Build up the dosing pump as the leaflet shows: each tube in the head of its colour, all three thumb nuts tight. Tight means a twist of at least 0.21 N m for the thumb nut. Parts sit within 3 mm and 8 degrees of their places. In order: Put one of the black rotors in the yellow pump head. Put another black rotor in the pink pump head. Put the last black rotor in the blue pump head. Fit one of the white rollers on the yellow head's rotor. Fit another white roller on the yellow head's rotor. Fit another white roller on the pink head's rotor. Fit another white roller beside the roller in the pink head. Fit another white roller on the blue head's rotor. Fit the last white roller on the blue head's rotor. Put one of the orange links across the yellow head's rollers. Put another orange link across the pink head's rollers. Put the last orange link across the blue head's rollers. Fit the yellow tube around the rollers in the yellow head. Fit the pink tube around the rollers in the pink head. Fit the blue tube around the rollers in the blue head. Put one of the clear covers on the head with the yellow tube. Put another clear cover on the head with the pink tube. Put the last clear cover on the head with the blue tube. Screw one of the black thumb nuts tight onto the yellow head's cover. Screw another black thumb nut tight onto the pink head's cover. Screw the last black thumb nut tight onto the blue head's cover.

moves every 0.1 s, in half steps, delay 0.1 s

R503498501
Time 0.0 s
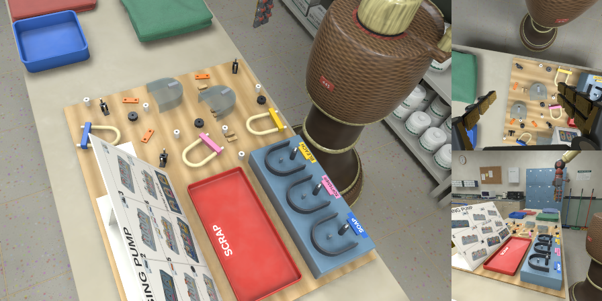C556 R528653469501600498560498420132e609523489

B503500496
R503496501 B510498487
B519496476
B527494466
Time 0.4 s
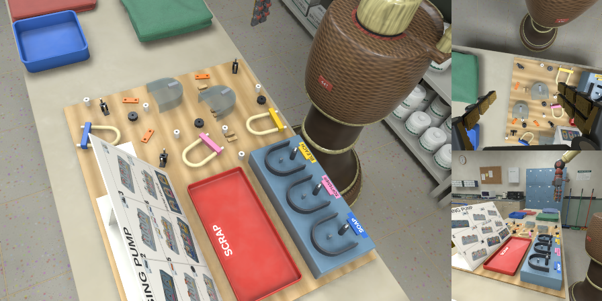C556 R524652471501600499557498418132e604523489

B533493459
B535493456
B533493458
B528494464
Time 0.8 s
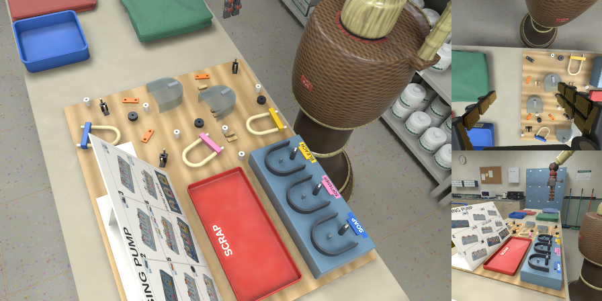C556 R508653479501600498548498412132e593523488

B521496474
B511498487
hold
hold
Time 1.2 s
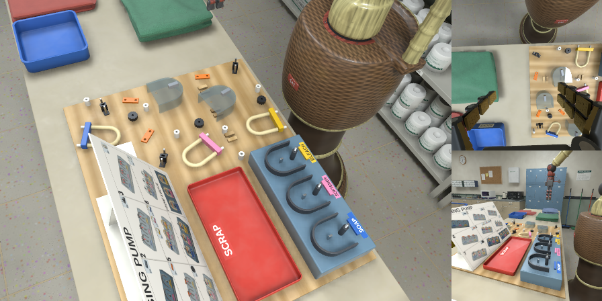C556 R501653485501600498543498410132e586523488

hold
hold
hold
hold
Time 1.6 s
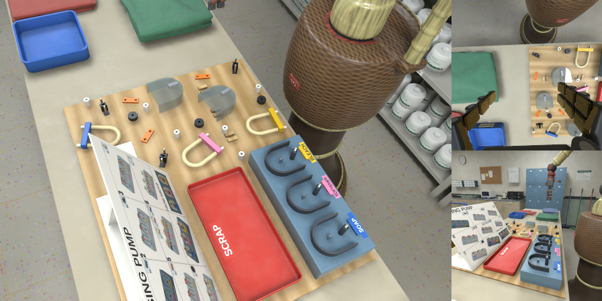C556 R501653485501600498543498410132e585523488

hold
hold
R513512499500490500460
R524534497500476500460
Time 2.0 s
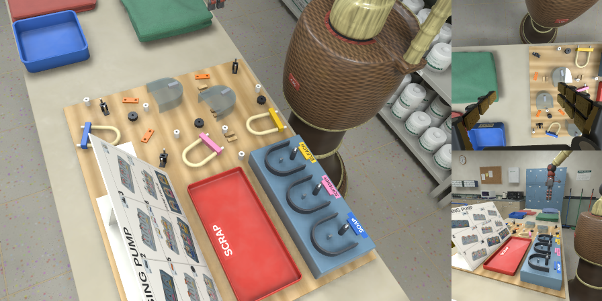C556 R501653485501600498543498410132e585523488

R543562498500456500460
R557582498498440501500
R565594496498432501460
R565596496499430503460
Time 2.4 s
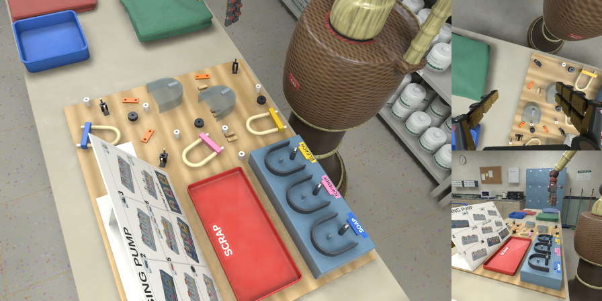C556 R511668484502600498572497431121e583524488

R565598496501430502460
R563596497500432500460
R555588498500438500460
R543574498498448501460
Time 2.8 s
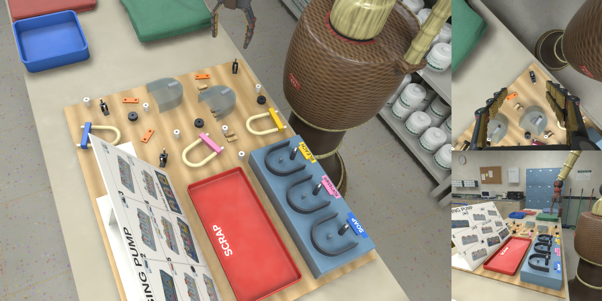C556 R525691484502600500598498480081e574531487

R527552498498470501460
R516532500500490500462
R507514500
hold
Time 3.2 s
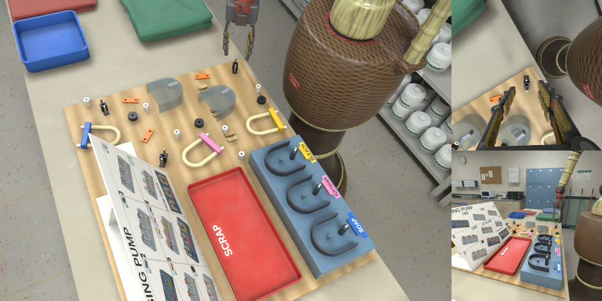C556 R529700484502600500600498494044e569536486

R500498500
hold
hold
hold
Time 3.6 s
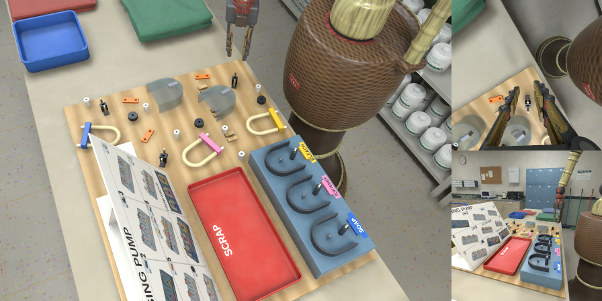C556 R528700484502600500600498494034e569536486

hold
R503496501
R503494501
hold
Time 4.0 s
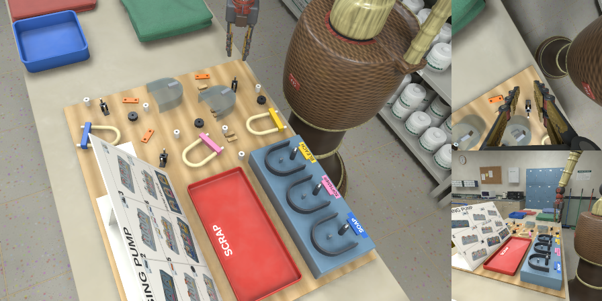C556 R528700484502600500600498493034e569535486

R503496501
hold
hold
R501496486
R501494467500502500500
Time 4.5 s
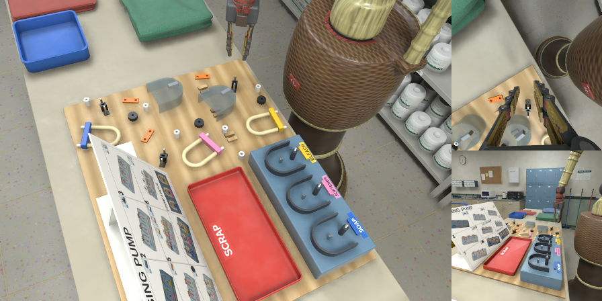C556 R529700484502600500600498493034e569535486

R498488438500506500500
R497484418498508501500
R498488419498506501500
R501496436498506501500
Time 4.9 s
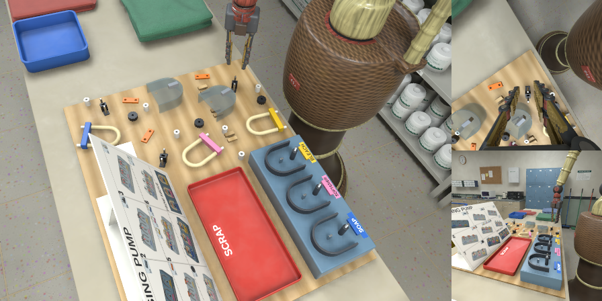C556 R528698468501600500599499489034e570535478

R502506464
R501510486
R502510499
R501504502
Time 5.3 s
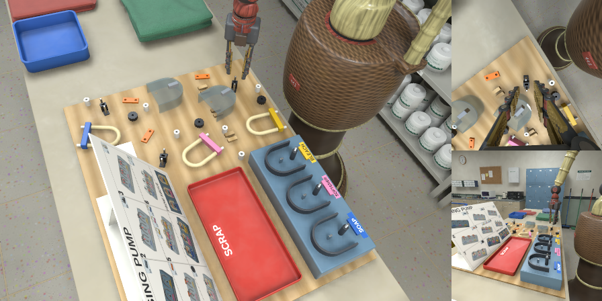C556 R528700463501600500599499487034e569536475

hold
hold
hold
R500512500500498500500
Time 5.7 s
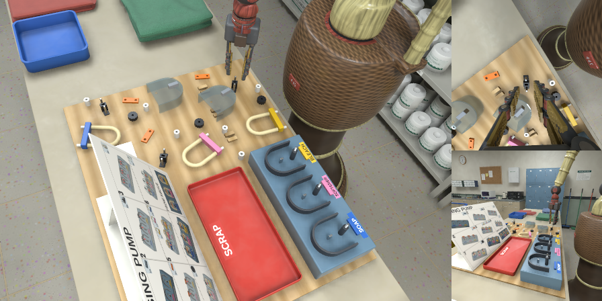C556 R528700463501600499599499487034e569536475

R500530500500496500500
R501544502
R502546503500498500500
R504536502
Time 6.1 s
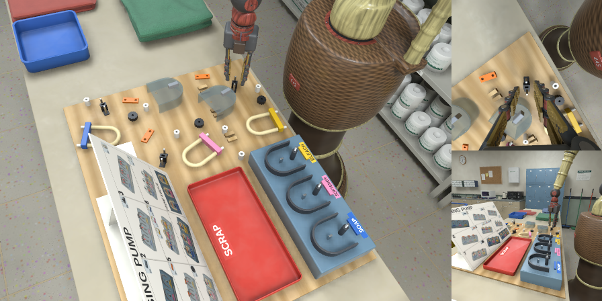C556 R527709463502600500599498489034e561542473

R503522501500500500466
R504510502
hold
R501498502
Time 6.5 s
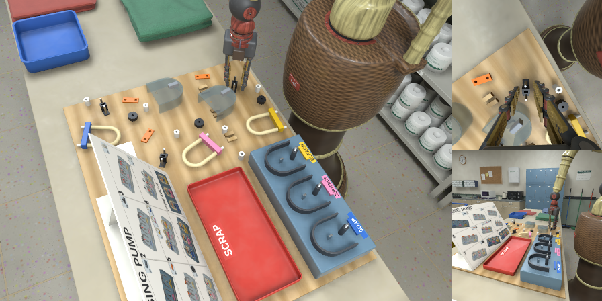C556 R528712463502600500599498489034e559545472

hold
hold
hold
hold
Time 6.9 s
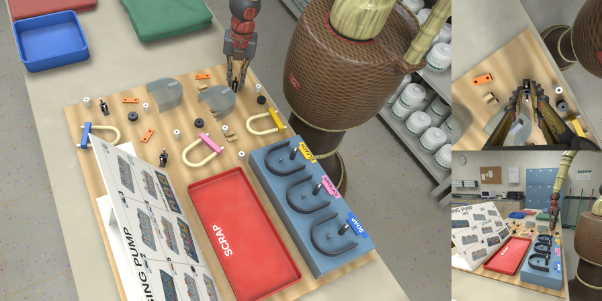C556 R528712463502600500599498489017e559545472

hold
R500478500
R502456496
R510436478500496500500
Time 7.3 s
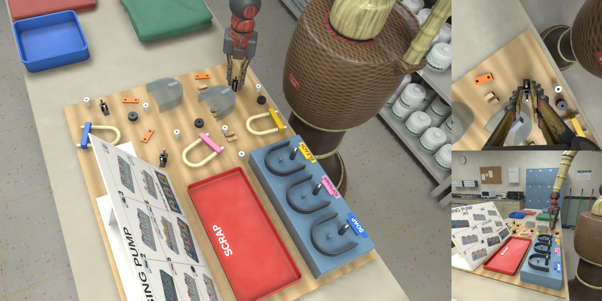C556 R527708462502600500599498489017e562542473

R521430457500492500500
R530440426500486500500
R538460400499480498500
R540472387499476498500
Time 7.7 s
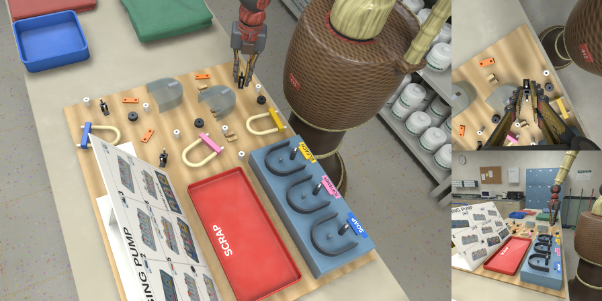C556 R532697451501600501600499497017e572535471

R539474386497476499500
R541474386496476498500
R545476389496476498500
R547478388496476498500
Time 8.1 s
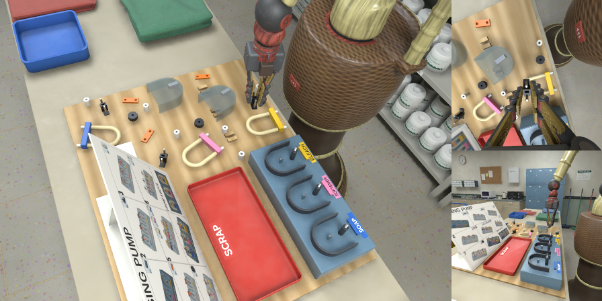C556 R540692427501600501599499514017e580533461

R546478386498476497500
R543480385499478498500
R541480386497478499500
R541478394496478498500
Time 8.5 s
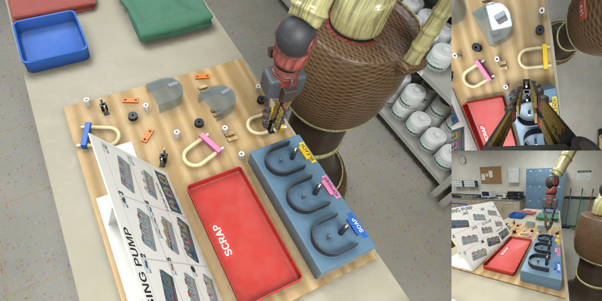C556 R549688403501600502595499530017e585534451

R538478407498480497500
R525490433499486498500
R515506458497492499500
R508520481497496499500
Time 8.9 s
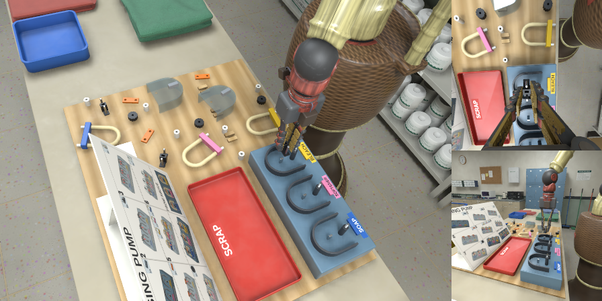C556 R555686384501600501591498542017e587537441

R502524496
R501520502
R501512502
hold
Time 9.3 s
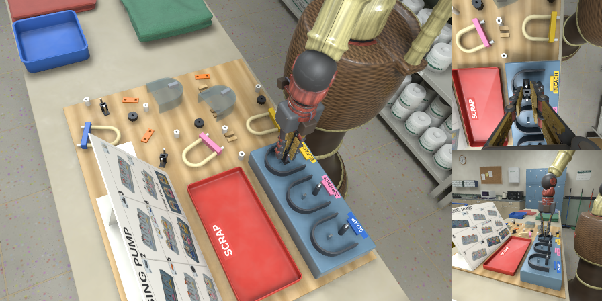C556 R555691383502600501591498542017e586539439

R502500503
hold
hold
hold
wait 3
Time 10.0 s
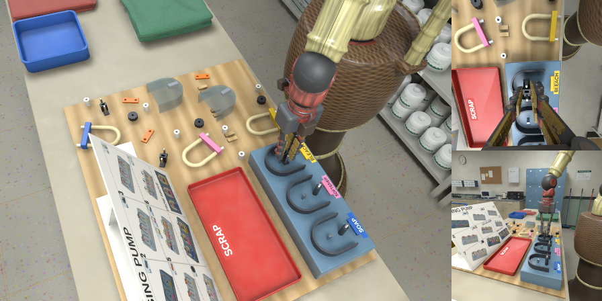C556 R555691383502600501591498542017e586539438

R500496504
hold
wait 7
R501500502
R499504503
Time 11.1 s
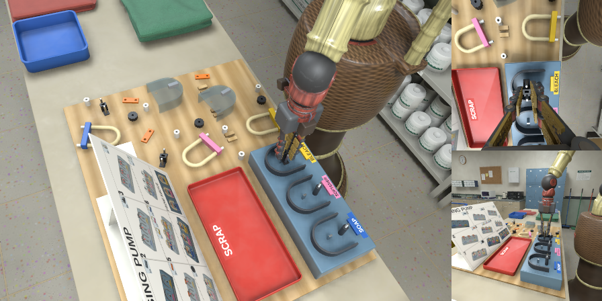C556 R555691384502600501591498542017e586539438

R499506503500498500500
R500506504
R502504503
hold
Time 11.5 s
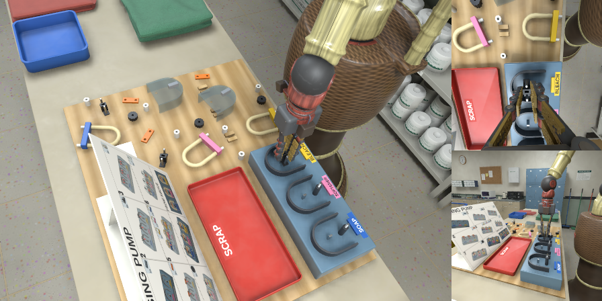C556 R555694384502600501590498543017e585541437

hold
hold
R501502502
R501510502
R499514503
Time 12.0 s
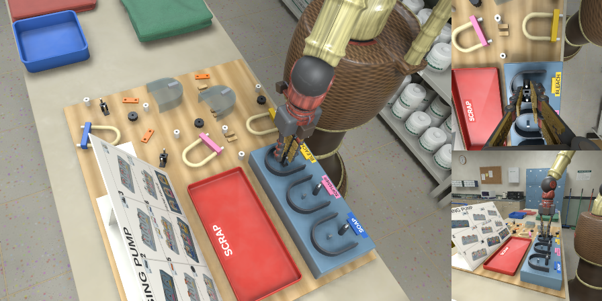C556 R555695384502600501590498543017e585541436

R499514503500500500514
R499508503500500500509
R501504502
hold
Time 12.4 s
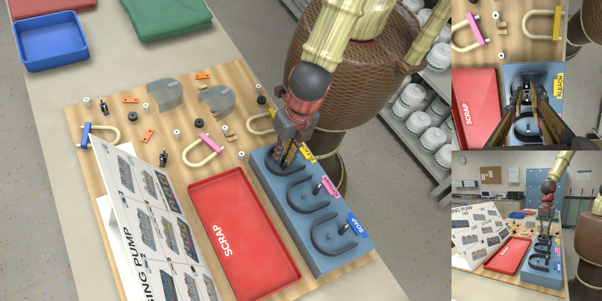C556 R555698384502600501590498543019e584543435

hold
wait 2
R500496504
hold
hold
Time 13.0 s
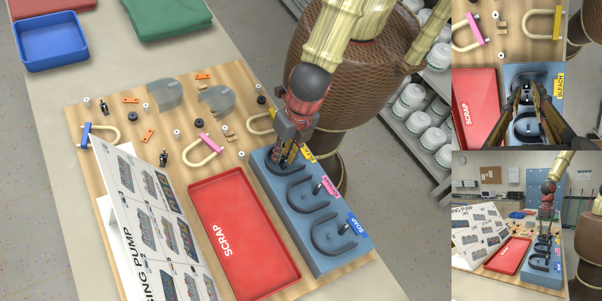C556 R555698384502600501590498543026e584543435

hold
R501478502
R499458503
R479444503498504501500
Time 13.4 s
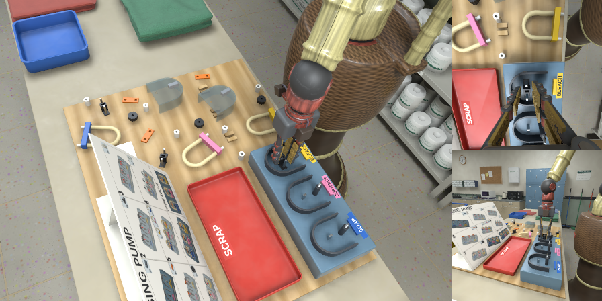C556 R555695384502600501590498543026e584542435

R454446509500508500508
R419468509500516500500
R393494508500522500500
R381510511500526500500
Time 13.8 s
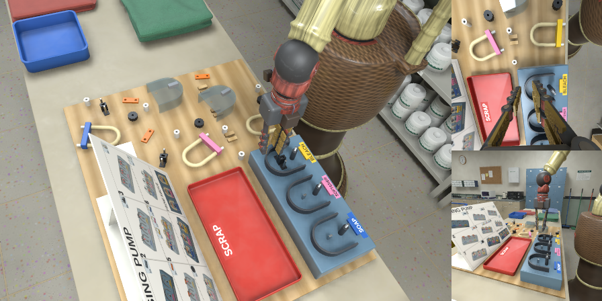C556 R543687385502600500594498535027e582539441

R379510512500526500500
R383512515501526502500
R383512515499528503500
R383514515499528503500
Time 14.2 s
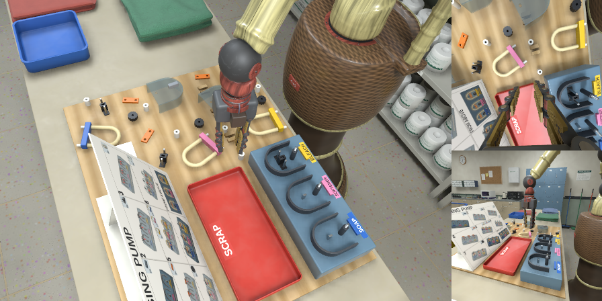C556 R517690387503600500599497517034e568545439

R383514515499526503500
R383518515501526502500
R383518512501526502500
R398520510499524503500
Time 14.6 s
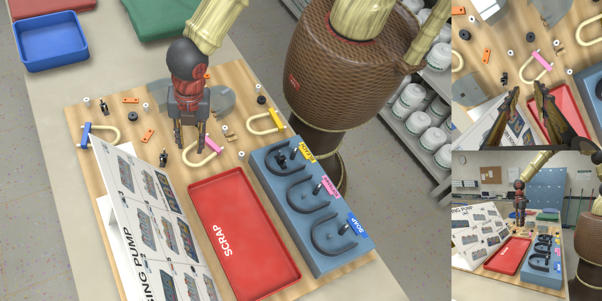C556 R489694389503600500600497495034e550557438

R421518508499520503500
R453518507
R478518506499504503500
R495512503
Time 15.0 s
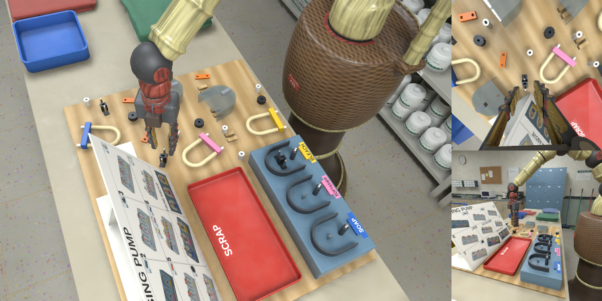C556 R477698390503600500599497486034e543563438

R501504502499500503500
hold
hold
hold
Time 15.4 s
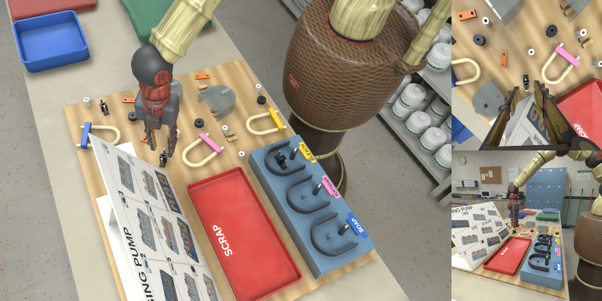C556 R477700390502600499599498486034e543565438

R500512504500498500500
R500528504500494500500
R500542504
R498542501
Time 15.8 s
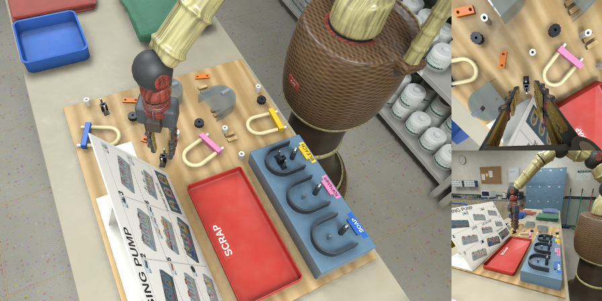C556 R477704391502600500599498488034e542567437

R501536502
R501522502498498501466
R504510502
R502502503
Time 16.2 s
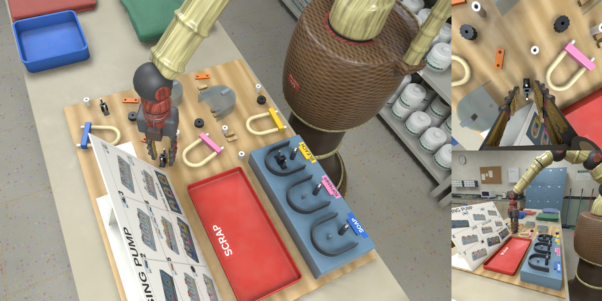C556 R477712390502600499599498489034e539572435

hold
hold
hold
hold
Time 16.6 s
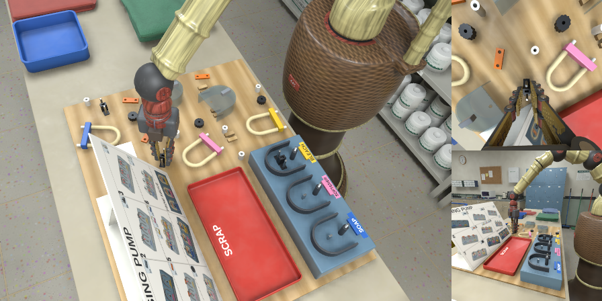C556 R477712390502600499599498489017e539572435

hold
hold
R504476502
R511454498
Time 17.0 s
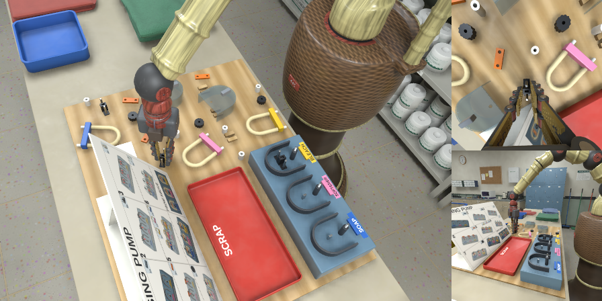C556 R477712390502600499599498489017e539572435

R537444487500494500500
R571450478502488499500
R601460467502484499500
R617464458500480500500
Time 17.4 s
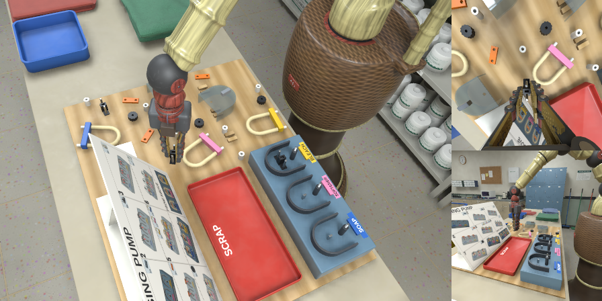C556 R487702387501600500600499495017e546564436

R621472457500478500500
R620474458499478498500
R619474461501480497500
R621474460501480497500
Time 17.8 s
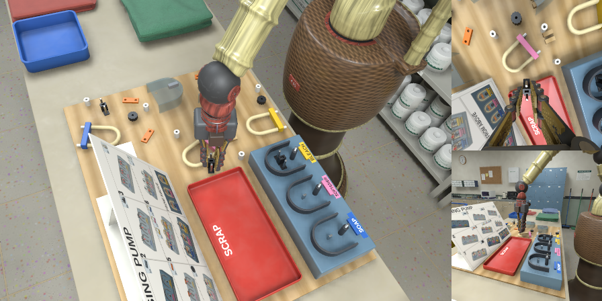C556 R515696376501600500599499512017e564553432

R624474458501478497500
R625472455499478498500
R624468453499478498500
R623468456501478497500
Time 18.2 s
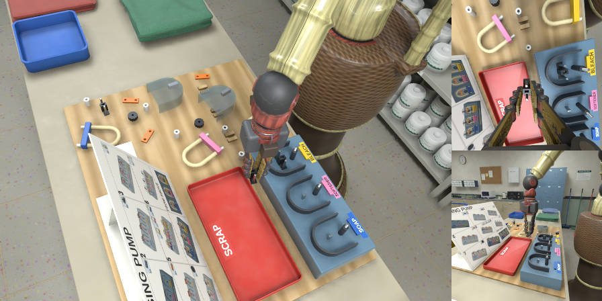C556 R541690366500600500596500528017e579547429

R618470459501480497500
R611474463498482497500
R587482473498484497500
R560494483499490498500
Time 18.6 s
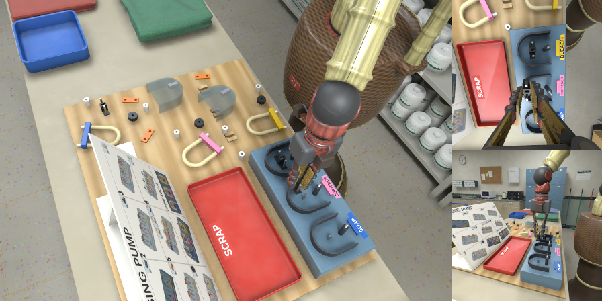C556 R564686359501600501591499540017e591543428

R528512492
R509526499499498498500
R499526503
R499516503
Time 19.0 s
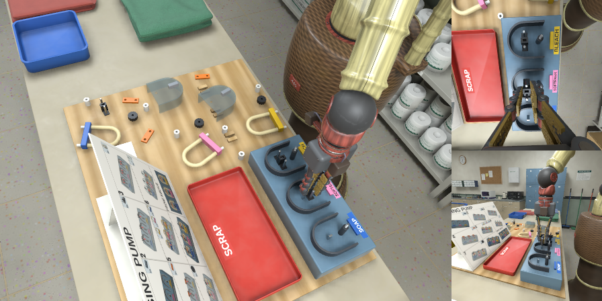C556 R567690357502600500590498543017e591546425

R500504504500500500500
R503498505
hold
hold
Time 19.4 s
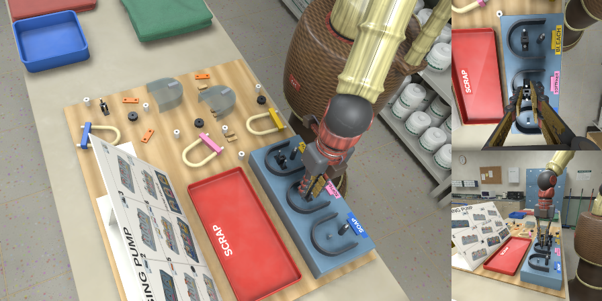C556 R567691358502600501590498543017e591546425

hold
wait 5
R501500502
R501504502
R501508502
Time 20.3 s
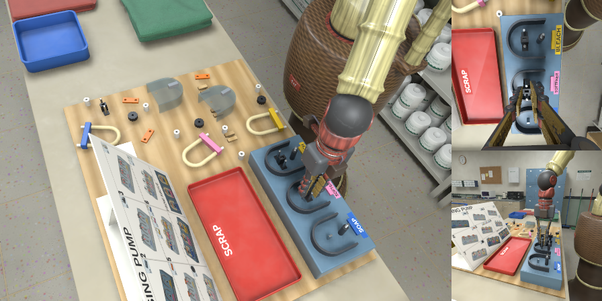C556 R567692357502600501590498543017e591546424

R501510502
hold
hold
hold
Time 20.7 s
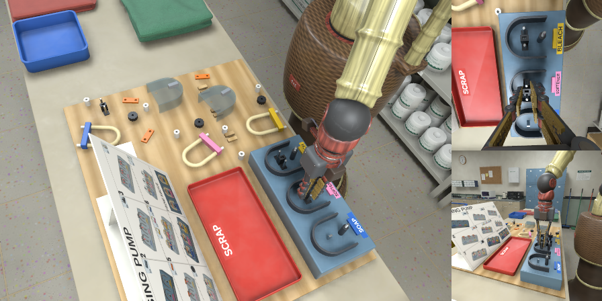C556 R567694357502600501590498543017e591548423

R502502503
R502510503
R501514502
R501512502500500500515
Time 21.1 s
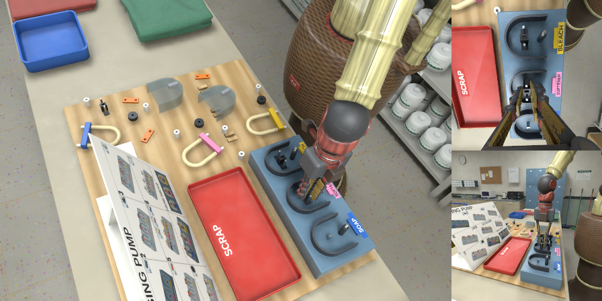C556 R567696357502600501590498543017e590548423

R501508502500500500509
hold
hold
hold
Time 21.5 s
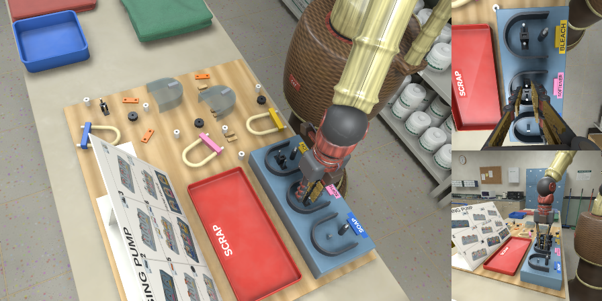C556 R567698357502600501590498543028e590550421

hold
R500496504
hold
hold
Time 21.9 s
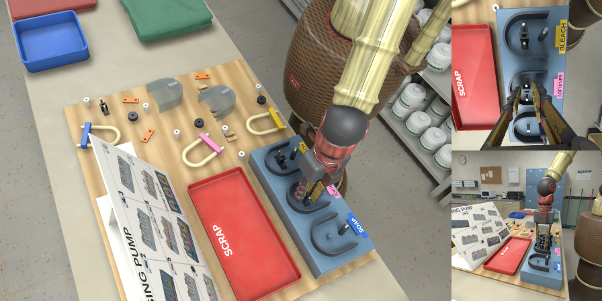C556 R567698357502600501590498543026e590550421

hold
R500474504
R495450508500500500508
R474438518
R447446532500498500500
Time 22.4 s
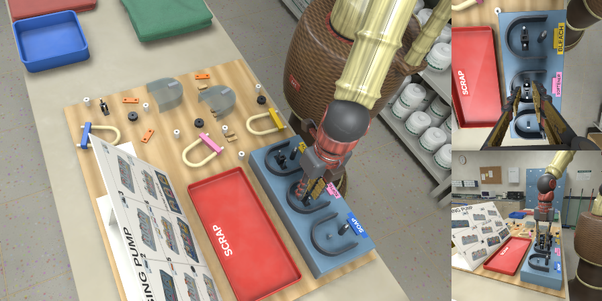C556 R566692358502600501590498543026e590545426

R416470546
R394494557500498500500
R385510565
R385512565501498502500
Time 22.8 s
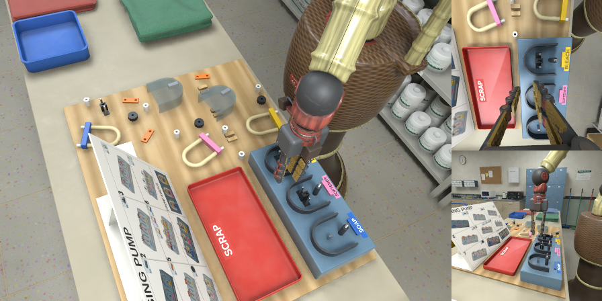C556 R547687368502600500590498544034e581544432

R386508566501498502500
R384506567501498502500
R384506567499498503500
R384506567499496503500
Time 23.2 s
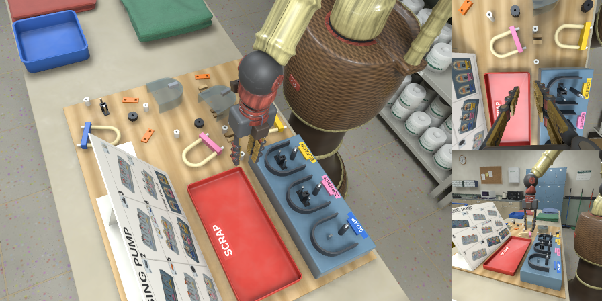C556 R526689380503600501589497545034e571545436

R383506566
R383506566501498502500
R384508563
R384508563502498503500
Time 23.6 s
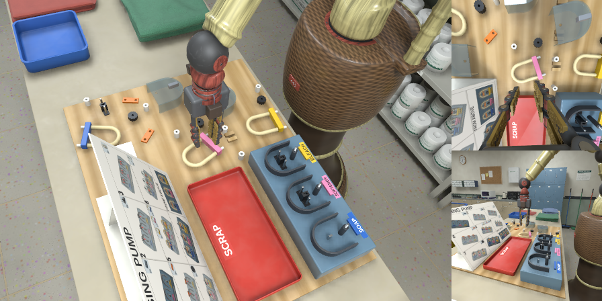C556 R501691394503600500588498547034e558550442

R386508566
R387504568501498502500
R388502570501498502500
R388502570499496503500
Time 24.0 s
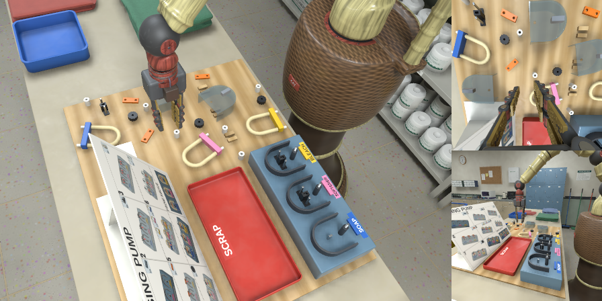C556 R474693409503600501588497548034e542558449

R387504568
R386506566
R385508565501498502500
R387510564
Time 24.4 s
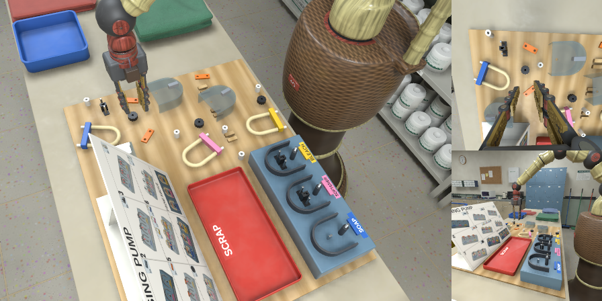C556 R453694421503600500587498549034e532566454

R400508558501498502500
R419506549
R452512529500498504500
R480518514
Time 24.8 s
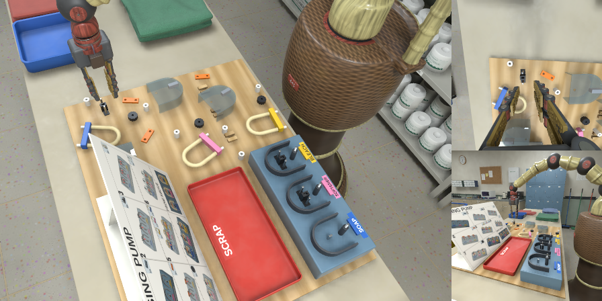C556 R430697434503600501586497551034e519581460

R498514504
R502504499
R503500498
hold
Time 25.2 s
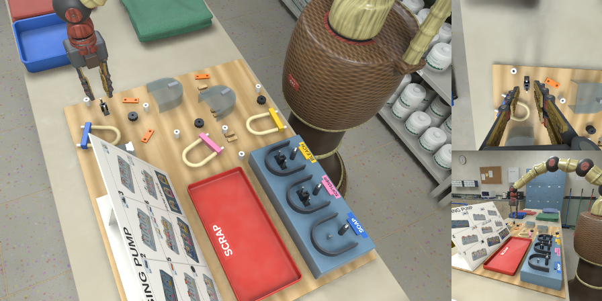C556 R428700435502600501586498551034e518583461

hold
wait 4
R504496500
hold
hold
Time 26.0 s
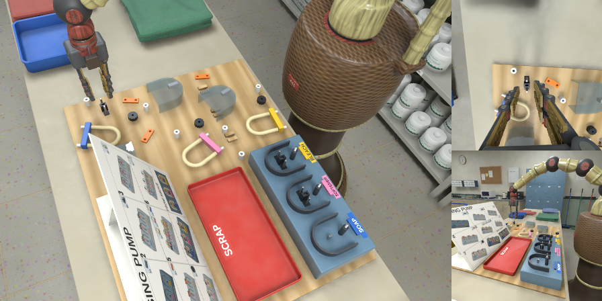C556 R428700435502600501586498551034e518582460

hold
R502512499500502500500
R503528498
R504542500500502500500
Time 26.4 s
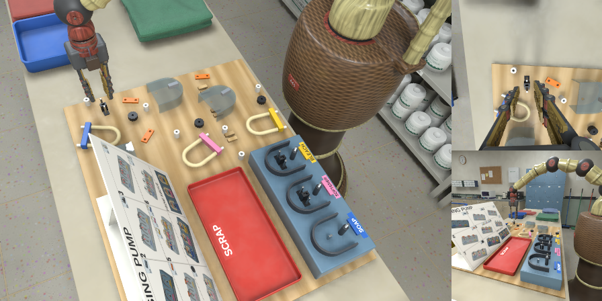C556 R429703434502600501586498550034e517585460

R503542501
R503534501
R503522501500502500466
R502508499
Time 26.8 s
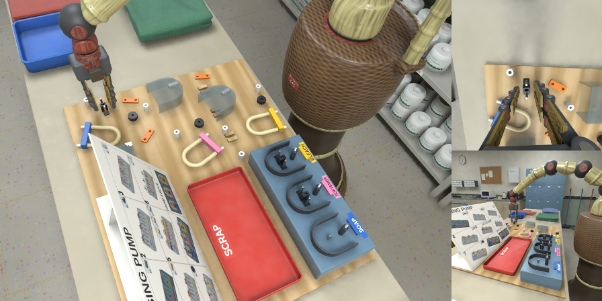C556 R429711434502600501587498550034e516589459

R503502501
hold
hold
hold
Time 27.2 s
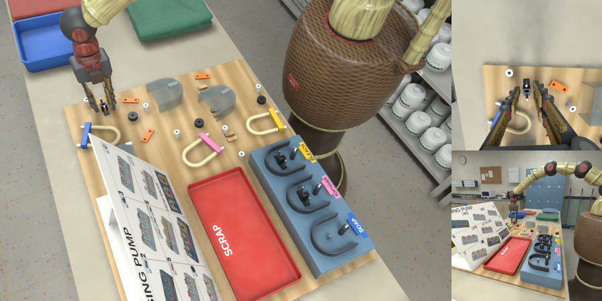C556 R429712434502600501587498549028e516590459

hold
hold
hold
R503476501
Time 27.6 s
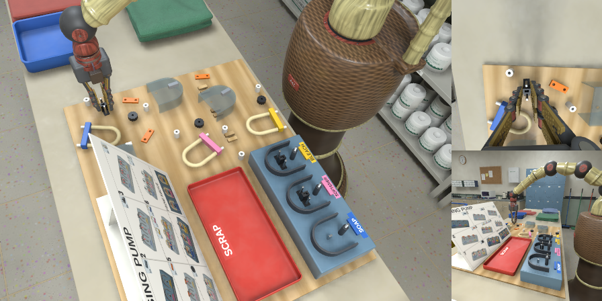C556 R429712434502600501587498549017e516590459

R510454497
R533448480
R562460463
R588472445500500500500
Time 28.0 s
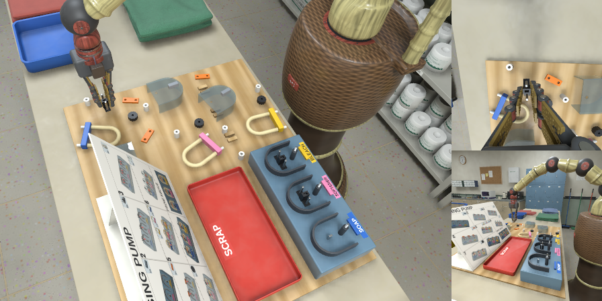C556 R433705432501600501587498549017e519584459

R604476433
R613482427499502498500
R612484426
R614484426501502497500
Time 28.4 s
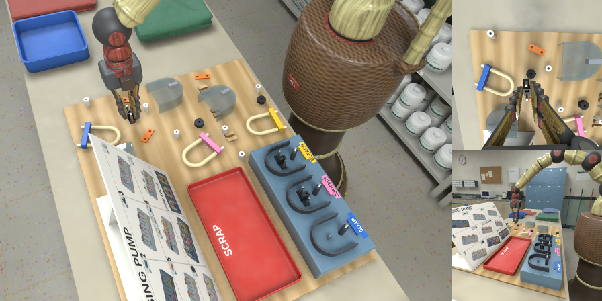C556 R454700417501600500587499548017e530570452

R615484428501502497500
R615482428
R613482427499502498500
R608482428
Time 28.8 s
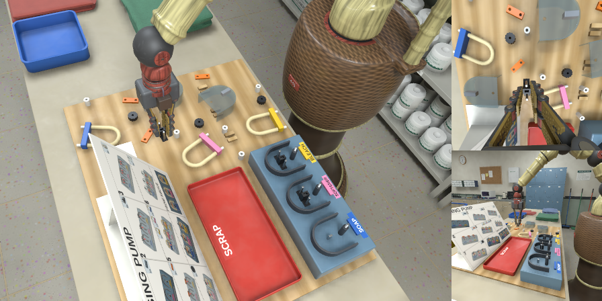C556 R478698401501600501588499547017e543561444

R607484429499502498500
R604482428
R604484428499502498500
R606484427
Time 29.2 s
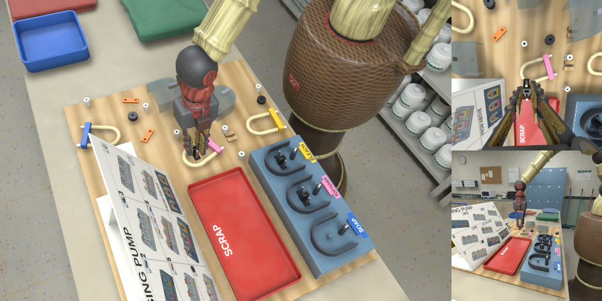C556 R501695385501600501589499546017e556555437

R607482426
R611480428499502498500
R612478430
R610480431
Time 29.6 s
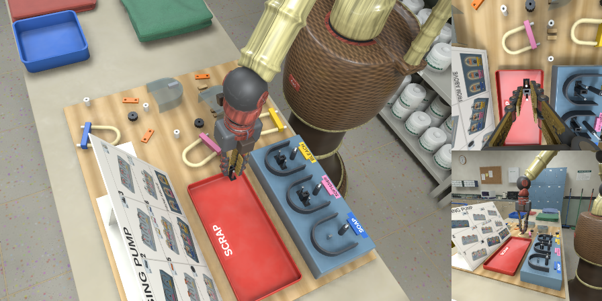C556 R524692369500600501589499545017e568551430

R609480429498502497500
R609480429
R608478428499502498500
R610482427
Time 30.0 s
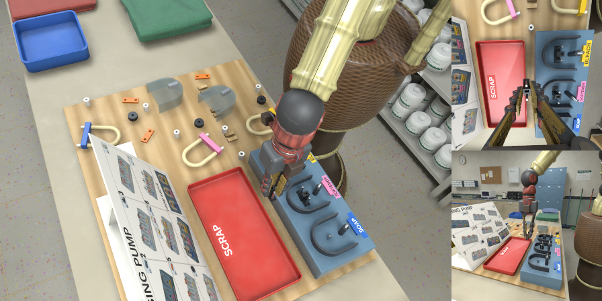C556 R547688354501600501590499544017e580550424

R610486427499502498500
R607488429
R598484434
R577488449
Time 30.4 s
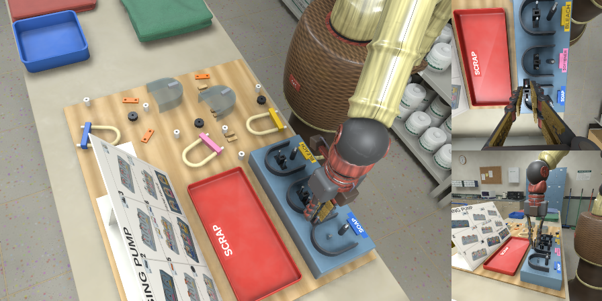C556 R569686338501600501590499543017e592551417

R553500468499502498500
R526516485
R507526496
R501524502
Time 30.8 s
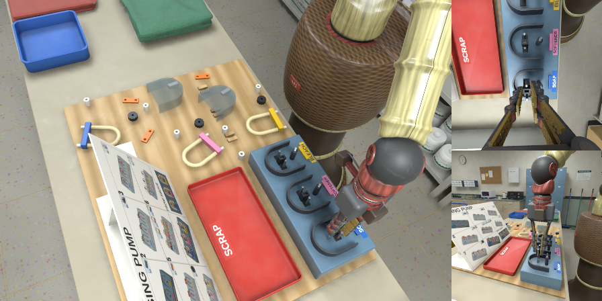C556 R579689332502600501591498542017e597555411

R502512503
R504504502
hold
R502498503
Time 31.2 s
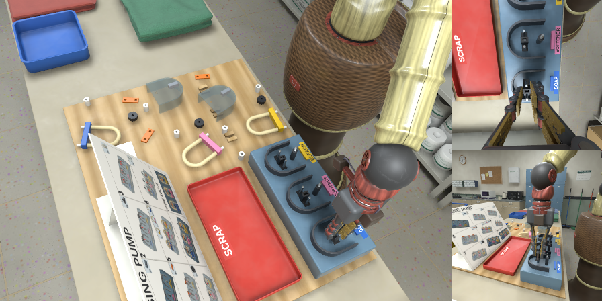C556 R579691331502600501591498542017e597556411

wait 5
R500496504
hold
hold
hold
hold
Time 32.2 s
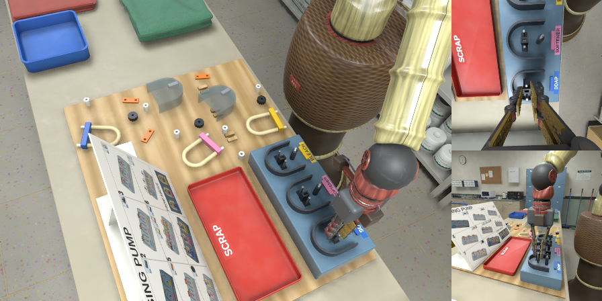C556 R579691332502600501591498542017e597556411

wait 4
R499498503500498500500
R499502503
R501508502
R503510501
hold
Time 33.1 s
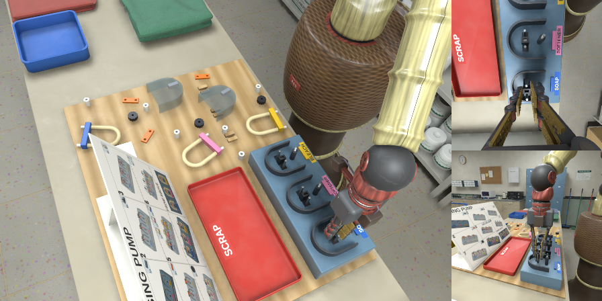C556 R579692332502600501590498543017e596557410

hold
hold
hold
hold
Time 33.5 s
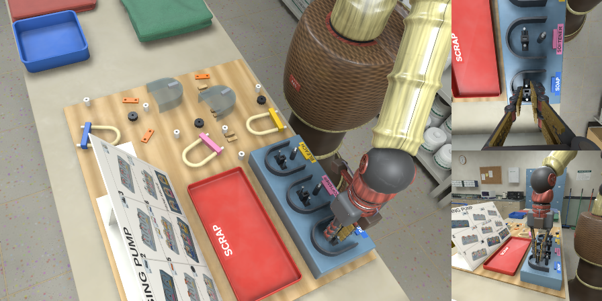C556 R579693331502600501590498543017e596557410

R502502503
R502510503
R502514503
R502512503498500501515
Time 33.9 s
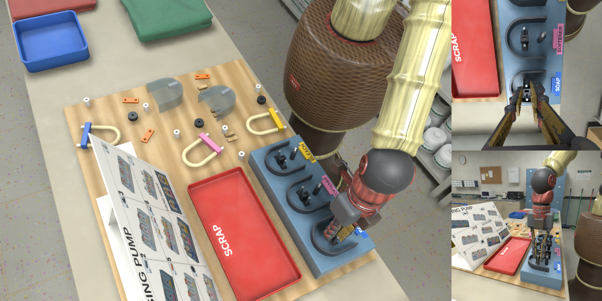C556 R579695332502600501590498543017e596559409

R502508503498500501509
hold
R500498504
hold
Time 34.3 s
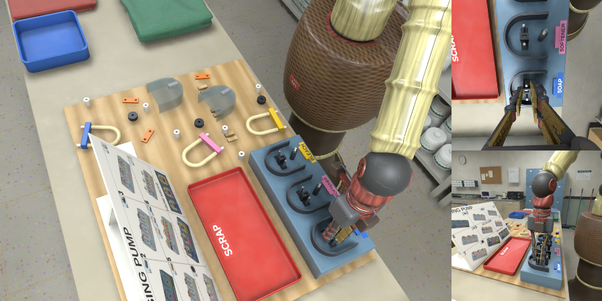C556 R579697332501600500590499543018e596559408

hold
R501496502
hold
hold
R500474504
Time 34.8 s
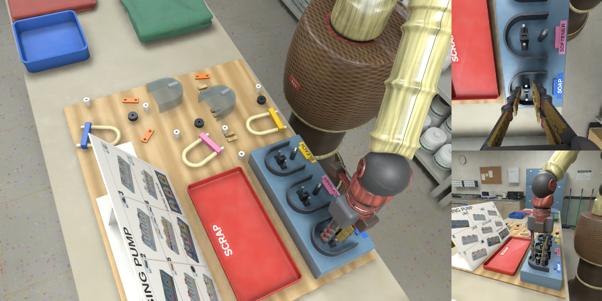C556 R579697332501600500590499543026e596559408

R496452509500500500504
R480436529
R463444555500498500500
R440466583
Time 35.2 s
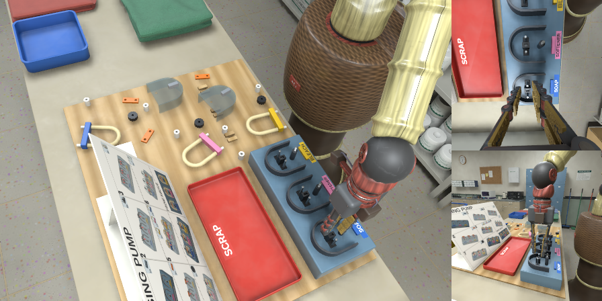C556 R576688335501600500590499543027e596554413

R424490602502496499500
R418502608502496499500
R420504607502496499500
R422502607501496502500
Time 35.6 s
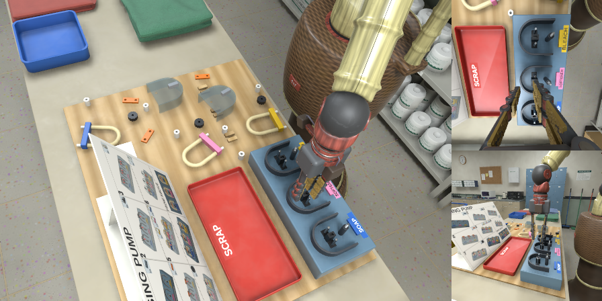C556 R559687359503600500589498546030e588545428

R422500607501496502500
R422500607501496502500
R420504607503496501500
R422504603503496501500
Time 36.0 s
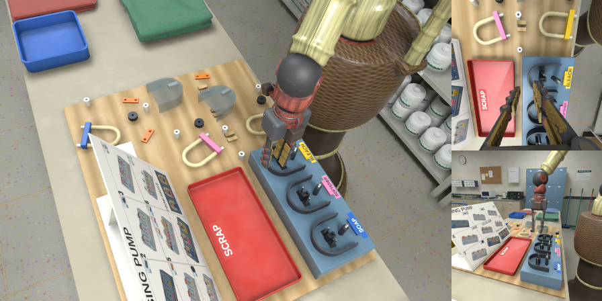C556 R542687381502600500587498548030e581541439

R427510595501496502500
R446530572
R466550548
R486550523
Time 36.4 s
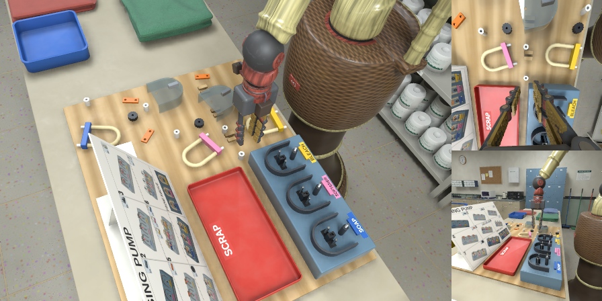C556 R531692396503600500587498550030e575541444

R495538508
R499520503
R500506504
R500498504
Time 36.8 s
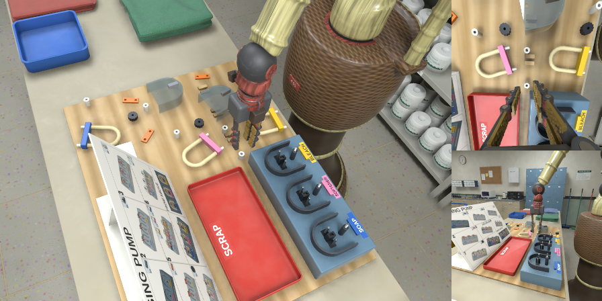C556 R529700397502600500587498550030e571546442

hold
hold
hold
hold
R501512502
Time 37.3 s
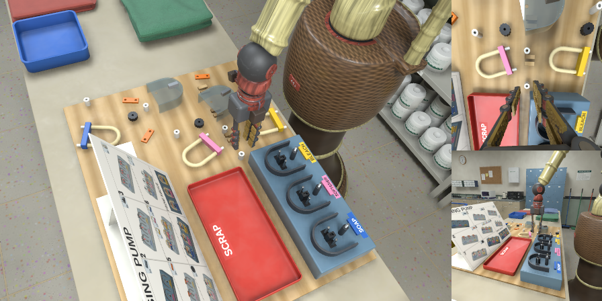C556 R529700397502600500587498550030e571546441

R502526503
R502540503
R502542503
R502534503
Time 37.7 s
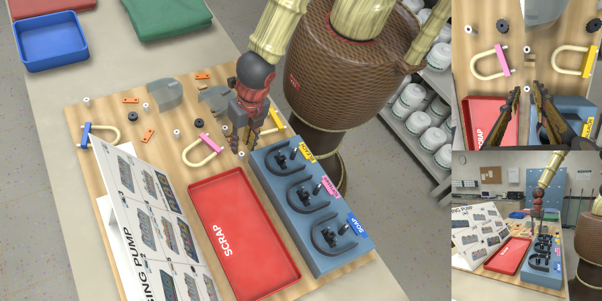C556 R529708397502600501587498550030e567551438

R500520504500500500470
R499508503
R502502503
hold
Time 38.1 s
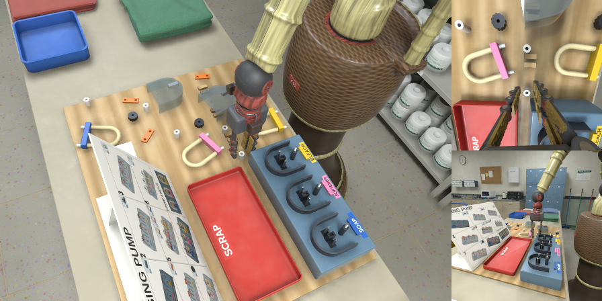C556 R529711397502600501587498550028e566553437

hold
hold
hold
hold
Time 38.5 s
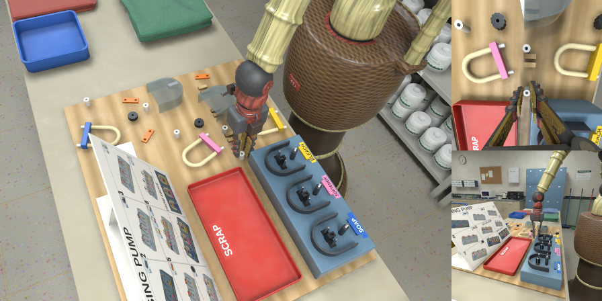C556 R529711397502600501587498550015e566553437

hold
R502478503
R504454502
R513420499500496500500
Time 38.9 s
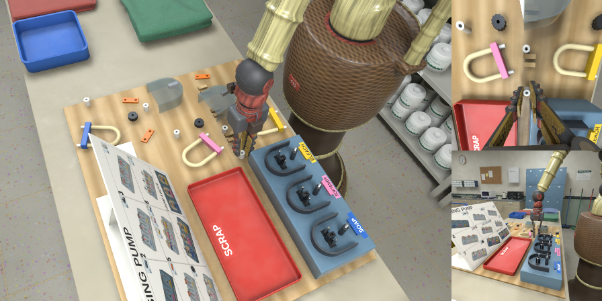C556 R530709397502600501587498550014e567552437

R528400492500492500500
R555402483500482500500
R578416474502474499500
R581432472502472499500
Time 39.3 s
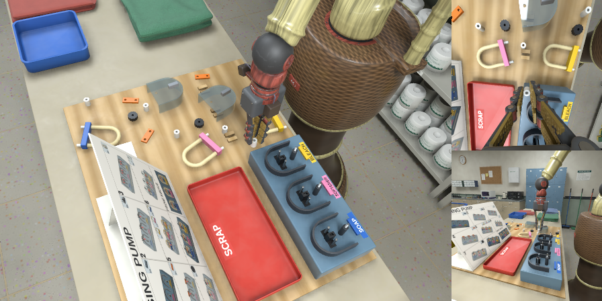C556 R540688394501600501580499560014e581538445

R572448473501474497500
R552470482501480497500
R532492490499488498500
R515514498
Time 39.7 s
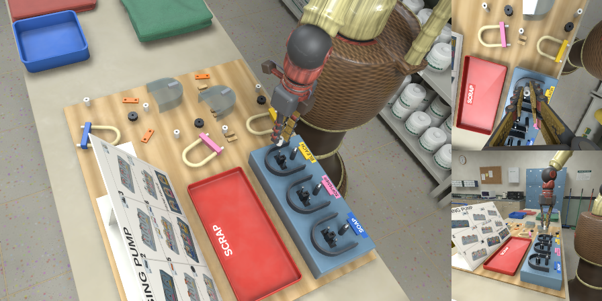C556 R551682389501600501571499571014e588535447

R504524502
R501522502
R501512502
R502504503
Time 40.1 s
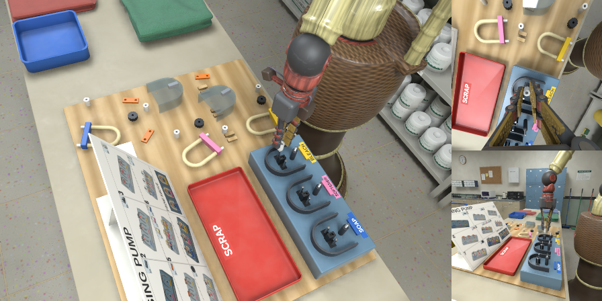C556 R551686389501600501571498571014e587537445

hold
Re492500484
hold
hold
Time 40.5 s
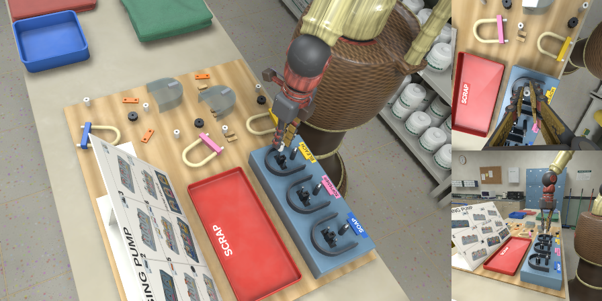C556 R551687389501600501571498571014e587537444

hold
R502498503
hold
hold
hold
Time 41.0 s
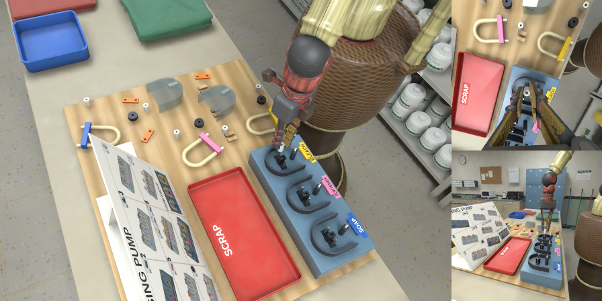C556 R551687389501600501571498571014e586537444

hold
R501500502
R501504502
R503508501
R501508502
R501504502
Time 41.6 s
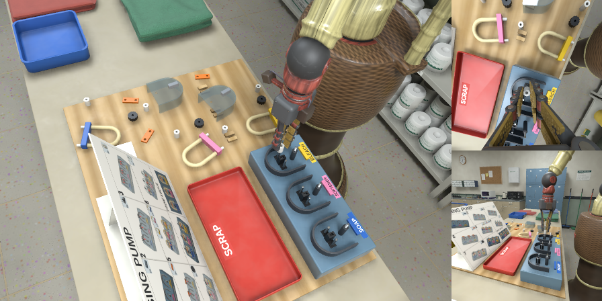C556 R551688389501600501571498571014e586537443

hold
hold
hold
R501504502
R501512502
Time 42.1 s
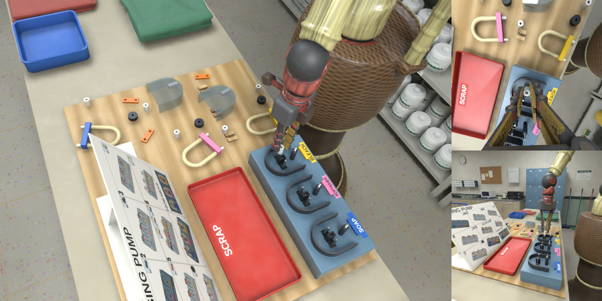C556 R551689389501600501571499571014e586538442

R501518502
R499518503
R499516503
R501512502500500500514
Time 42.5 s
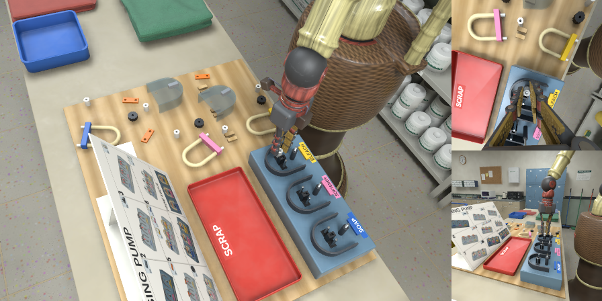C556 R551694389501600501571498571014e584540440

R502506503500500500508
R502502503
hold
hold
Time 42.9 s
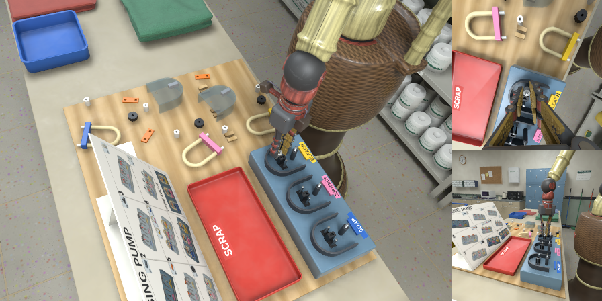C556 R551695389501600501571498571015e583541439

hold
hold
hold
R499478505
R495462510500500500507
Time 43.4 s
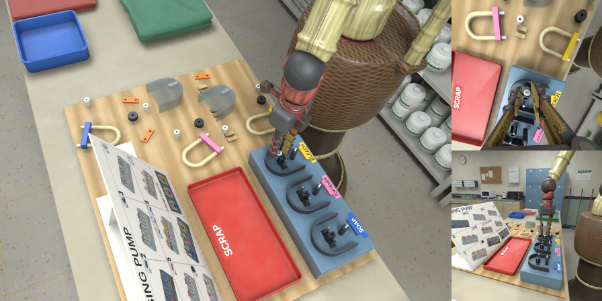C556 R551695389501600501570498571022e583541439

R478462522
R461478540500502500500
R436496557500504500500
R420512572500504500500
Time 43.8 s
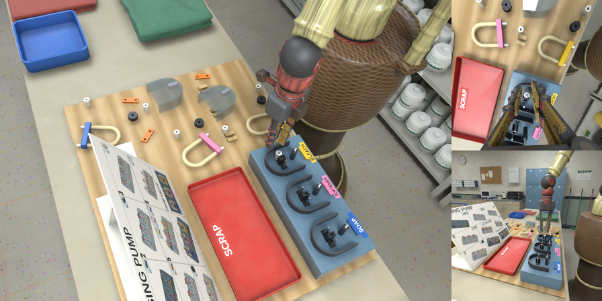C556 R545689394501600501571498570023e582538446

R413522580500504500500
R413522580
R423520574501504502500
R436520560
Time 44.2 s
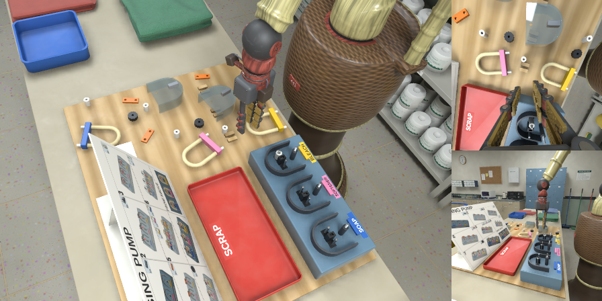C556 R529694409502600500573498569029e573540450

R462522537
R483522518
R497514507
R499504503
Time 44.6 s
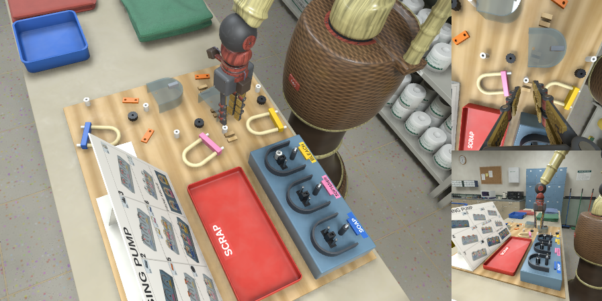C556 R520699417502600501574498568029e566544451

R499498503
hold
hold
hold
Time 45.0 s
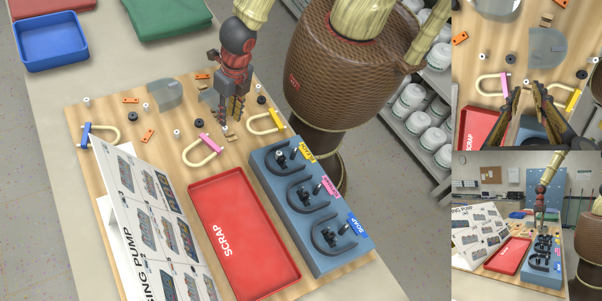C556 R520700417502600501574498568029e566544451

hold
hold
R500512504
R499528505
R499540505
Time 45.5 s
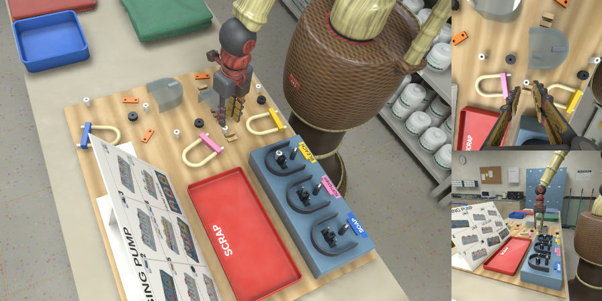C556 R519702417502600501574498568029e565544451

R500542504
R502536503
R504524502500500500470
R501508502
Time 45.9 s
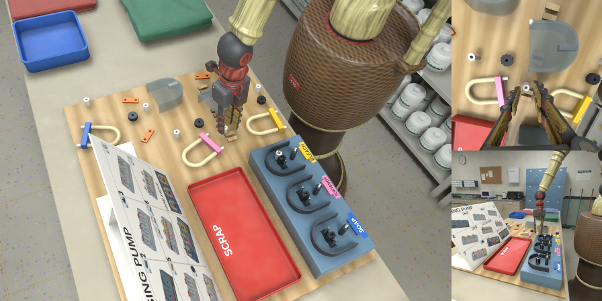C556 R519710418502600501574498568029e560550448

hold
hold
R501498502
R501498502
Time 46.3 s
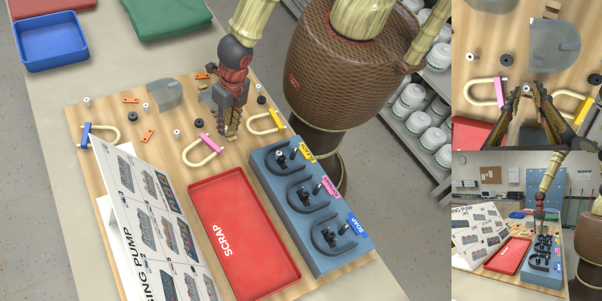C556 R519711418502600501574498568021e560551447

hold
hold
hold
R502480503
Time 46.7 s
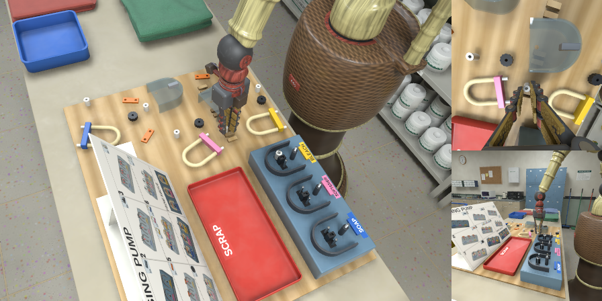C556 R519711417502600501574498568015e560551447

R506460499498502501500
R522442482498510501500
R538438463500518500500
R558440442502528499500
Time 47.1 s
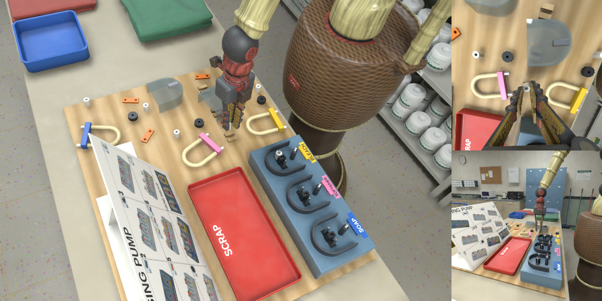C556 R522703415501600500577499564014e564546449

R572446429502536499500
R576450421499540498500
R576450421499540498500
R576450424498540497500
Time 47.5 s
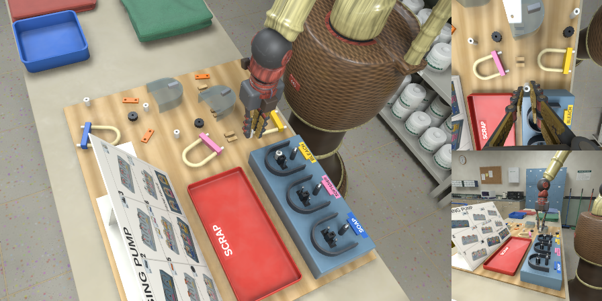C556 R539691397501600501592499539014e579539445

R573452428498538497500
R566456435499536498500
R558462444499530498500
R542478461499520498500
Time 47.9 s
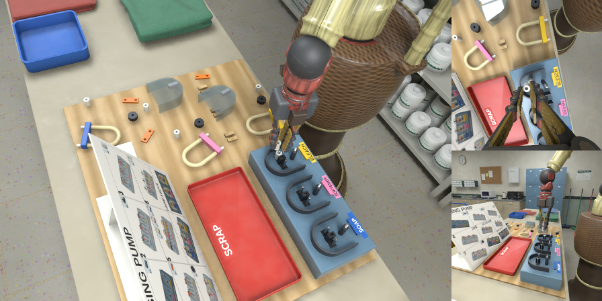C556 R553682382501600501599499514014e588536443

R526498477499512498500
R514518492
R504524500
R502522503
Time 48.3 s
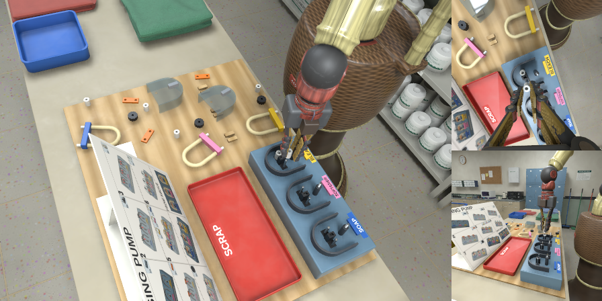C556 R557684379502600501600498509014e589537440

R501512502
hold
R501498502
hold
R501498502
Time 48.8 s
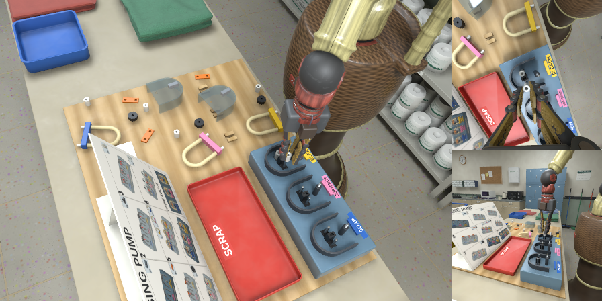C556 R557687379502600500600498509014e588539438

hold
R501496502
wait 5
R502500503
R503504505
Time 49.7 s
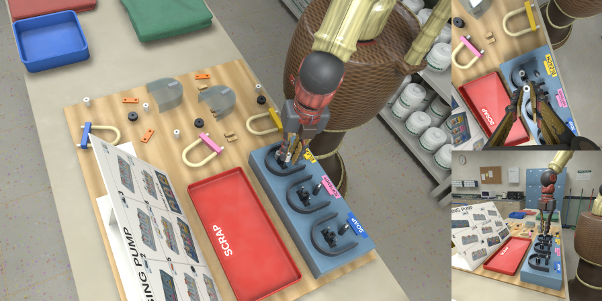C556 R557687378502600500600498509014e588539438

R503508505
R500510504
R500506504
hold
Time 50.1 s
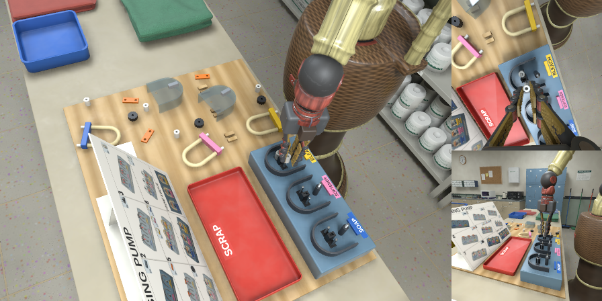C556 R557689379502600500600498509014e588540437

hold
hold
R502504503
R502512503
R502518503
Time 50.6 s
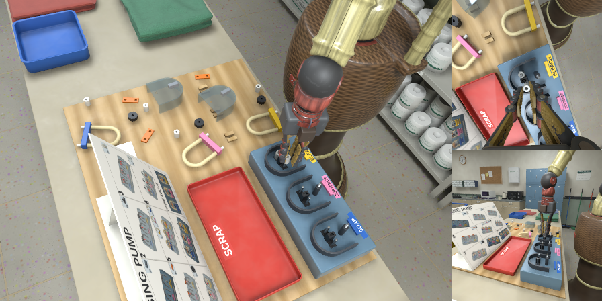C556 R557690379502600500600498509014e587540437

R502520503
R502516503
R502512503499500498514
R501506502499500498508
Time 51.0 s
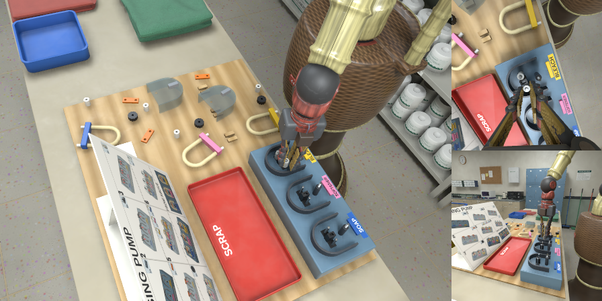C556 R557695379502600500600498509014e586543434

hold
hold
hold
hold
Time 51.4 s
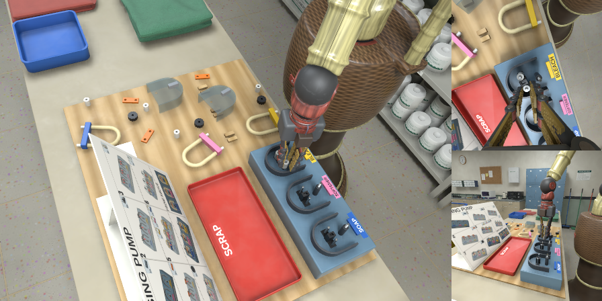C556 R557695379502600500600498509022e586543434

hold
hold
R502476503
R501450506
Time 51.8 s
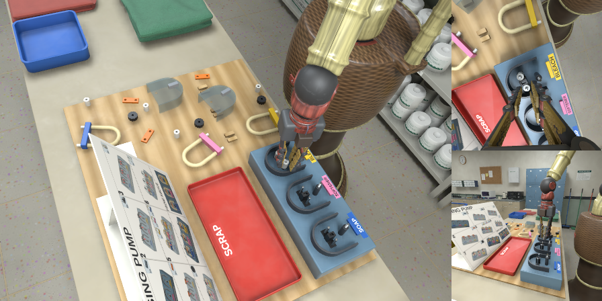C556 R557694379503600500600497509022e586542435

R498430520499498503500
R494432544500494500507
R490462581500486500500
R483496608500476500500
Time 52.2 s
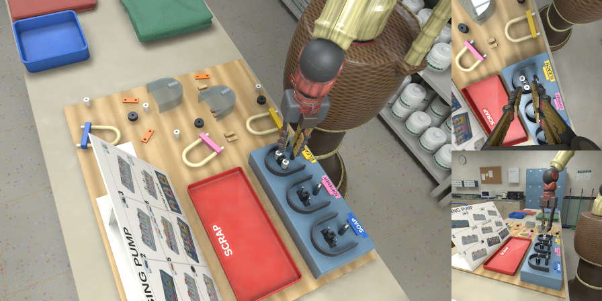C556 R556682388502600499599498514023e590534446

R483518622502470499500
R482524625502468499500e487490540
R481526628501468502500e484492540
R481526631501468502500
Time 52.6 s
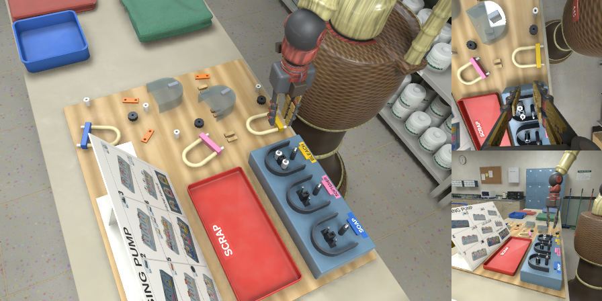C556 R553687410503600500594498533030e589532455

R479524632501466502500
R479522632503466501500
R481518631504468502500
R482518630502468503500
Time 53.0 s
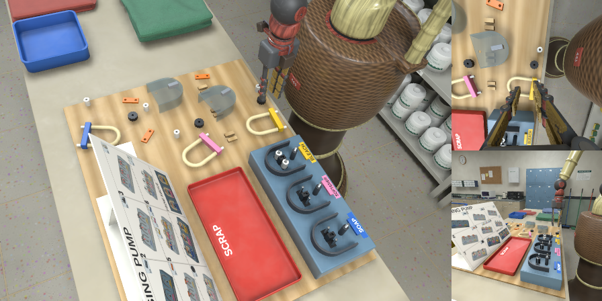C556 R548692438503600500584498555030e586531465

R483518620501472502500
R485520603503476501500
R488522566504484502500
R495524531
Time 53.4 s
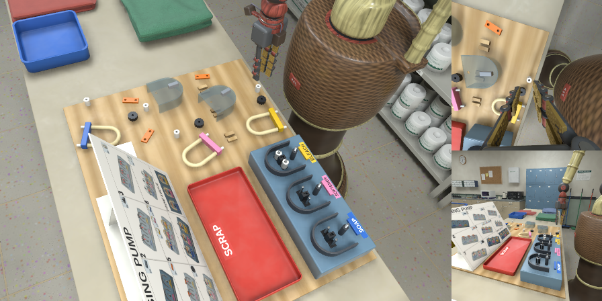C556 R544697462502600499571499570030e581532476

R498516508
R499506503
R499500503
hold
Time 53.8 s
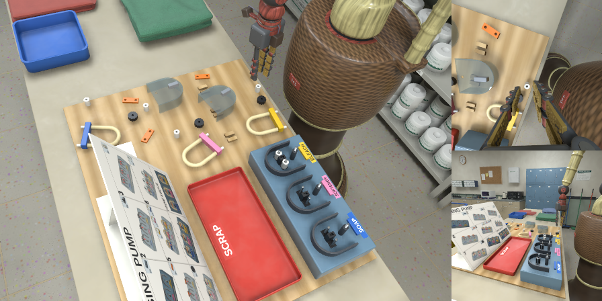C556 R544700463501600501571498571030e578533475

hold
hold
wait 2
R500498500
hold
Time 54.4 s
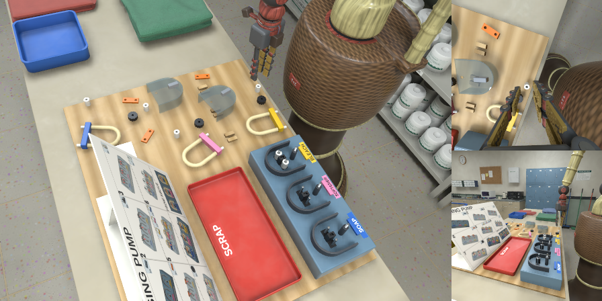C556 R543700463501600501571498571030e578534475

hold
hold
R503512501
R503528501
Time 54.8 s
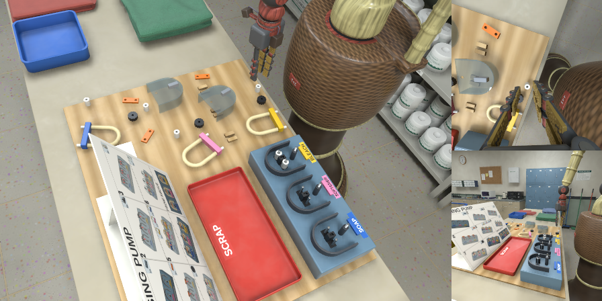C556 R543701462501600501571499571030e577534474

R503542501
R500542500
R503534501
R504520502500500500470
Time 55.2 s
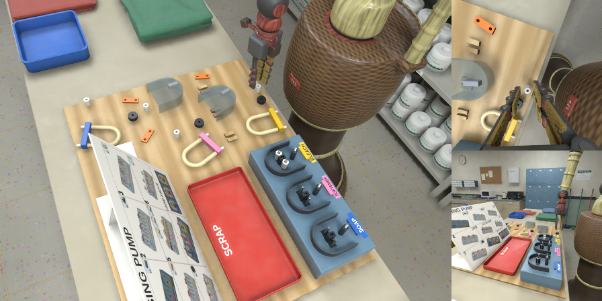C556 R543709462502600501571498571030e571539472

R502508503
R502502503
hold
hold
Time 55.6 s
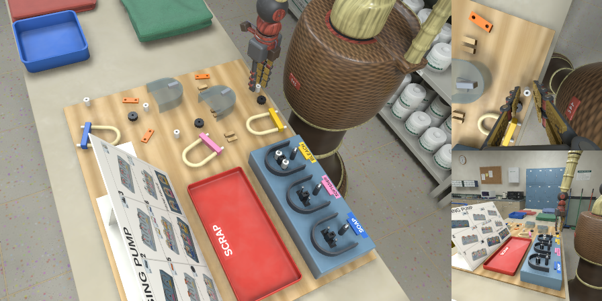C556 R544711462502600501571498571028e568542470

hold
hold
hold
hold
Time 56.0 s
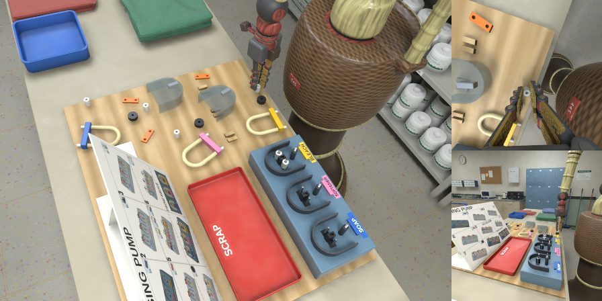C556 R544711462502600501571498571015e568542470

R503476501
R504452495
R507430473
R514424445
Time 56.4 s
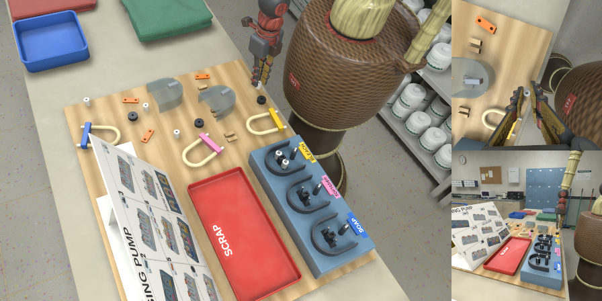C556 R544703460501600501571498571014e576536472

R519434411
R522452386
R524462373
R524464373
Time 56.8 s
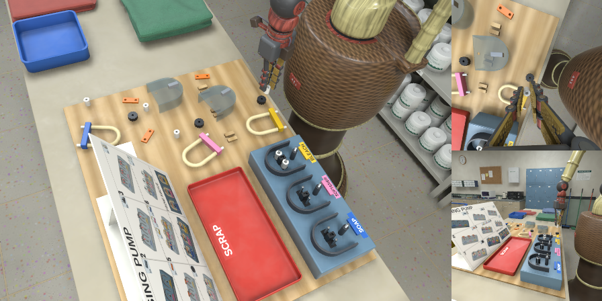C556 R548693441500600503571498571014e585531468

R526464377
R527464379
R528464376
R528464376
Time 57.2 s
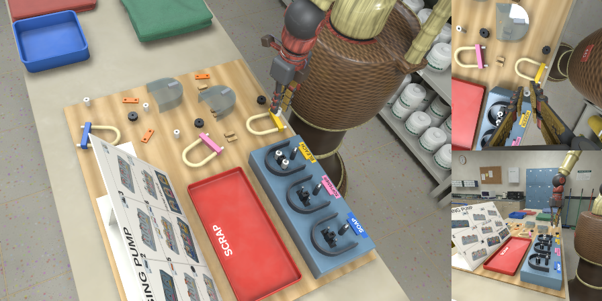C556 R553686415501600503571498571014e590530459

R527464374
R528464376
R529464373
R528466376
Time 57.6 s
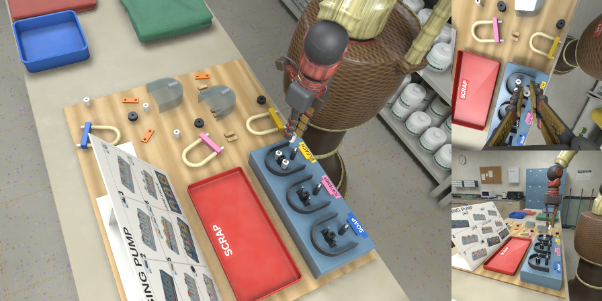C556 R559678385501600502571498571014e592532446

R525474387
R519488404
R514518438
R508546467
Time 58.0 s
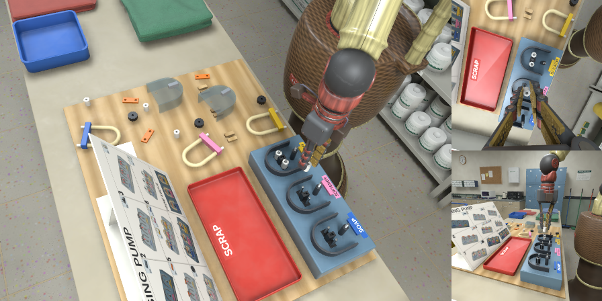C556 R563675365501600502571498571014e593536437

R504554491
R502542499
R501526502
R504514502
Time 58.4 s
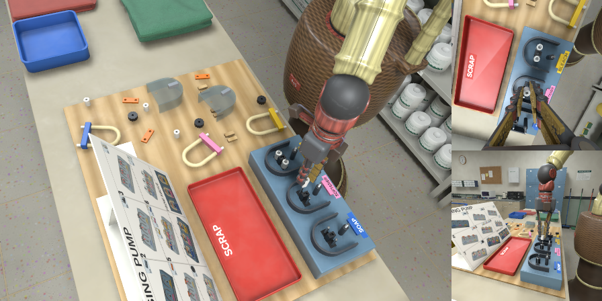C556 R563685363502600502571498571014e591541430

R503504501
R502502503
hold
hold
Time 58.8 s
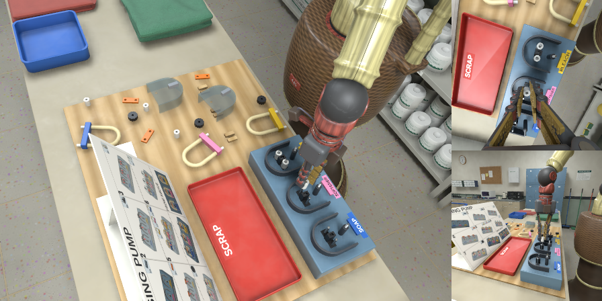C556 R564687363502600501571498571014e590543429

R501496502
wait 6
R500498504
R500502504
R500506504
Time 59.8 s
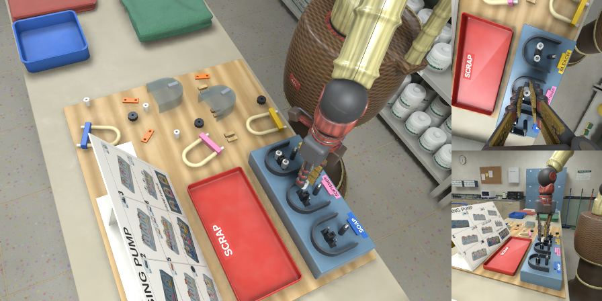C556 R564688363502600501571498571014e590543429

R501508502
R501506502
hold
hold
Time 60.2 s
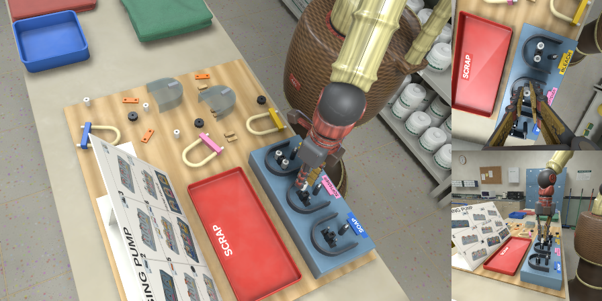C556 R564690363502600502571498571014e590544428

hold
hold
R501504502
R502512503
R502518503
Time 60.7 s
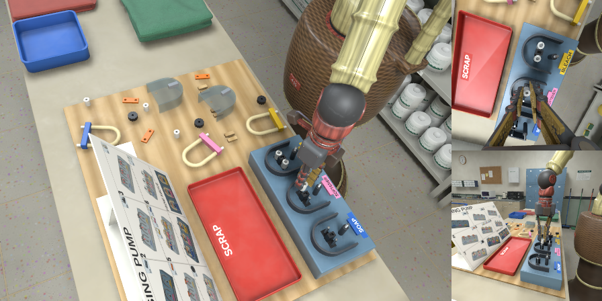C556 R564691363502600502571498571014e590544427

R501518502
R501516502
R501514502498500501514
R501508502498500501508
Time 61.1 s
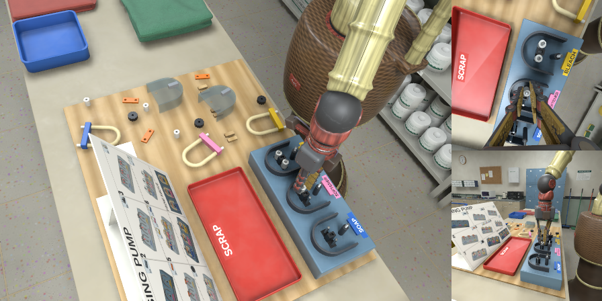C556 R564695363502600502571498571014e589546425

hold
hold
hold
hold
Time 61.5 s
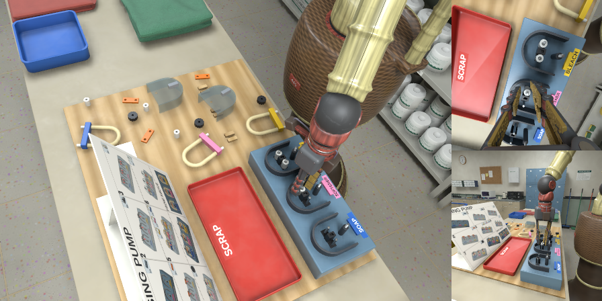C556 R563695362501600501571498571028e589547425

hold
hold
R502500503
hold
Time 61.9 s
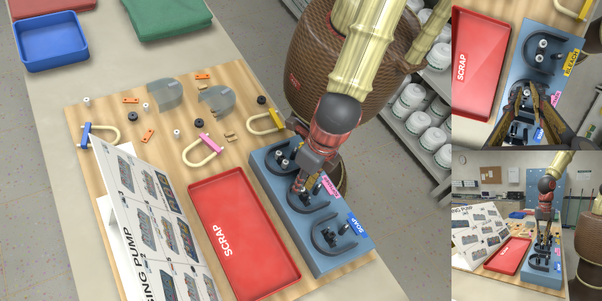C556 R564695362501600501571498571022e589547425

hold
hold
R500482504
R495466508500500500507
R478460518
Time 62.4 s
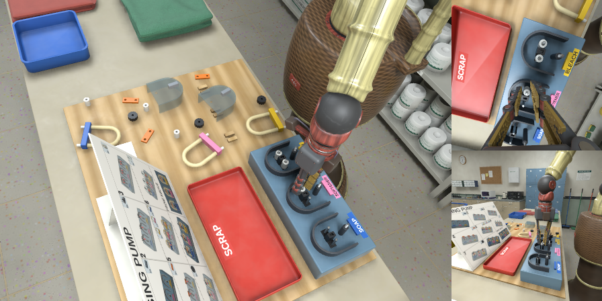C556 R564695363501600502571498571022e589546425

R455470534
R427486549
R406500561500502500500
R398508566
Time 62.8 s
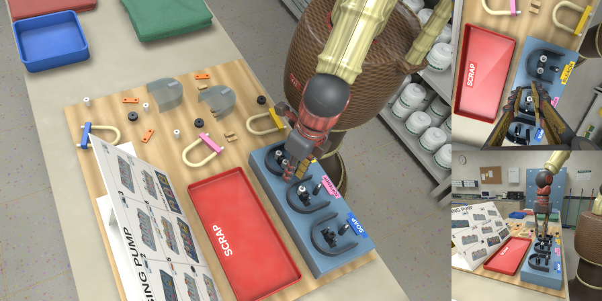C556 R554689368501600501571498571024e586543431

R396510567500502500500
R399508568
R399506568501502502500
R400506567
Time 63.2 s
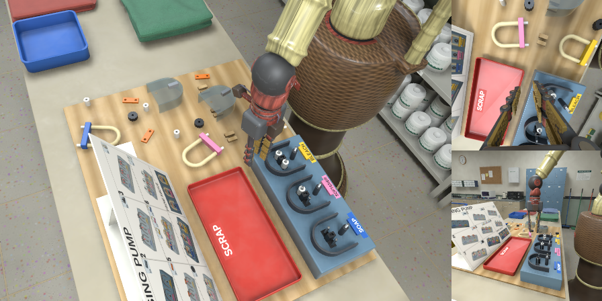C556 R532692382502600501572498570030e574544437

R399508565501502502500
R398508564
R399510565501502502500
R398508566
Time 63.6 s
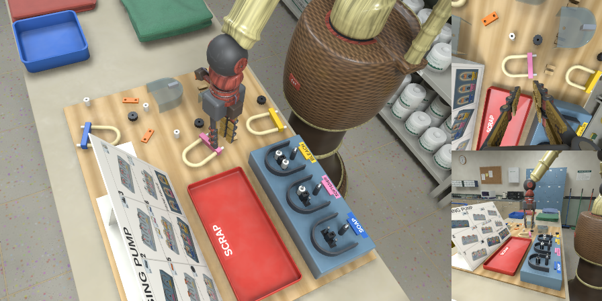C556 R511694396503600501572497569030e563547442

R399510565502502503500
R410508556
R428510543
R455514527499502503500
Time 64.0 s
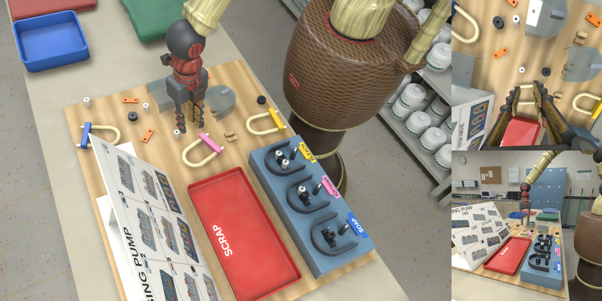C556 R490696409502600501573497568030e551552447

R482516513
R498510504
R501502502
hold
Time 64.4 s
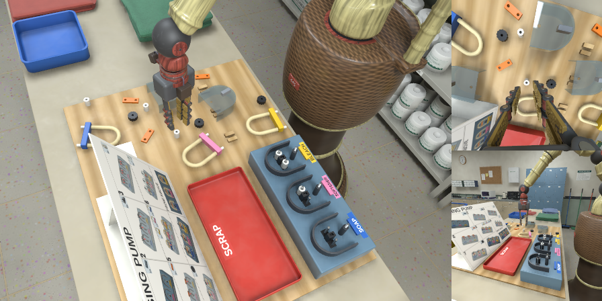C556 R484700412502600501574498567030e547555448

hold
hold
R503512501
R503526501
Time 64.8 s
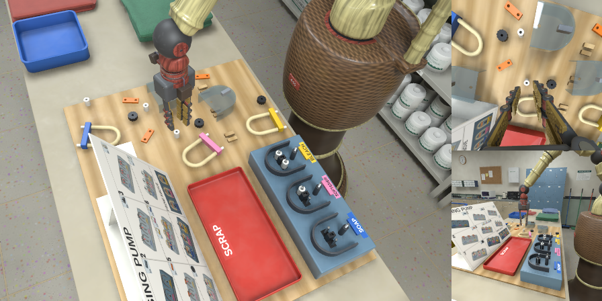C556 R484700412501600501574498567030e547555448

R504540502
R501540502
R501532502
R501520502500500500470
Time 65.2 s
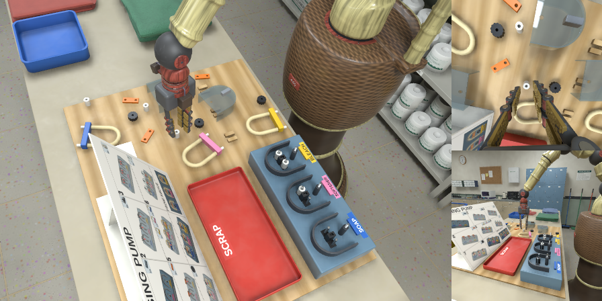C556 R485709412502600501574498567030e544560446

R502508503
R504502502
hold
hold
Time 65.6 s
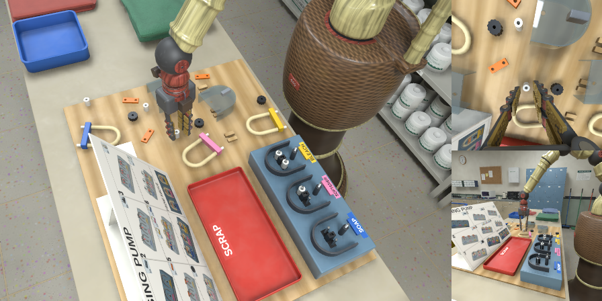C556 R485711412502600501574498567030e543562446

hold
hold
hold
hold
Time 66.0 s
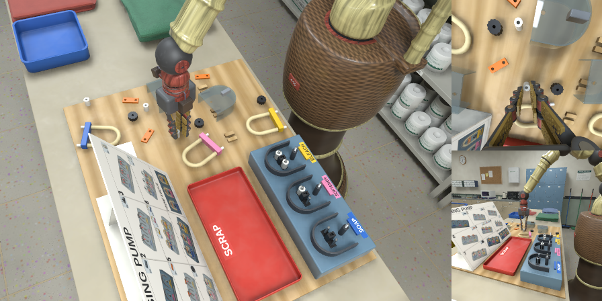C556 R485711412502600501574498567015e543562446

hold
hold
hold
R500496504
hold
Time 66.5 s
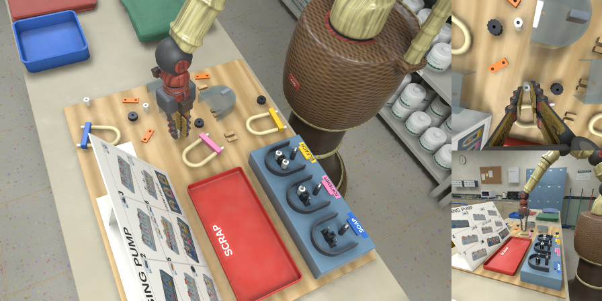C556 R485711412502600501574498567015e543562446

R502496503
hold
R501494502
R503476501
R508458498
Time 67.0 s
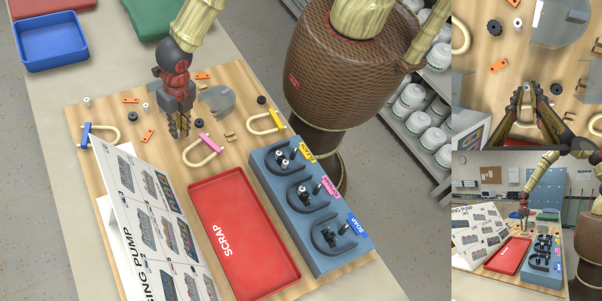C556 R485711412502600501574498567015e543562446

R529448482498504501500
R554452465500510500500
R577460446500518500500
R592468435502522499500
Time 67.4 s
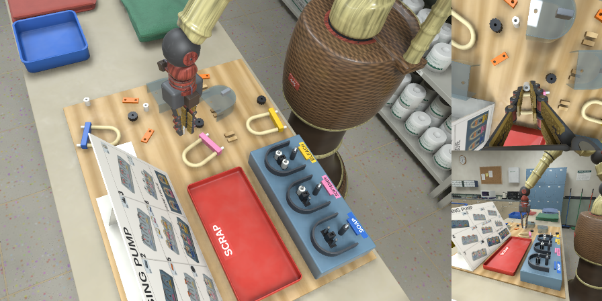C556 R491702408501600501576499565015e550555446

R599470431501522497500
R600470430499522498500
R601468432499522498500
R605468434499524498500
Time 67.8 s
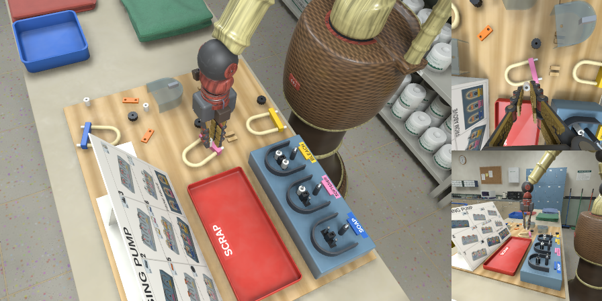C556 R514695391501600501587499550015e566548438

R606466436498524497500
R605468437498522497500
R602468436499522498500
R602470434499524498500
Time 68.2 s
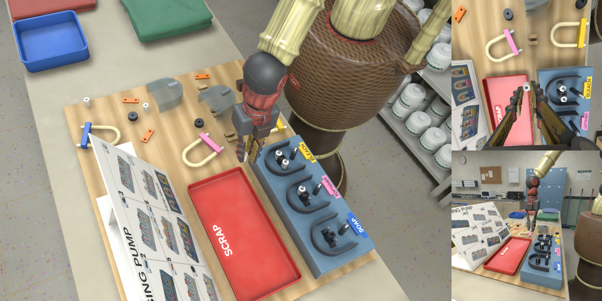C556 R533690378501600501593499536015e575544435

R601470432499524498500
R600472433499522498500
R595472436499520498500
R587474443498520497500
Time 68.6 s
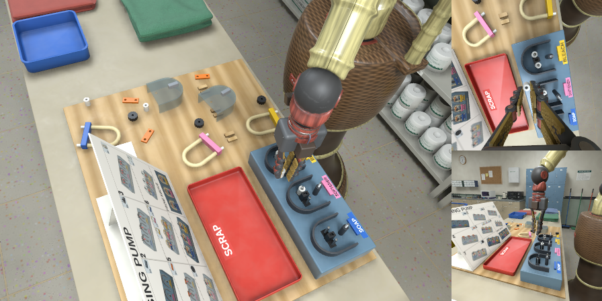C556 R557684362501600501598499518015e589542429

R565484456498514497500
R539498472499508498500
R518516487499504498500
R507524496
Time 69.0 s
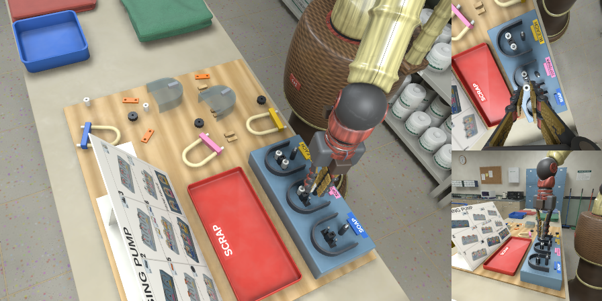C556 R569682353501600500600499509015e593543426

R503524501
R502514503
R502504503
R502500503
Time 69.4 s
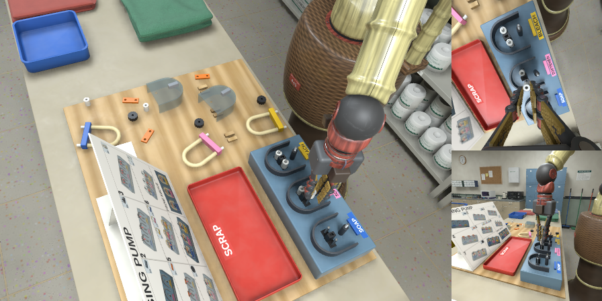C556 R569687352502600500600498509015e593545424

hold
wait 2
R499496503
hold
hold
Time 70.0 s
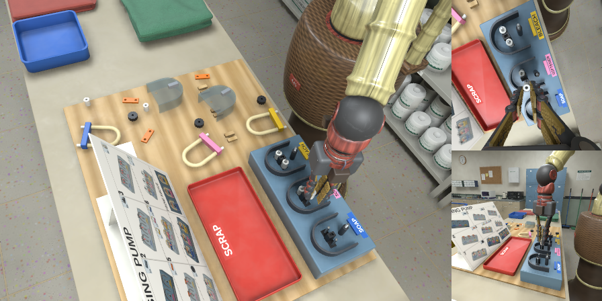C556 R569687352502600500600498509015e592545424

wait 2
R501498502
R501502502
R501506502
R500508504
R500504504
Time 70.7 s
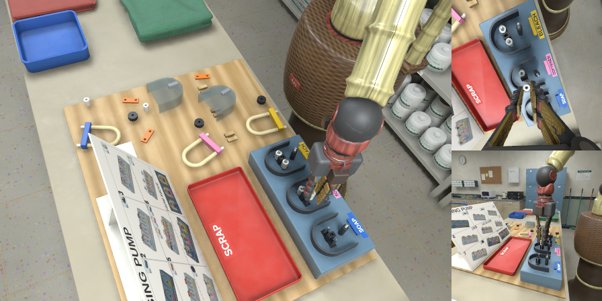C556 R569688352502600500600498509015e592546423

hold
hold
R502504503
R501512502
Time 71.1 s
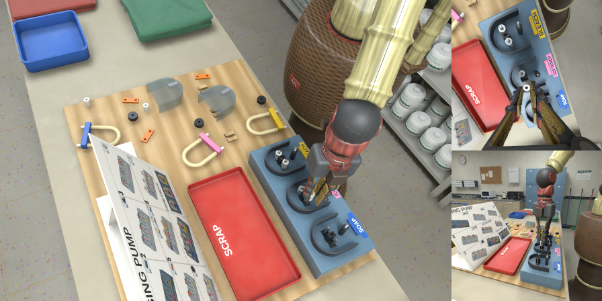C556 R569689352502600500600498509015e592547423

R501518502
R501518502
R501516502
R501512502498500501514
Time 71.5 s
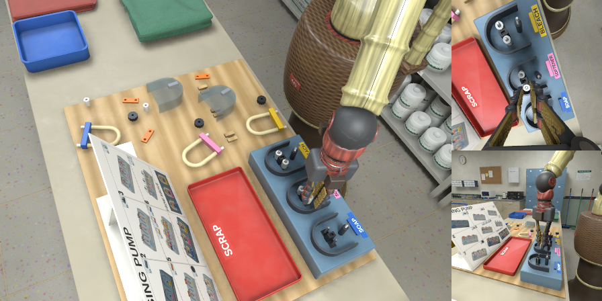C556 R569694352502600500600498509015e591549420

R502506503500500500508
hold
hold
hold
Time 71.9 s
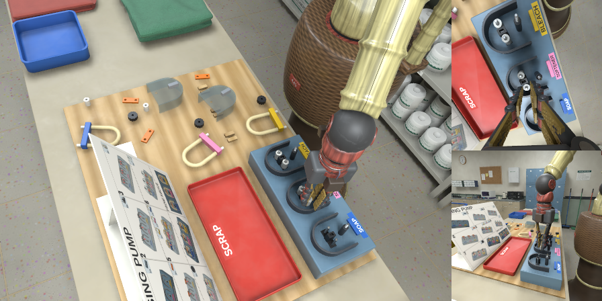C556 R569695352502600500600498509019e591550420

hold
hold
hold
R498478504
R492460507500500500507
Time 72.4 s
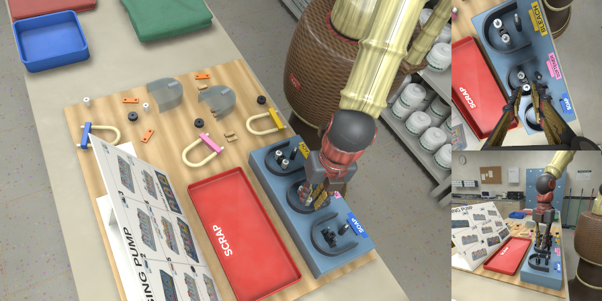C556 R569695352502600500600498509023e591550420

R472456519
R446470535
R419486551
R399494561
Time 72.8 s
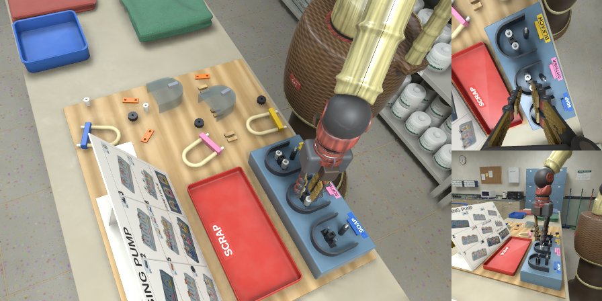C556 R563689356502600500600498509025e589546425

R391498563
R390498562
R390498562499498503500
R391498563
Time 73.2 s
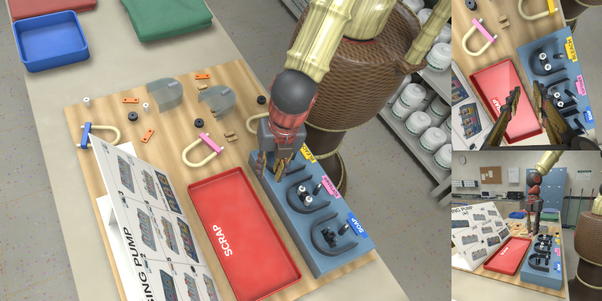C556 R538689370503600500600497509030e576546433

R389498564
R388500565501498502500
R388500565
R390502566
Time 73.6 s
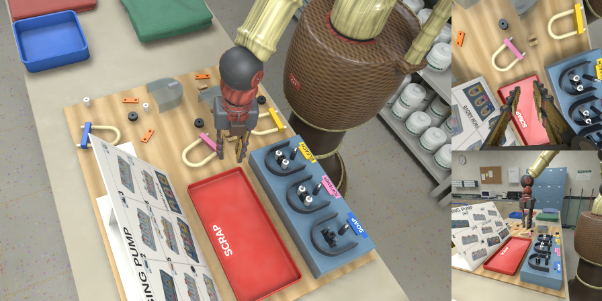C556 R515689383503600499599497511030e564548438

R392500565
R392500565
R391500563
R391502563501498502500
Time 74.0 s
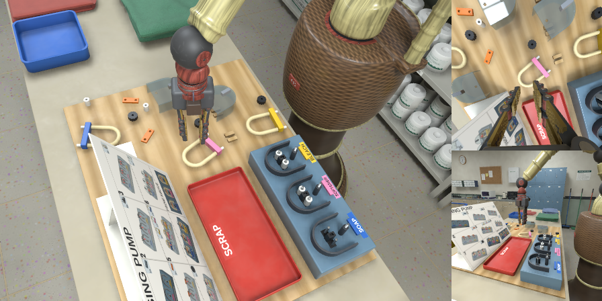C556 R491690397503600499599497511030e552552444

R390502566
R390500566
R393500567
R395500566
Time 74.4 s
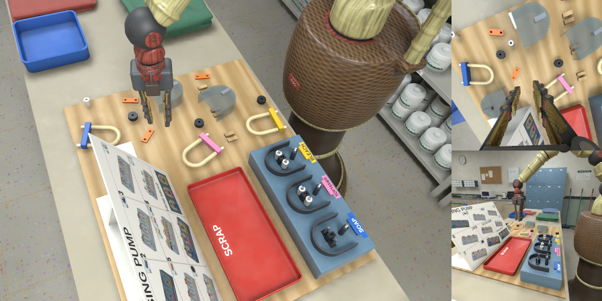C556 R471691408503600500599497511030e542558449

R395500566502498503500
R392502565
R391502563
R393502562499500503500
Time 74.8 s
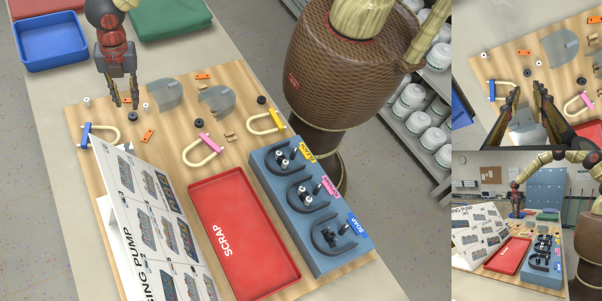C556 R448691422503600500599497512030e530567455

R393500562
R394500561499498503500
R413514553
R438528540
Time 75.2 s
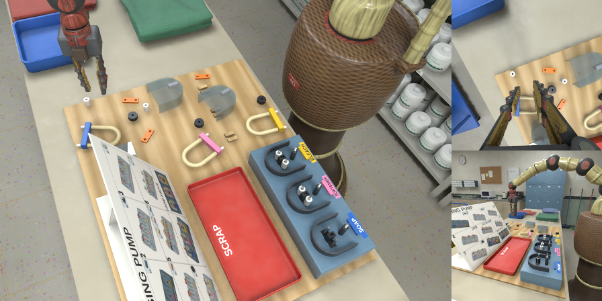C556 R425692435503600500599497513030e517582461

R468534521
R490526506
R502516499
R503504498
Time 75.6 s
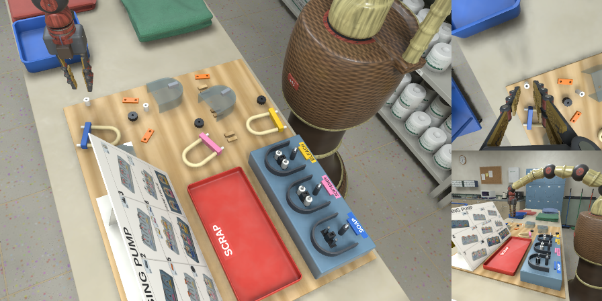C556 R415699441503600500599497513030e511594464

hold
R503498501
hold
hold
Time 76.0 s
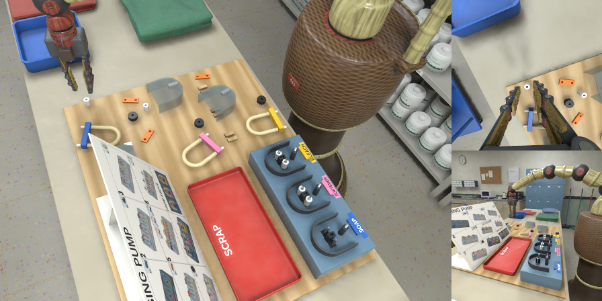C556 R415700441502600500599498513030e511595464

hold
hold
R506494499
R508494498
hold
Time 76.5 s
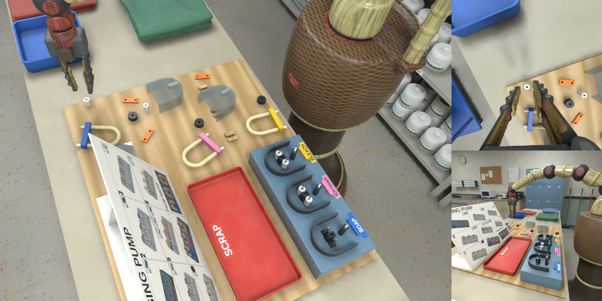C556 R416700441502600500599498513030e511594464

hold
hold
R503512498
R503526498
R506538499
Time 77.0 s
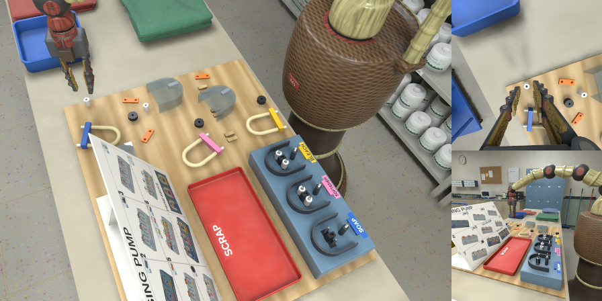C556 R416701441502600500599498513030e511595463

R504538500
R505532501
R504520502500500500470
R503508501
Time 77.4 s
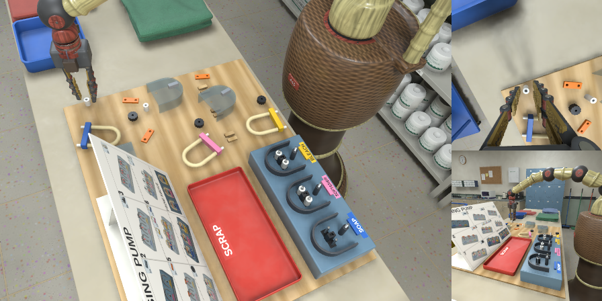C556 R416710440502600500599498513030e510601463

hold
R503498501
hold
hold
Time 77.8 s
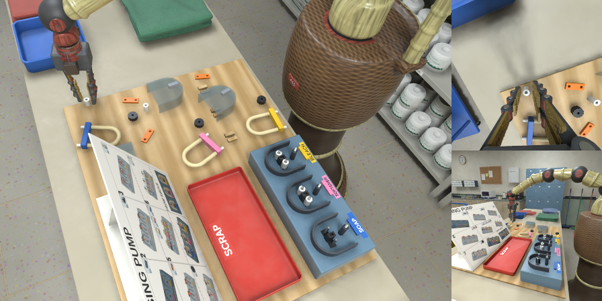C556 R416711440502600500599498513020e510602463

hold
hold
hold
R504476500
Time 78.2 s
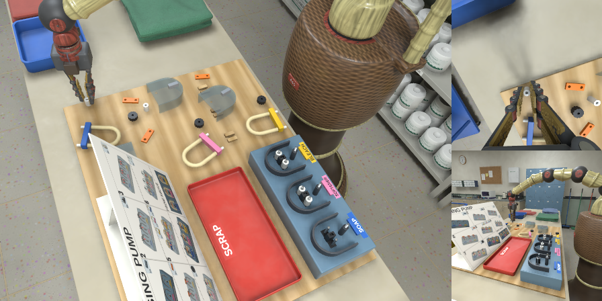C556 R416711441502600500599498513015e510602463

R512456497
R534448482500498500500
R561460466500494500500
R586472446500490500500
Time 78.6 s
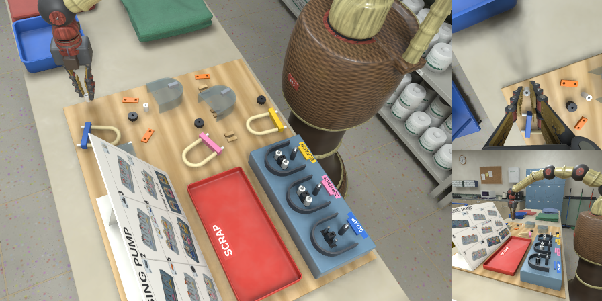C556 R418705439502600500599498514015e512594463

R604478433500488500500
R611482428502488499500
R610482431501486497500
R610482431501486497500
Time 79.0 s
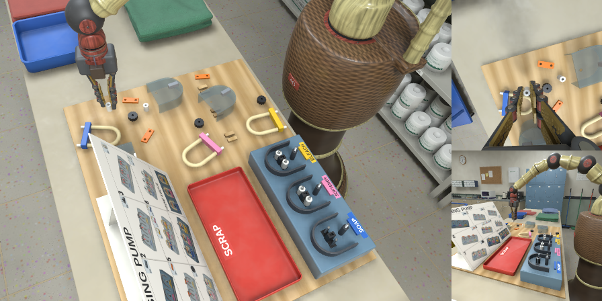C556 R441700424500600501597499523015e526573454

R611482433499488498500
R613480432499488498500
R613478432499486498500
R612476430501486497500
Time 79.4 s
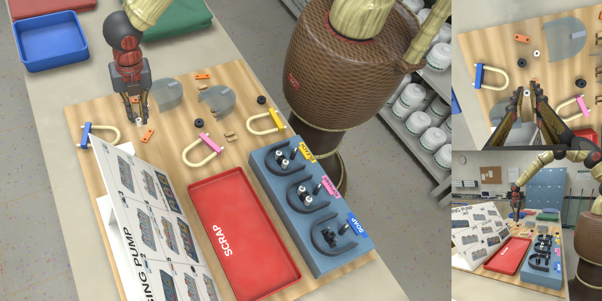C556 R461697411500600501595499531015e536564449

R610476431500488496500
R608478435498488497500
R606478436499488498500
R607480433499486498500
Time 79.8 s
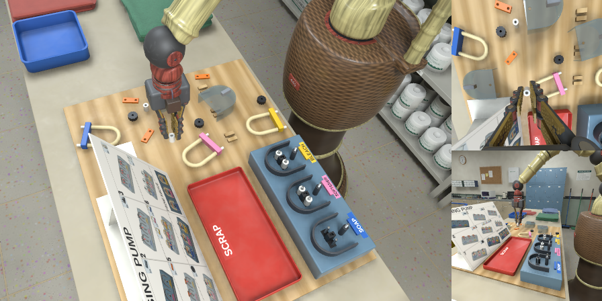C556 R485693396501600501592499540015e550556442

R608480431499486498500
R608478428499486498500
R609476429499488498500
R610478431501488497500
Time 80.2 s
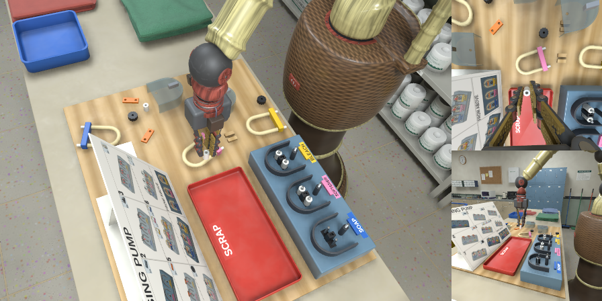C556 R507689381501600501587499549015e563550436

R610482434499486498500
R610482434499486498500
R610482434499488498500
R610480431499488498500
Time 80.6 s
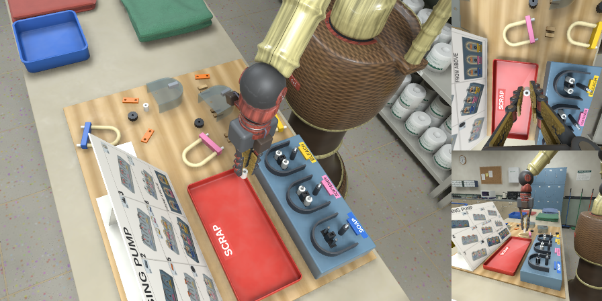C556 R530686366501600501582499557015e575547430

R609480432499486498500
R609480432499486498500
R607482433498488497500
R602482434499488498500
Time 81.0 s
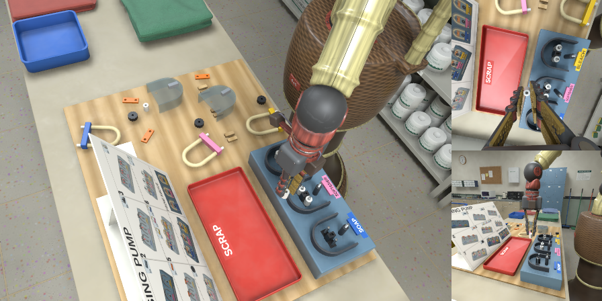C556 R556682350500600502576499565015e589547423

R596482438499488498500
R576492452499492498500
R550504470499494498500
R524518486
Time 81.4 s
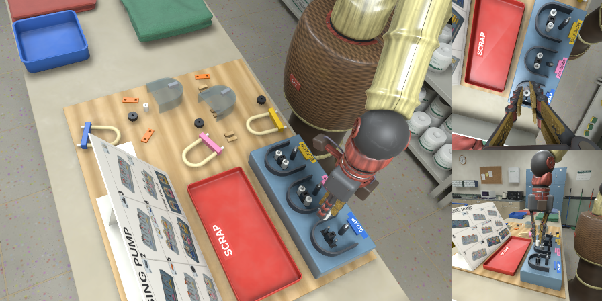C556 R573680339500600502572498570015e595548418

R507526496
R501524502
R500514504
R502504503
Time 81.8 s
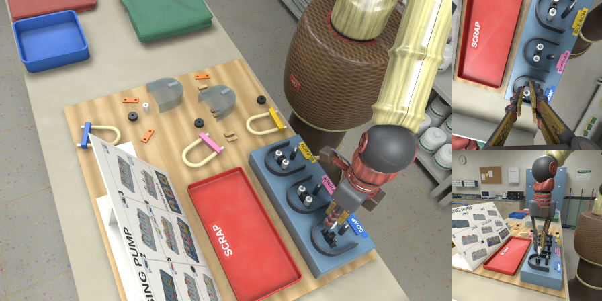C556 R576686336501600502570498571015e596551415

R502500503
hold
hold
hold
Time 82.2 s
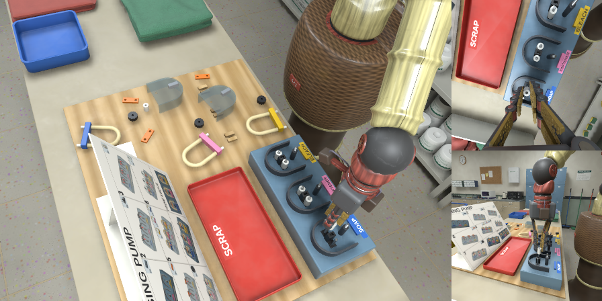C556 R576687336501600501570498571015e596552415

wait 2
R499496505
hold
R499496505
hold
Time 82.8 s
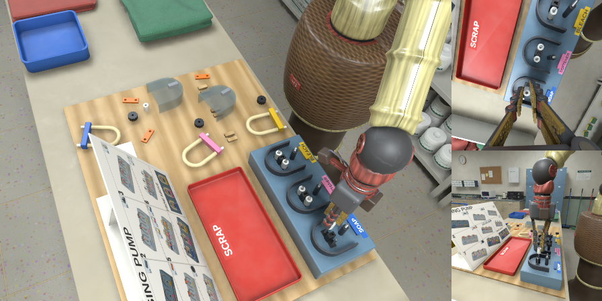C556 R575687337501600501570498571015e596552415

hold
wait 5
R502502503
R504506502
R504508502
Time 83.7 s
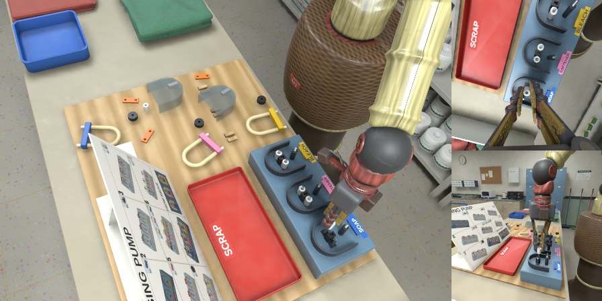C556 R576688337501600501570498571015e596552415

R502508503
R500504504
hold
hold
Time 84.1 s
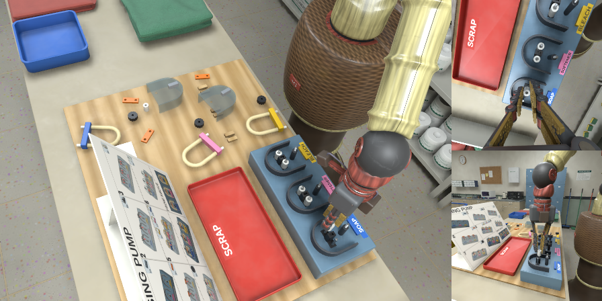C556 R576689337501600501570498571015e596553414

hold
hold
R501504502
R501510502
R501516502
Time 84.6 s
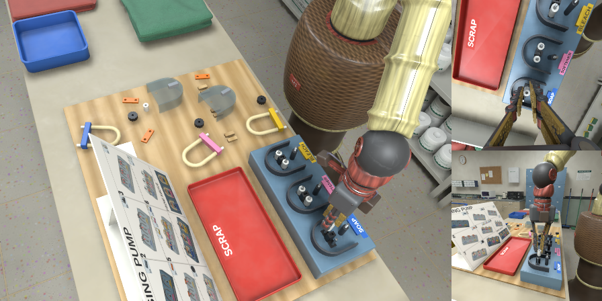C556 R576690337501600501570498571015e596553414

R501518502
R501516502
R501512502500500500514
R501506502500500500508
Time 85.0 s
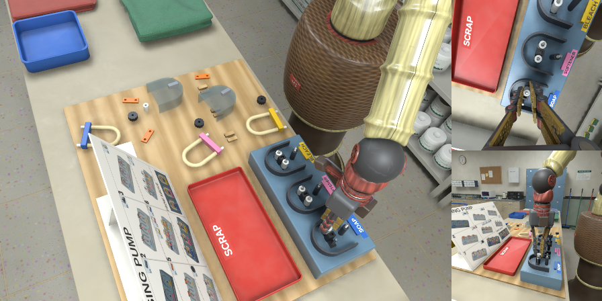C556 R576694337501600502570498571015e595556412

hold
hold
hold
hold
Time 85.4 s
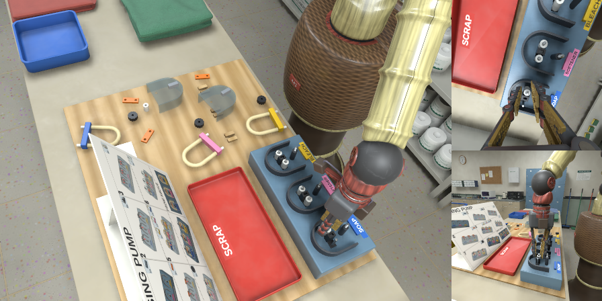C556 R576695336501600502570498571027e595556411

hold
hold
hold
hold
R499478505
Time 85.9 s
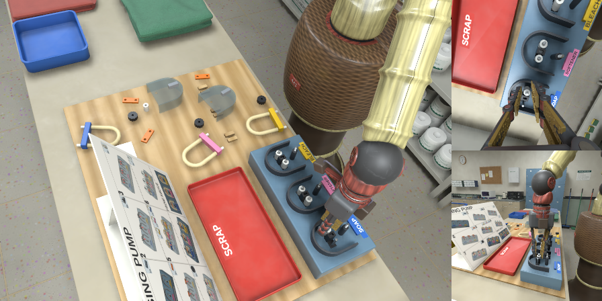C556 R576695336501600502570498571023e595556411

R495462510499502498507
R473456525497510499500
R451470546500520500500
R424486564500532500500
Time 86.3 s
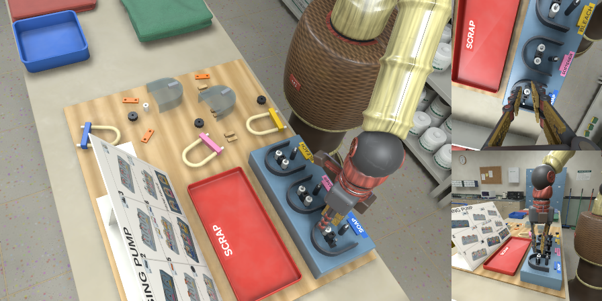C556 R572689340502600501574498568023e593551417

R408498576500540500500
R401504583500542500500
R399502584501542502500
R402500585501544502500
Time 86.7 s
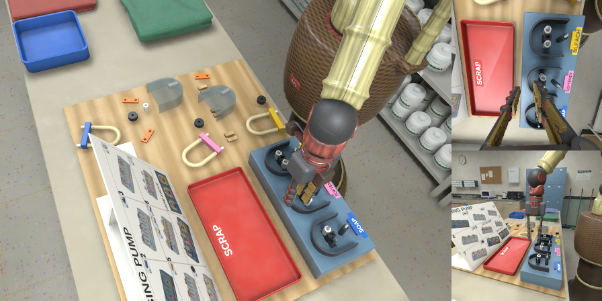C556 R553689355502600500590498544030e583548425

R403498584501544502500
R404498586503542501500
R402496585503542501500
R400500586501544502500
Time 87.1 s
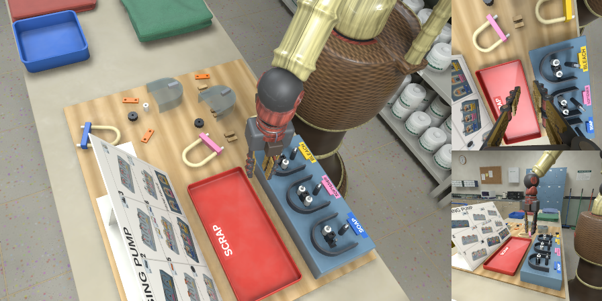C556 R535690370503600500598498518030e576547432

R399504589501544502500
R400504586501542502500
R401500580501542502500
R401500580501542502500
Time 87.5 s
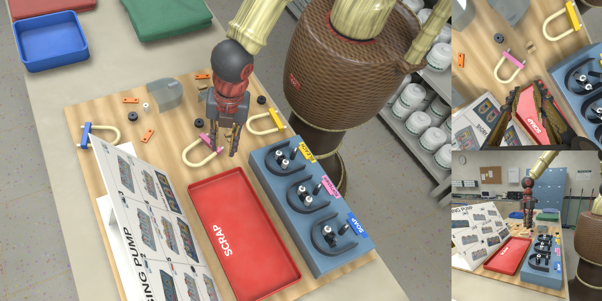C556 R514691388503600499599497486030e565547440

R399500584501544502500
R401500588503544501500
R404498588502542503500
R403498587502542503500
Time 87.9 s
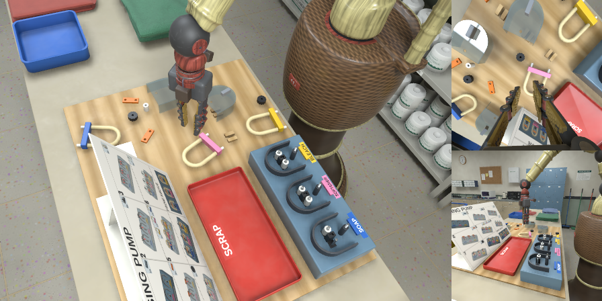C556 R493691405503600498590497456030e554550448

R403498584501542502500
R402498582501542502500
R406502580501542502500
R420516569501534502500
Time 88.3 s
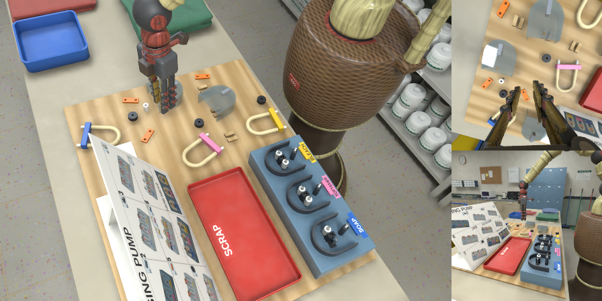C556 R473692422502600498572497431030e544554456

R439530553501524502500
R467534531501512502500
R487526513
R499516503
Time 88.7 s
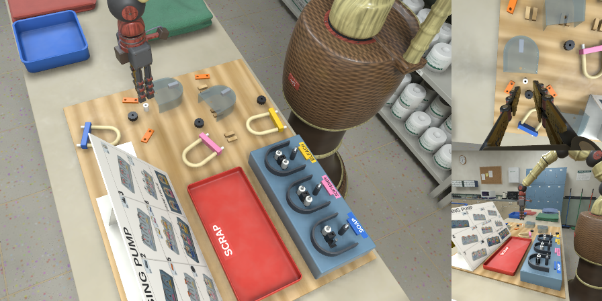C556 R459698433502600498557497418030e534562461

R503506501501500502500
hold
hold
hold
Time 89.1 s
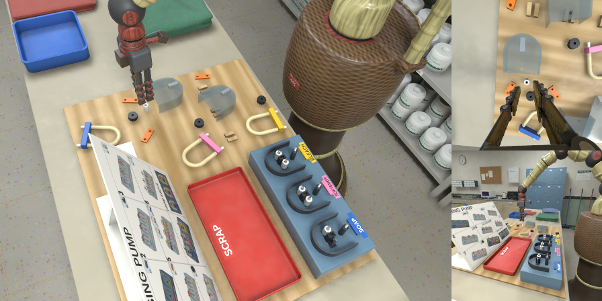C556 R459700433501600498557498418030e533563461

hold
R502498499
R503498498
hold
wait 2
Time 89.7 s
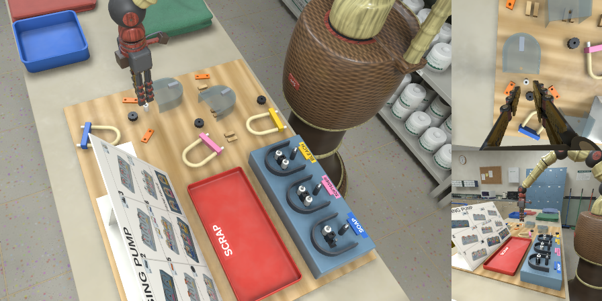C556 R459700433501600498557498418030e534563461

R503512501
R503526501
R503540501
R503542501
R504536502
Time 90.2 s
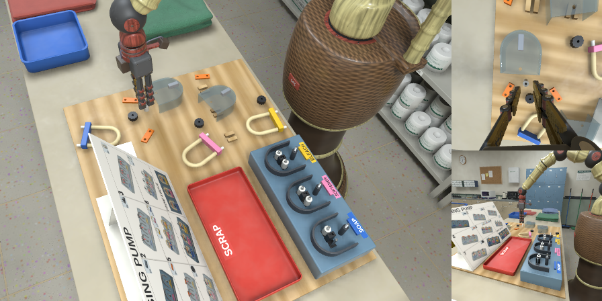C556 R459707433501600498557498418030e531568459

R501520502501500502470
R502506503
R501500502
R501498502498500501500
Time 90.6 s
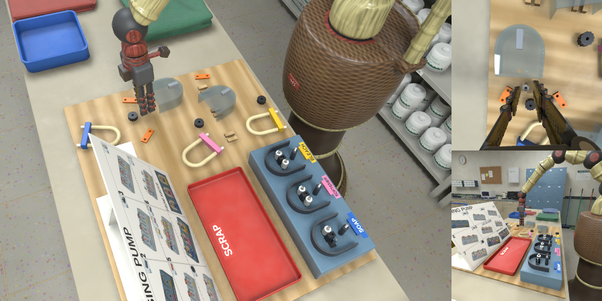C556 R459711433501600499557498418030e530570459

hold
R501496502
hold
hold
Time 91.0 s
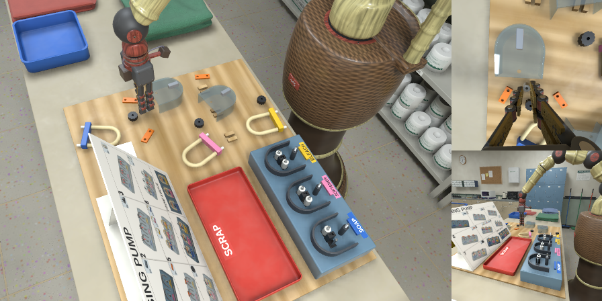C556 R459711433501600498557498418015e530570459

hold
R503474501
R506450499
R523432484500496500500
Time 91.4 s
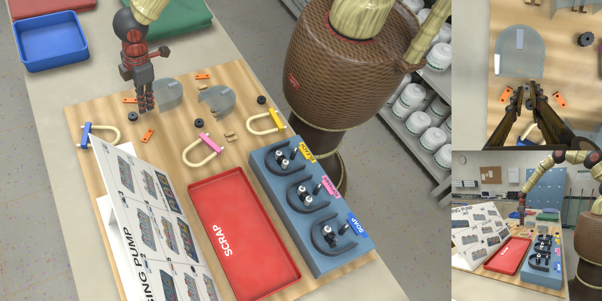C556 R459710433501600498557498418015e530569459

R548432467502490499500
R572450441502484499500
R590472420499480498500
R600486414499476498500
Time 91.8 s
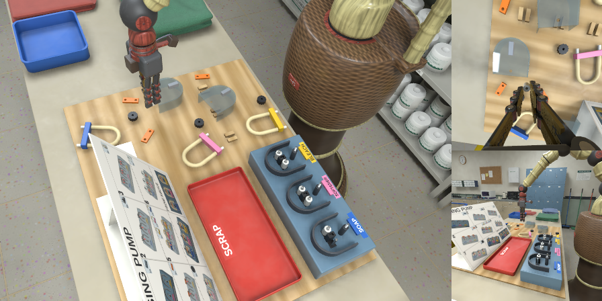C556 R468697426500600499563499422015e539558457

R601486416499476498500
R602484418499476498500
R605482418499476498500
R603482419499474498500
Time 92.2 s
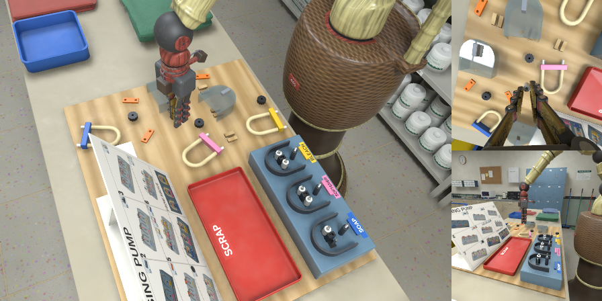C556 R491694405500600499577499436015e555551447

R601486420499474498500
R599486420499476498500
R599484420499476498500
R598480415499476498500
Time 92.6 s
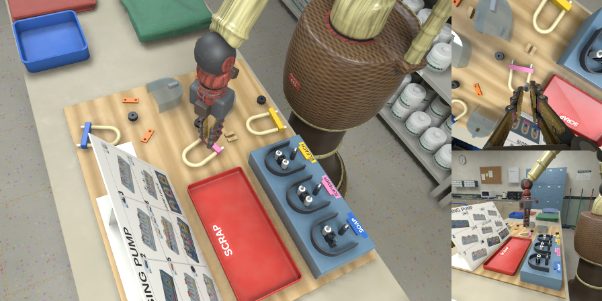C556 R513691388500600499587499451015e566547439

R597478413498476497500
R597478413498476497500
R597480413499474498500
R597482413499474498500
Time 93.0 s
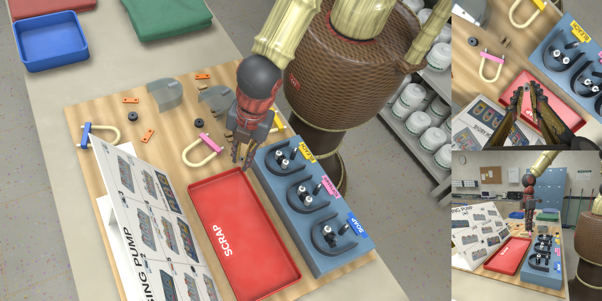C556 R530688372501600499594499465015e574546433

R600482414499476498500
R602482413499476498500
R603480412499476498500
R603482415499476498500
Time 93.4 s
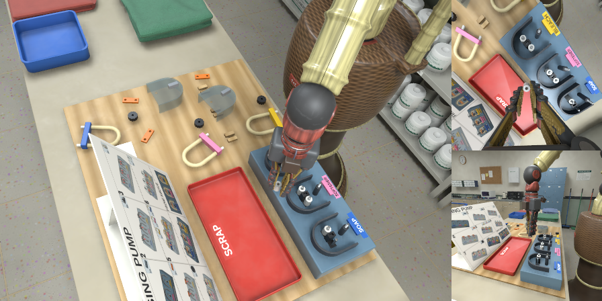C556 R551685353501600500598499482015e584547425

R598480418499476498500
R591480422499476498500
R584482426499478498500
R565492442497484499500
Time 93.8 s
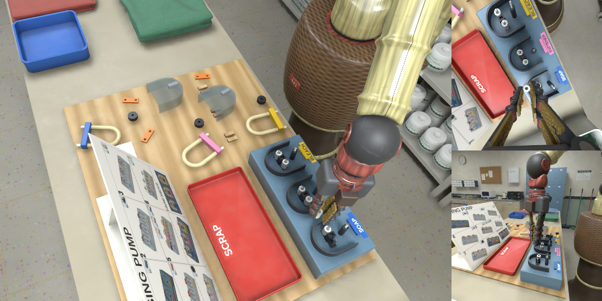C556 R571681335501600501600499500015e594550416

R545504462497488499500
R522520482
R505528497
R500526504499500498500
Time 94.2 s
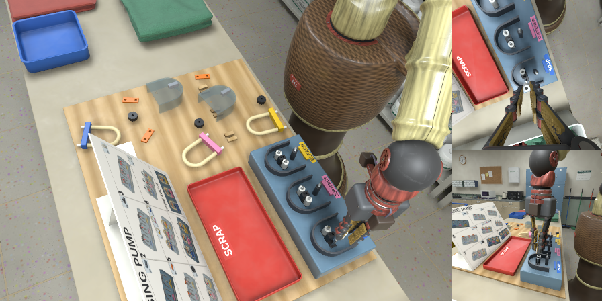C556 R582683326501600500600499509015e598555410

R499514503
hold
hold
R502496503
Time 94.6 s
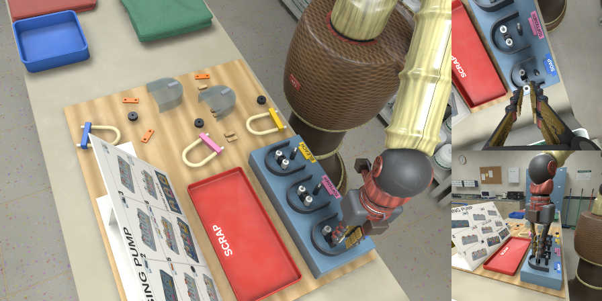C556 R581687326502600500600498509015e598556409

hold
hold
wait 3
R499496505
hold
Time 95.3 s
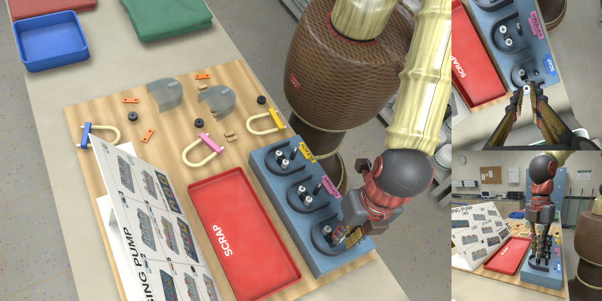C556 R581687326502600500600498509015e598556409

hold
hold
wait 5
R502500503
R503504505
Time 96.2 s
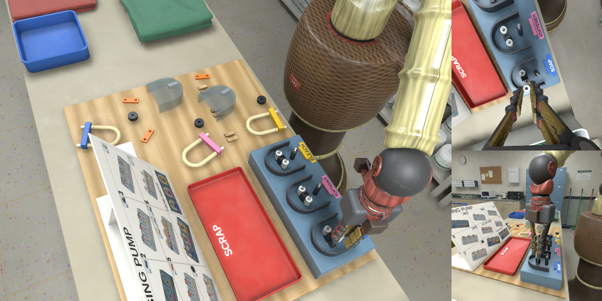C556 R581687326502600500600498509015e598556409

R501508506
R500508504
R502506503
R502502503
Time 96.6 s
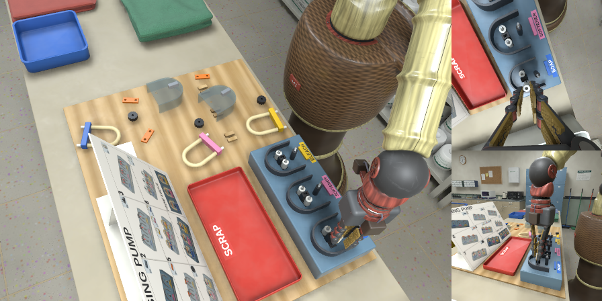C556 R581690327502600500600498509015e598557409

hold
hold
R501502502
R501510502
R501518502
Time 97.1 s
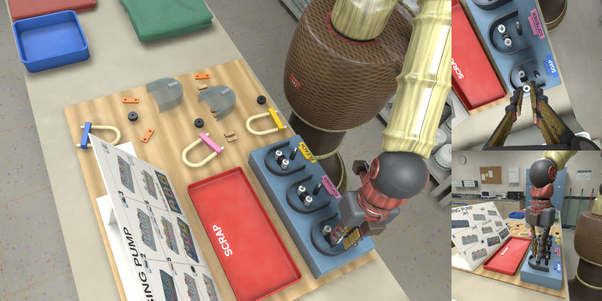C556 R581690326502600500600498509015e598558408

R499520503
R500516504
R500512504500500500515
R500504504500500500508
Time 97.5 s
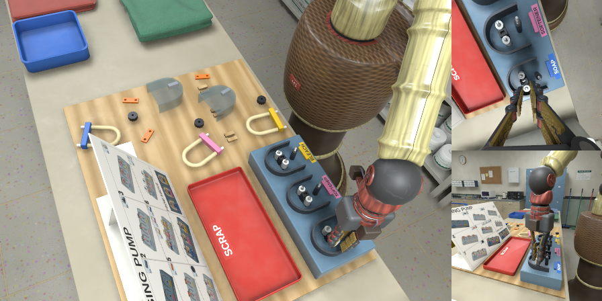C556 R581695326502600500600498509015e597560407

R500500504
hold
R502500503
hold
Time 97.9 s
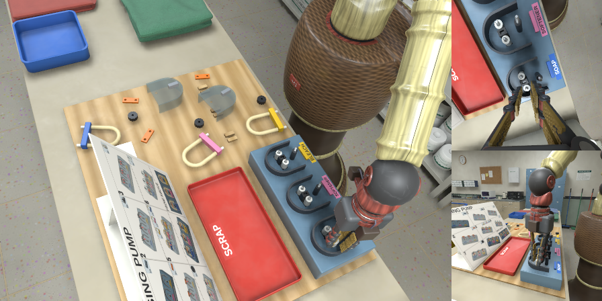C556 R581695326502600500600498509024e597561406

hold
hold
R500478504
R495456508500500500509
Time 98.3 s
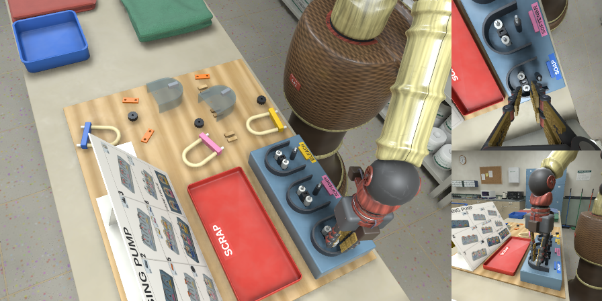C556 R581695327502600500600498509022e597561406

R475440520498502501500
R449446540500506500500
R421468559500508500500
R400492570500510500500
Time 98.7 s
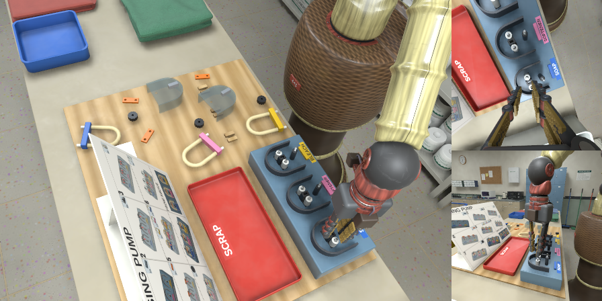C556 R576686330502600500600498507027e595554412

R392508577500512500500
R392510577501512502500
R396510579501512502500
R396508579501512502500
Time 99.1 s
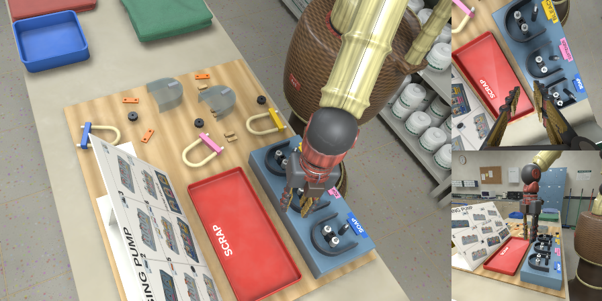C556 R554687345502600499600498499032e585551420

R394508580501512502500
R392510581501512502500
R394510580501512502500
R396508579501512502500
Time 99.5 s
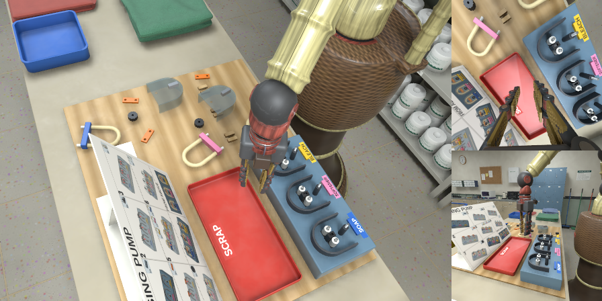C556 R529690364503600499599497489032e570551429

R398506578501512502500
R396504579501514502500
R396506579501512502500
R394506580501512502500
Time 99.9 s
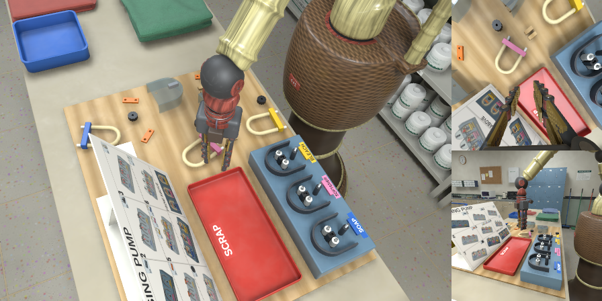C556 R507692380503600499598497480032e559553436

R395506577501512502500
R395506577501512502500
R395508577502512503500
R397508576502512503500
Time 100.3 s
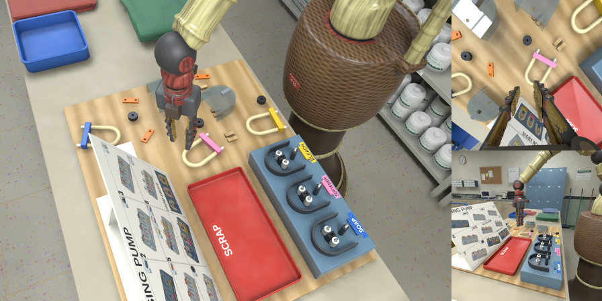C556 R487694394503600499596497472032e550556442

R409508566501512502500
R425510554499510503500
R455514534
R480518517
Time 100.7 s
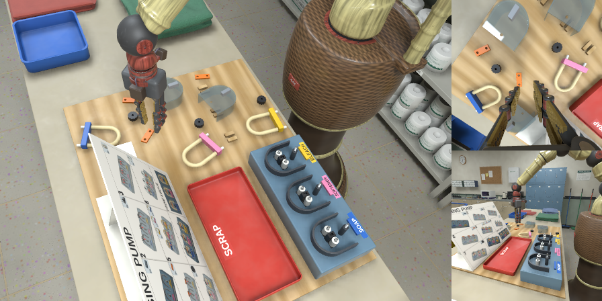C556 R466697409502600499593497464032e538564449

R497514507501500502500
R499506503
hold
hold
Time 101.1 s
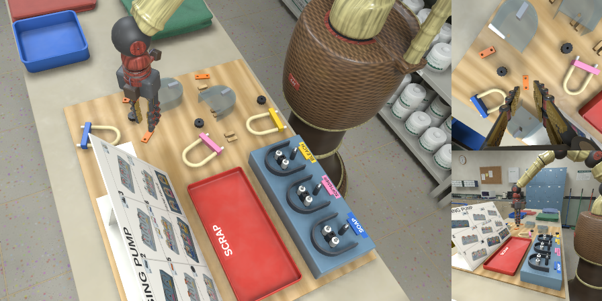C556 R465700410502600499593498464032e536565448

hold
R498516504
R496536505
R499554505
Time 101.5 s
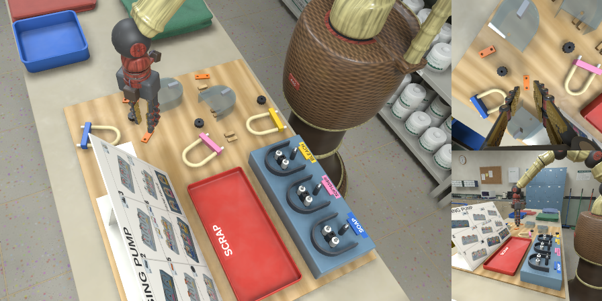C556 R464702410502600499593498464032e536566448

R500554504
R503544505
R500526504498500501468
R501512502
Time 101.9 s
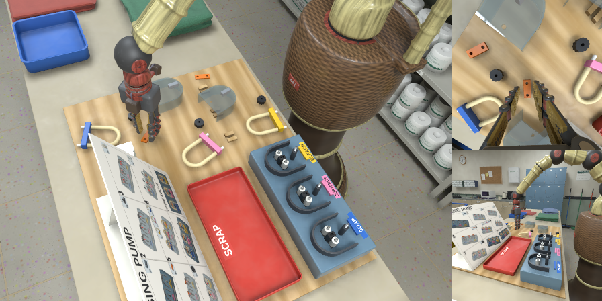C556 R464713411502600499593498464032e532573447

R501504502
hold
hold
hold
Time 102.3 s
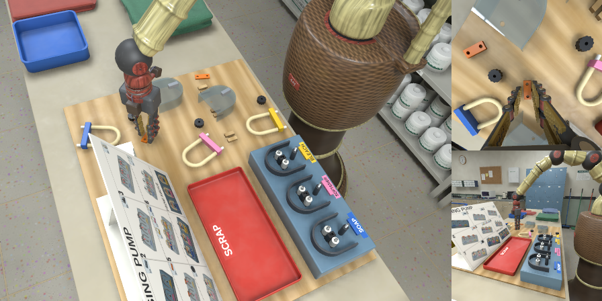C556 R464715411502600499593498464019e532575447

hold
hold
hold
R504474502
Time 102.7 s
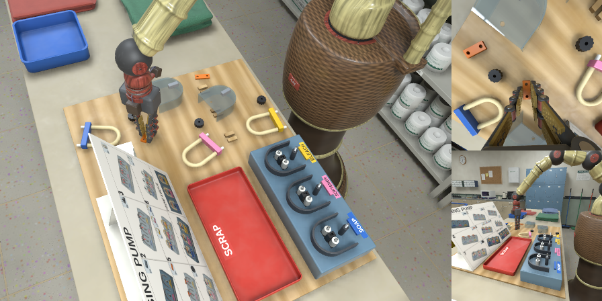C556 R464715411502600499593498464017e532575447

R512454500
R538444489500492500500
R573452482502482499500
R601458474502472499500
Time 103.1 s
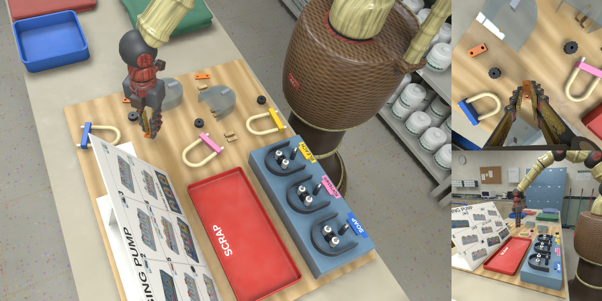C556 R469707409501600499595498468017e536569447

R618462471502466499500
R623464468499466498500
R625462467499466498500
R625462467501464497500
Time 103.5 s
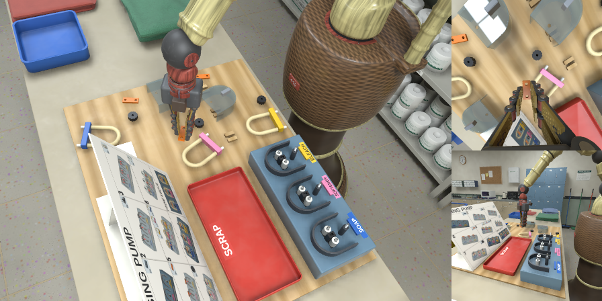C556 R493699403501600499600499490017e550556445

R625464464501464497500
R625468464501464497500
R625468464501464497500
R625468467500464496500
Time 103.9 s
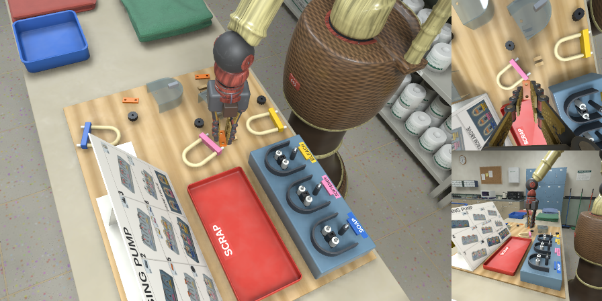C556 R519692395500600501599500517017e567546443

R623468468500466496500
R619468468499466498500
R610468469499468498500
R588476475501476497500
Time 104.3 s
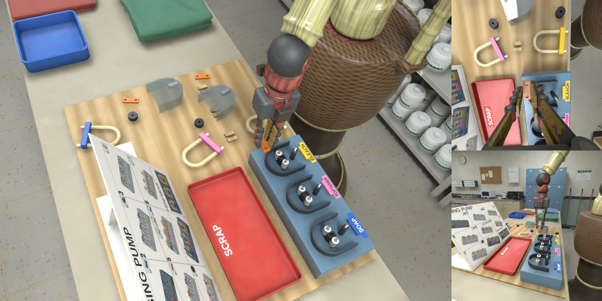C556 R547685387500600501590500543017e585537444

R560490483500484496500
R529512490
R508530498499498498500
R501528502
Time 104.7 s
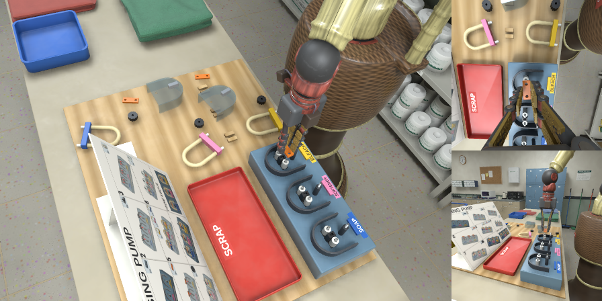C556 R555686384502600501587498550017e588537443

R501516502
hold
R502500503
hold
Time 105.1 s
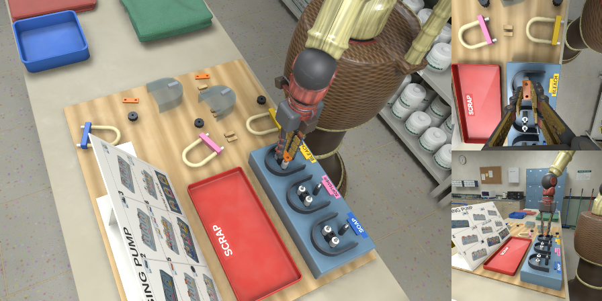C556 R555690384502600501587498550017e587539440

hold
hold
hold
hold
hold
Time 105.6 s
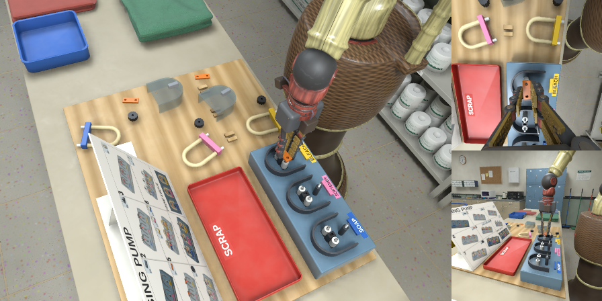C556 R555690384502600501587498550017e587539440

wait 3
R499500503
R499506503
R501508502
R501508502
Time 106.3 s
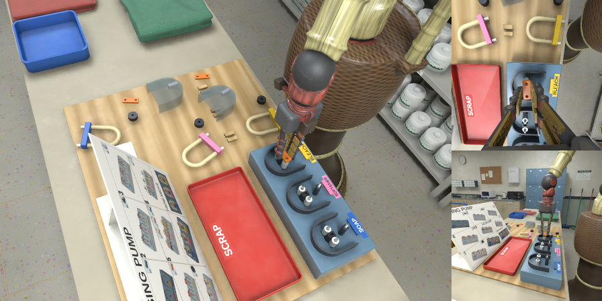C556 R555692384502600501587498550017e586540439

R502504503
hold
hold
hold
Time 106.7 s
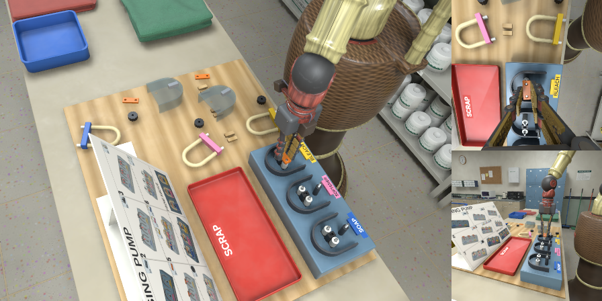C556 R555693384502600501587498550017e586541439

R499500503500508500500
R499502503500516500515
R499502503500514500508
R499500503
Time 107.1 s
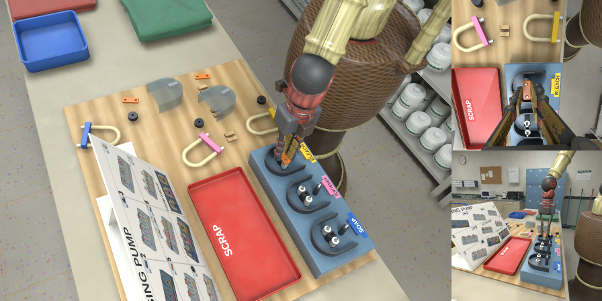C556 R555693384502600501590498543017e586541438

hold
hold
R502498503
hold
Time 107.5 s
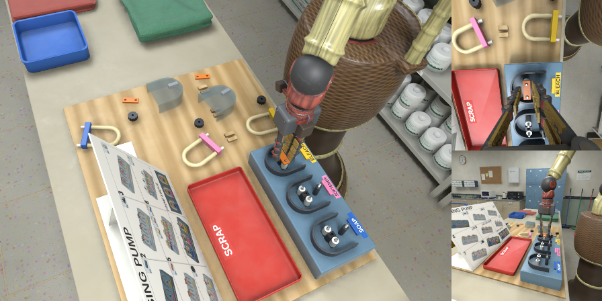C556 R555694384502600501591498542025e585541438

hold
R501496502
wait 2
R498478504
R491460505500498500507
R473460517500492500500
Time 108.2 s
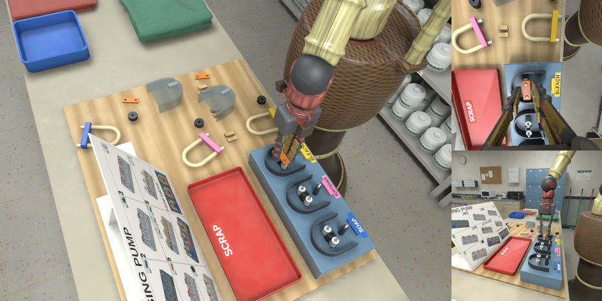C556 R555693384502600501591498542025e586541439

R451474532500486500500
R420492546500476500500
R396502556500470500500
R388508563500468500500
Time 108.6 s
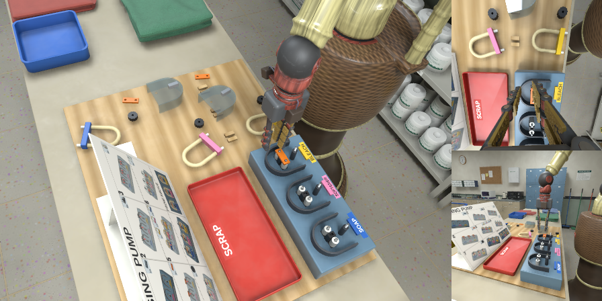C556 R541688391502600501584498554031e579539445

R391506563501466502500
R395506563501466502500
R396504560499466503500
R394506561499466503500
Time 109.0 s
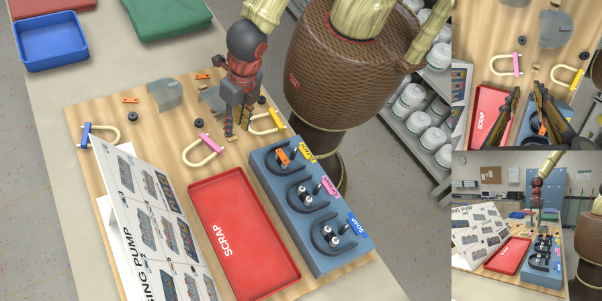C556 R520689403503600501571497571032e570541448

R391508563501466502500
R390508566502466503500
R389506567500466504500
R392506565501466502500
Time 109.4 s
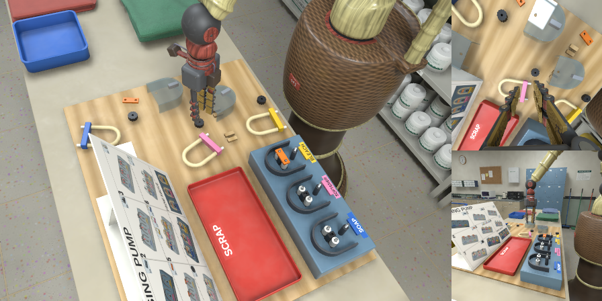C556 R497691416502600501551498586032e558546453

R394510564501466502500
R393512562501466502500
R390512562499466503500
R388508563500466504500
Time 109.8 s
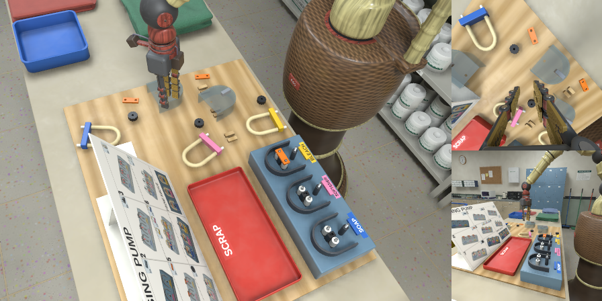C556 R471694430502600501525498597032e541556460

R393508562502466503500
R406508554501470502500
R425510543499476503500
R454514525499486503500
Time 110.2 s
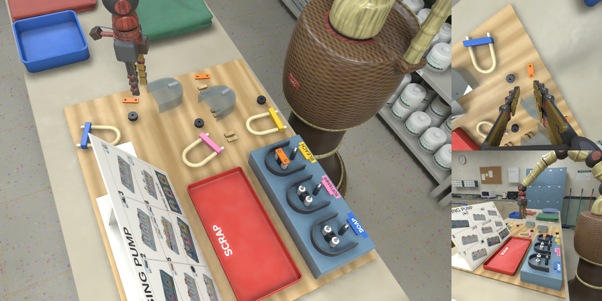C556 R451696441502600502505498600032e532563464

R483516510
R498510501
R502502499
R502498499501500502500
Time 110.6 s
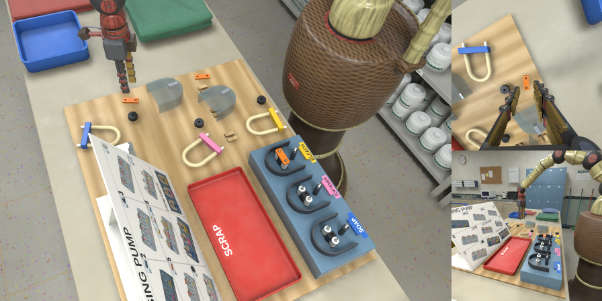C556 R444700445501600501499499600032e527568466

hold
R503498501
hold
hold
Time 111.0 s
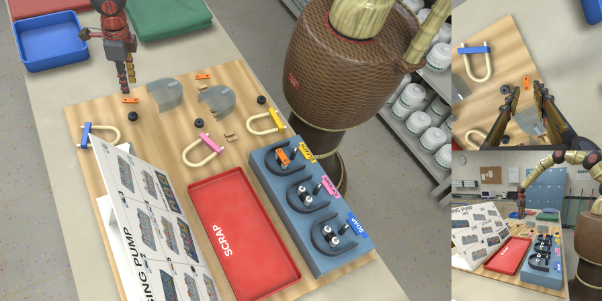C556 R444700444500600502499498600032e527568465

hold
hold
R503498498
hold
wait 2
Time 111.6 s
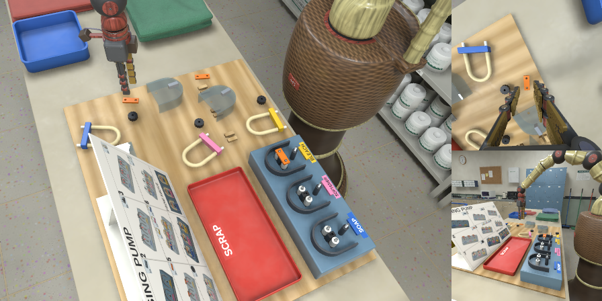C556 R444700444500600502499498600032e527568465

R503516501
R503536501
R504554500
R502554499
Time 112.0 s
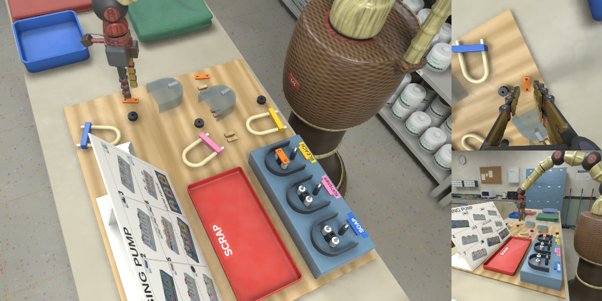C556 R444707444501600502499498600032e525573465

R504546500
R503526501499500503468
R503510501
R504502502500500500500
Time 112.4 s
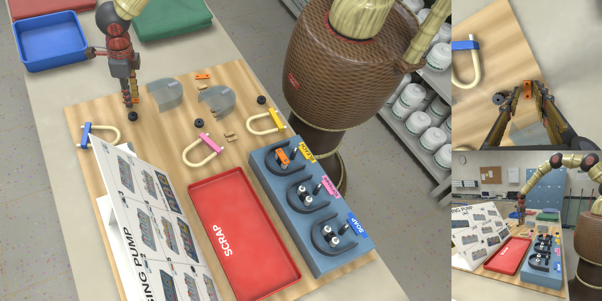C556 R445715444500600502499498600032e523577464

hold
hold
hold
hold
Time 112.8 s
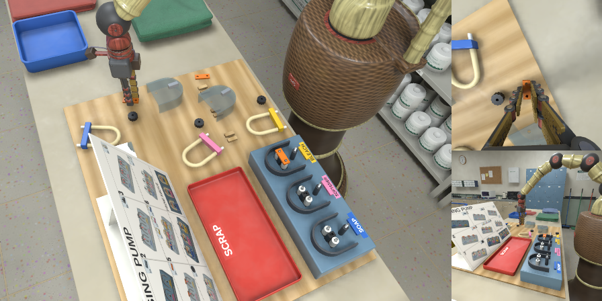C556 R445715444500600502499498600017e523577464

hold
hold
R502476499
R507452496
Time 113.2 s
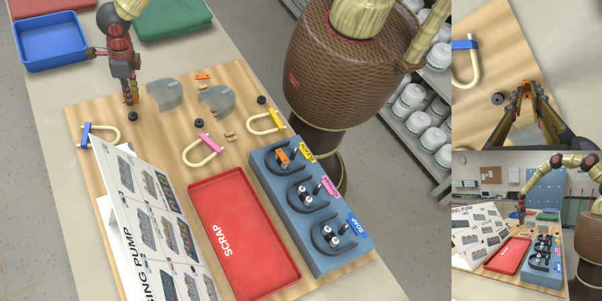C556 R445714444501600502499498600017e523576464

R527432483500504500500
R554430470500510500500
R578444448500520500500
R597464432500526500500
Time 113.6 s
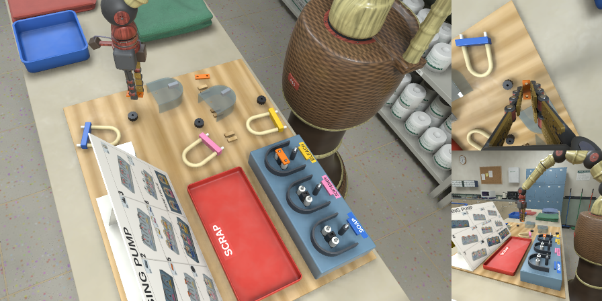C556 R452702439499600502504499600017e530567463

R608480423501528497500
R606482424501528497500
R607482426499528498500
R608482428499528498500
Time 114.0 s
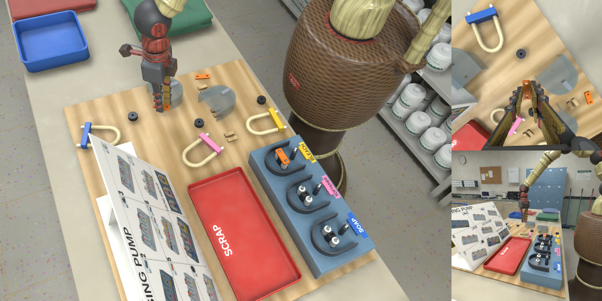C556 R474698424500600502524498597017e542557456

R607482429499528498500
R604482428499528498500
R605482430499530498500
R607484429499530498500
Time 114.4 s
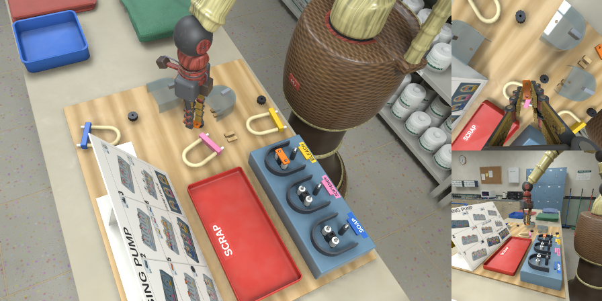C556 R500694406500600502546498589017e558549447

R607482429498528497500
R607480426498528497500
R606478427499528498500
R604480425499528498500
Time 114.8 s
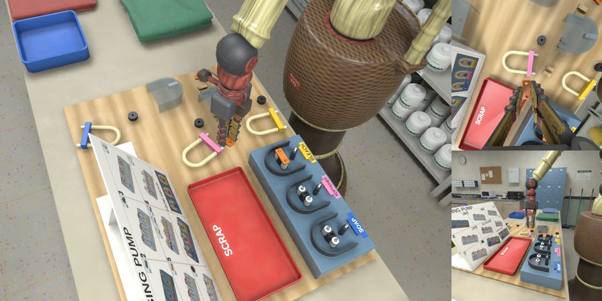C556 R522691390500600502564498577017e571545441

R604478425499528498500
R606478424499528498500
R605478423497528499500
R604480425496528498500
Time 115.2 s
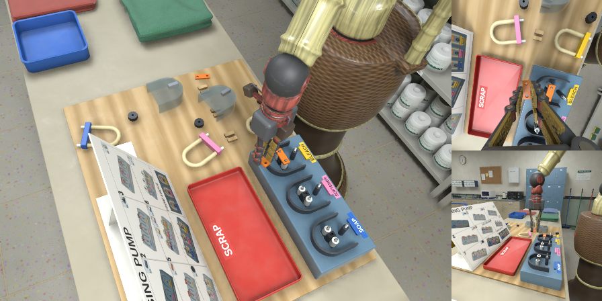C556 R545687373500600502578499562017e583543435

R600480430498528497500
R594482439499526498500
R572490452499520498500
R548502467499512498500
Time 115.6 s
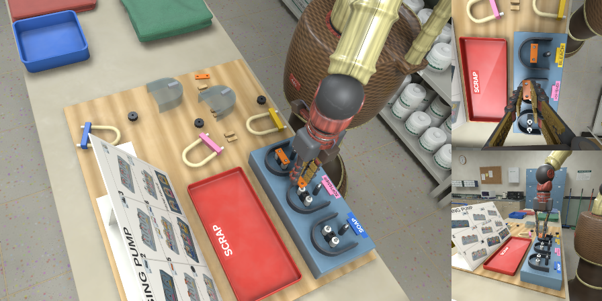C556 R563684361500600501588499548017e590543430

R523518484
R508530498499502498500
R501526502
R501514502
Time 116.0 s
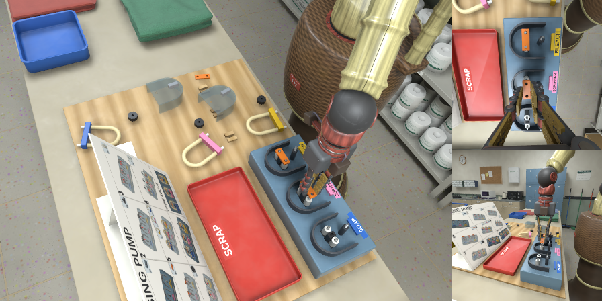C556 R567689358502600501589498545017e592545426

R503504501
hold
hold
hold
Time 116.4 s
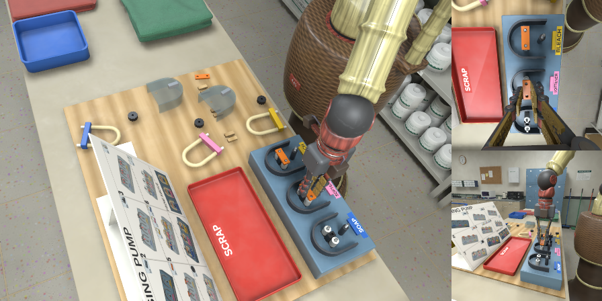C556 R567691357502600501589498545017e591547425

hold
hold
R499498505
hold
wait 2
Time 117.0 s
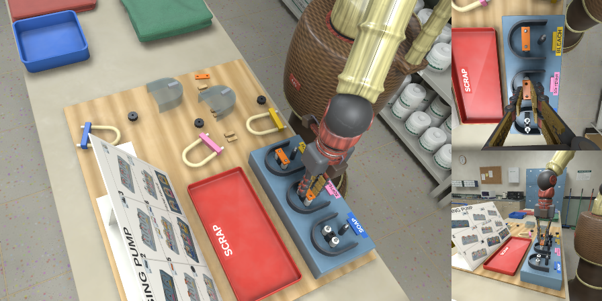C556 R567691358502600501589498545017e591547425

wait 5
R501498502
R501502502
R501506502
R502508503
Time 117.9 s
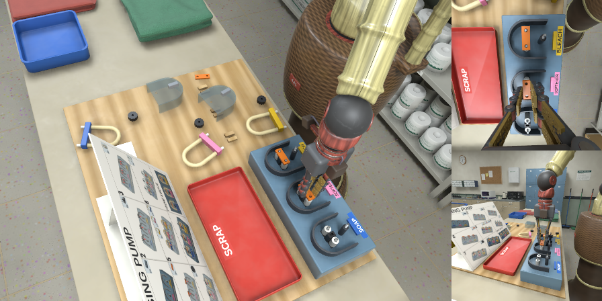C556 R567692358502600501589498545017e591547425

R502504503
hold
hold
R501500502500502500500
R501502502500506500515
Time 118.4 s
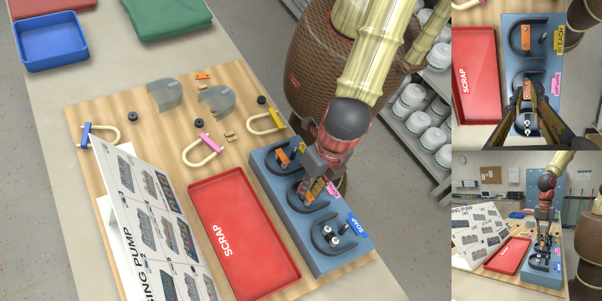C556 R567693358502600501589498545017e591548424

R501502502500504500508
R501500502
hold
R500498504
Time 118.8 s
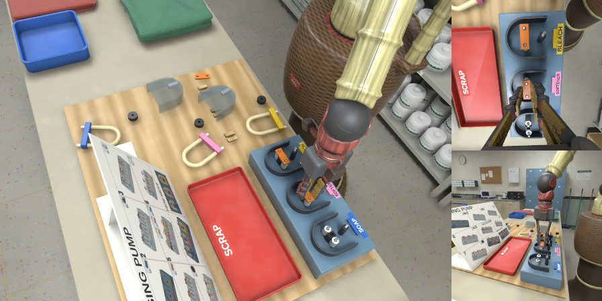C556 R567694357502600501590498543020e591548423

hold
hold
hold
hold
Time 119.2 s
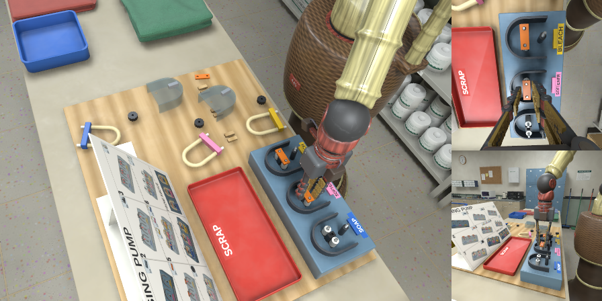C556 R567694358502600501590498543025e591548423

R500476504
R499456510498502501500
R489442528498508501500
R477446551500516500507
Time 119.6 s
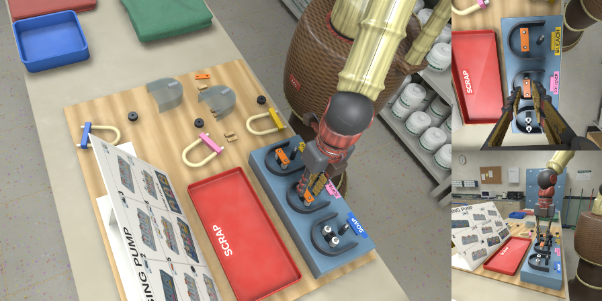C556 R566687360501600500591499541025e592544428

R459468576500530500500
R447492595500544500500
R440506606502550499500
R438506607502550499500
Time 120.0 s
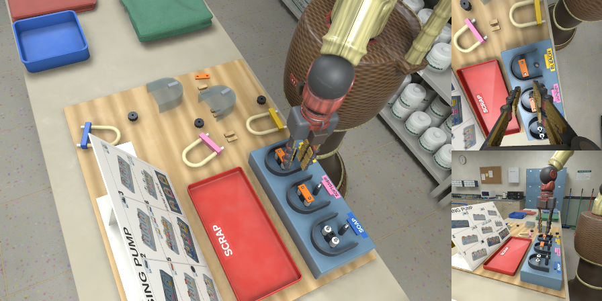C556 R558684375502600500598498518032e590539437

R439506609502552499500
R441506611501552502500
R440504613501552502500
R440506613503550501500
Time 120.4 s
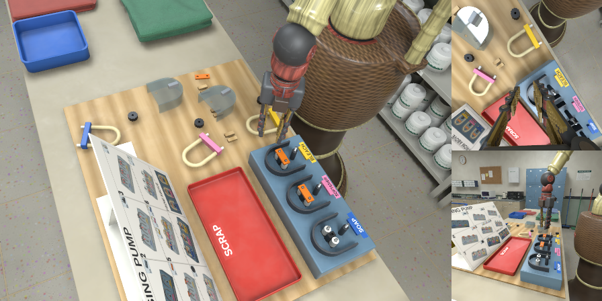C556 R544686400502600498597497476032e583535451

R437506613503550501500
R436506611501552502500
R437506613502552503500
R437504613504552502500
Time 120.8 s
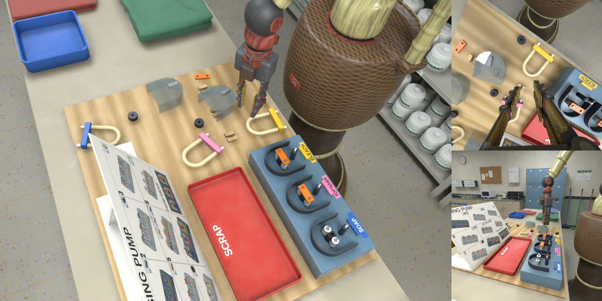C556 R532688420502600497584497446032e579535459

R436506611503550501500
R435506609503550501500
R435508609503552501500
R436508611504552502500
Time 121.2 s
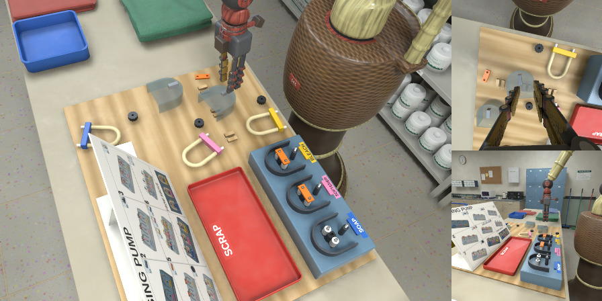C556 R519689442502600497559497419032e573535468

R437512613504550502500
R437514608503548501500
R447524590501540502500
R460534566502528503500
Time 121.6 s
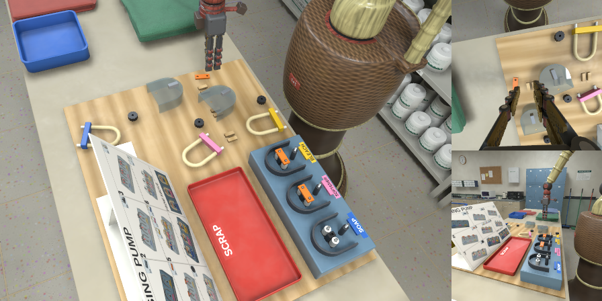C556 R504694466501600497524496403032e562539479

R481534537504516502500
R492524514
R499514503
hold
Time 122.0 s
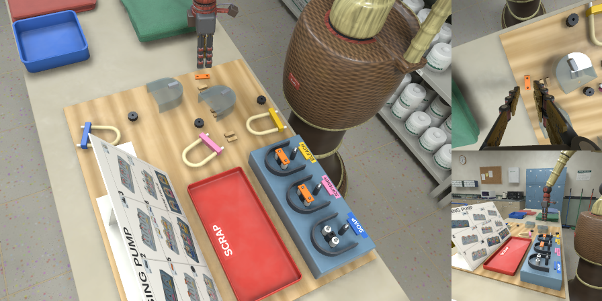C556 R501699471501600498516498401032e557542481

R502500499
hold
hold
hold
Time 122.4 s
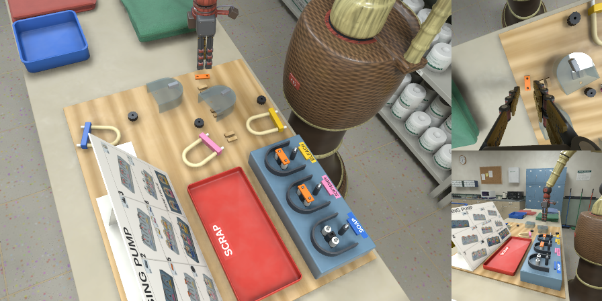C556 R501700471500600498517498401032e556543480

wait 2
R502496499
R503496498
hold
R503498501
hold
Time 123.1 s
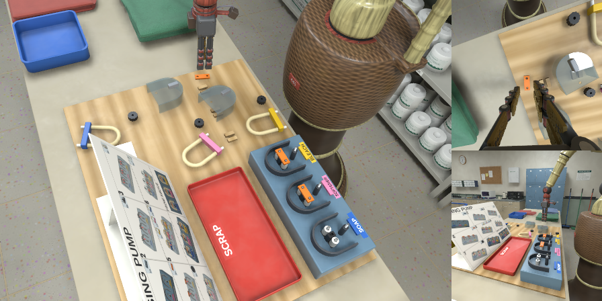C556 R501700470500600498517498401032e556543480

R501500502
R502516499
R501536497500498500500
R502552499
R501556502
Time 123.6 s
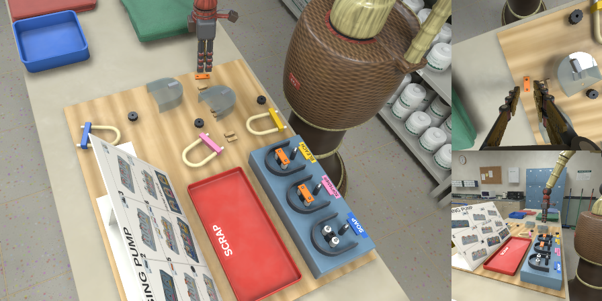C556 R501704470500600498517498402032e553546480

R503546501
R503528498498500501468
R502510499
R503502501
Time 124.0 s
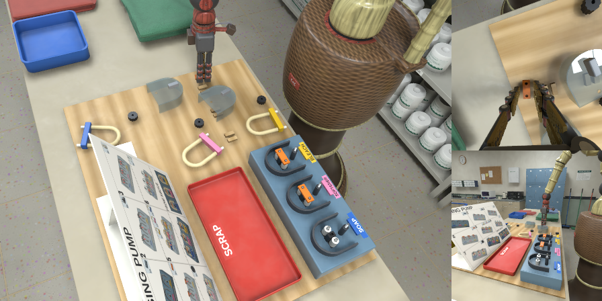C556 R501714470501600498518498402032e547552479

hold
hold
hold
hold
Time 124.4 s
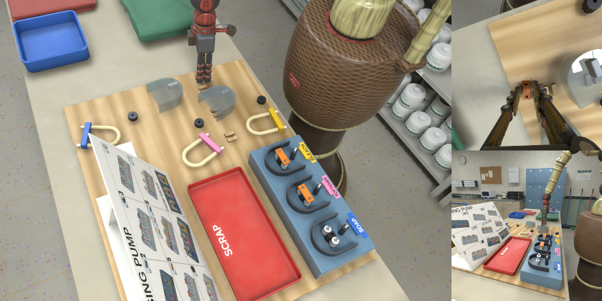C556 R501715470500600498518498402023e547553479

hold
R503474501
R504448500
R511424487500496500500
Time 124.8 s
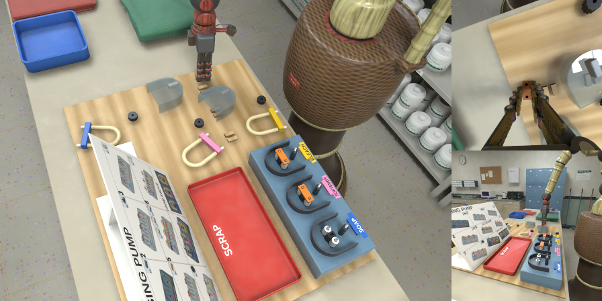C556 R501712470500600498518498402017e550549479

R523418468500490500500
R540434434502478499500
R554456404502466499500
R564474389499458498500
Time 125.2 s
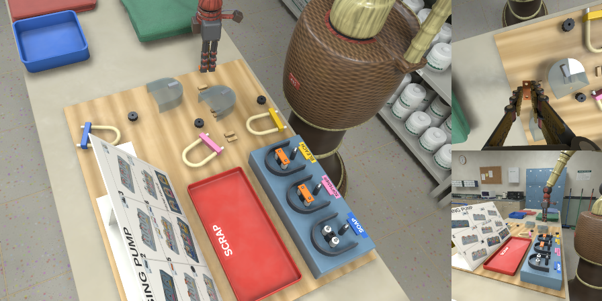C556 R507698461500600499529499404017e562540474

R568480384499454498500
R570482383499454498500
R570482383498454497500
R568482384496456498500
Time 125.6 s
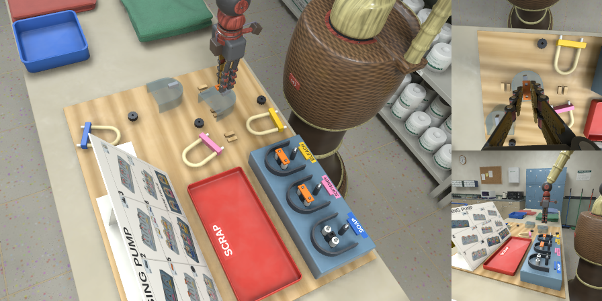C556 R521694436500600500558500418017e571537463

R566480385496456498500
R565478386496454498500
R565478386496454498500
R566480385496456498500
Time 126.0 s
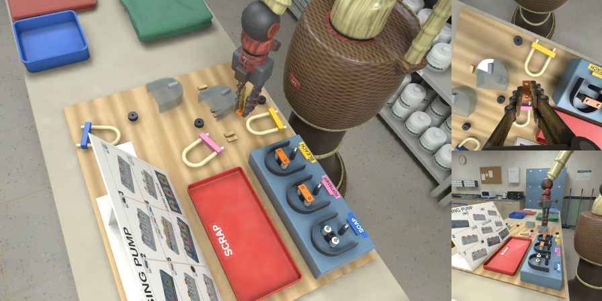C556 R533691416501600500578500438017e577536456

R567480383499456498500
R567480383499454498500
R570482383498454497500
R571484385496456498500
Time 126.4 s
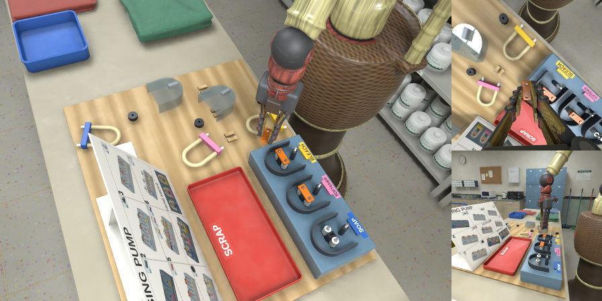C556 R546687391501600501594500466017e584537445

R568482384497456499500
R566482385497454499500
R565482384498454497500
R564482385498454497500
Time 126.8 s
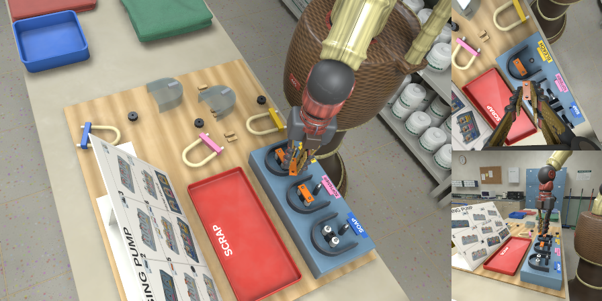C556 R562683364501600501600499502017e591542431

R563484387497456499500
R564484394497458499500
R561486403497460499500
R547506427497472499500
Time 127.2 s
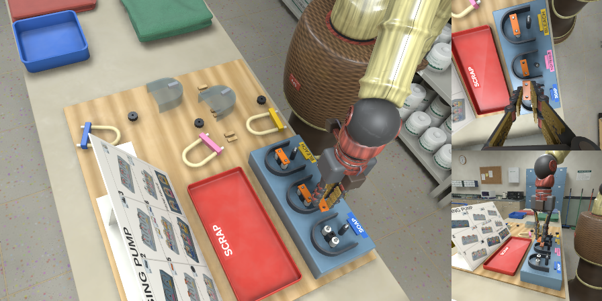C556 R574680341501600501594498533017e596548419

R530530454497484499500
R514544480
R502540496
R499526503
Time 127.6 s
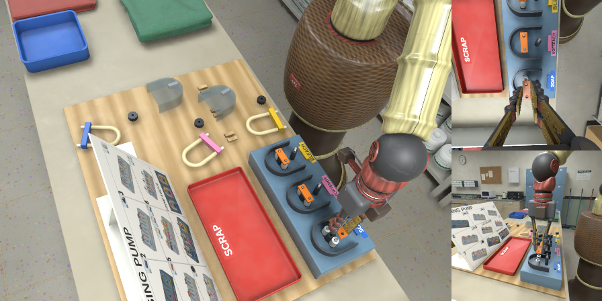C556 R580687332502600501590498543017e597554412

R500514504500498500500
R501504502
R501500502500500500500
hold
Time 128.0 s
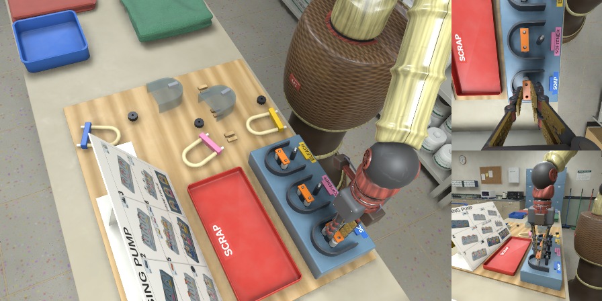C556 R579690332502600501590498544017e597556411

hold
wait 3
R500496504
hold
R500496504
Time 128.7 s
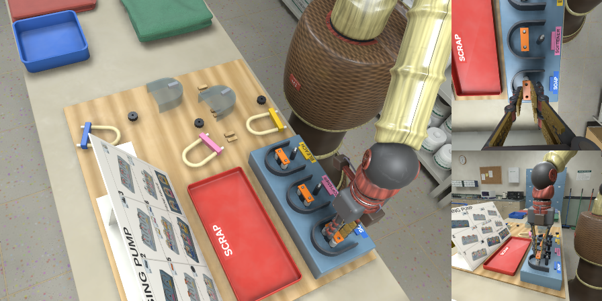C556 R579691332502600501590498543017e597556411

R500496504
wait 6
R499498503
R499502503
R499506503
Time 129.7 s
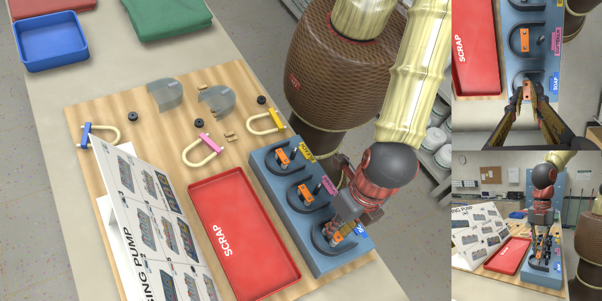C556 R579691332502600501590498543017e597556411

R502508503
R502504503
hold
hold
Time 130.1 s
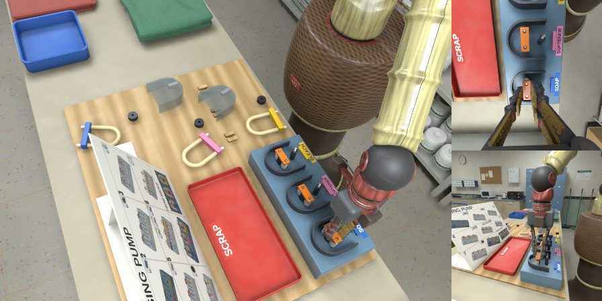C556 R579693332502600501590498543017e596557410

R500500504
R499502503500502500514
R501504502500502500508
hold
hold
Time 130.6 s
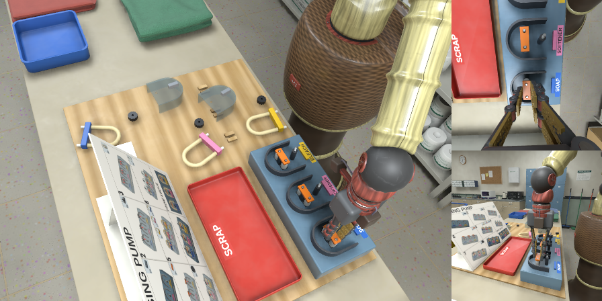C556 R579694332502600501590498543017e596557410

R502498503
hold
hold
hold
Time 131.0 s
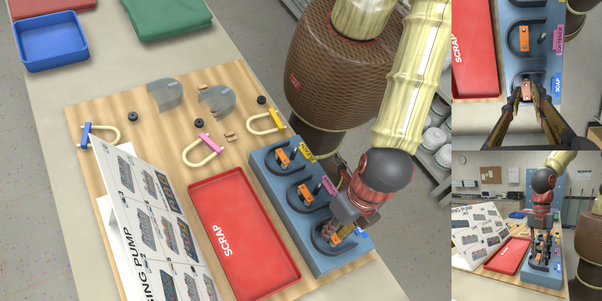C556 R579694332502600501590498543025e596558410

hold
R502476503
R500454507
R497438525
R490440553500502500507
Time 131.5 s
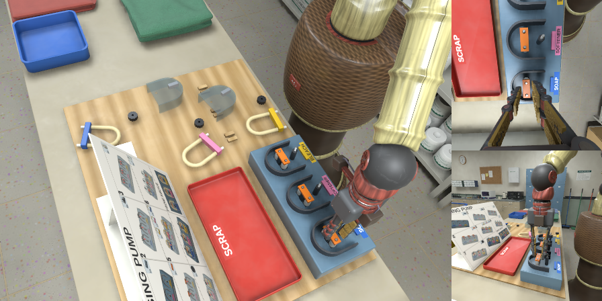C556 R579690332502600501590498543025e597555412

R482458586
R475482610500502500500
R475496625
R475500625502504499500
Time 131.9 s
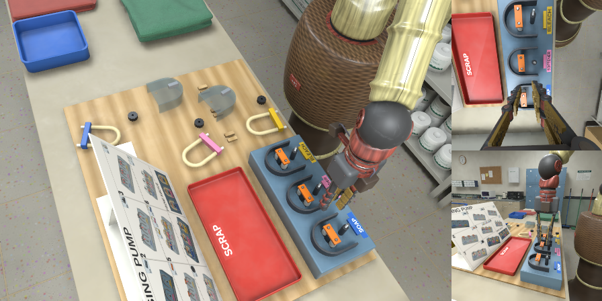C556 R575682352502600500591498542026e596542429

R475500625
R472500624503502501500
R472500624501502502500
R472500624503504501500
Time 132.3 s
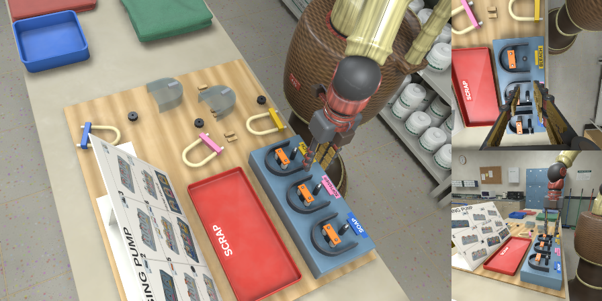C556 R569683377502600500592498540032e595535444

R472498624
R472498624503502501500
R477496624501502502500
R479498620
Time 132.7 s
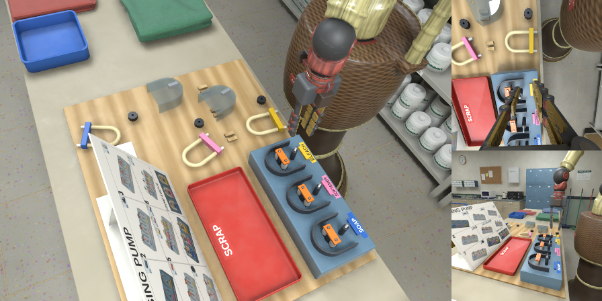C556 R563683403502600499593498538032e595530459

R481514605503502501500
R482534583
R488560549503502501500
R495574522
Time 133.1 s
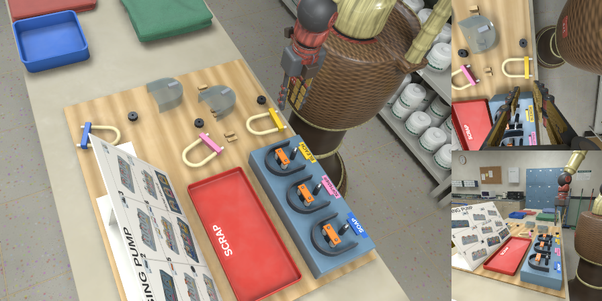C556 R560686422502600499593498537032e594529464

R499560505
R502536503
R503514505
R501502506
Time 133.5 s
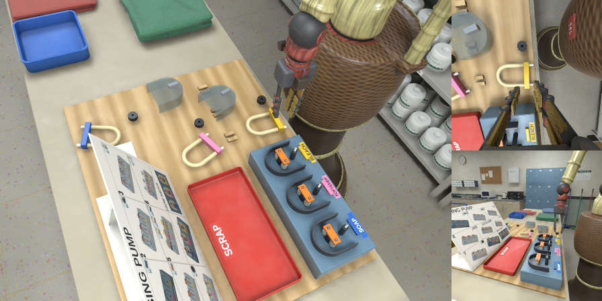C556 R559699424503600500593497536032e587536457

hold
R498498501
hold
hold
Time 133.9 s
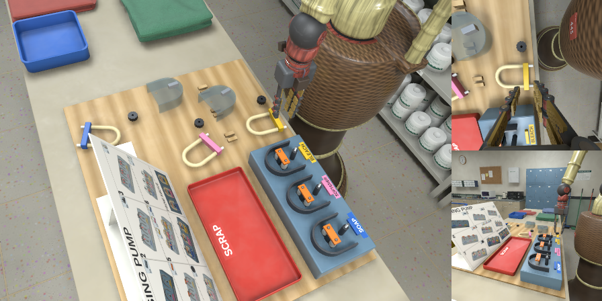C556 R560700425502600500593498536032e587536457

R501512502
R499528503
R499542503
R500544500
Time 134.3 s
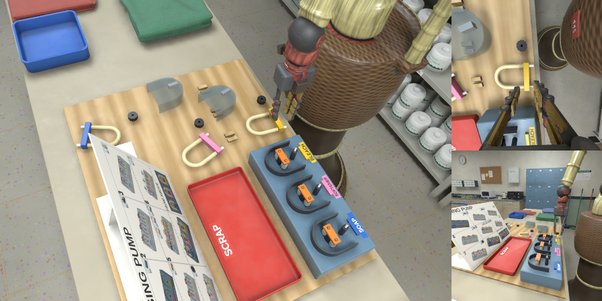C556 R559704425502600501593498536032e583540453

R501536502
R502522503498502501468
R503510505
hold
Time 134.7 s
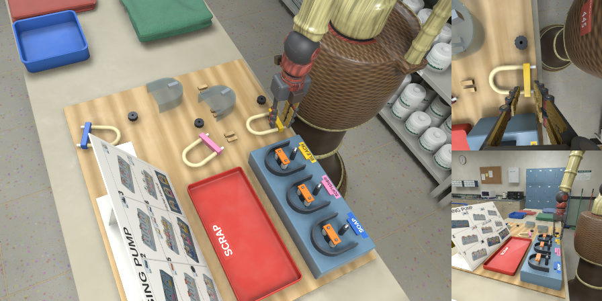C556 R559712424502600500593498535032e580544449

hold
hold
hold
hold
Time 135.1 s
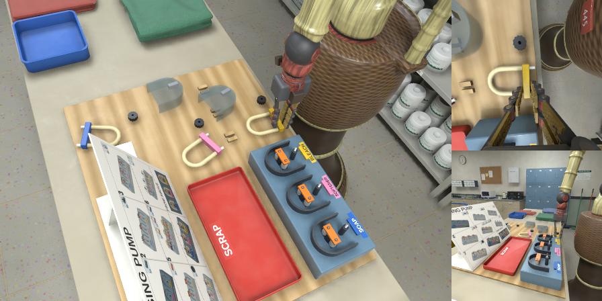C556 R560712425502600500594498535016e580544449

R499478503
R501454497
R504424476497498499500
R513406455496496498500
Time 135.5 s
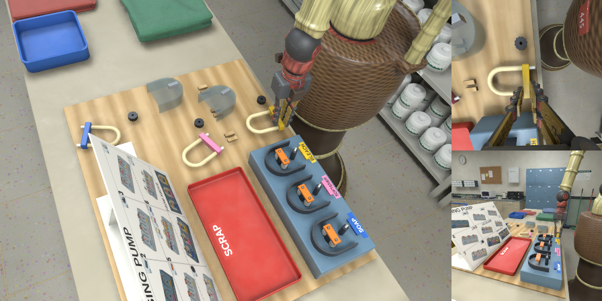C556 R559708424502600500594498535015e583541452

R519408428492496495500
R524422408489494493500
R522432398486494492500
R521436399486494492500
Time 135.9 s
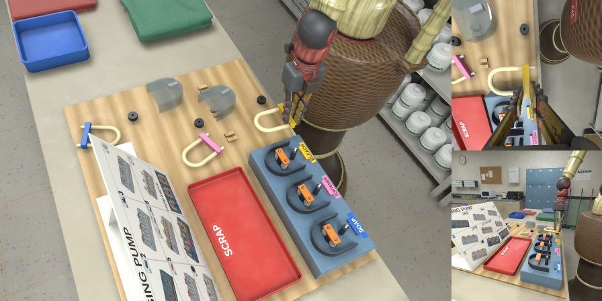C556 R563688407504600494592499539015e593532458

R522444412487494494500
R520456429488494496500
R518488452491498496500
R513518471
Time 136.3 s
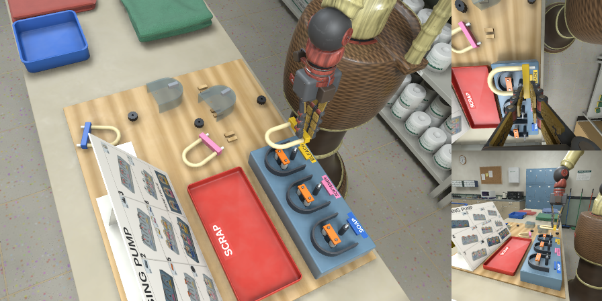C556 R567678390508599486591499542015e596531456

R507534489
R504530495
R503522501
R504512502
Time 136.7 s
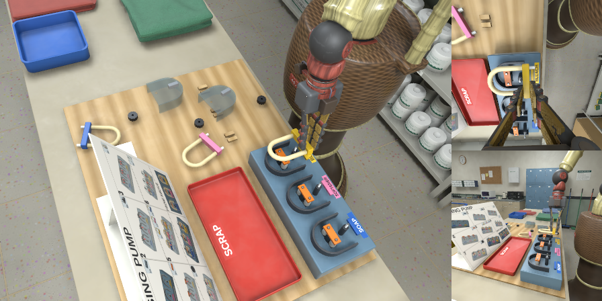C556 R568685387509599485591498542015e594534452

R504504502
hold
R501498502500498500500
hold
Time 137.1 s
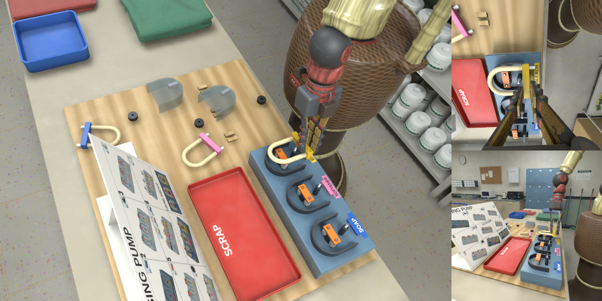C556 R569687387509598485591499542015e593535450

hold
hold
hold
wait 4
R499502503
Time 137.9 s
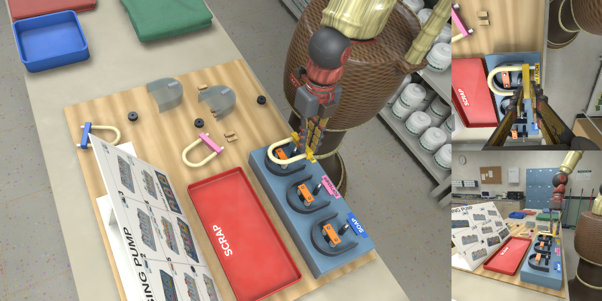C556 R569687387509598485590498543015e593535450

R498508504
R499510503
R501508502
R505504497
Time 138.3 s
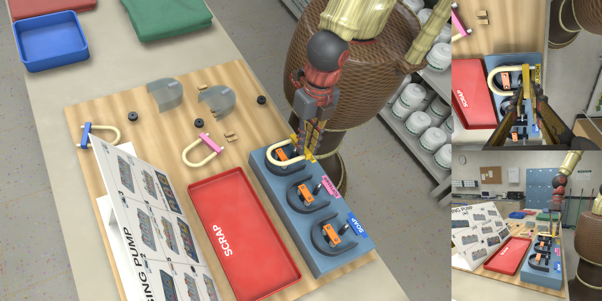C556 R568689386509599485590498543015e592536449

R508502493503500501500
R508502493509500504500
R507504496514500508500
R504506495517500509500
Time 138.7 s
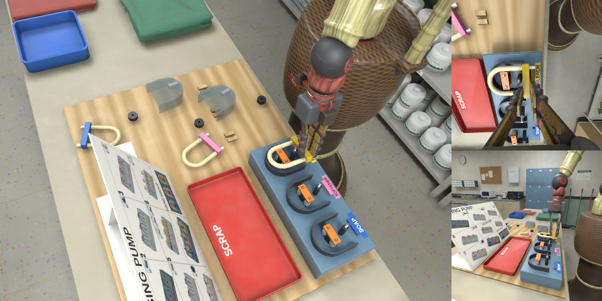C556 R569691385506599492591498542015e593537444

R502506496519498508500
R500504500514498503500
R498504504505498497500
hold
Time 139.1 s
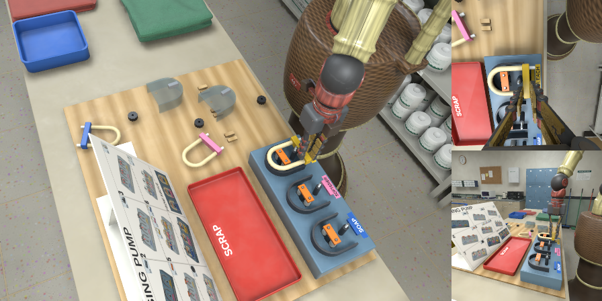C556 R569692384502600502591497542015e593538439

hold
hold
hold
R502498503501500497500
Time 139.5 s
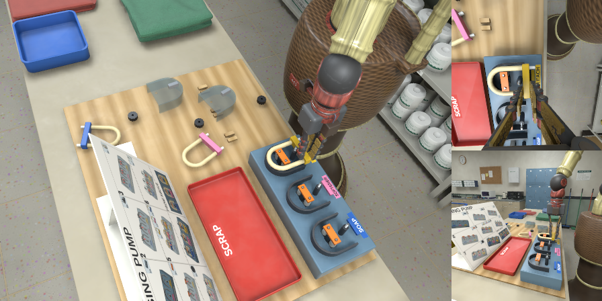C556 R569692385503600502590496543015e592539439

R503496505501500495500
R503496505504500491500
R503496505506500487500
R506498506506500487500
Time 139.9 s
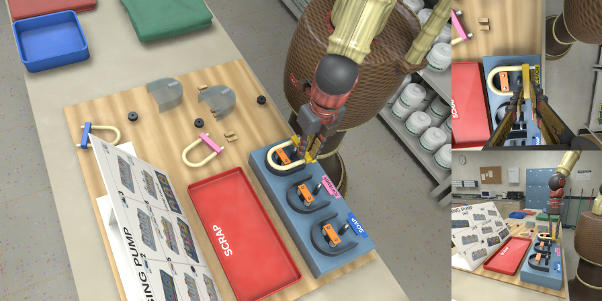C556 R569691385507600504590492543015e592539439

R508500505504500491500
R505504504499500498500
R502510503
R502508503
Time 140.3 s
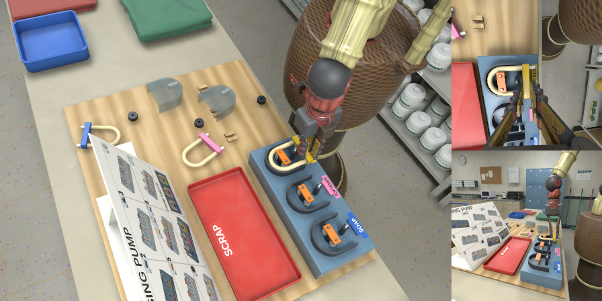C556 R570693385512599505590487542015e589541437

R501500502499500503500
hold
hold
R499500503497500502500
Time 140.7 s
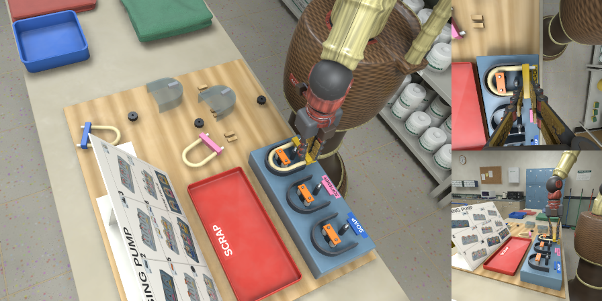C556 R570694385511599505590488542015e590541437

R498504501496500505500
R499508503496500509500
R503512501496500512514
R504512502495500510509
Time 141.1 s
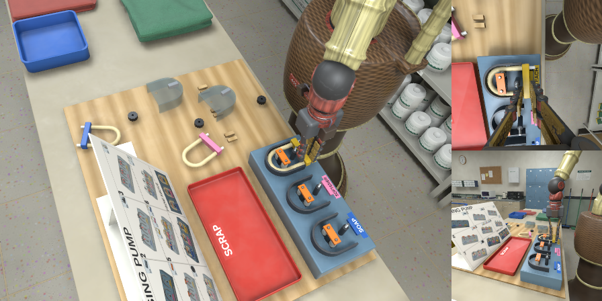C556 R570696385506600503590493542015e590541437

R502508503
hold
R502500503
R501498502498500501500
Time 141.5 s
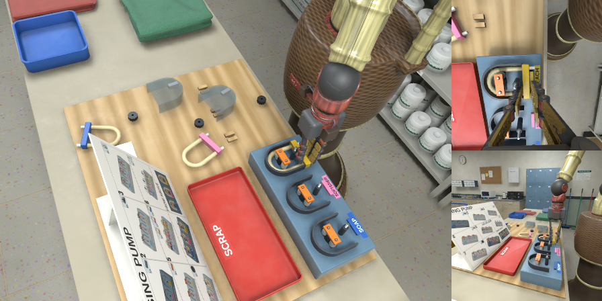C556 R570698385503600501591497542024e592541436

hold
hold
hold
R502476499
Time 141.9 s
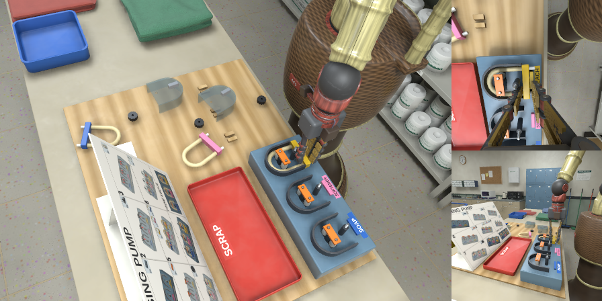C556 R570698385502600501591498542024e592541437

R500450500
R495422503498500501500
R484412512501498502508
R455434515500494500500
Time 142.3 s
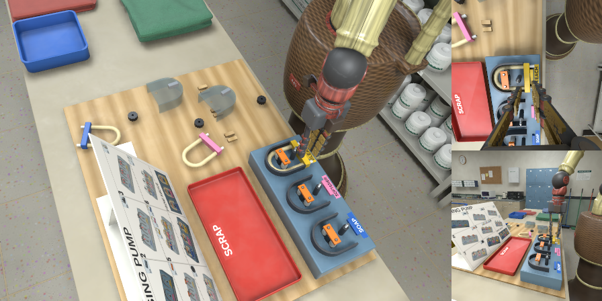C556 R569687385502600500591498542024e594536442

R424472520500490500500
R397508527502484499500
R386526531502480499500
R382534536501480502500
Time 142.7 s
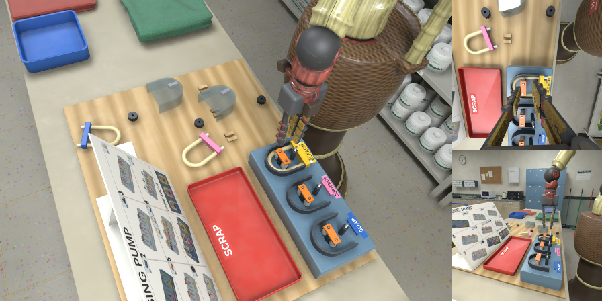C556 R549684390503600501585497552032e586536446

R384536540499480503500
R384534540499480503500
R387534538499480503500
R397534531500482504500
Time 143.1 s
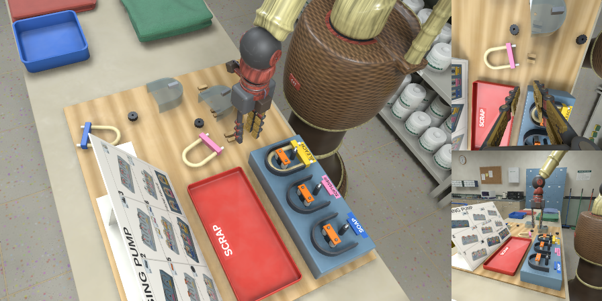C556 R527691397503600501578497563032e575541445

R413532527502484503500
R448528518501490502500
R477526509499496503500
R496516505
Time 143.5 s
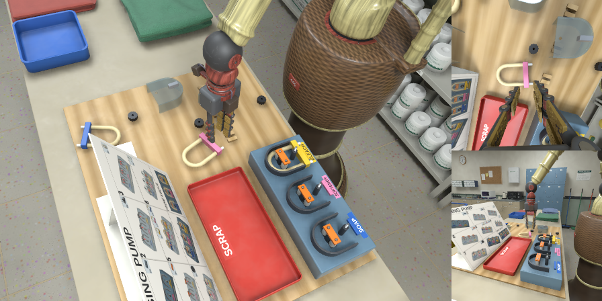C556 R512698401503600501572497570032e563548444

R499506503
hold
hold
hold
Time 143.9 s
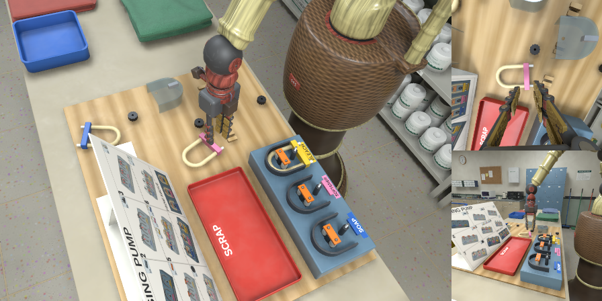C556 R511700401501600501571498570032e561549443

hold
R504512502
R504528502
R504542502
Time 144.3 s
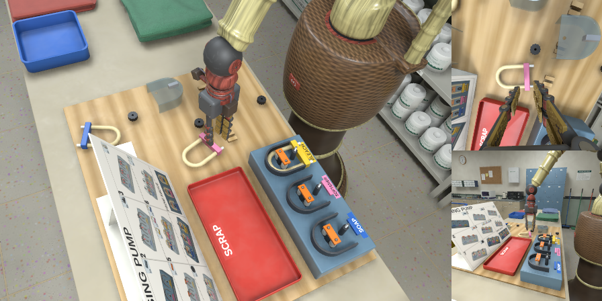C556 R511702402501600501572498570032e561550443

R501542502
R502536503
R502522503500500500468
R502508503
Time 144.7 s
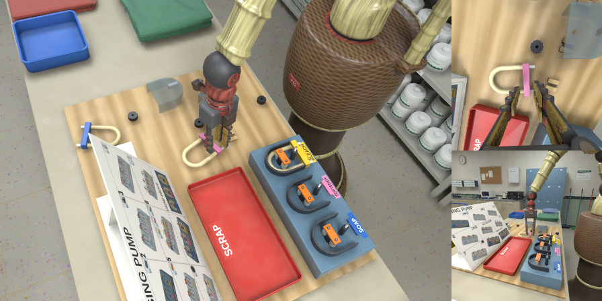C556 R511711401502600502572498570032e557556439

R502502503
hold
hold
hold
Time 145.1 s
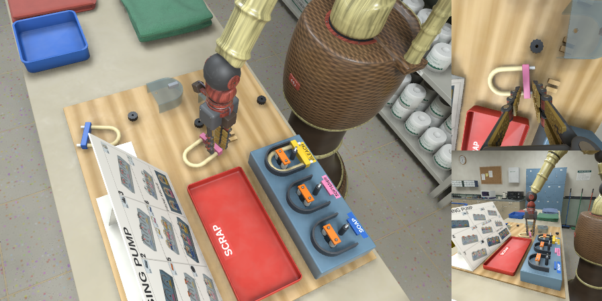C556 R512712402502600501572498570018e557557439

hold
hold
hold
R501476502
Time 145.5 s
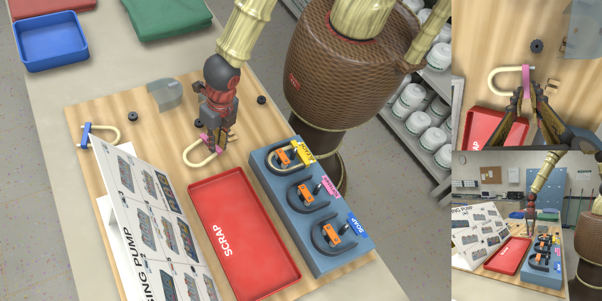C556 R512712402502600501572498570015e557557439

R505452501
R514426496
R532414488499502498500
R559422469496506498500
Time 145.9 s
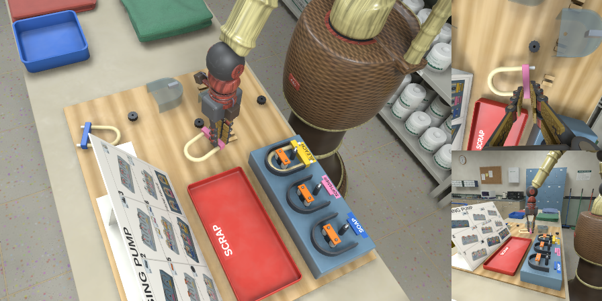C556 R515699400501600501572499569015e564548443

R584442454495512496500
R601460444496514493500
R606466436493516492500
R607470438493516492500
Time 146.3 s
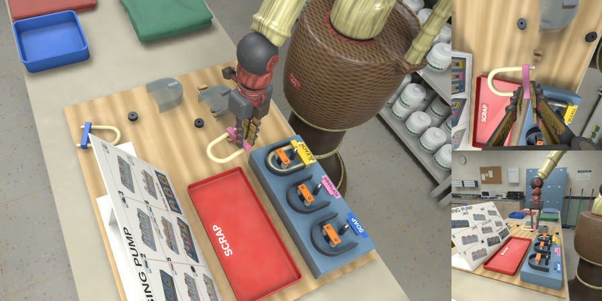C556 R531690390503600498577499563015e573542443

R607468440493516492500
R608466442493516492500
R609464441491514493500
R607466440491514493500
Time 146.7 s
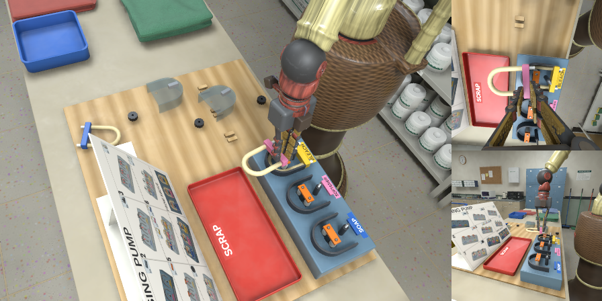C556 R554684377506600493584499554015e585538442

R603468443491516493500
R592470447491514493500
R582476453492512495500
R558502468495508496500
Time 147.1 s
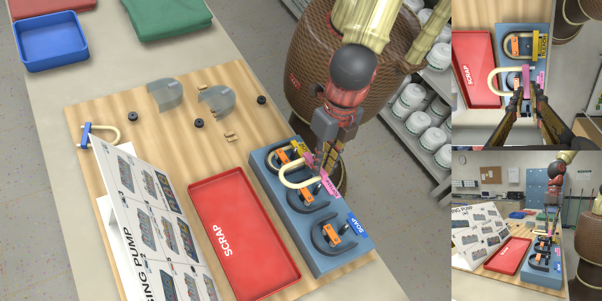C556 R576677363508599486590499544015e597535441

R535528484
R516540495
R504534500
R500522504
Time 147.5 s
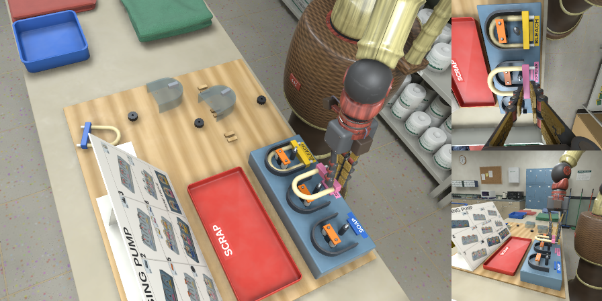C556 R581684360509599485590498543015e597537437

R500510504
R502502503
R501500502
hold
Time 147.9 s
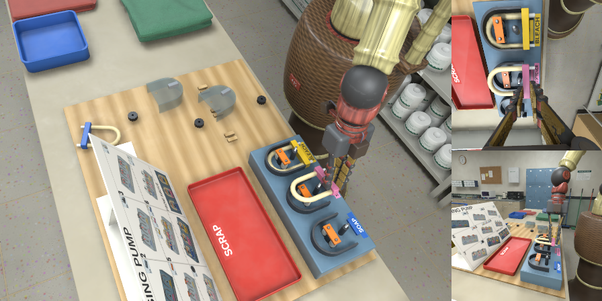C556 R581687361509598485590498543015e597539435

hold
hold
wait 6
R500504504
R499510505500502500500
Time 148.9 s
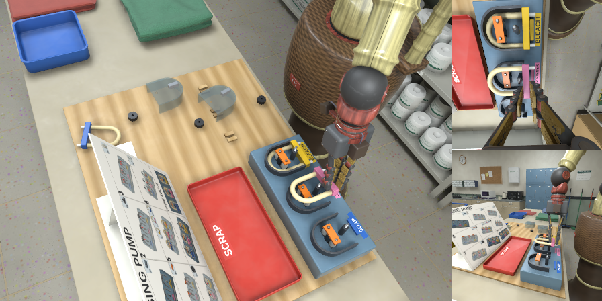C556 R580687360509598485590498543015e596539435

R500512504
R503508501
R505504497
R506500494503500501500
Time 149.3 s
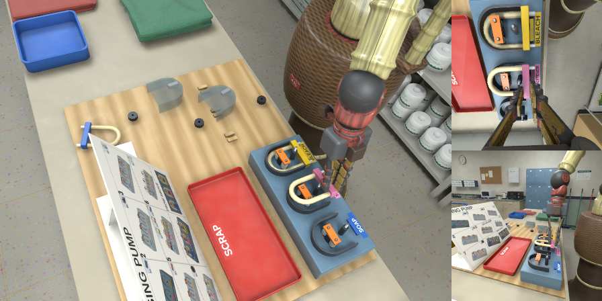C556 R580690361509598485591498542015e596541433

R506500494509500504500
R504502495516500507500
R504506495520498509500
R504506495518498510500
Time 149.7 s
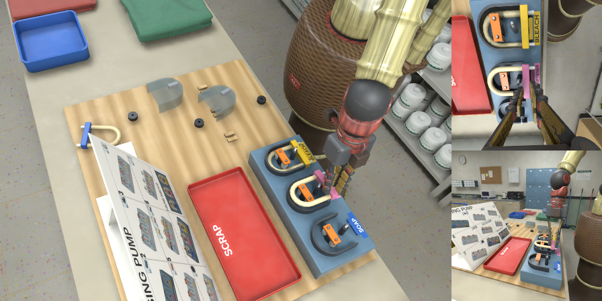C556 R581691359506599492591497542015e597542429

R502504499512498504500
R499502503505498497500
R498500504
hold
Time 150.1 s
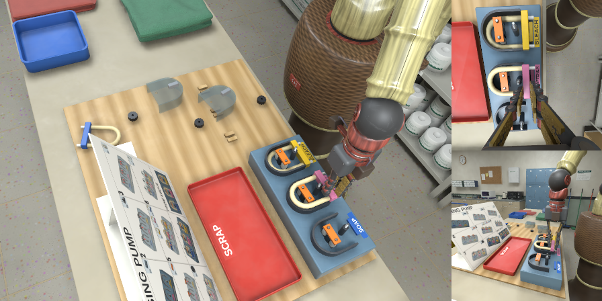C556 R581692358503600502591496542015e597545424

R501498502499500498500
hold
hold
R501498506
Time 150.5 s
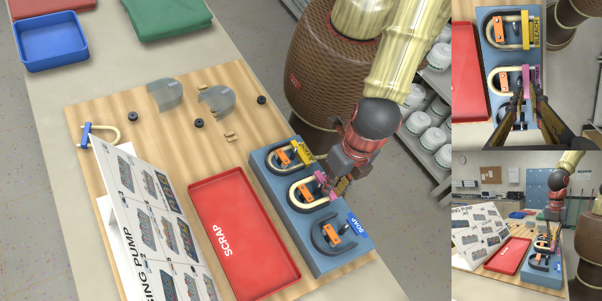C556 R581692358504600502591496542015e597545424

R502496508500500496500
R504496507503500489500
R503498505505500485500
R505500504506500487500
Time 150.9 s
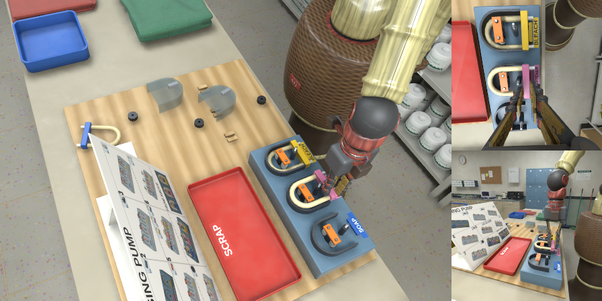C556 R582692359508600504590491542015e595546423

R505498504505500492500
R505502504502500499500
R503508505498500504500
R502506503
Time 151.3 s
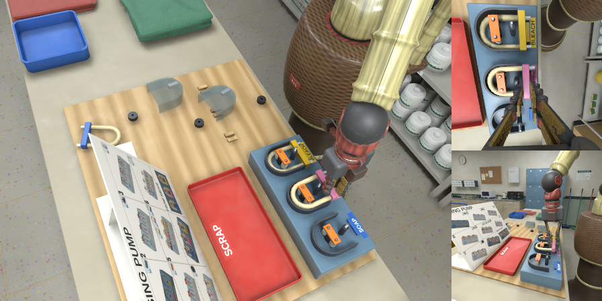C556 R582693359512599506590486542015e595547422

hold
hold
hold
R498500501498500504500
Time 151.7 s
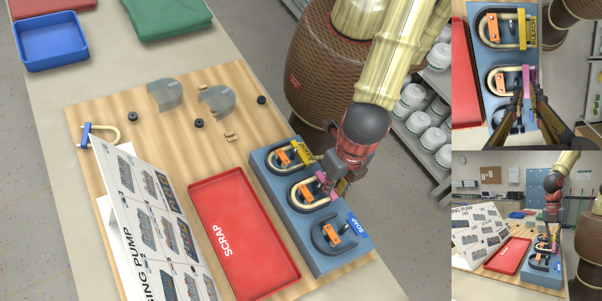C556 R582694359511599505590487542015e595547422

R497502502497500507500
R500508504495500510500
R502512503495500510514
R502514503496500509509
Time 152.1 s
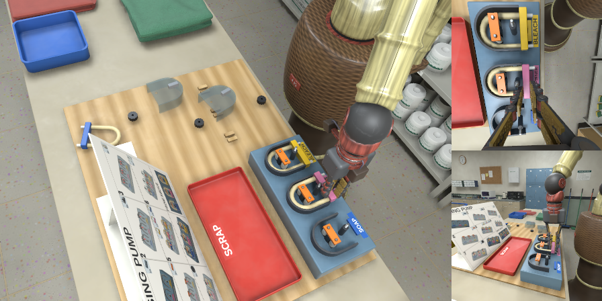C556 R582695359507600503590492542015e596547423

R502508503
R502502503
R502498503498500501500
hold
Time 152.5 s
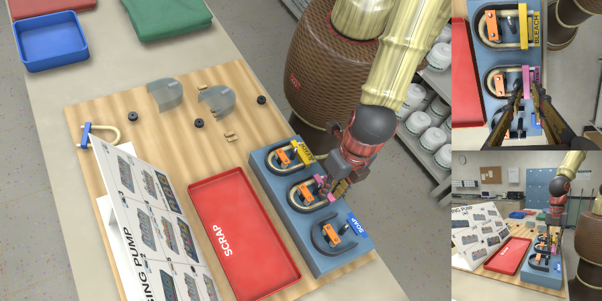C556 R582698359503600502591496542025e597548422

hold
hold
hold
R500476500
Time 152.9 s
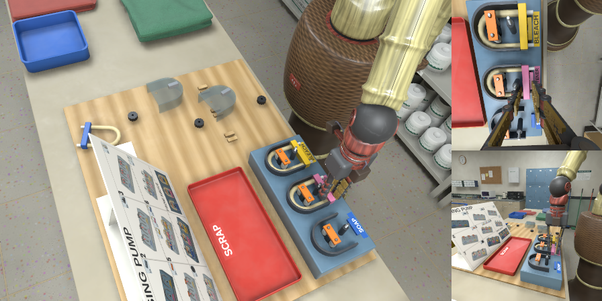C556 R582698359503600501591497542024e597547422

R497454502499500503500
R485430509499504503500
R469426519498512501508
R436444525500534500500
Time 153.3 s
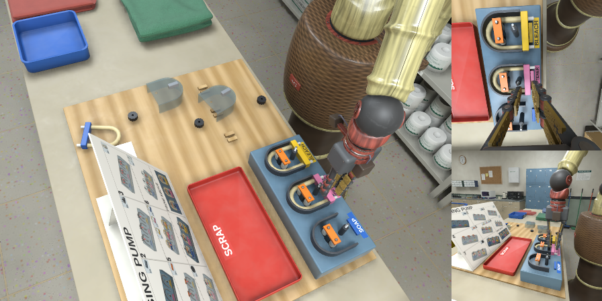C556 R580688360501600501592498540024e598541430

R406476533500558500500
R387498540502572499500
R380504542500576500500
R380504542501578502500
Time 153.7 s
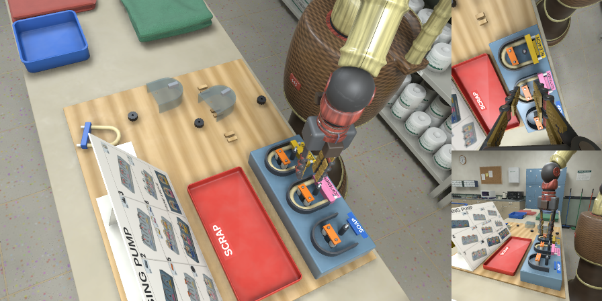C556 R560683366503600500600497499032e588540434

R382502541501578502500
R380504542501578502500
R380506542501578502500
R381504543501578502500
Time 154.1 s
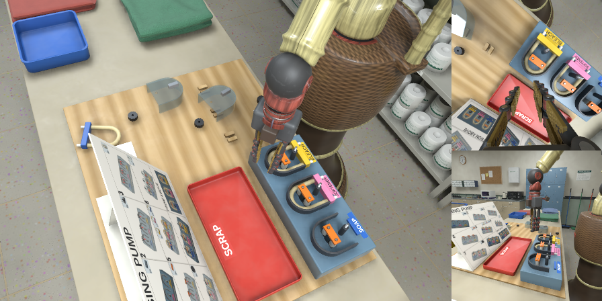C556 R538685373503600499587497451032e578542435

R382502541499576503500
R382502541499576503500
R382504541501578502500
R380504542501578502500
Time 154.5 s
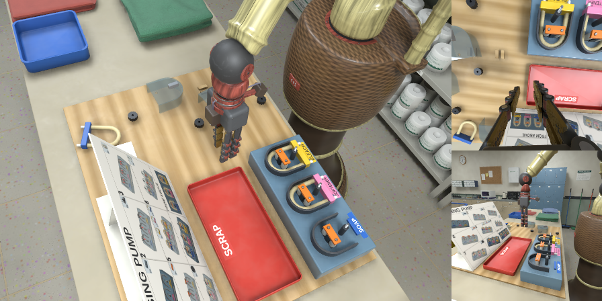C556 R513686380502600498548497412032e565547438

R380506542501578502500
R380508544501578502500
R380506544502576503500
R380504544502576503500
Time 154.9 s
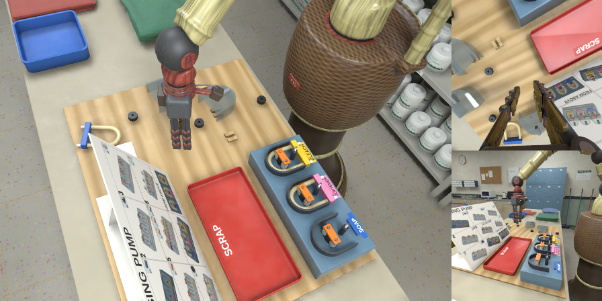C556 R487688388501600498492498400032e551554441

R380502542499578503500
R382504541499578503500
R383504542501576502500
R386506543501576502500
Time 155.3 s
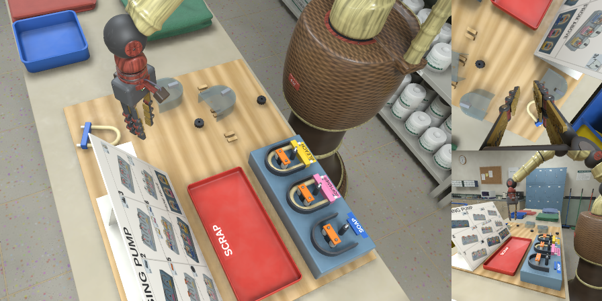C556 R457689397500600499434499425032e534568445

R384508544499576503500
R384508544499576503500
R388508542499574503500
R407518535499560503500
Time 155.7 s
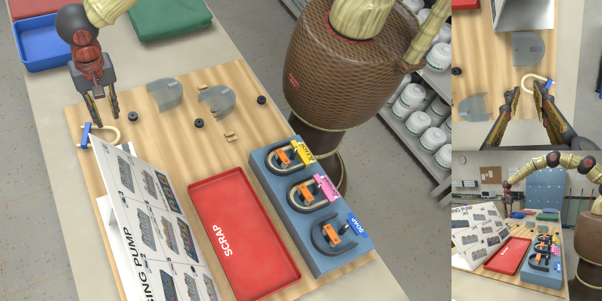C556 R435691406499600499407499465032e523580448

R432530527499544503500
R465534516501524502500
R489528504
R500516500
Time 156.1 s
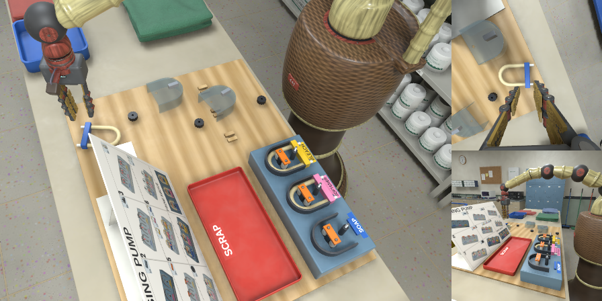C556 R418697412500600500400500498032e514598450

R503504501
hold
hold
hold
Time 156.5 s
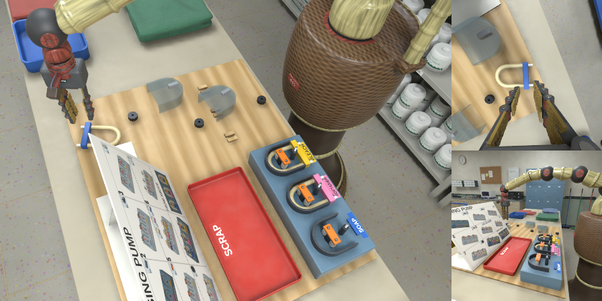C556 R418700412499600500400499498032e514600450

hold
hold
R507496500
hold
hold
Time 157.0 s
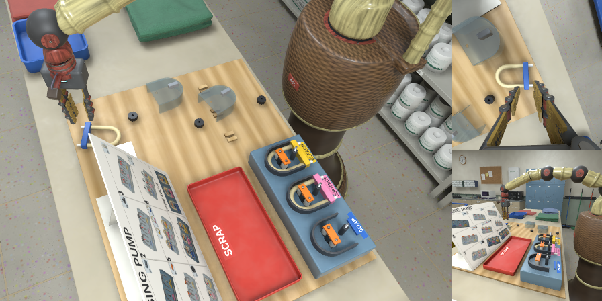C556 R418700411499600500400499498032e514599450

hold
R505512501
R505530501
R507544500
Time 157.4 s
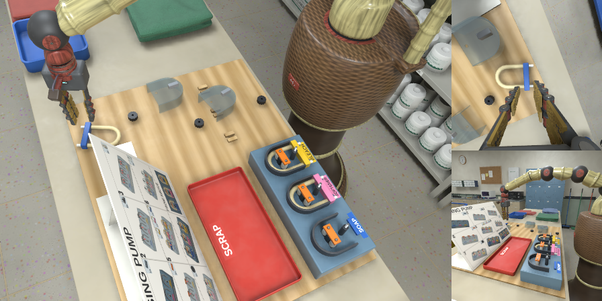C556 R419702411499600500400499498032e514600450

R504544500
R505536501
R505522504499500503468
R503508505
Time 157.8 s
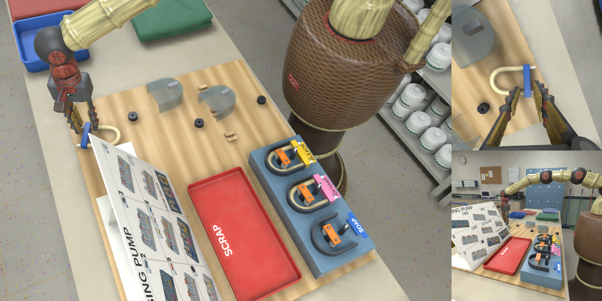C556 R419711411499600500400499498032e513606449

hold
R504498502
hold
hold
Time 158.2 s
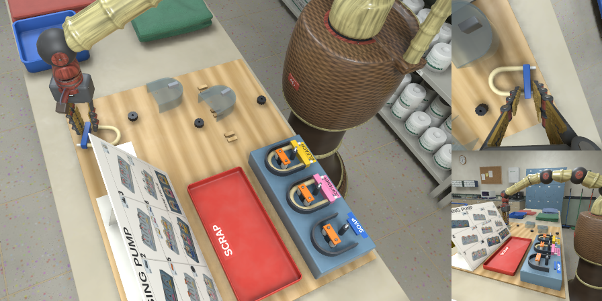C556 R419712411498600500400498498025e513606449

hold
hold
hold
R504474502
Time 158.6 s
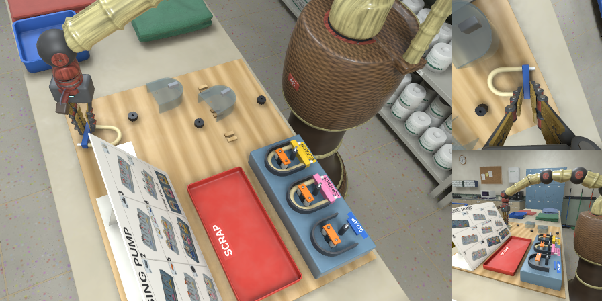C556 R419712411498600500400498498015e513606449

R509450499500498500500
R528428488500488500500
R556428476502474499500
R587444462503454501500
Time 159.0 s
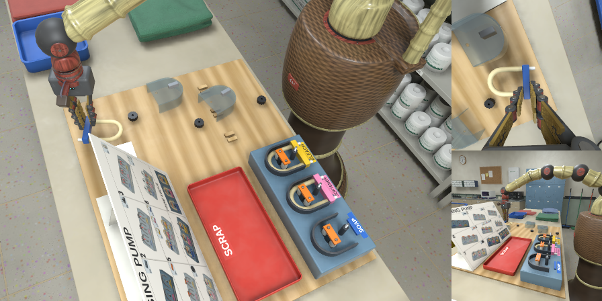C556 R422702409497600500400498492015e515598449

R611466452504438500500
R621480446504430500500
R619482445504428500500
R619482449503428498500
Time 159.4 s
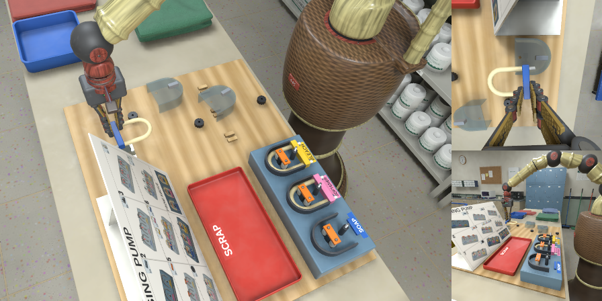C556 R446696398496600501414497449015e528577444

R619482454502430499500
R618480455503430501500
R618478452503428501500
R619478449501428502500
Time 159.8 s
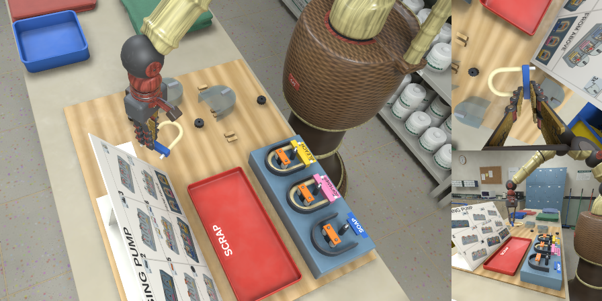C556 R472693387493600501451498413015e543563439

R619480449501428502500
R617480450501430502500
R618480448500430500500
R620480447500430500500
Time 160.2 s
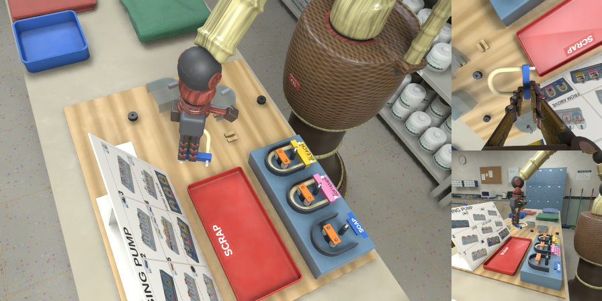C556 R501689374491600498509498400015e562552434

R621480448498428501500
R621478448498428501500
R621478448498428501500
R618480448498430501500
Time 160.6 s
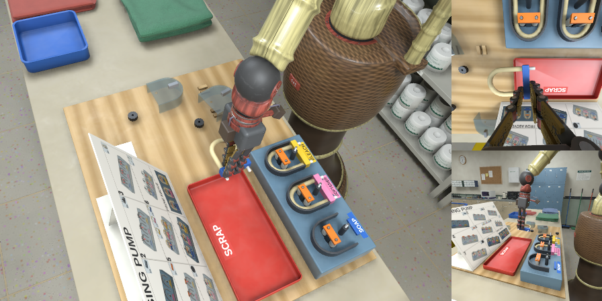C556 R523685365491599493552499415015e573547433

R616484449497430499500
R617482446497428499500
R618478448496428500500
R620474447496428500500
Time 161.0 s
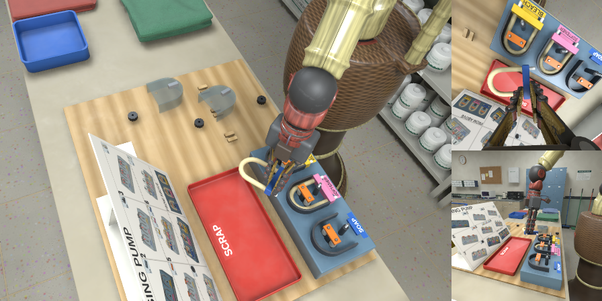C556 R551682353495599488591499459015e587542431

R619474445496430498500
R619478445496430498500
R617482446496428498500
R613484448496432498500
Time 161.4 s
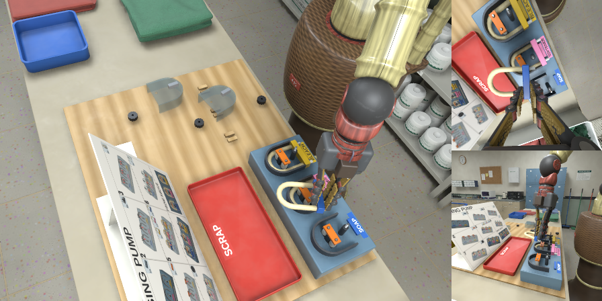C556 R576678342502599485600499510015e597541428

R604486451495440496500
R578508467498456497500
R549528480498474497500
R522540494
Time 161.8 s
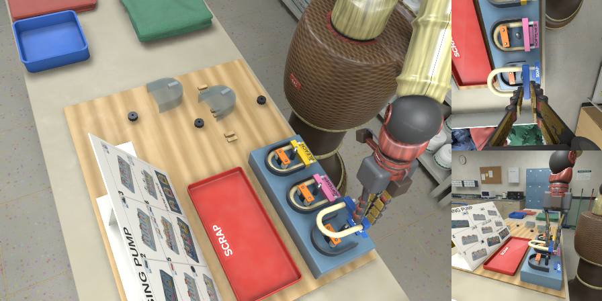C556 R592679335508599486591499541015e602543425

R506534499
R499524503
R499512503
R501504502
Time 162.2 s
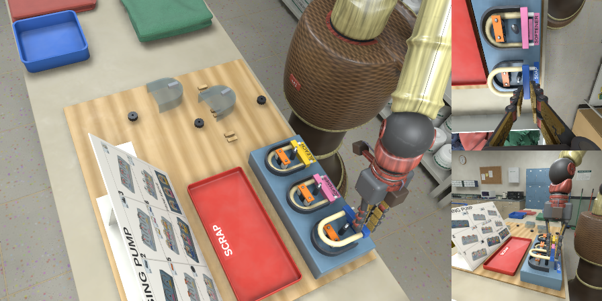C556 R593686334509598485590498543015e602547420

R501500502
R499498503
hold
hold
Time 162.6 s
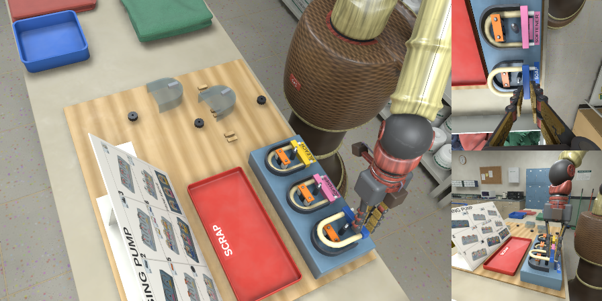C556 R593687334509598485591498542015e601548420

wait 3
R500496504
hold
R499496503
hold
hold
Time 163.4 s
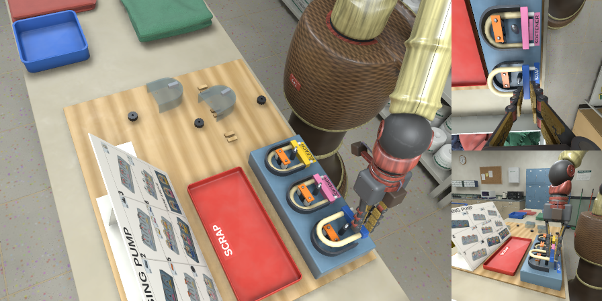C556 R593687334509598485591498542015e601548420

hold
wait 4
R500502507
R497510511
R498512508
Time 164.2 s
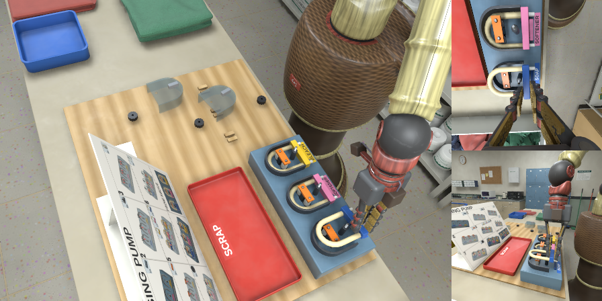C556 R593688335509598485591498542015e601548420

R501508502
R504502495501500502500
R507500491504500502500
R507500491509500504500
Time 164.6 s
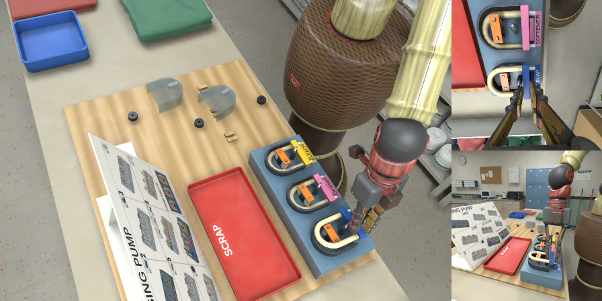C556 R593690334509599486591498542015e601550418

R504502495514500508500
R504506495517498509500
R502506496517498509500
R501506502514498503500
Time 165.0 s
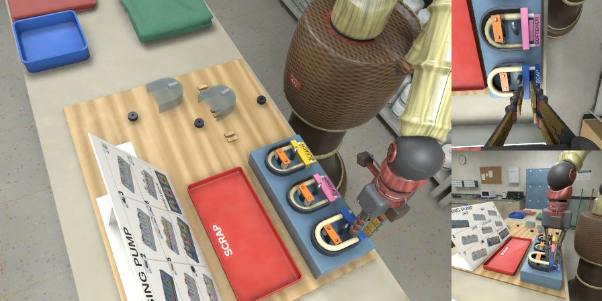C556 R593691333504600498591498542015e603553413

R500502504505500497500
R499500505
hold
hold
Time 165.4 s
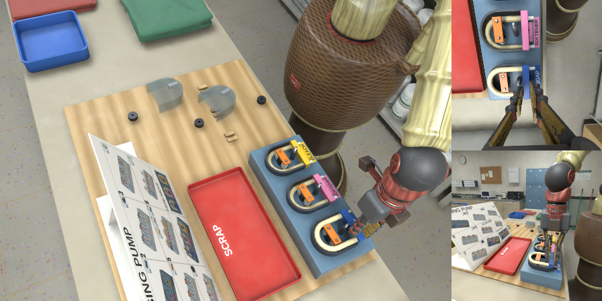C556 R593692333504600502591496542015e603555410

hold
R502498503501500497500
R503496505501500495500
R500496504504500491500
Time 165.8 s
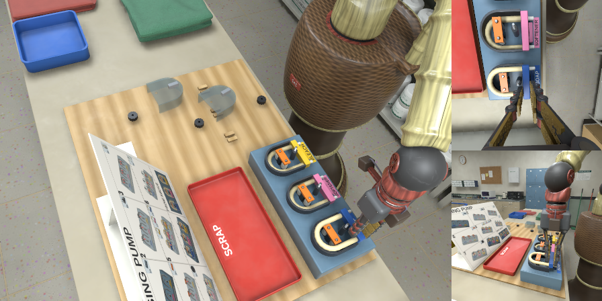C556 R593692333505600502591495542015e603555410

R500496504506500487500
R505498504506500487500
R508500505504500491500
R505502504499500498500
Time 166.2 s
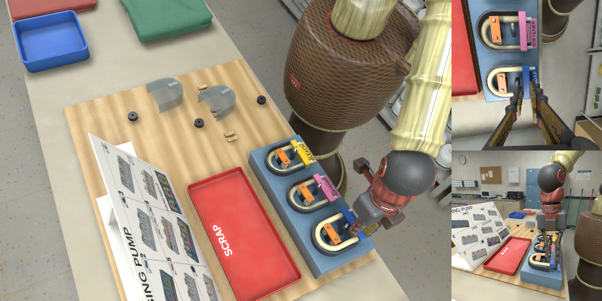C556 R594692333512599506590486542015e600557409

R502508503497500502500
R500506504
hold
R501496502
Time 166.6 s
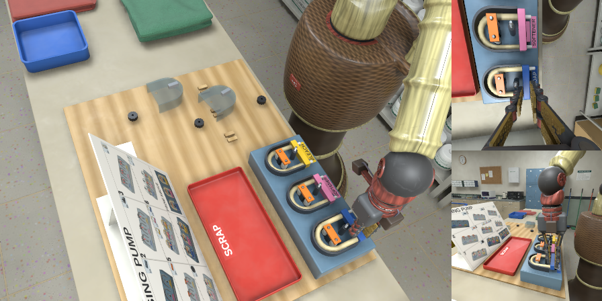C556 R594694333512599505590487542015e600557409

hold
hold
R498498501498500504500
R497500499497500507500
R499506503497500511500
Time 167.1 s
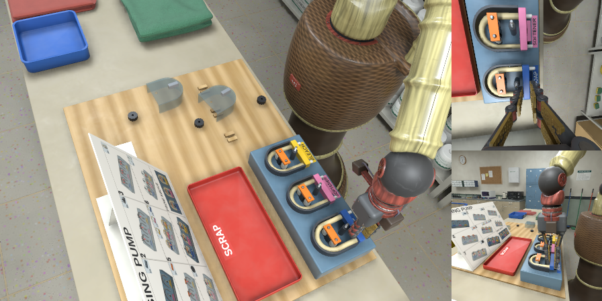C556 R594694333510599504590489542015e601557409

R503512505496500512514
R503516505495500510509
R503510505
hold
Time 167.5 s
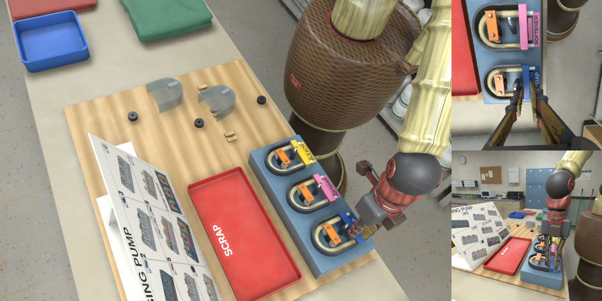C556 R594697333503600501591496542015e603557409

hold
R501498502500500500500
hold
R501496502
hold
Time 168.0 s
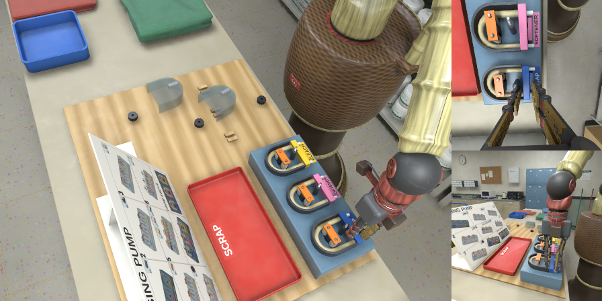C556 R594698334503600501591497542024e603558409

hold
R501472502498500501500
R498446501
R490416506499500503500
R478410518501502502504
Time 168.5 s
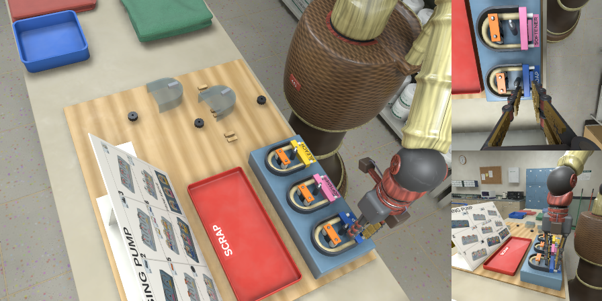C556 R594693333502600501591498542024e604554411

R450430533500512500500
R421464550500526500500
R397494562500534500500
R387508564500536500500
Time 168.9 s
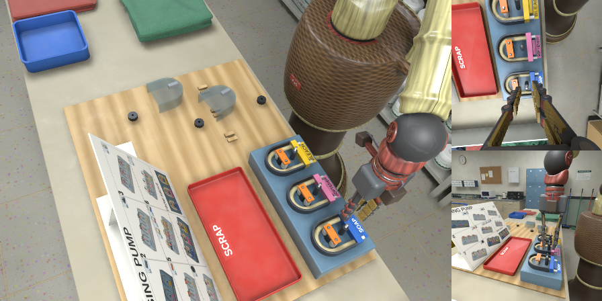C556 R581679341502600500595498530028e597545422

R384512567502536499500
R385508569503538501500
R385504569501538502500
R384506570499538503500
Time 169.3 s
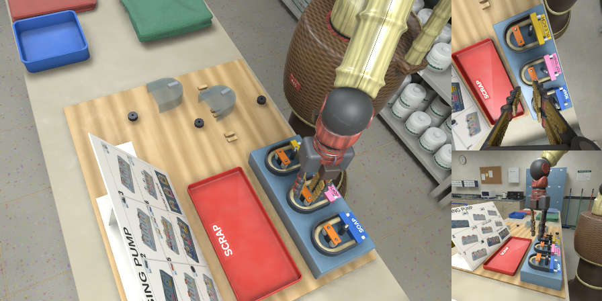C556 R560682352503600500600497507028e589545426

R385510572501538502500
R386514574501536502500
R385512572501536502500
R385508569502538503500
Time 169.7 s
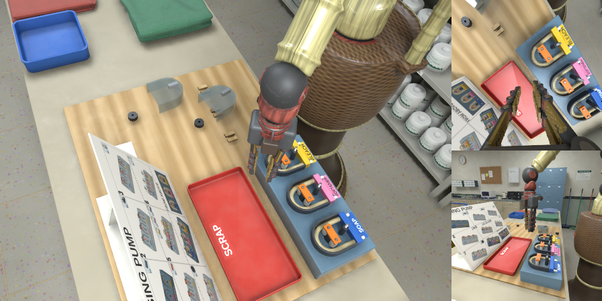C556 R536684367503600499598497480028e577545432

R385504565502538503500
R385506565501536502500
R383508566501536502500
R381510562501538502500
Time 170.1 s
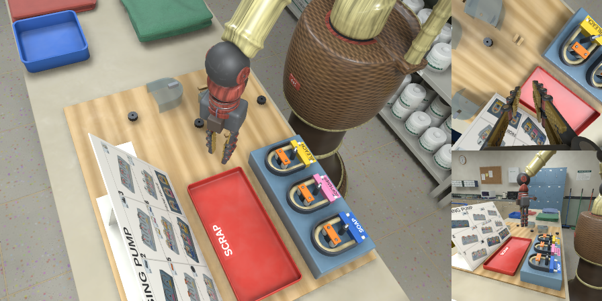C556 R508687382503600499587497451028e561549439

R376510554501538502500
R371510542501538502500
R370512520502538503500
R369512495500536504500
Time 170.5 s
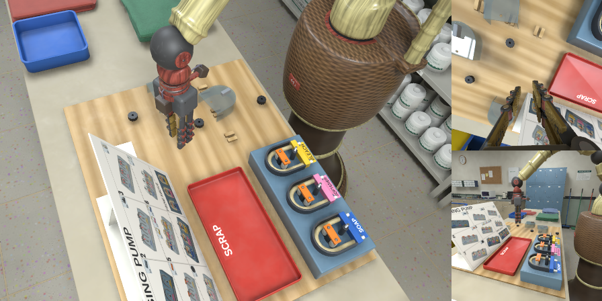C556 R482689391503600498570497429028e546559441

R373512471499536503500
R376512458499536503500
R392510453499534503500
R413510461499528503500
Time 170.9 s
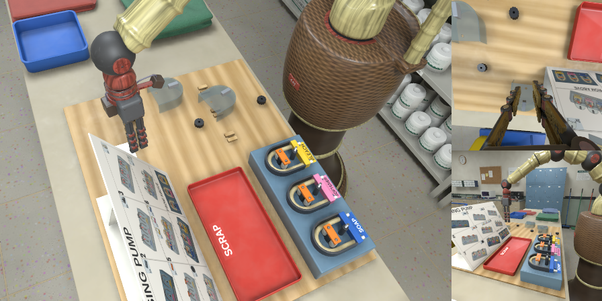C556 R457692386502600498552498415028e534574437

R448514475499516503500
R479518489499506503500
R498512497
R502504499
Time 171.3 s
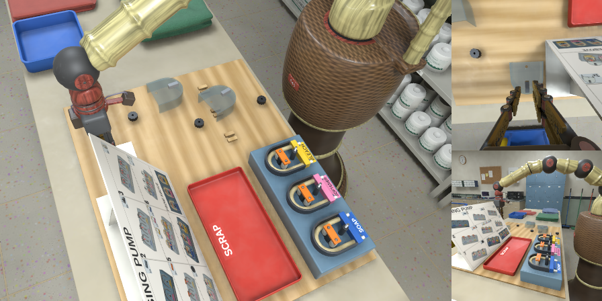C556 R444696380502600499540498408028e526589434

hold
hold
hold
hold
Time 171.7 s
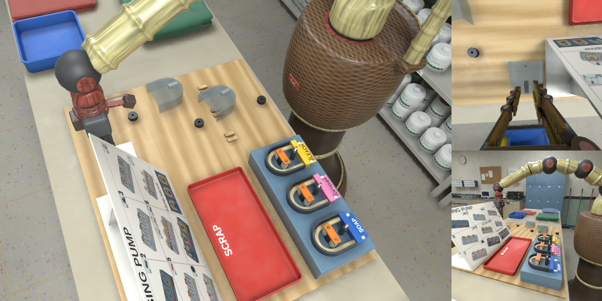C556 R444697379501600499540498408028e526590433

R502512503
R500528504
R502534503
R502524503498500501472
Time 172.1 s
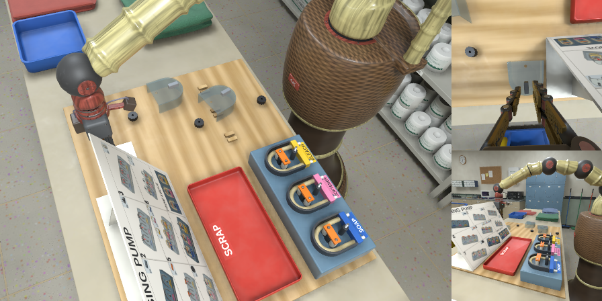C556 R444701379501600499540498408028e525593433

R504512502
R502502503
hold
hold
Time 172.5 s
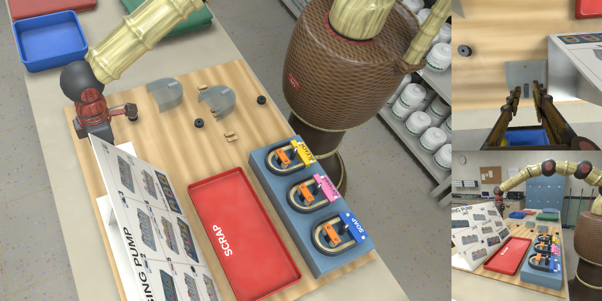C556 R444704379501600498540498408028e525594433

hold
hold
hold
hold
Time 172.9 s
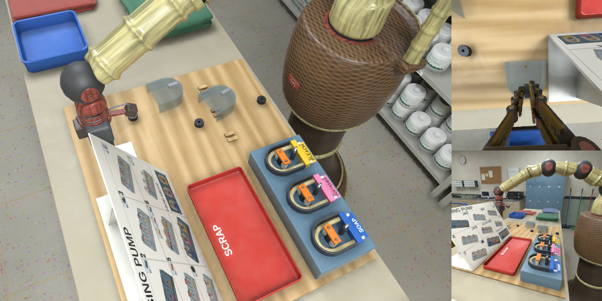C556 R444704379501600498540498408011e525594433

R505476504
R511458507
R530444519
R557450533
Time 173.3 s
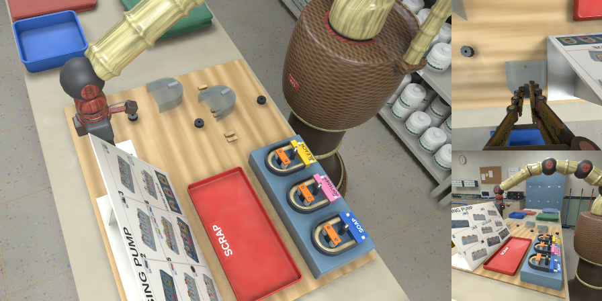C556 R445699380500600498540498408011e528586434

R580458543
R597468549
R609472546
R616470538
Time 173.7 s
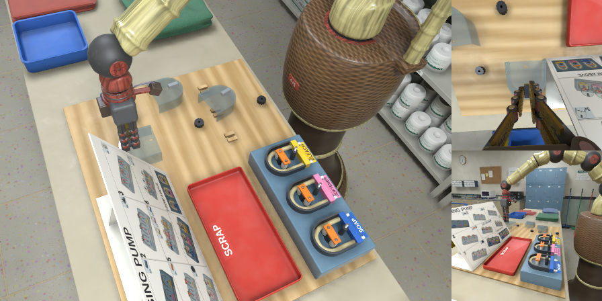C556 R460693387499600497540498408011e536570439

R620468526502498496500
R624470516
R624472505
R624472493
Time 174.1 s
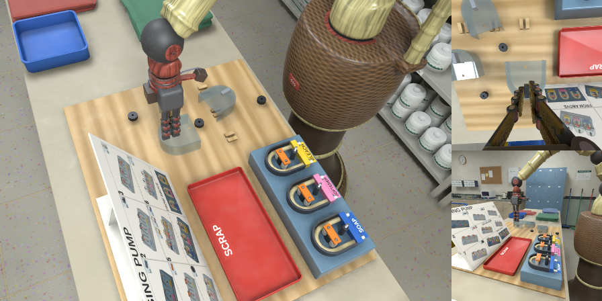C556 R485687393500600498541498409011e552553443

R622472485
R621470481501498497500
R619470477
R620470474
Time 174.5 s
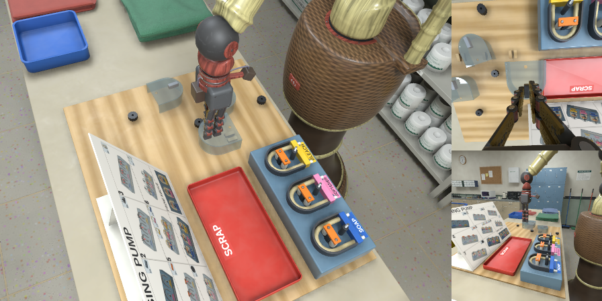C556 R514681389500600498542498409011e571541445

R621470476
R619468477
R609472479499498498500
R595484480
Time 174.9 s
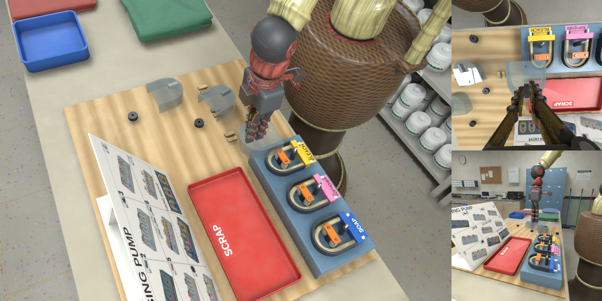C556 R539675384500600498542499409011e585534447

R566510486
R539532491501500497500
R516538495
R503532498
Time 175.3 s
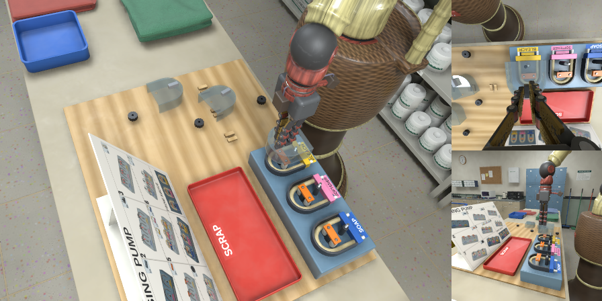C556 R552679381500600499542499409011e588536444

R500520500
R501510502
R503504501
hold
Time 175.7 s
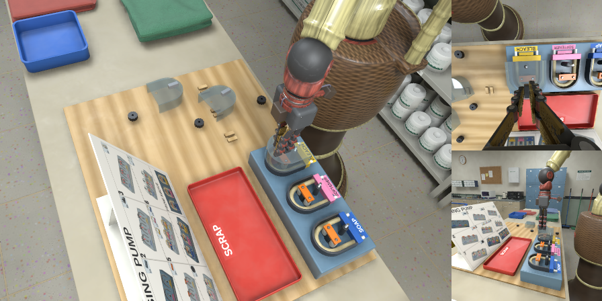C556 R551683380501600498542498409011e587537442

hold
hold
hold
hold
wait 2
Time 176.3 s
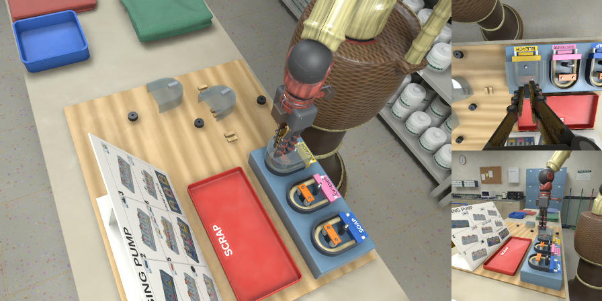C556 R552684380501600498542498409011e587538442

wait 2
R500500500
R499504498
R500510500
R499512503
hold
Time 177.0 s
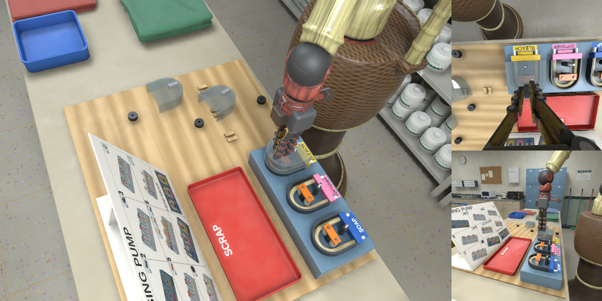C556 R551686379501600499542498409011e586539440

hold
hold
R504502502
R503508501
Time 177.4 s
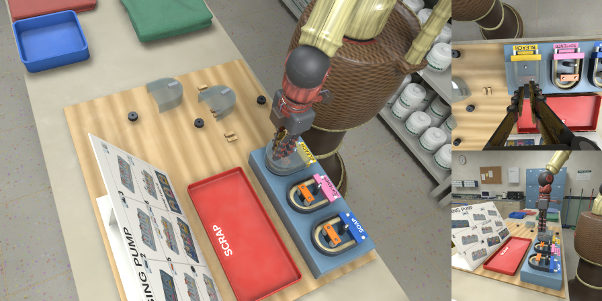C556 R551687380501600498542498409011e585539440

R501512502
R499510503500500500515
R500506504500500500511
R500502504
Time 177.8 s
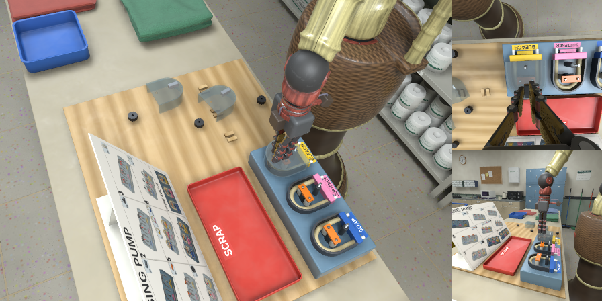C556 R551690379501600499542498409011e585541439

hold
hold
hold
hold
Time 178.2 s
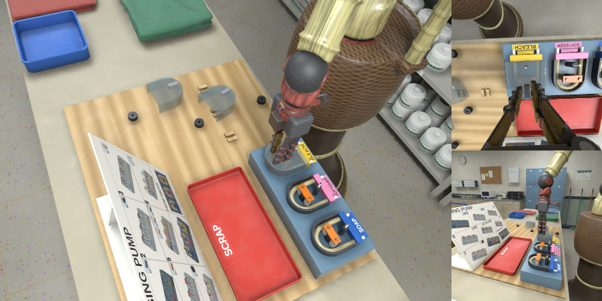C556 R551690380501600498542498409022e584541438

hold
hold
R499480503
R495462508500500500506
R475460524
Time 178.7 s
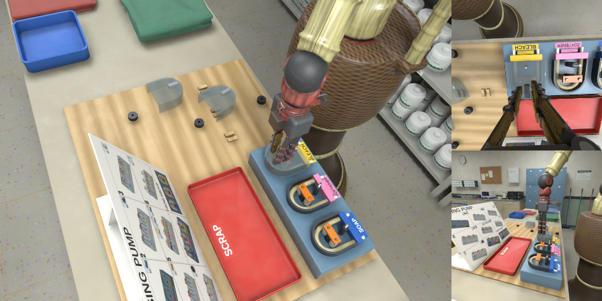C556 R551688380501600499542498409022e585539440

R453474547
R431492567500498500500
R418504585
R411512593500498500500
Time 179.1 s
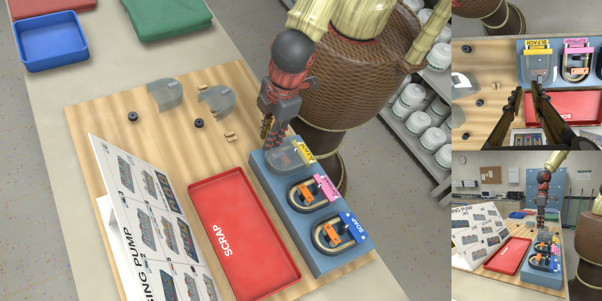C556 R542684388501600498543498410024e582537446

R409512592
R408510591501496502500
R407510589
R407510589
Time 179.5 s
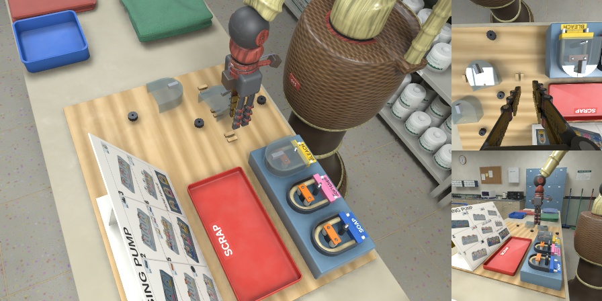C556 R523687407502600498545497411028e573538453

R406508592502498503500
R405508590502496503500
R407508589
R408510588501498502500
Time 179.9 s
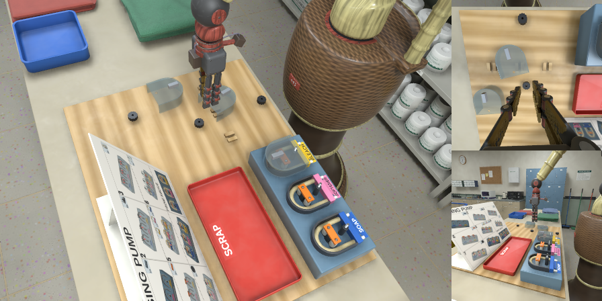C556 R503689426502600498546497411028e562541460

R413512588501498502500
R422514580
R436514564502498503500
R461518540
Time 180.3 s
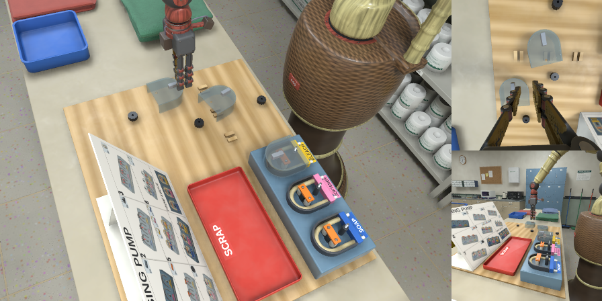C556 R483693445502600497548497412028e548548469

R484520519
R497516507
hold
R503498501
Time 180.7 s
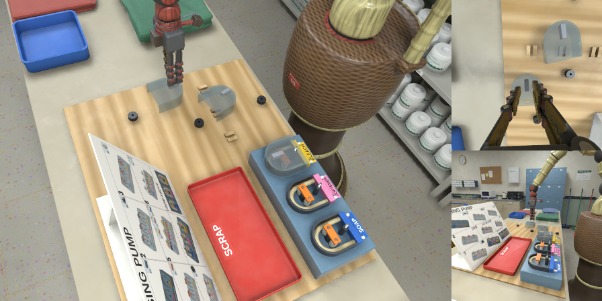C556 R479697449501600498548498412028e546550470

R503498501
hold
hold
hold
hold
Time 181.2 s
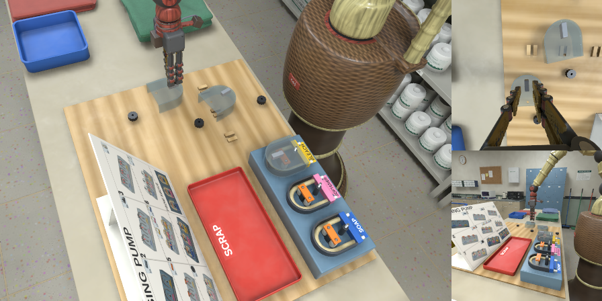C556 R479697449501600498548498412028e546550469

hold
R503496501
hold
R502498499
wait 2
R503512501
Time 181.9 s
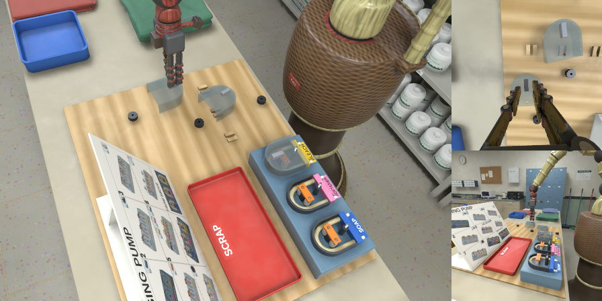C556 R479697449501600498548498412028e546550469

R504528500
R504534502500502500500
R501526502500502500472
R502514503
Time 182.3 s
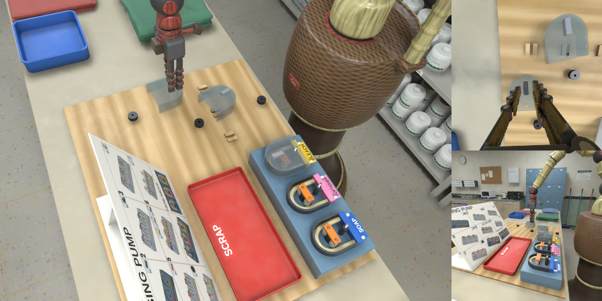C556 R479703449501600499547498412028e543553468

R504504502
hold
hold
hold
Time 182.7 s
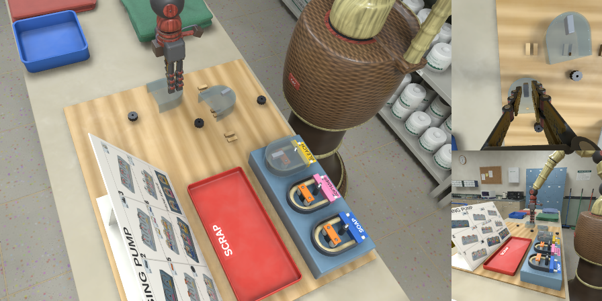C556 R480704449501600498547498412016e542554468

hold
hold
hold
R503476501
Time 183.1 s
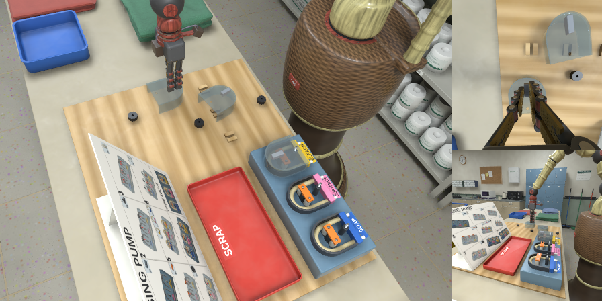C556 R479704449501600499547498412011e542554468

R507454496498496501500
R521432480498484501500
R538424463500470500500
R554436442502448499500
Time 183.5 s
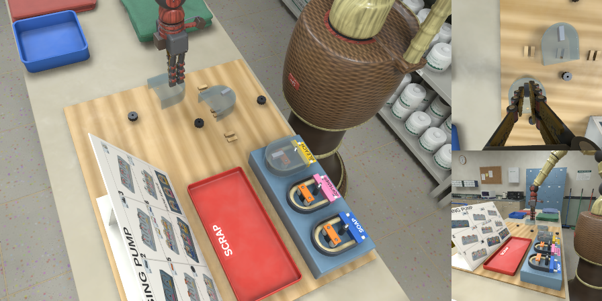C556 R482695446500600498554498416011e547549469

R565456426502432499500
R570472418499424498500
R573476419499422498500
R573476423499422498500
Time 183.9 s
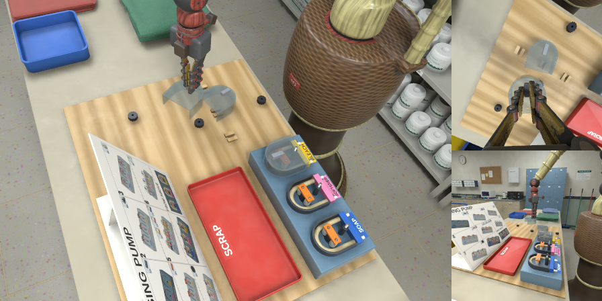C556 R498686429501600500591499458011e561541462

R573474423499422498500
R573470423499422498500
R570468423499422498500
R570470423499422498500
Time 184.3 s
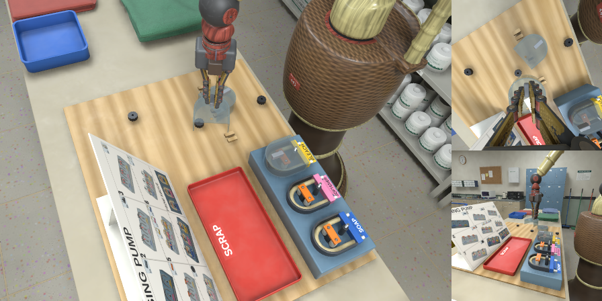C556 R512680413501600501599499513011e571537456

R568472424499422498500
R571472424499422498500
R575472422499422498500
R574470421499422498500
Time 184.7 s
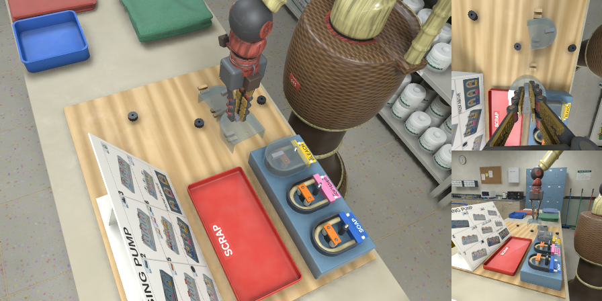C556 R524676399501600502581498559011e577535452

R574470421498422497500
R574470421498422497500
R572472422499422498500
R572472422497422499500
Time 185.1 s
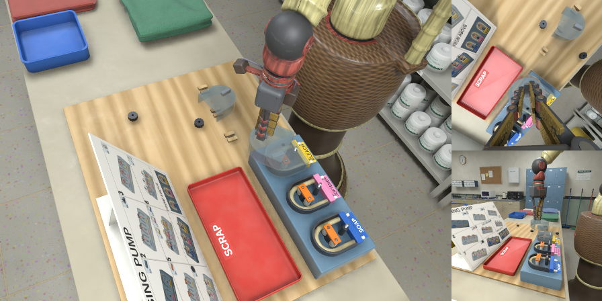C556 R539670382500600503536497593011e584534447

R572472422499422498500
R572472422499422498500
R569480425499426498500
R561502438497444499500
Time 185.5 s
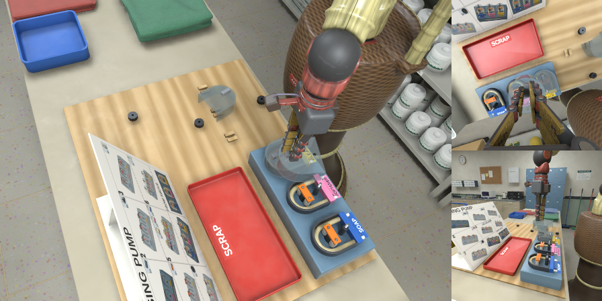C556 R553665364499600503480497598011e591534441

R545528454497462499500
R525560476499480498500
R508574490
R501564502
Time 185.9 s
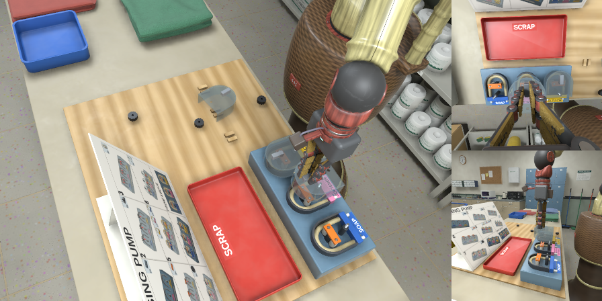C556 R561676355499600503457497590011e592541430

R500542504497502499500
R502522503
R502512503
R501506502
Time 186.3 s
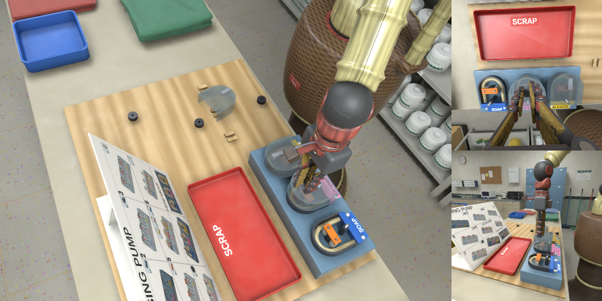C556 R561683355499600502458498591011e591543428

R499502503
hold
hold
hold
hold
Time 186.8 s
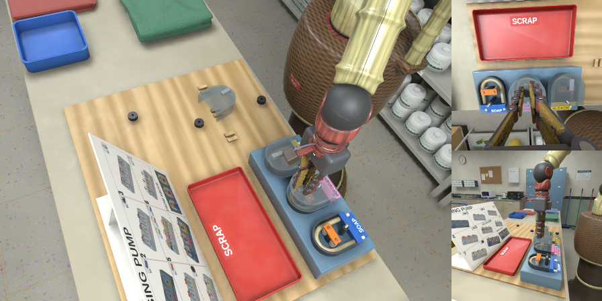C556 R561684355499600502458498591011e590544427

hold
R500496504
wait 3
R502496503
hold
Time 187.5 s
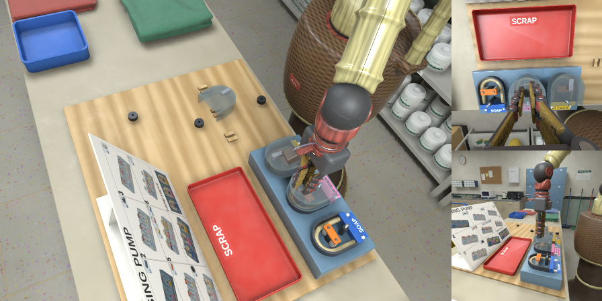C556 R561684355499600502458498591011e590544427

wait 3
R502500503
R502504503
R502510503
R502512503
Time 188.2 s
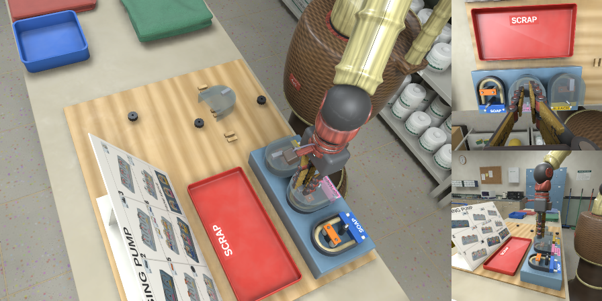C556 R561685355499600502458498591011e590545427

hold
R502500503
hold
hold
R502506503
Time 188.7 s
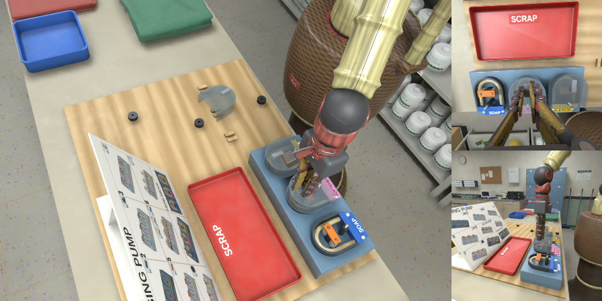C556 R561687355499600502458498591011e590545426

R502516503500500500514
R502514503500500500511
R501506502
hold
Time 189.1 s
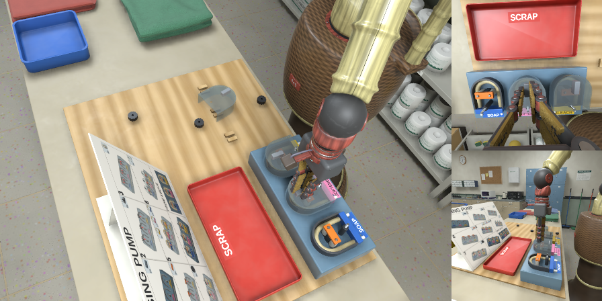C556 R561690355499600502458498591011e590547425

hold
hold
hold
hold
hold
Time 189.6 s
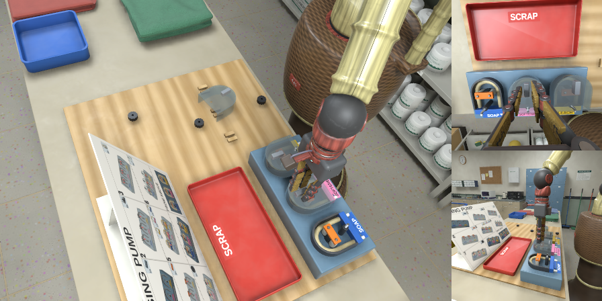C556 R561690355499600502458498591022e590547424

R501476506
R499458510500502500500
R490444527500514500500
R481450546500530500506
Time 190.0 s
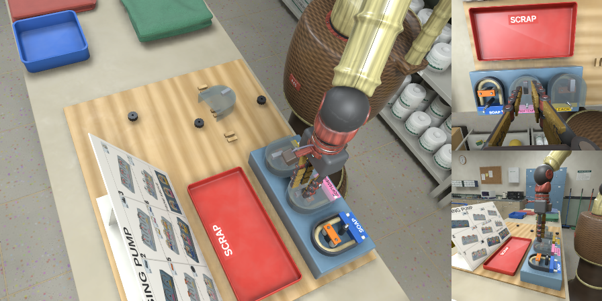C556 R560683357499600502462498592022e590543429

R471472564500550500500
R465496577500566500500
R463512583502574499500
R462512581500576500500
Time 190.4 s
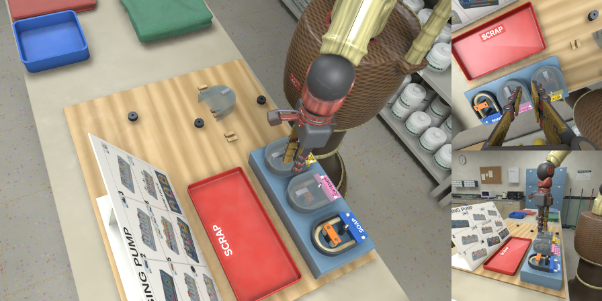C556 R554681371500600501498499600022e589539436

R462512581500576500500
R461510582501576502500
R460508585503576501500
R461508587503574501500
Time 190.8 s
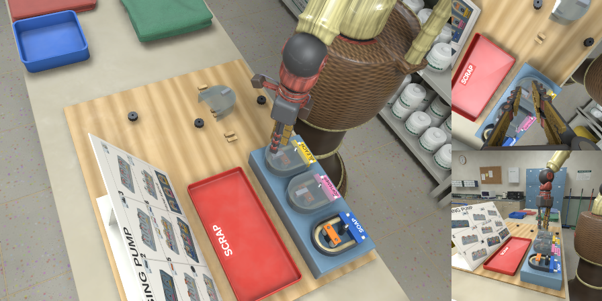C556 R547684388501600501552499586028e586537444

R459510583501574502500
R459512583501574502500
R460514585502576499500
R462514584502576499500
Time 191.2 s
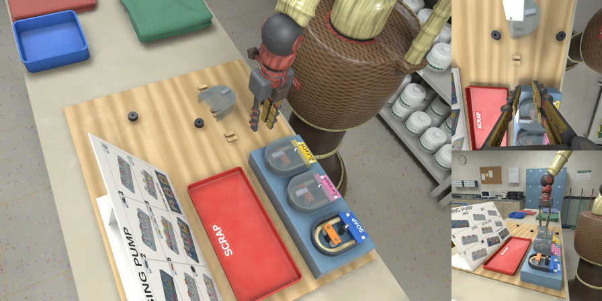C556 R539687405502600500589498546028e582536452

R460512580501576502500
R460508578501574502500
R462508581503574501500
R461508582503576501500
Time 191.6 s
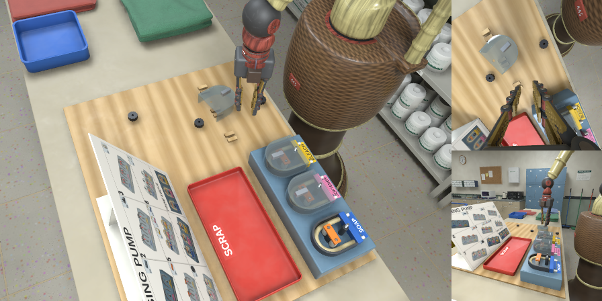C556 R530690423502600499599497485028e576536460

R461510582501576502500
R460512580501574502500
R462514577503570501500
R466514567503564501500
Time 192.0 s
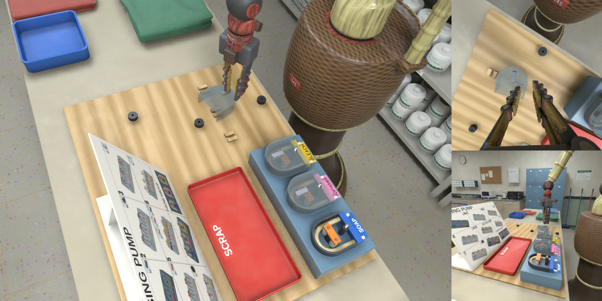C556 R523693437502600498580497440028e573536465

R480516545503540501500
R493518523501516502500
R500512507
R502502503501500502500
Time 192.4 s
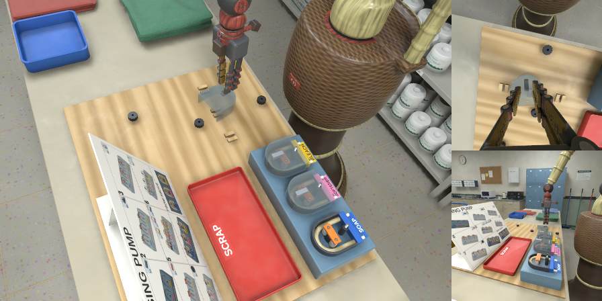C556 R519697445501600498563497422028e568538468

hold
hold
R499498503
hold
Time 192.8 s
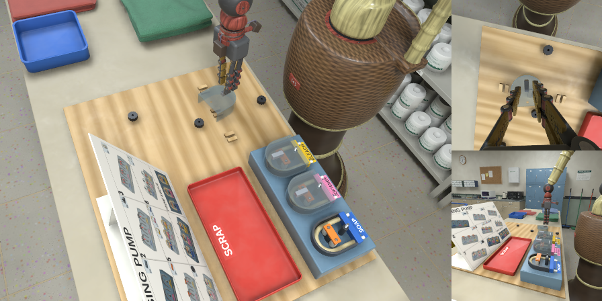C556 R520697445501600498563498422028e568539468

hold
hold
R501514502
R501528502500502500500
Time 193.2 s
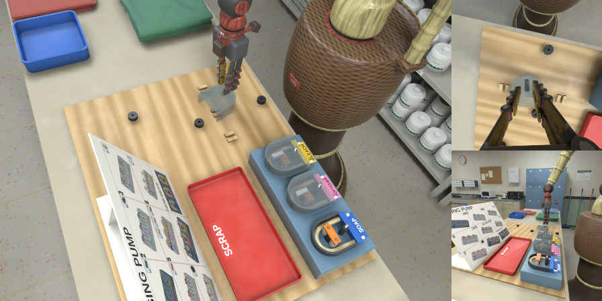C556 R519697445501600498563498422028e567539468

R502534503
R499524503500500500472
R502514503
R502504503
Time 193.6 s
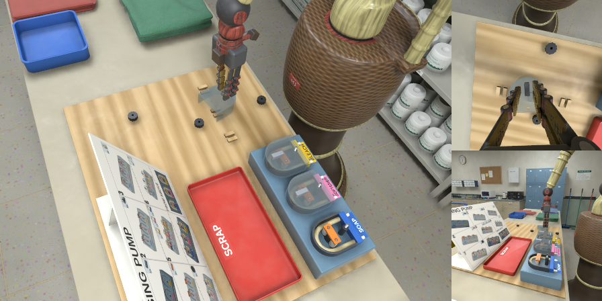C556 R519704445502600499562498422028e563543466

hold
hold
hold
hold
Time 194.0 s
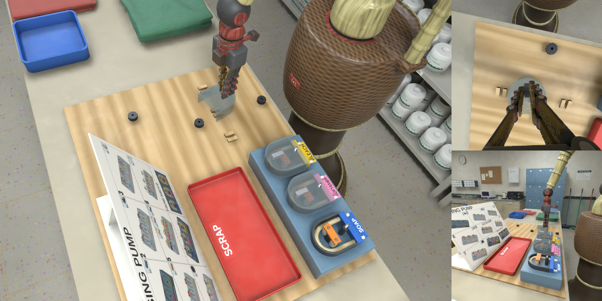C556 R519705445501600499562498422012e562543466

hold
hold
R501476502
R502450499
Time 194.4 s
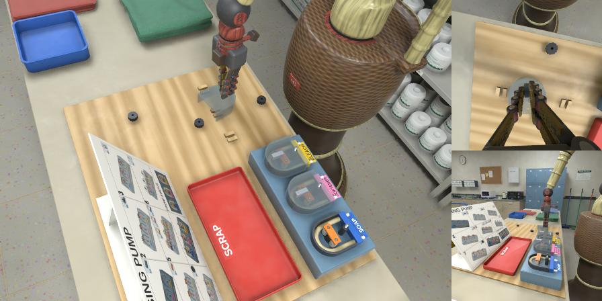C556 R519704445501600499562498422011e562543466

R503414498
R508392493500498500500
R517392474500486500500
R526414450499470498500
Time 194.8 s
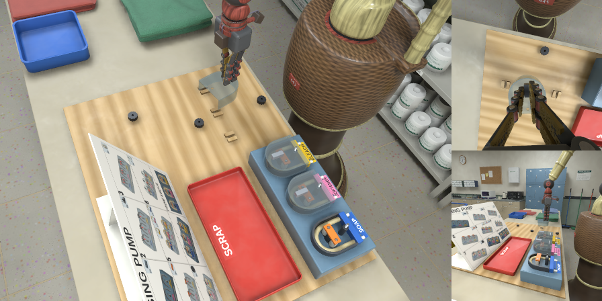C556 R521684442500600498565499424011e577532471

R538450423501448497500
R544476406501432497500
R549488396499424498500
R551488395497422499500
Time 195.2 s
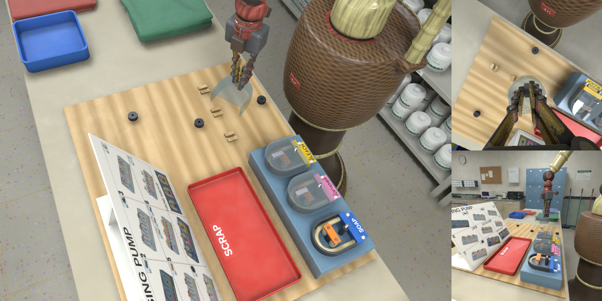C556 R529677424501600500592499460011e584530465

R555488397497422499500
R556488399497422499500
R556488399498422497500
R554488400498422497500
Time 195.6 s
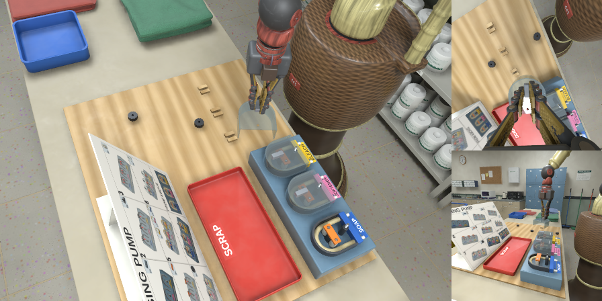C556 R539675406501600501600499508011e586530459

R550490397497422499500
R550490397497422499500
R553490398499422498500
R555490397499422498500
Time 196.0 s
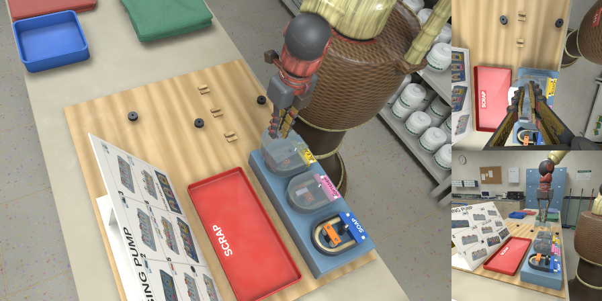C556 R550673382501600502575498566011e589533446

R555488397497422499500
R553488398496422498500
R550486397496422498500
R549486398499422498500
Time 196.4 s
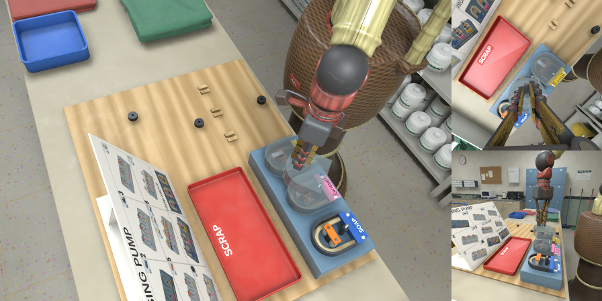C556 R559671359500600502528498596011e592538435

R551488399499422498500
R554490400497422499500
R550498409497428499500
R541508421497440499500
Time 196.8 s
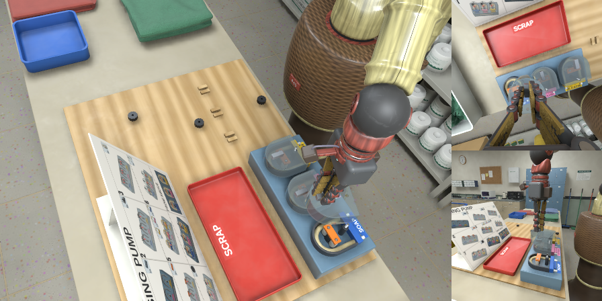C556 R568670340499600503479497598011e594543425

R527534449497464499500
R515554475497486499500
R506556494
R501540502
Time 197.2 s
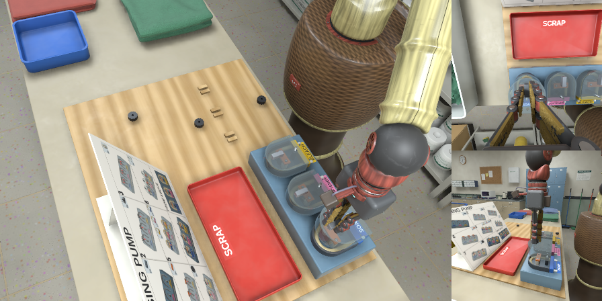C556 R573678329499600503457497590011e596550415

R500524504
R502514503
hold
R501500502
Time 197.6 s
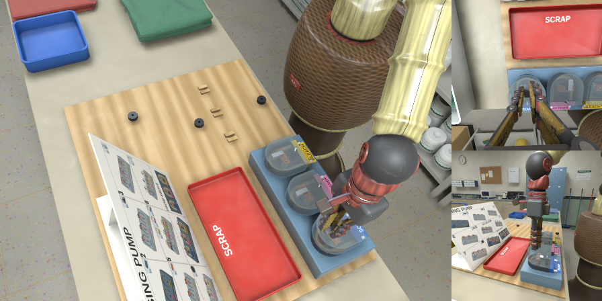C556 R573684329499600502457498590011e595554412

hold
R500496504
hold
hold
hold
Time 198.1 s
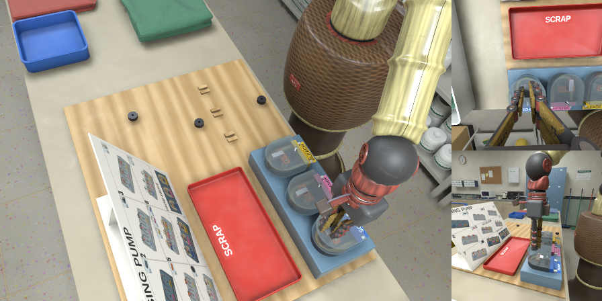C556 R573684329499600502458498591011e595554412

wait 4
R502500503
R502504503
R502510503
R501512502
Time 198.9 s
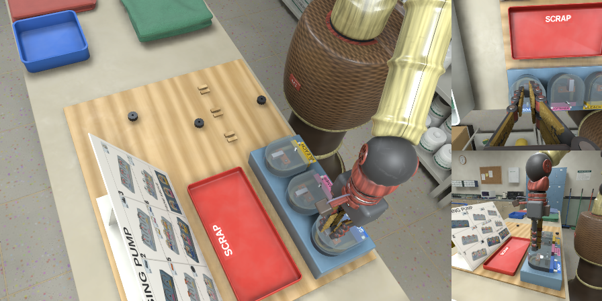C556 R573685329499600502458498591011e595555412

R502508503
hold
hold
R502502503
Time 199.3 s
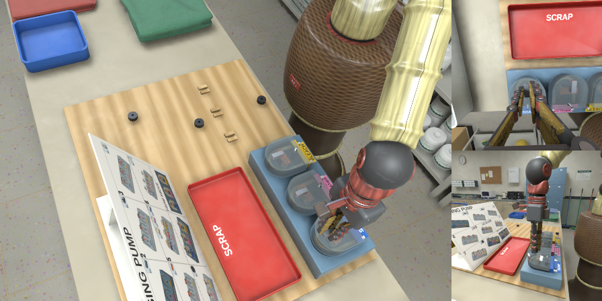C556 R573687329499600502458498591011e595555411

R502506503
R501510502
R502510503500500500514
R500508504500500500511
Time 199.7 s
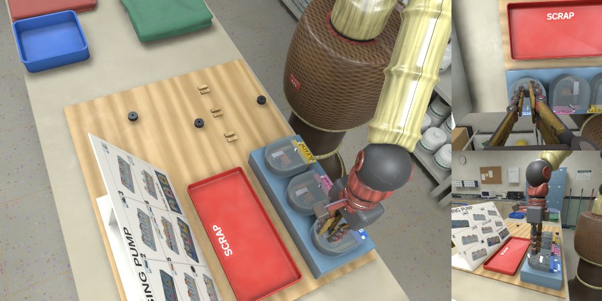C556 R573690329499600502458498591011e595557410

hold
R502500503
hold
hold
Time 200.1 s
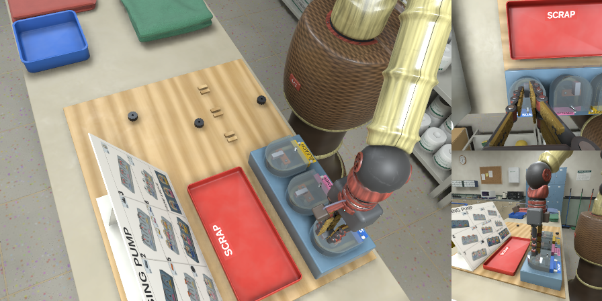C556 R573690329499600502458498591016e595557410

hold
hold
hold
R500476507
R499454514500500500520
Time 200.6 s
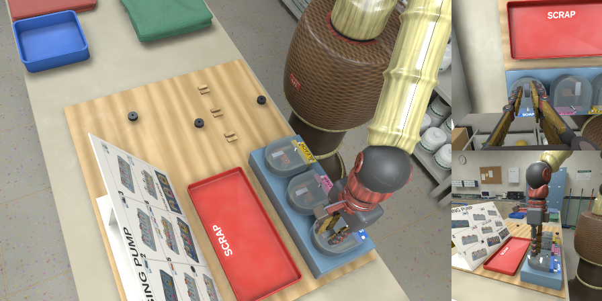C556 R573689329499600502458498590022e595556410

R493440535
R486448562500502500500
R477468593500504500500
R472492617500504500500
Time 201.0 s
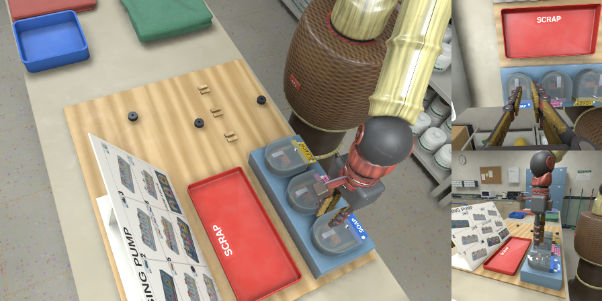C556 R571680338499600501458498591022e595549418

R471508630502504499500
R471510630502504499500
R472510629503504501500
R473512630501504502500
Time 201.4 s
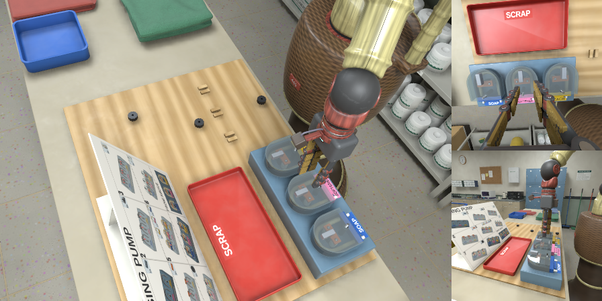C556 R564682368500600501462499592041e593538436

R473510630501504502500
R472510629503504501500
R470508628503504501500
R468506629503504501500
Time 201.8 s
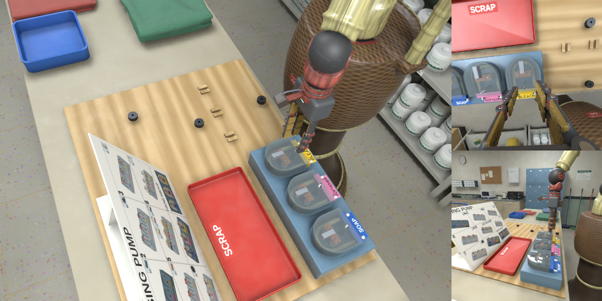C556 R559685392500600501464499593042e592534447

R468502629503504501500
R468502629503504501500
R468506629503504501500
R470508628503504501500
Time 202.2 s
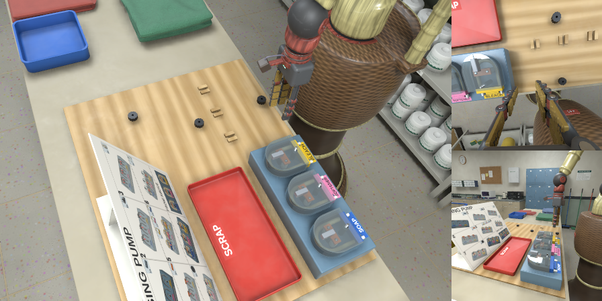C556 R551686422500600501467499594042e591530464

R470510625503504501500
R472516620504504502500
R478536591
R486554555
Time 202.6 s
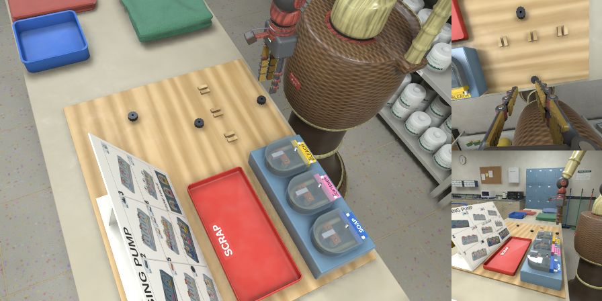C556 R546691446500600501469499595042e588530472

R495554526503500501500
R498538508
R499518503
R504506502
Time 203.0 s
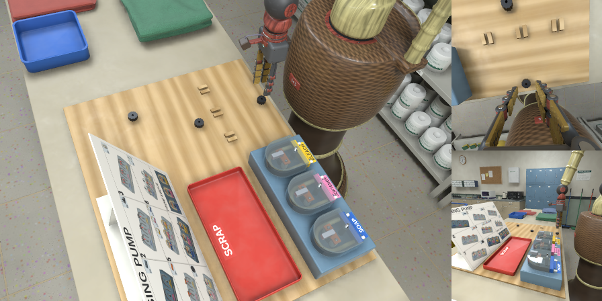C556 R545700449500600502470499595042e581534469

hold
hold
hold
hold
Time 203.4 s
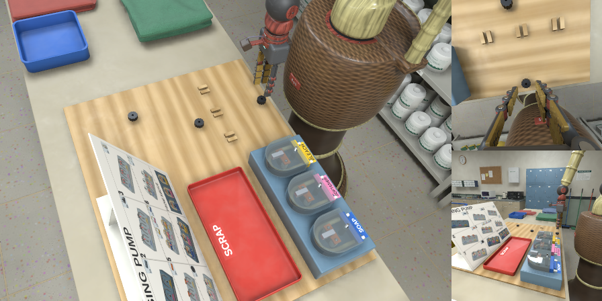C556 R545700449500600502469498595042e581535468

hold
hold
R499498503
hold
hold
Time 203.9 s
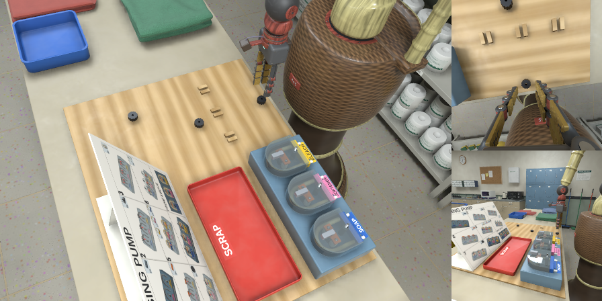C556 R545700449500600502469498595042e581535468

hold
R504514502
R504532502
R504546502
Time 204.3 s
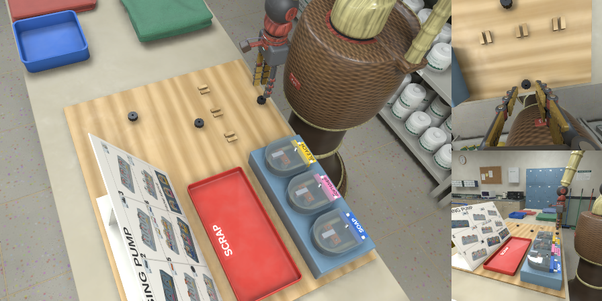C556 R545703449500600502469498595042e580536468

R502548499
R503538501
R502524503498500501460
R502510503498500501460
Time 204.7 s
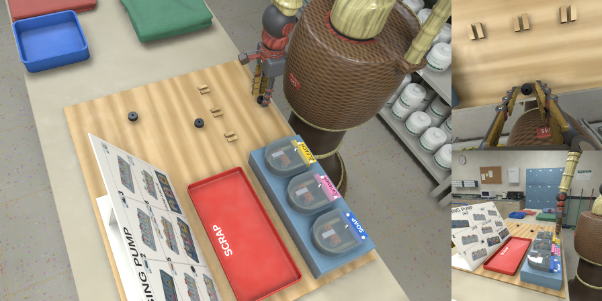C556 R545712448500600502469498595042e572543463

R502502503498500501460
hold
R501498502500500500462
hold
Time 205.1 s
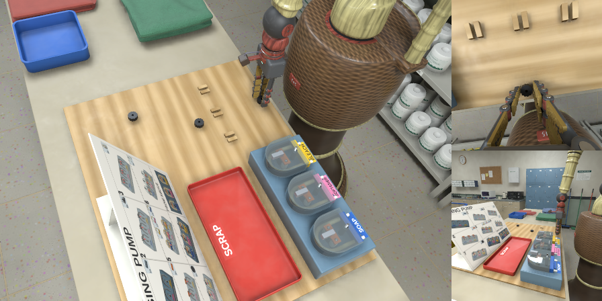C556 R545713448500600501470499595028e571544462

hold
hold
hold
hold
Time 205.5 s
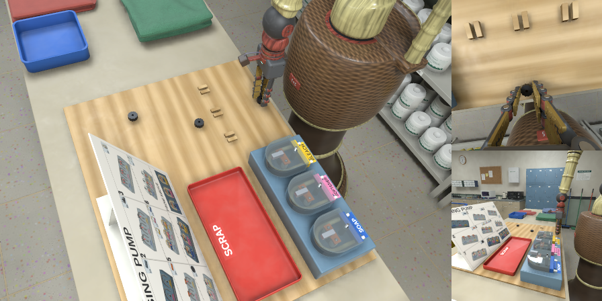C556 R545713448500600502469498595027e571544462

hold
R501476502
R504456495
R510442466500492500500
R519440435500484500500
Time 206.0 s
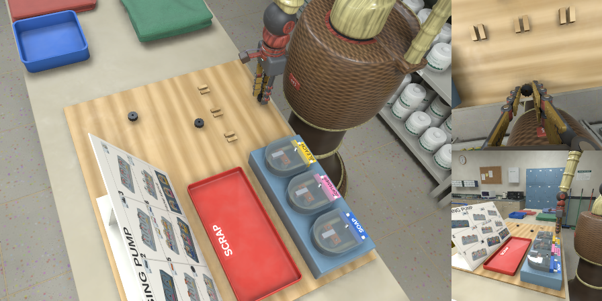C556 R545709448499600501470499595027e574541464

R525440406500476500500
R532444390499472498500
R531446385499470498500
R530446386498468497500
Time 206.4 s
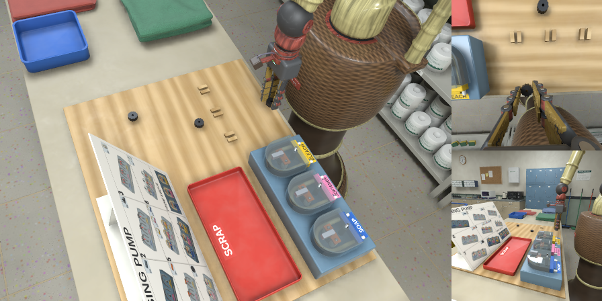C556 R551696426498600503453497588027e588534459

R530444386498468497500
R530444386498470497500
R530446391498472497500
R530450398496474498500
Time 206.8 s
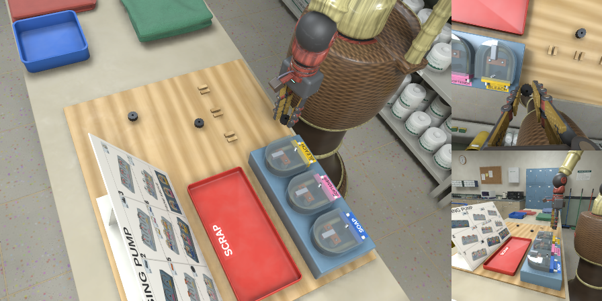C556 R557685402498600502435497576027e593532453

R523466421497480499500
R514486450499488498500
R506508475499494498500
R502524492
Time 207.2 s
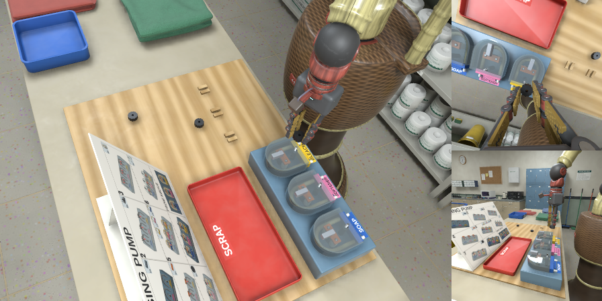C556 R560679387498600502426497567027e594532449

R503524501
R502514503
R502504503
hold
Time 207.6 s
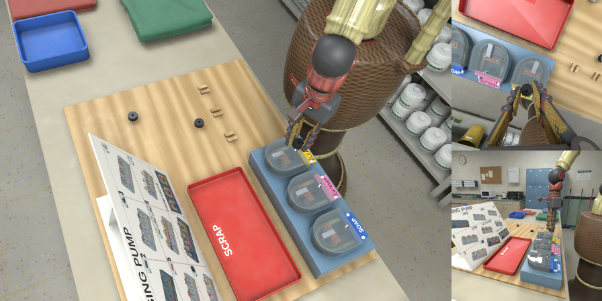C556 R561684386499600502426498567027e593535446

hold
hold
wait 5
R499500503
R499502503
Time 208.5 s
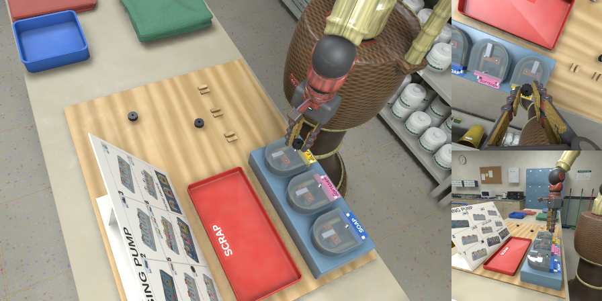C556 R561685386499600502426498567027e593535446

R499506503
R499508503
R502506503
hold
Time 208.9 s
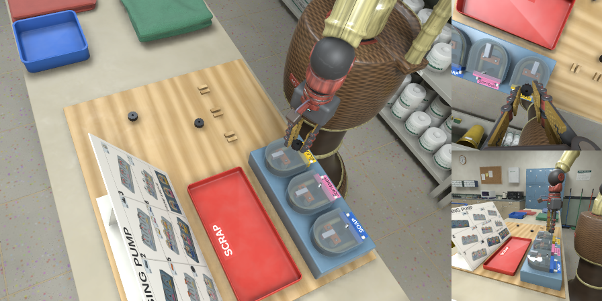C556 R560686386499600502426498567027e592535445

hold
hold
R501496502
R502486503498500501500
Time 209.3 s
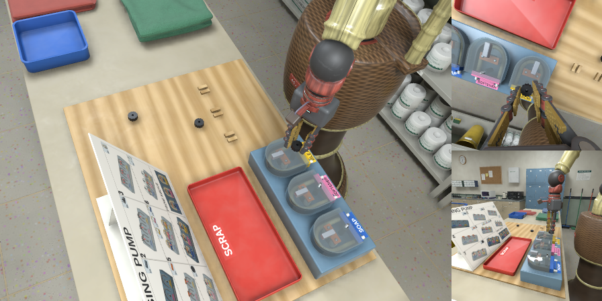C556 R560687386499600502426498567027e592536444

hold
R502496503
R499504503
R499506503
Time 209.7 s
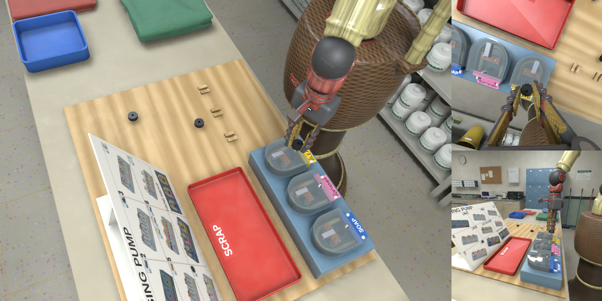C556 R561686386499600501426498567027e592535445

hold
hold
hold
hold
R502502503
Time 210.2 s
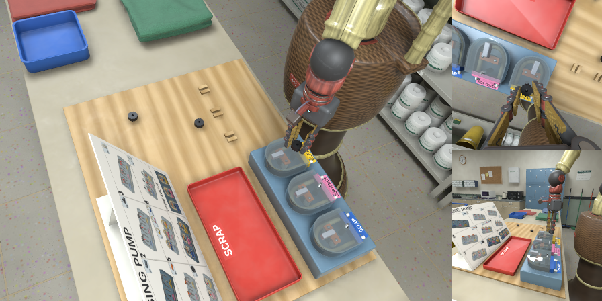C556 R560687386499600501426498567027e592536444

R502506503500508500500
R501504502500550500500
R500502500500594500500
R500502500500616500500
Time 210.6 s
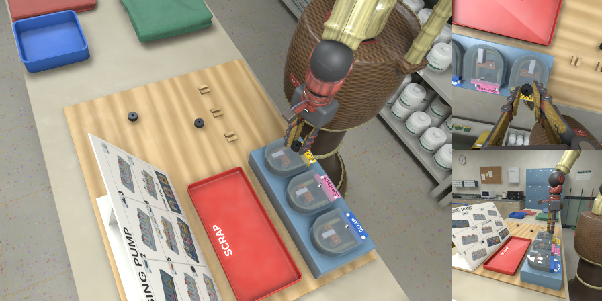C556 R561688387499600502452498588027e592536444

R500502500500622500500
R500502500500624500500
R500502500500624500500
R498502501500622500500
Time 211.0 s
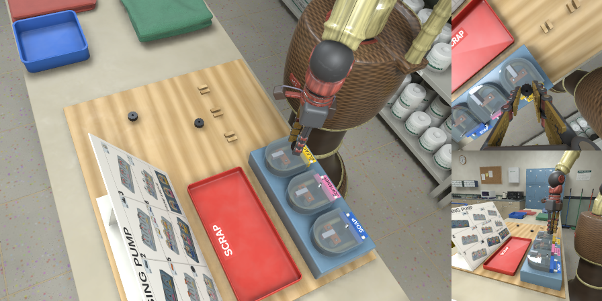C556 R562688388501600502528498596027e591536443

R498502501500622500500
R499502503500624500500
R499502503500624500500
R499502503500622500500
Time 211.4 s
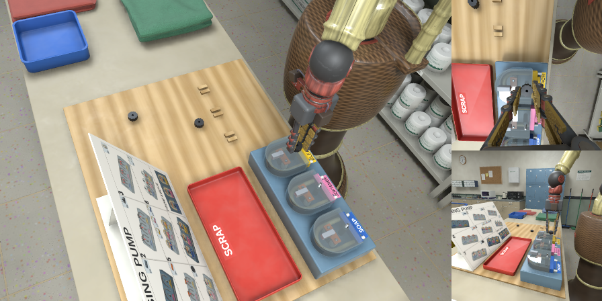C556 R563688388502600501592498539027e591536443

R499502503500622500500
R499502503500624500500
R499502503500624500500
R502502503500622500500
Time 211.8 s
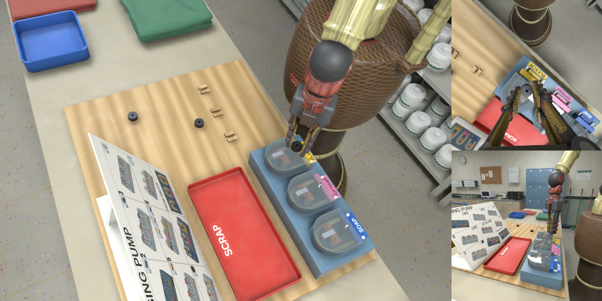C556 R564688386502600499588498453027e591536443

R502502503500622500500
R502502503500624500500
R502502503500624500500
R502500503500622500500
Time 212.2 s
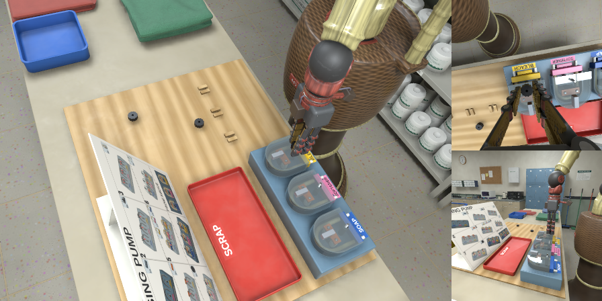C556 R563688385500600498508498400026e591536444

R502500503500622500500
R502500503500624500500
R503500501500624500500
R503500501500622500500
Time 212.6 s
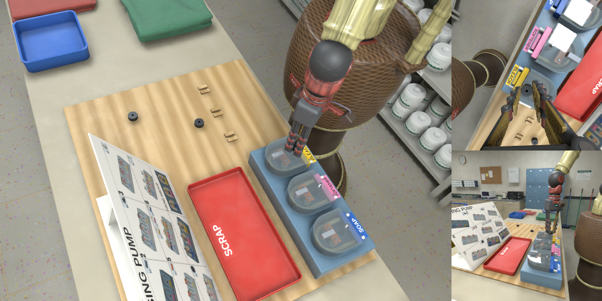C556 R562688385499600499435498424026e591536444

R503500501500622500500
R503500501500622500500
R503500501500616500514
R503500501500578500509
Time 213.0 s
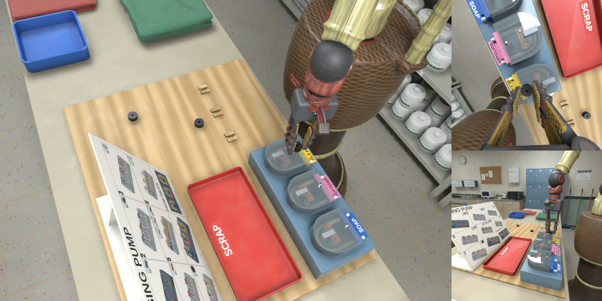C556 R561688385498600500400498501027e591536444

R503500501500534500500
R503500501500510500500
hold
hold
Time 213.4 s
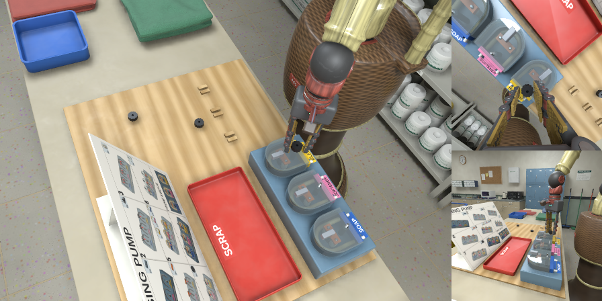C556 R561688385498600501404498526036e591537443

hold
hold
hold
hold
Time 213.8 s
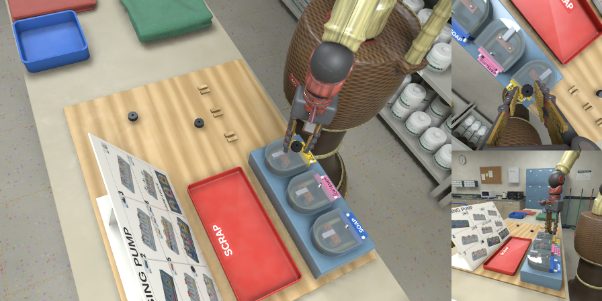C556 R561688385498600501404498526036e592536443

R499496503500450500500
R499496503500400500500
R500496504500380500500
R502496503500380500500
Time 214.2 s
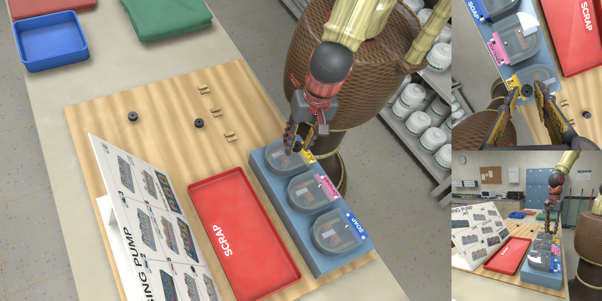C556 R561688385498600500405498470036e591536443

R502496503499378498500
R500498504499378498500
R499498505500378500500
R499496503500380500500
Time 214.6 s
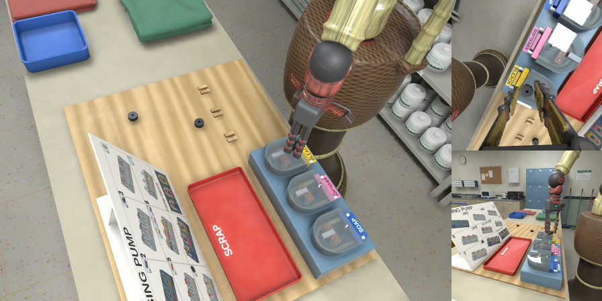C556 R562688385499600499453498412036e591536444

R500496500500380500500
R501496502500378500500
R501496502500378500500
R499496503500378500500
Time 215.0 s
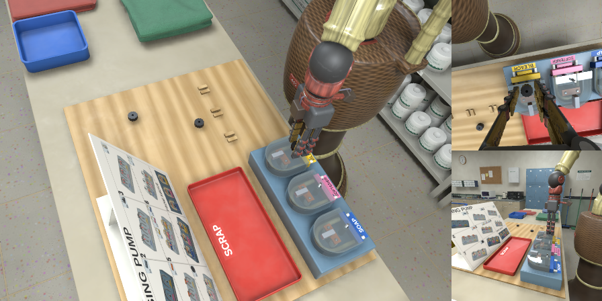C556 R564688385501600499549498413036e591536443

R499496503500378500500
R502498503500378500500
R502498503500380500500
R501496502500380500500
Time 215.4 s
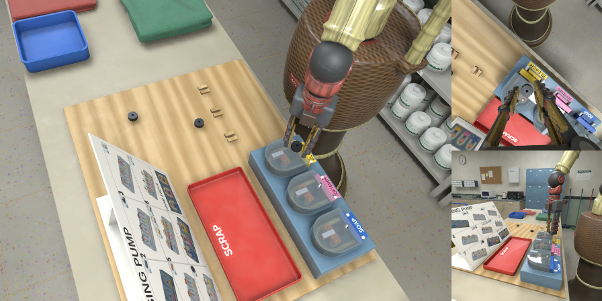C556 R564688387502600500596498473036e591536443

R501496502500378500500
R501496502500378500500
R502496503500378500500
R501496502500378500500
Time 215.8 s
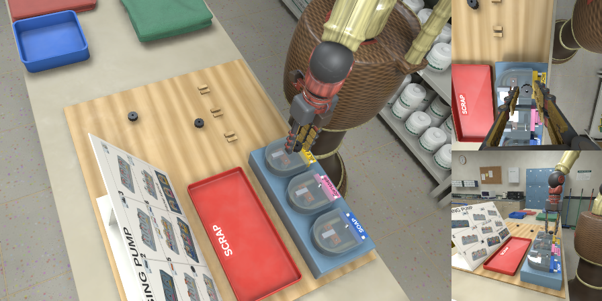C556 R563688388501600501582498558036e591536443

R501496502500380500500
R501498502500380500500
R502496503499378498500
R502496503499378498500
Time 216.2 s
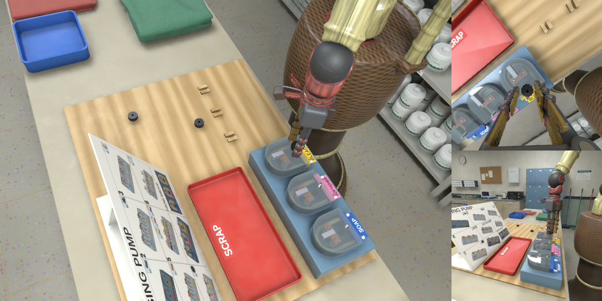C556 R561688387500600502507498600036e591536443

R502496503498378501500
R502496503498386501464
R502496503500426500500
R501496502500468500500
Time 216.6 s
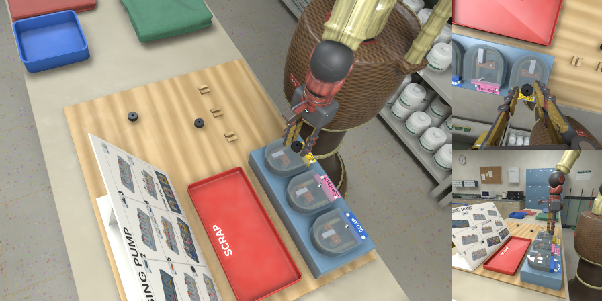C556 R561688386499600501428498569035e592536444

R501498502
R501498502500506500500
R501498502500550500500
R501498502500594500500
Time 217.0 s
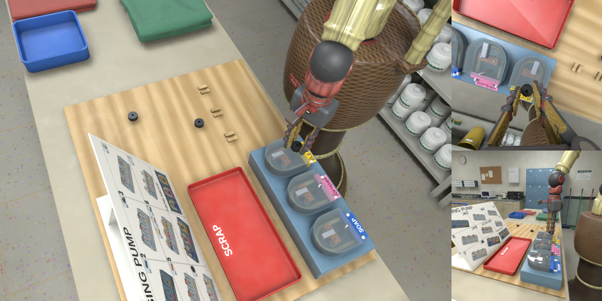C556 R560688387499600502435498576027e591536443

R501498502500618500500
R501498502500622500500
R501498502500624500500
R500498500500624500500
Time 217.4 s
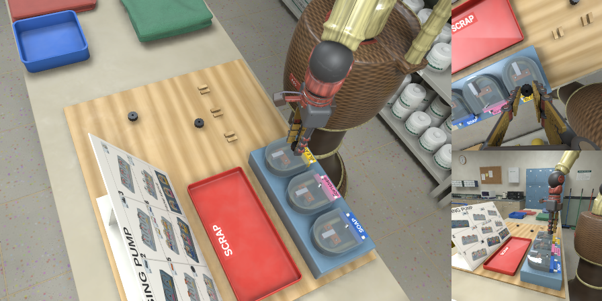C556 R561688388501600502517498599026e591536443

R500498500500622500500
R500498500500622500500
R500498500500622500500
R500498500500624500500
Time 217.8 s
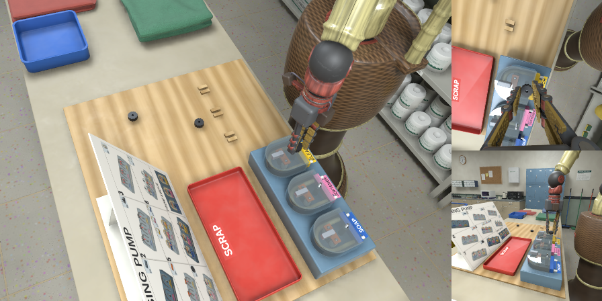C556 R563688388502600501587498549026e591536443

R500496500500624500500
R501496502498622501500
R501496502498622501500
R501496502500622500500
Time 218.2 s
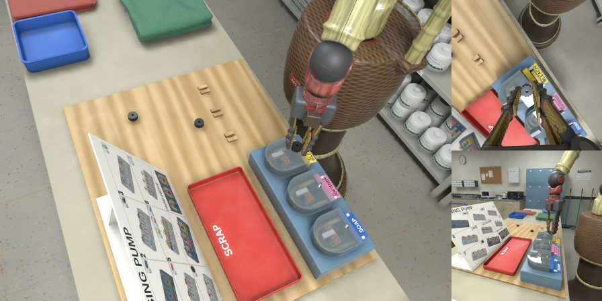C556 R564688387502600500597498474026e591536443

R501498502500622500500
R501498502498622501500
R501498502498622501500
R501498502500622500500
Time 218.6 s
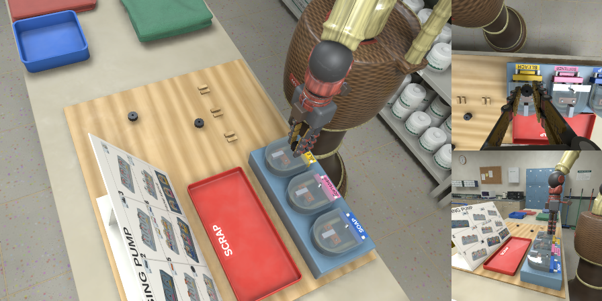C556 R564688385501600498530498405026e591536443

R501498502500622500500
R501496502500622500500
R501498502500622500500
R501498502500622500500
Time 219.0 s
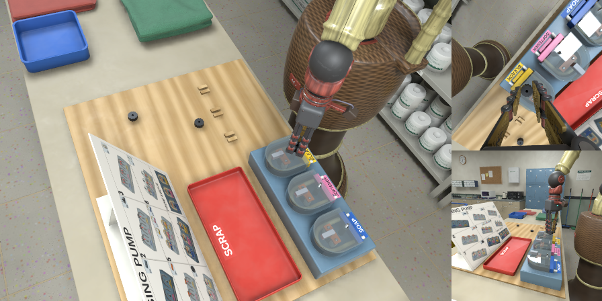C556 R562688384499600498444498417026e591536443

R501498502500622500500
R503498501500622500500
R502498499500622500500
R502498499500614500515
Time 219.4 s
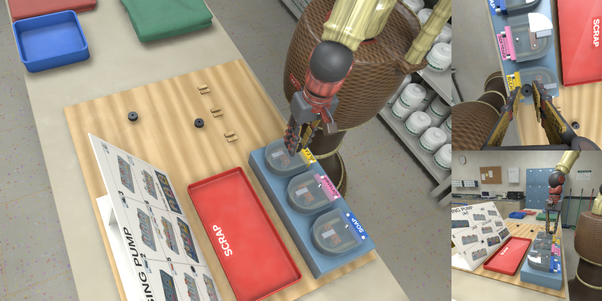C556 R561688385498600500400498491026e591536443

R500498500500576500509
R501498502500532500500
R501498502500508500500
hold
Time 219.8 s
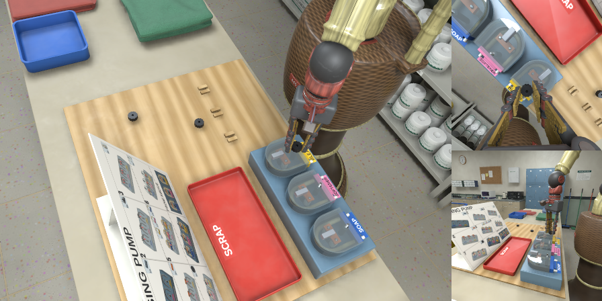C556 R561688385498600501403498526028e591536443

hold
hold
hold
hold
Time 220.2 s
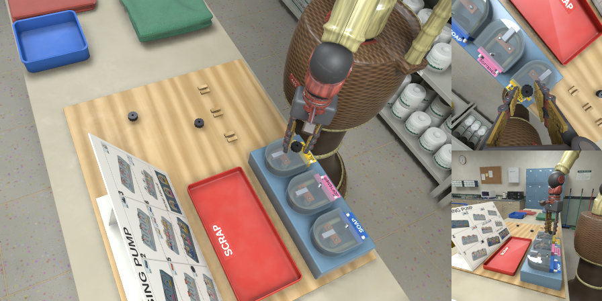C556 R561688385498600501403498526036e591536443

R501496502
hold
hold
R500496504498450501500
R500496504498402501500
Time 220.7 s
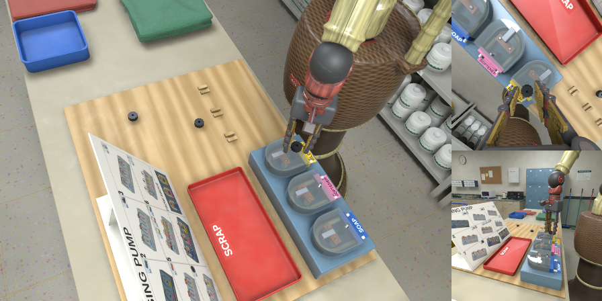C556 R561688385498600501401498513036e591536443

R502496503500380500500
R502498503500378500500
R499498503500378500500
R500496504500380500500
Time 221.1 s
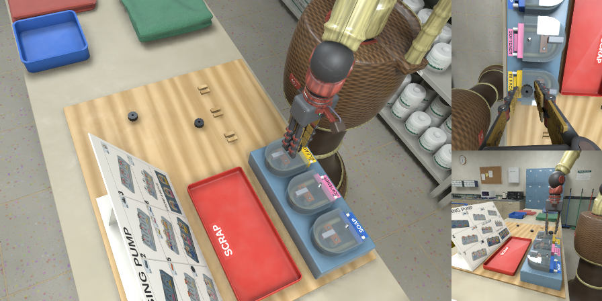C556 R562688384498600499420498440036e592536443

R499496503500380500500
R500496504500378500500
R499498503500378500500
R501496502500378500500
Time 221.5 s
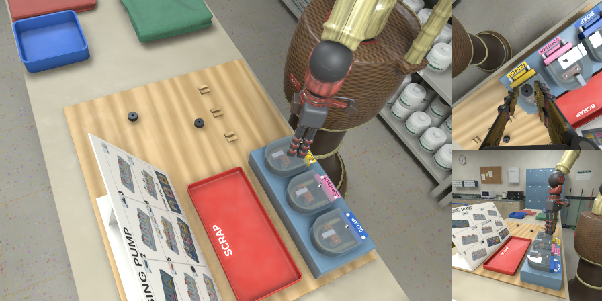C556 R563688385500600498496498400036e591536444

R501496502500378500500
R501496502500378500500
R499498503500380500500
R499498503500380500500
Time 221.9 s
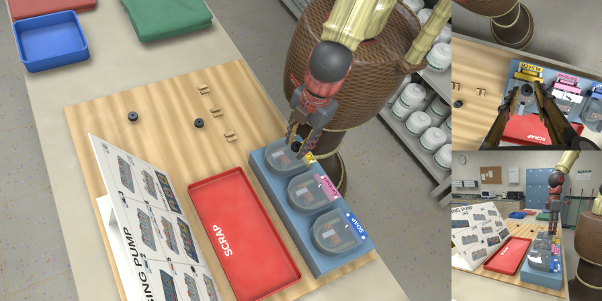C556 R564688386501600499575498434036e591536443

R501496502500378500500
R502496503500378500500
R502496503498378501500
R502496503498378501500
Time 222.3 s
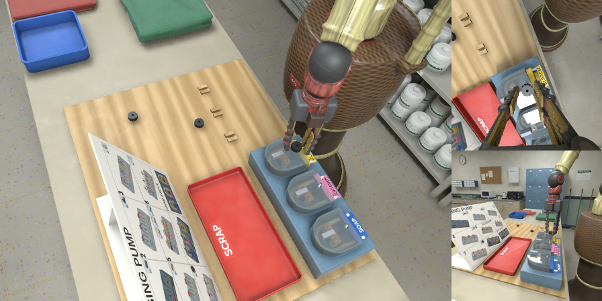C556 R563688387502600500599498517036e591536443

R501496502500380500500
R503498501500380500500
R503498501500378500500
R502498503500378500500
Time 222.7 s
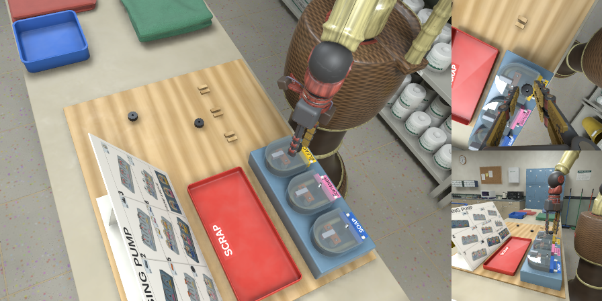C556 R562688388501600502549498587036e591536443

R502496503498378501500
R501496502498378501500
R501496502500380500500
R502496503500388500464
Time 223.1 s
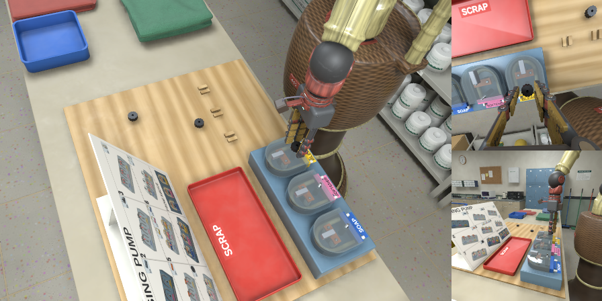C556 R561688387499600502463498593036e591536443

R500496504500424500500
R500496504500466500500
hold
R501496502500508500500
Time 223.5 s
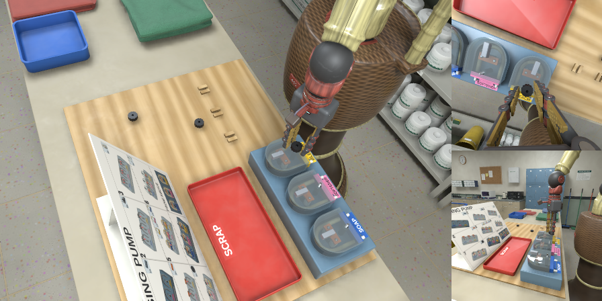C556 R560688386499600502425498567031e591536443

R501498502500550500500
R501498502498594501500
R501498502498618501500
R500498500500622500500
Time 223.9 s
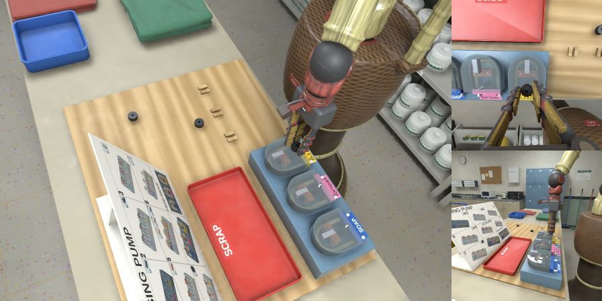C556 R561688387499600502462498593027e591536443

R500496500500622500500
R500496500500622500500
R500496500500620500500
R500496500500620500500
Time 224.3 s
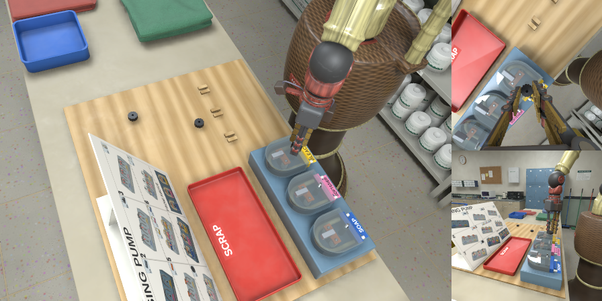C556 R562688388501600502549498587026e591536443

R500496500498622501500
R500496500498622501500
R500496500498622501500
R500496500498622501500
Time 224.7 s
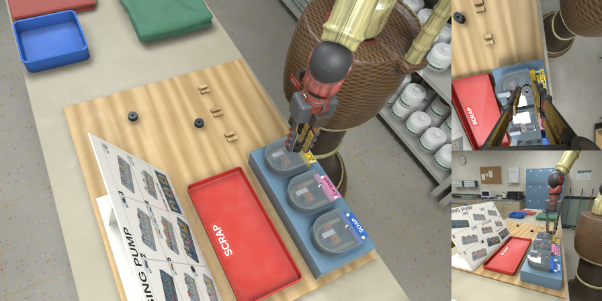C556 R563688387502600501598498518026e591536443

R500496500498622501500
R501498502498622501500
R501498502498622501500
R501498502498622501500
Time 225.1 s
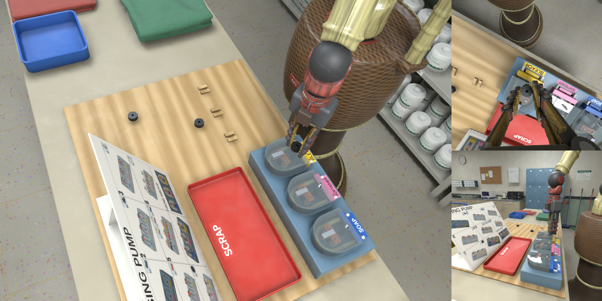C556 R564688386502600499575498434026e591536443

R501498502500622500500
R501498502500622500500
R501498502500622500500
R501498502500622500500
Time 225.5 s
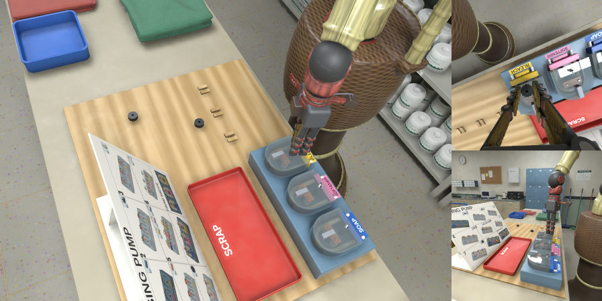C556 R563688385500600498496498400026e591536443

R501496502500620500500
R501496502500620500500
R501496502500622500500
R501496502500622500500
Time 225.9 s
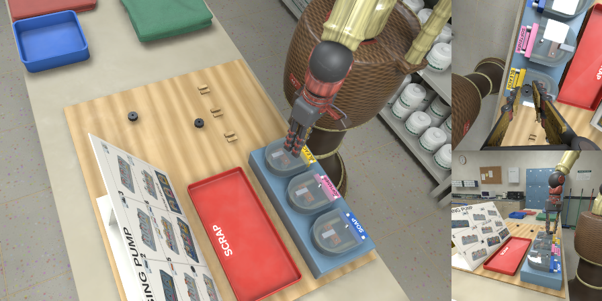C556 R562688385498600499414498449026e591536444

R501496502500622500500
R501496502500614500514
R501496502500576500509
R499496503500534500500
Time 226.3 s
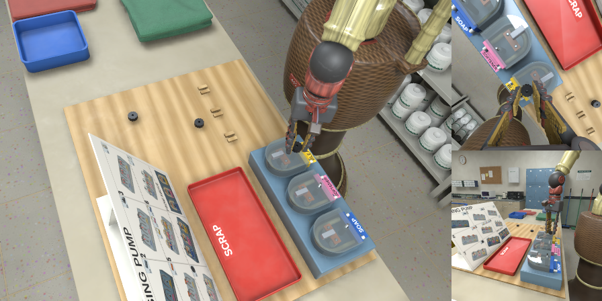C556 R561688385498600500402498519026e591536443

hold
hold
R502498503
hold
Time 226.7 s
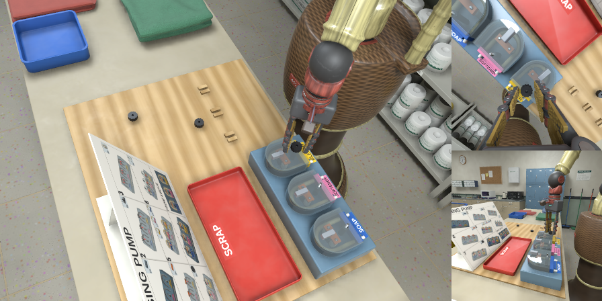C556 R560688385498600501404498526036e591536443

hold
hold
R502496503500450500500
R502496503500402500500
R499496503500380500500
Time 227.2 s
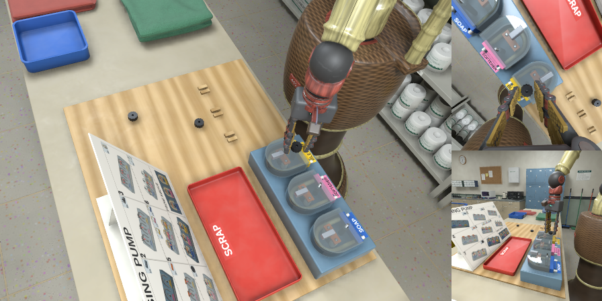C556 R561688385498600500400498502036e591536443

R499496503500378500500
R500498504500378500500
R502498503500380500500
R502496503500380500500
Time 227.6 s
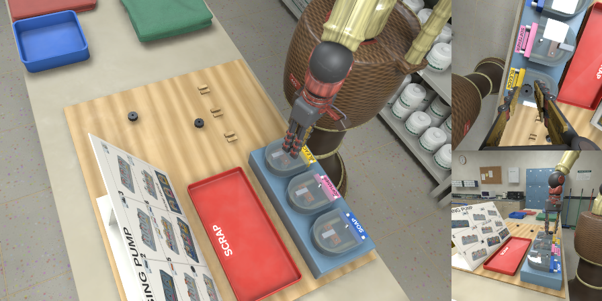C556 R562688384499600499435498424036e591536443

R501496502500378500500
R500496504500378500500
R500496504500378500500
R501496502500378500500
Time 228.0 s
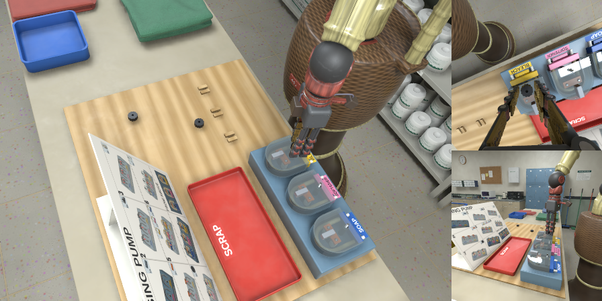C556 R563688385500600498518498402036e591536443

R500498500500378500500
R500498500500380500500
R499496503500380500500
R500496504500378500500
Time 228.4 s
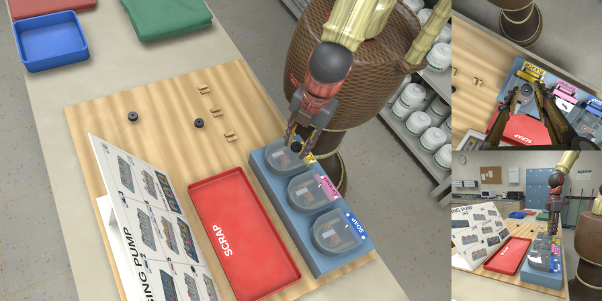C556 R564688386502600499592498462036e591536443

R500496504500378500500
R501496502500378500500
R501496502500378500500
R501498502500380500500
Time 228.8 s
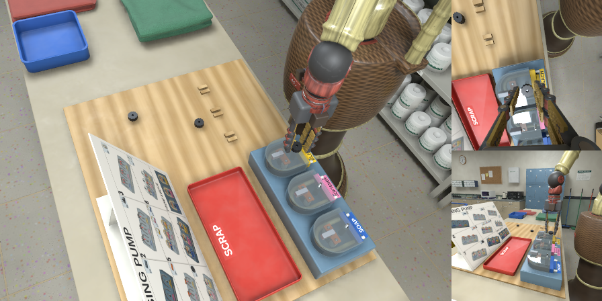C556 R563688387502600501592498538036e591536443

R501498502498380501500
R501498502498378501500
R504496502500378500500
R504496502500378500500
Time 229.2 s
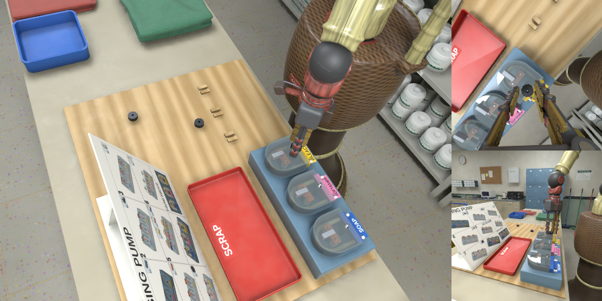C556 R561688388501600502518498598036e591536443

R502496503500378500500
R502498503500380500500
R502498503500388500464
R502498503500424500500
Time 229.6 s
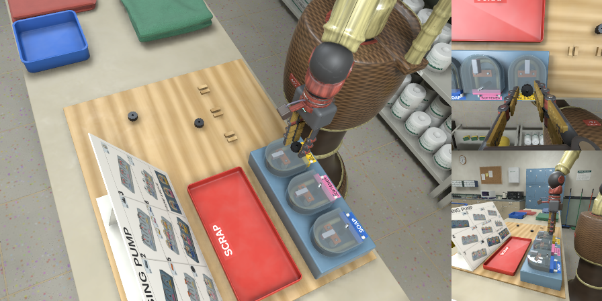C556 R561689386499600502436498577036e591536443

R500496504500466500500
hold
R501496502498508501500
R501496502498550501500
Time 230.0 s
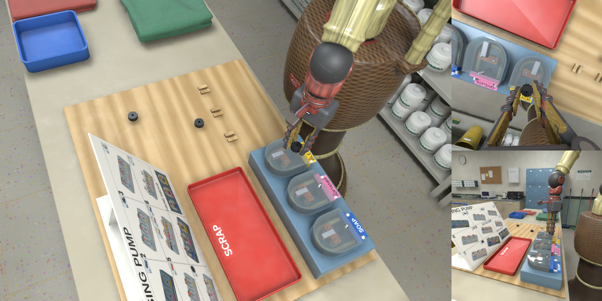C556 R560688386498600502427498568027e591536443

R500496500500594500500
R500496500499616498500
R500496500500622500500
R498496501498622501500
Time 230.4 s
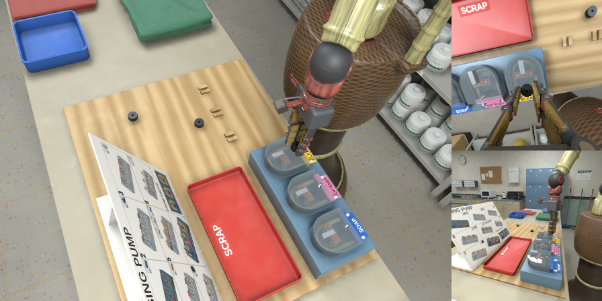C556 R561689387500600502483498599026e591537443

R499496503498622501500
R501496502500622500500
R501496502500622500500
R501496502498622501500
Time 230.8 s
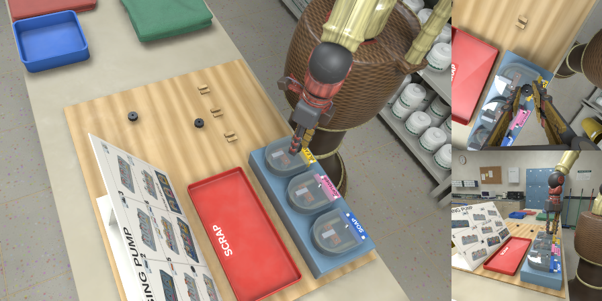C556 R562689388502600502567498575026e591537443

R499496503500622500500
R499496503500622500500
R499496503500620500500
R499496503500620500500
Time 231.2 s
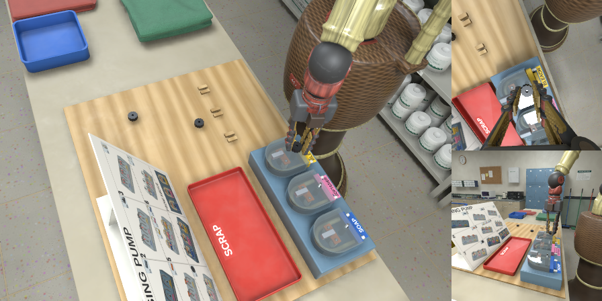C556 R564689387502600500599498484026e591537443

R499496503500622500500
R501496502500622500500
R501496502500622500500
R501496502500622500500
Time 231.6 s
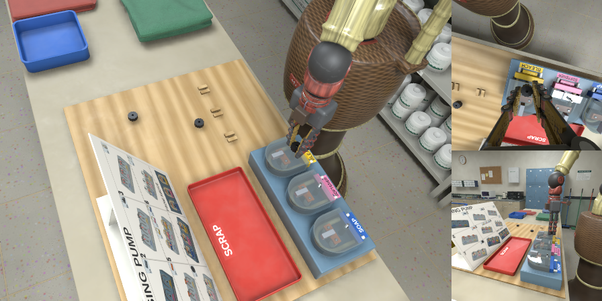C556 R564689386501600498550498413026e591537443

R501496502501622502500
R501496502501622502500
R501496502500622500500
R501496502500620500500
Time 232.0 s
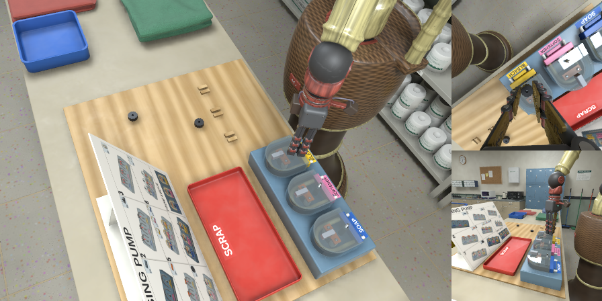C556 R563689385499600498463498407026e591537443

R501496502500620500500
R501496502500622500500
R500496500500622500500
R500496500500622500500
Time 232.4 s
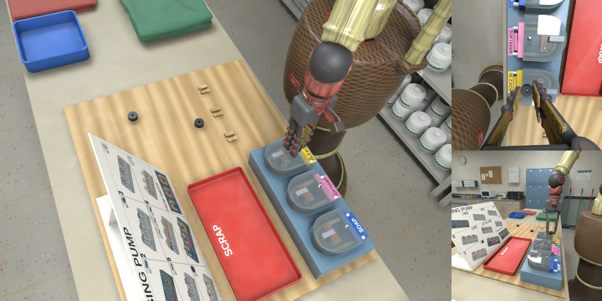C556 R561689385498600499409498459026e591536443

R500496500500614500514
R500496500500576500509
R500496500500534500500
hold
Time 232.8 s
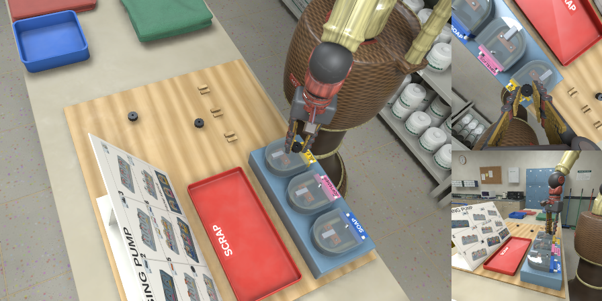C556 R561689386498600501403498525026e591537443

hold
hold
hold
hold
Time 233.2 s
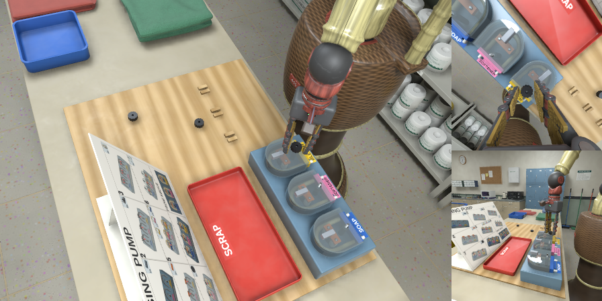C556 R560689385498600501404498526036e591537443

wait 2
R500496504500454500500
R500496504500406500500
R502496503500386500500
R502498503500386500500
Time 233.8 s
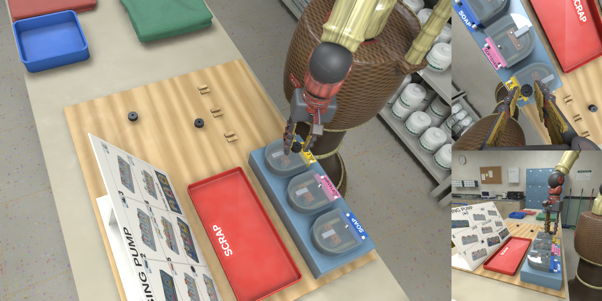C556 R561689385498600500400498494036e591536443

R500498504500386500500
R500496504500386500500
R499496503500386500500
R501496502500386500500
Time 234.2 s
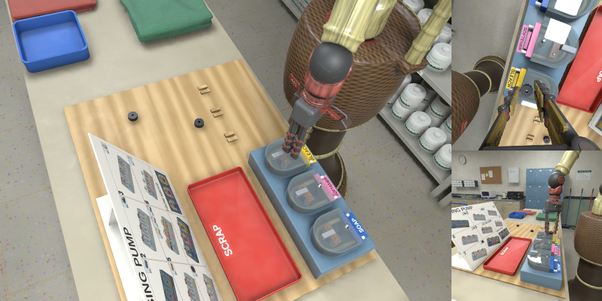C556 R562689384499600499438498422036e591536443

R502496503500386500500
R502496503500386500500
R499496503500386500500
R499498503500386500500
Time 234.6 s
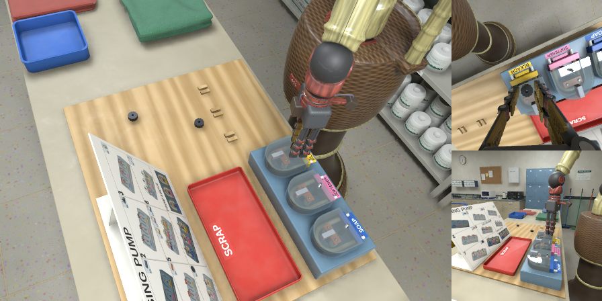C556 R563689385500600498517498401036e591536443

R499496503500386500500
R499496503500384500500
R501496502500384500500
R501498502500386500500
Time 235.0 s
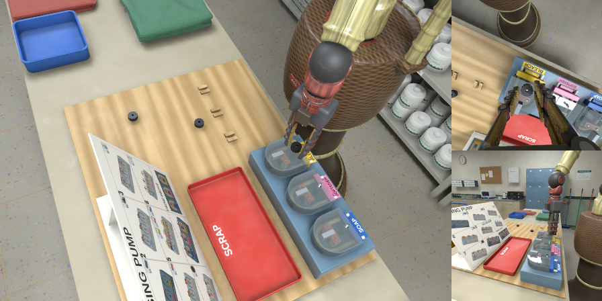C556 R564688386501600499585498447036e591536443

R501498502500386500500
R501496502500386500500
R502496503500386500500
R502498503500386500500
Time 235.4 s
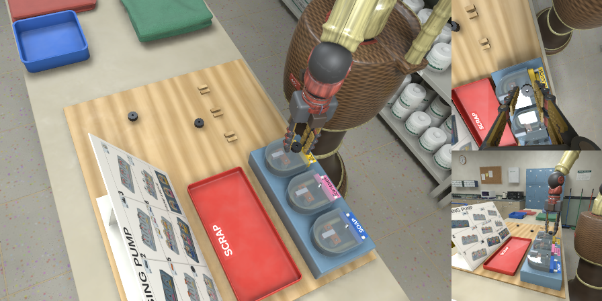C556 R563689387502600500596498528036e591536443

R502498503500386500500
R501498502500392500464
R501496502500428500500
R501496502498470501500
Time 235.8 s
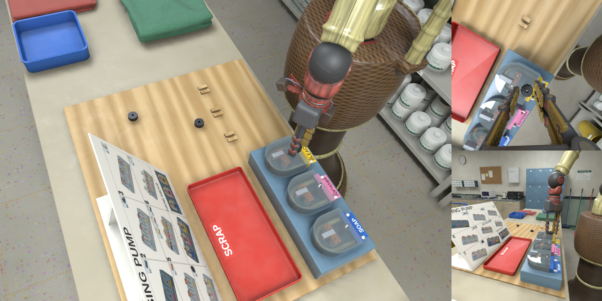C556 R562689388501600502545498589036e591537443

R501496502498492501500
R502496503500506500500
R501496502500546500500
R501496502500586500500
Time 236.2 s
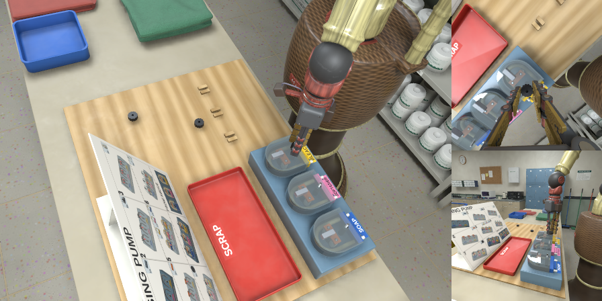C556 R562689388501600502538498593027e591536443

R501496502500606500500
R501496502500610500500
R501496502500610500500
R501496502500610500500
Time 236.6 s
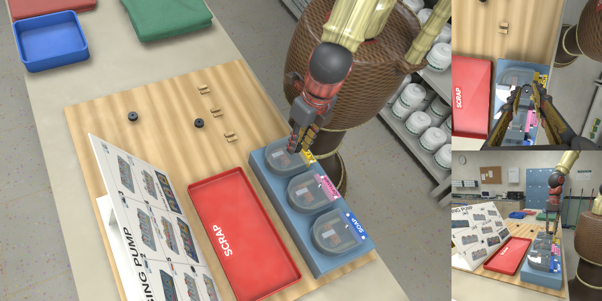C556 R563689388502600501587498550026e591537443

R501496502498610501500
R501496502498610501500
R501496502498610501500
R501496502498610501500
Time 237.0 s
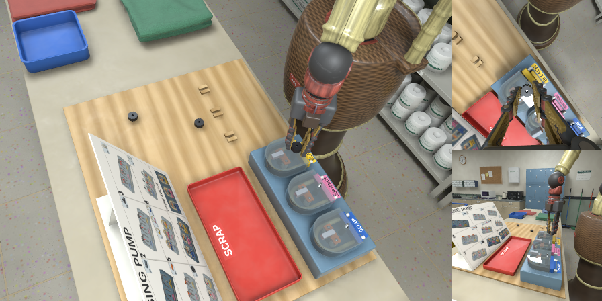C556 R564689387502600500596498472026e591537443

R501496502498610501500
R501496502500610500500
R501496502500610500500
R501496502500610500500
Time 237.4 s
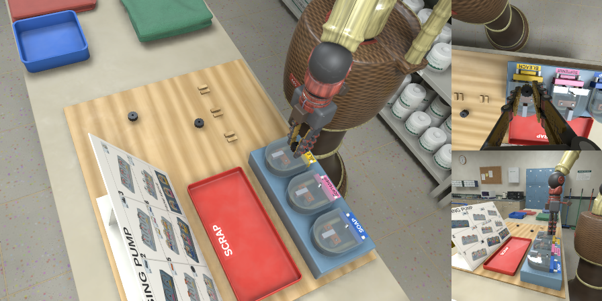C556 R564689385501600499538498408027e591537443

R501496502498600501500
R501496502498588501500
R501496502498572501500
R501496502500560500500
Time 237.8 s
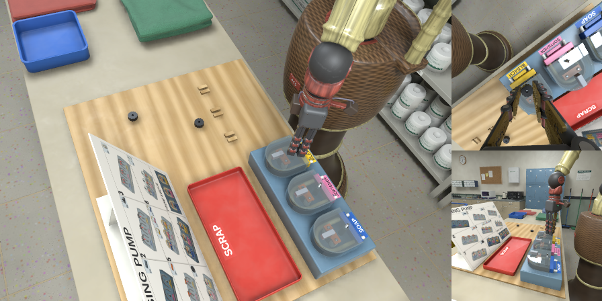C556 R563689385499600498478498402027e591536443

R501496502500548500500
R499496503500540500500
R501496502498526501500
hold
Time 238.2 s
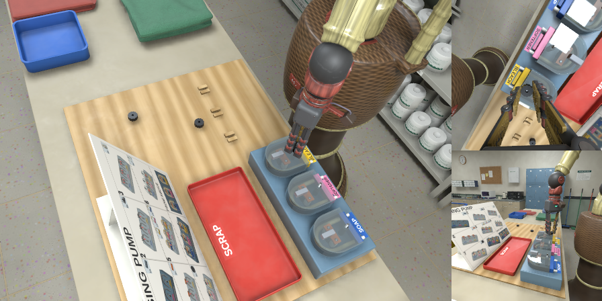C556 R562689384499600499445499416027e591537443

hold
hold
R501496502499526498500
R502496499499550498500
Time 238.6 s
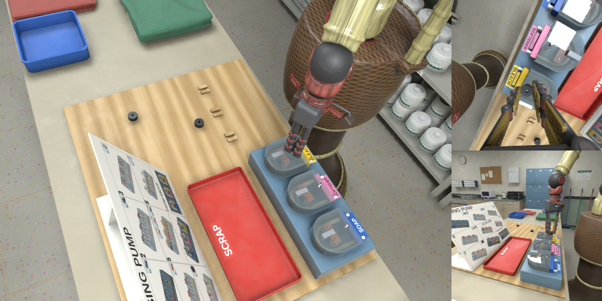C556 R562689384498600499441498419026e591537443

R500496500500562500500
R501496502499562503500
R501496502498554501500
R501496502498544501500
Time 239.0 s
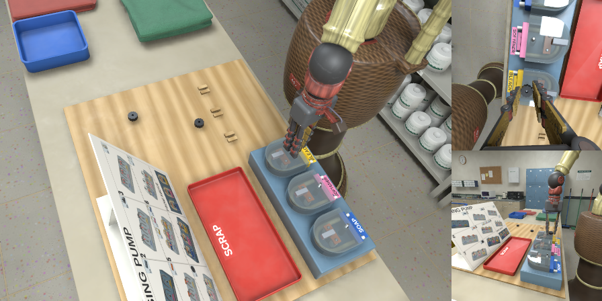C556 R562689384498600500415498448027e591537443

R500496500500526500500
R500496500500512500500
hold
hold
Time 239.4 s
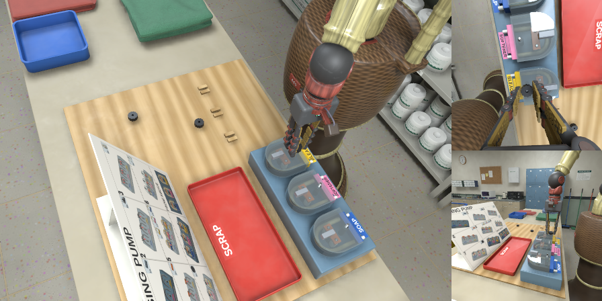C556 R561689385498600500406498466027e591537443

R501496502497500499515
R501496502497500499509
hold
R500496500500500500500
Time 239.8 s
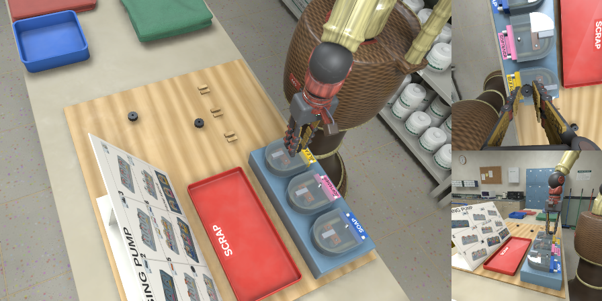C556 R561689385498600499406498467028e591536443

hold
hold
R501486506
R498466508
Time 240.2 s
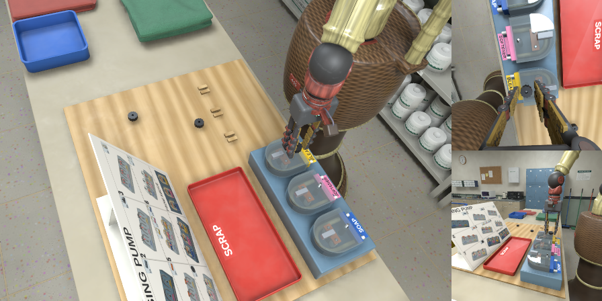C556 R561689384498600500406498467036e591536443

R479460512500490500506
R450472521500472500500
R417490529500450500500
R393504539500434500500
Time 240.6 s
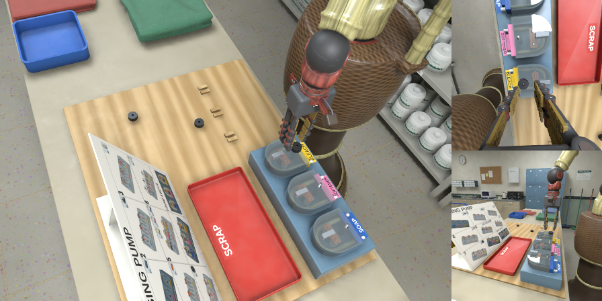C556 R554682387498600499411498454036e588534448

R380514544500424500500
R377514544501420502500
R380514544499420503500
R380516544499420503500
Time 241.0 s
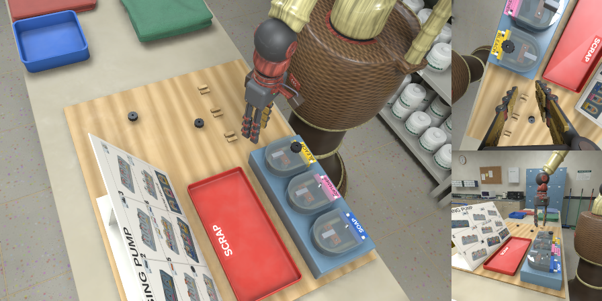C556 R533685394500600498442499418042e578537448

R377516548500420504500
R376514547500420504500
R376514547499420503500
R375518548501420502500
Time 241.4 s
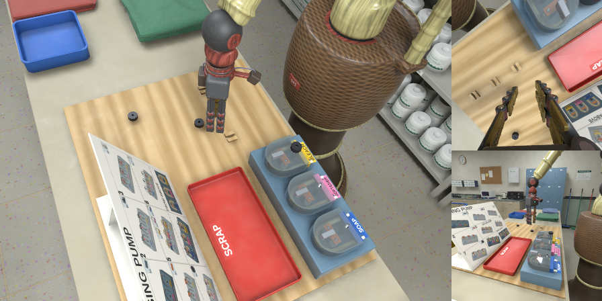C556 R508689404501600497497498400042e564543450

R376518547502420503500
R377516544500418504500
R379514543499418503500
R379512543499420503500
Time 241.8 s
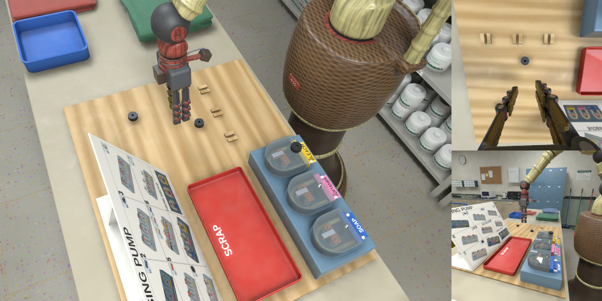C556 R479693415502600498559497420042e544555453

R385512541499426503500
R395508540500434504500
R424510532500452504500
R459518518500474504500
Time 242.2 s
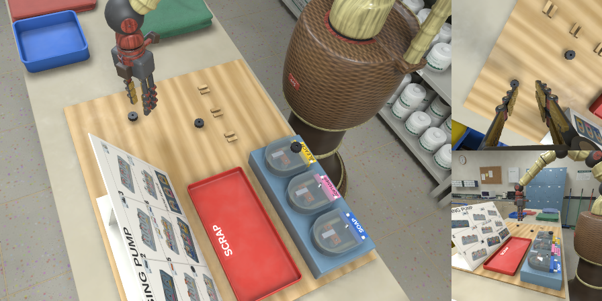C556 R458696423503600499589497455042e534564456

R485518507
R496510500501498502500
R500504500
hold
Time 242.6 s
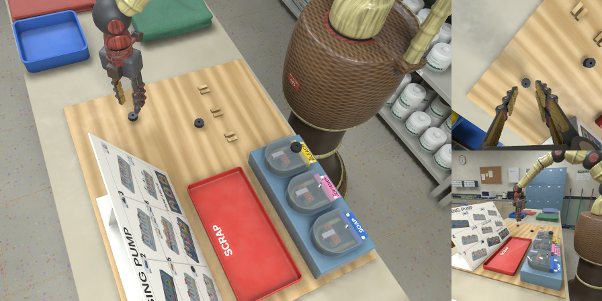C556 R452700426502600499594498466042e530569456

hold
R501496502
hold
R501506502
R502522503
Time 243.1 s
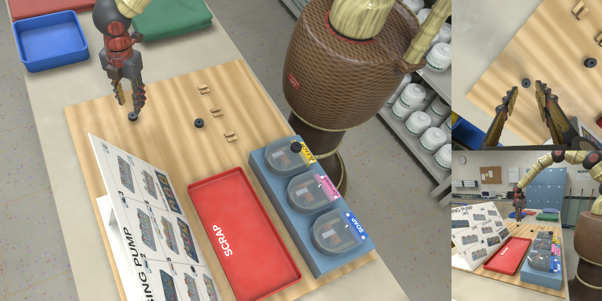C556 R452700426502600499594498466042e530569456

R501540506
R499548505
R499546503
R500532500
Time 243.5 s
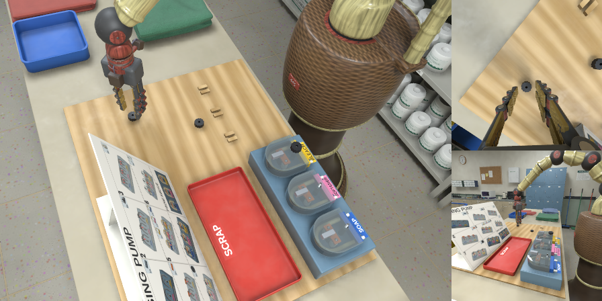C556 R452708426502600499594498466042e527573456

R500518500498500501460
R500506500498500501460
R502500503500500500460
hold
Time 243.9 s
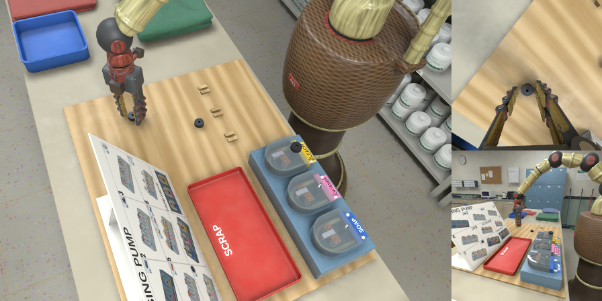C556 R451713426502600499594498466042e526577455

hold
R503498501500500500461
hold
hold
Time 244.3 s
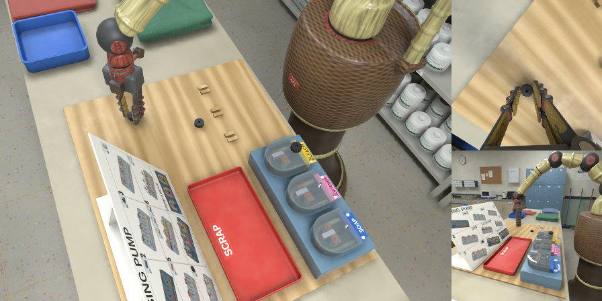C556 R451713426502600499594498466027e526577455

hold
hold
hold
R503476501
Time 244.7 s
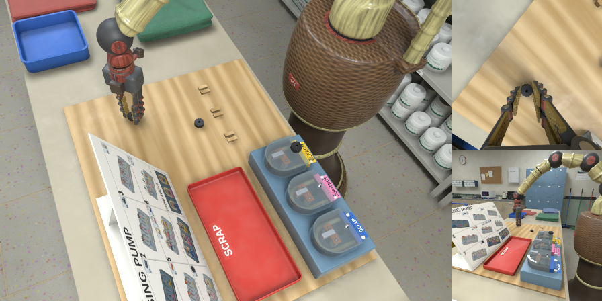C556 R451713426502600499594498466027e526577455

R509456499500496500500
R529446487500482500500
R561452473500464500500
R589458458500446500500
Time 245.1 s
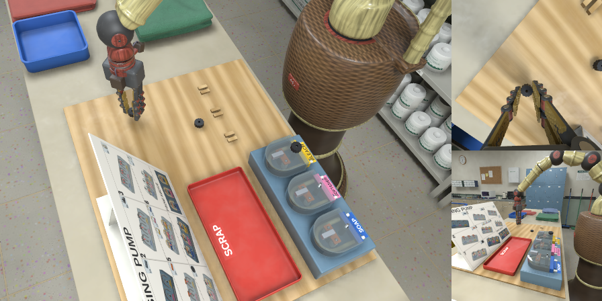C556 R455706424502600499597498474026e532568454

R606462448500432500500
R611468445500426500500
R609470444501424497500
R609472444501424497500
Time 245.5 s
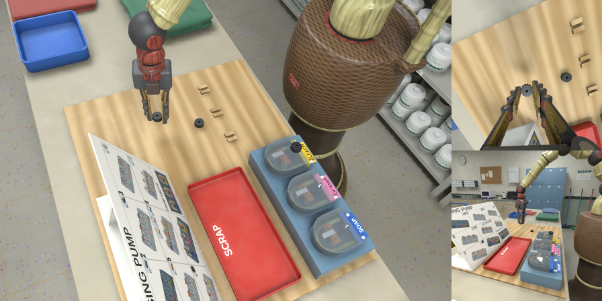C556 R474699415501600500599499517026e542559451

R608472442499424498500
R609472444499426498500
R610470446501426497500
R610468446501424497500
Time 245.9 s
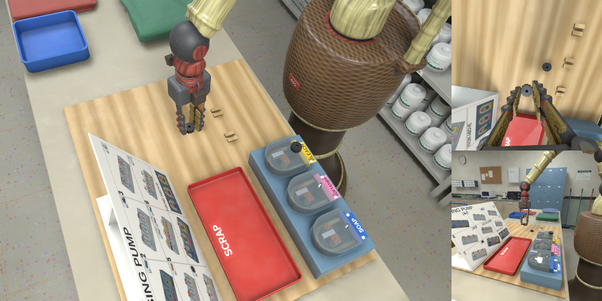C556 R496694403500600501575499566026e556550446

R610468446499424498500
R611468445499424498500
R611468445501424497500
R611466445501424497500
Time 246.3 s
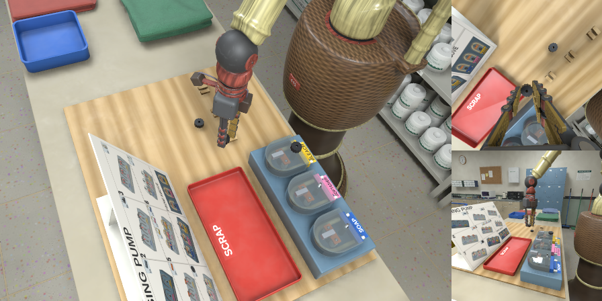C556 R518688391499600502529498596026e570544442

R611466445498424497500
R610466446498426497500
R609468444499426498500
R608468442501424497500
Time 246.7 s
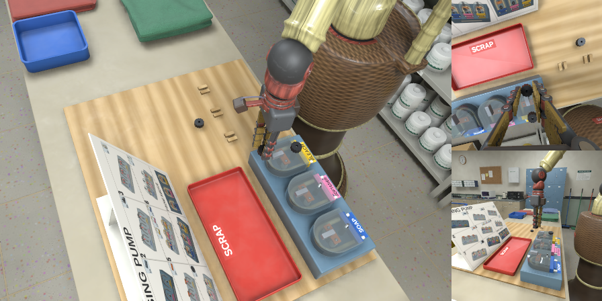C556 R541682378499600502474498597026e583539440

R608470442501424497500
R602472448499430498500
R591478457499440498500
R566502470498460497500
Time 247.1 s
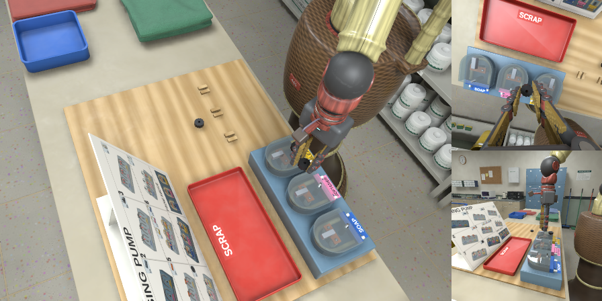C556 R565676364497600502424497565026e596536437

R540528481498478497500
R516540492
R503534498
R499522503
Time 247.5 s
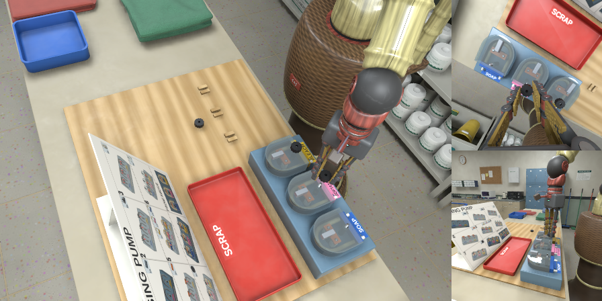C556 R573682360498600501415498553026e597540432

R500510504500500500500
R502504503
hold
hold
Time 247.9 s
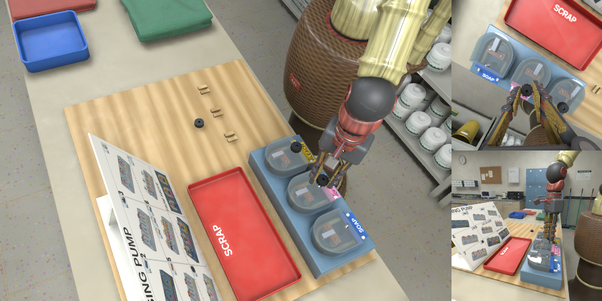C556 R572684360499600501415498553026e596541431

hold
hold
R502496503
hold
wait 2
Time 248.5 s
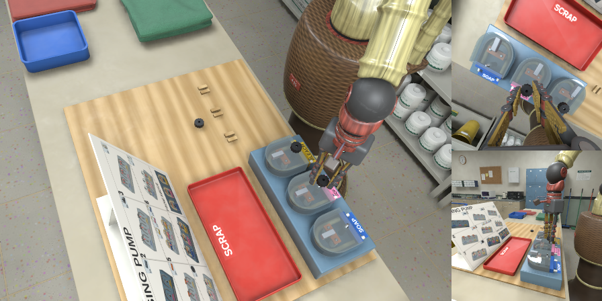C556 R573685360499600501415498553026e596541431

hold
R499500503
R500504504
R502506503
R502508503
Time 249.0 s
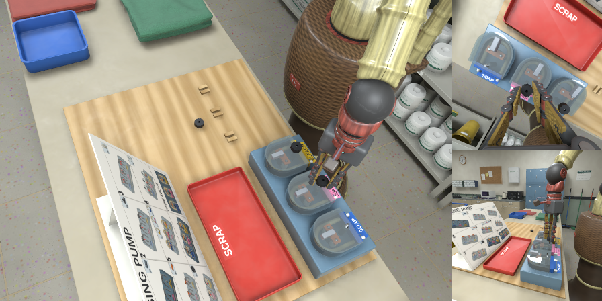C556 R573686360499600501415498553026e596541430

hold
hold
hold
hold
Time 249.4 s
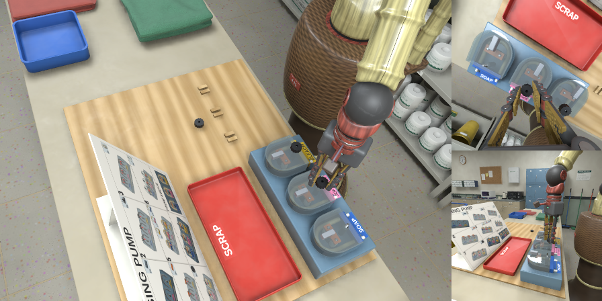C556 R573687360499600502415498553026e596542429

R501500502
R499506503498508501500
R499504503500550500500
R500500500500594500500
R500500500500618500500
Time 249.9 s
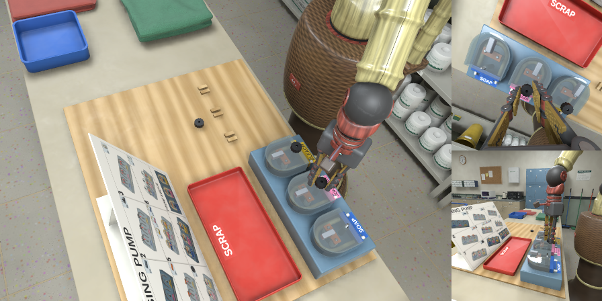C556 R573688360499600502424498565026e596542429

R500500500498622501500
R500500500498622501500
R500500500500622500500
R500500500500624500500
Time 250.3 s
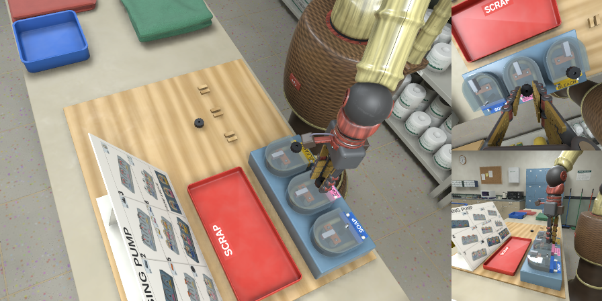C556 R573688361500600502500498600026e596543429

R498500501498624501500
R498500501500622500500
R499500503500622500500
R499500503498624501500
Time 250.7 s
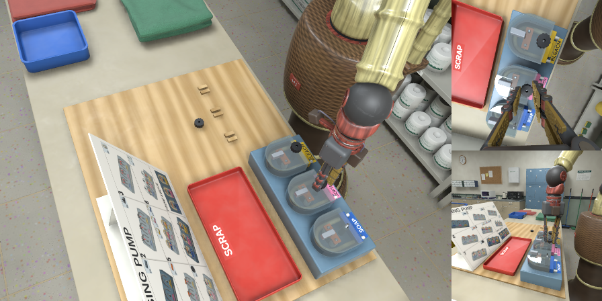C556 R575688362502600501578498563026e596543429

R499500503498624501500
R499500503500622500500
R499500503500622500500
R499500503498622501500
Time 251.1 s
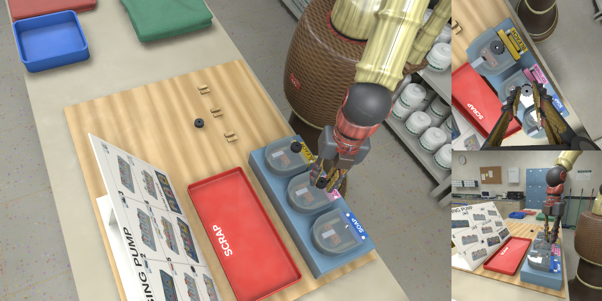C556 R576688361502600500598498479026e596543429

R501500502498624501500
R501500502500624500500
R502500503500622500500
R502500503500622500500
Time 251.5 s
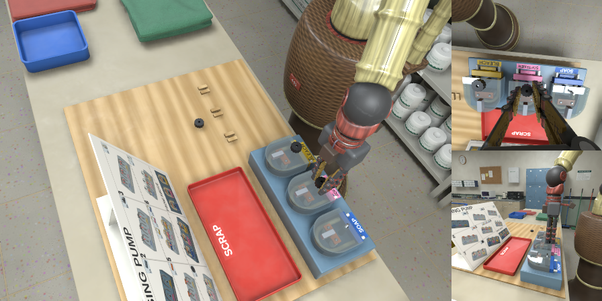C556 R576688359501600498545498411026e596543429

R502500503500622500500
R502500503500624500500
R502500503500624500500
R502500503500622500500
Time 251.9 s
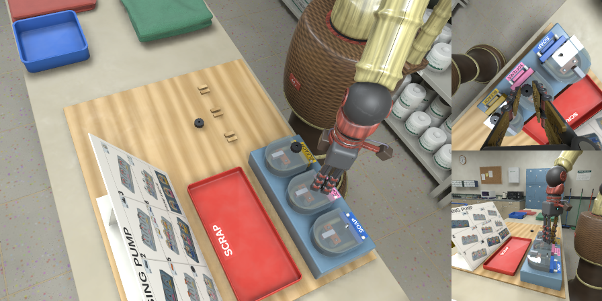C556 R575688358499600498459498409026e596542429

R502500503500622500500
R501500502500624500500
R503500501500616500515
R501500502500576500509
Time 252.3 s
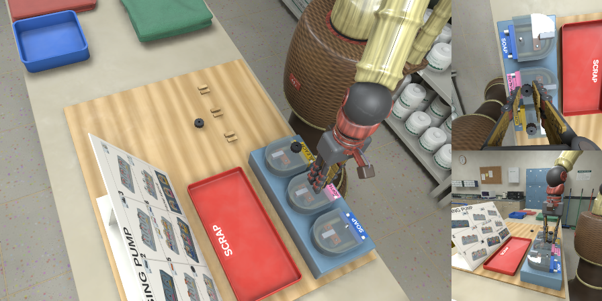C556 R573688359498600499403498474026e596542429

R501500502500534500500
hold
R502496503500502500500
hold
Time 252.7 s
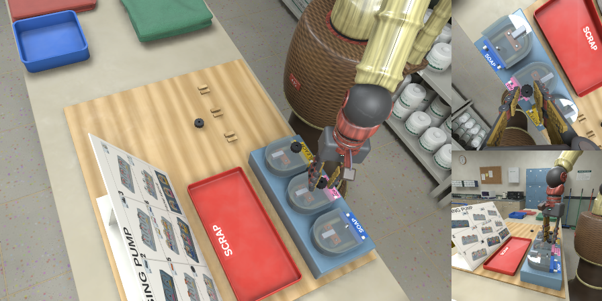C556 R573689359498600500400498510041e596543429

hold
hold
R501498502
hold
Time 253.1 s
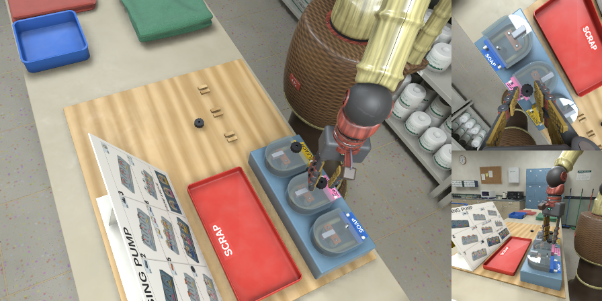C556 R573688359498600500400498510036e596543429

hold
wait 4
R500496504
hold
hold
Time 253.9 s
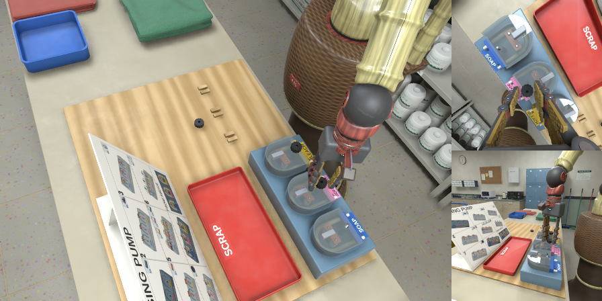C556 R573688359498600500400498510036e596543429

hold
R501496502500452500500
R501496502500402500500
R501496502500380500500
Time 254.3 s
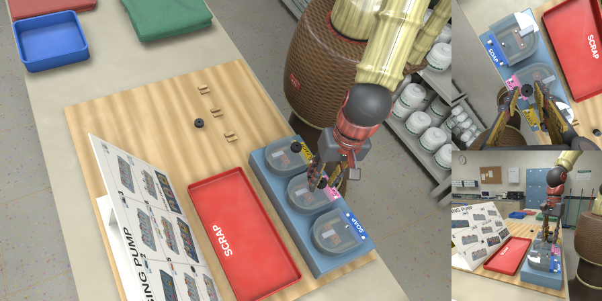C556 R573688359498600500401498486036e596543429

R500496504500378500500
R500496504500378500500
R500496504500378500500
R500496504500378500500
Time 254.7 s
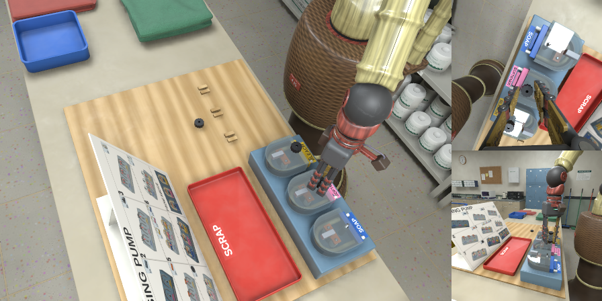C556 R574688358499600499448498414036e596542429

R500496504500378500500
R500496504500380500500
R499496503500380500500
R501496502500378500500
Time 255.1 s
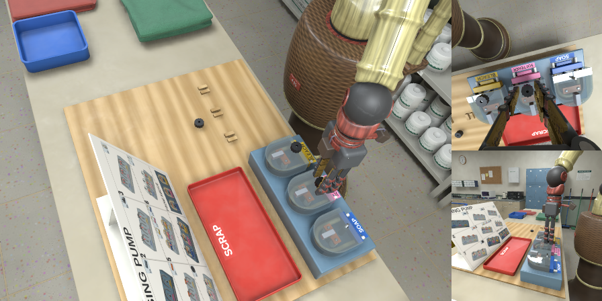C556 R576688359500600498534498406036e596542429

R501498502500378500500
R501498502500378500500
R499496503500378500500
R501496502500378500500
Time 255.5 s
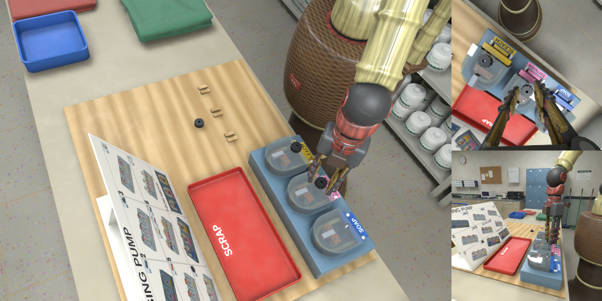C556 R576688361502600499595498468036e596542429

R501496502500380500500
R501496502500380500500
R501496502500378500500
R501496502500378500500
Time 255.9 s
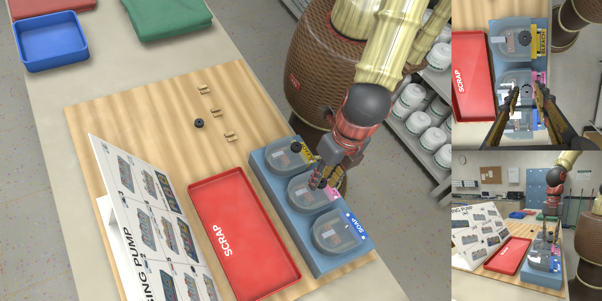C556 R575688362502600501578498562036e596543429

R501496502498378501500
R501494502498380501500
R502496503500380500500
R502496503500378500500
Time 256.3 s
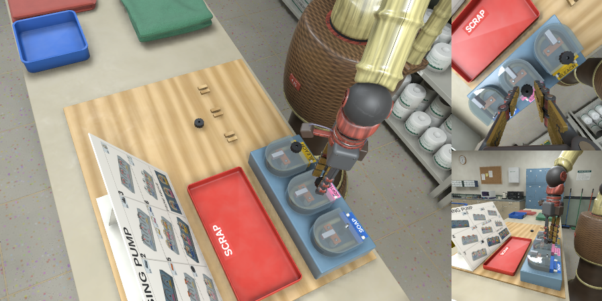C556 R573688361500600502512498599036e596542429

R502496503500378500500
R502496503500378500500
R502496503500386500464
R502496503500426500500
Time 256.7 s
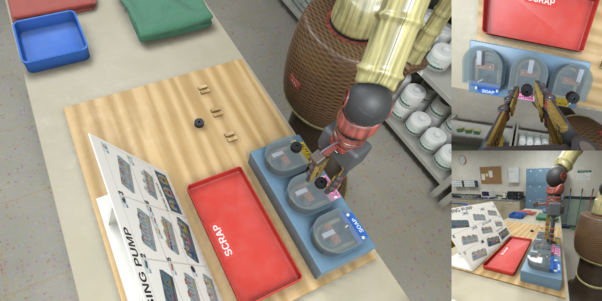C556 R573688360499600502431498572036e596542429

R501496502500468500500
hold
R499496503500506500500
R500496504498548501500
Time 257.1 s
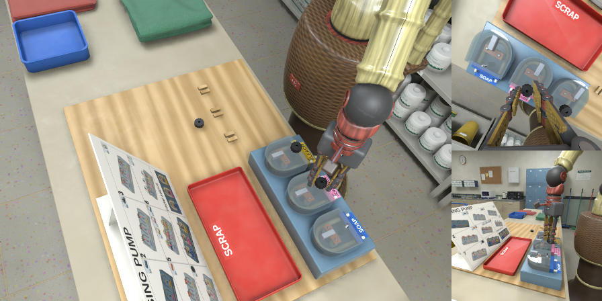C556 R572688360498600502416498554027e596543429

R501496502498594501500
R501496502500618500500
R501496502499622498500
R499496503500622500500
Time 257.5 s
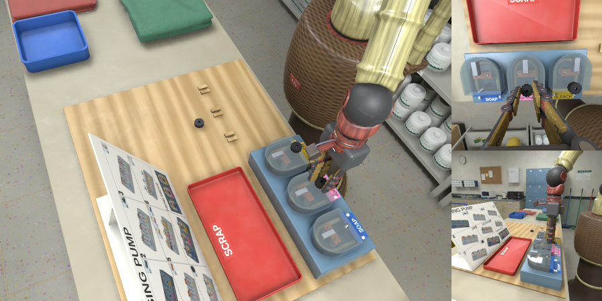C556 R573688361500600502478498598027e596542429

R499498503500622500500
R499498503498622501500
R501498502500622500500
R501498502500622500500
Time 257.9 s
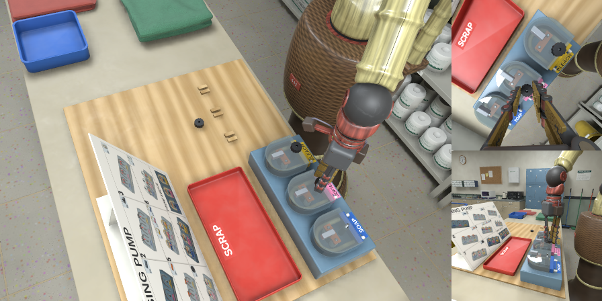C556 R574688362501600502553498585026e596543429

R499498503498622501500
R500498504500620500500
R500498504500620500500
R500498504500622500500
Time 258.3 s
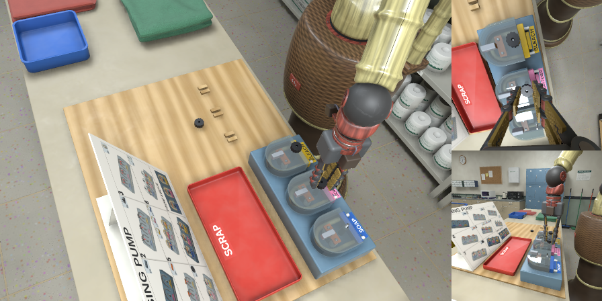C556 R575688361502600500599498512026e596543429

R500496504500622500500
R502496503500622500500
R502496503500622500500
R502496503500622500500
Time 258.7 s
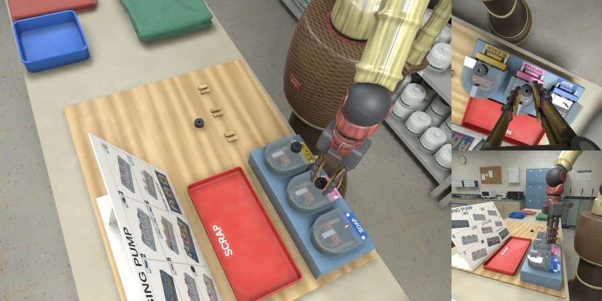C556 R576688360502600499572498430026e596543429

R500496504500622500500
R500496504500622500500
R502496503500620500500
R502496503500620500500
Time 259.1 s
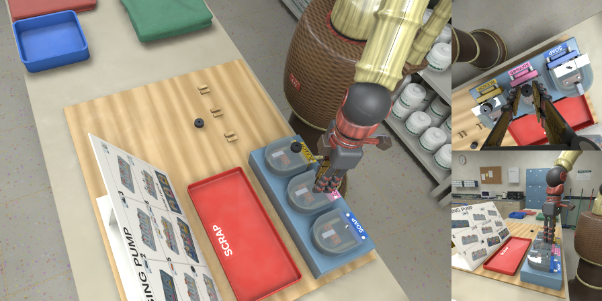C556 R575688358500600498480498402026e596542429

R502496503500622500500
R502496503500622500500
R502496503500622500500
R502496503500622500500
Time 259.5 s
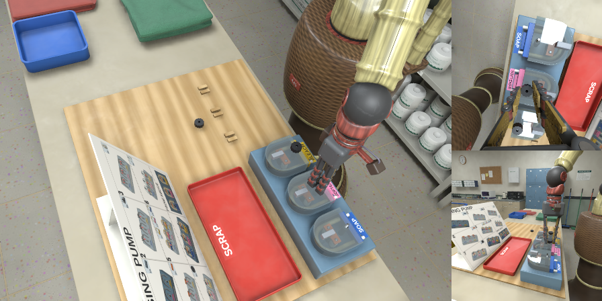C556 R574688358498600499417498444026e596542429

R502496503500614500514
R502496503500576500509
R502496503500534500500
hold
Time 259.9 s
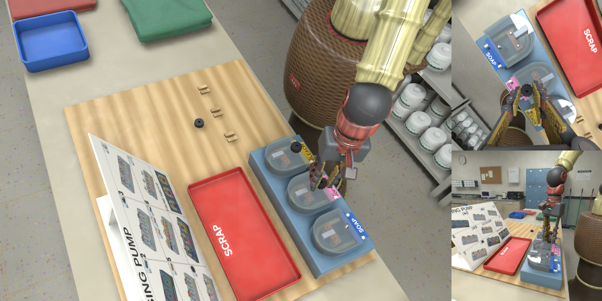C556 R573688359498600500400498510031e596542429

hold
hold
hold
hold
R501496502500450500500
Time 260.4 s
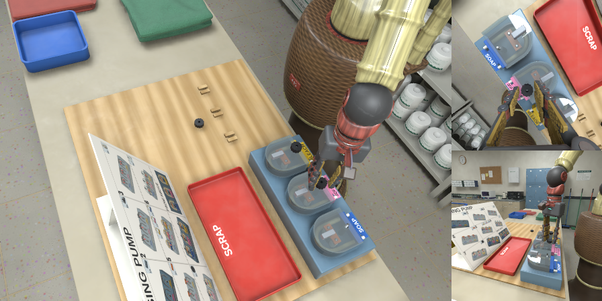C556 R573688359498600500401498510036e596542429

R502496503500402500500
R502496503500380500500
R500496504500378500500
R499496503500378500500
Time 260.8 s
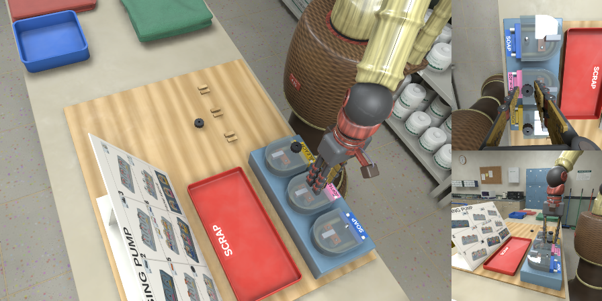C556 R574688358498600499423498436036e596542429

R499496503500378500500
R499496503500378500500
R499496503500380500500
R499498503500380500500
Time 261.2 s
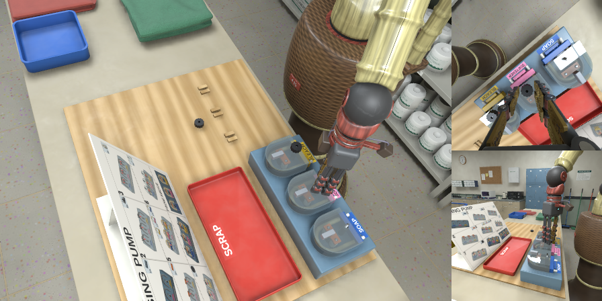C556 R575688359500600498491498400036e596542429

R501498502500378500500
R501498502500378500500
R501496502500378500500
R501496502500380500500
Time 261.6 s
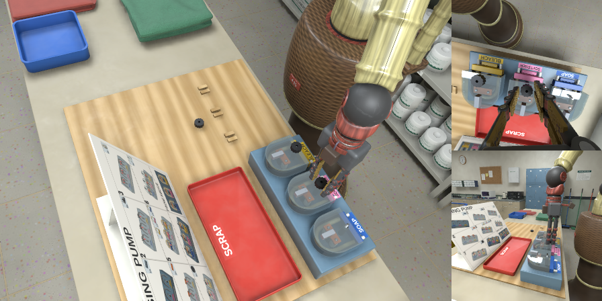C556 R576688360501600499571498430036e596543429

R501496502500380500500
R500496504500378500500
R500496504500378500500
R501496502498378501500
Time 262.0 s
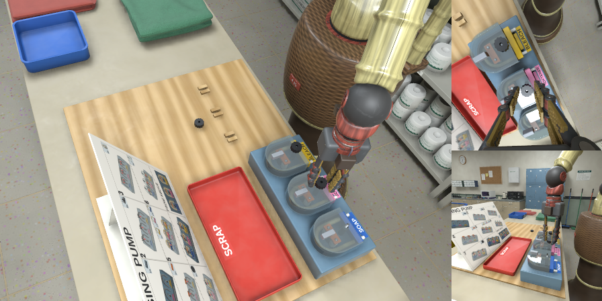C556 R575688361502600500599498511036e596543429

R501498502498378501500
R501498502500378500500
R501498502500380500500
R503496501500380500500
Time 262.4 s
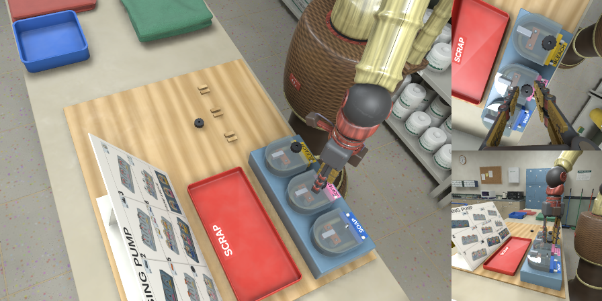C556 R574688362501600502544498590036e596543429

R502496503500378500500
R502496503500378500500
R502496503500378500500
R502496503498378501500
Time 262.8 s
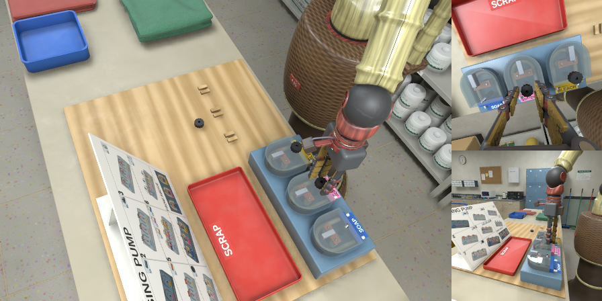C556 R573688361500600502468498595036e596543429

R502496503498386501464
R500496504500426500500
R500496504500468500500
hold
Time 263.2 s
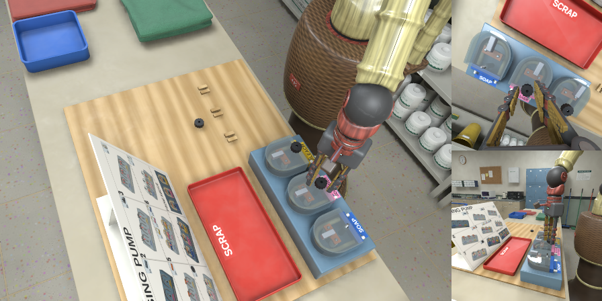C556 R573688360498600501416498554036e596543429

R501496502500506500500
R501496502500550500500
R501496502500594500500
R501496502500616500500
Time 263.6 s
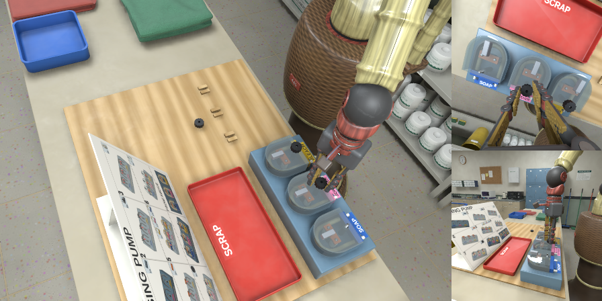C556 R573688361499600502439498579027e596543429

R501496502500622500500
R499496503500622500500
R499496503500622500500
R499496503500622500500
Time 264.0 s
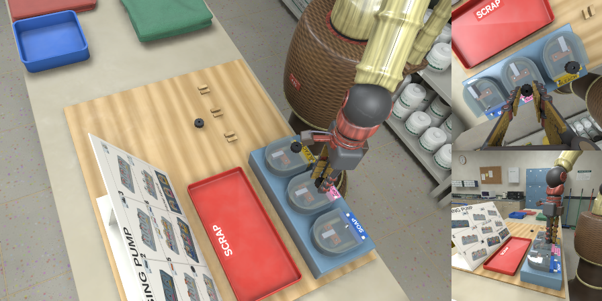C556 R574688362501600502522498597027e596543429

R499496503500622500500
R499496503500622500500
R500496504500622500500
R500496504500620500500
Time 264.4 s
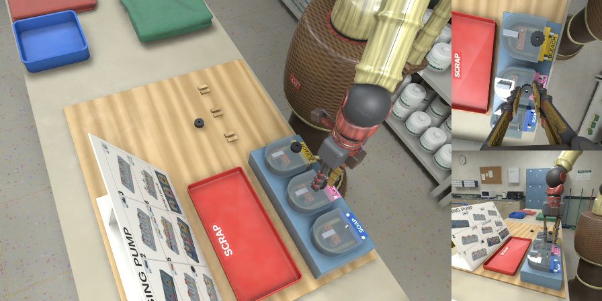C556 R575688362502600501585498553026e596543429

R499496505500620500500
R500496504500622500500
R500496504500622500500
R500496504500622500500
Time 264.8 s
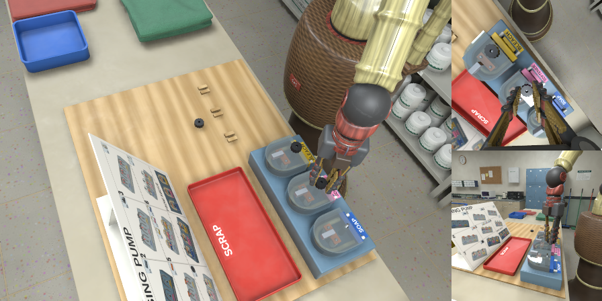C556 R576688360502600499595498468026e596543429

R500496504500622500500
R501496506500622500500
R501496506500622500500
R501496506500620500500
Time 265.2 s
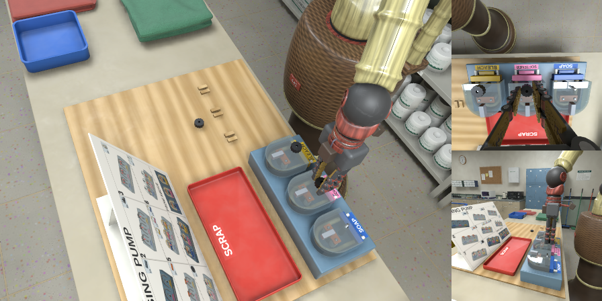C556 R576688359501600498534498406026e596543429

R502496503500620500500
R502496503500622500500
R502496503500622500500
R502496503500622500500
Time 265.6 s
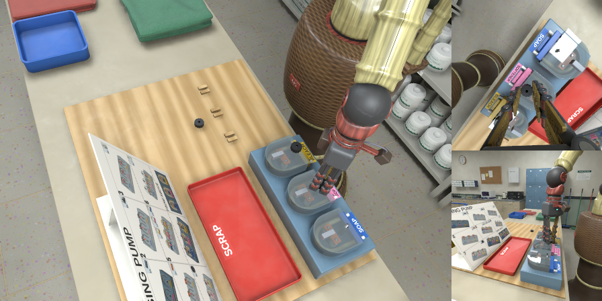C556 R574688358499600498440498420026e596543429

R502496503500622500500
R502496503500622500500
R502496503500614500514
R502496503500576500509
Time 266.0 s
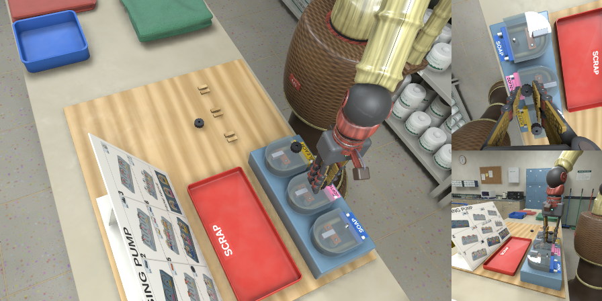C556 R573689359498600500400498495026e596543429

R502494503500534500500
hold
R501496502
hold
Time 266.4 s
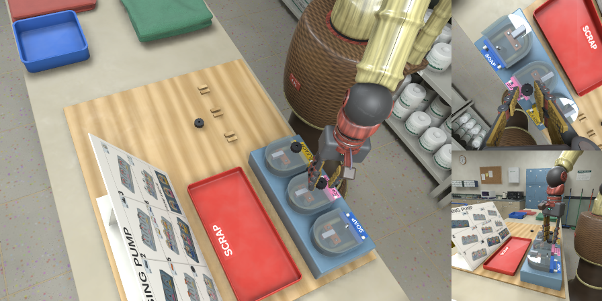C556 R573688359498600500401498510036e596542429

hold
hold
hold
R500496504500450500500
R500496504500400500500
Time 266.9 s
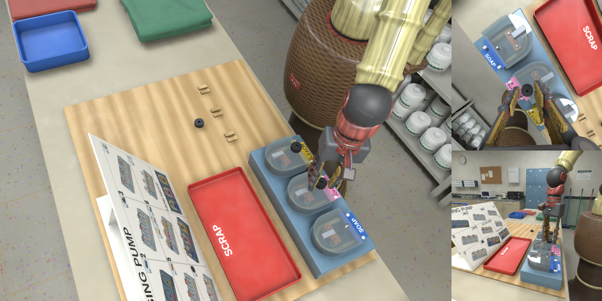C556 R573688359498600500400498507036e596543429

R501496502500380500500
R501496502500380500500
R500496504500378500500
R500496504500378500500
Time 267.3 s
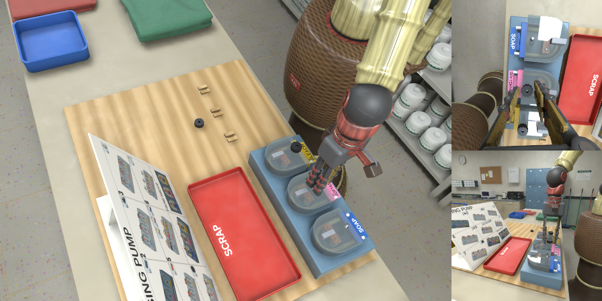C556 R574688358498600499423498436036e596543429

R500496504500378500500
R499496503500380500500
R499496503500380500500
R501498502500378500500
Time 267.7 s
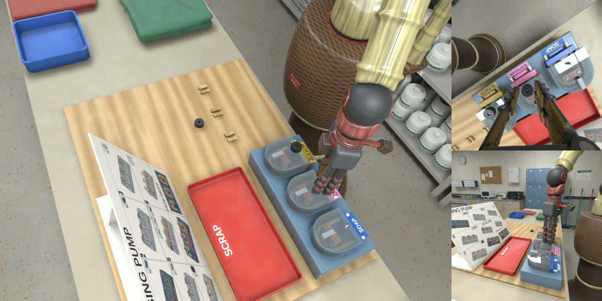C556 R575688359500600498512498401036e596542429

R501498502500378500500
R501496502500378500500
R499496503500378500500
R499496503500380500500
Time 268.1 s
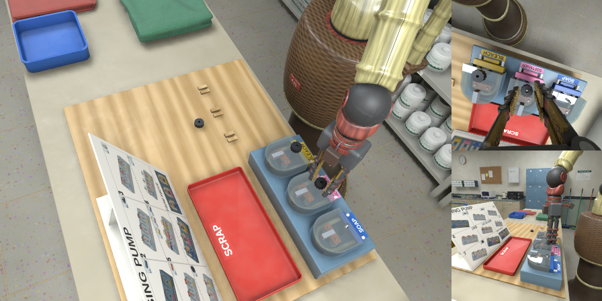C556 R576688360501600499585498448036e596543429

R501496502500380500500
R503496501500378500500
R501496502500378500500
R501496502500378500500
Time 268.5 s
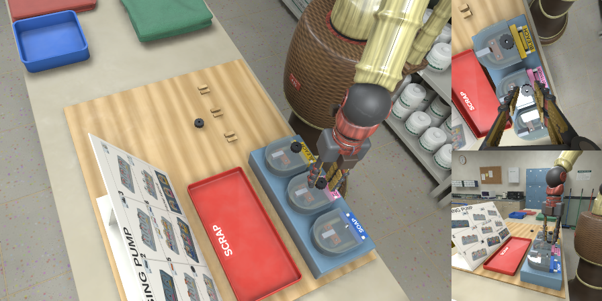C556 R575688361502600501594498533036e596543429

R501496502500378500500
R502496503498380501500
R501496502498380501500
R501496502500378500500
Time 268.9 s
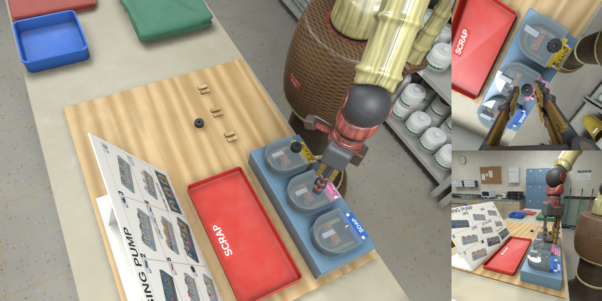C556 R574688362501600502544498590036e596543429

R501498502500378500500
R502498503500378500500
R503496505500378500500
R502496503500386500464
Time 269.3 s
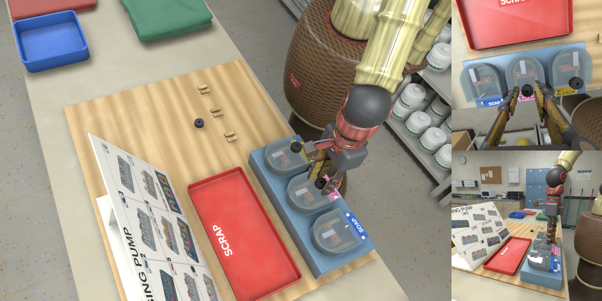C556 R573689361499600502458498591036e596543429

R502496503500426500500
R501496502500468500500
hold
R499496503498506501500
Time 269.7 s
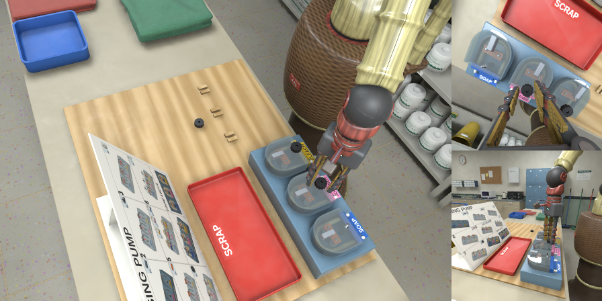C556 R573688360498600502415498553034e596543429

R500498504498550501500
R502498503499594498500
R501498502499616498500
R502498503500622500500
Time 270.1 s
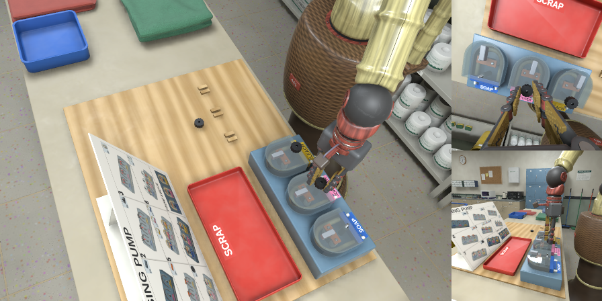C556 R572688361499600502447498585027e596543429

R502498503500624500500
R501496502500622500500
R501496502500622500500
R501496502500622500500
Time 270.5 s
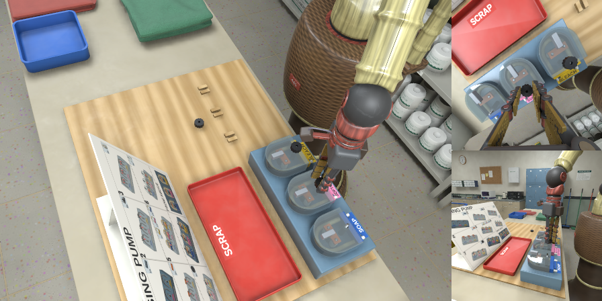C556 R573688362500600502522498597027e596543429

R501496502500622500500
R501496502500622500500
R501496502498622501500
R501496502498622501500
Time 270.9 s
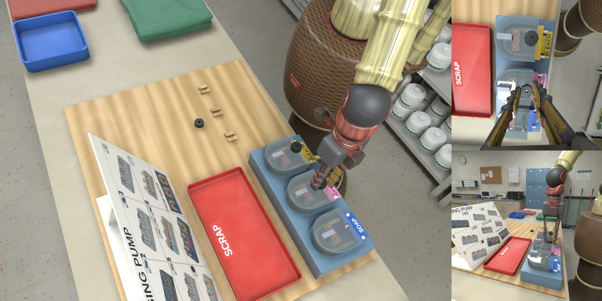C556 R575688362502600501590498544027e596543429

R501496502498622501500
R501496502498620501500
R501498502498620501500
R501498502498622501500
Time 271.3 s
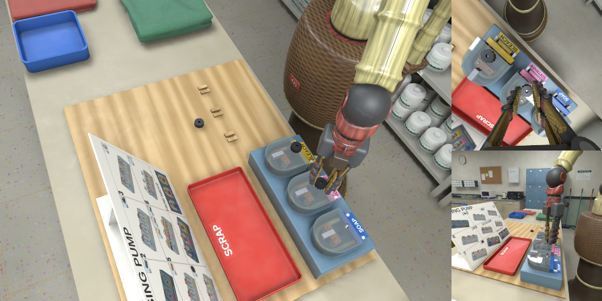C556 R576688361502600499591498458027e596543429

R501498502500622500500
R501496502500622500500
R501496502500622500500
R499496503500622500500
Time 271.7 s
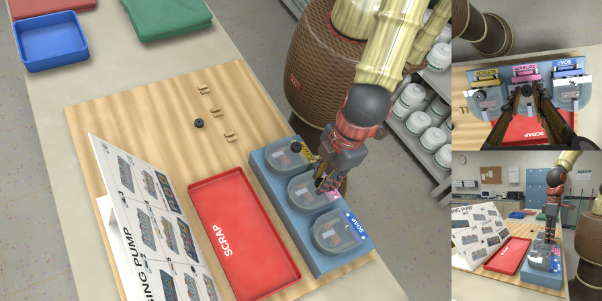C556 R576689359500600498513498401027e596543429

R502496503500622500500
R502496503500622500500
R502498503500620500500
R502498503500620500500
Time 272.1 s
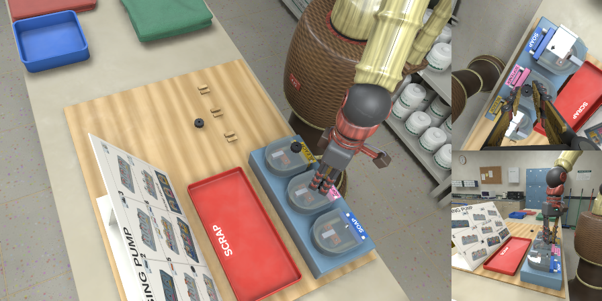C556 R574689358499600498439498421027e596543429

R502498503500622500500
R502496503500614500514
R502496503500576500509
R502496503500534500500
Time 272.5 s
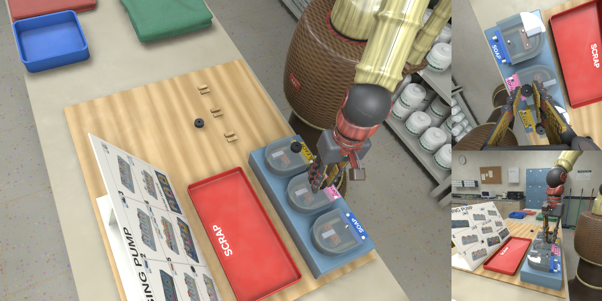C556 R573689359498600500400498502027e596543429

hold
hold
R502496503500500500500
hold
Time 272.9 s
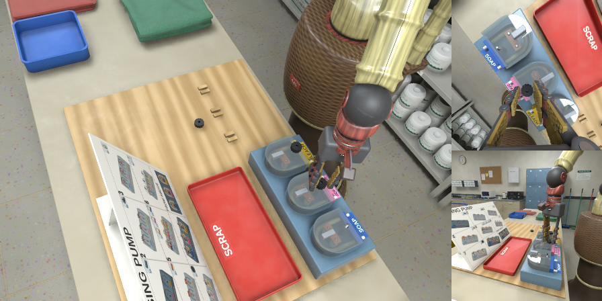C556 R573689359498600500400498510035e596543429

hold
hold
R501496502500454500500
R502496503500406500500
R500496504500386500500
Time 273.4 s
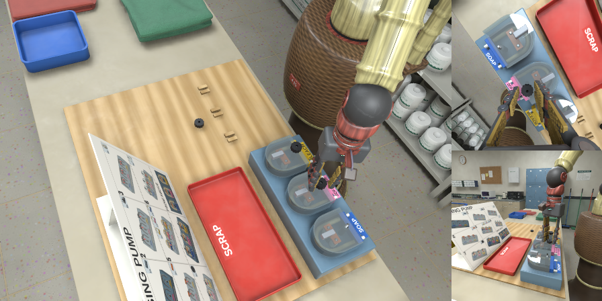C556 R573689359498600500401498488036e596543429

R500496504500386500500
R500496504500386500500
R499496503500386500500
R499496503500386500500
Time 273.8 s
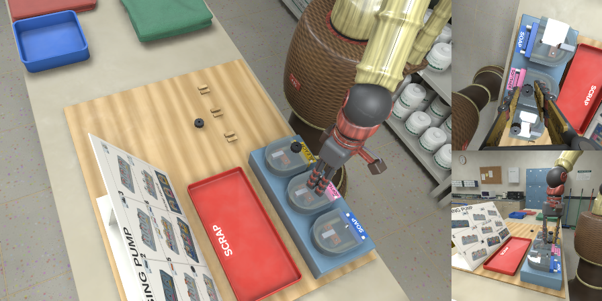C556 R574689359499600499443498418036e596543429

R501496502500386500500
R502496503500386500500
R501496502500384500500
R499496503500384500500
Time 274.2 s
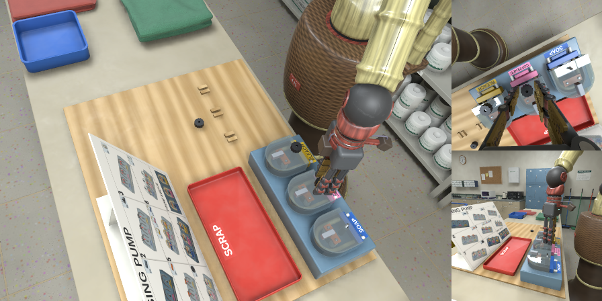C556 R576688359500600498512498401036e596543429

R499498503500386500500
R499498503500386500500
R501496502500386500500
R501496502500386500500
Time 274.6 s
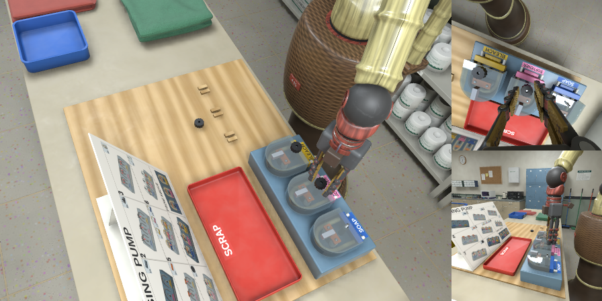C556 R576689360501600499582498443036e596543429

R501496502500386500500
R501498502500386500500
R501496502500386500500
R502496503500386500500
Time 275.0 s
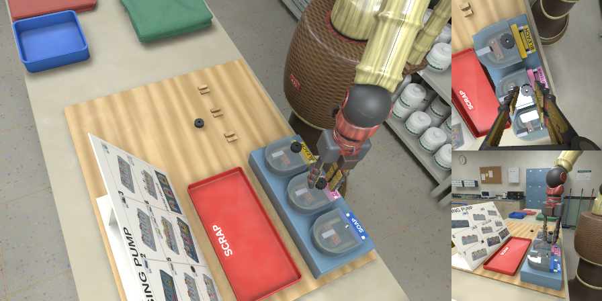C556 R575689361502600501597498523036e596543429

R501496502500386500500
R501496502500386500500
R501496502500392500464
R502496503498428501500
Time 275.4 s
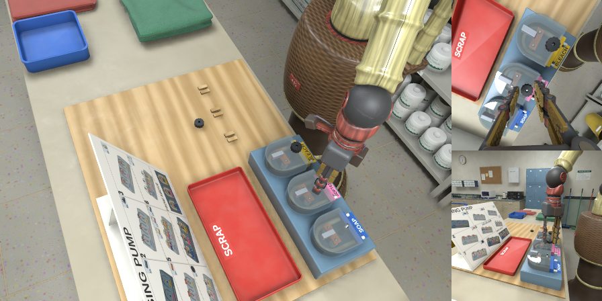C556 R574689362501600502548498588036e596543428

R502496503498468501500
hold
R499496503500506500500
R499498503499546498500
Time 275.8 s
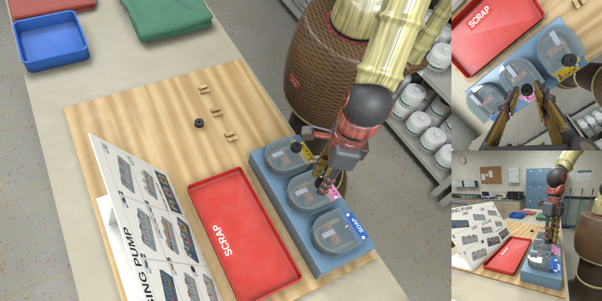C556 R574688361500600502517498599031e596543429

R499498503499586498500
R499498503500606500500
R499498503500610500500
R499498503500610500500
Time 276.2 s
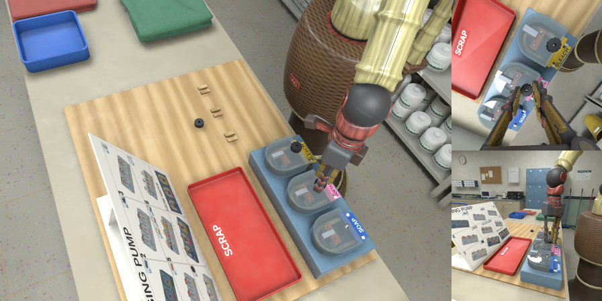C556 R574688362501600501563498578027e596543429

R499498503500610500500
R499498505500610500500
R499498505500610500500
R499498505500610500500
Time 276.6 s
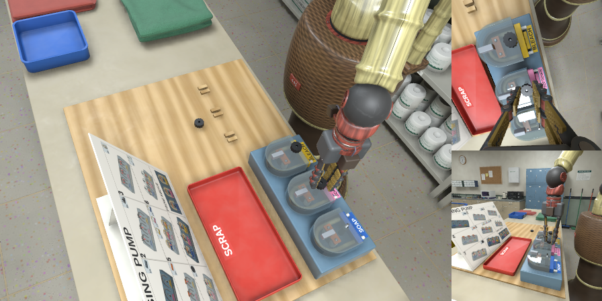C556 R576689361502600500600498498027e596543429

R499498505500610500500
R500496504500610500500
R500496504500610500500
R501496506500610500500
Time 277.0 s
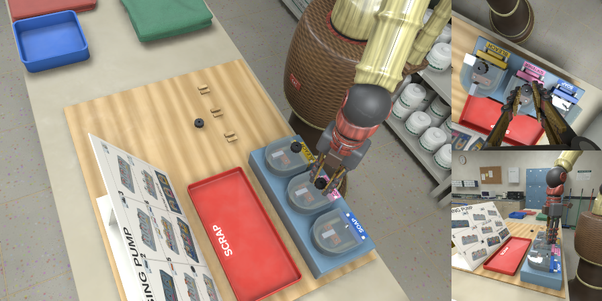C556 R576689360501600499568498427027e596543429

R501496506500610500500
R502496503500600500500
R502496503500586500500
R500496504500570500500
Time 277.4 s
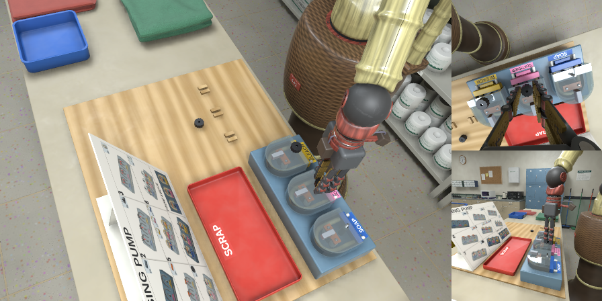C556 R575689359500600498501498400027e596543429

R500496504500560500500
R500496504500550500500
R499496503500542500500
R502496503500526500500
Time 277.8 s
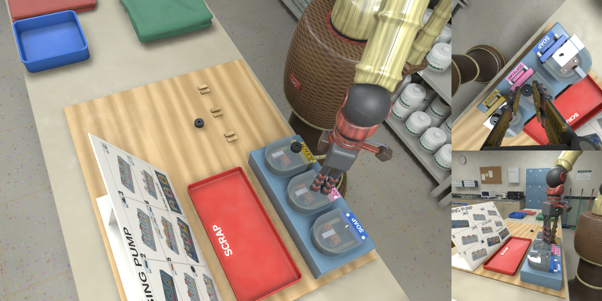C556 R575689358500600498462498407027e596543429

hold
hold
R501496502500526500500
R502496503500550500500
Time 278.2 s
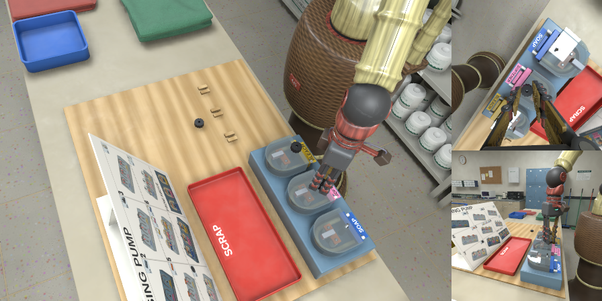C556 R575689358499600498456498410026e596543429

R502496503500562500500
R500496504500562500500
R500498504500556500500
R502498503500546500500
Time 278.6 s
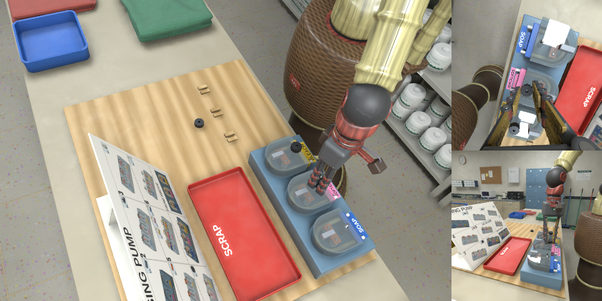C556 R574689358499600499425498434027e596543429

R501498502501528502500
hold
hold
hold
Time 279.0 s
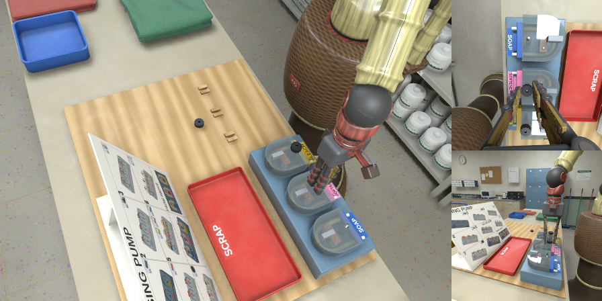C556 R574689358498600500413498451026e596543429

R500496504500522500500
R500496504500544500500
R500496504500546500500
R502498503498534501500
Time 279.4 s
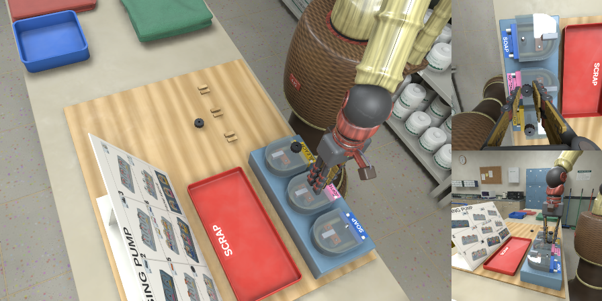C556 R573689359498600500407498464027e596543429

R501498502498520501500
hold
hold
R501496502500502500515
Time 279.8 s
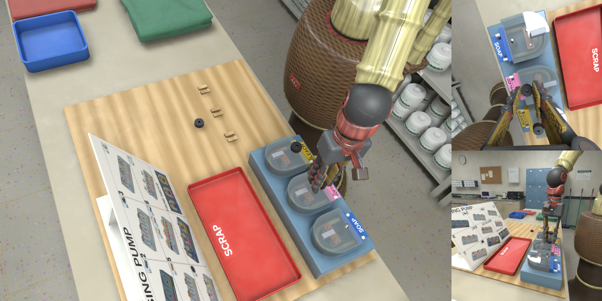C556 R573689359498600500402498479027e596543429

R501496502500502500509
hold
hold
hold
hold
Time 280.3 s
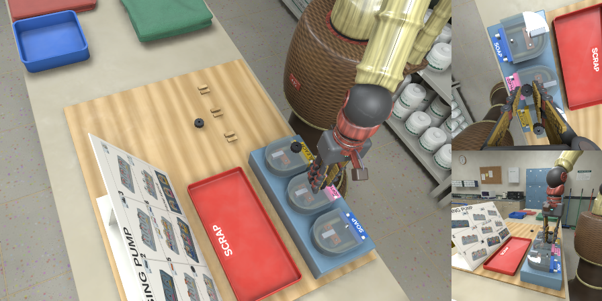C556 R573689359498600500402498479030e596543429

hold
hold
R500494504
R499474505
R496454509500496500506
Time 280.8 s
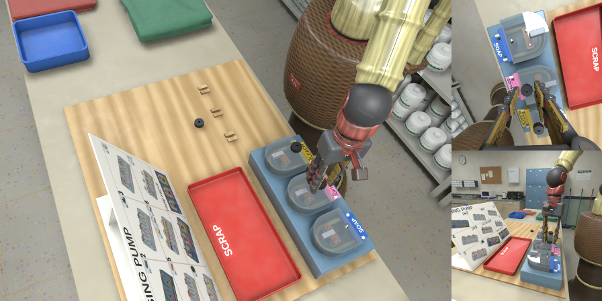C556 R573687359498600500402498480036e596542430

R478446522500486500500
R455454538500472500500
R430480558500450500500
R412504574502430499500
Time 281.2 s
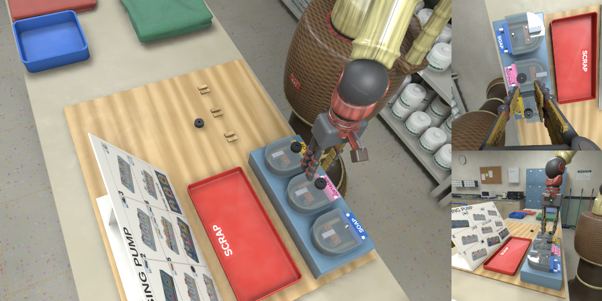C556 R564678366498600499409497460037e594537438

R403516584502422499500
R401514580500420500500
R402516585501418502500
R402516585502418503500
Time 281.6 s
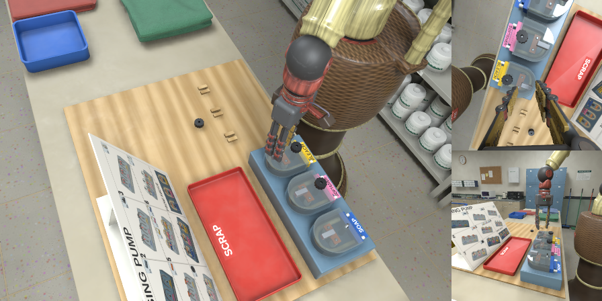C556 R544683383500600498446498416042e584537444

R401516583499420503500
R401518580499420503500
R401520580502418503500
R401520580502418503500
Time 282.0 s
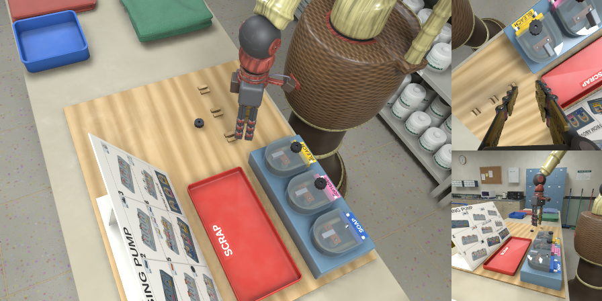C556 R527686398501600497495497400042e576538449

R401518583501420502500
R403520584501422502500
R417530571502434503500
R436542557502450503500
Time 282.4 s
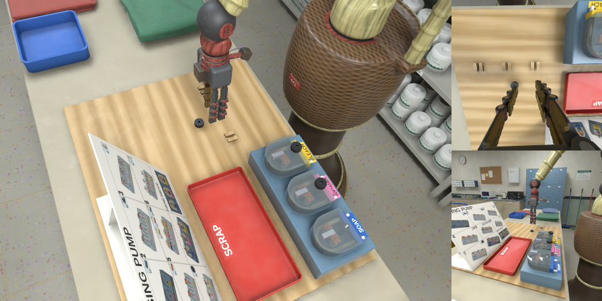C556 R507691415502600498550497413042e564542454

R464542533502472503500
R485532514
R498516504499498503500
R501506502
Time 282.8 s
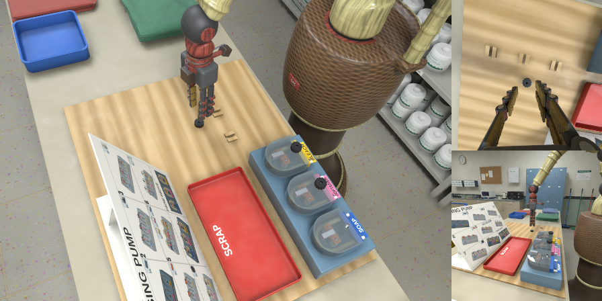C556 R500699421502600498564498423042e555548455

hold
hold
hold
hold
R502498503500484500500
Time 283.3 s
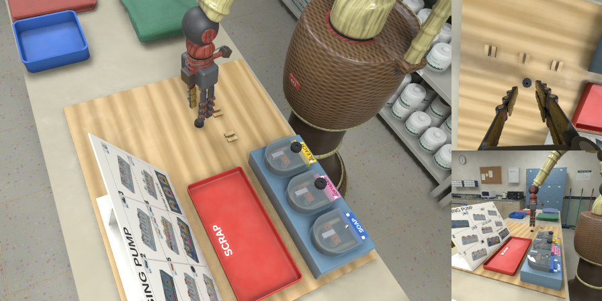C556 R500700421501600498564498423042e555549455

R502500503500466500500
R502500503500456500500
R501498502500450500500
R504498502500438500500
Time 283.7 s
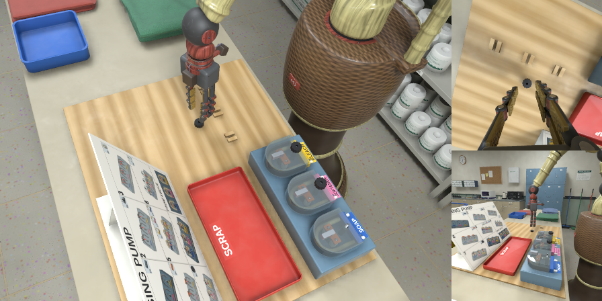C556 R500700422502600499578498438042e555549455

R504500502500430500500
R504506502500436500500
R501514502500452500500
R502536503500474500500
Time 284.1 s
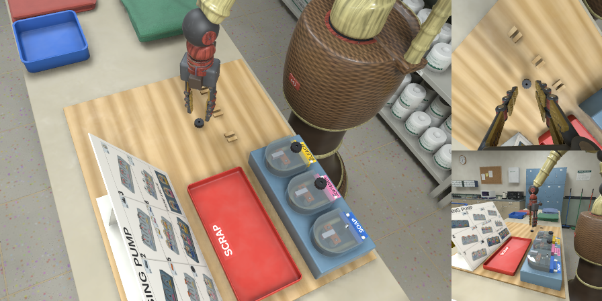C556 R501701423502600500598498480042e555549454

R501554506
R503552505
R499532503498500501460
R501514502498500501460
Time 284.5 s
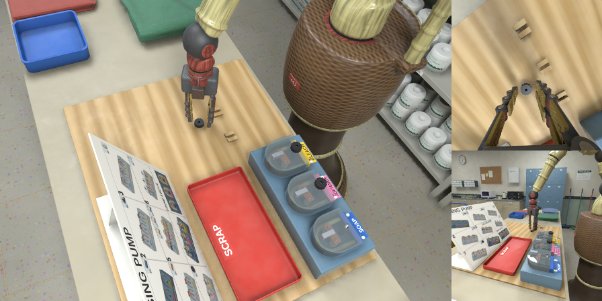C556 R501711423503600500600497491042e550555452

R504504502499500503460
hold
R501498502500500500500
R499496503499500498465
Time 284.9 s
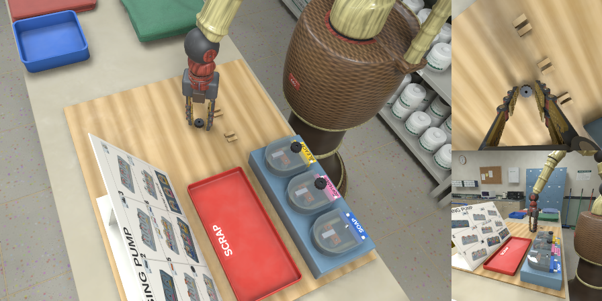C556 R501713423501600500600499492031e549557451

hold
hold
hold
R503476501
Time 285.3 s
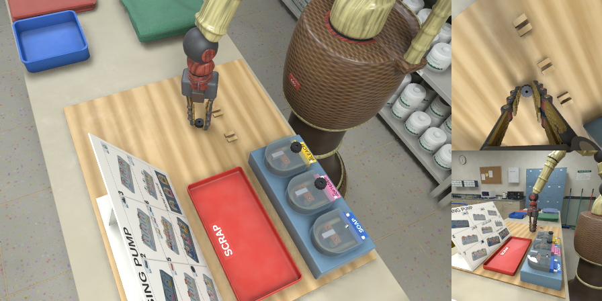C556 R501713423502600499600498492027e549557451

R506452499500498500500
R520428483500486500500
R542422465500470500500
R563432441500448500500
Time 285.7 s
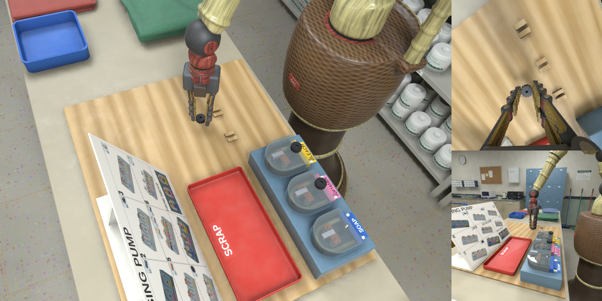C556 R502705422502600499600498496027e554551453

R576450424502432499500
R583462417502424499500
R585462421499422498500
R587462424498422497500
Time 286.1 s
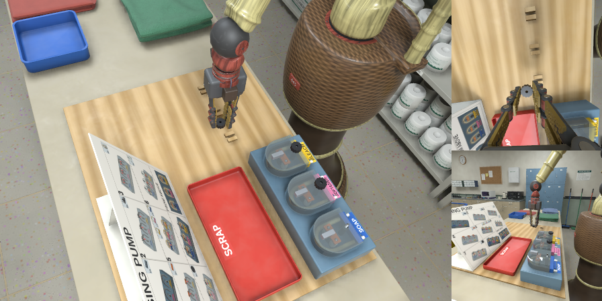C556 R516694407501600502592499540027e567544448

R585462423498422497500
R583464420499420498500
R582462415499420498500
R582460415499422498500
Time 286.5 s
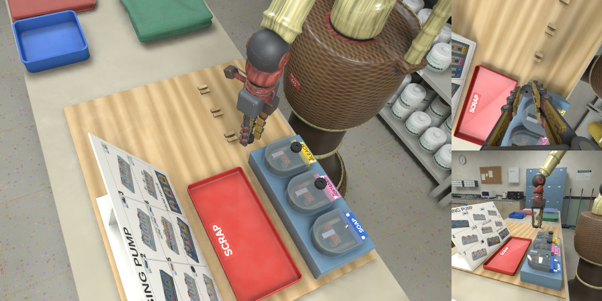C556 R535686388500600502549498587027e581539442

R580460417499422498500
R577462419498422497500
R577464419498422497500
R580464419499422498500
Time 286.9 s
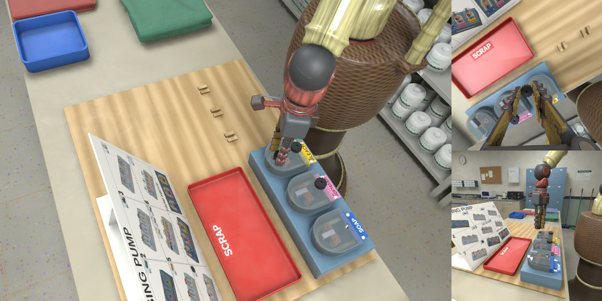C556 R551678370499600502495498600027e589538437

R584464422499422498500
R585462421499422498500
R582460415499422498500
R581462418499424498500
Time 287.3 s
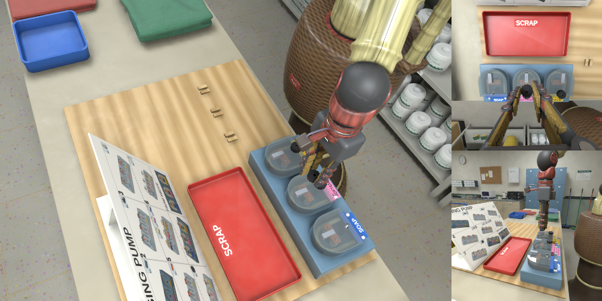C556 R568671351498600502441497581027e597539430

R579470422499428498500
R566494439499446498500
R547522458499466498500
R526556482496484498500
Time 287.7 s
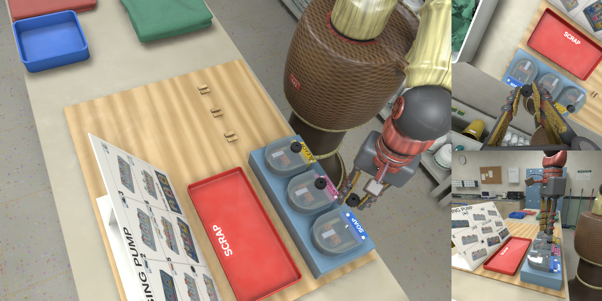C556 R583668335498600502412497547027e602543422

R512574497497494499500
R503566505
R500542504
R500522504
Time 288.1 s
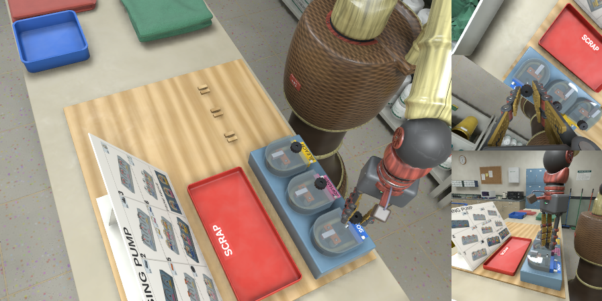C556 R585680333498600502409498542027e602548417

R501514506
hold
R499500503
hold
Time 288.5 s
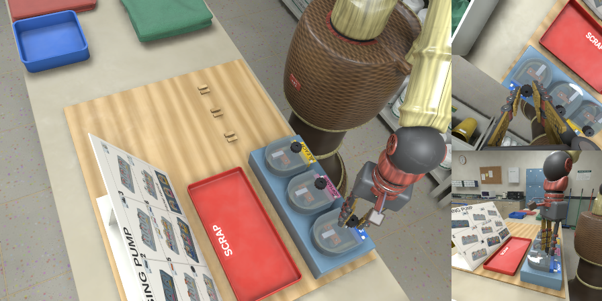C556 R585684334498600501409498542027e602550416

hold
hold
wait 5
R499500503
R498504501
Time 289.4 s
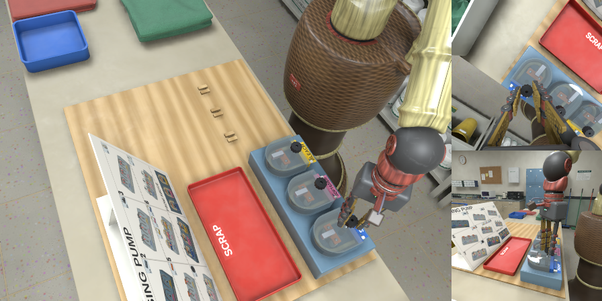C556 R585685334498600501409498542027e601550416

R498508501
R501508502
R502504503
hold
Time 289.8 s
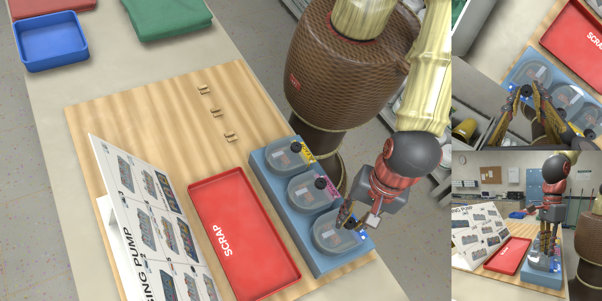C556 R584687333498600501409498542027e601551414

hold
R501500502
R501506502500508500500
R502504503500550500500
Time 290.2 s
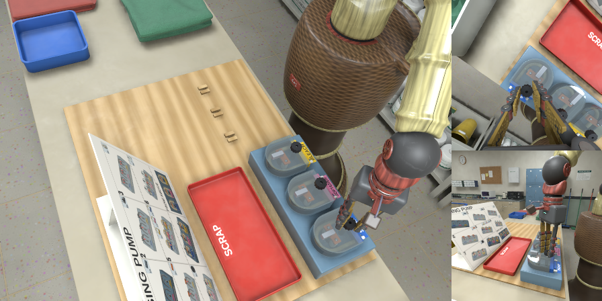C556 R584688333498600501410498543027e601552414

R502500503500594500500
R502500503499618498500
R502500503498622501500
R502500503498622501500
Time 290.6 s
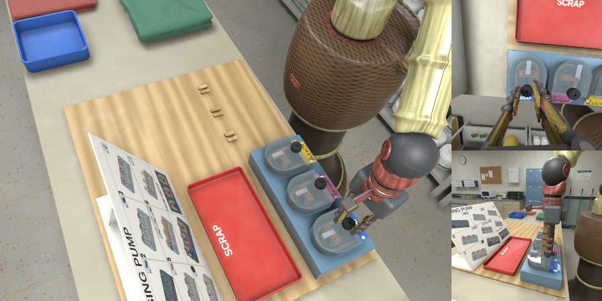C556 R585688335499600502456498590027e601552414

R502500503499622498500
R502500503499624498500
R501500502500624500500
R501500502500622500500
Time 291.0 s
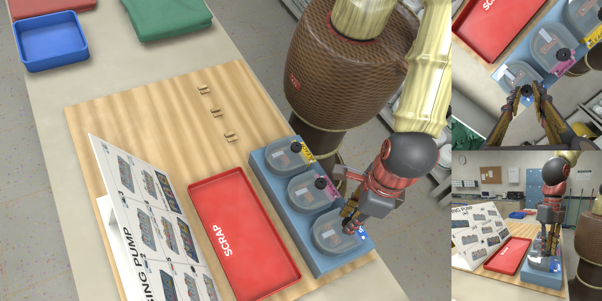C556 R586688336501600502552498586027e601552414

R501500502498622501500
R501500502498624501500
R501500502498624501500
R501500502498622501500
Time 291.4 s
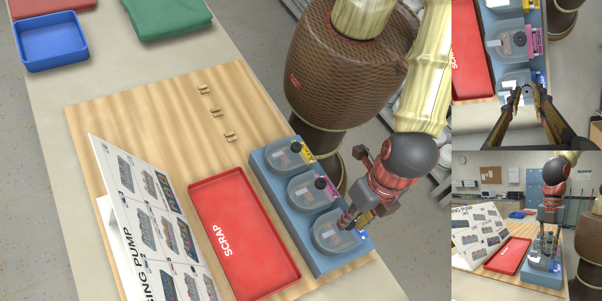C556 R587688336502600501597498524027e601552414

R501500502498622501500
R501500502498624501500
R501500502500624500500
R499500503500622500500
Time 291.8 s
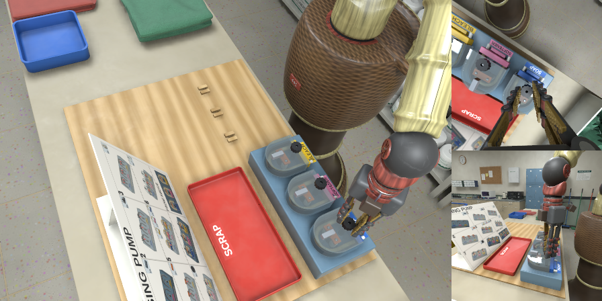C556 R588688334502600499580498440027e601552414

R499500503498622501500
R500500504498624501500
R500500504500624500500
R500500504500622500500
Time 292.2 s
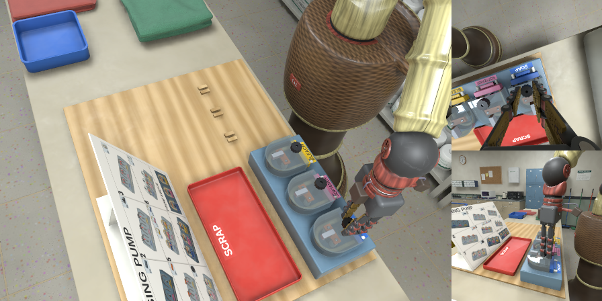C556 R588688333500600498504498400027e601552414

R500500504500622500500
R500500504500622500500
R500500504500624500500
R502500503500624500500
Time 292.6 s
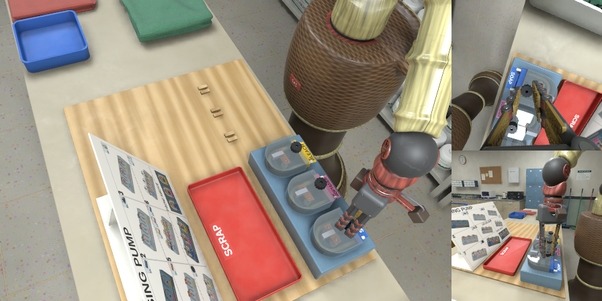C556 R586688332499600498425498434027e601552414

R502500503500616500515
R502500503500576500509
R502498503500534500500
hold
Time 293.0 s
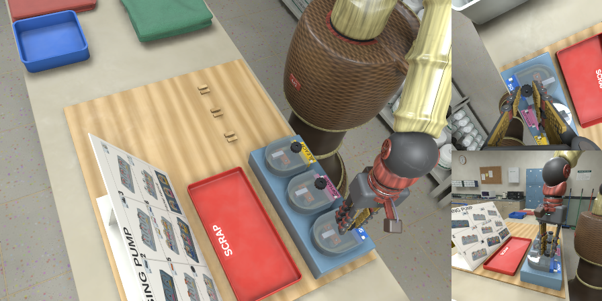C556 R585688333498600500400498495027e601552414

hold
R502496503500500500500
R500496504
hold
hold
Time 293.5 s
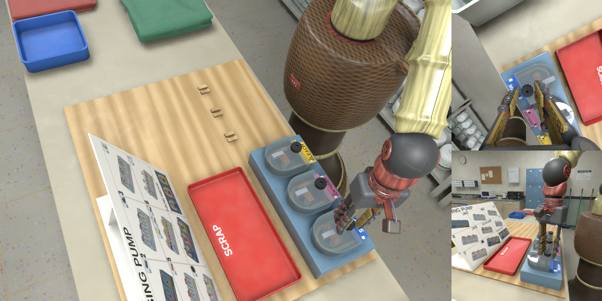C556 R585688333498600500400498497036e601552414

hold
R502496503500452500500
R500496504500402500500
R500496504500380500500
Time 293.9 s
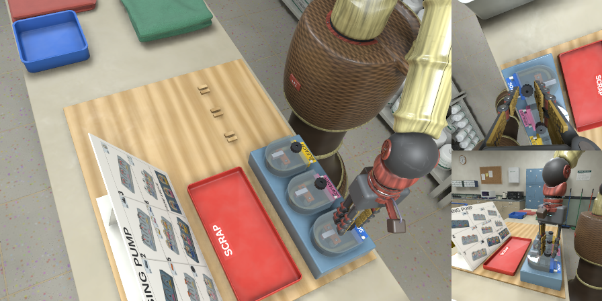C556 R586688333498600499407498464036e601552414

R499496503500378500500
R499496503500378500500
R499496503500378500500
R500496504500378500500
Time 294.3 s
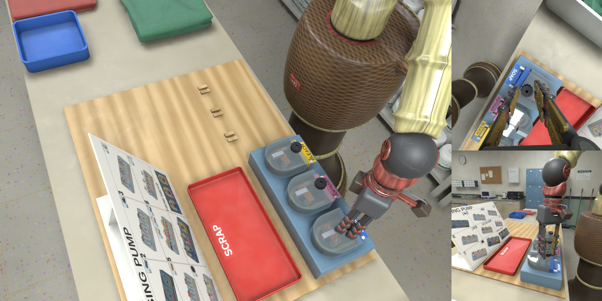C556 R587688332499600498459498409036e601552414

R500496504500378500500
R501496502500380500500
R501496502500380500500
R501496502500378500500
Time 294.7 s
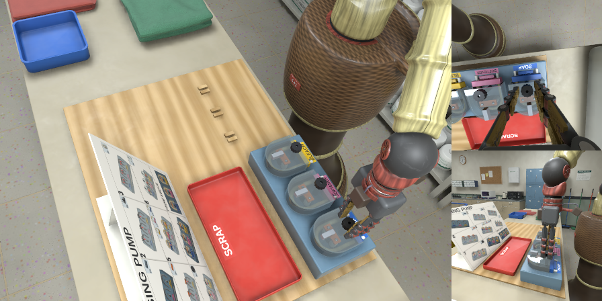C556 R588688333501600498545498411036e601552414

R499496503500378500500
R499496503500378500500
R501496502500380500500
R501496502500380500500
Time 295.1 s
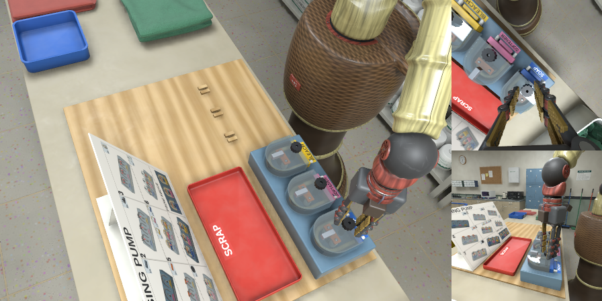C556 R588688335502600500598498480036e601552414

R502496503500378500500
R502496503500378500500
R502494503500378500500
R501496502500378500500
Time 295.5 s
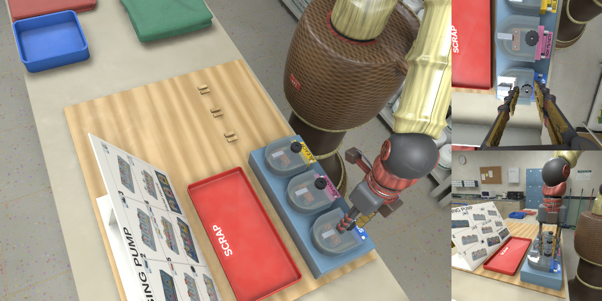C556 R586688336501600502570498571036e601552414

R501496502500378500500
R502496503500380500500
R502496503499380498500
R502496503499378498500
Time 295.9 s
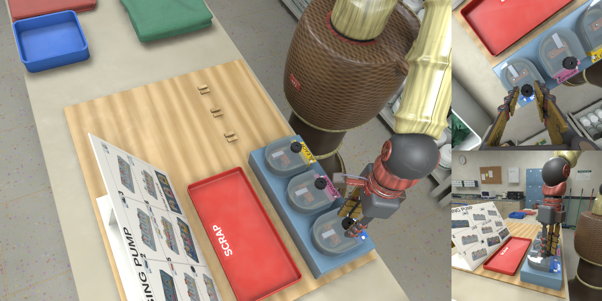C556 R585688335500600502500498600036e601552414

R502496503498378501500
R502496503498378501500
R502496503500386500464
R499496503500426500500
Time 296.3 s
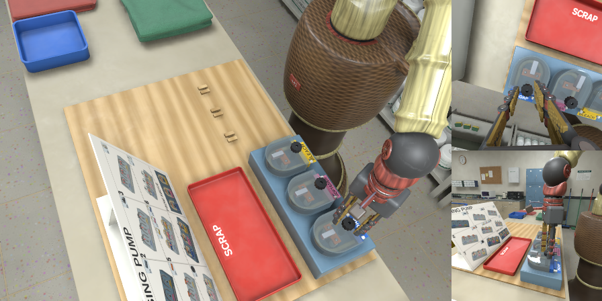C556 R585688334498600501416498555036e601552414

R499496503500468500500
hold
R502496503500506500500
R502496503500548500500
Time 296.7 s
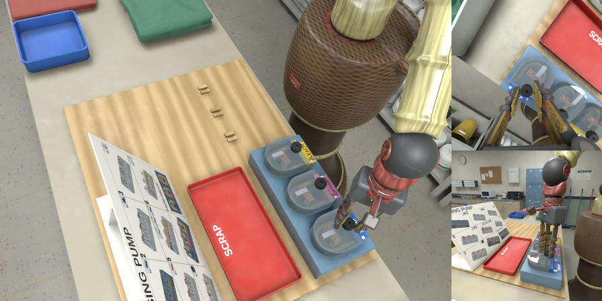C556 R585688334498600501410498544027e601552414

R502496503500594500500
R502496503500618500500
R502496503500622500500
R501496502500622500500
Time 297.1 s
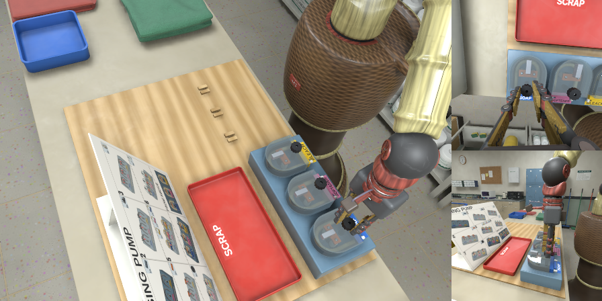C556 R585688335500600502466498594027e601552414

R501496502500622500500
R501496502500622500500
R501496502500622500500
R501496502500622500500
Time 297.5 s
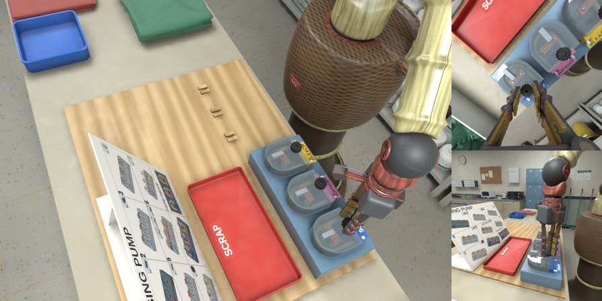C556 R586688336501600502552498585027e601552414

R501496502500620500500
R501496502500620500500
R501496502500622500500
R502496503500622500500
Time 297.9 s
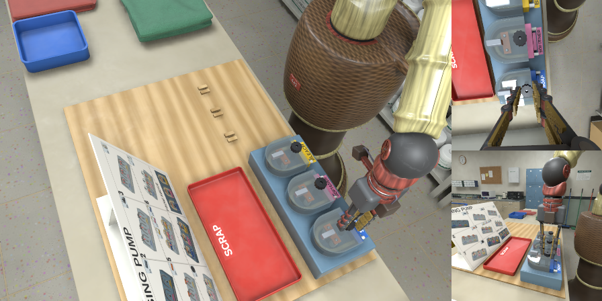C556 R587688335502600500597498524027e601552414

R500496504500622500500
R502496503500622500500
R502496503500622500500
R502496503500622500500
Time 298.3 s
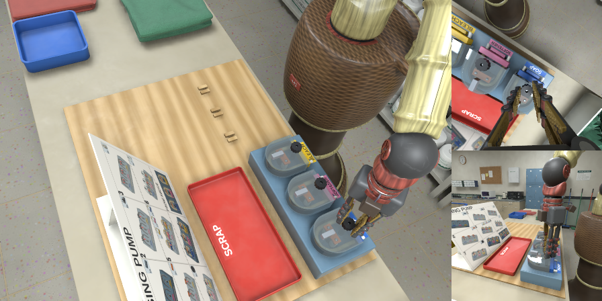C556 R588688334501600499580498440027e601552414

R500496504500622500500
R500496504500622500500
R502496503500622500500
R502496503500620500500
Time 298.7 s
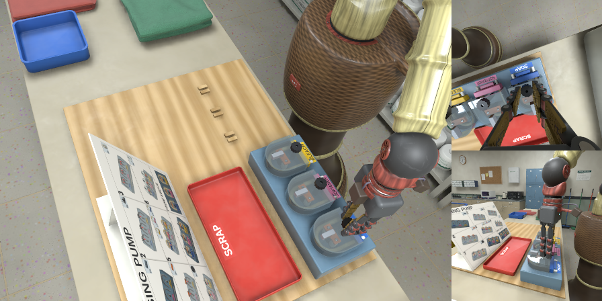C556 R587688333500600498503498400027e601552414

R502496503500620500500
R502498503500622500500
R502498503500622500500
R504498502500622500500
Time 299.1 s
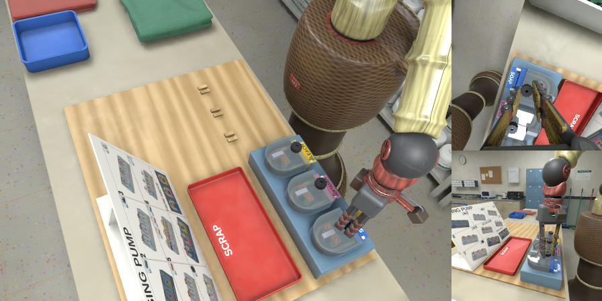C556 R586688332499600499424498435027e601552414

R504498502500614500515
R502498503500576500509
R502498503500534500500
hold
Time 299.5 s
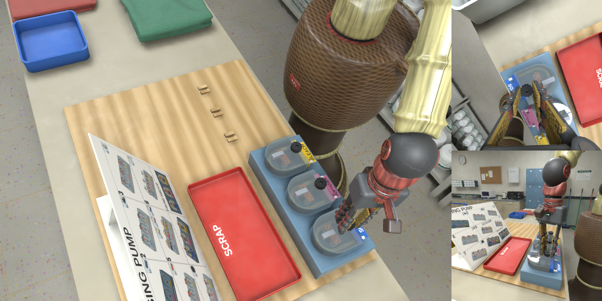C556 R585688333498600500400498496027e601552414

hold
hold
hold
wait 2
R502494503500450500500
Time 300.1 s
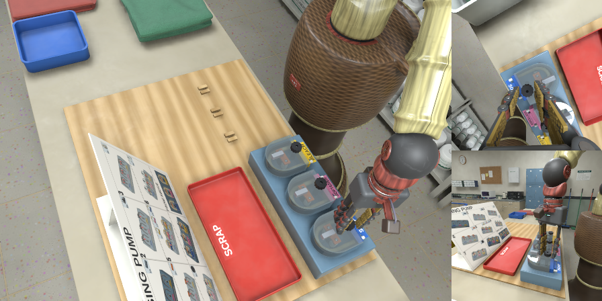C556 R585689333498600500400498497036e601552414

R502494503500402500500
R499496503500380500500
R499496503500378500500
R499496503500378500500
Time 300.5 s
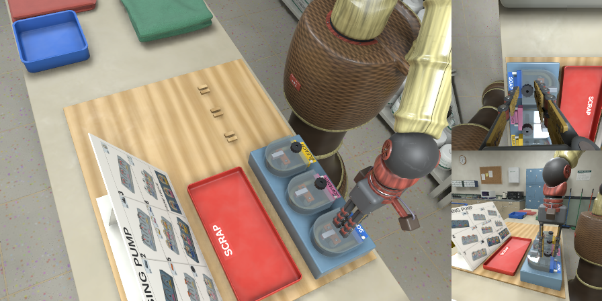C556 R586688332498600499424498435036e601552414

R500496504500378500500
R500496504500378500500
R499496503500380500500
R499496503500380500500
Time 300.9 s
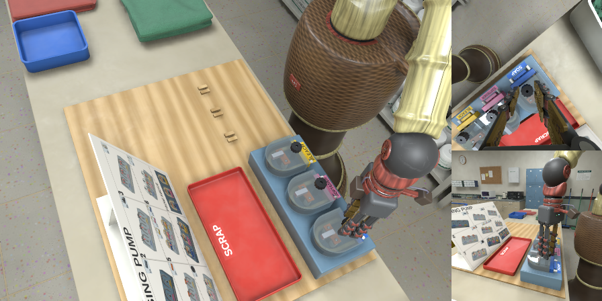C556 R587688333499600498492498400036e601552414

R499496503500378500500
R501496502500378500500
R501496502500378500500
R501496502500378500500
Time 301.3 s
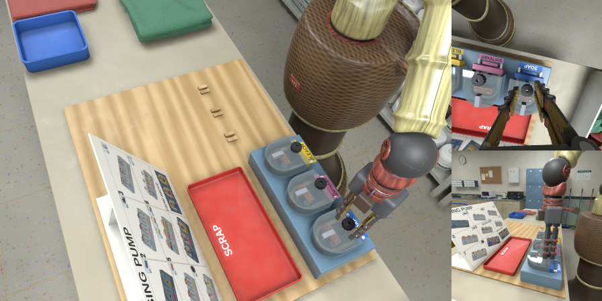C556 R588688334501600499572498431036e601552414

R501496502500380500500
R501496502500380500500
R501496502500378500500
R501496502500378500500
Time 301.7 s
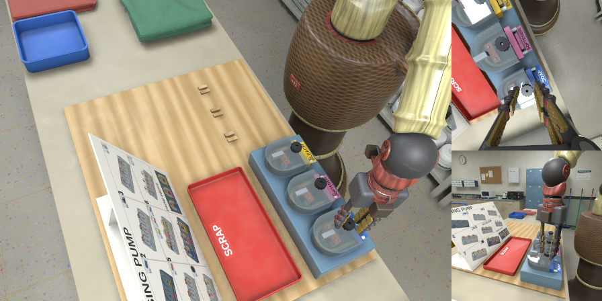C556 R587688335502600500597498523036e601552414

R501496502500378500500
R502496503500380500500
R502496503500380500500
R502496503498378501500
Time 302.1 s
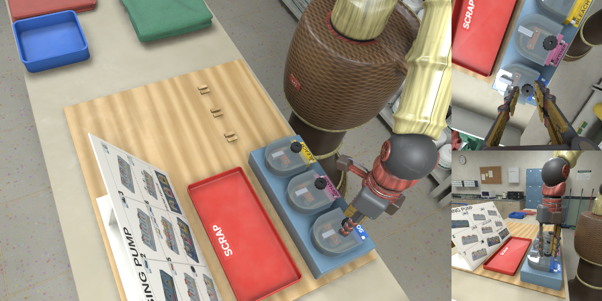C556 R586688335501600502543498590036e601552414

R502496503498378501500
R503496505500378500500
R502496503500378500500
R502498503500380500500
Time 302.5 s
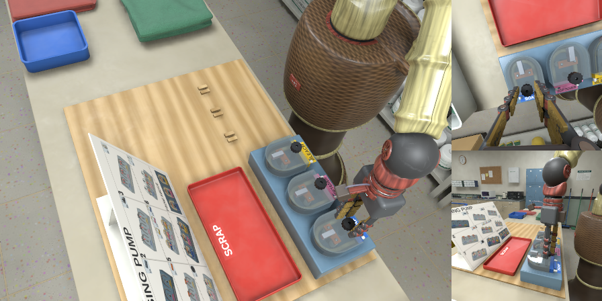C556 R585688335499600502456498590036e601552414

R502498503500388500464
R500496504500424500500
R499494503500466500500
hold
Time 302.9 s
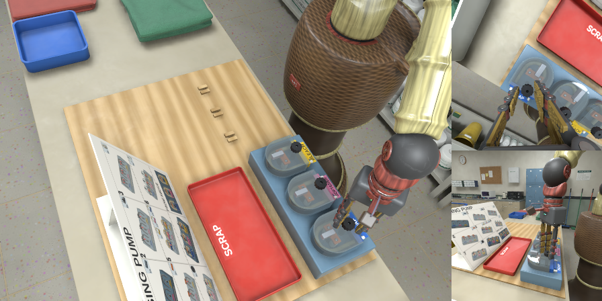C556 R585688334498600501410498544036e601552414

R501496502500506500500
R501496502500550500500
R501496502500594500500
R499496503498616501500
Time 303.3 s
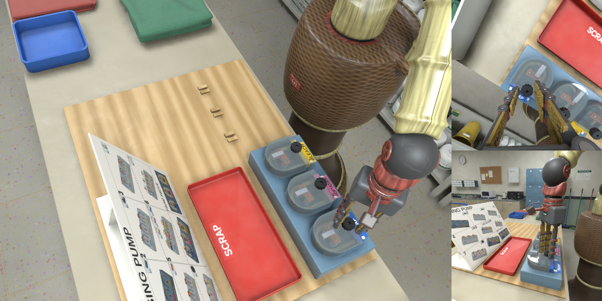C556 R585688334498600502416498555036e601552414

R500496504498620501500
R502496503500622500500
R503496501500622500500
R503496501500622500500
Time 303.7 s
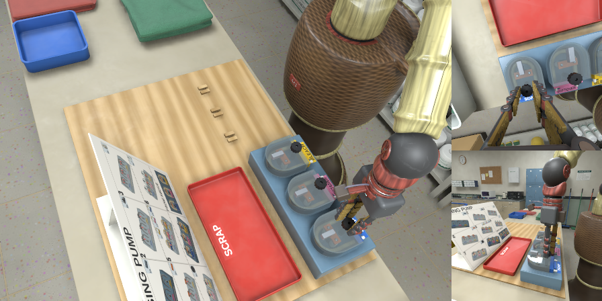C556 R585688335500600502488498599027e601552414

R501496502500622500500
R501496502498622501500
R501496502498622501500
R501496502498622501500
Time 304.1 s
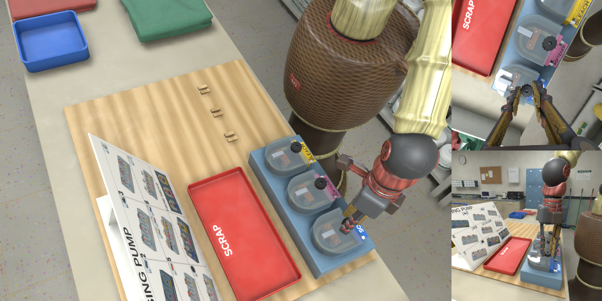C556 R586688336501600502570498572027e601552414

R501496502498622501500
R501496502498620501500
R501496502498620501500
R501498502498622501500
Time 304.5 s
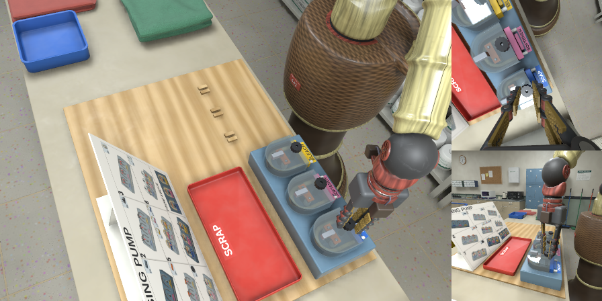C556 R588688335502600500600498491026e601552414

R501498502498622501500
R499496503498622501500
R500496504500622500500
R500496504500622500500
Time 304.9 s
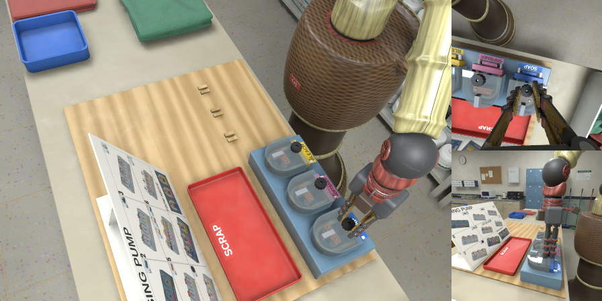C556 R588688333501600498546498411026e601552414

R500496504500622500500
R502496503500622500500
R502496503500622500500
R502496503500620500500
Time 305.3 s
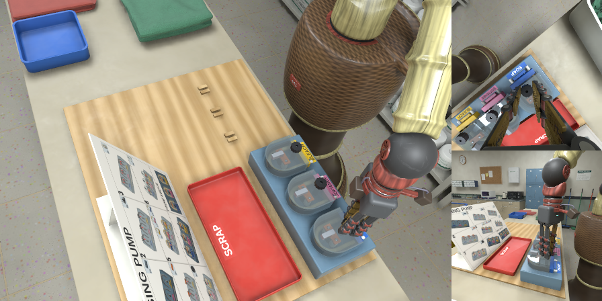C556 R587688332499600498460498409026e601552414

R502496503500620500500
R502496503500622500500
R502496503500614500515
R502496503500576500509
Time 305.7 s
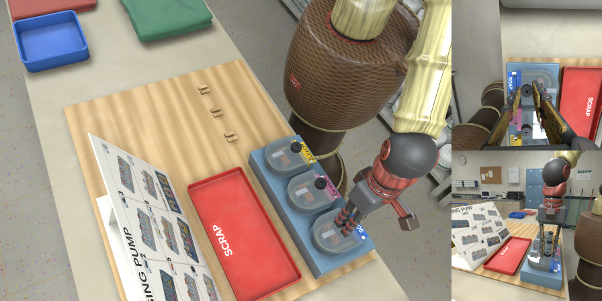C556 R585688332498600499407498463026e601552414

R502496503500534500500
hold
hold
hold
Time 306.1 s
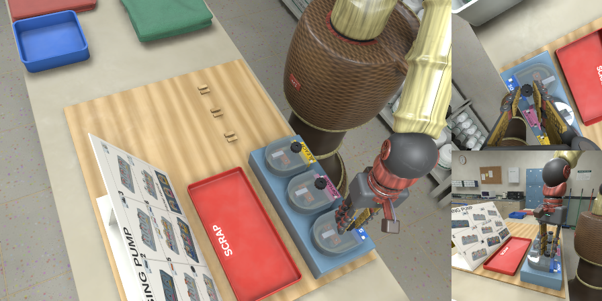C556 R585688333498600500400498497035e601552414

R499496503500500500500
hold
hold
hold
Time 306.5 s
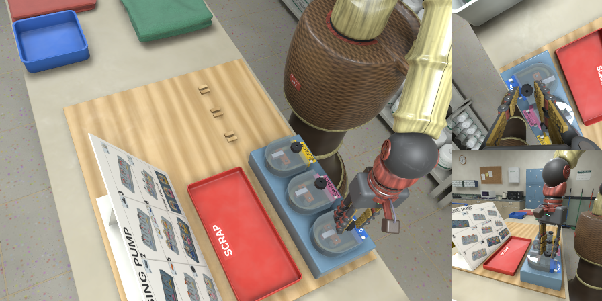C556 R585688333498600500400498497036e601552414

R502496503500450500500
R502496503500400500500
R502496503500380500500
R500496504500380500500
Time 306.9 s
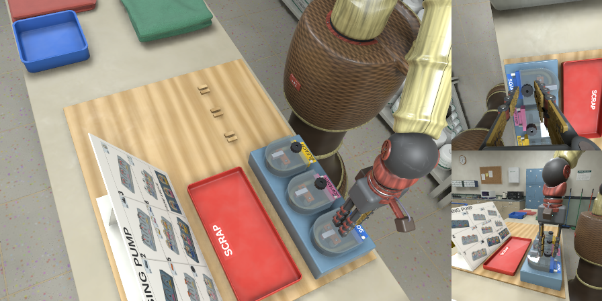C556 R586688332498600499412498453036e601552414

R500496504500378500500
R499496503500378500500
R499496503500378500500
R499498503500380500500
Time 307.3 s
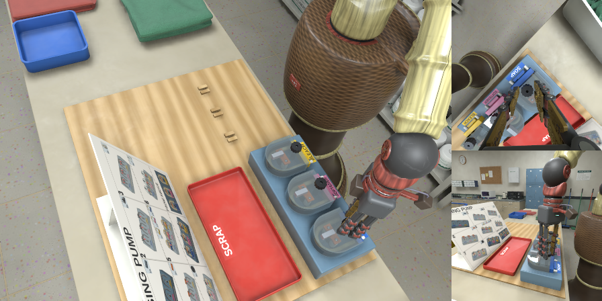C556 R587688332499600498481498402036e601552414

R499498503500380500500
R499496503500378500500
R499496503500378500500
R500496504500378500500
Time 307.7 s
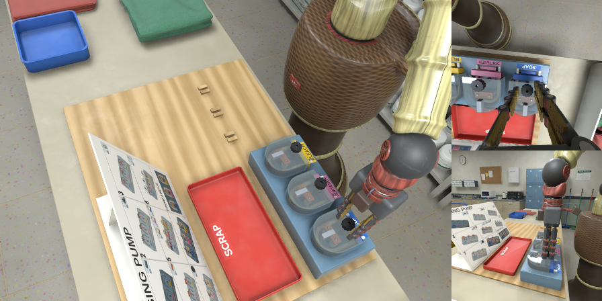C556 R588688334501600499572498431036e601552414

R502496503500378500500
R501496502500380500500
R501496502500380500500
R501496502500378500500
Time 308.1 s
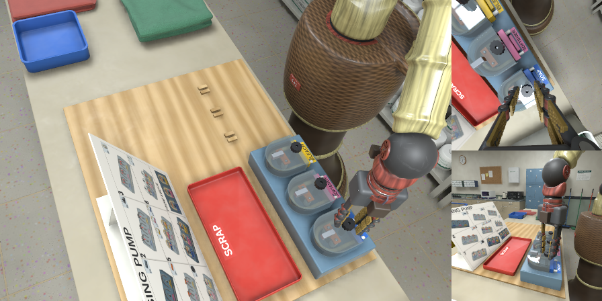C556 R588689335502600500600498501036e601552414

R501496502500378500500
R501496502500378500500
R502496503500378500500
R502496503500380500500
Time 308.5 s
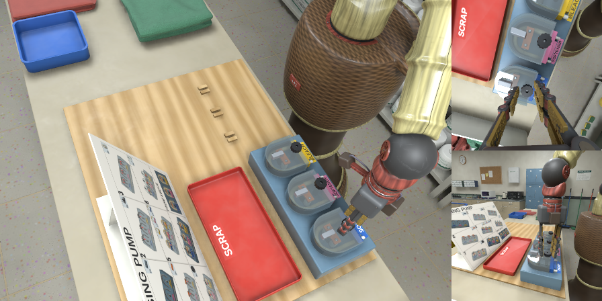C556 R586688336501600502552498585036e601552414

R501496502500380500500
R501496502500378500500
R501496502500378500500
R502498503499378498500
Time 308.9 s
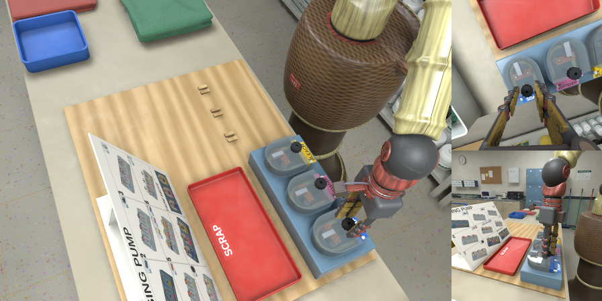C556 R585688335499600502467498594036e601552414

R502496503499378498500
R502496503498386501464
R502496503498426501500
R502496503500468500500
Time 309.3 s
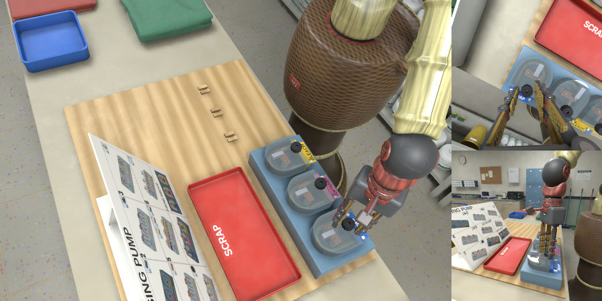C556 R585689334498600501413498549036e601552414

hold
R499496503500506500500
R502496503500550500500
R502496503500594500500
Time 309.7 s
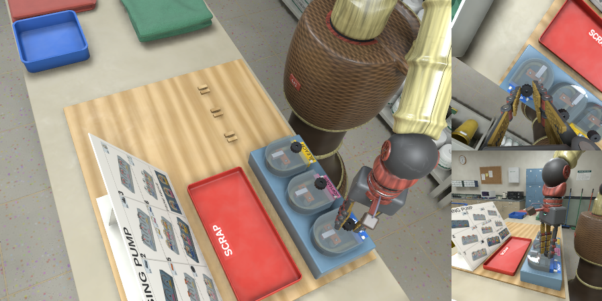C556 R585689334498600501412498548027e601552414

R502496503500618500500
R502496503500622500500
R502496503500622500500
R502496503500622500500
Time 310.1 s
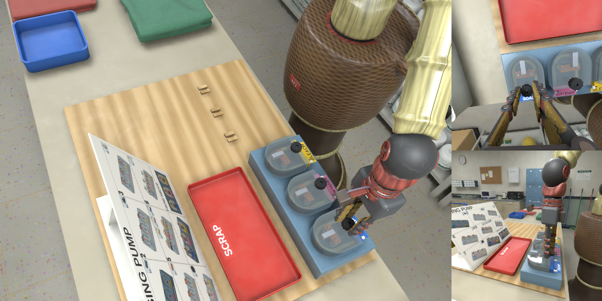C556 R585689335500600502477498597027e601552414

R502496503500622500500
R502496503500620500500
R502496503500620500500
R501496502500622500500
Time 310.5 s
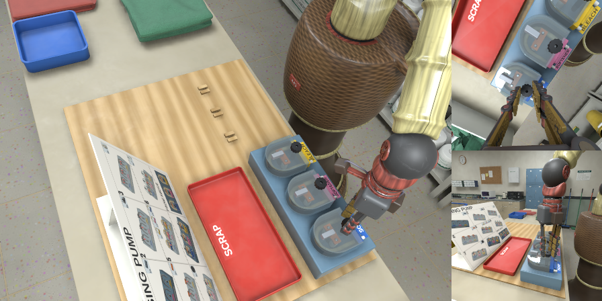C556 R587689336502600501569498572027e601552414

R501496502500622500500
R502496503500622500500
R502496503500622500500
R502496503500622500500
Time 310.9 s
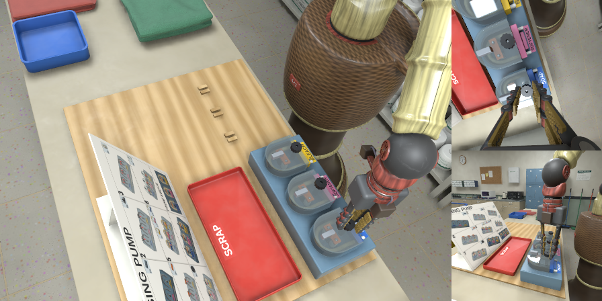C556 R588689335502600500600498491027e601552414

R502496503500622500500
R502496503500622500500
R502496503500622500500
R500496504500620500500
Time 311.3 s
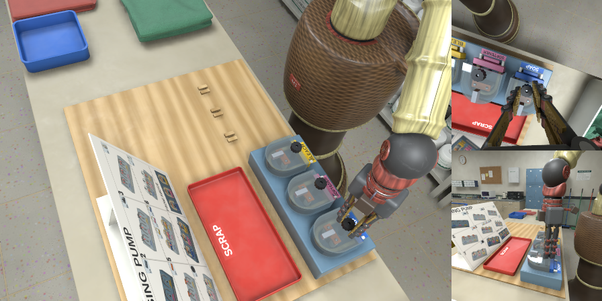C556 R588689334501600498564498423027e601552414

R502494503500620500500
R502496503500622500500
R502496503500622500500
R502496503500622500500
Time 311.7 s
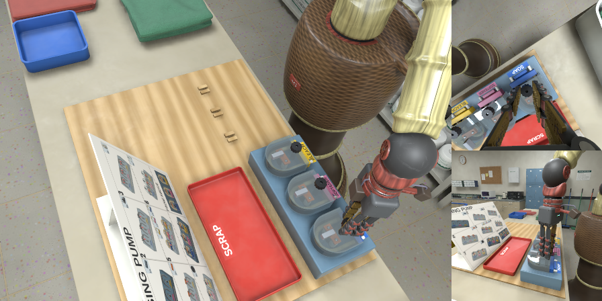C556 R587689332500600498481498402027e601552414

R502496503500622500500
R502496503500622500500
R502496503500622500500
R502496503500614500514
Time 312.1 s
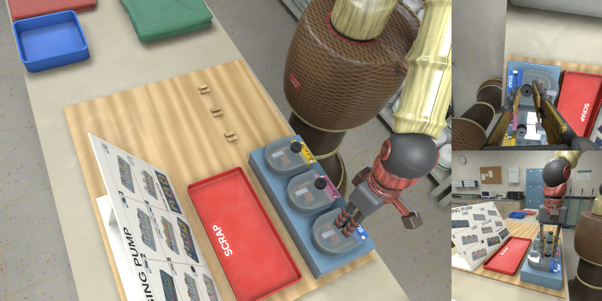C556 R585689332498600499407498463027e601552414

R502494503500576500509
R502494503500532500500
R502494503500508500500
hold
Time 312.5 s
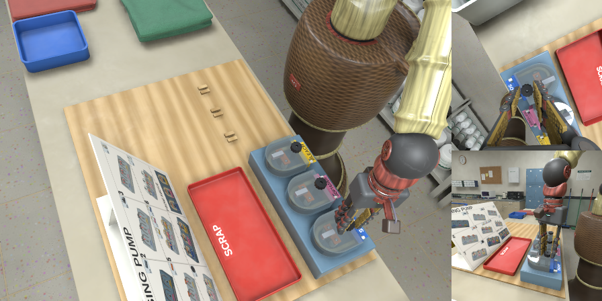C556 R585688333498600500400498497034e601552414

hold
hold
hold
hold
R500496504500454500500
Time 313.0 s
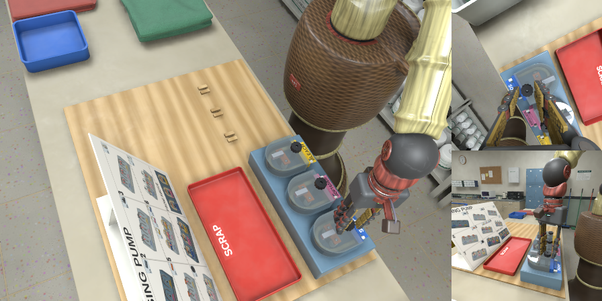C556 R585689333498600500400498497036e601552414

R500498504500408500500
R499498503500388500500
R501498502500386500500
R501496502500386500500
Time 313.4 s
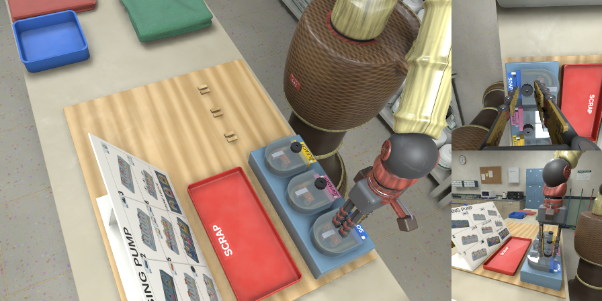C556 R586689332498600499421498439036e601552414

R502496503500386500500
R500496504500386500500
R500496504500386500500
R499494503500386500500
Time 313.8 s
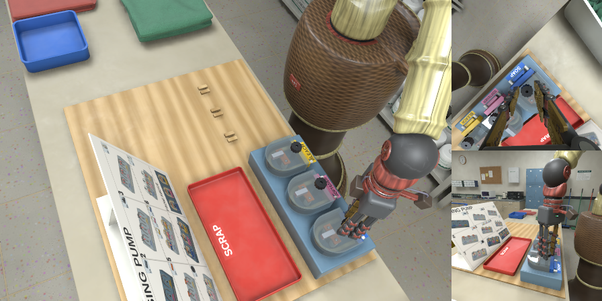C556 R587689333499600498493498400036e601552414

R499494503500386500500
R499496503500386500500
R500496504500386500500
R501496502500386500500
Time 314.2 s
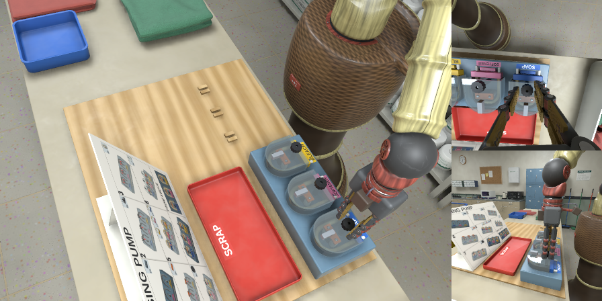C556 R588689334501600498561498421036e601552414

R501496502500386500500
R501498502500386500500
R502496503500386500500
R502496503500386500500
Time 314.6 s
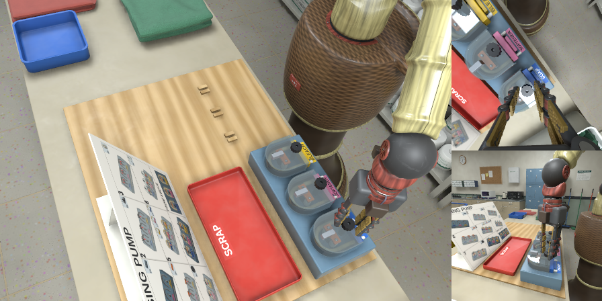C556 R588689335502600500600498493036e601552414

R501496502500386500500
R501496502500386500500
R501496502498386501500
R502496503498386501500
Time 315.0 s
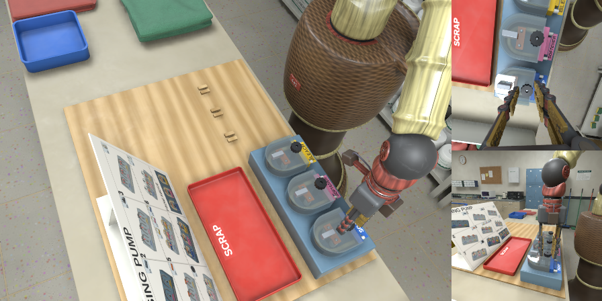C556 R586689336502600502564498576036e601552414

R502496503500386500500
R502496503500386500500
R501498502500394500464
R502498503500430500500
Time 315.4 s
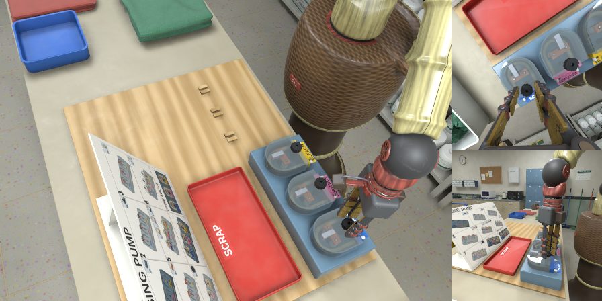C556 R585689335500600502487498599036e601552414

R502496503500470500500
R502496503498492501500
R499496503498506501500
R499496503500544500500
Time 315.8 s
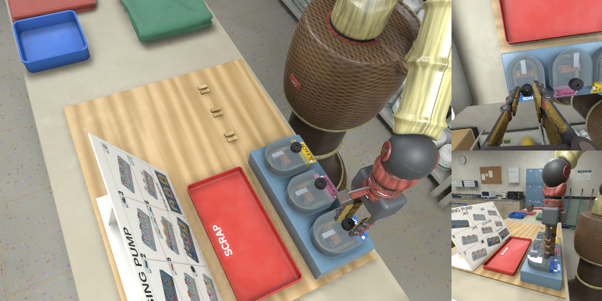C556 R585689335499600502465498594027e601552414

R499496503500586500500
R499496503500606500500
R499496503500610500500
R499496503500610500500
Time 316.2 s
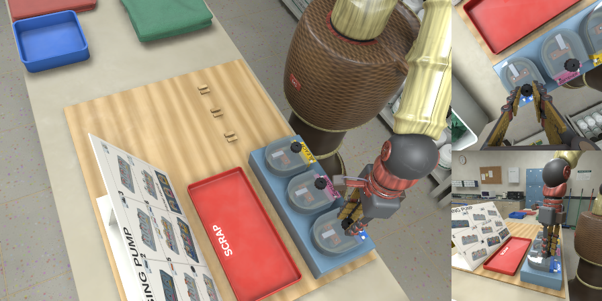C556 R586689335500600502525498597026e601552414

R499496503500610500500
R500496504500610500500
R500496504500610500500
R500496504500610500500
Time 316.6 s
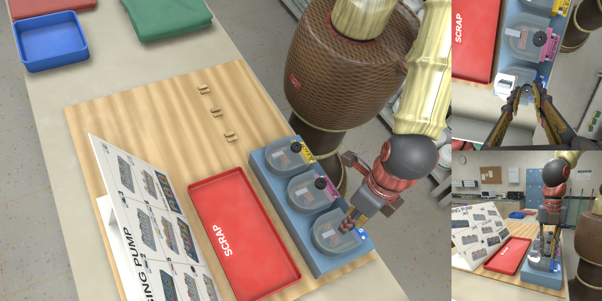C556 R587689335501600501582498557026e601552414

R500496504500610500500
R500496504500610500500
R500496504500610500500
R500496504500608500500
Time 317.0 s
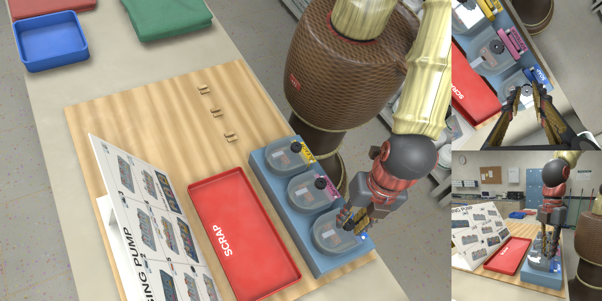C556 R588689335502600500598498480026e601552414

R502496503500608500500
R502496503500610500500
R502496503500610500500
R502496503500600500500
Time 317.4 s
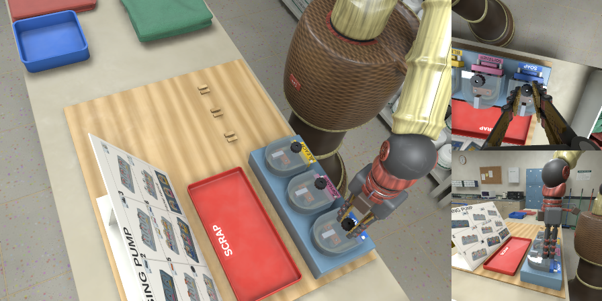C556 R588689333501600499546498411027e601552414

R502494503500586500500
R500494504498572501500
R500494504498560501500
R500494504500550500500
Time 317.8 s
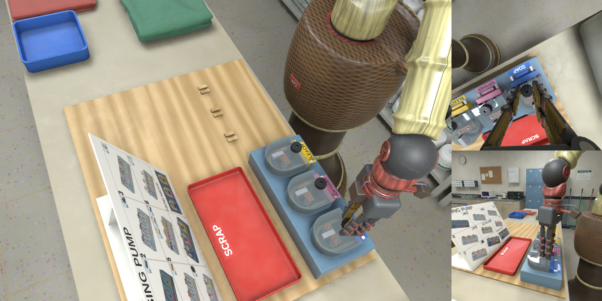C556 R587689332500600498490498401027e601552414

R499494503500542500500
R500494504500524500500
hold
hold
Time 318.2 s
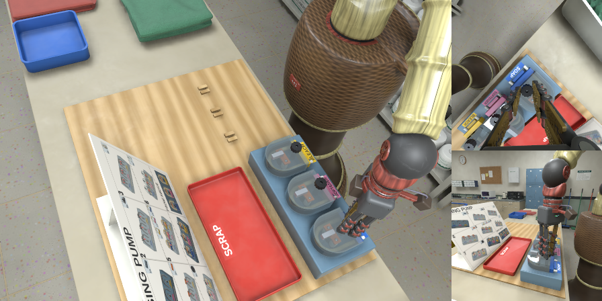C556 R587689332499600498468498405027e601552414

R500494504500502500514
R500494504500502500509
hold
hold
hold
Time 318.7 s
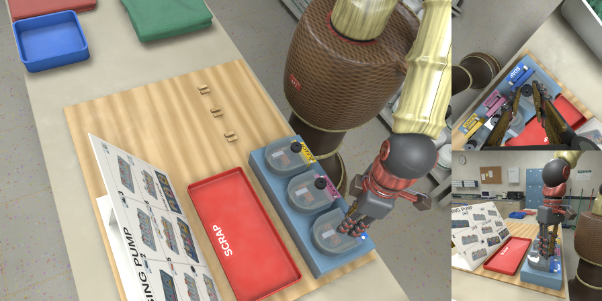C556 R587689333499600498467498406032e601552414

hold
R503494501
R502474503
R501448506
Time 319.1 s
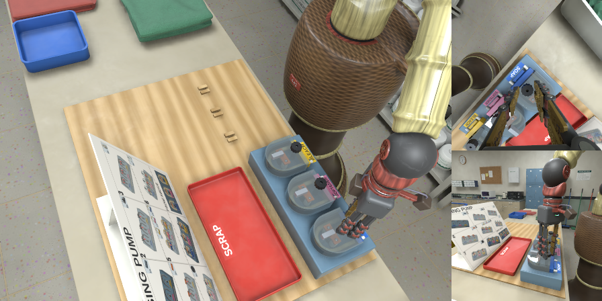C556 R587688333499600499467498406036e601552414

R502412515
R506388525500500500540
R510382536500500500540
R512398544500500500540
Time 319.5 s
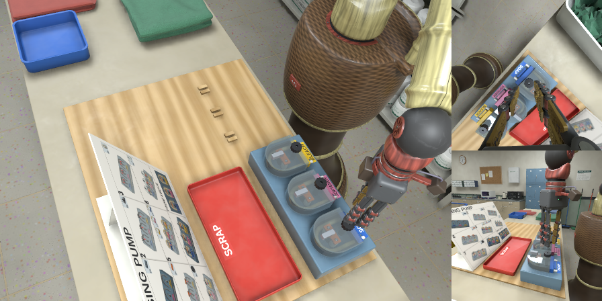C556 R587673335499600498467498406036e602543423

R509430534502500499540
R503458521503500501540
R502482511503500501540
R501490506502500499540
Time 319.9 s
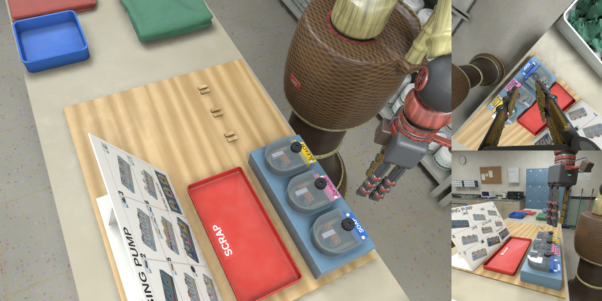C556 R589657342499600498467497406048e605535434

R501494506502500499540
R501494506500500500539
hold
hold
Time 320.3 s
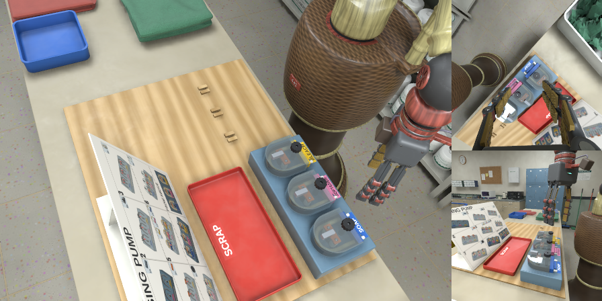C556 R589656342499600498467498406079e605534434

hold
hold
hold
hold
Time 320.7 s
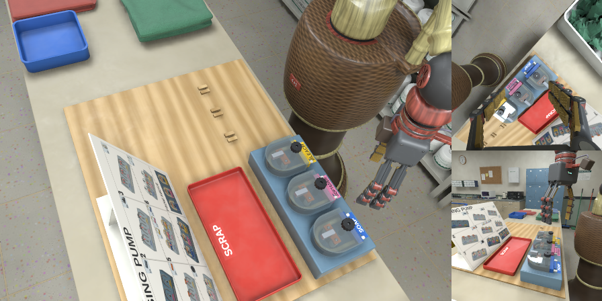C556 R589656342499600498467498406100e605534434

hold
hold
hold
hold
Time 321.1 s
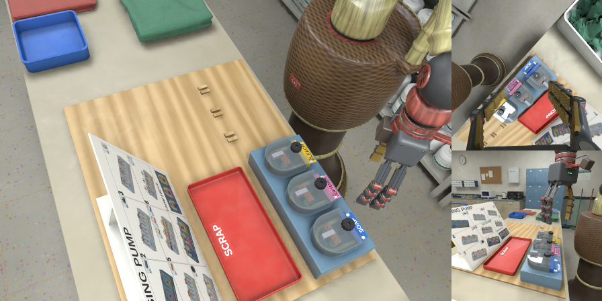C556 R589656342499600498467498406100e605534434

hold
hold
hold
hold
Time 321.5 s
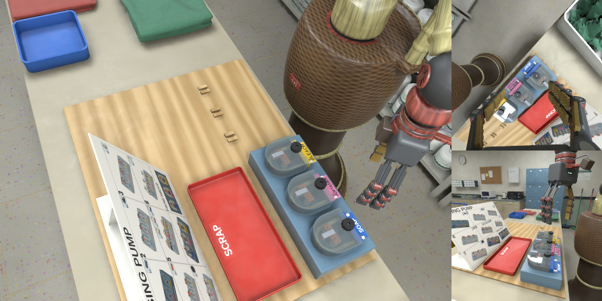C556 R589656342499600498467498406100e605534434

done
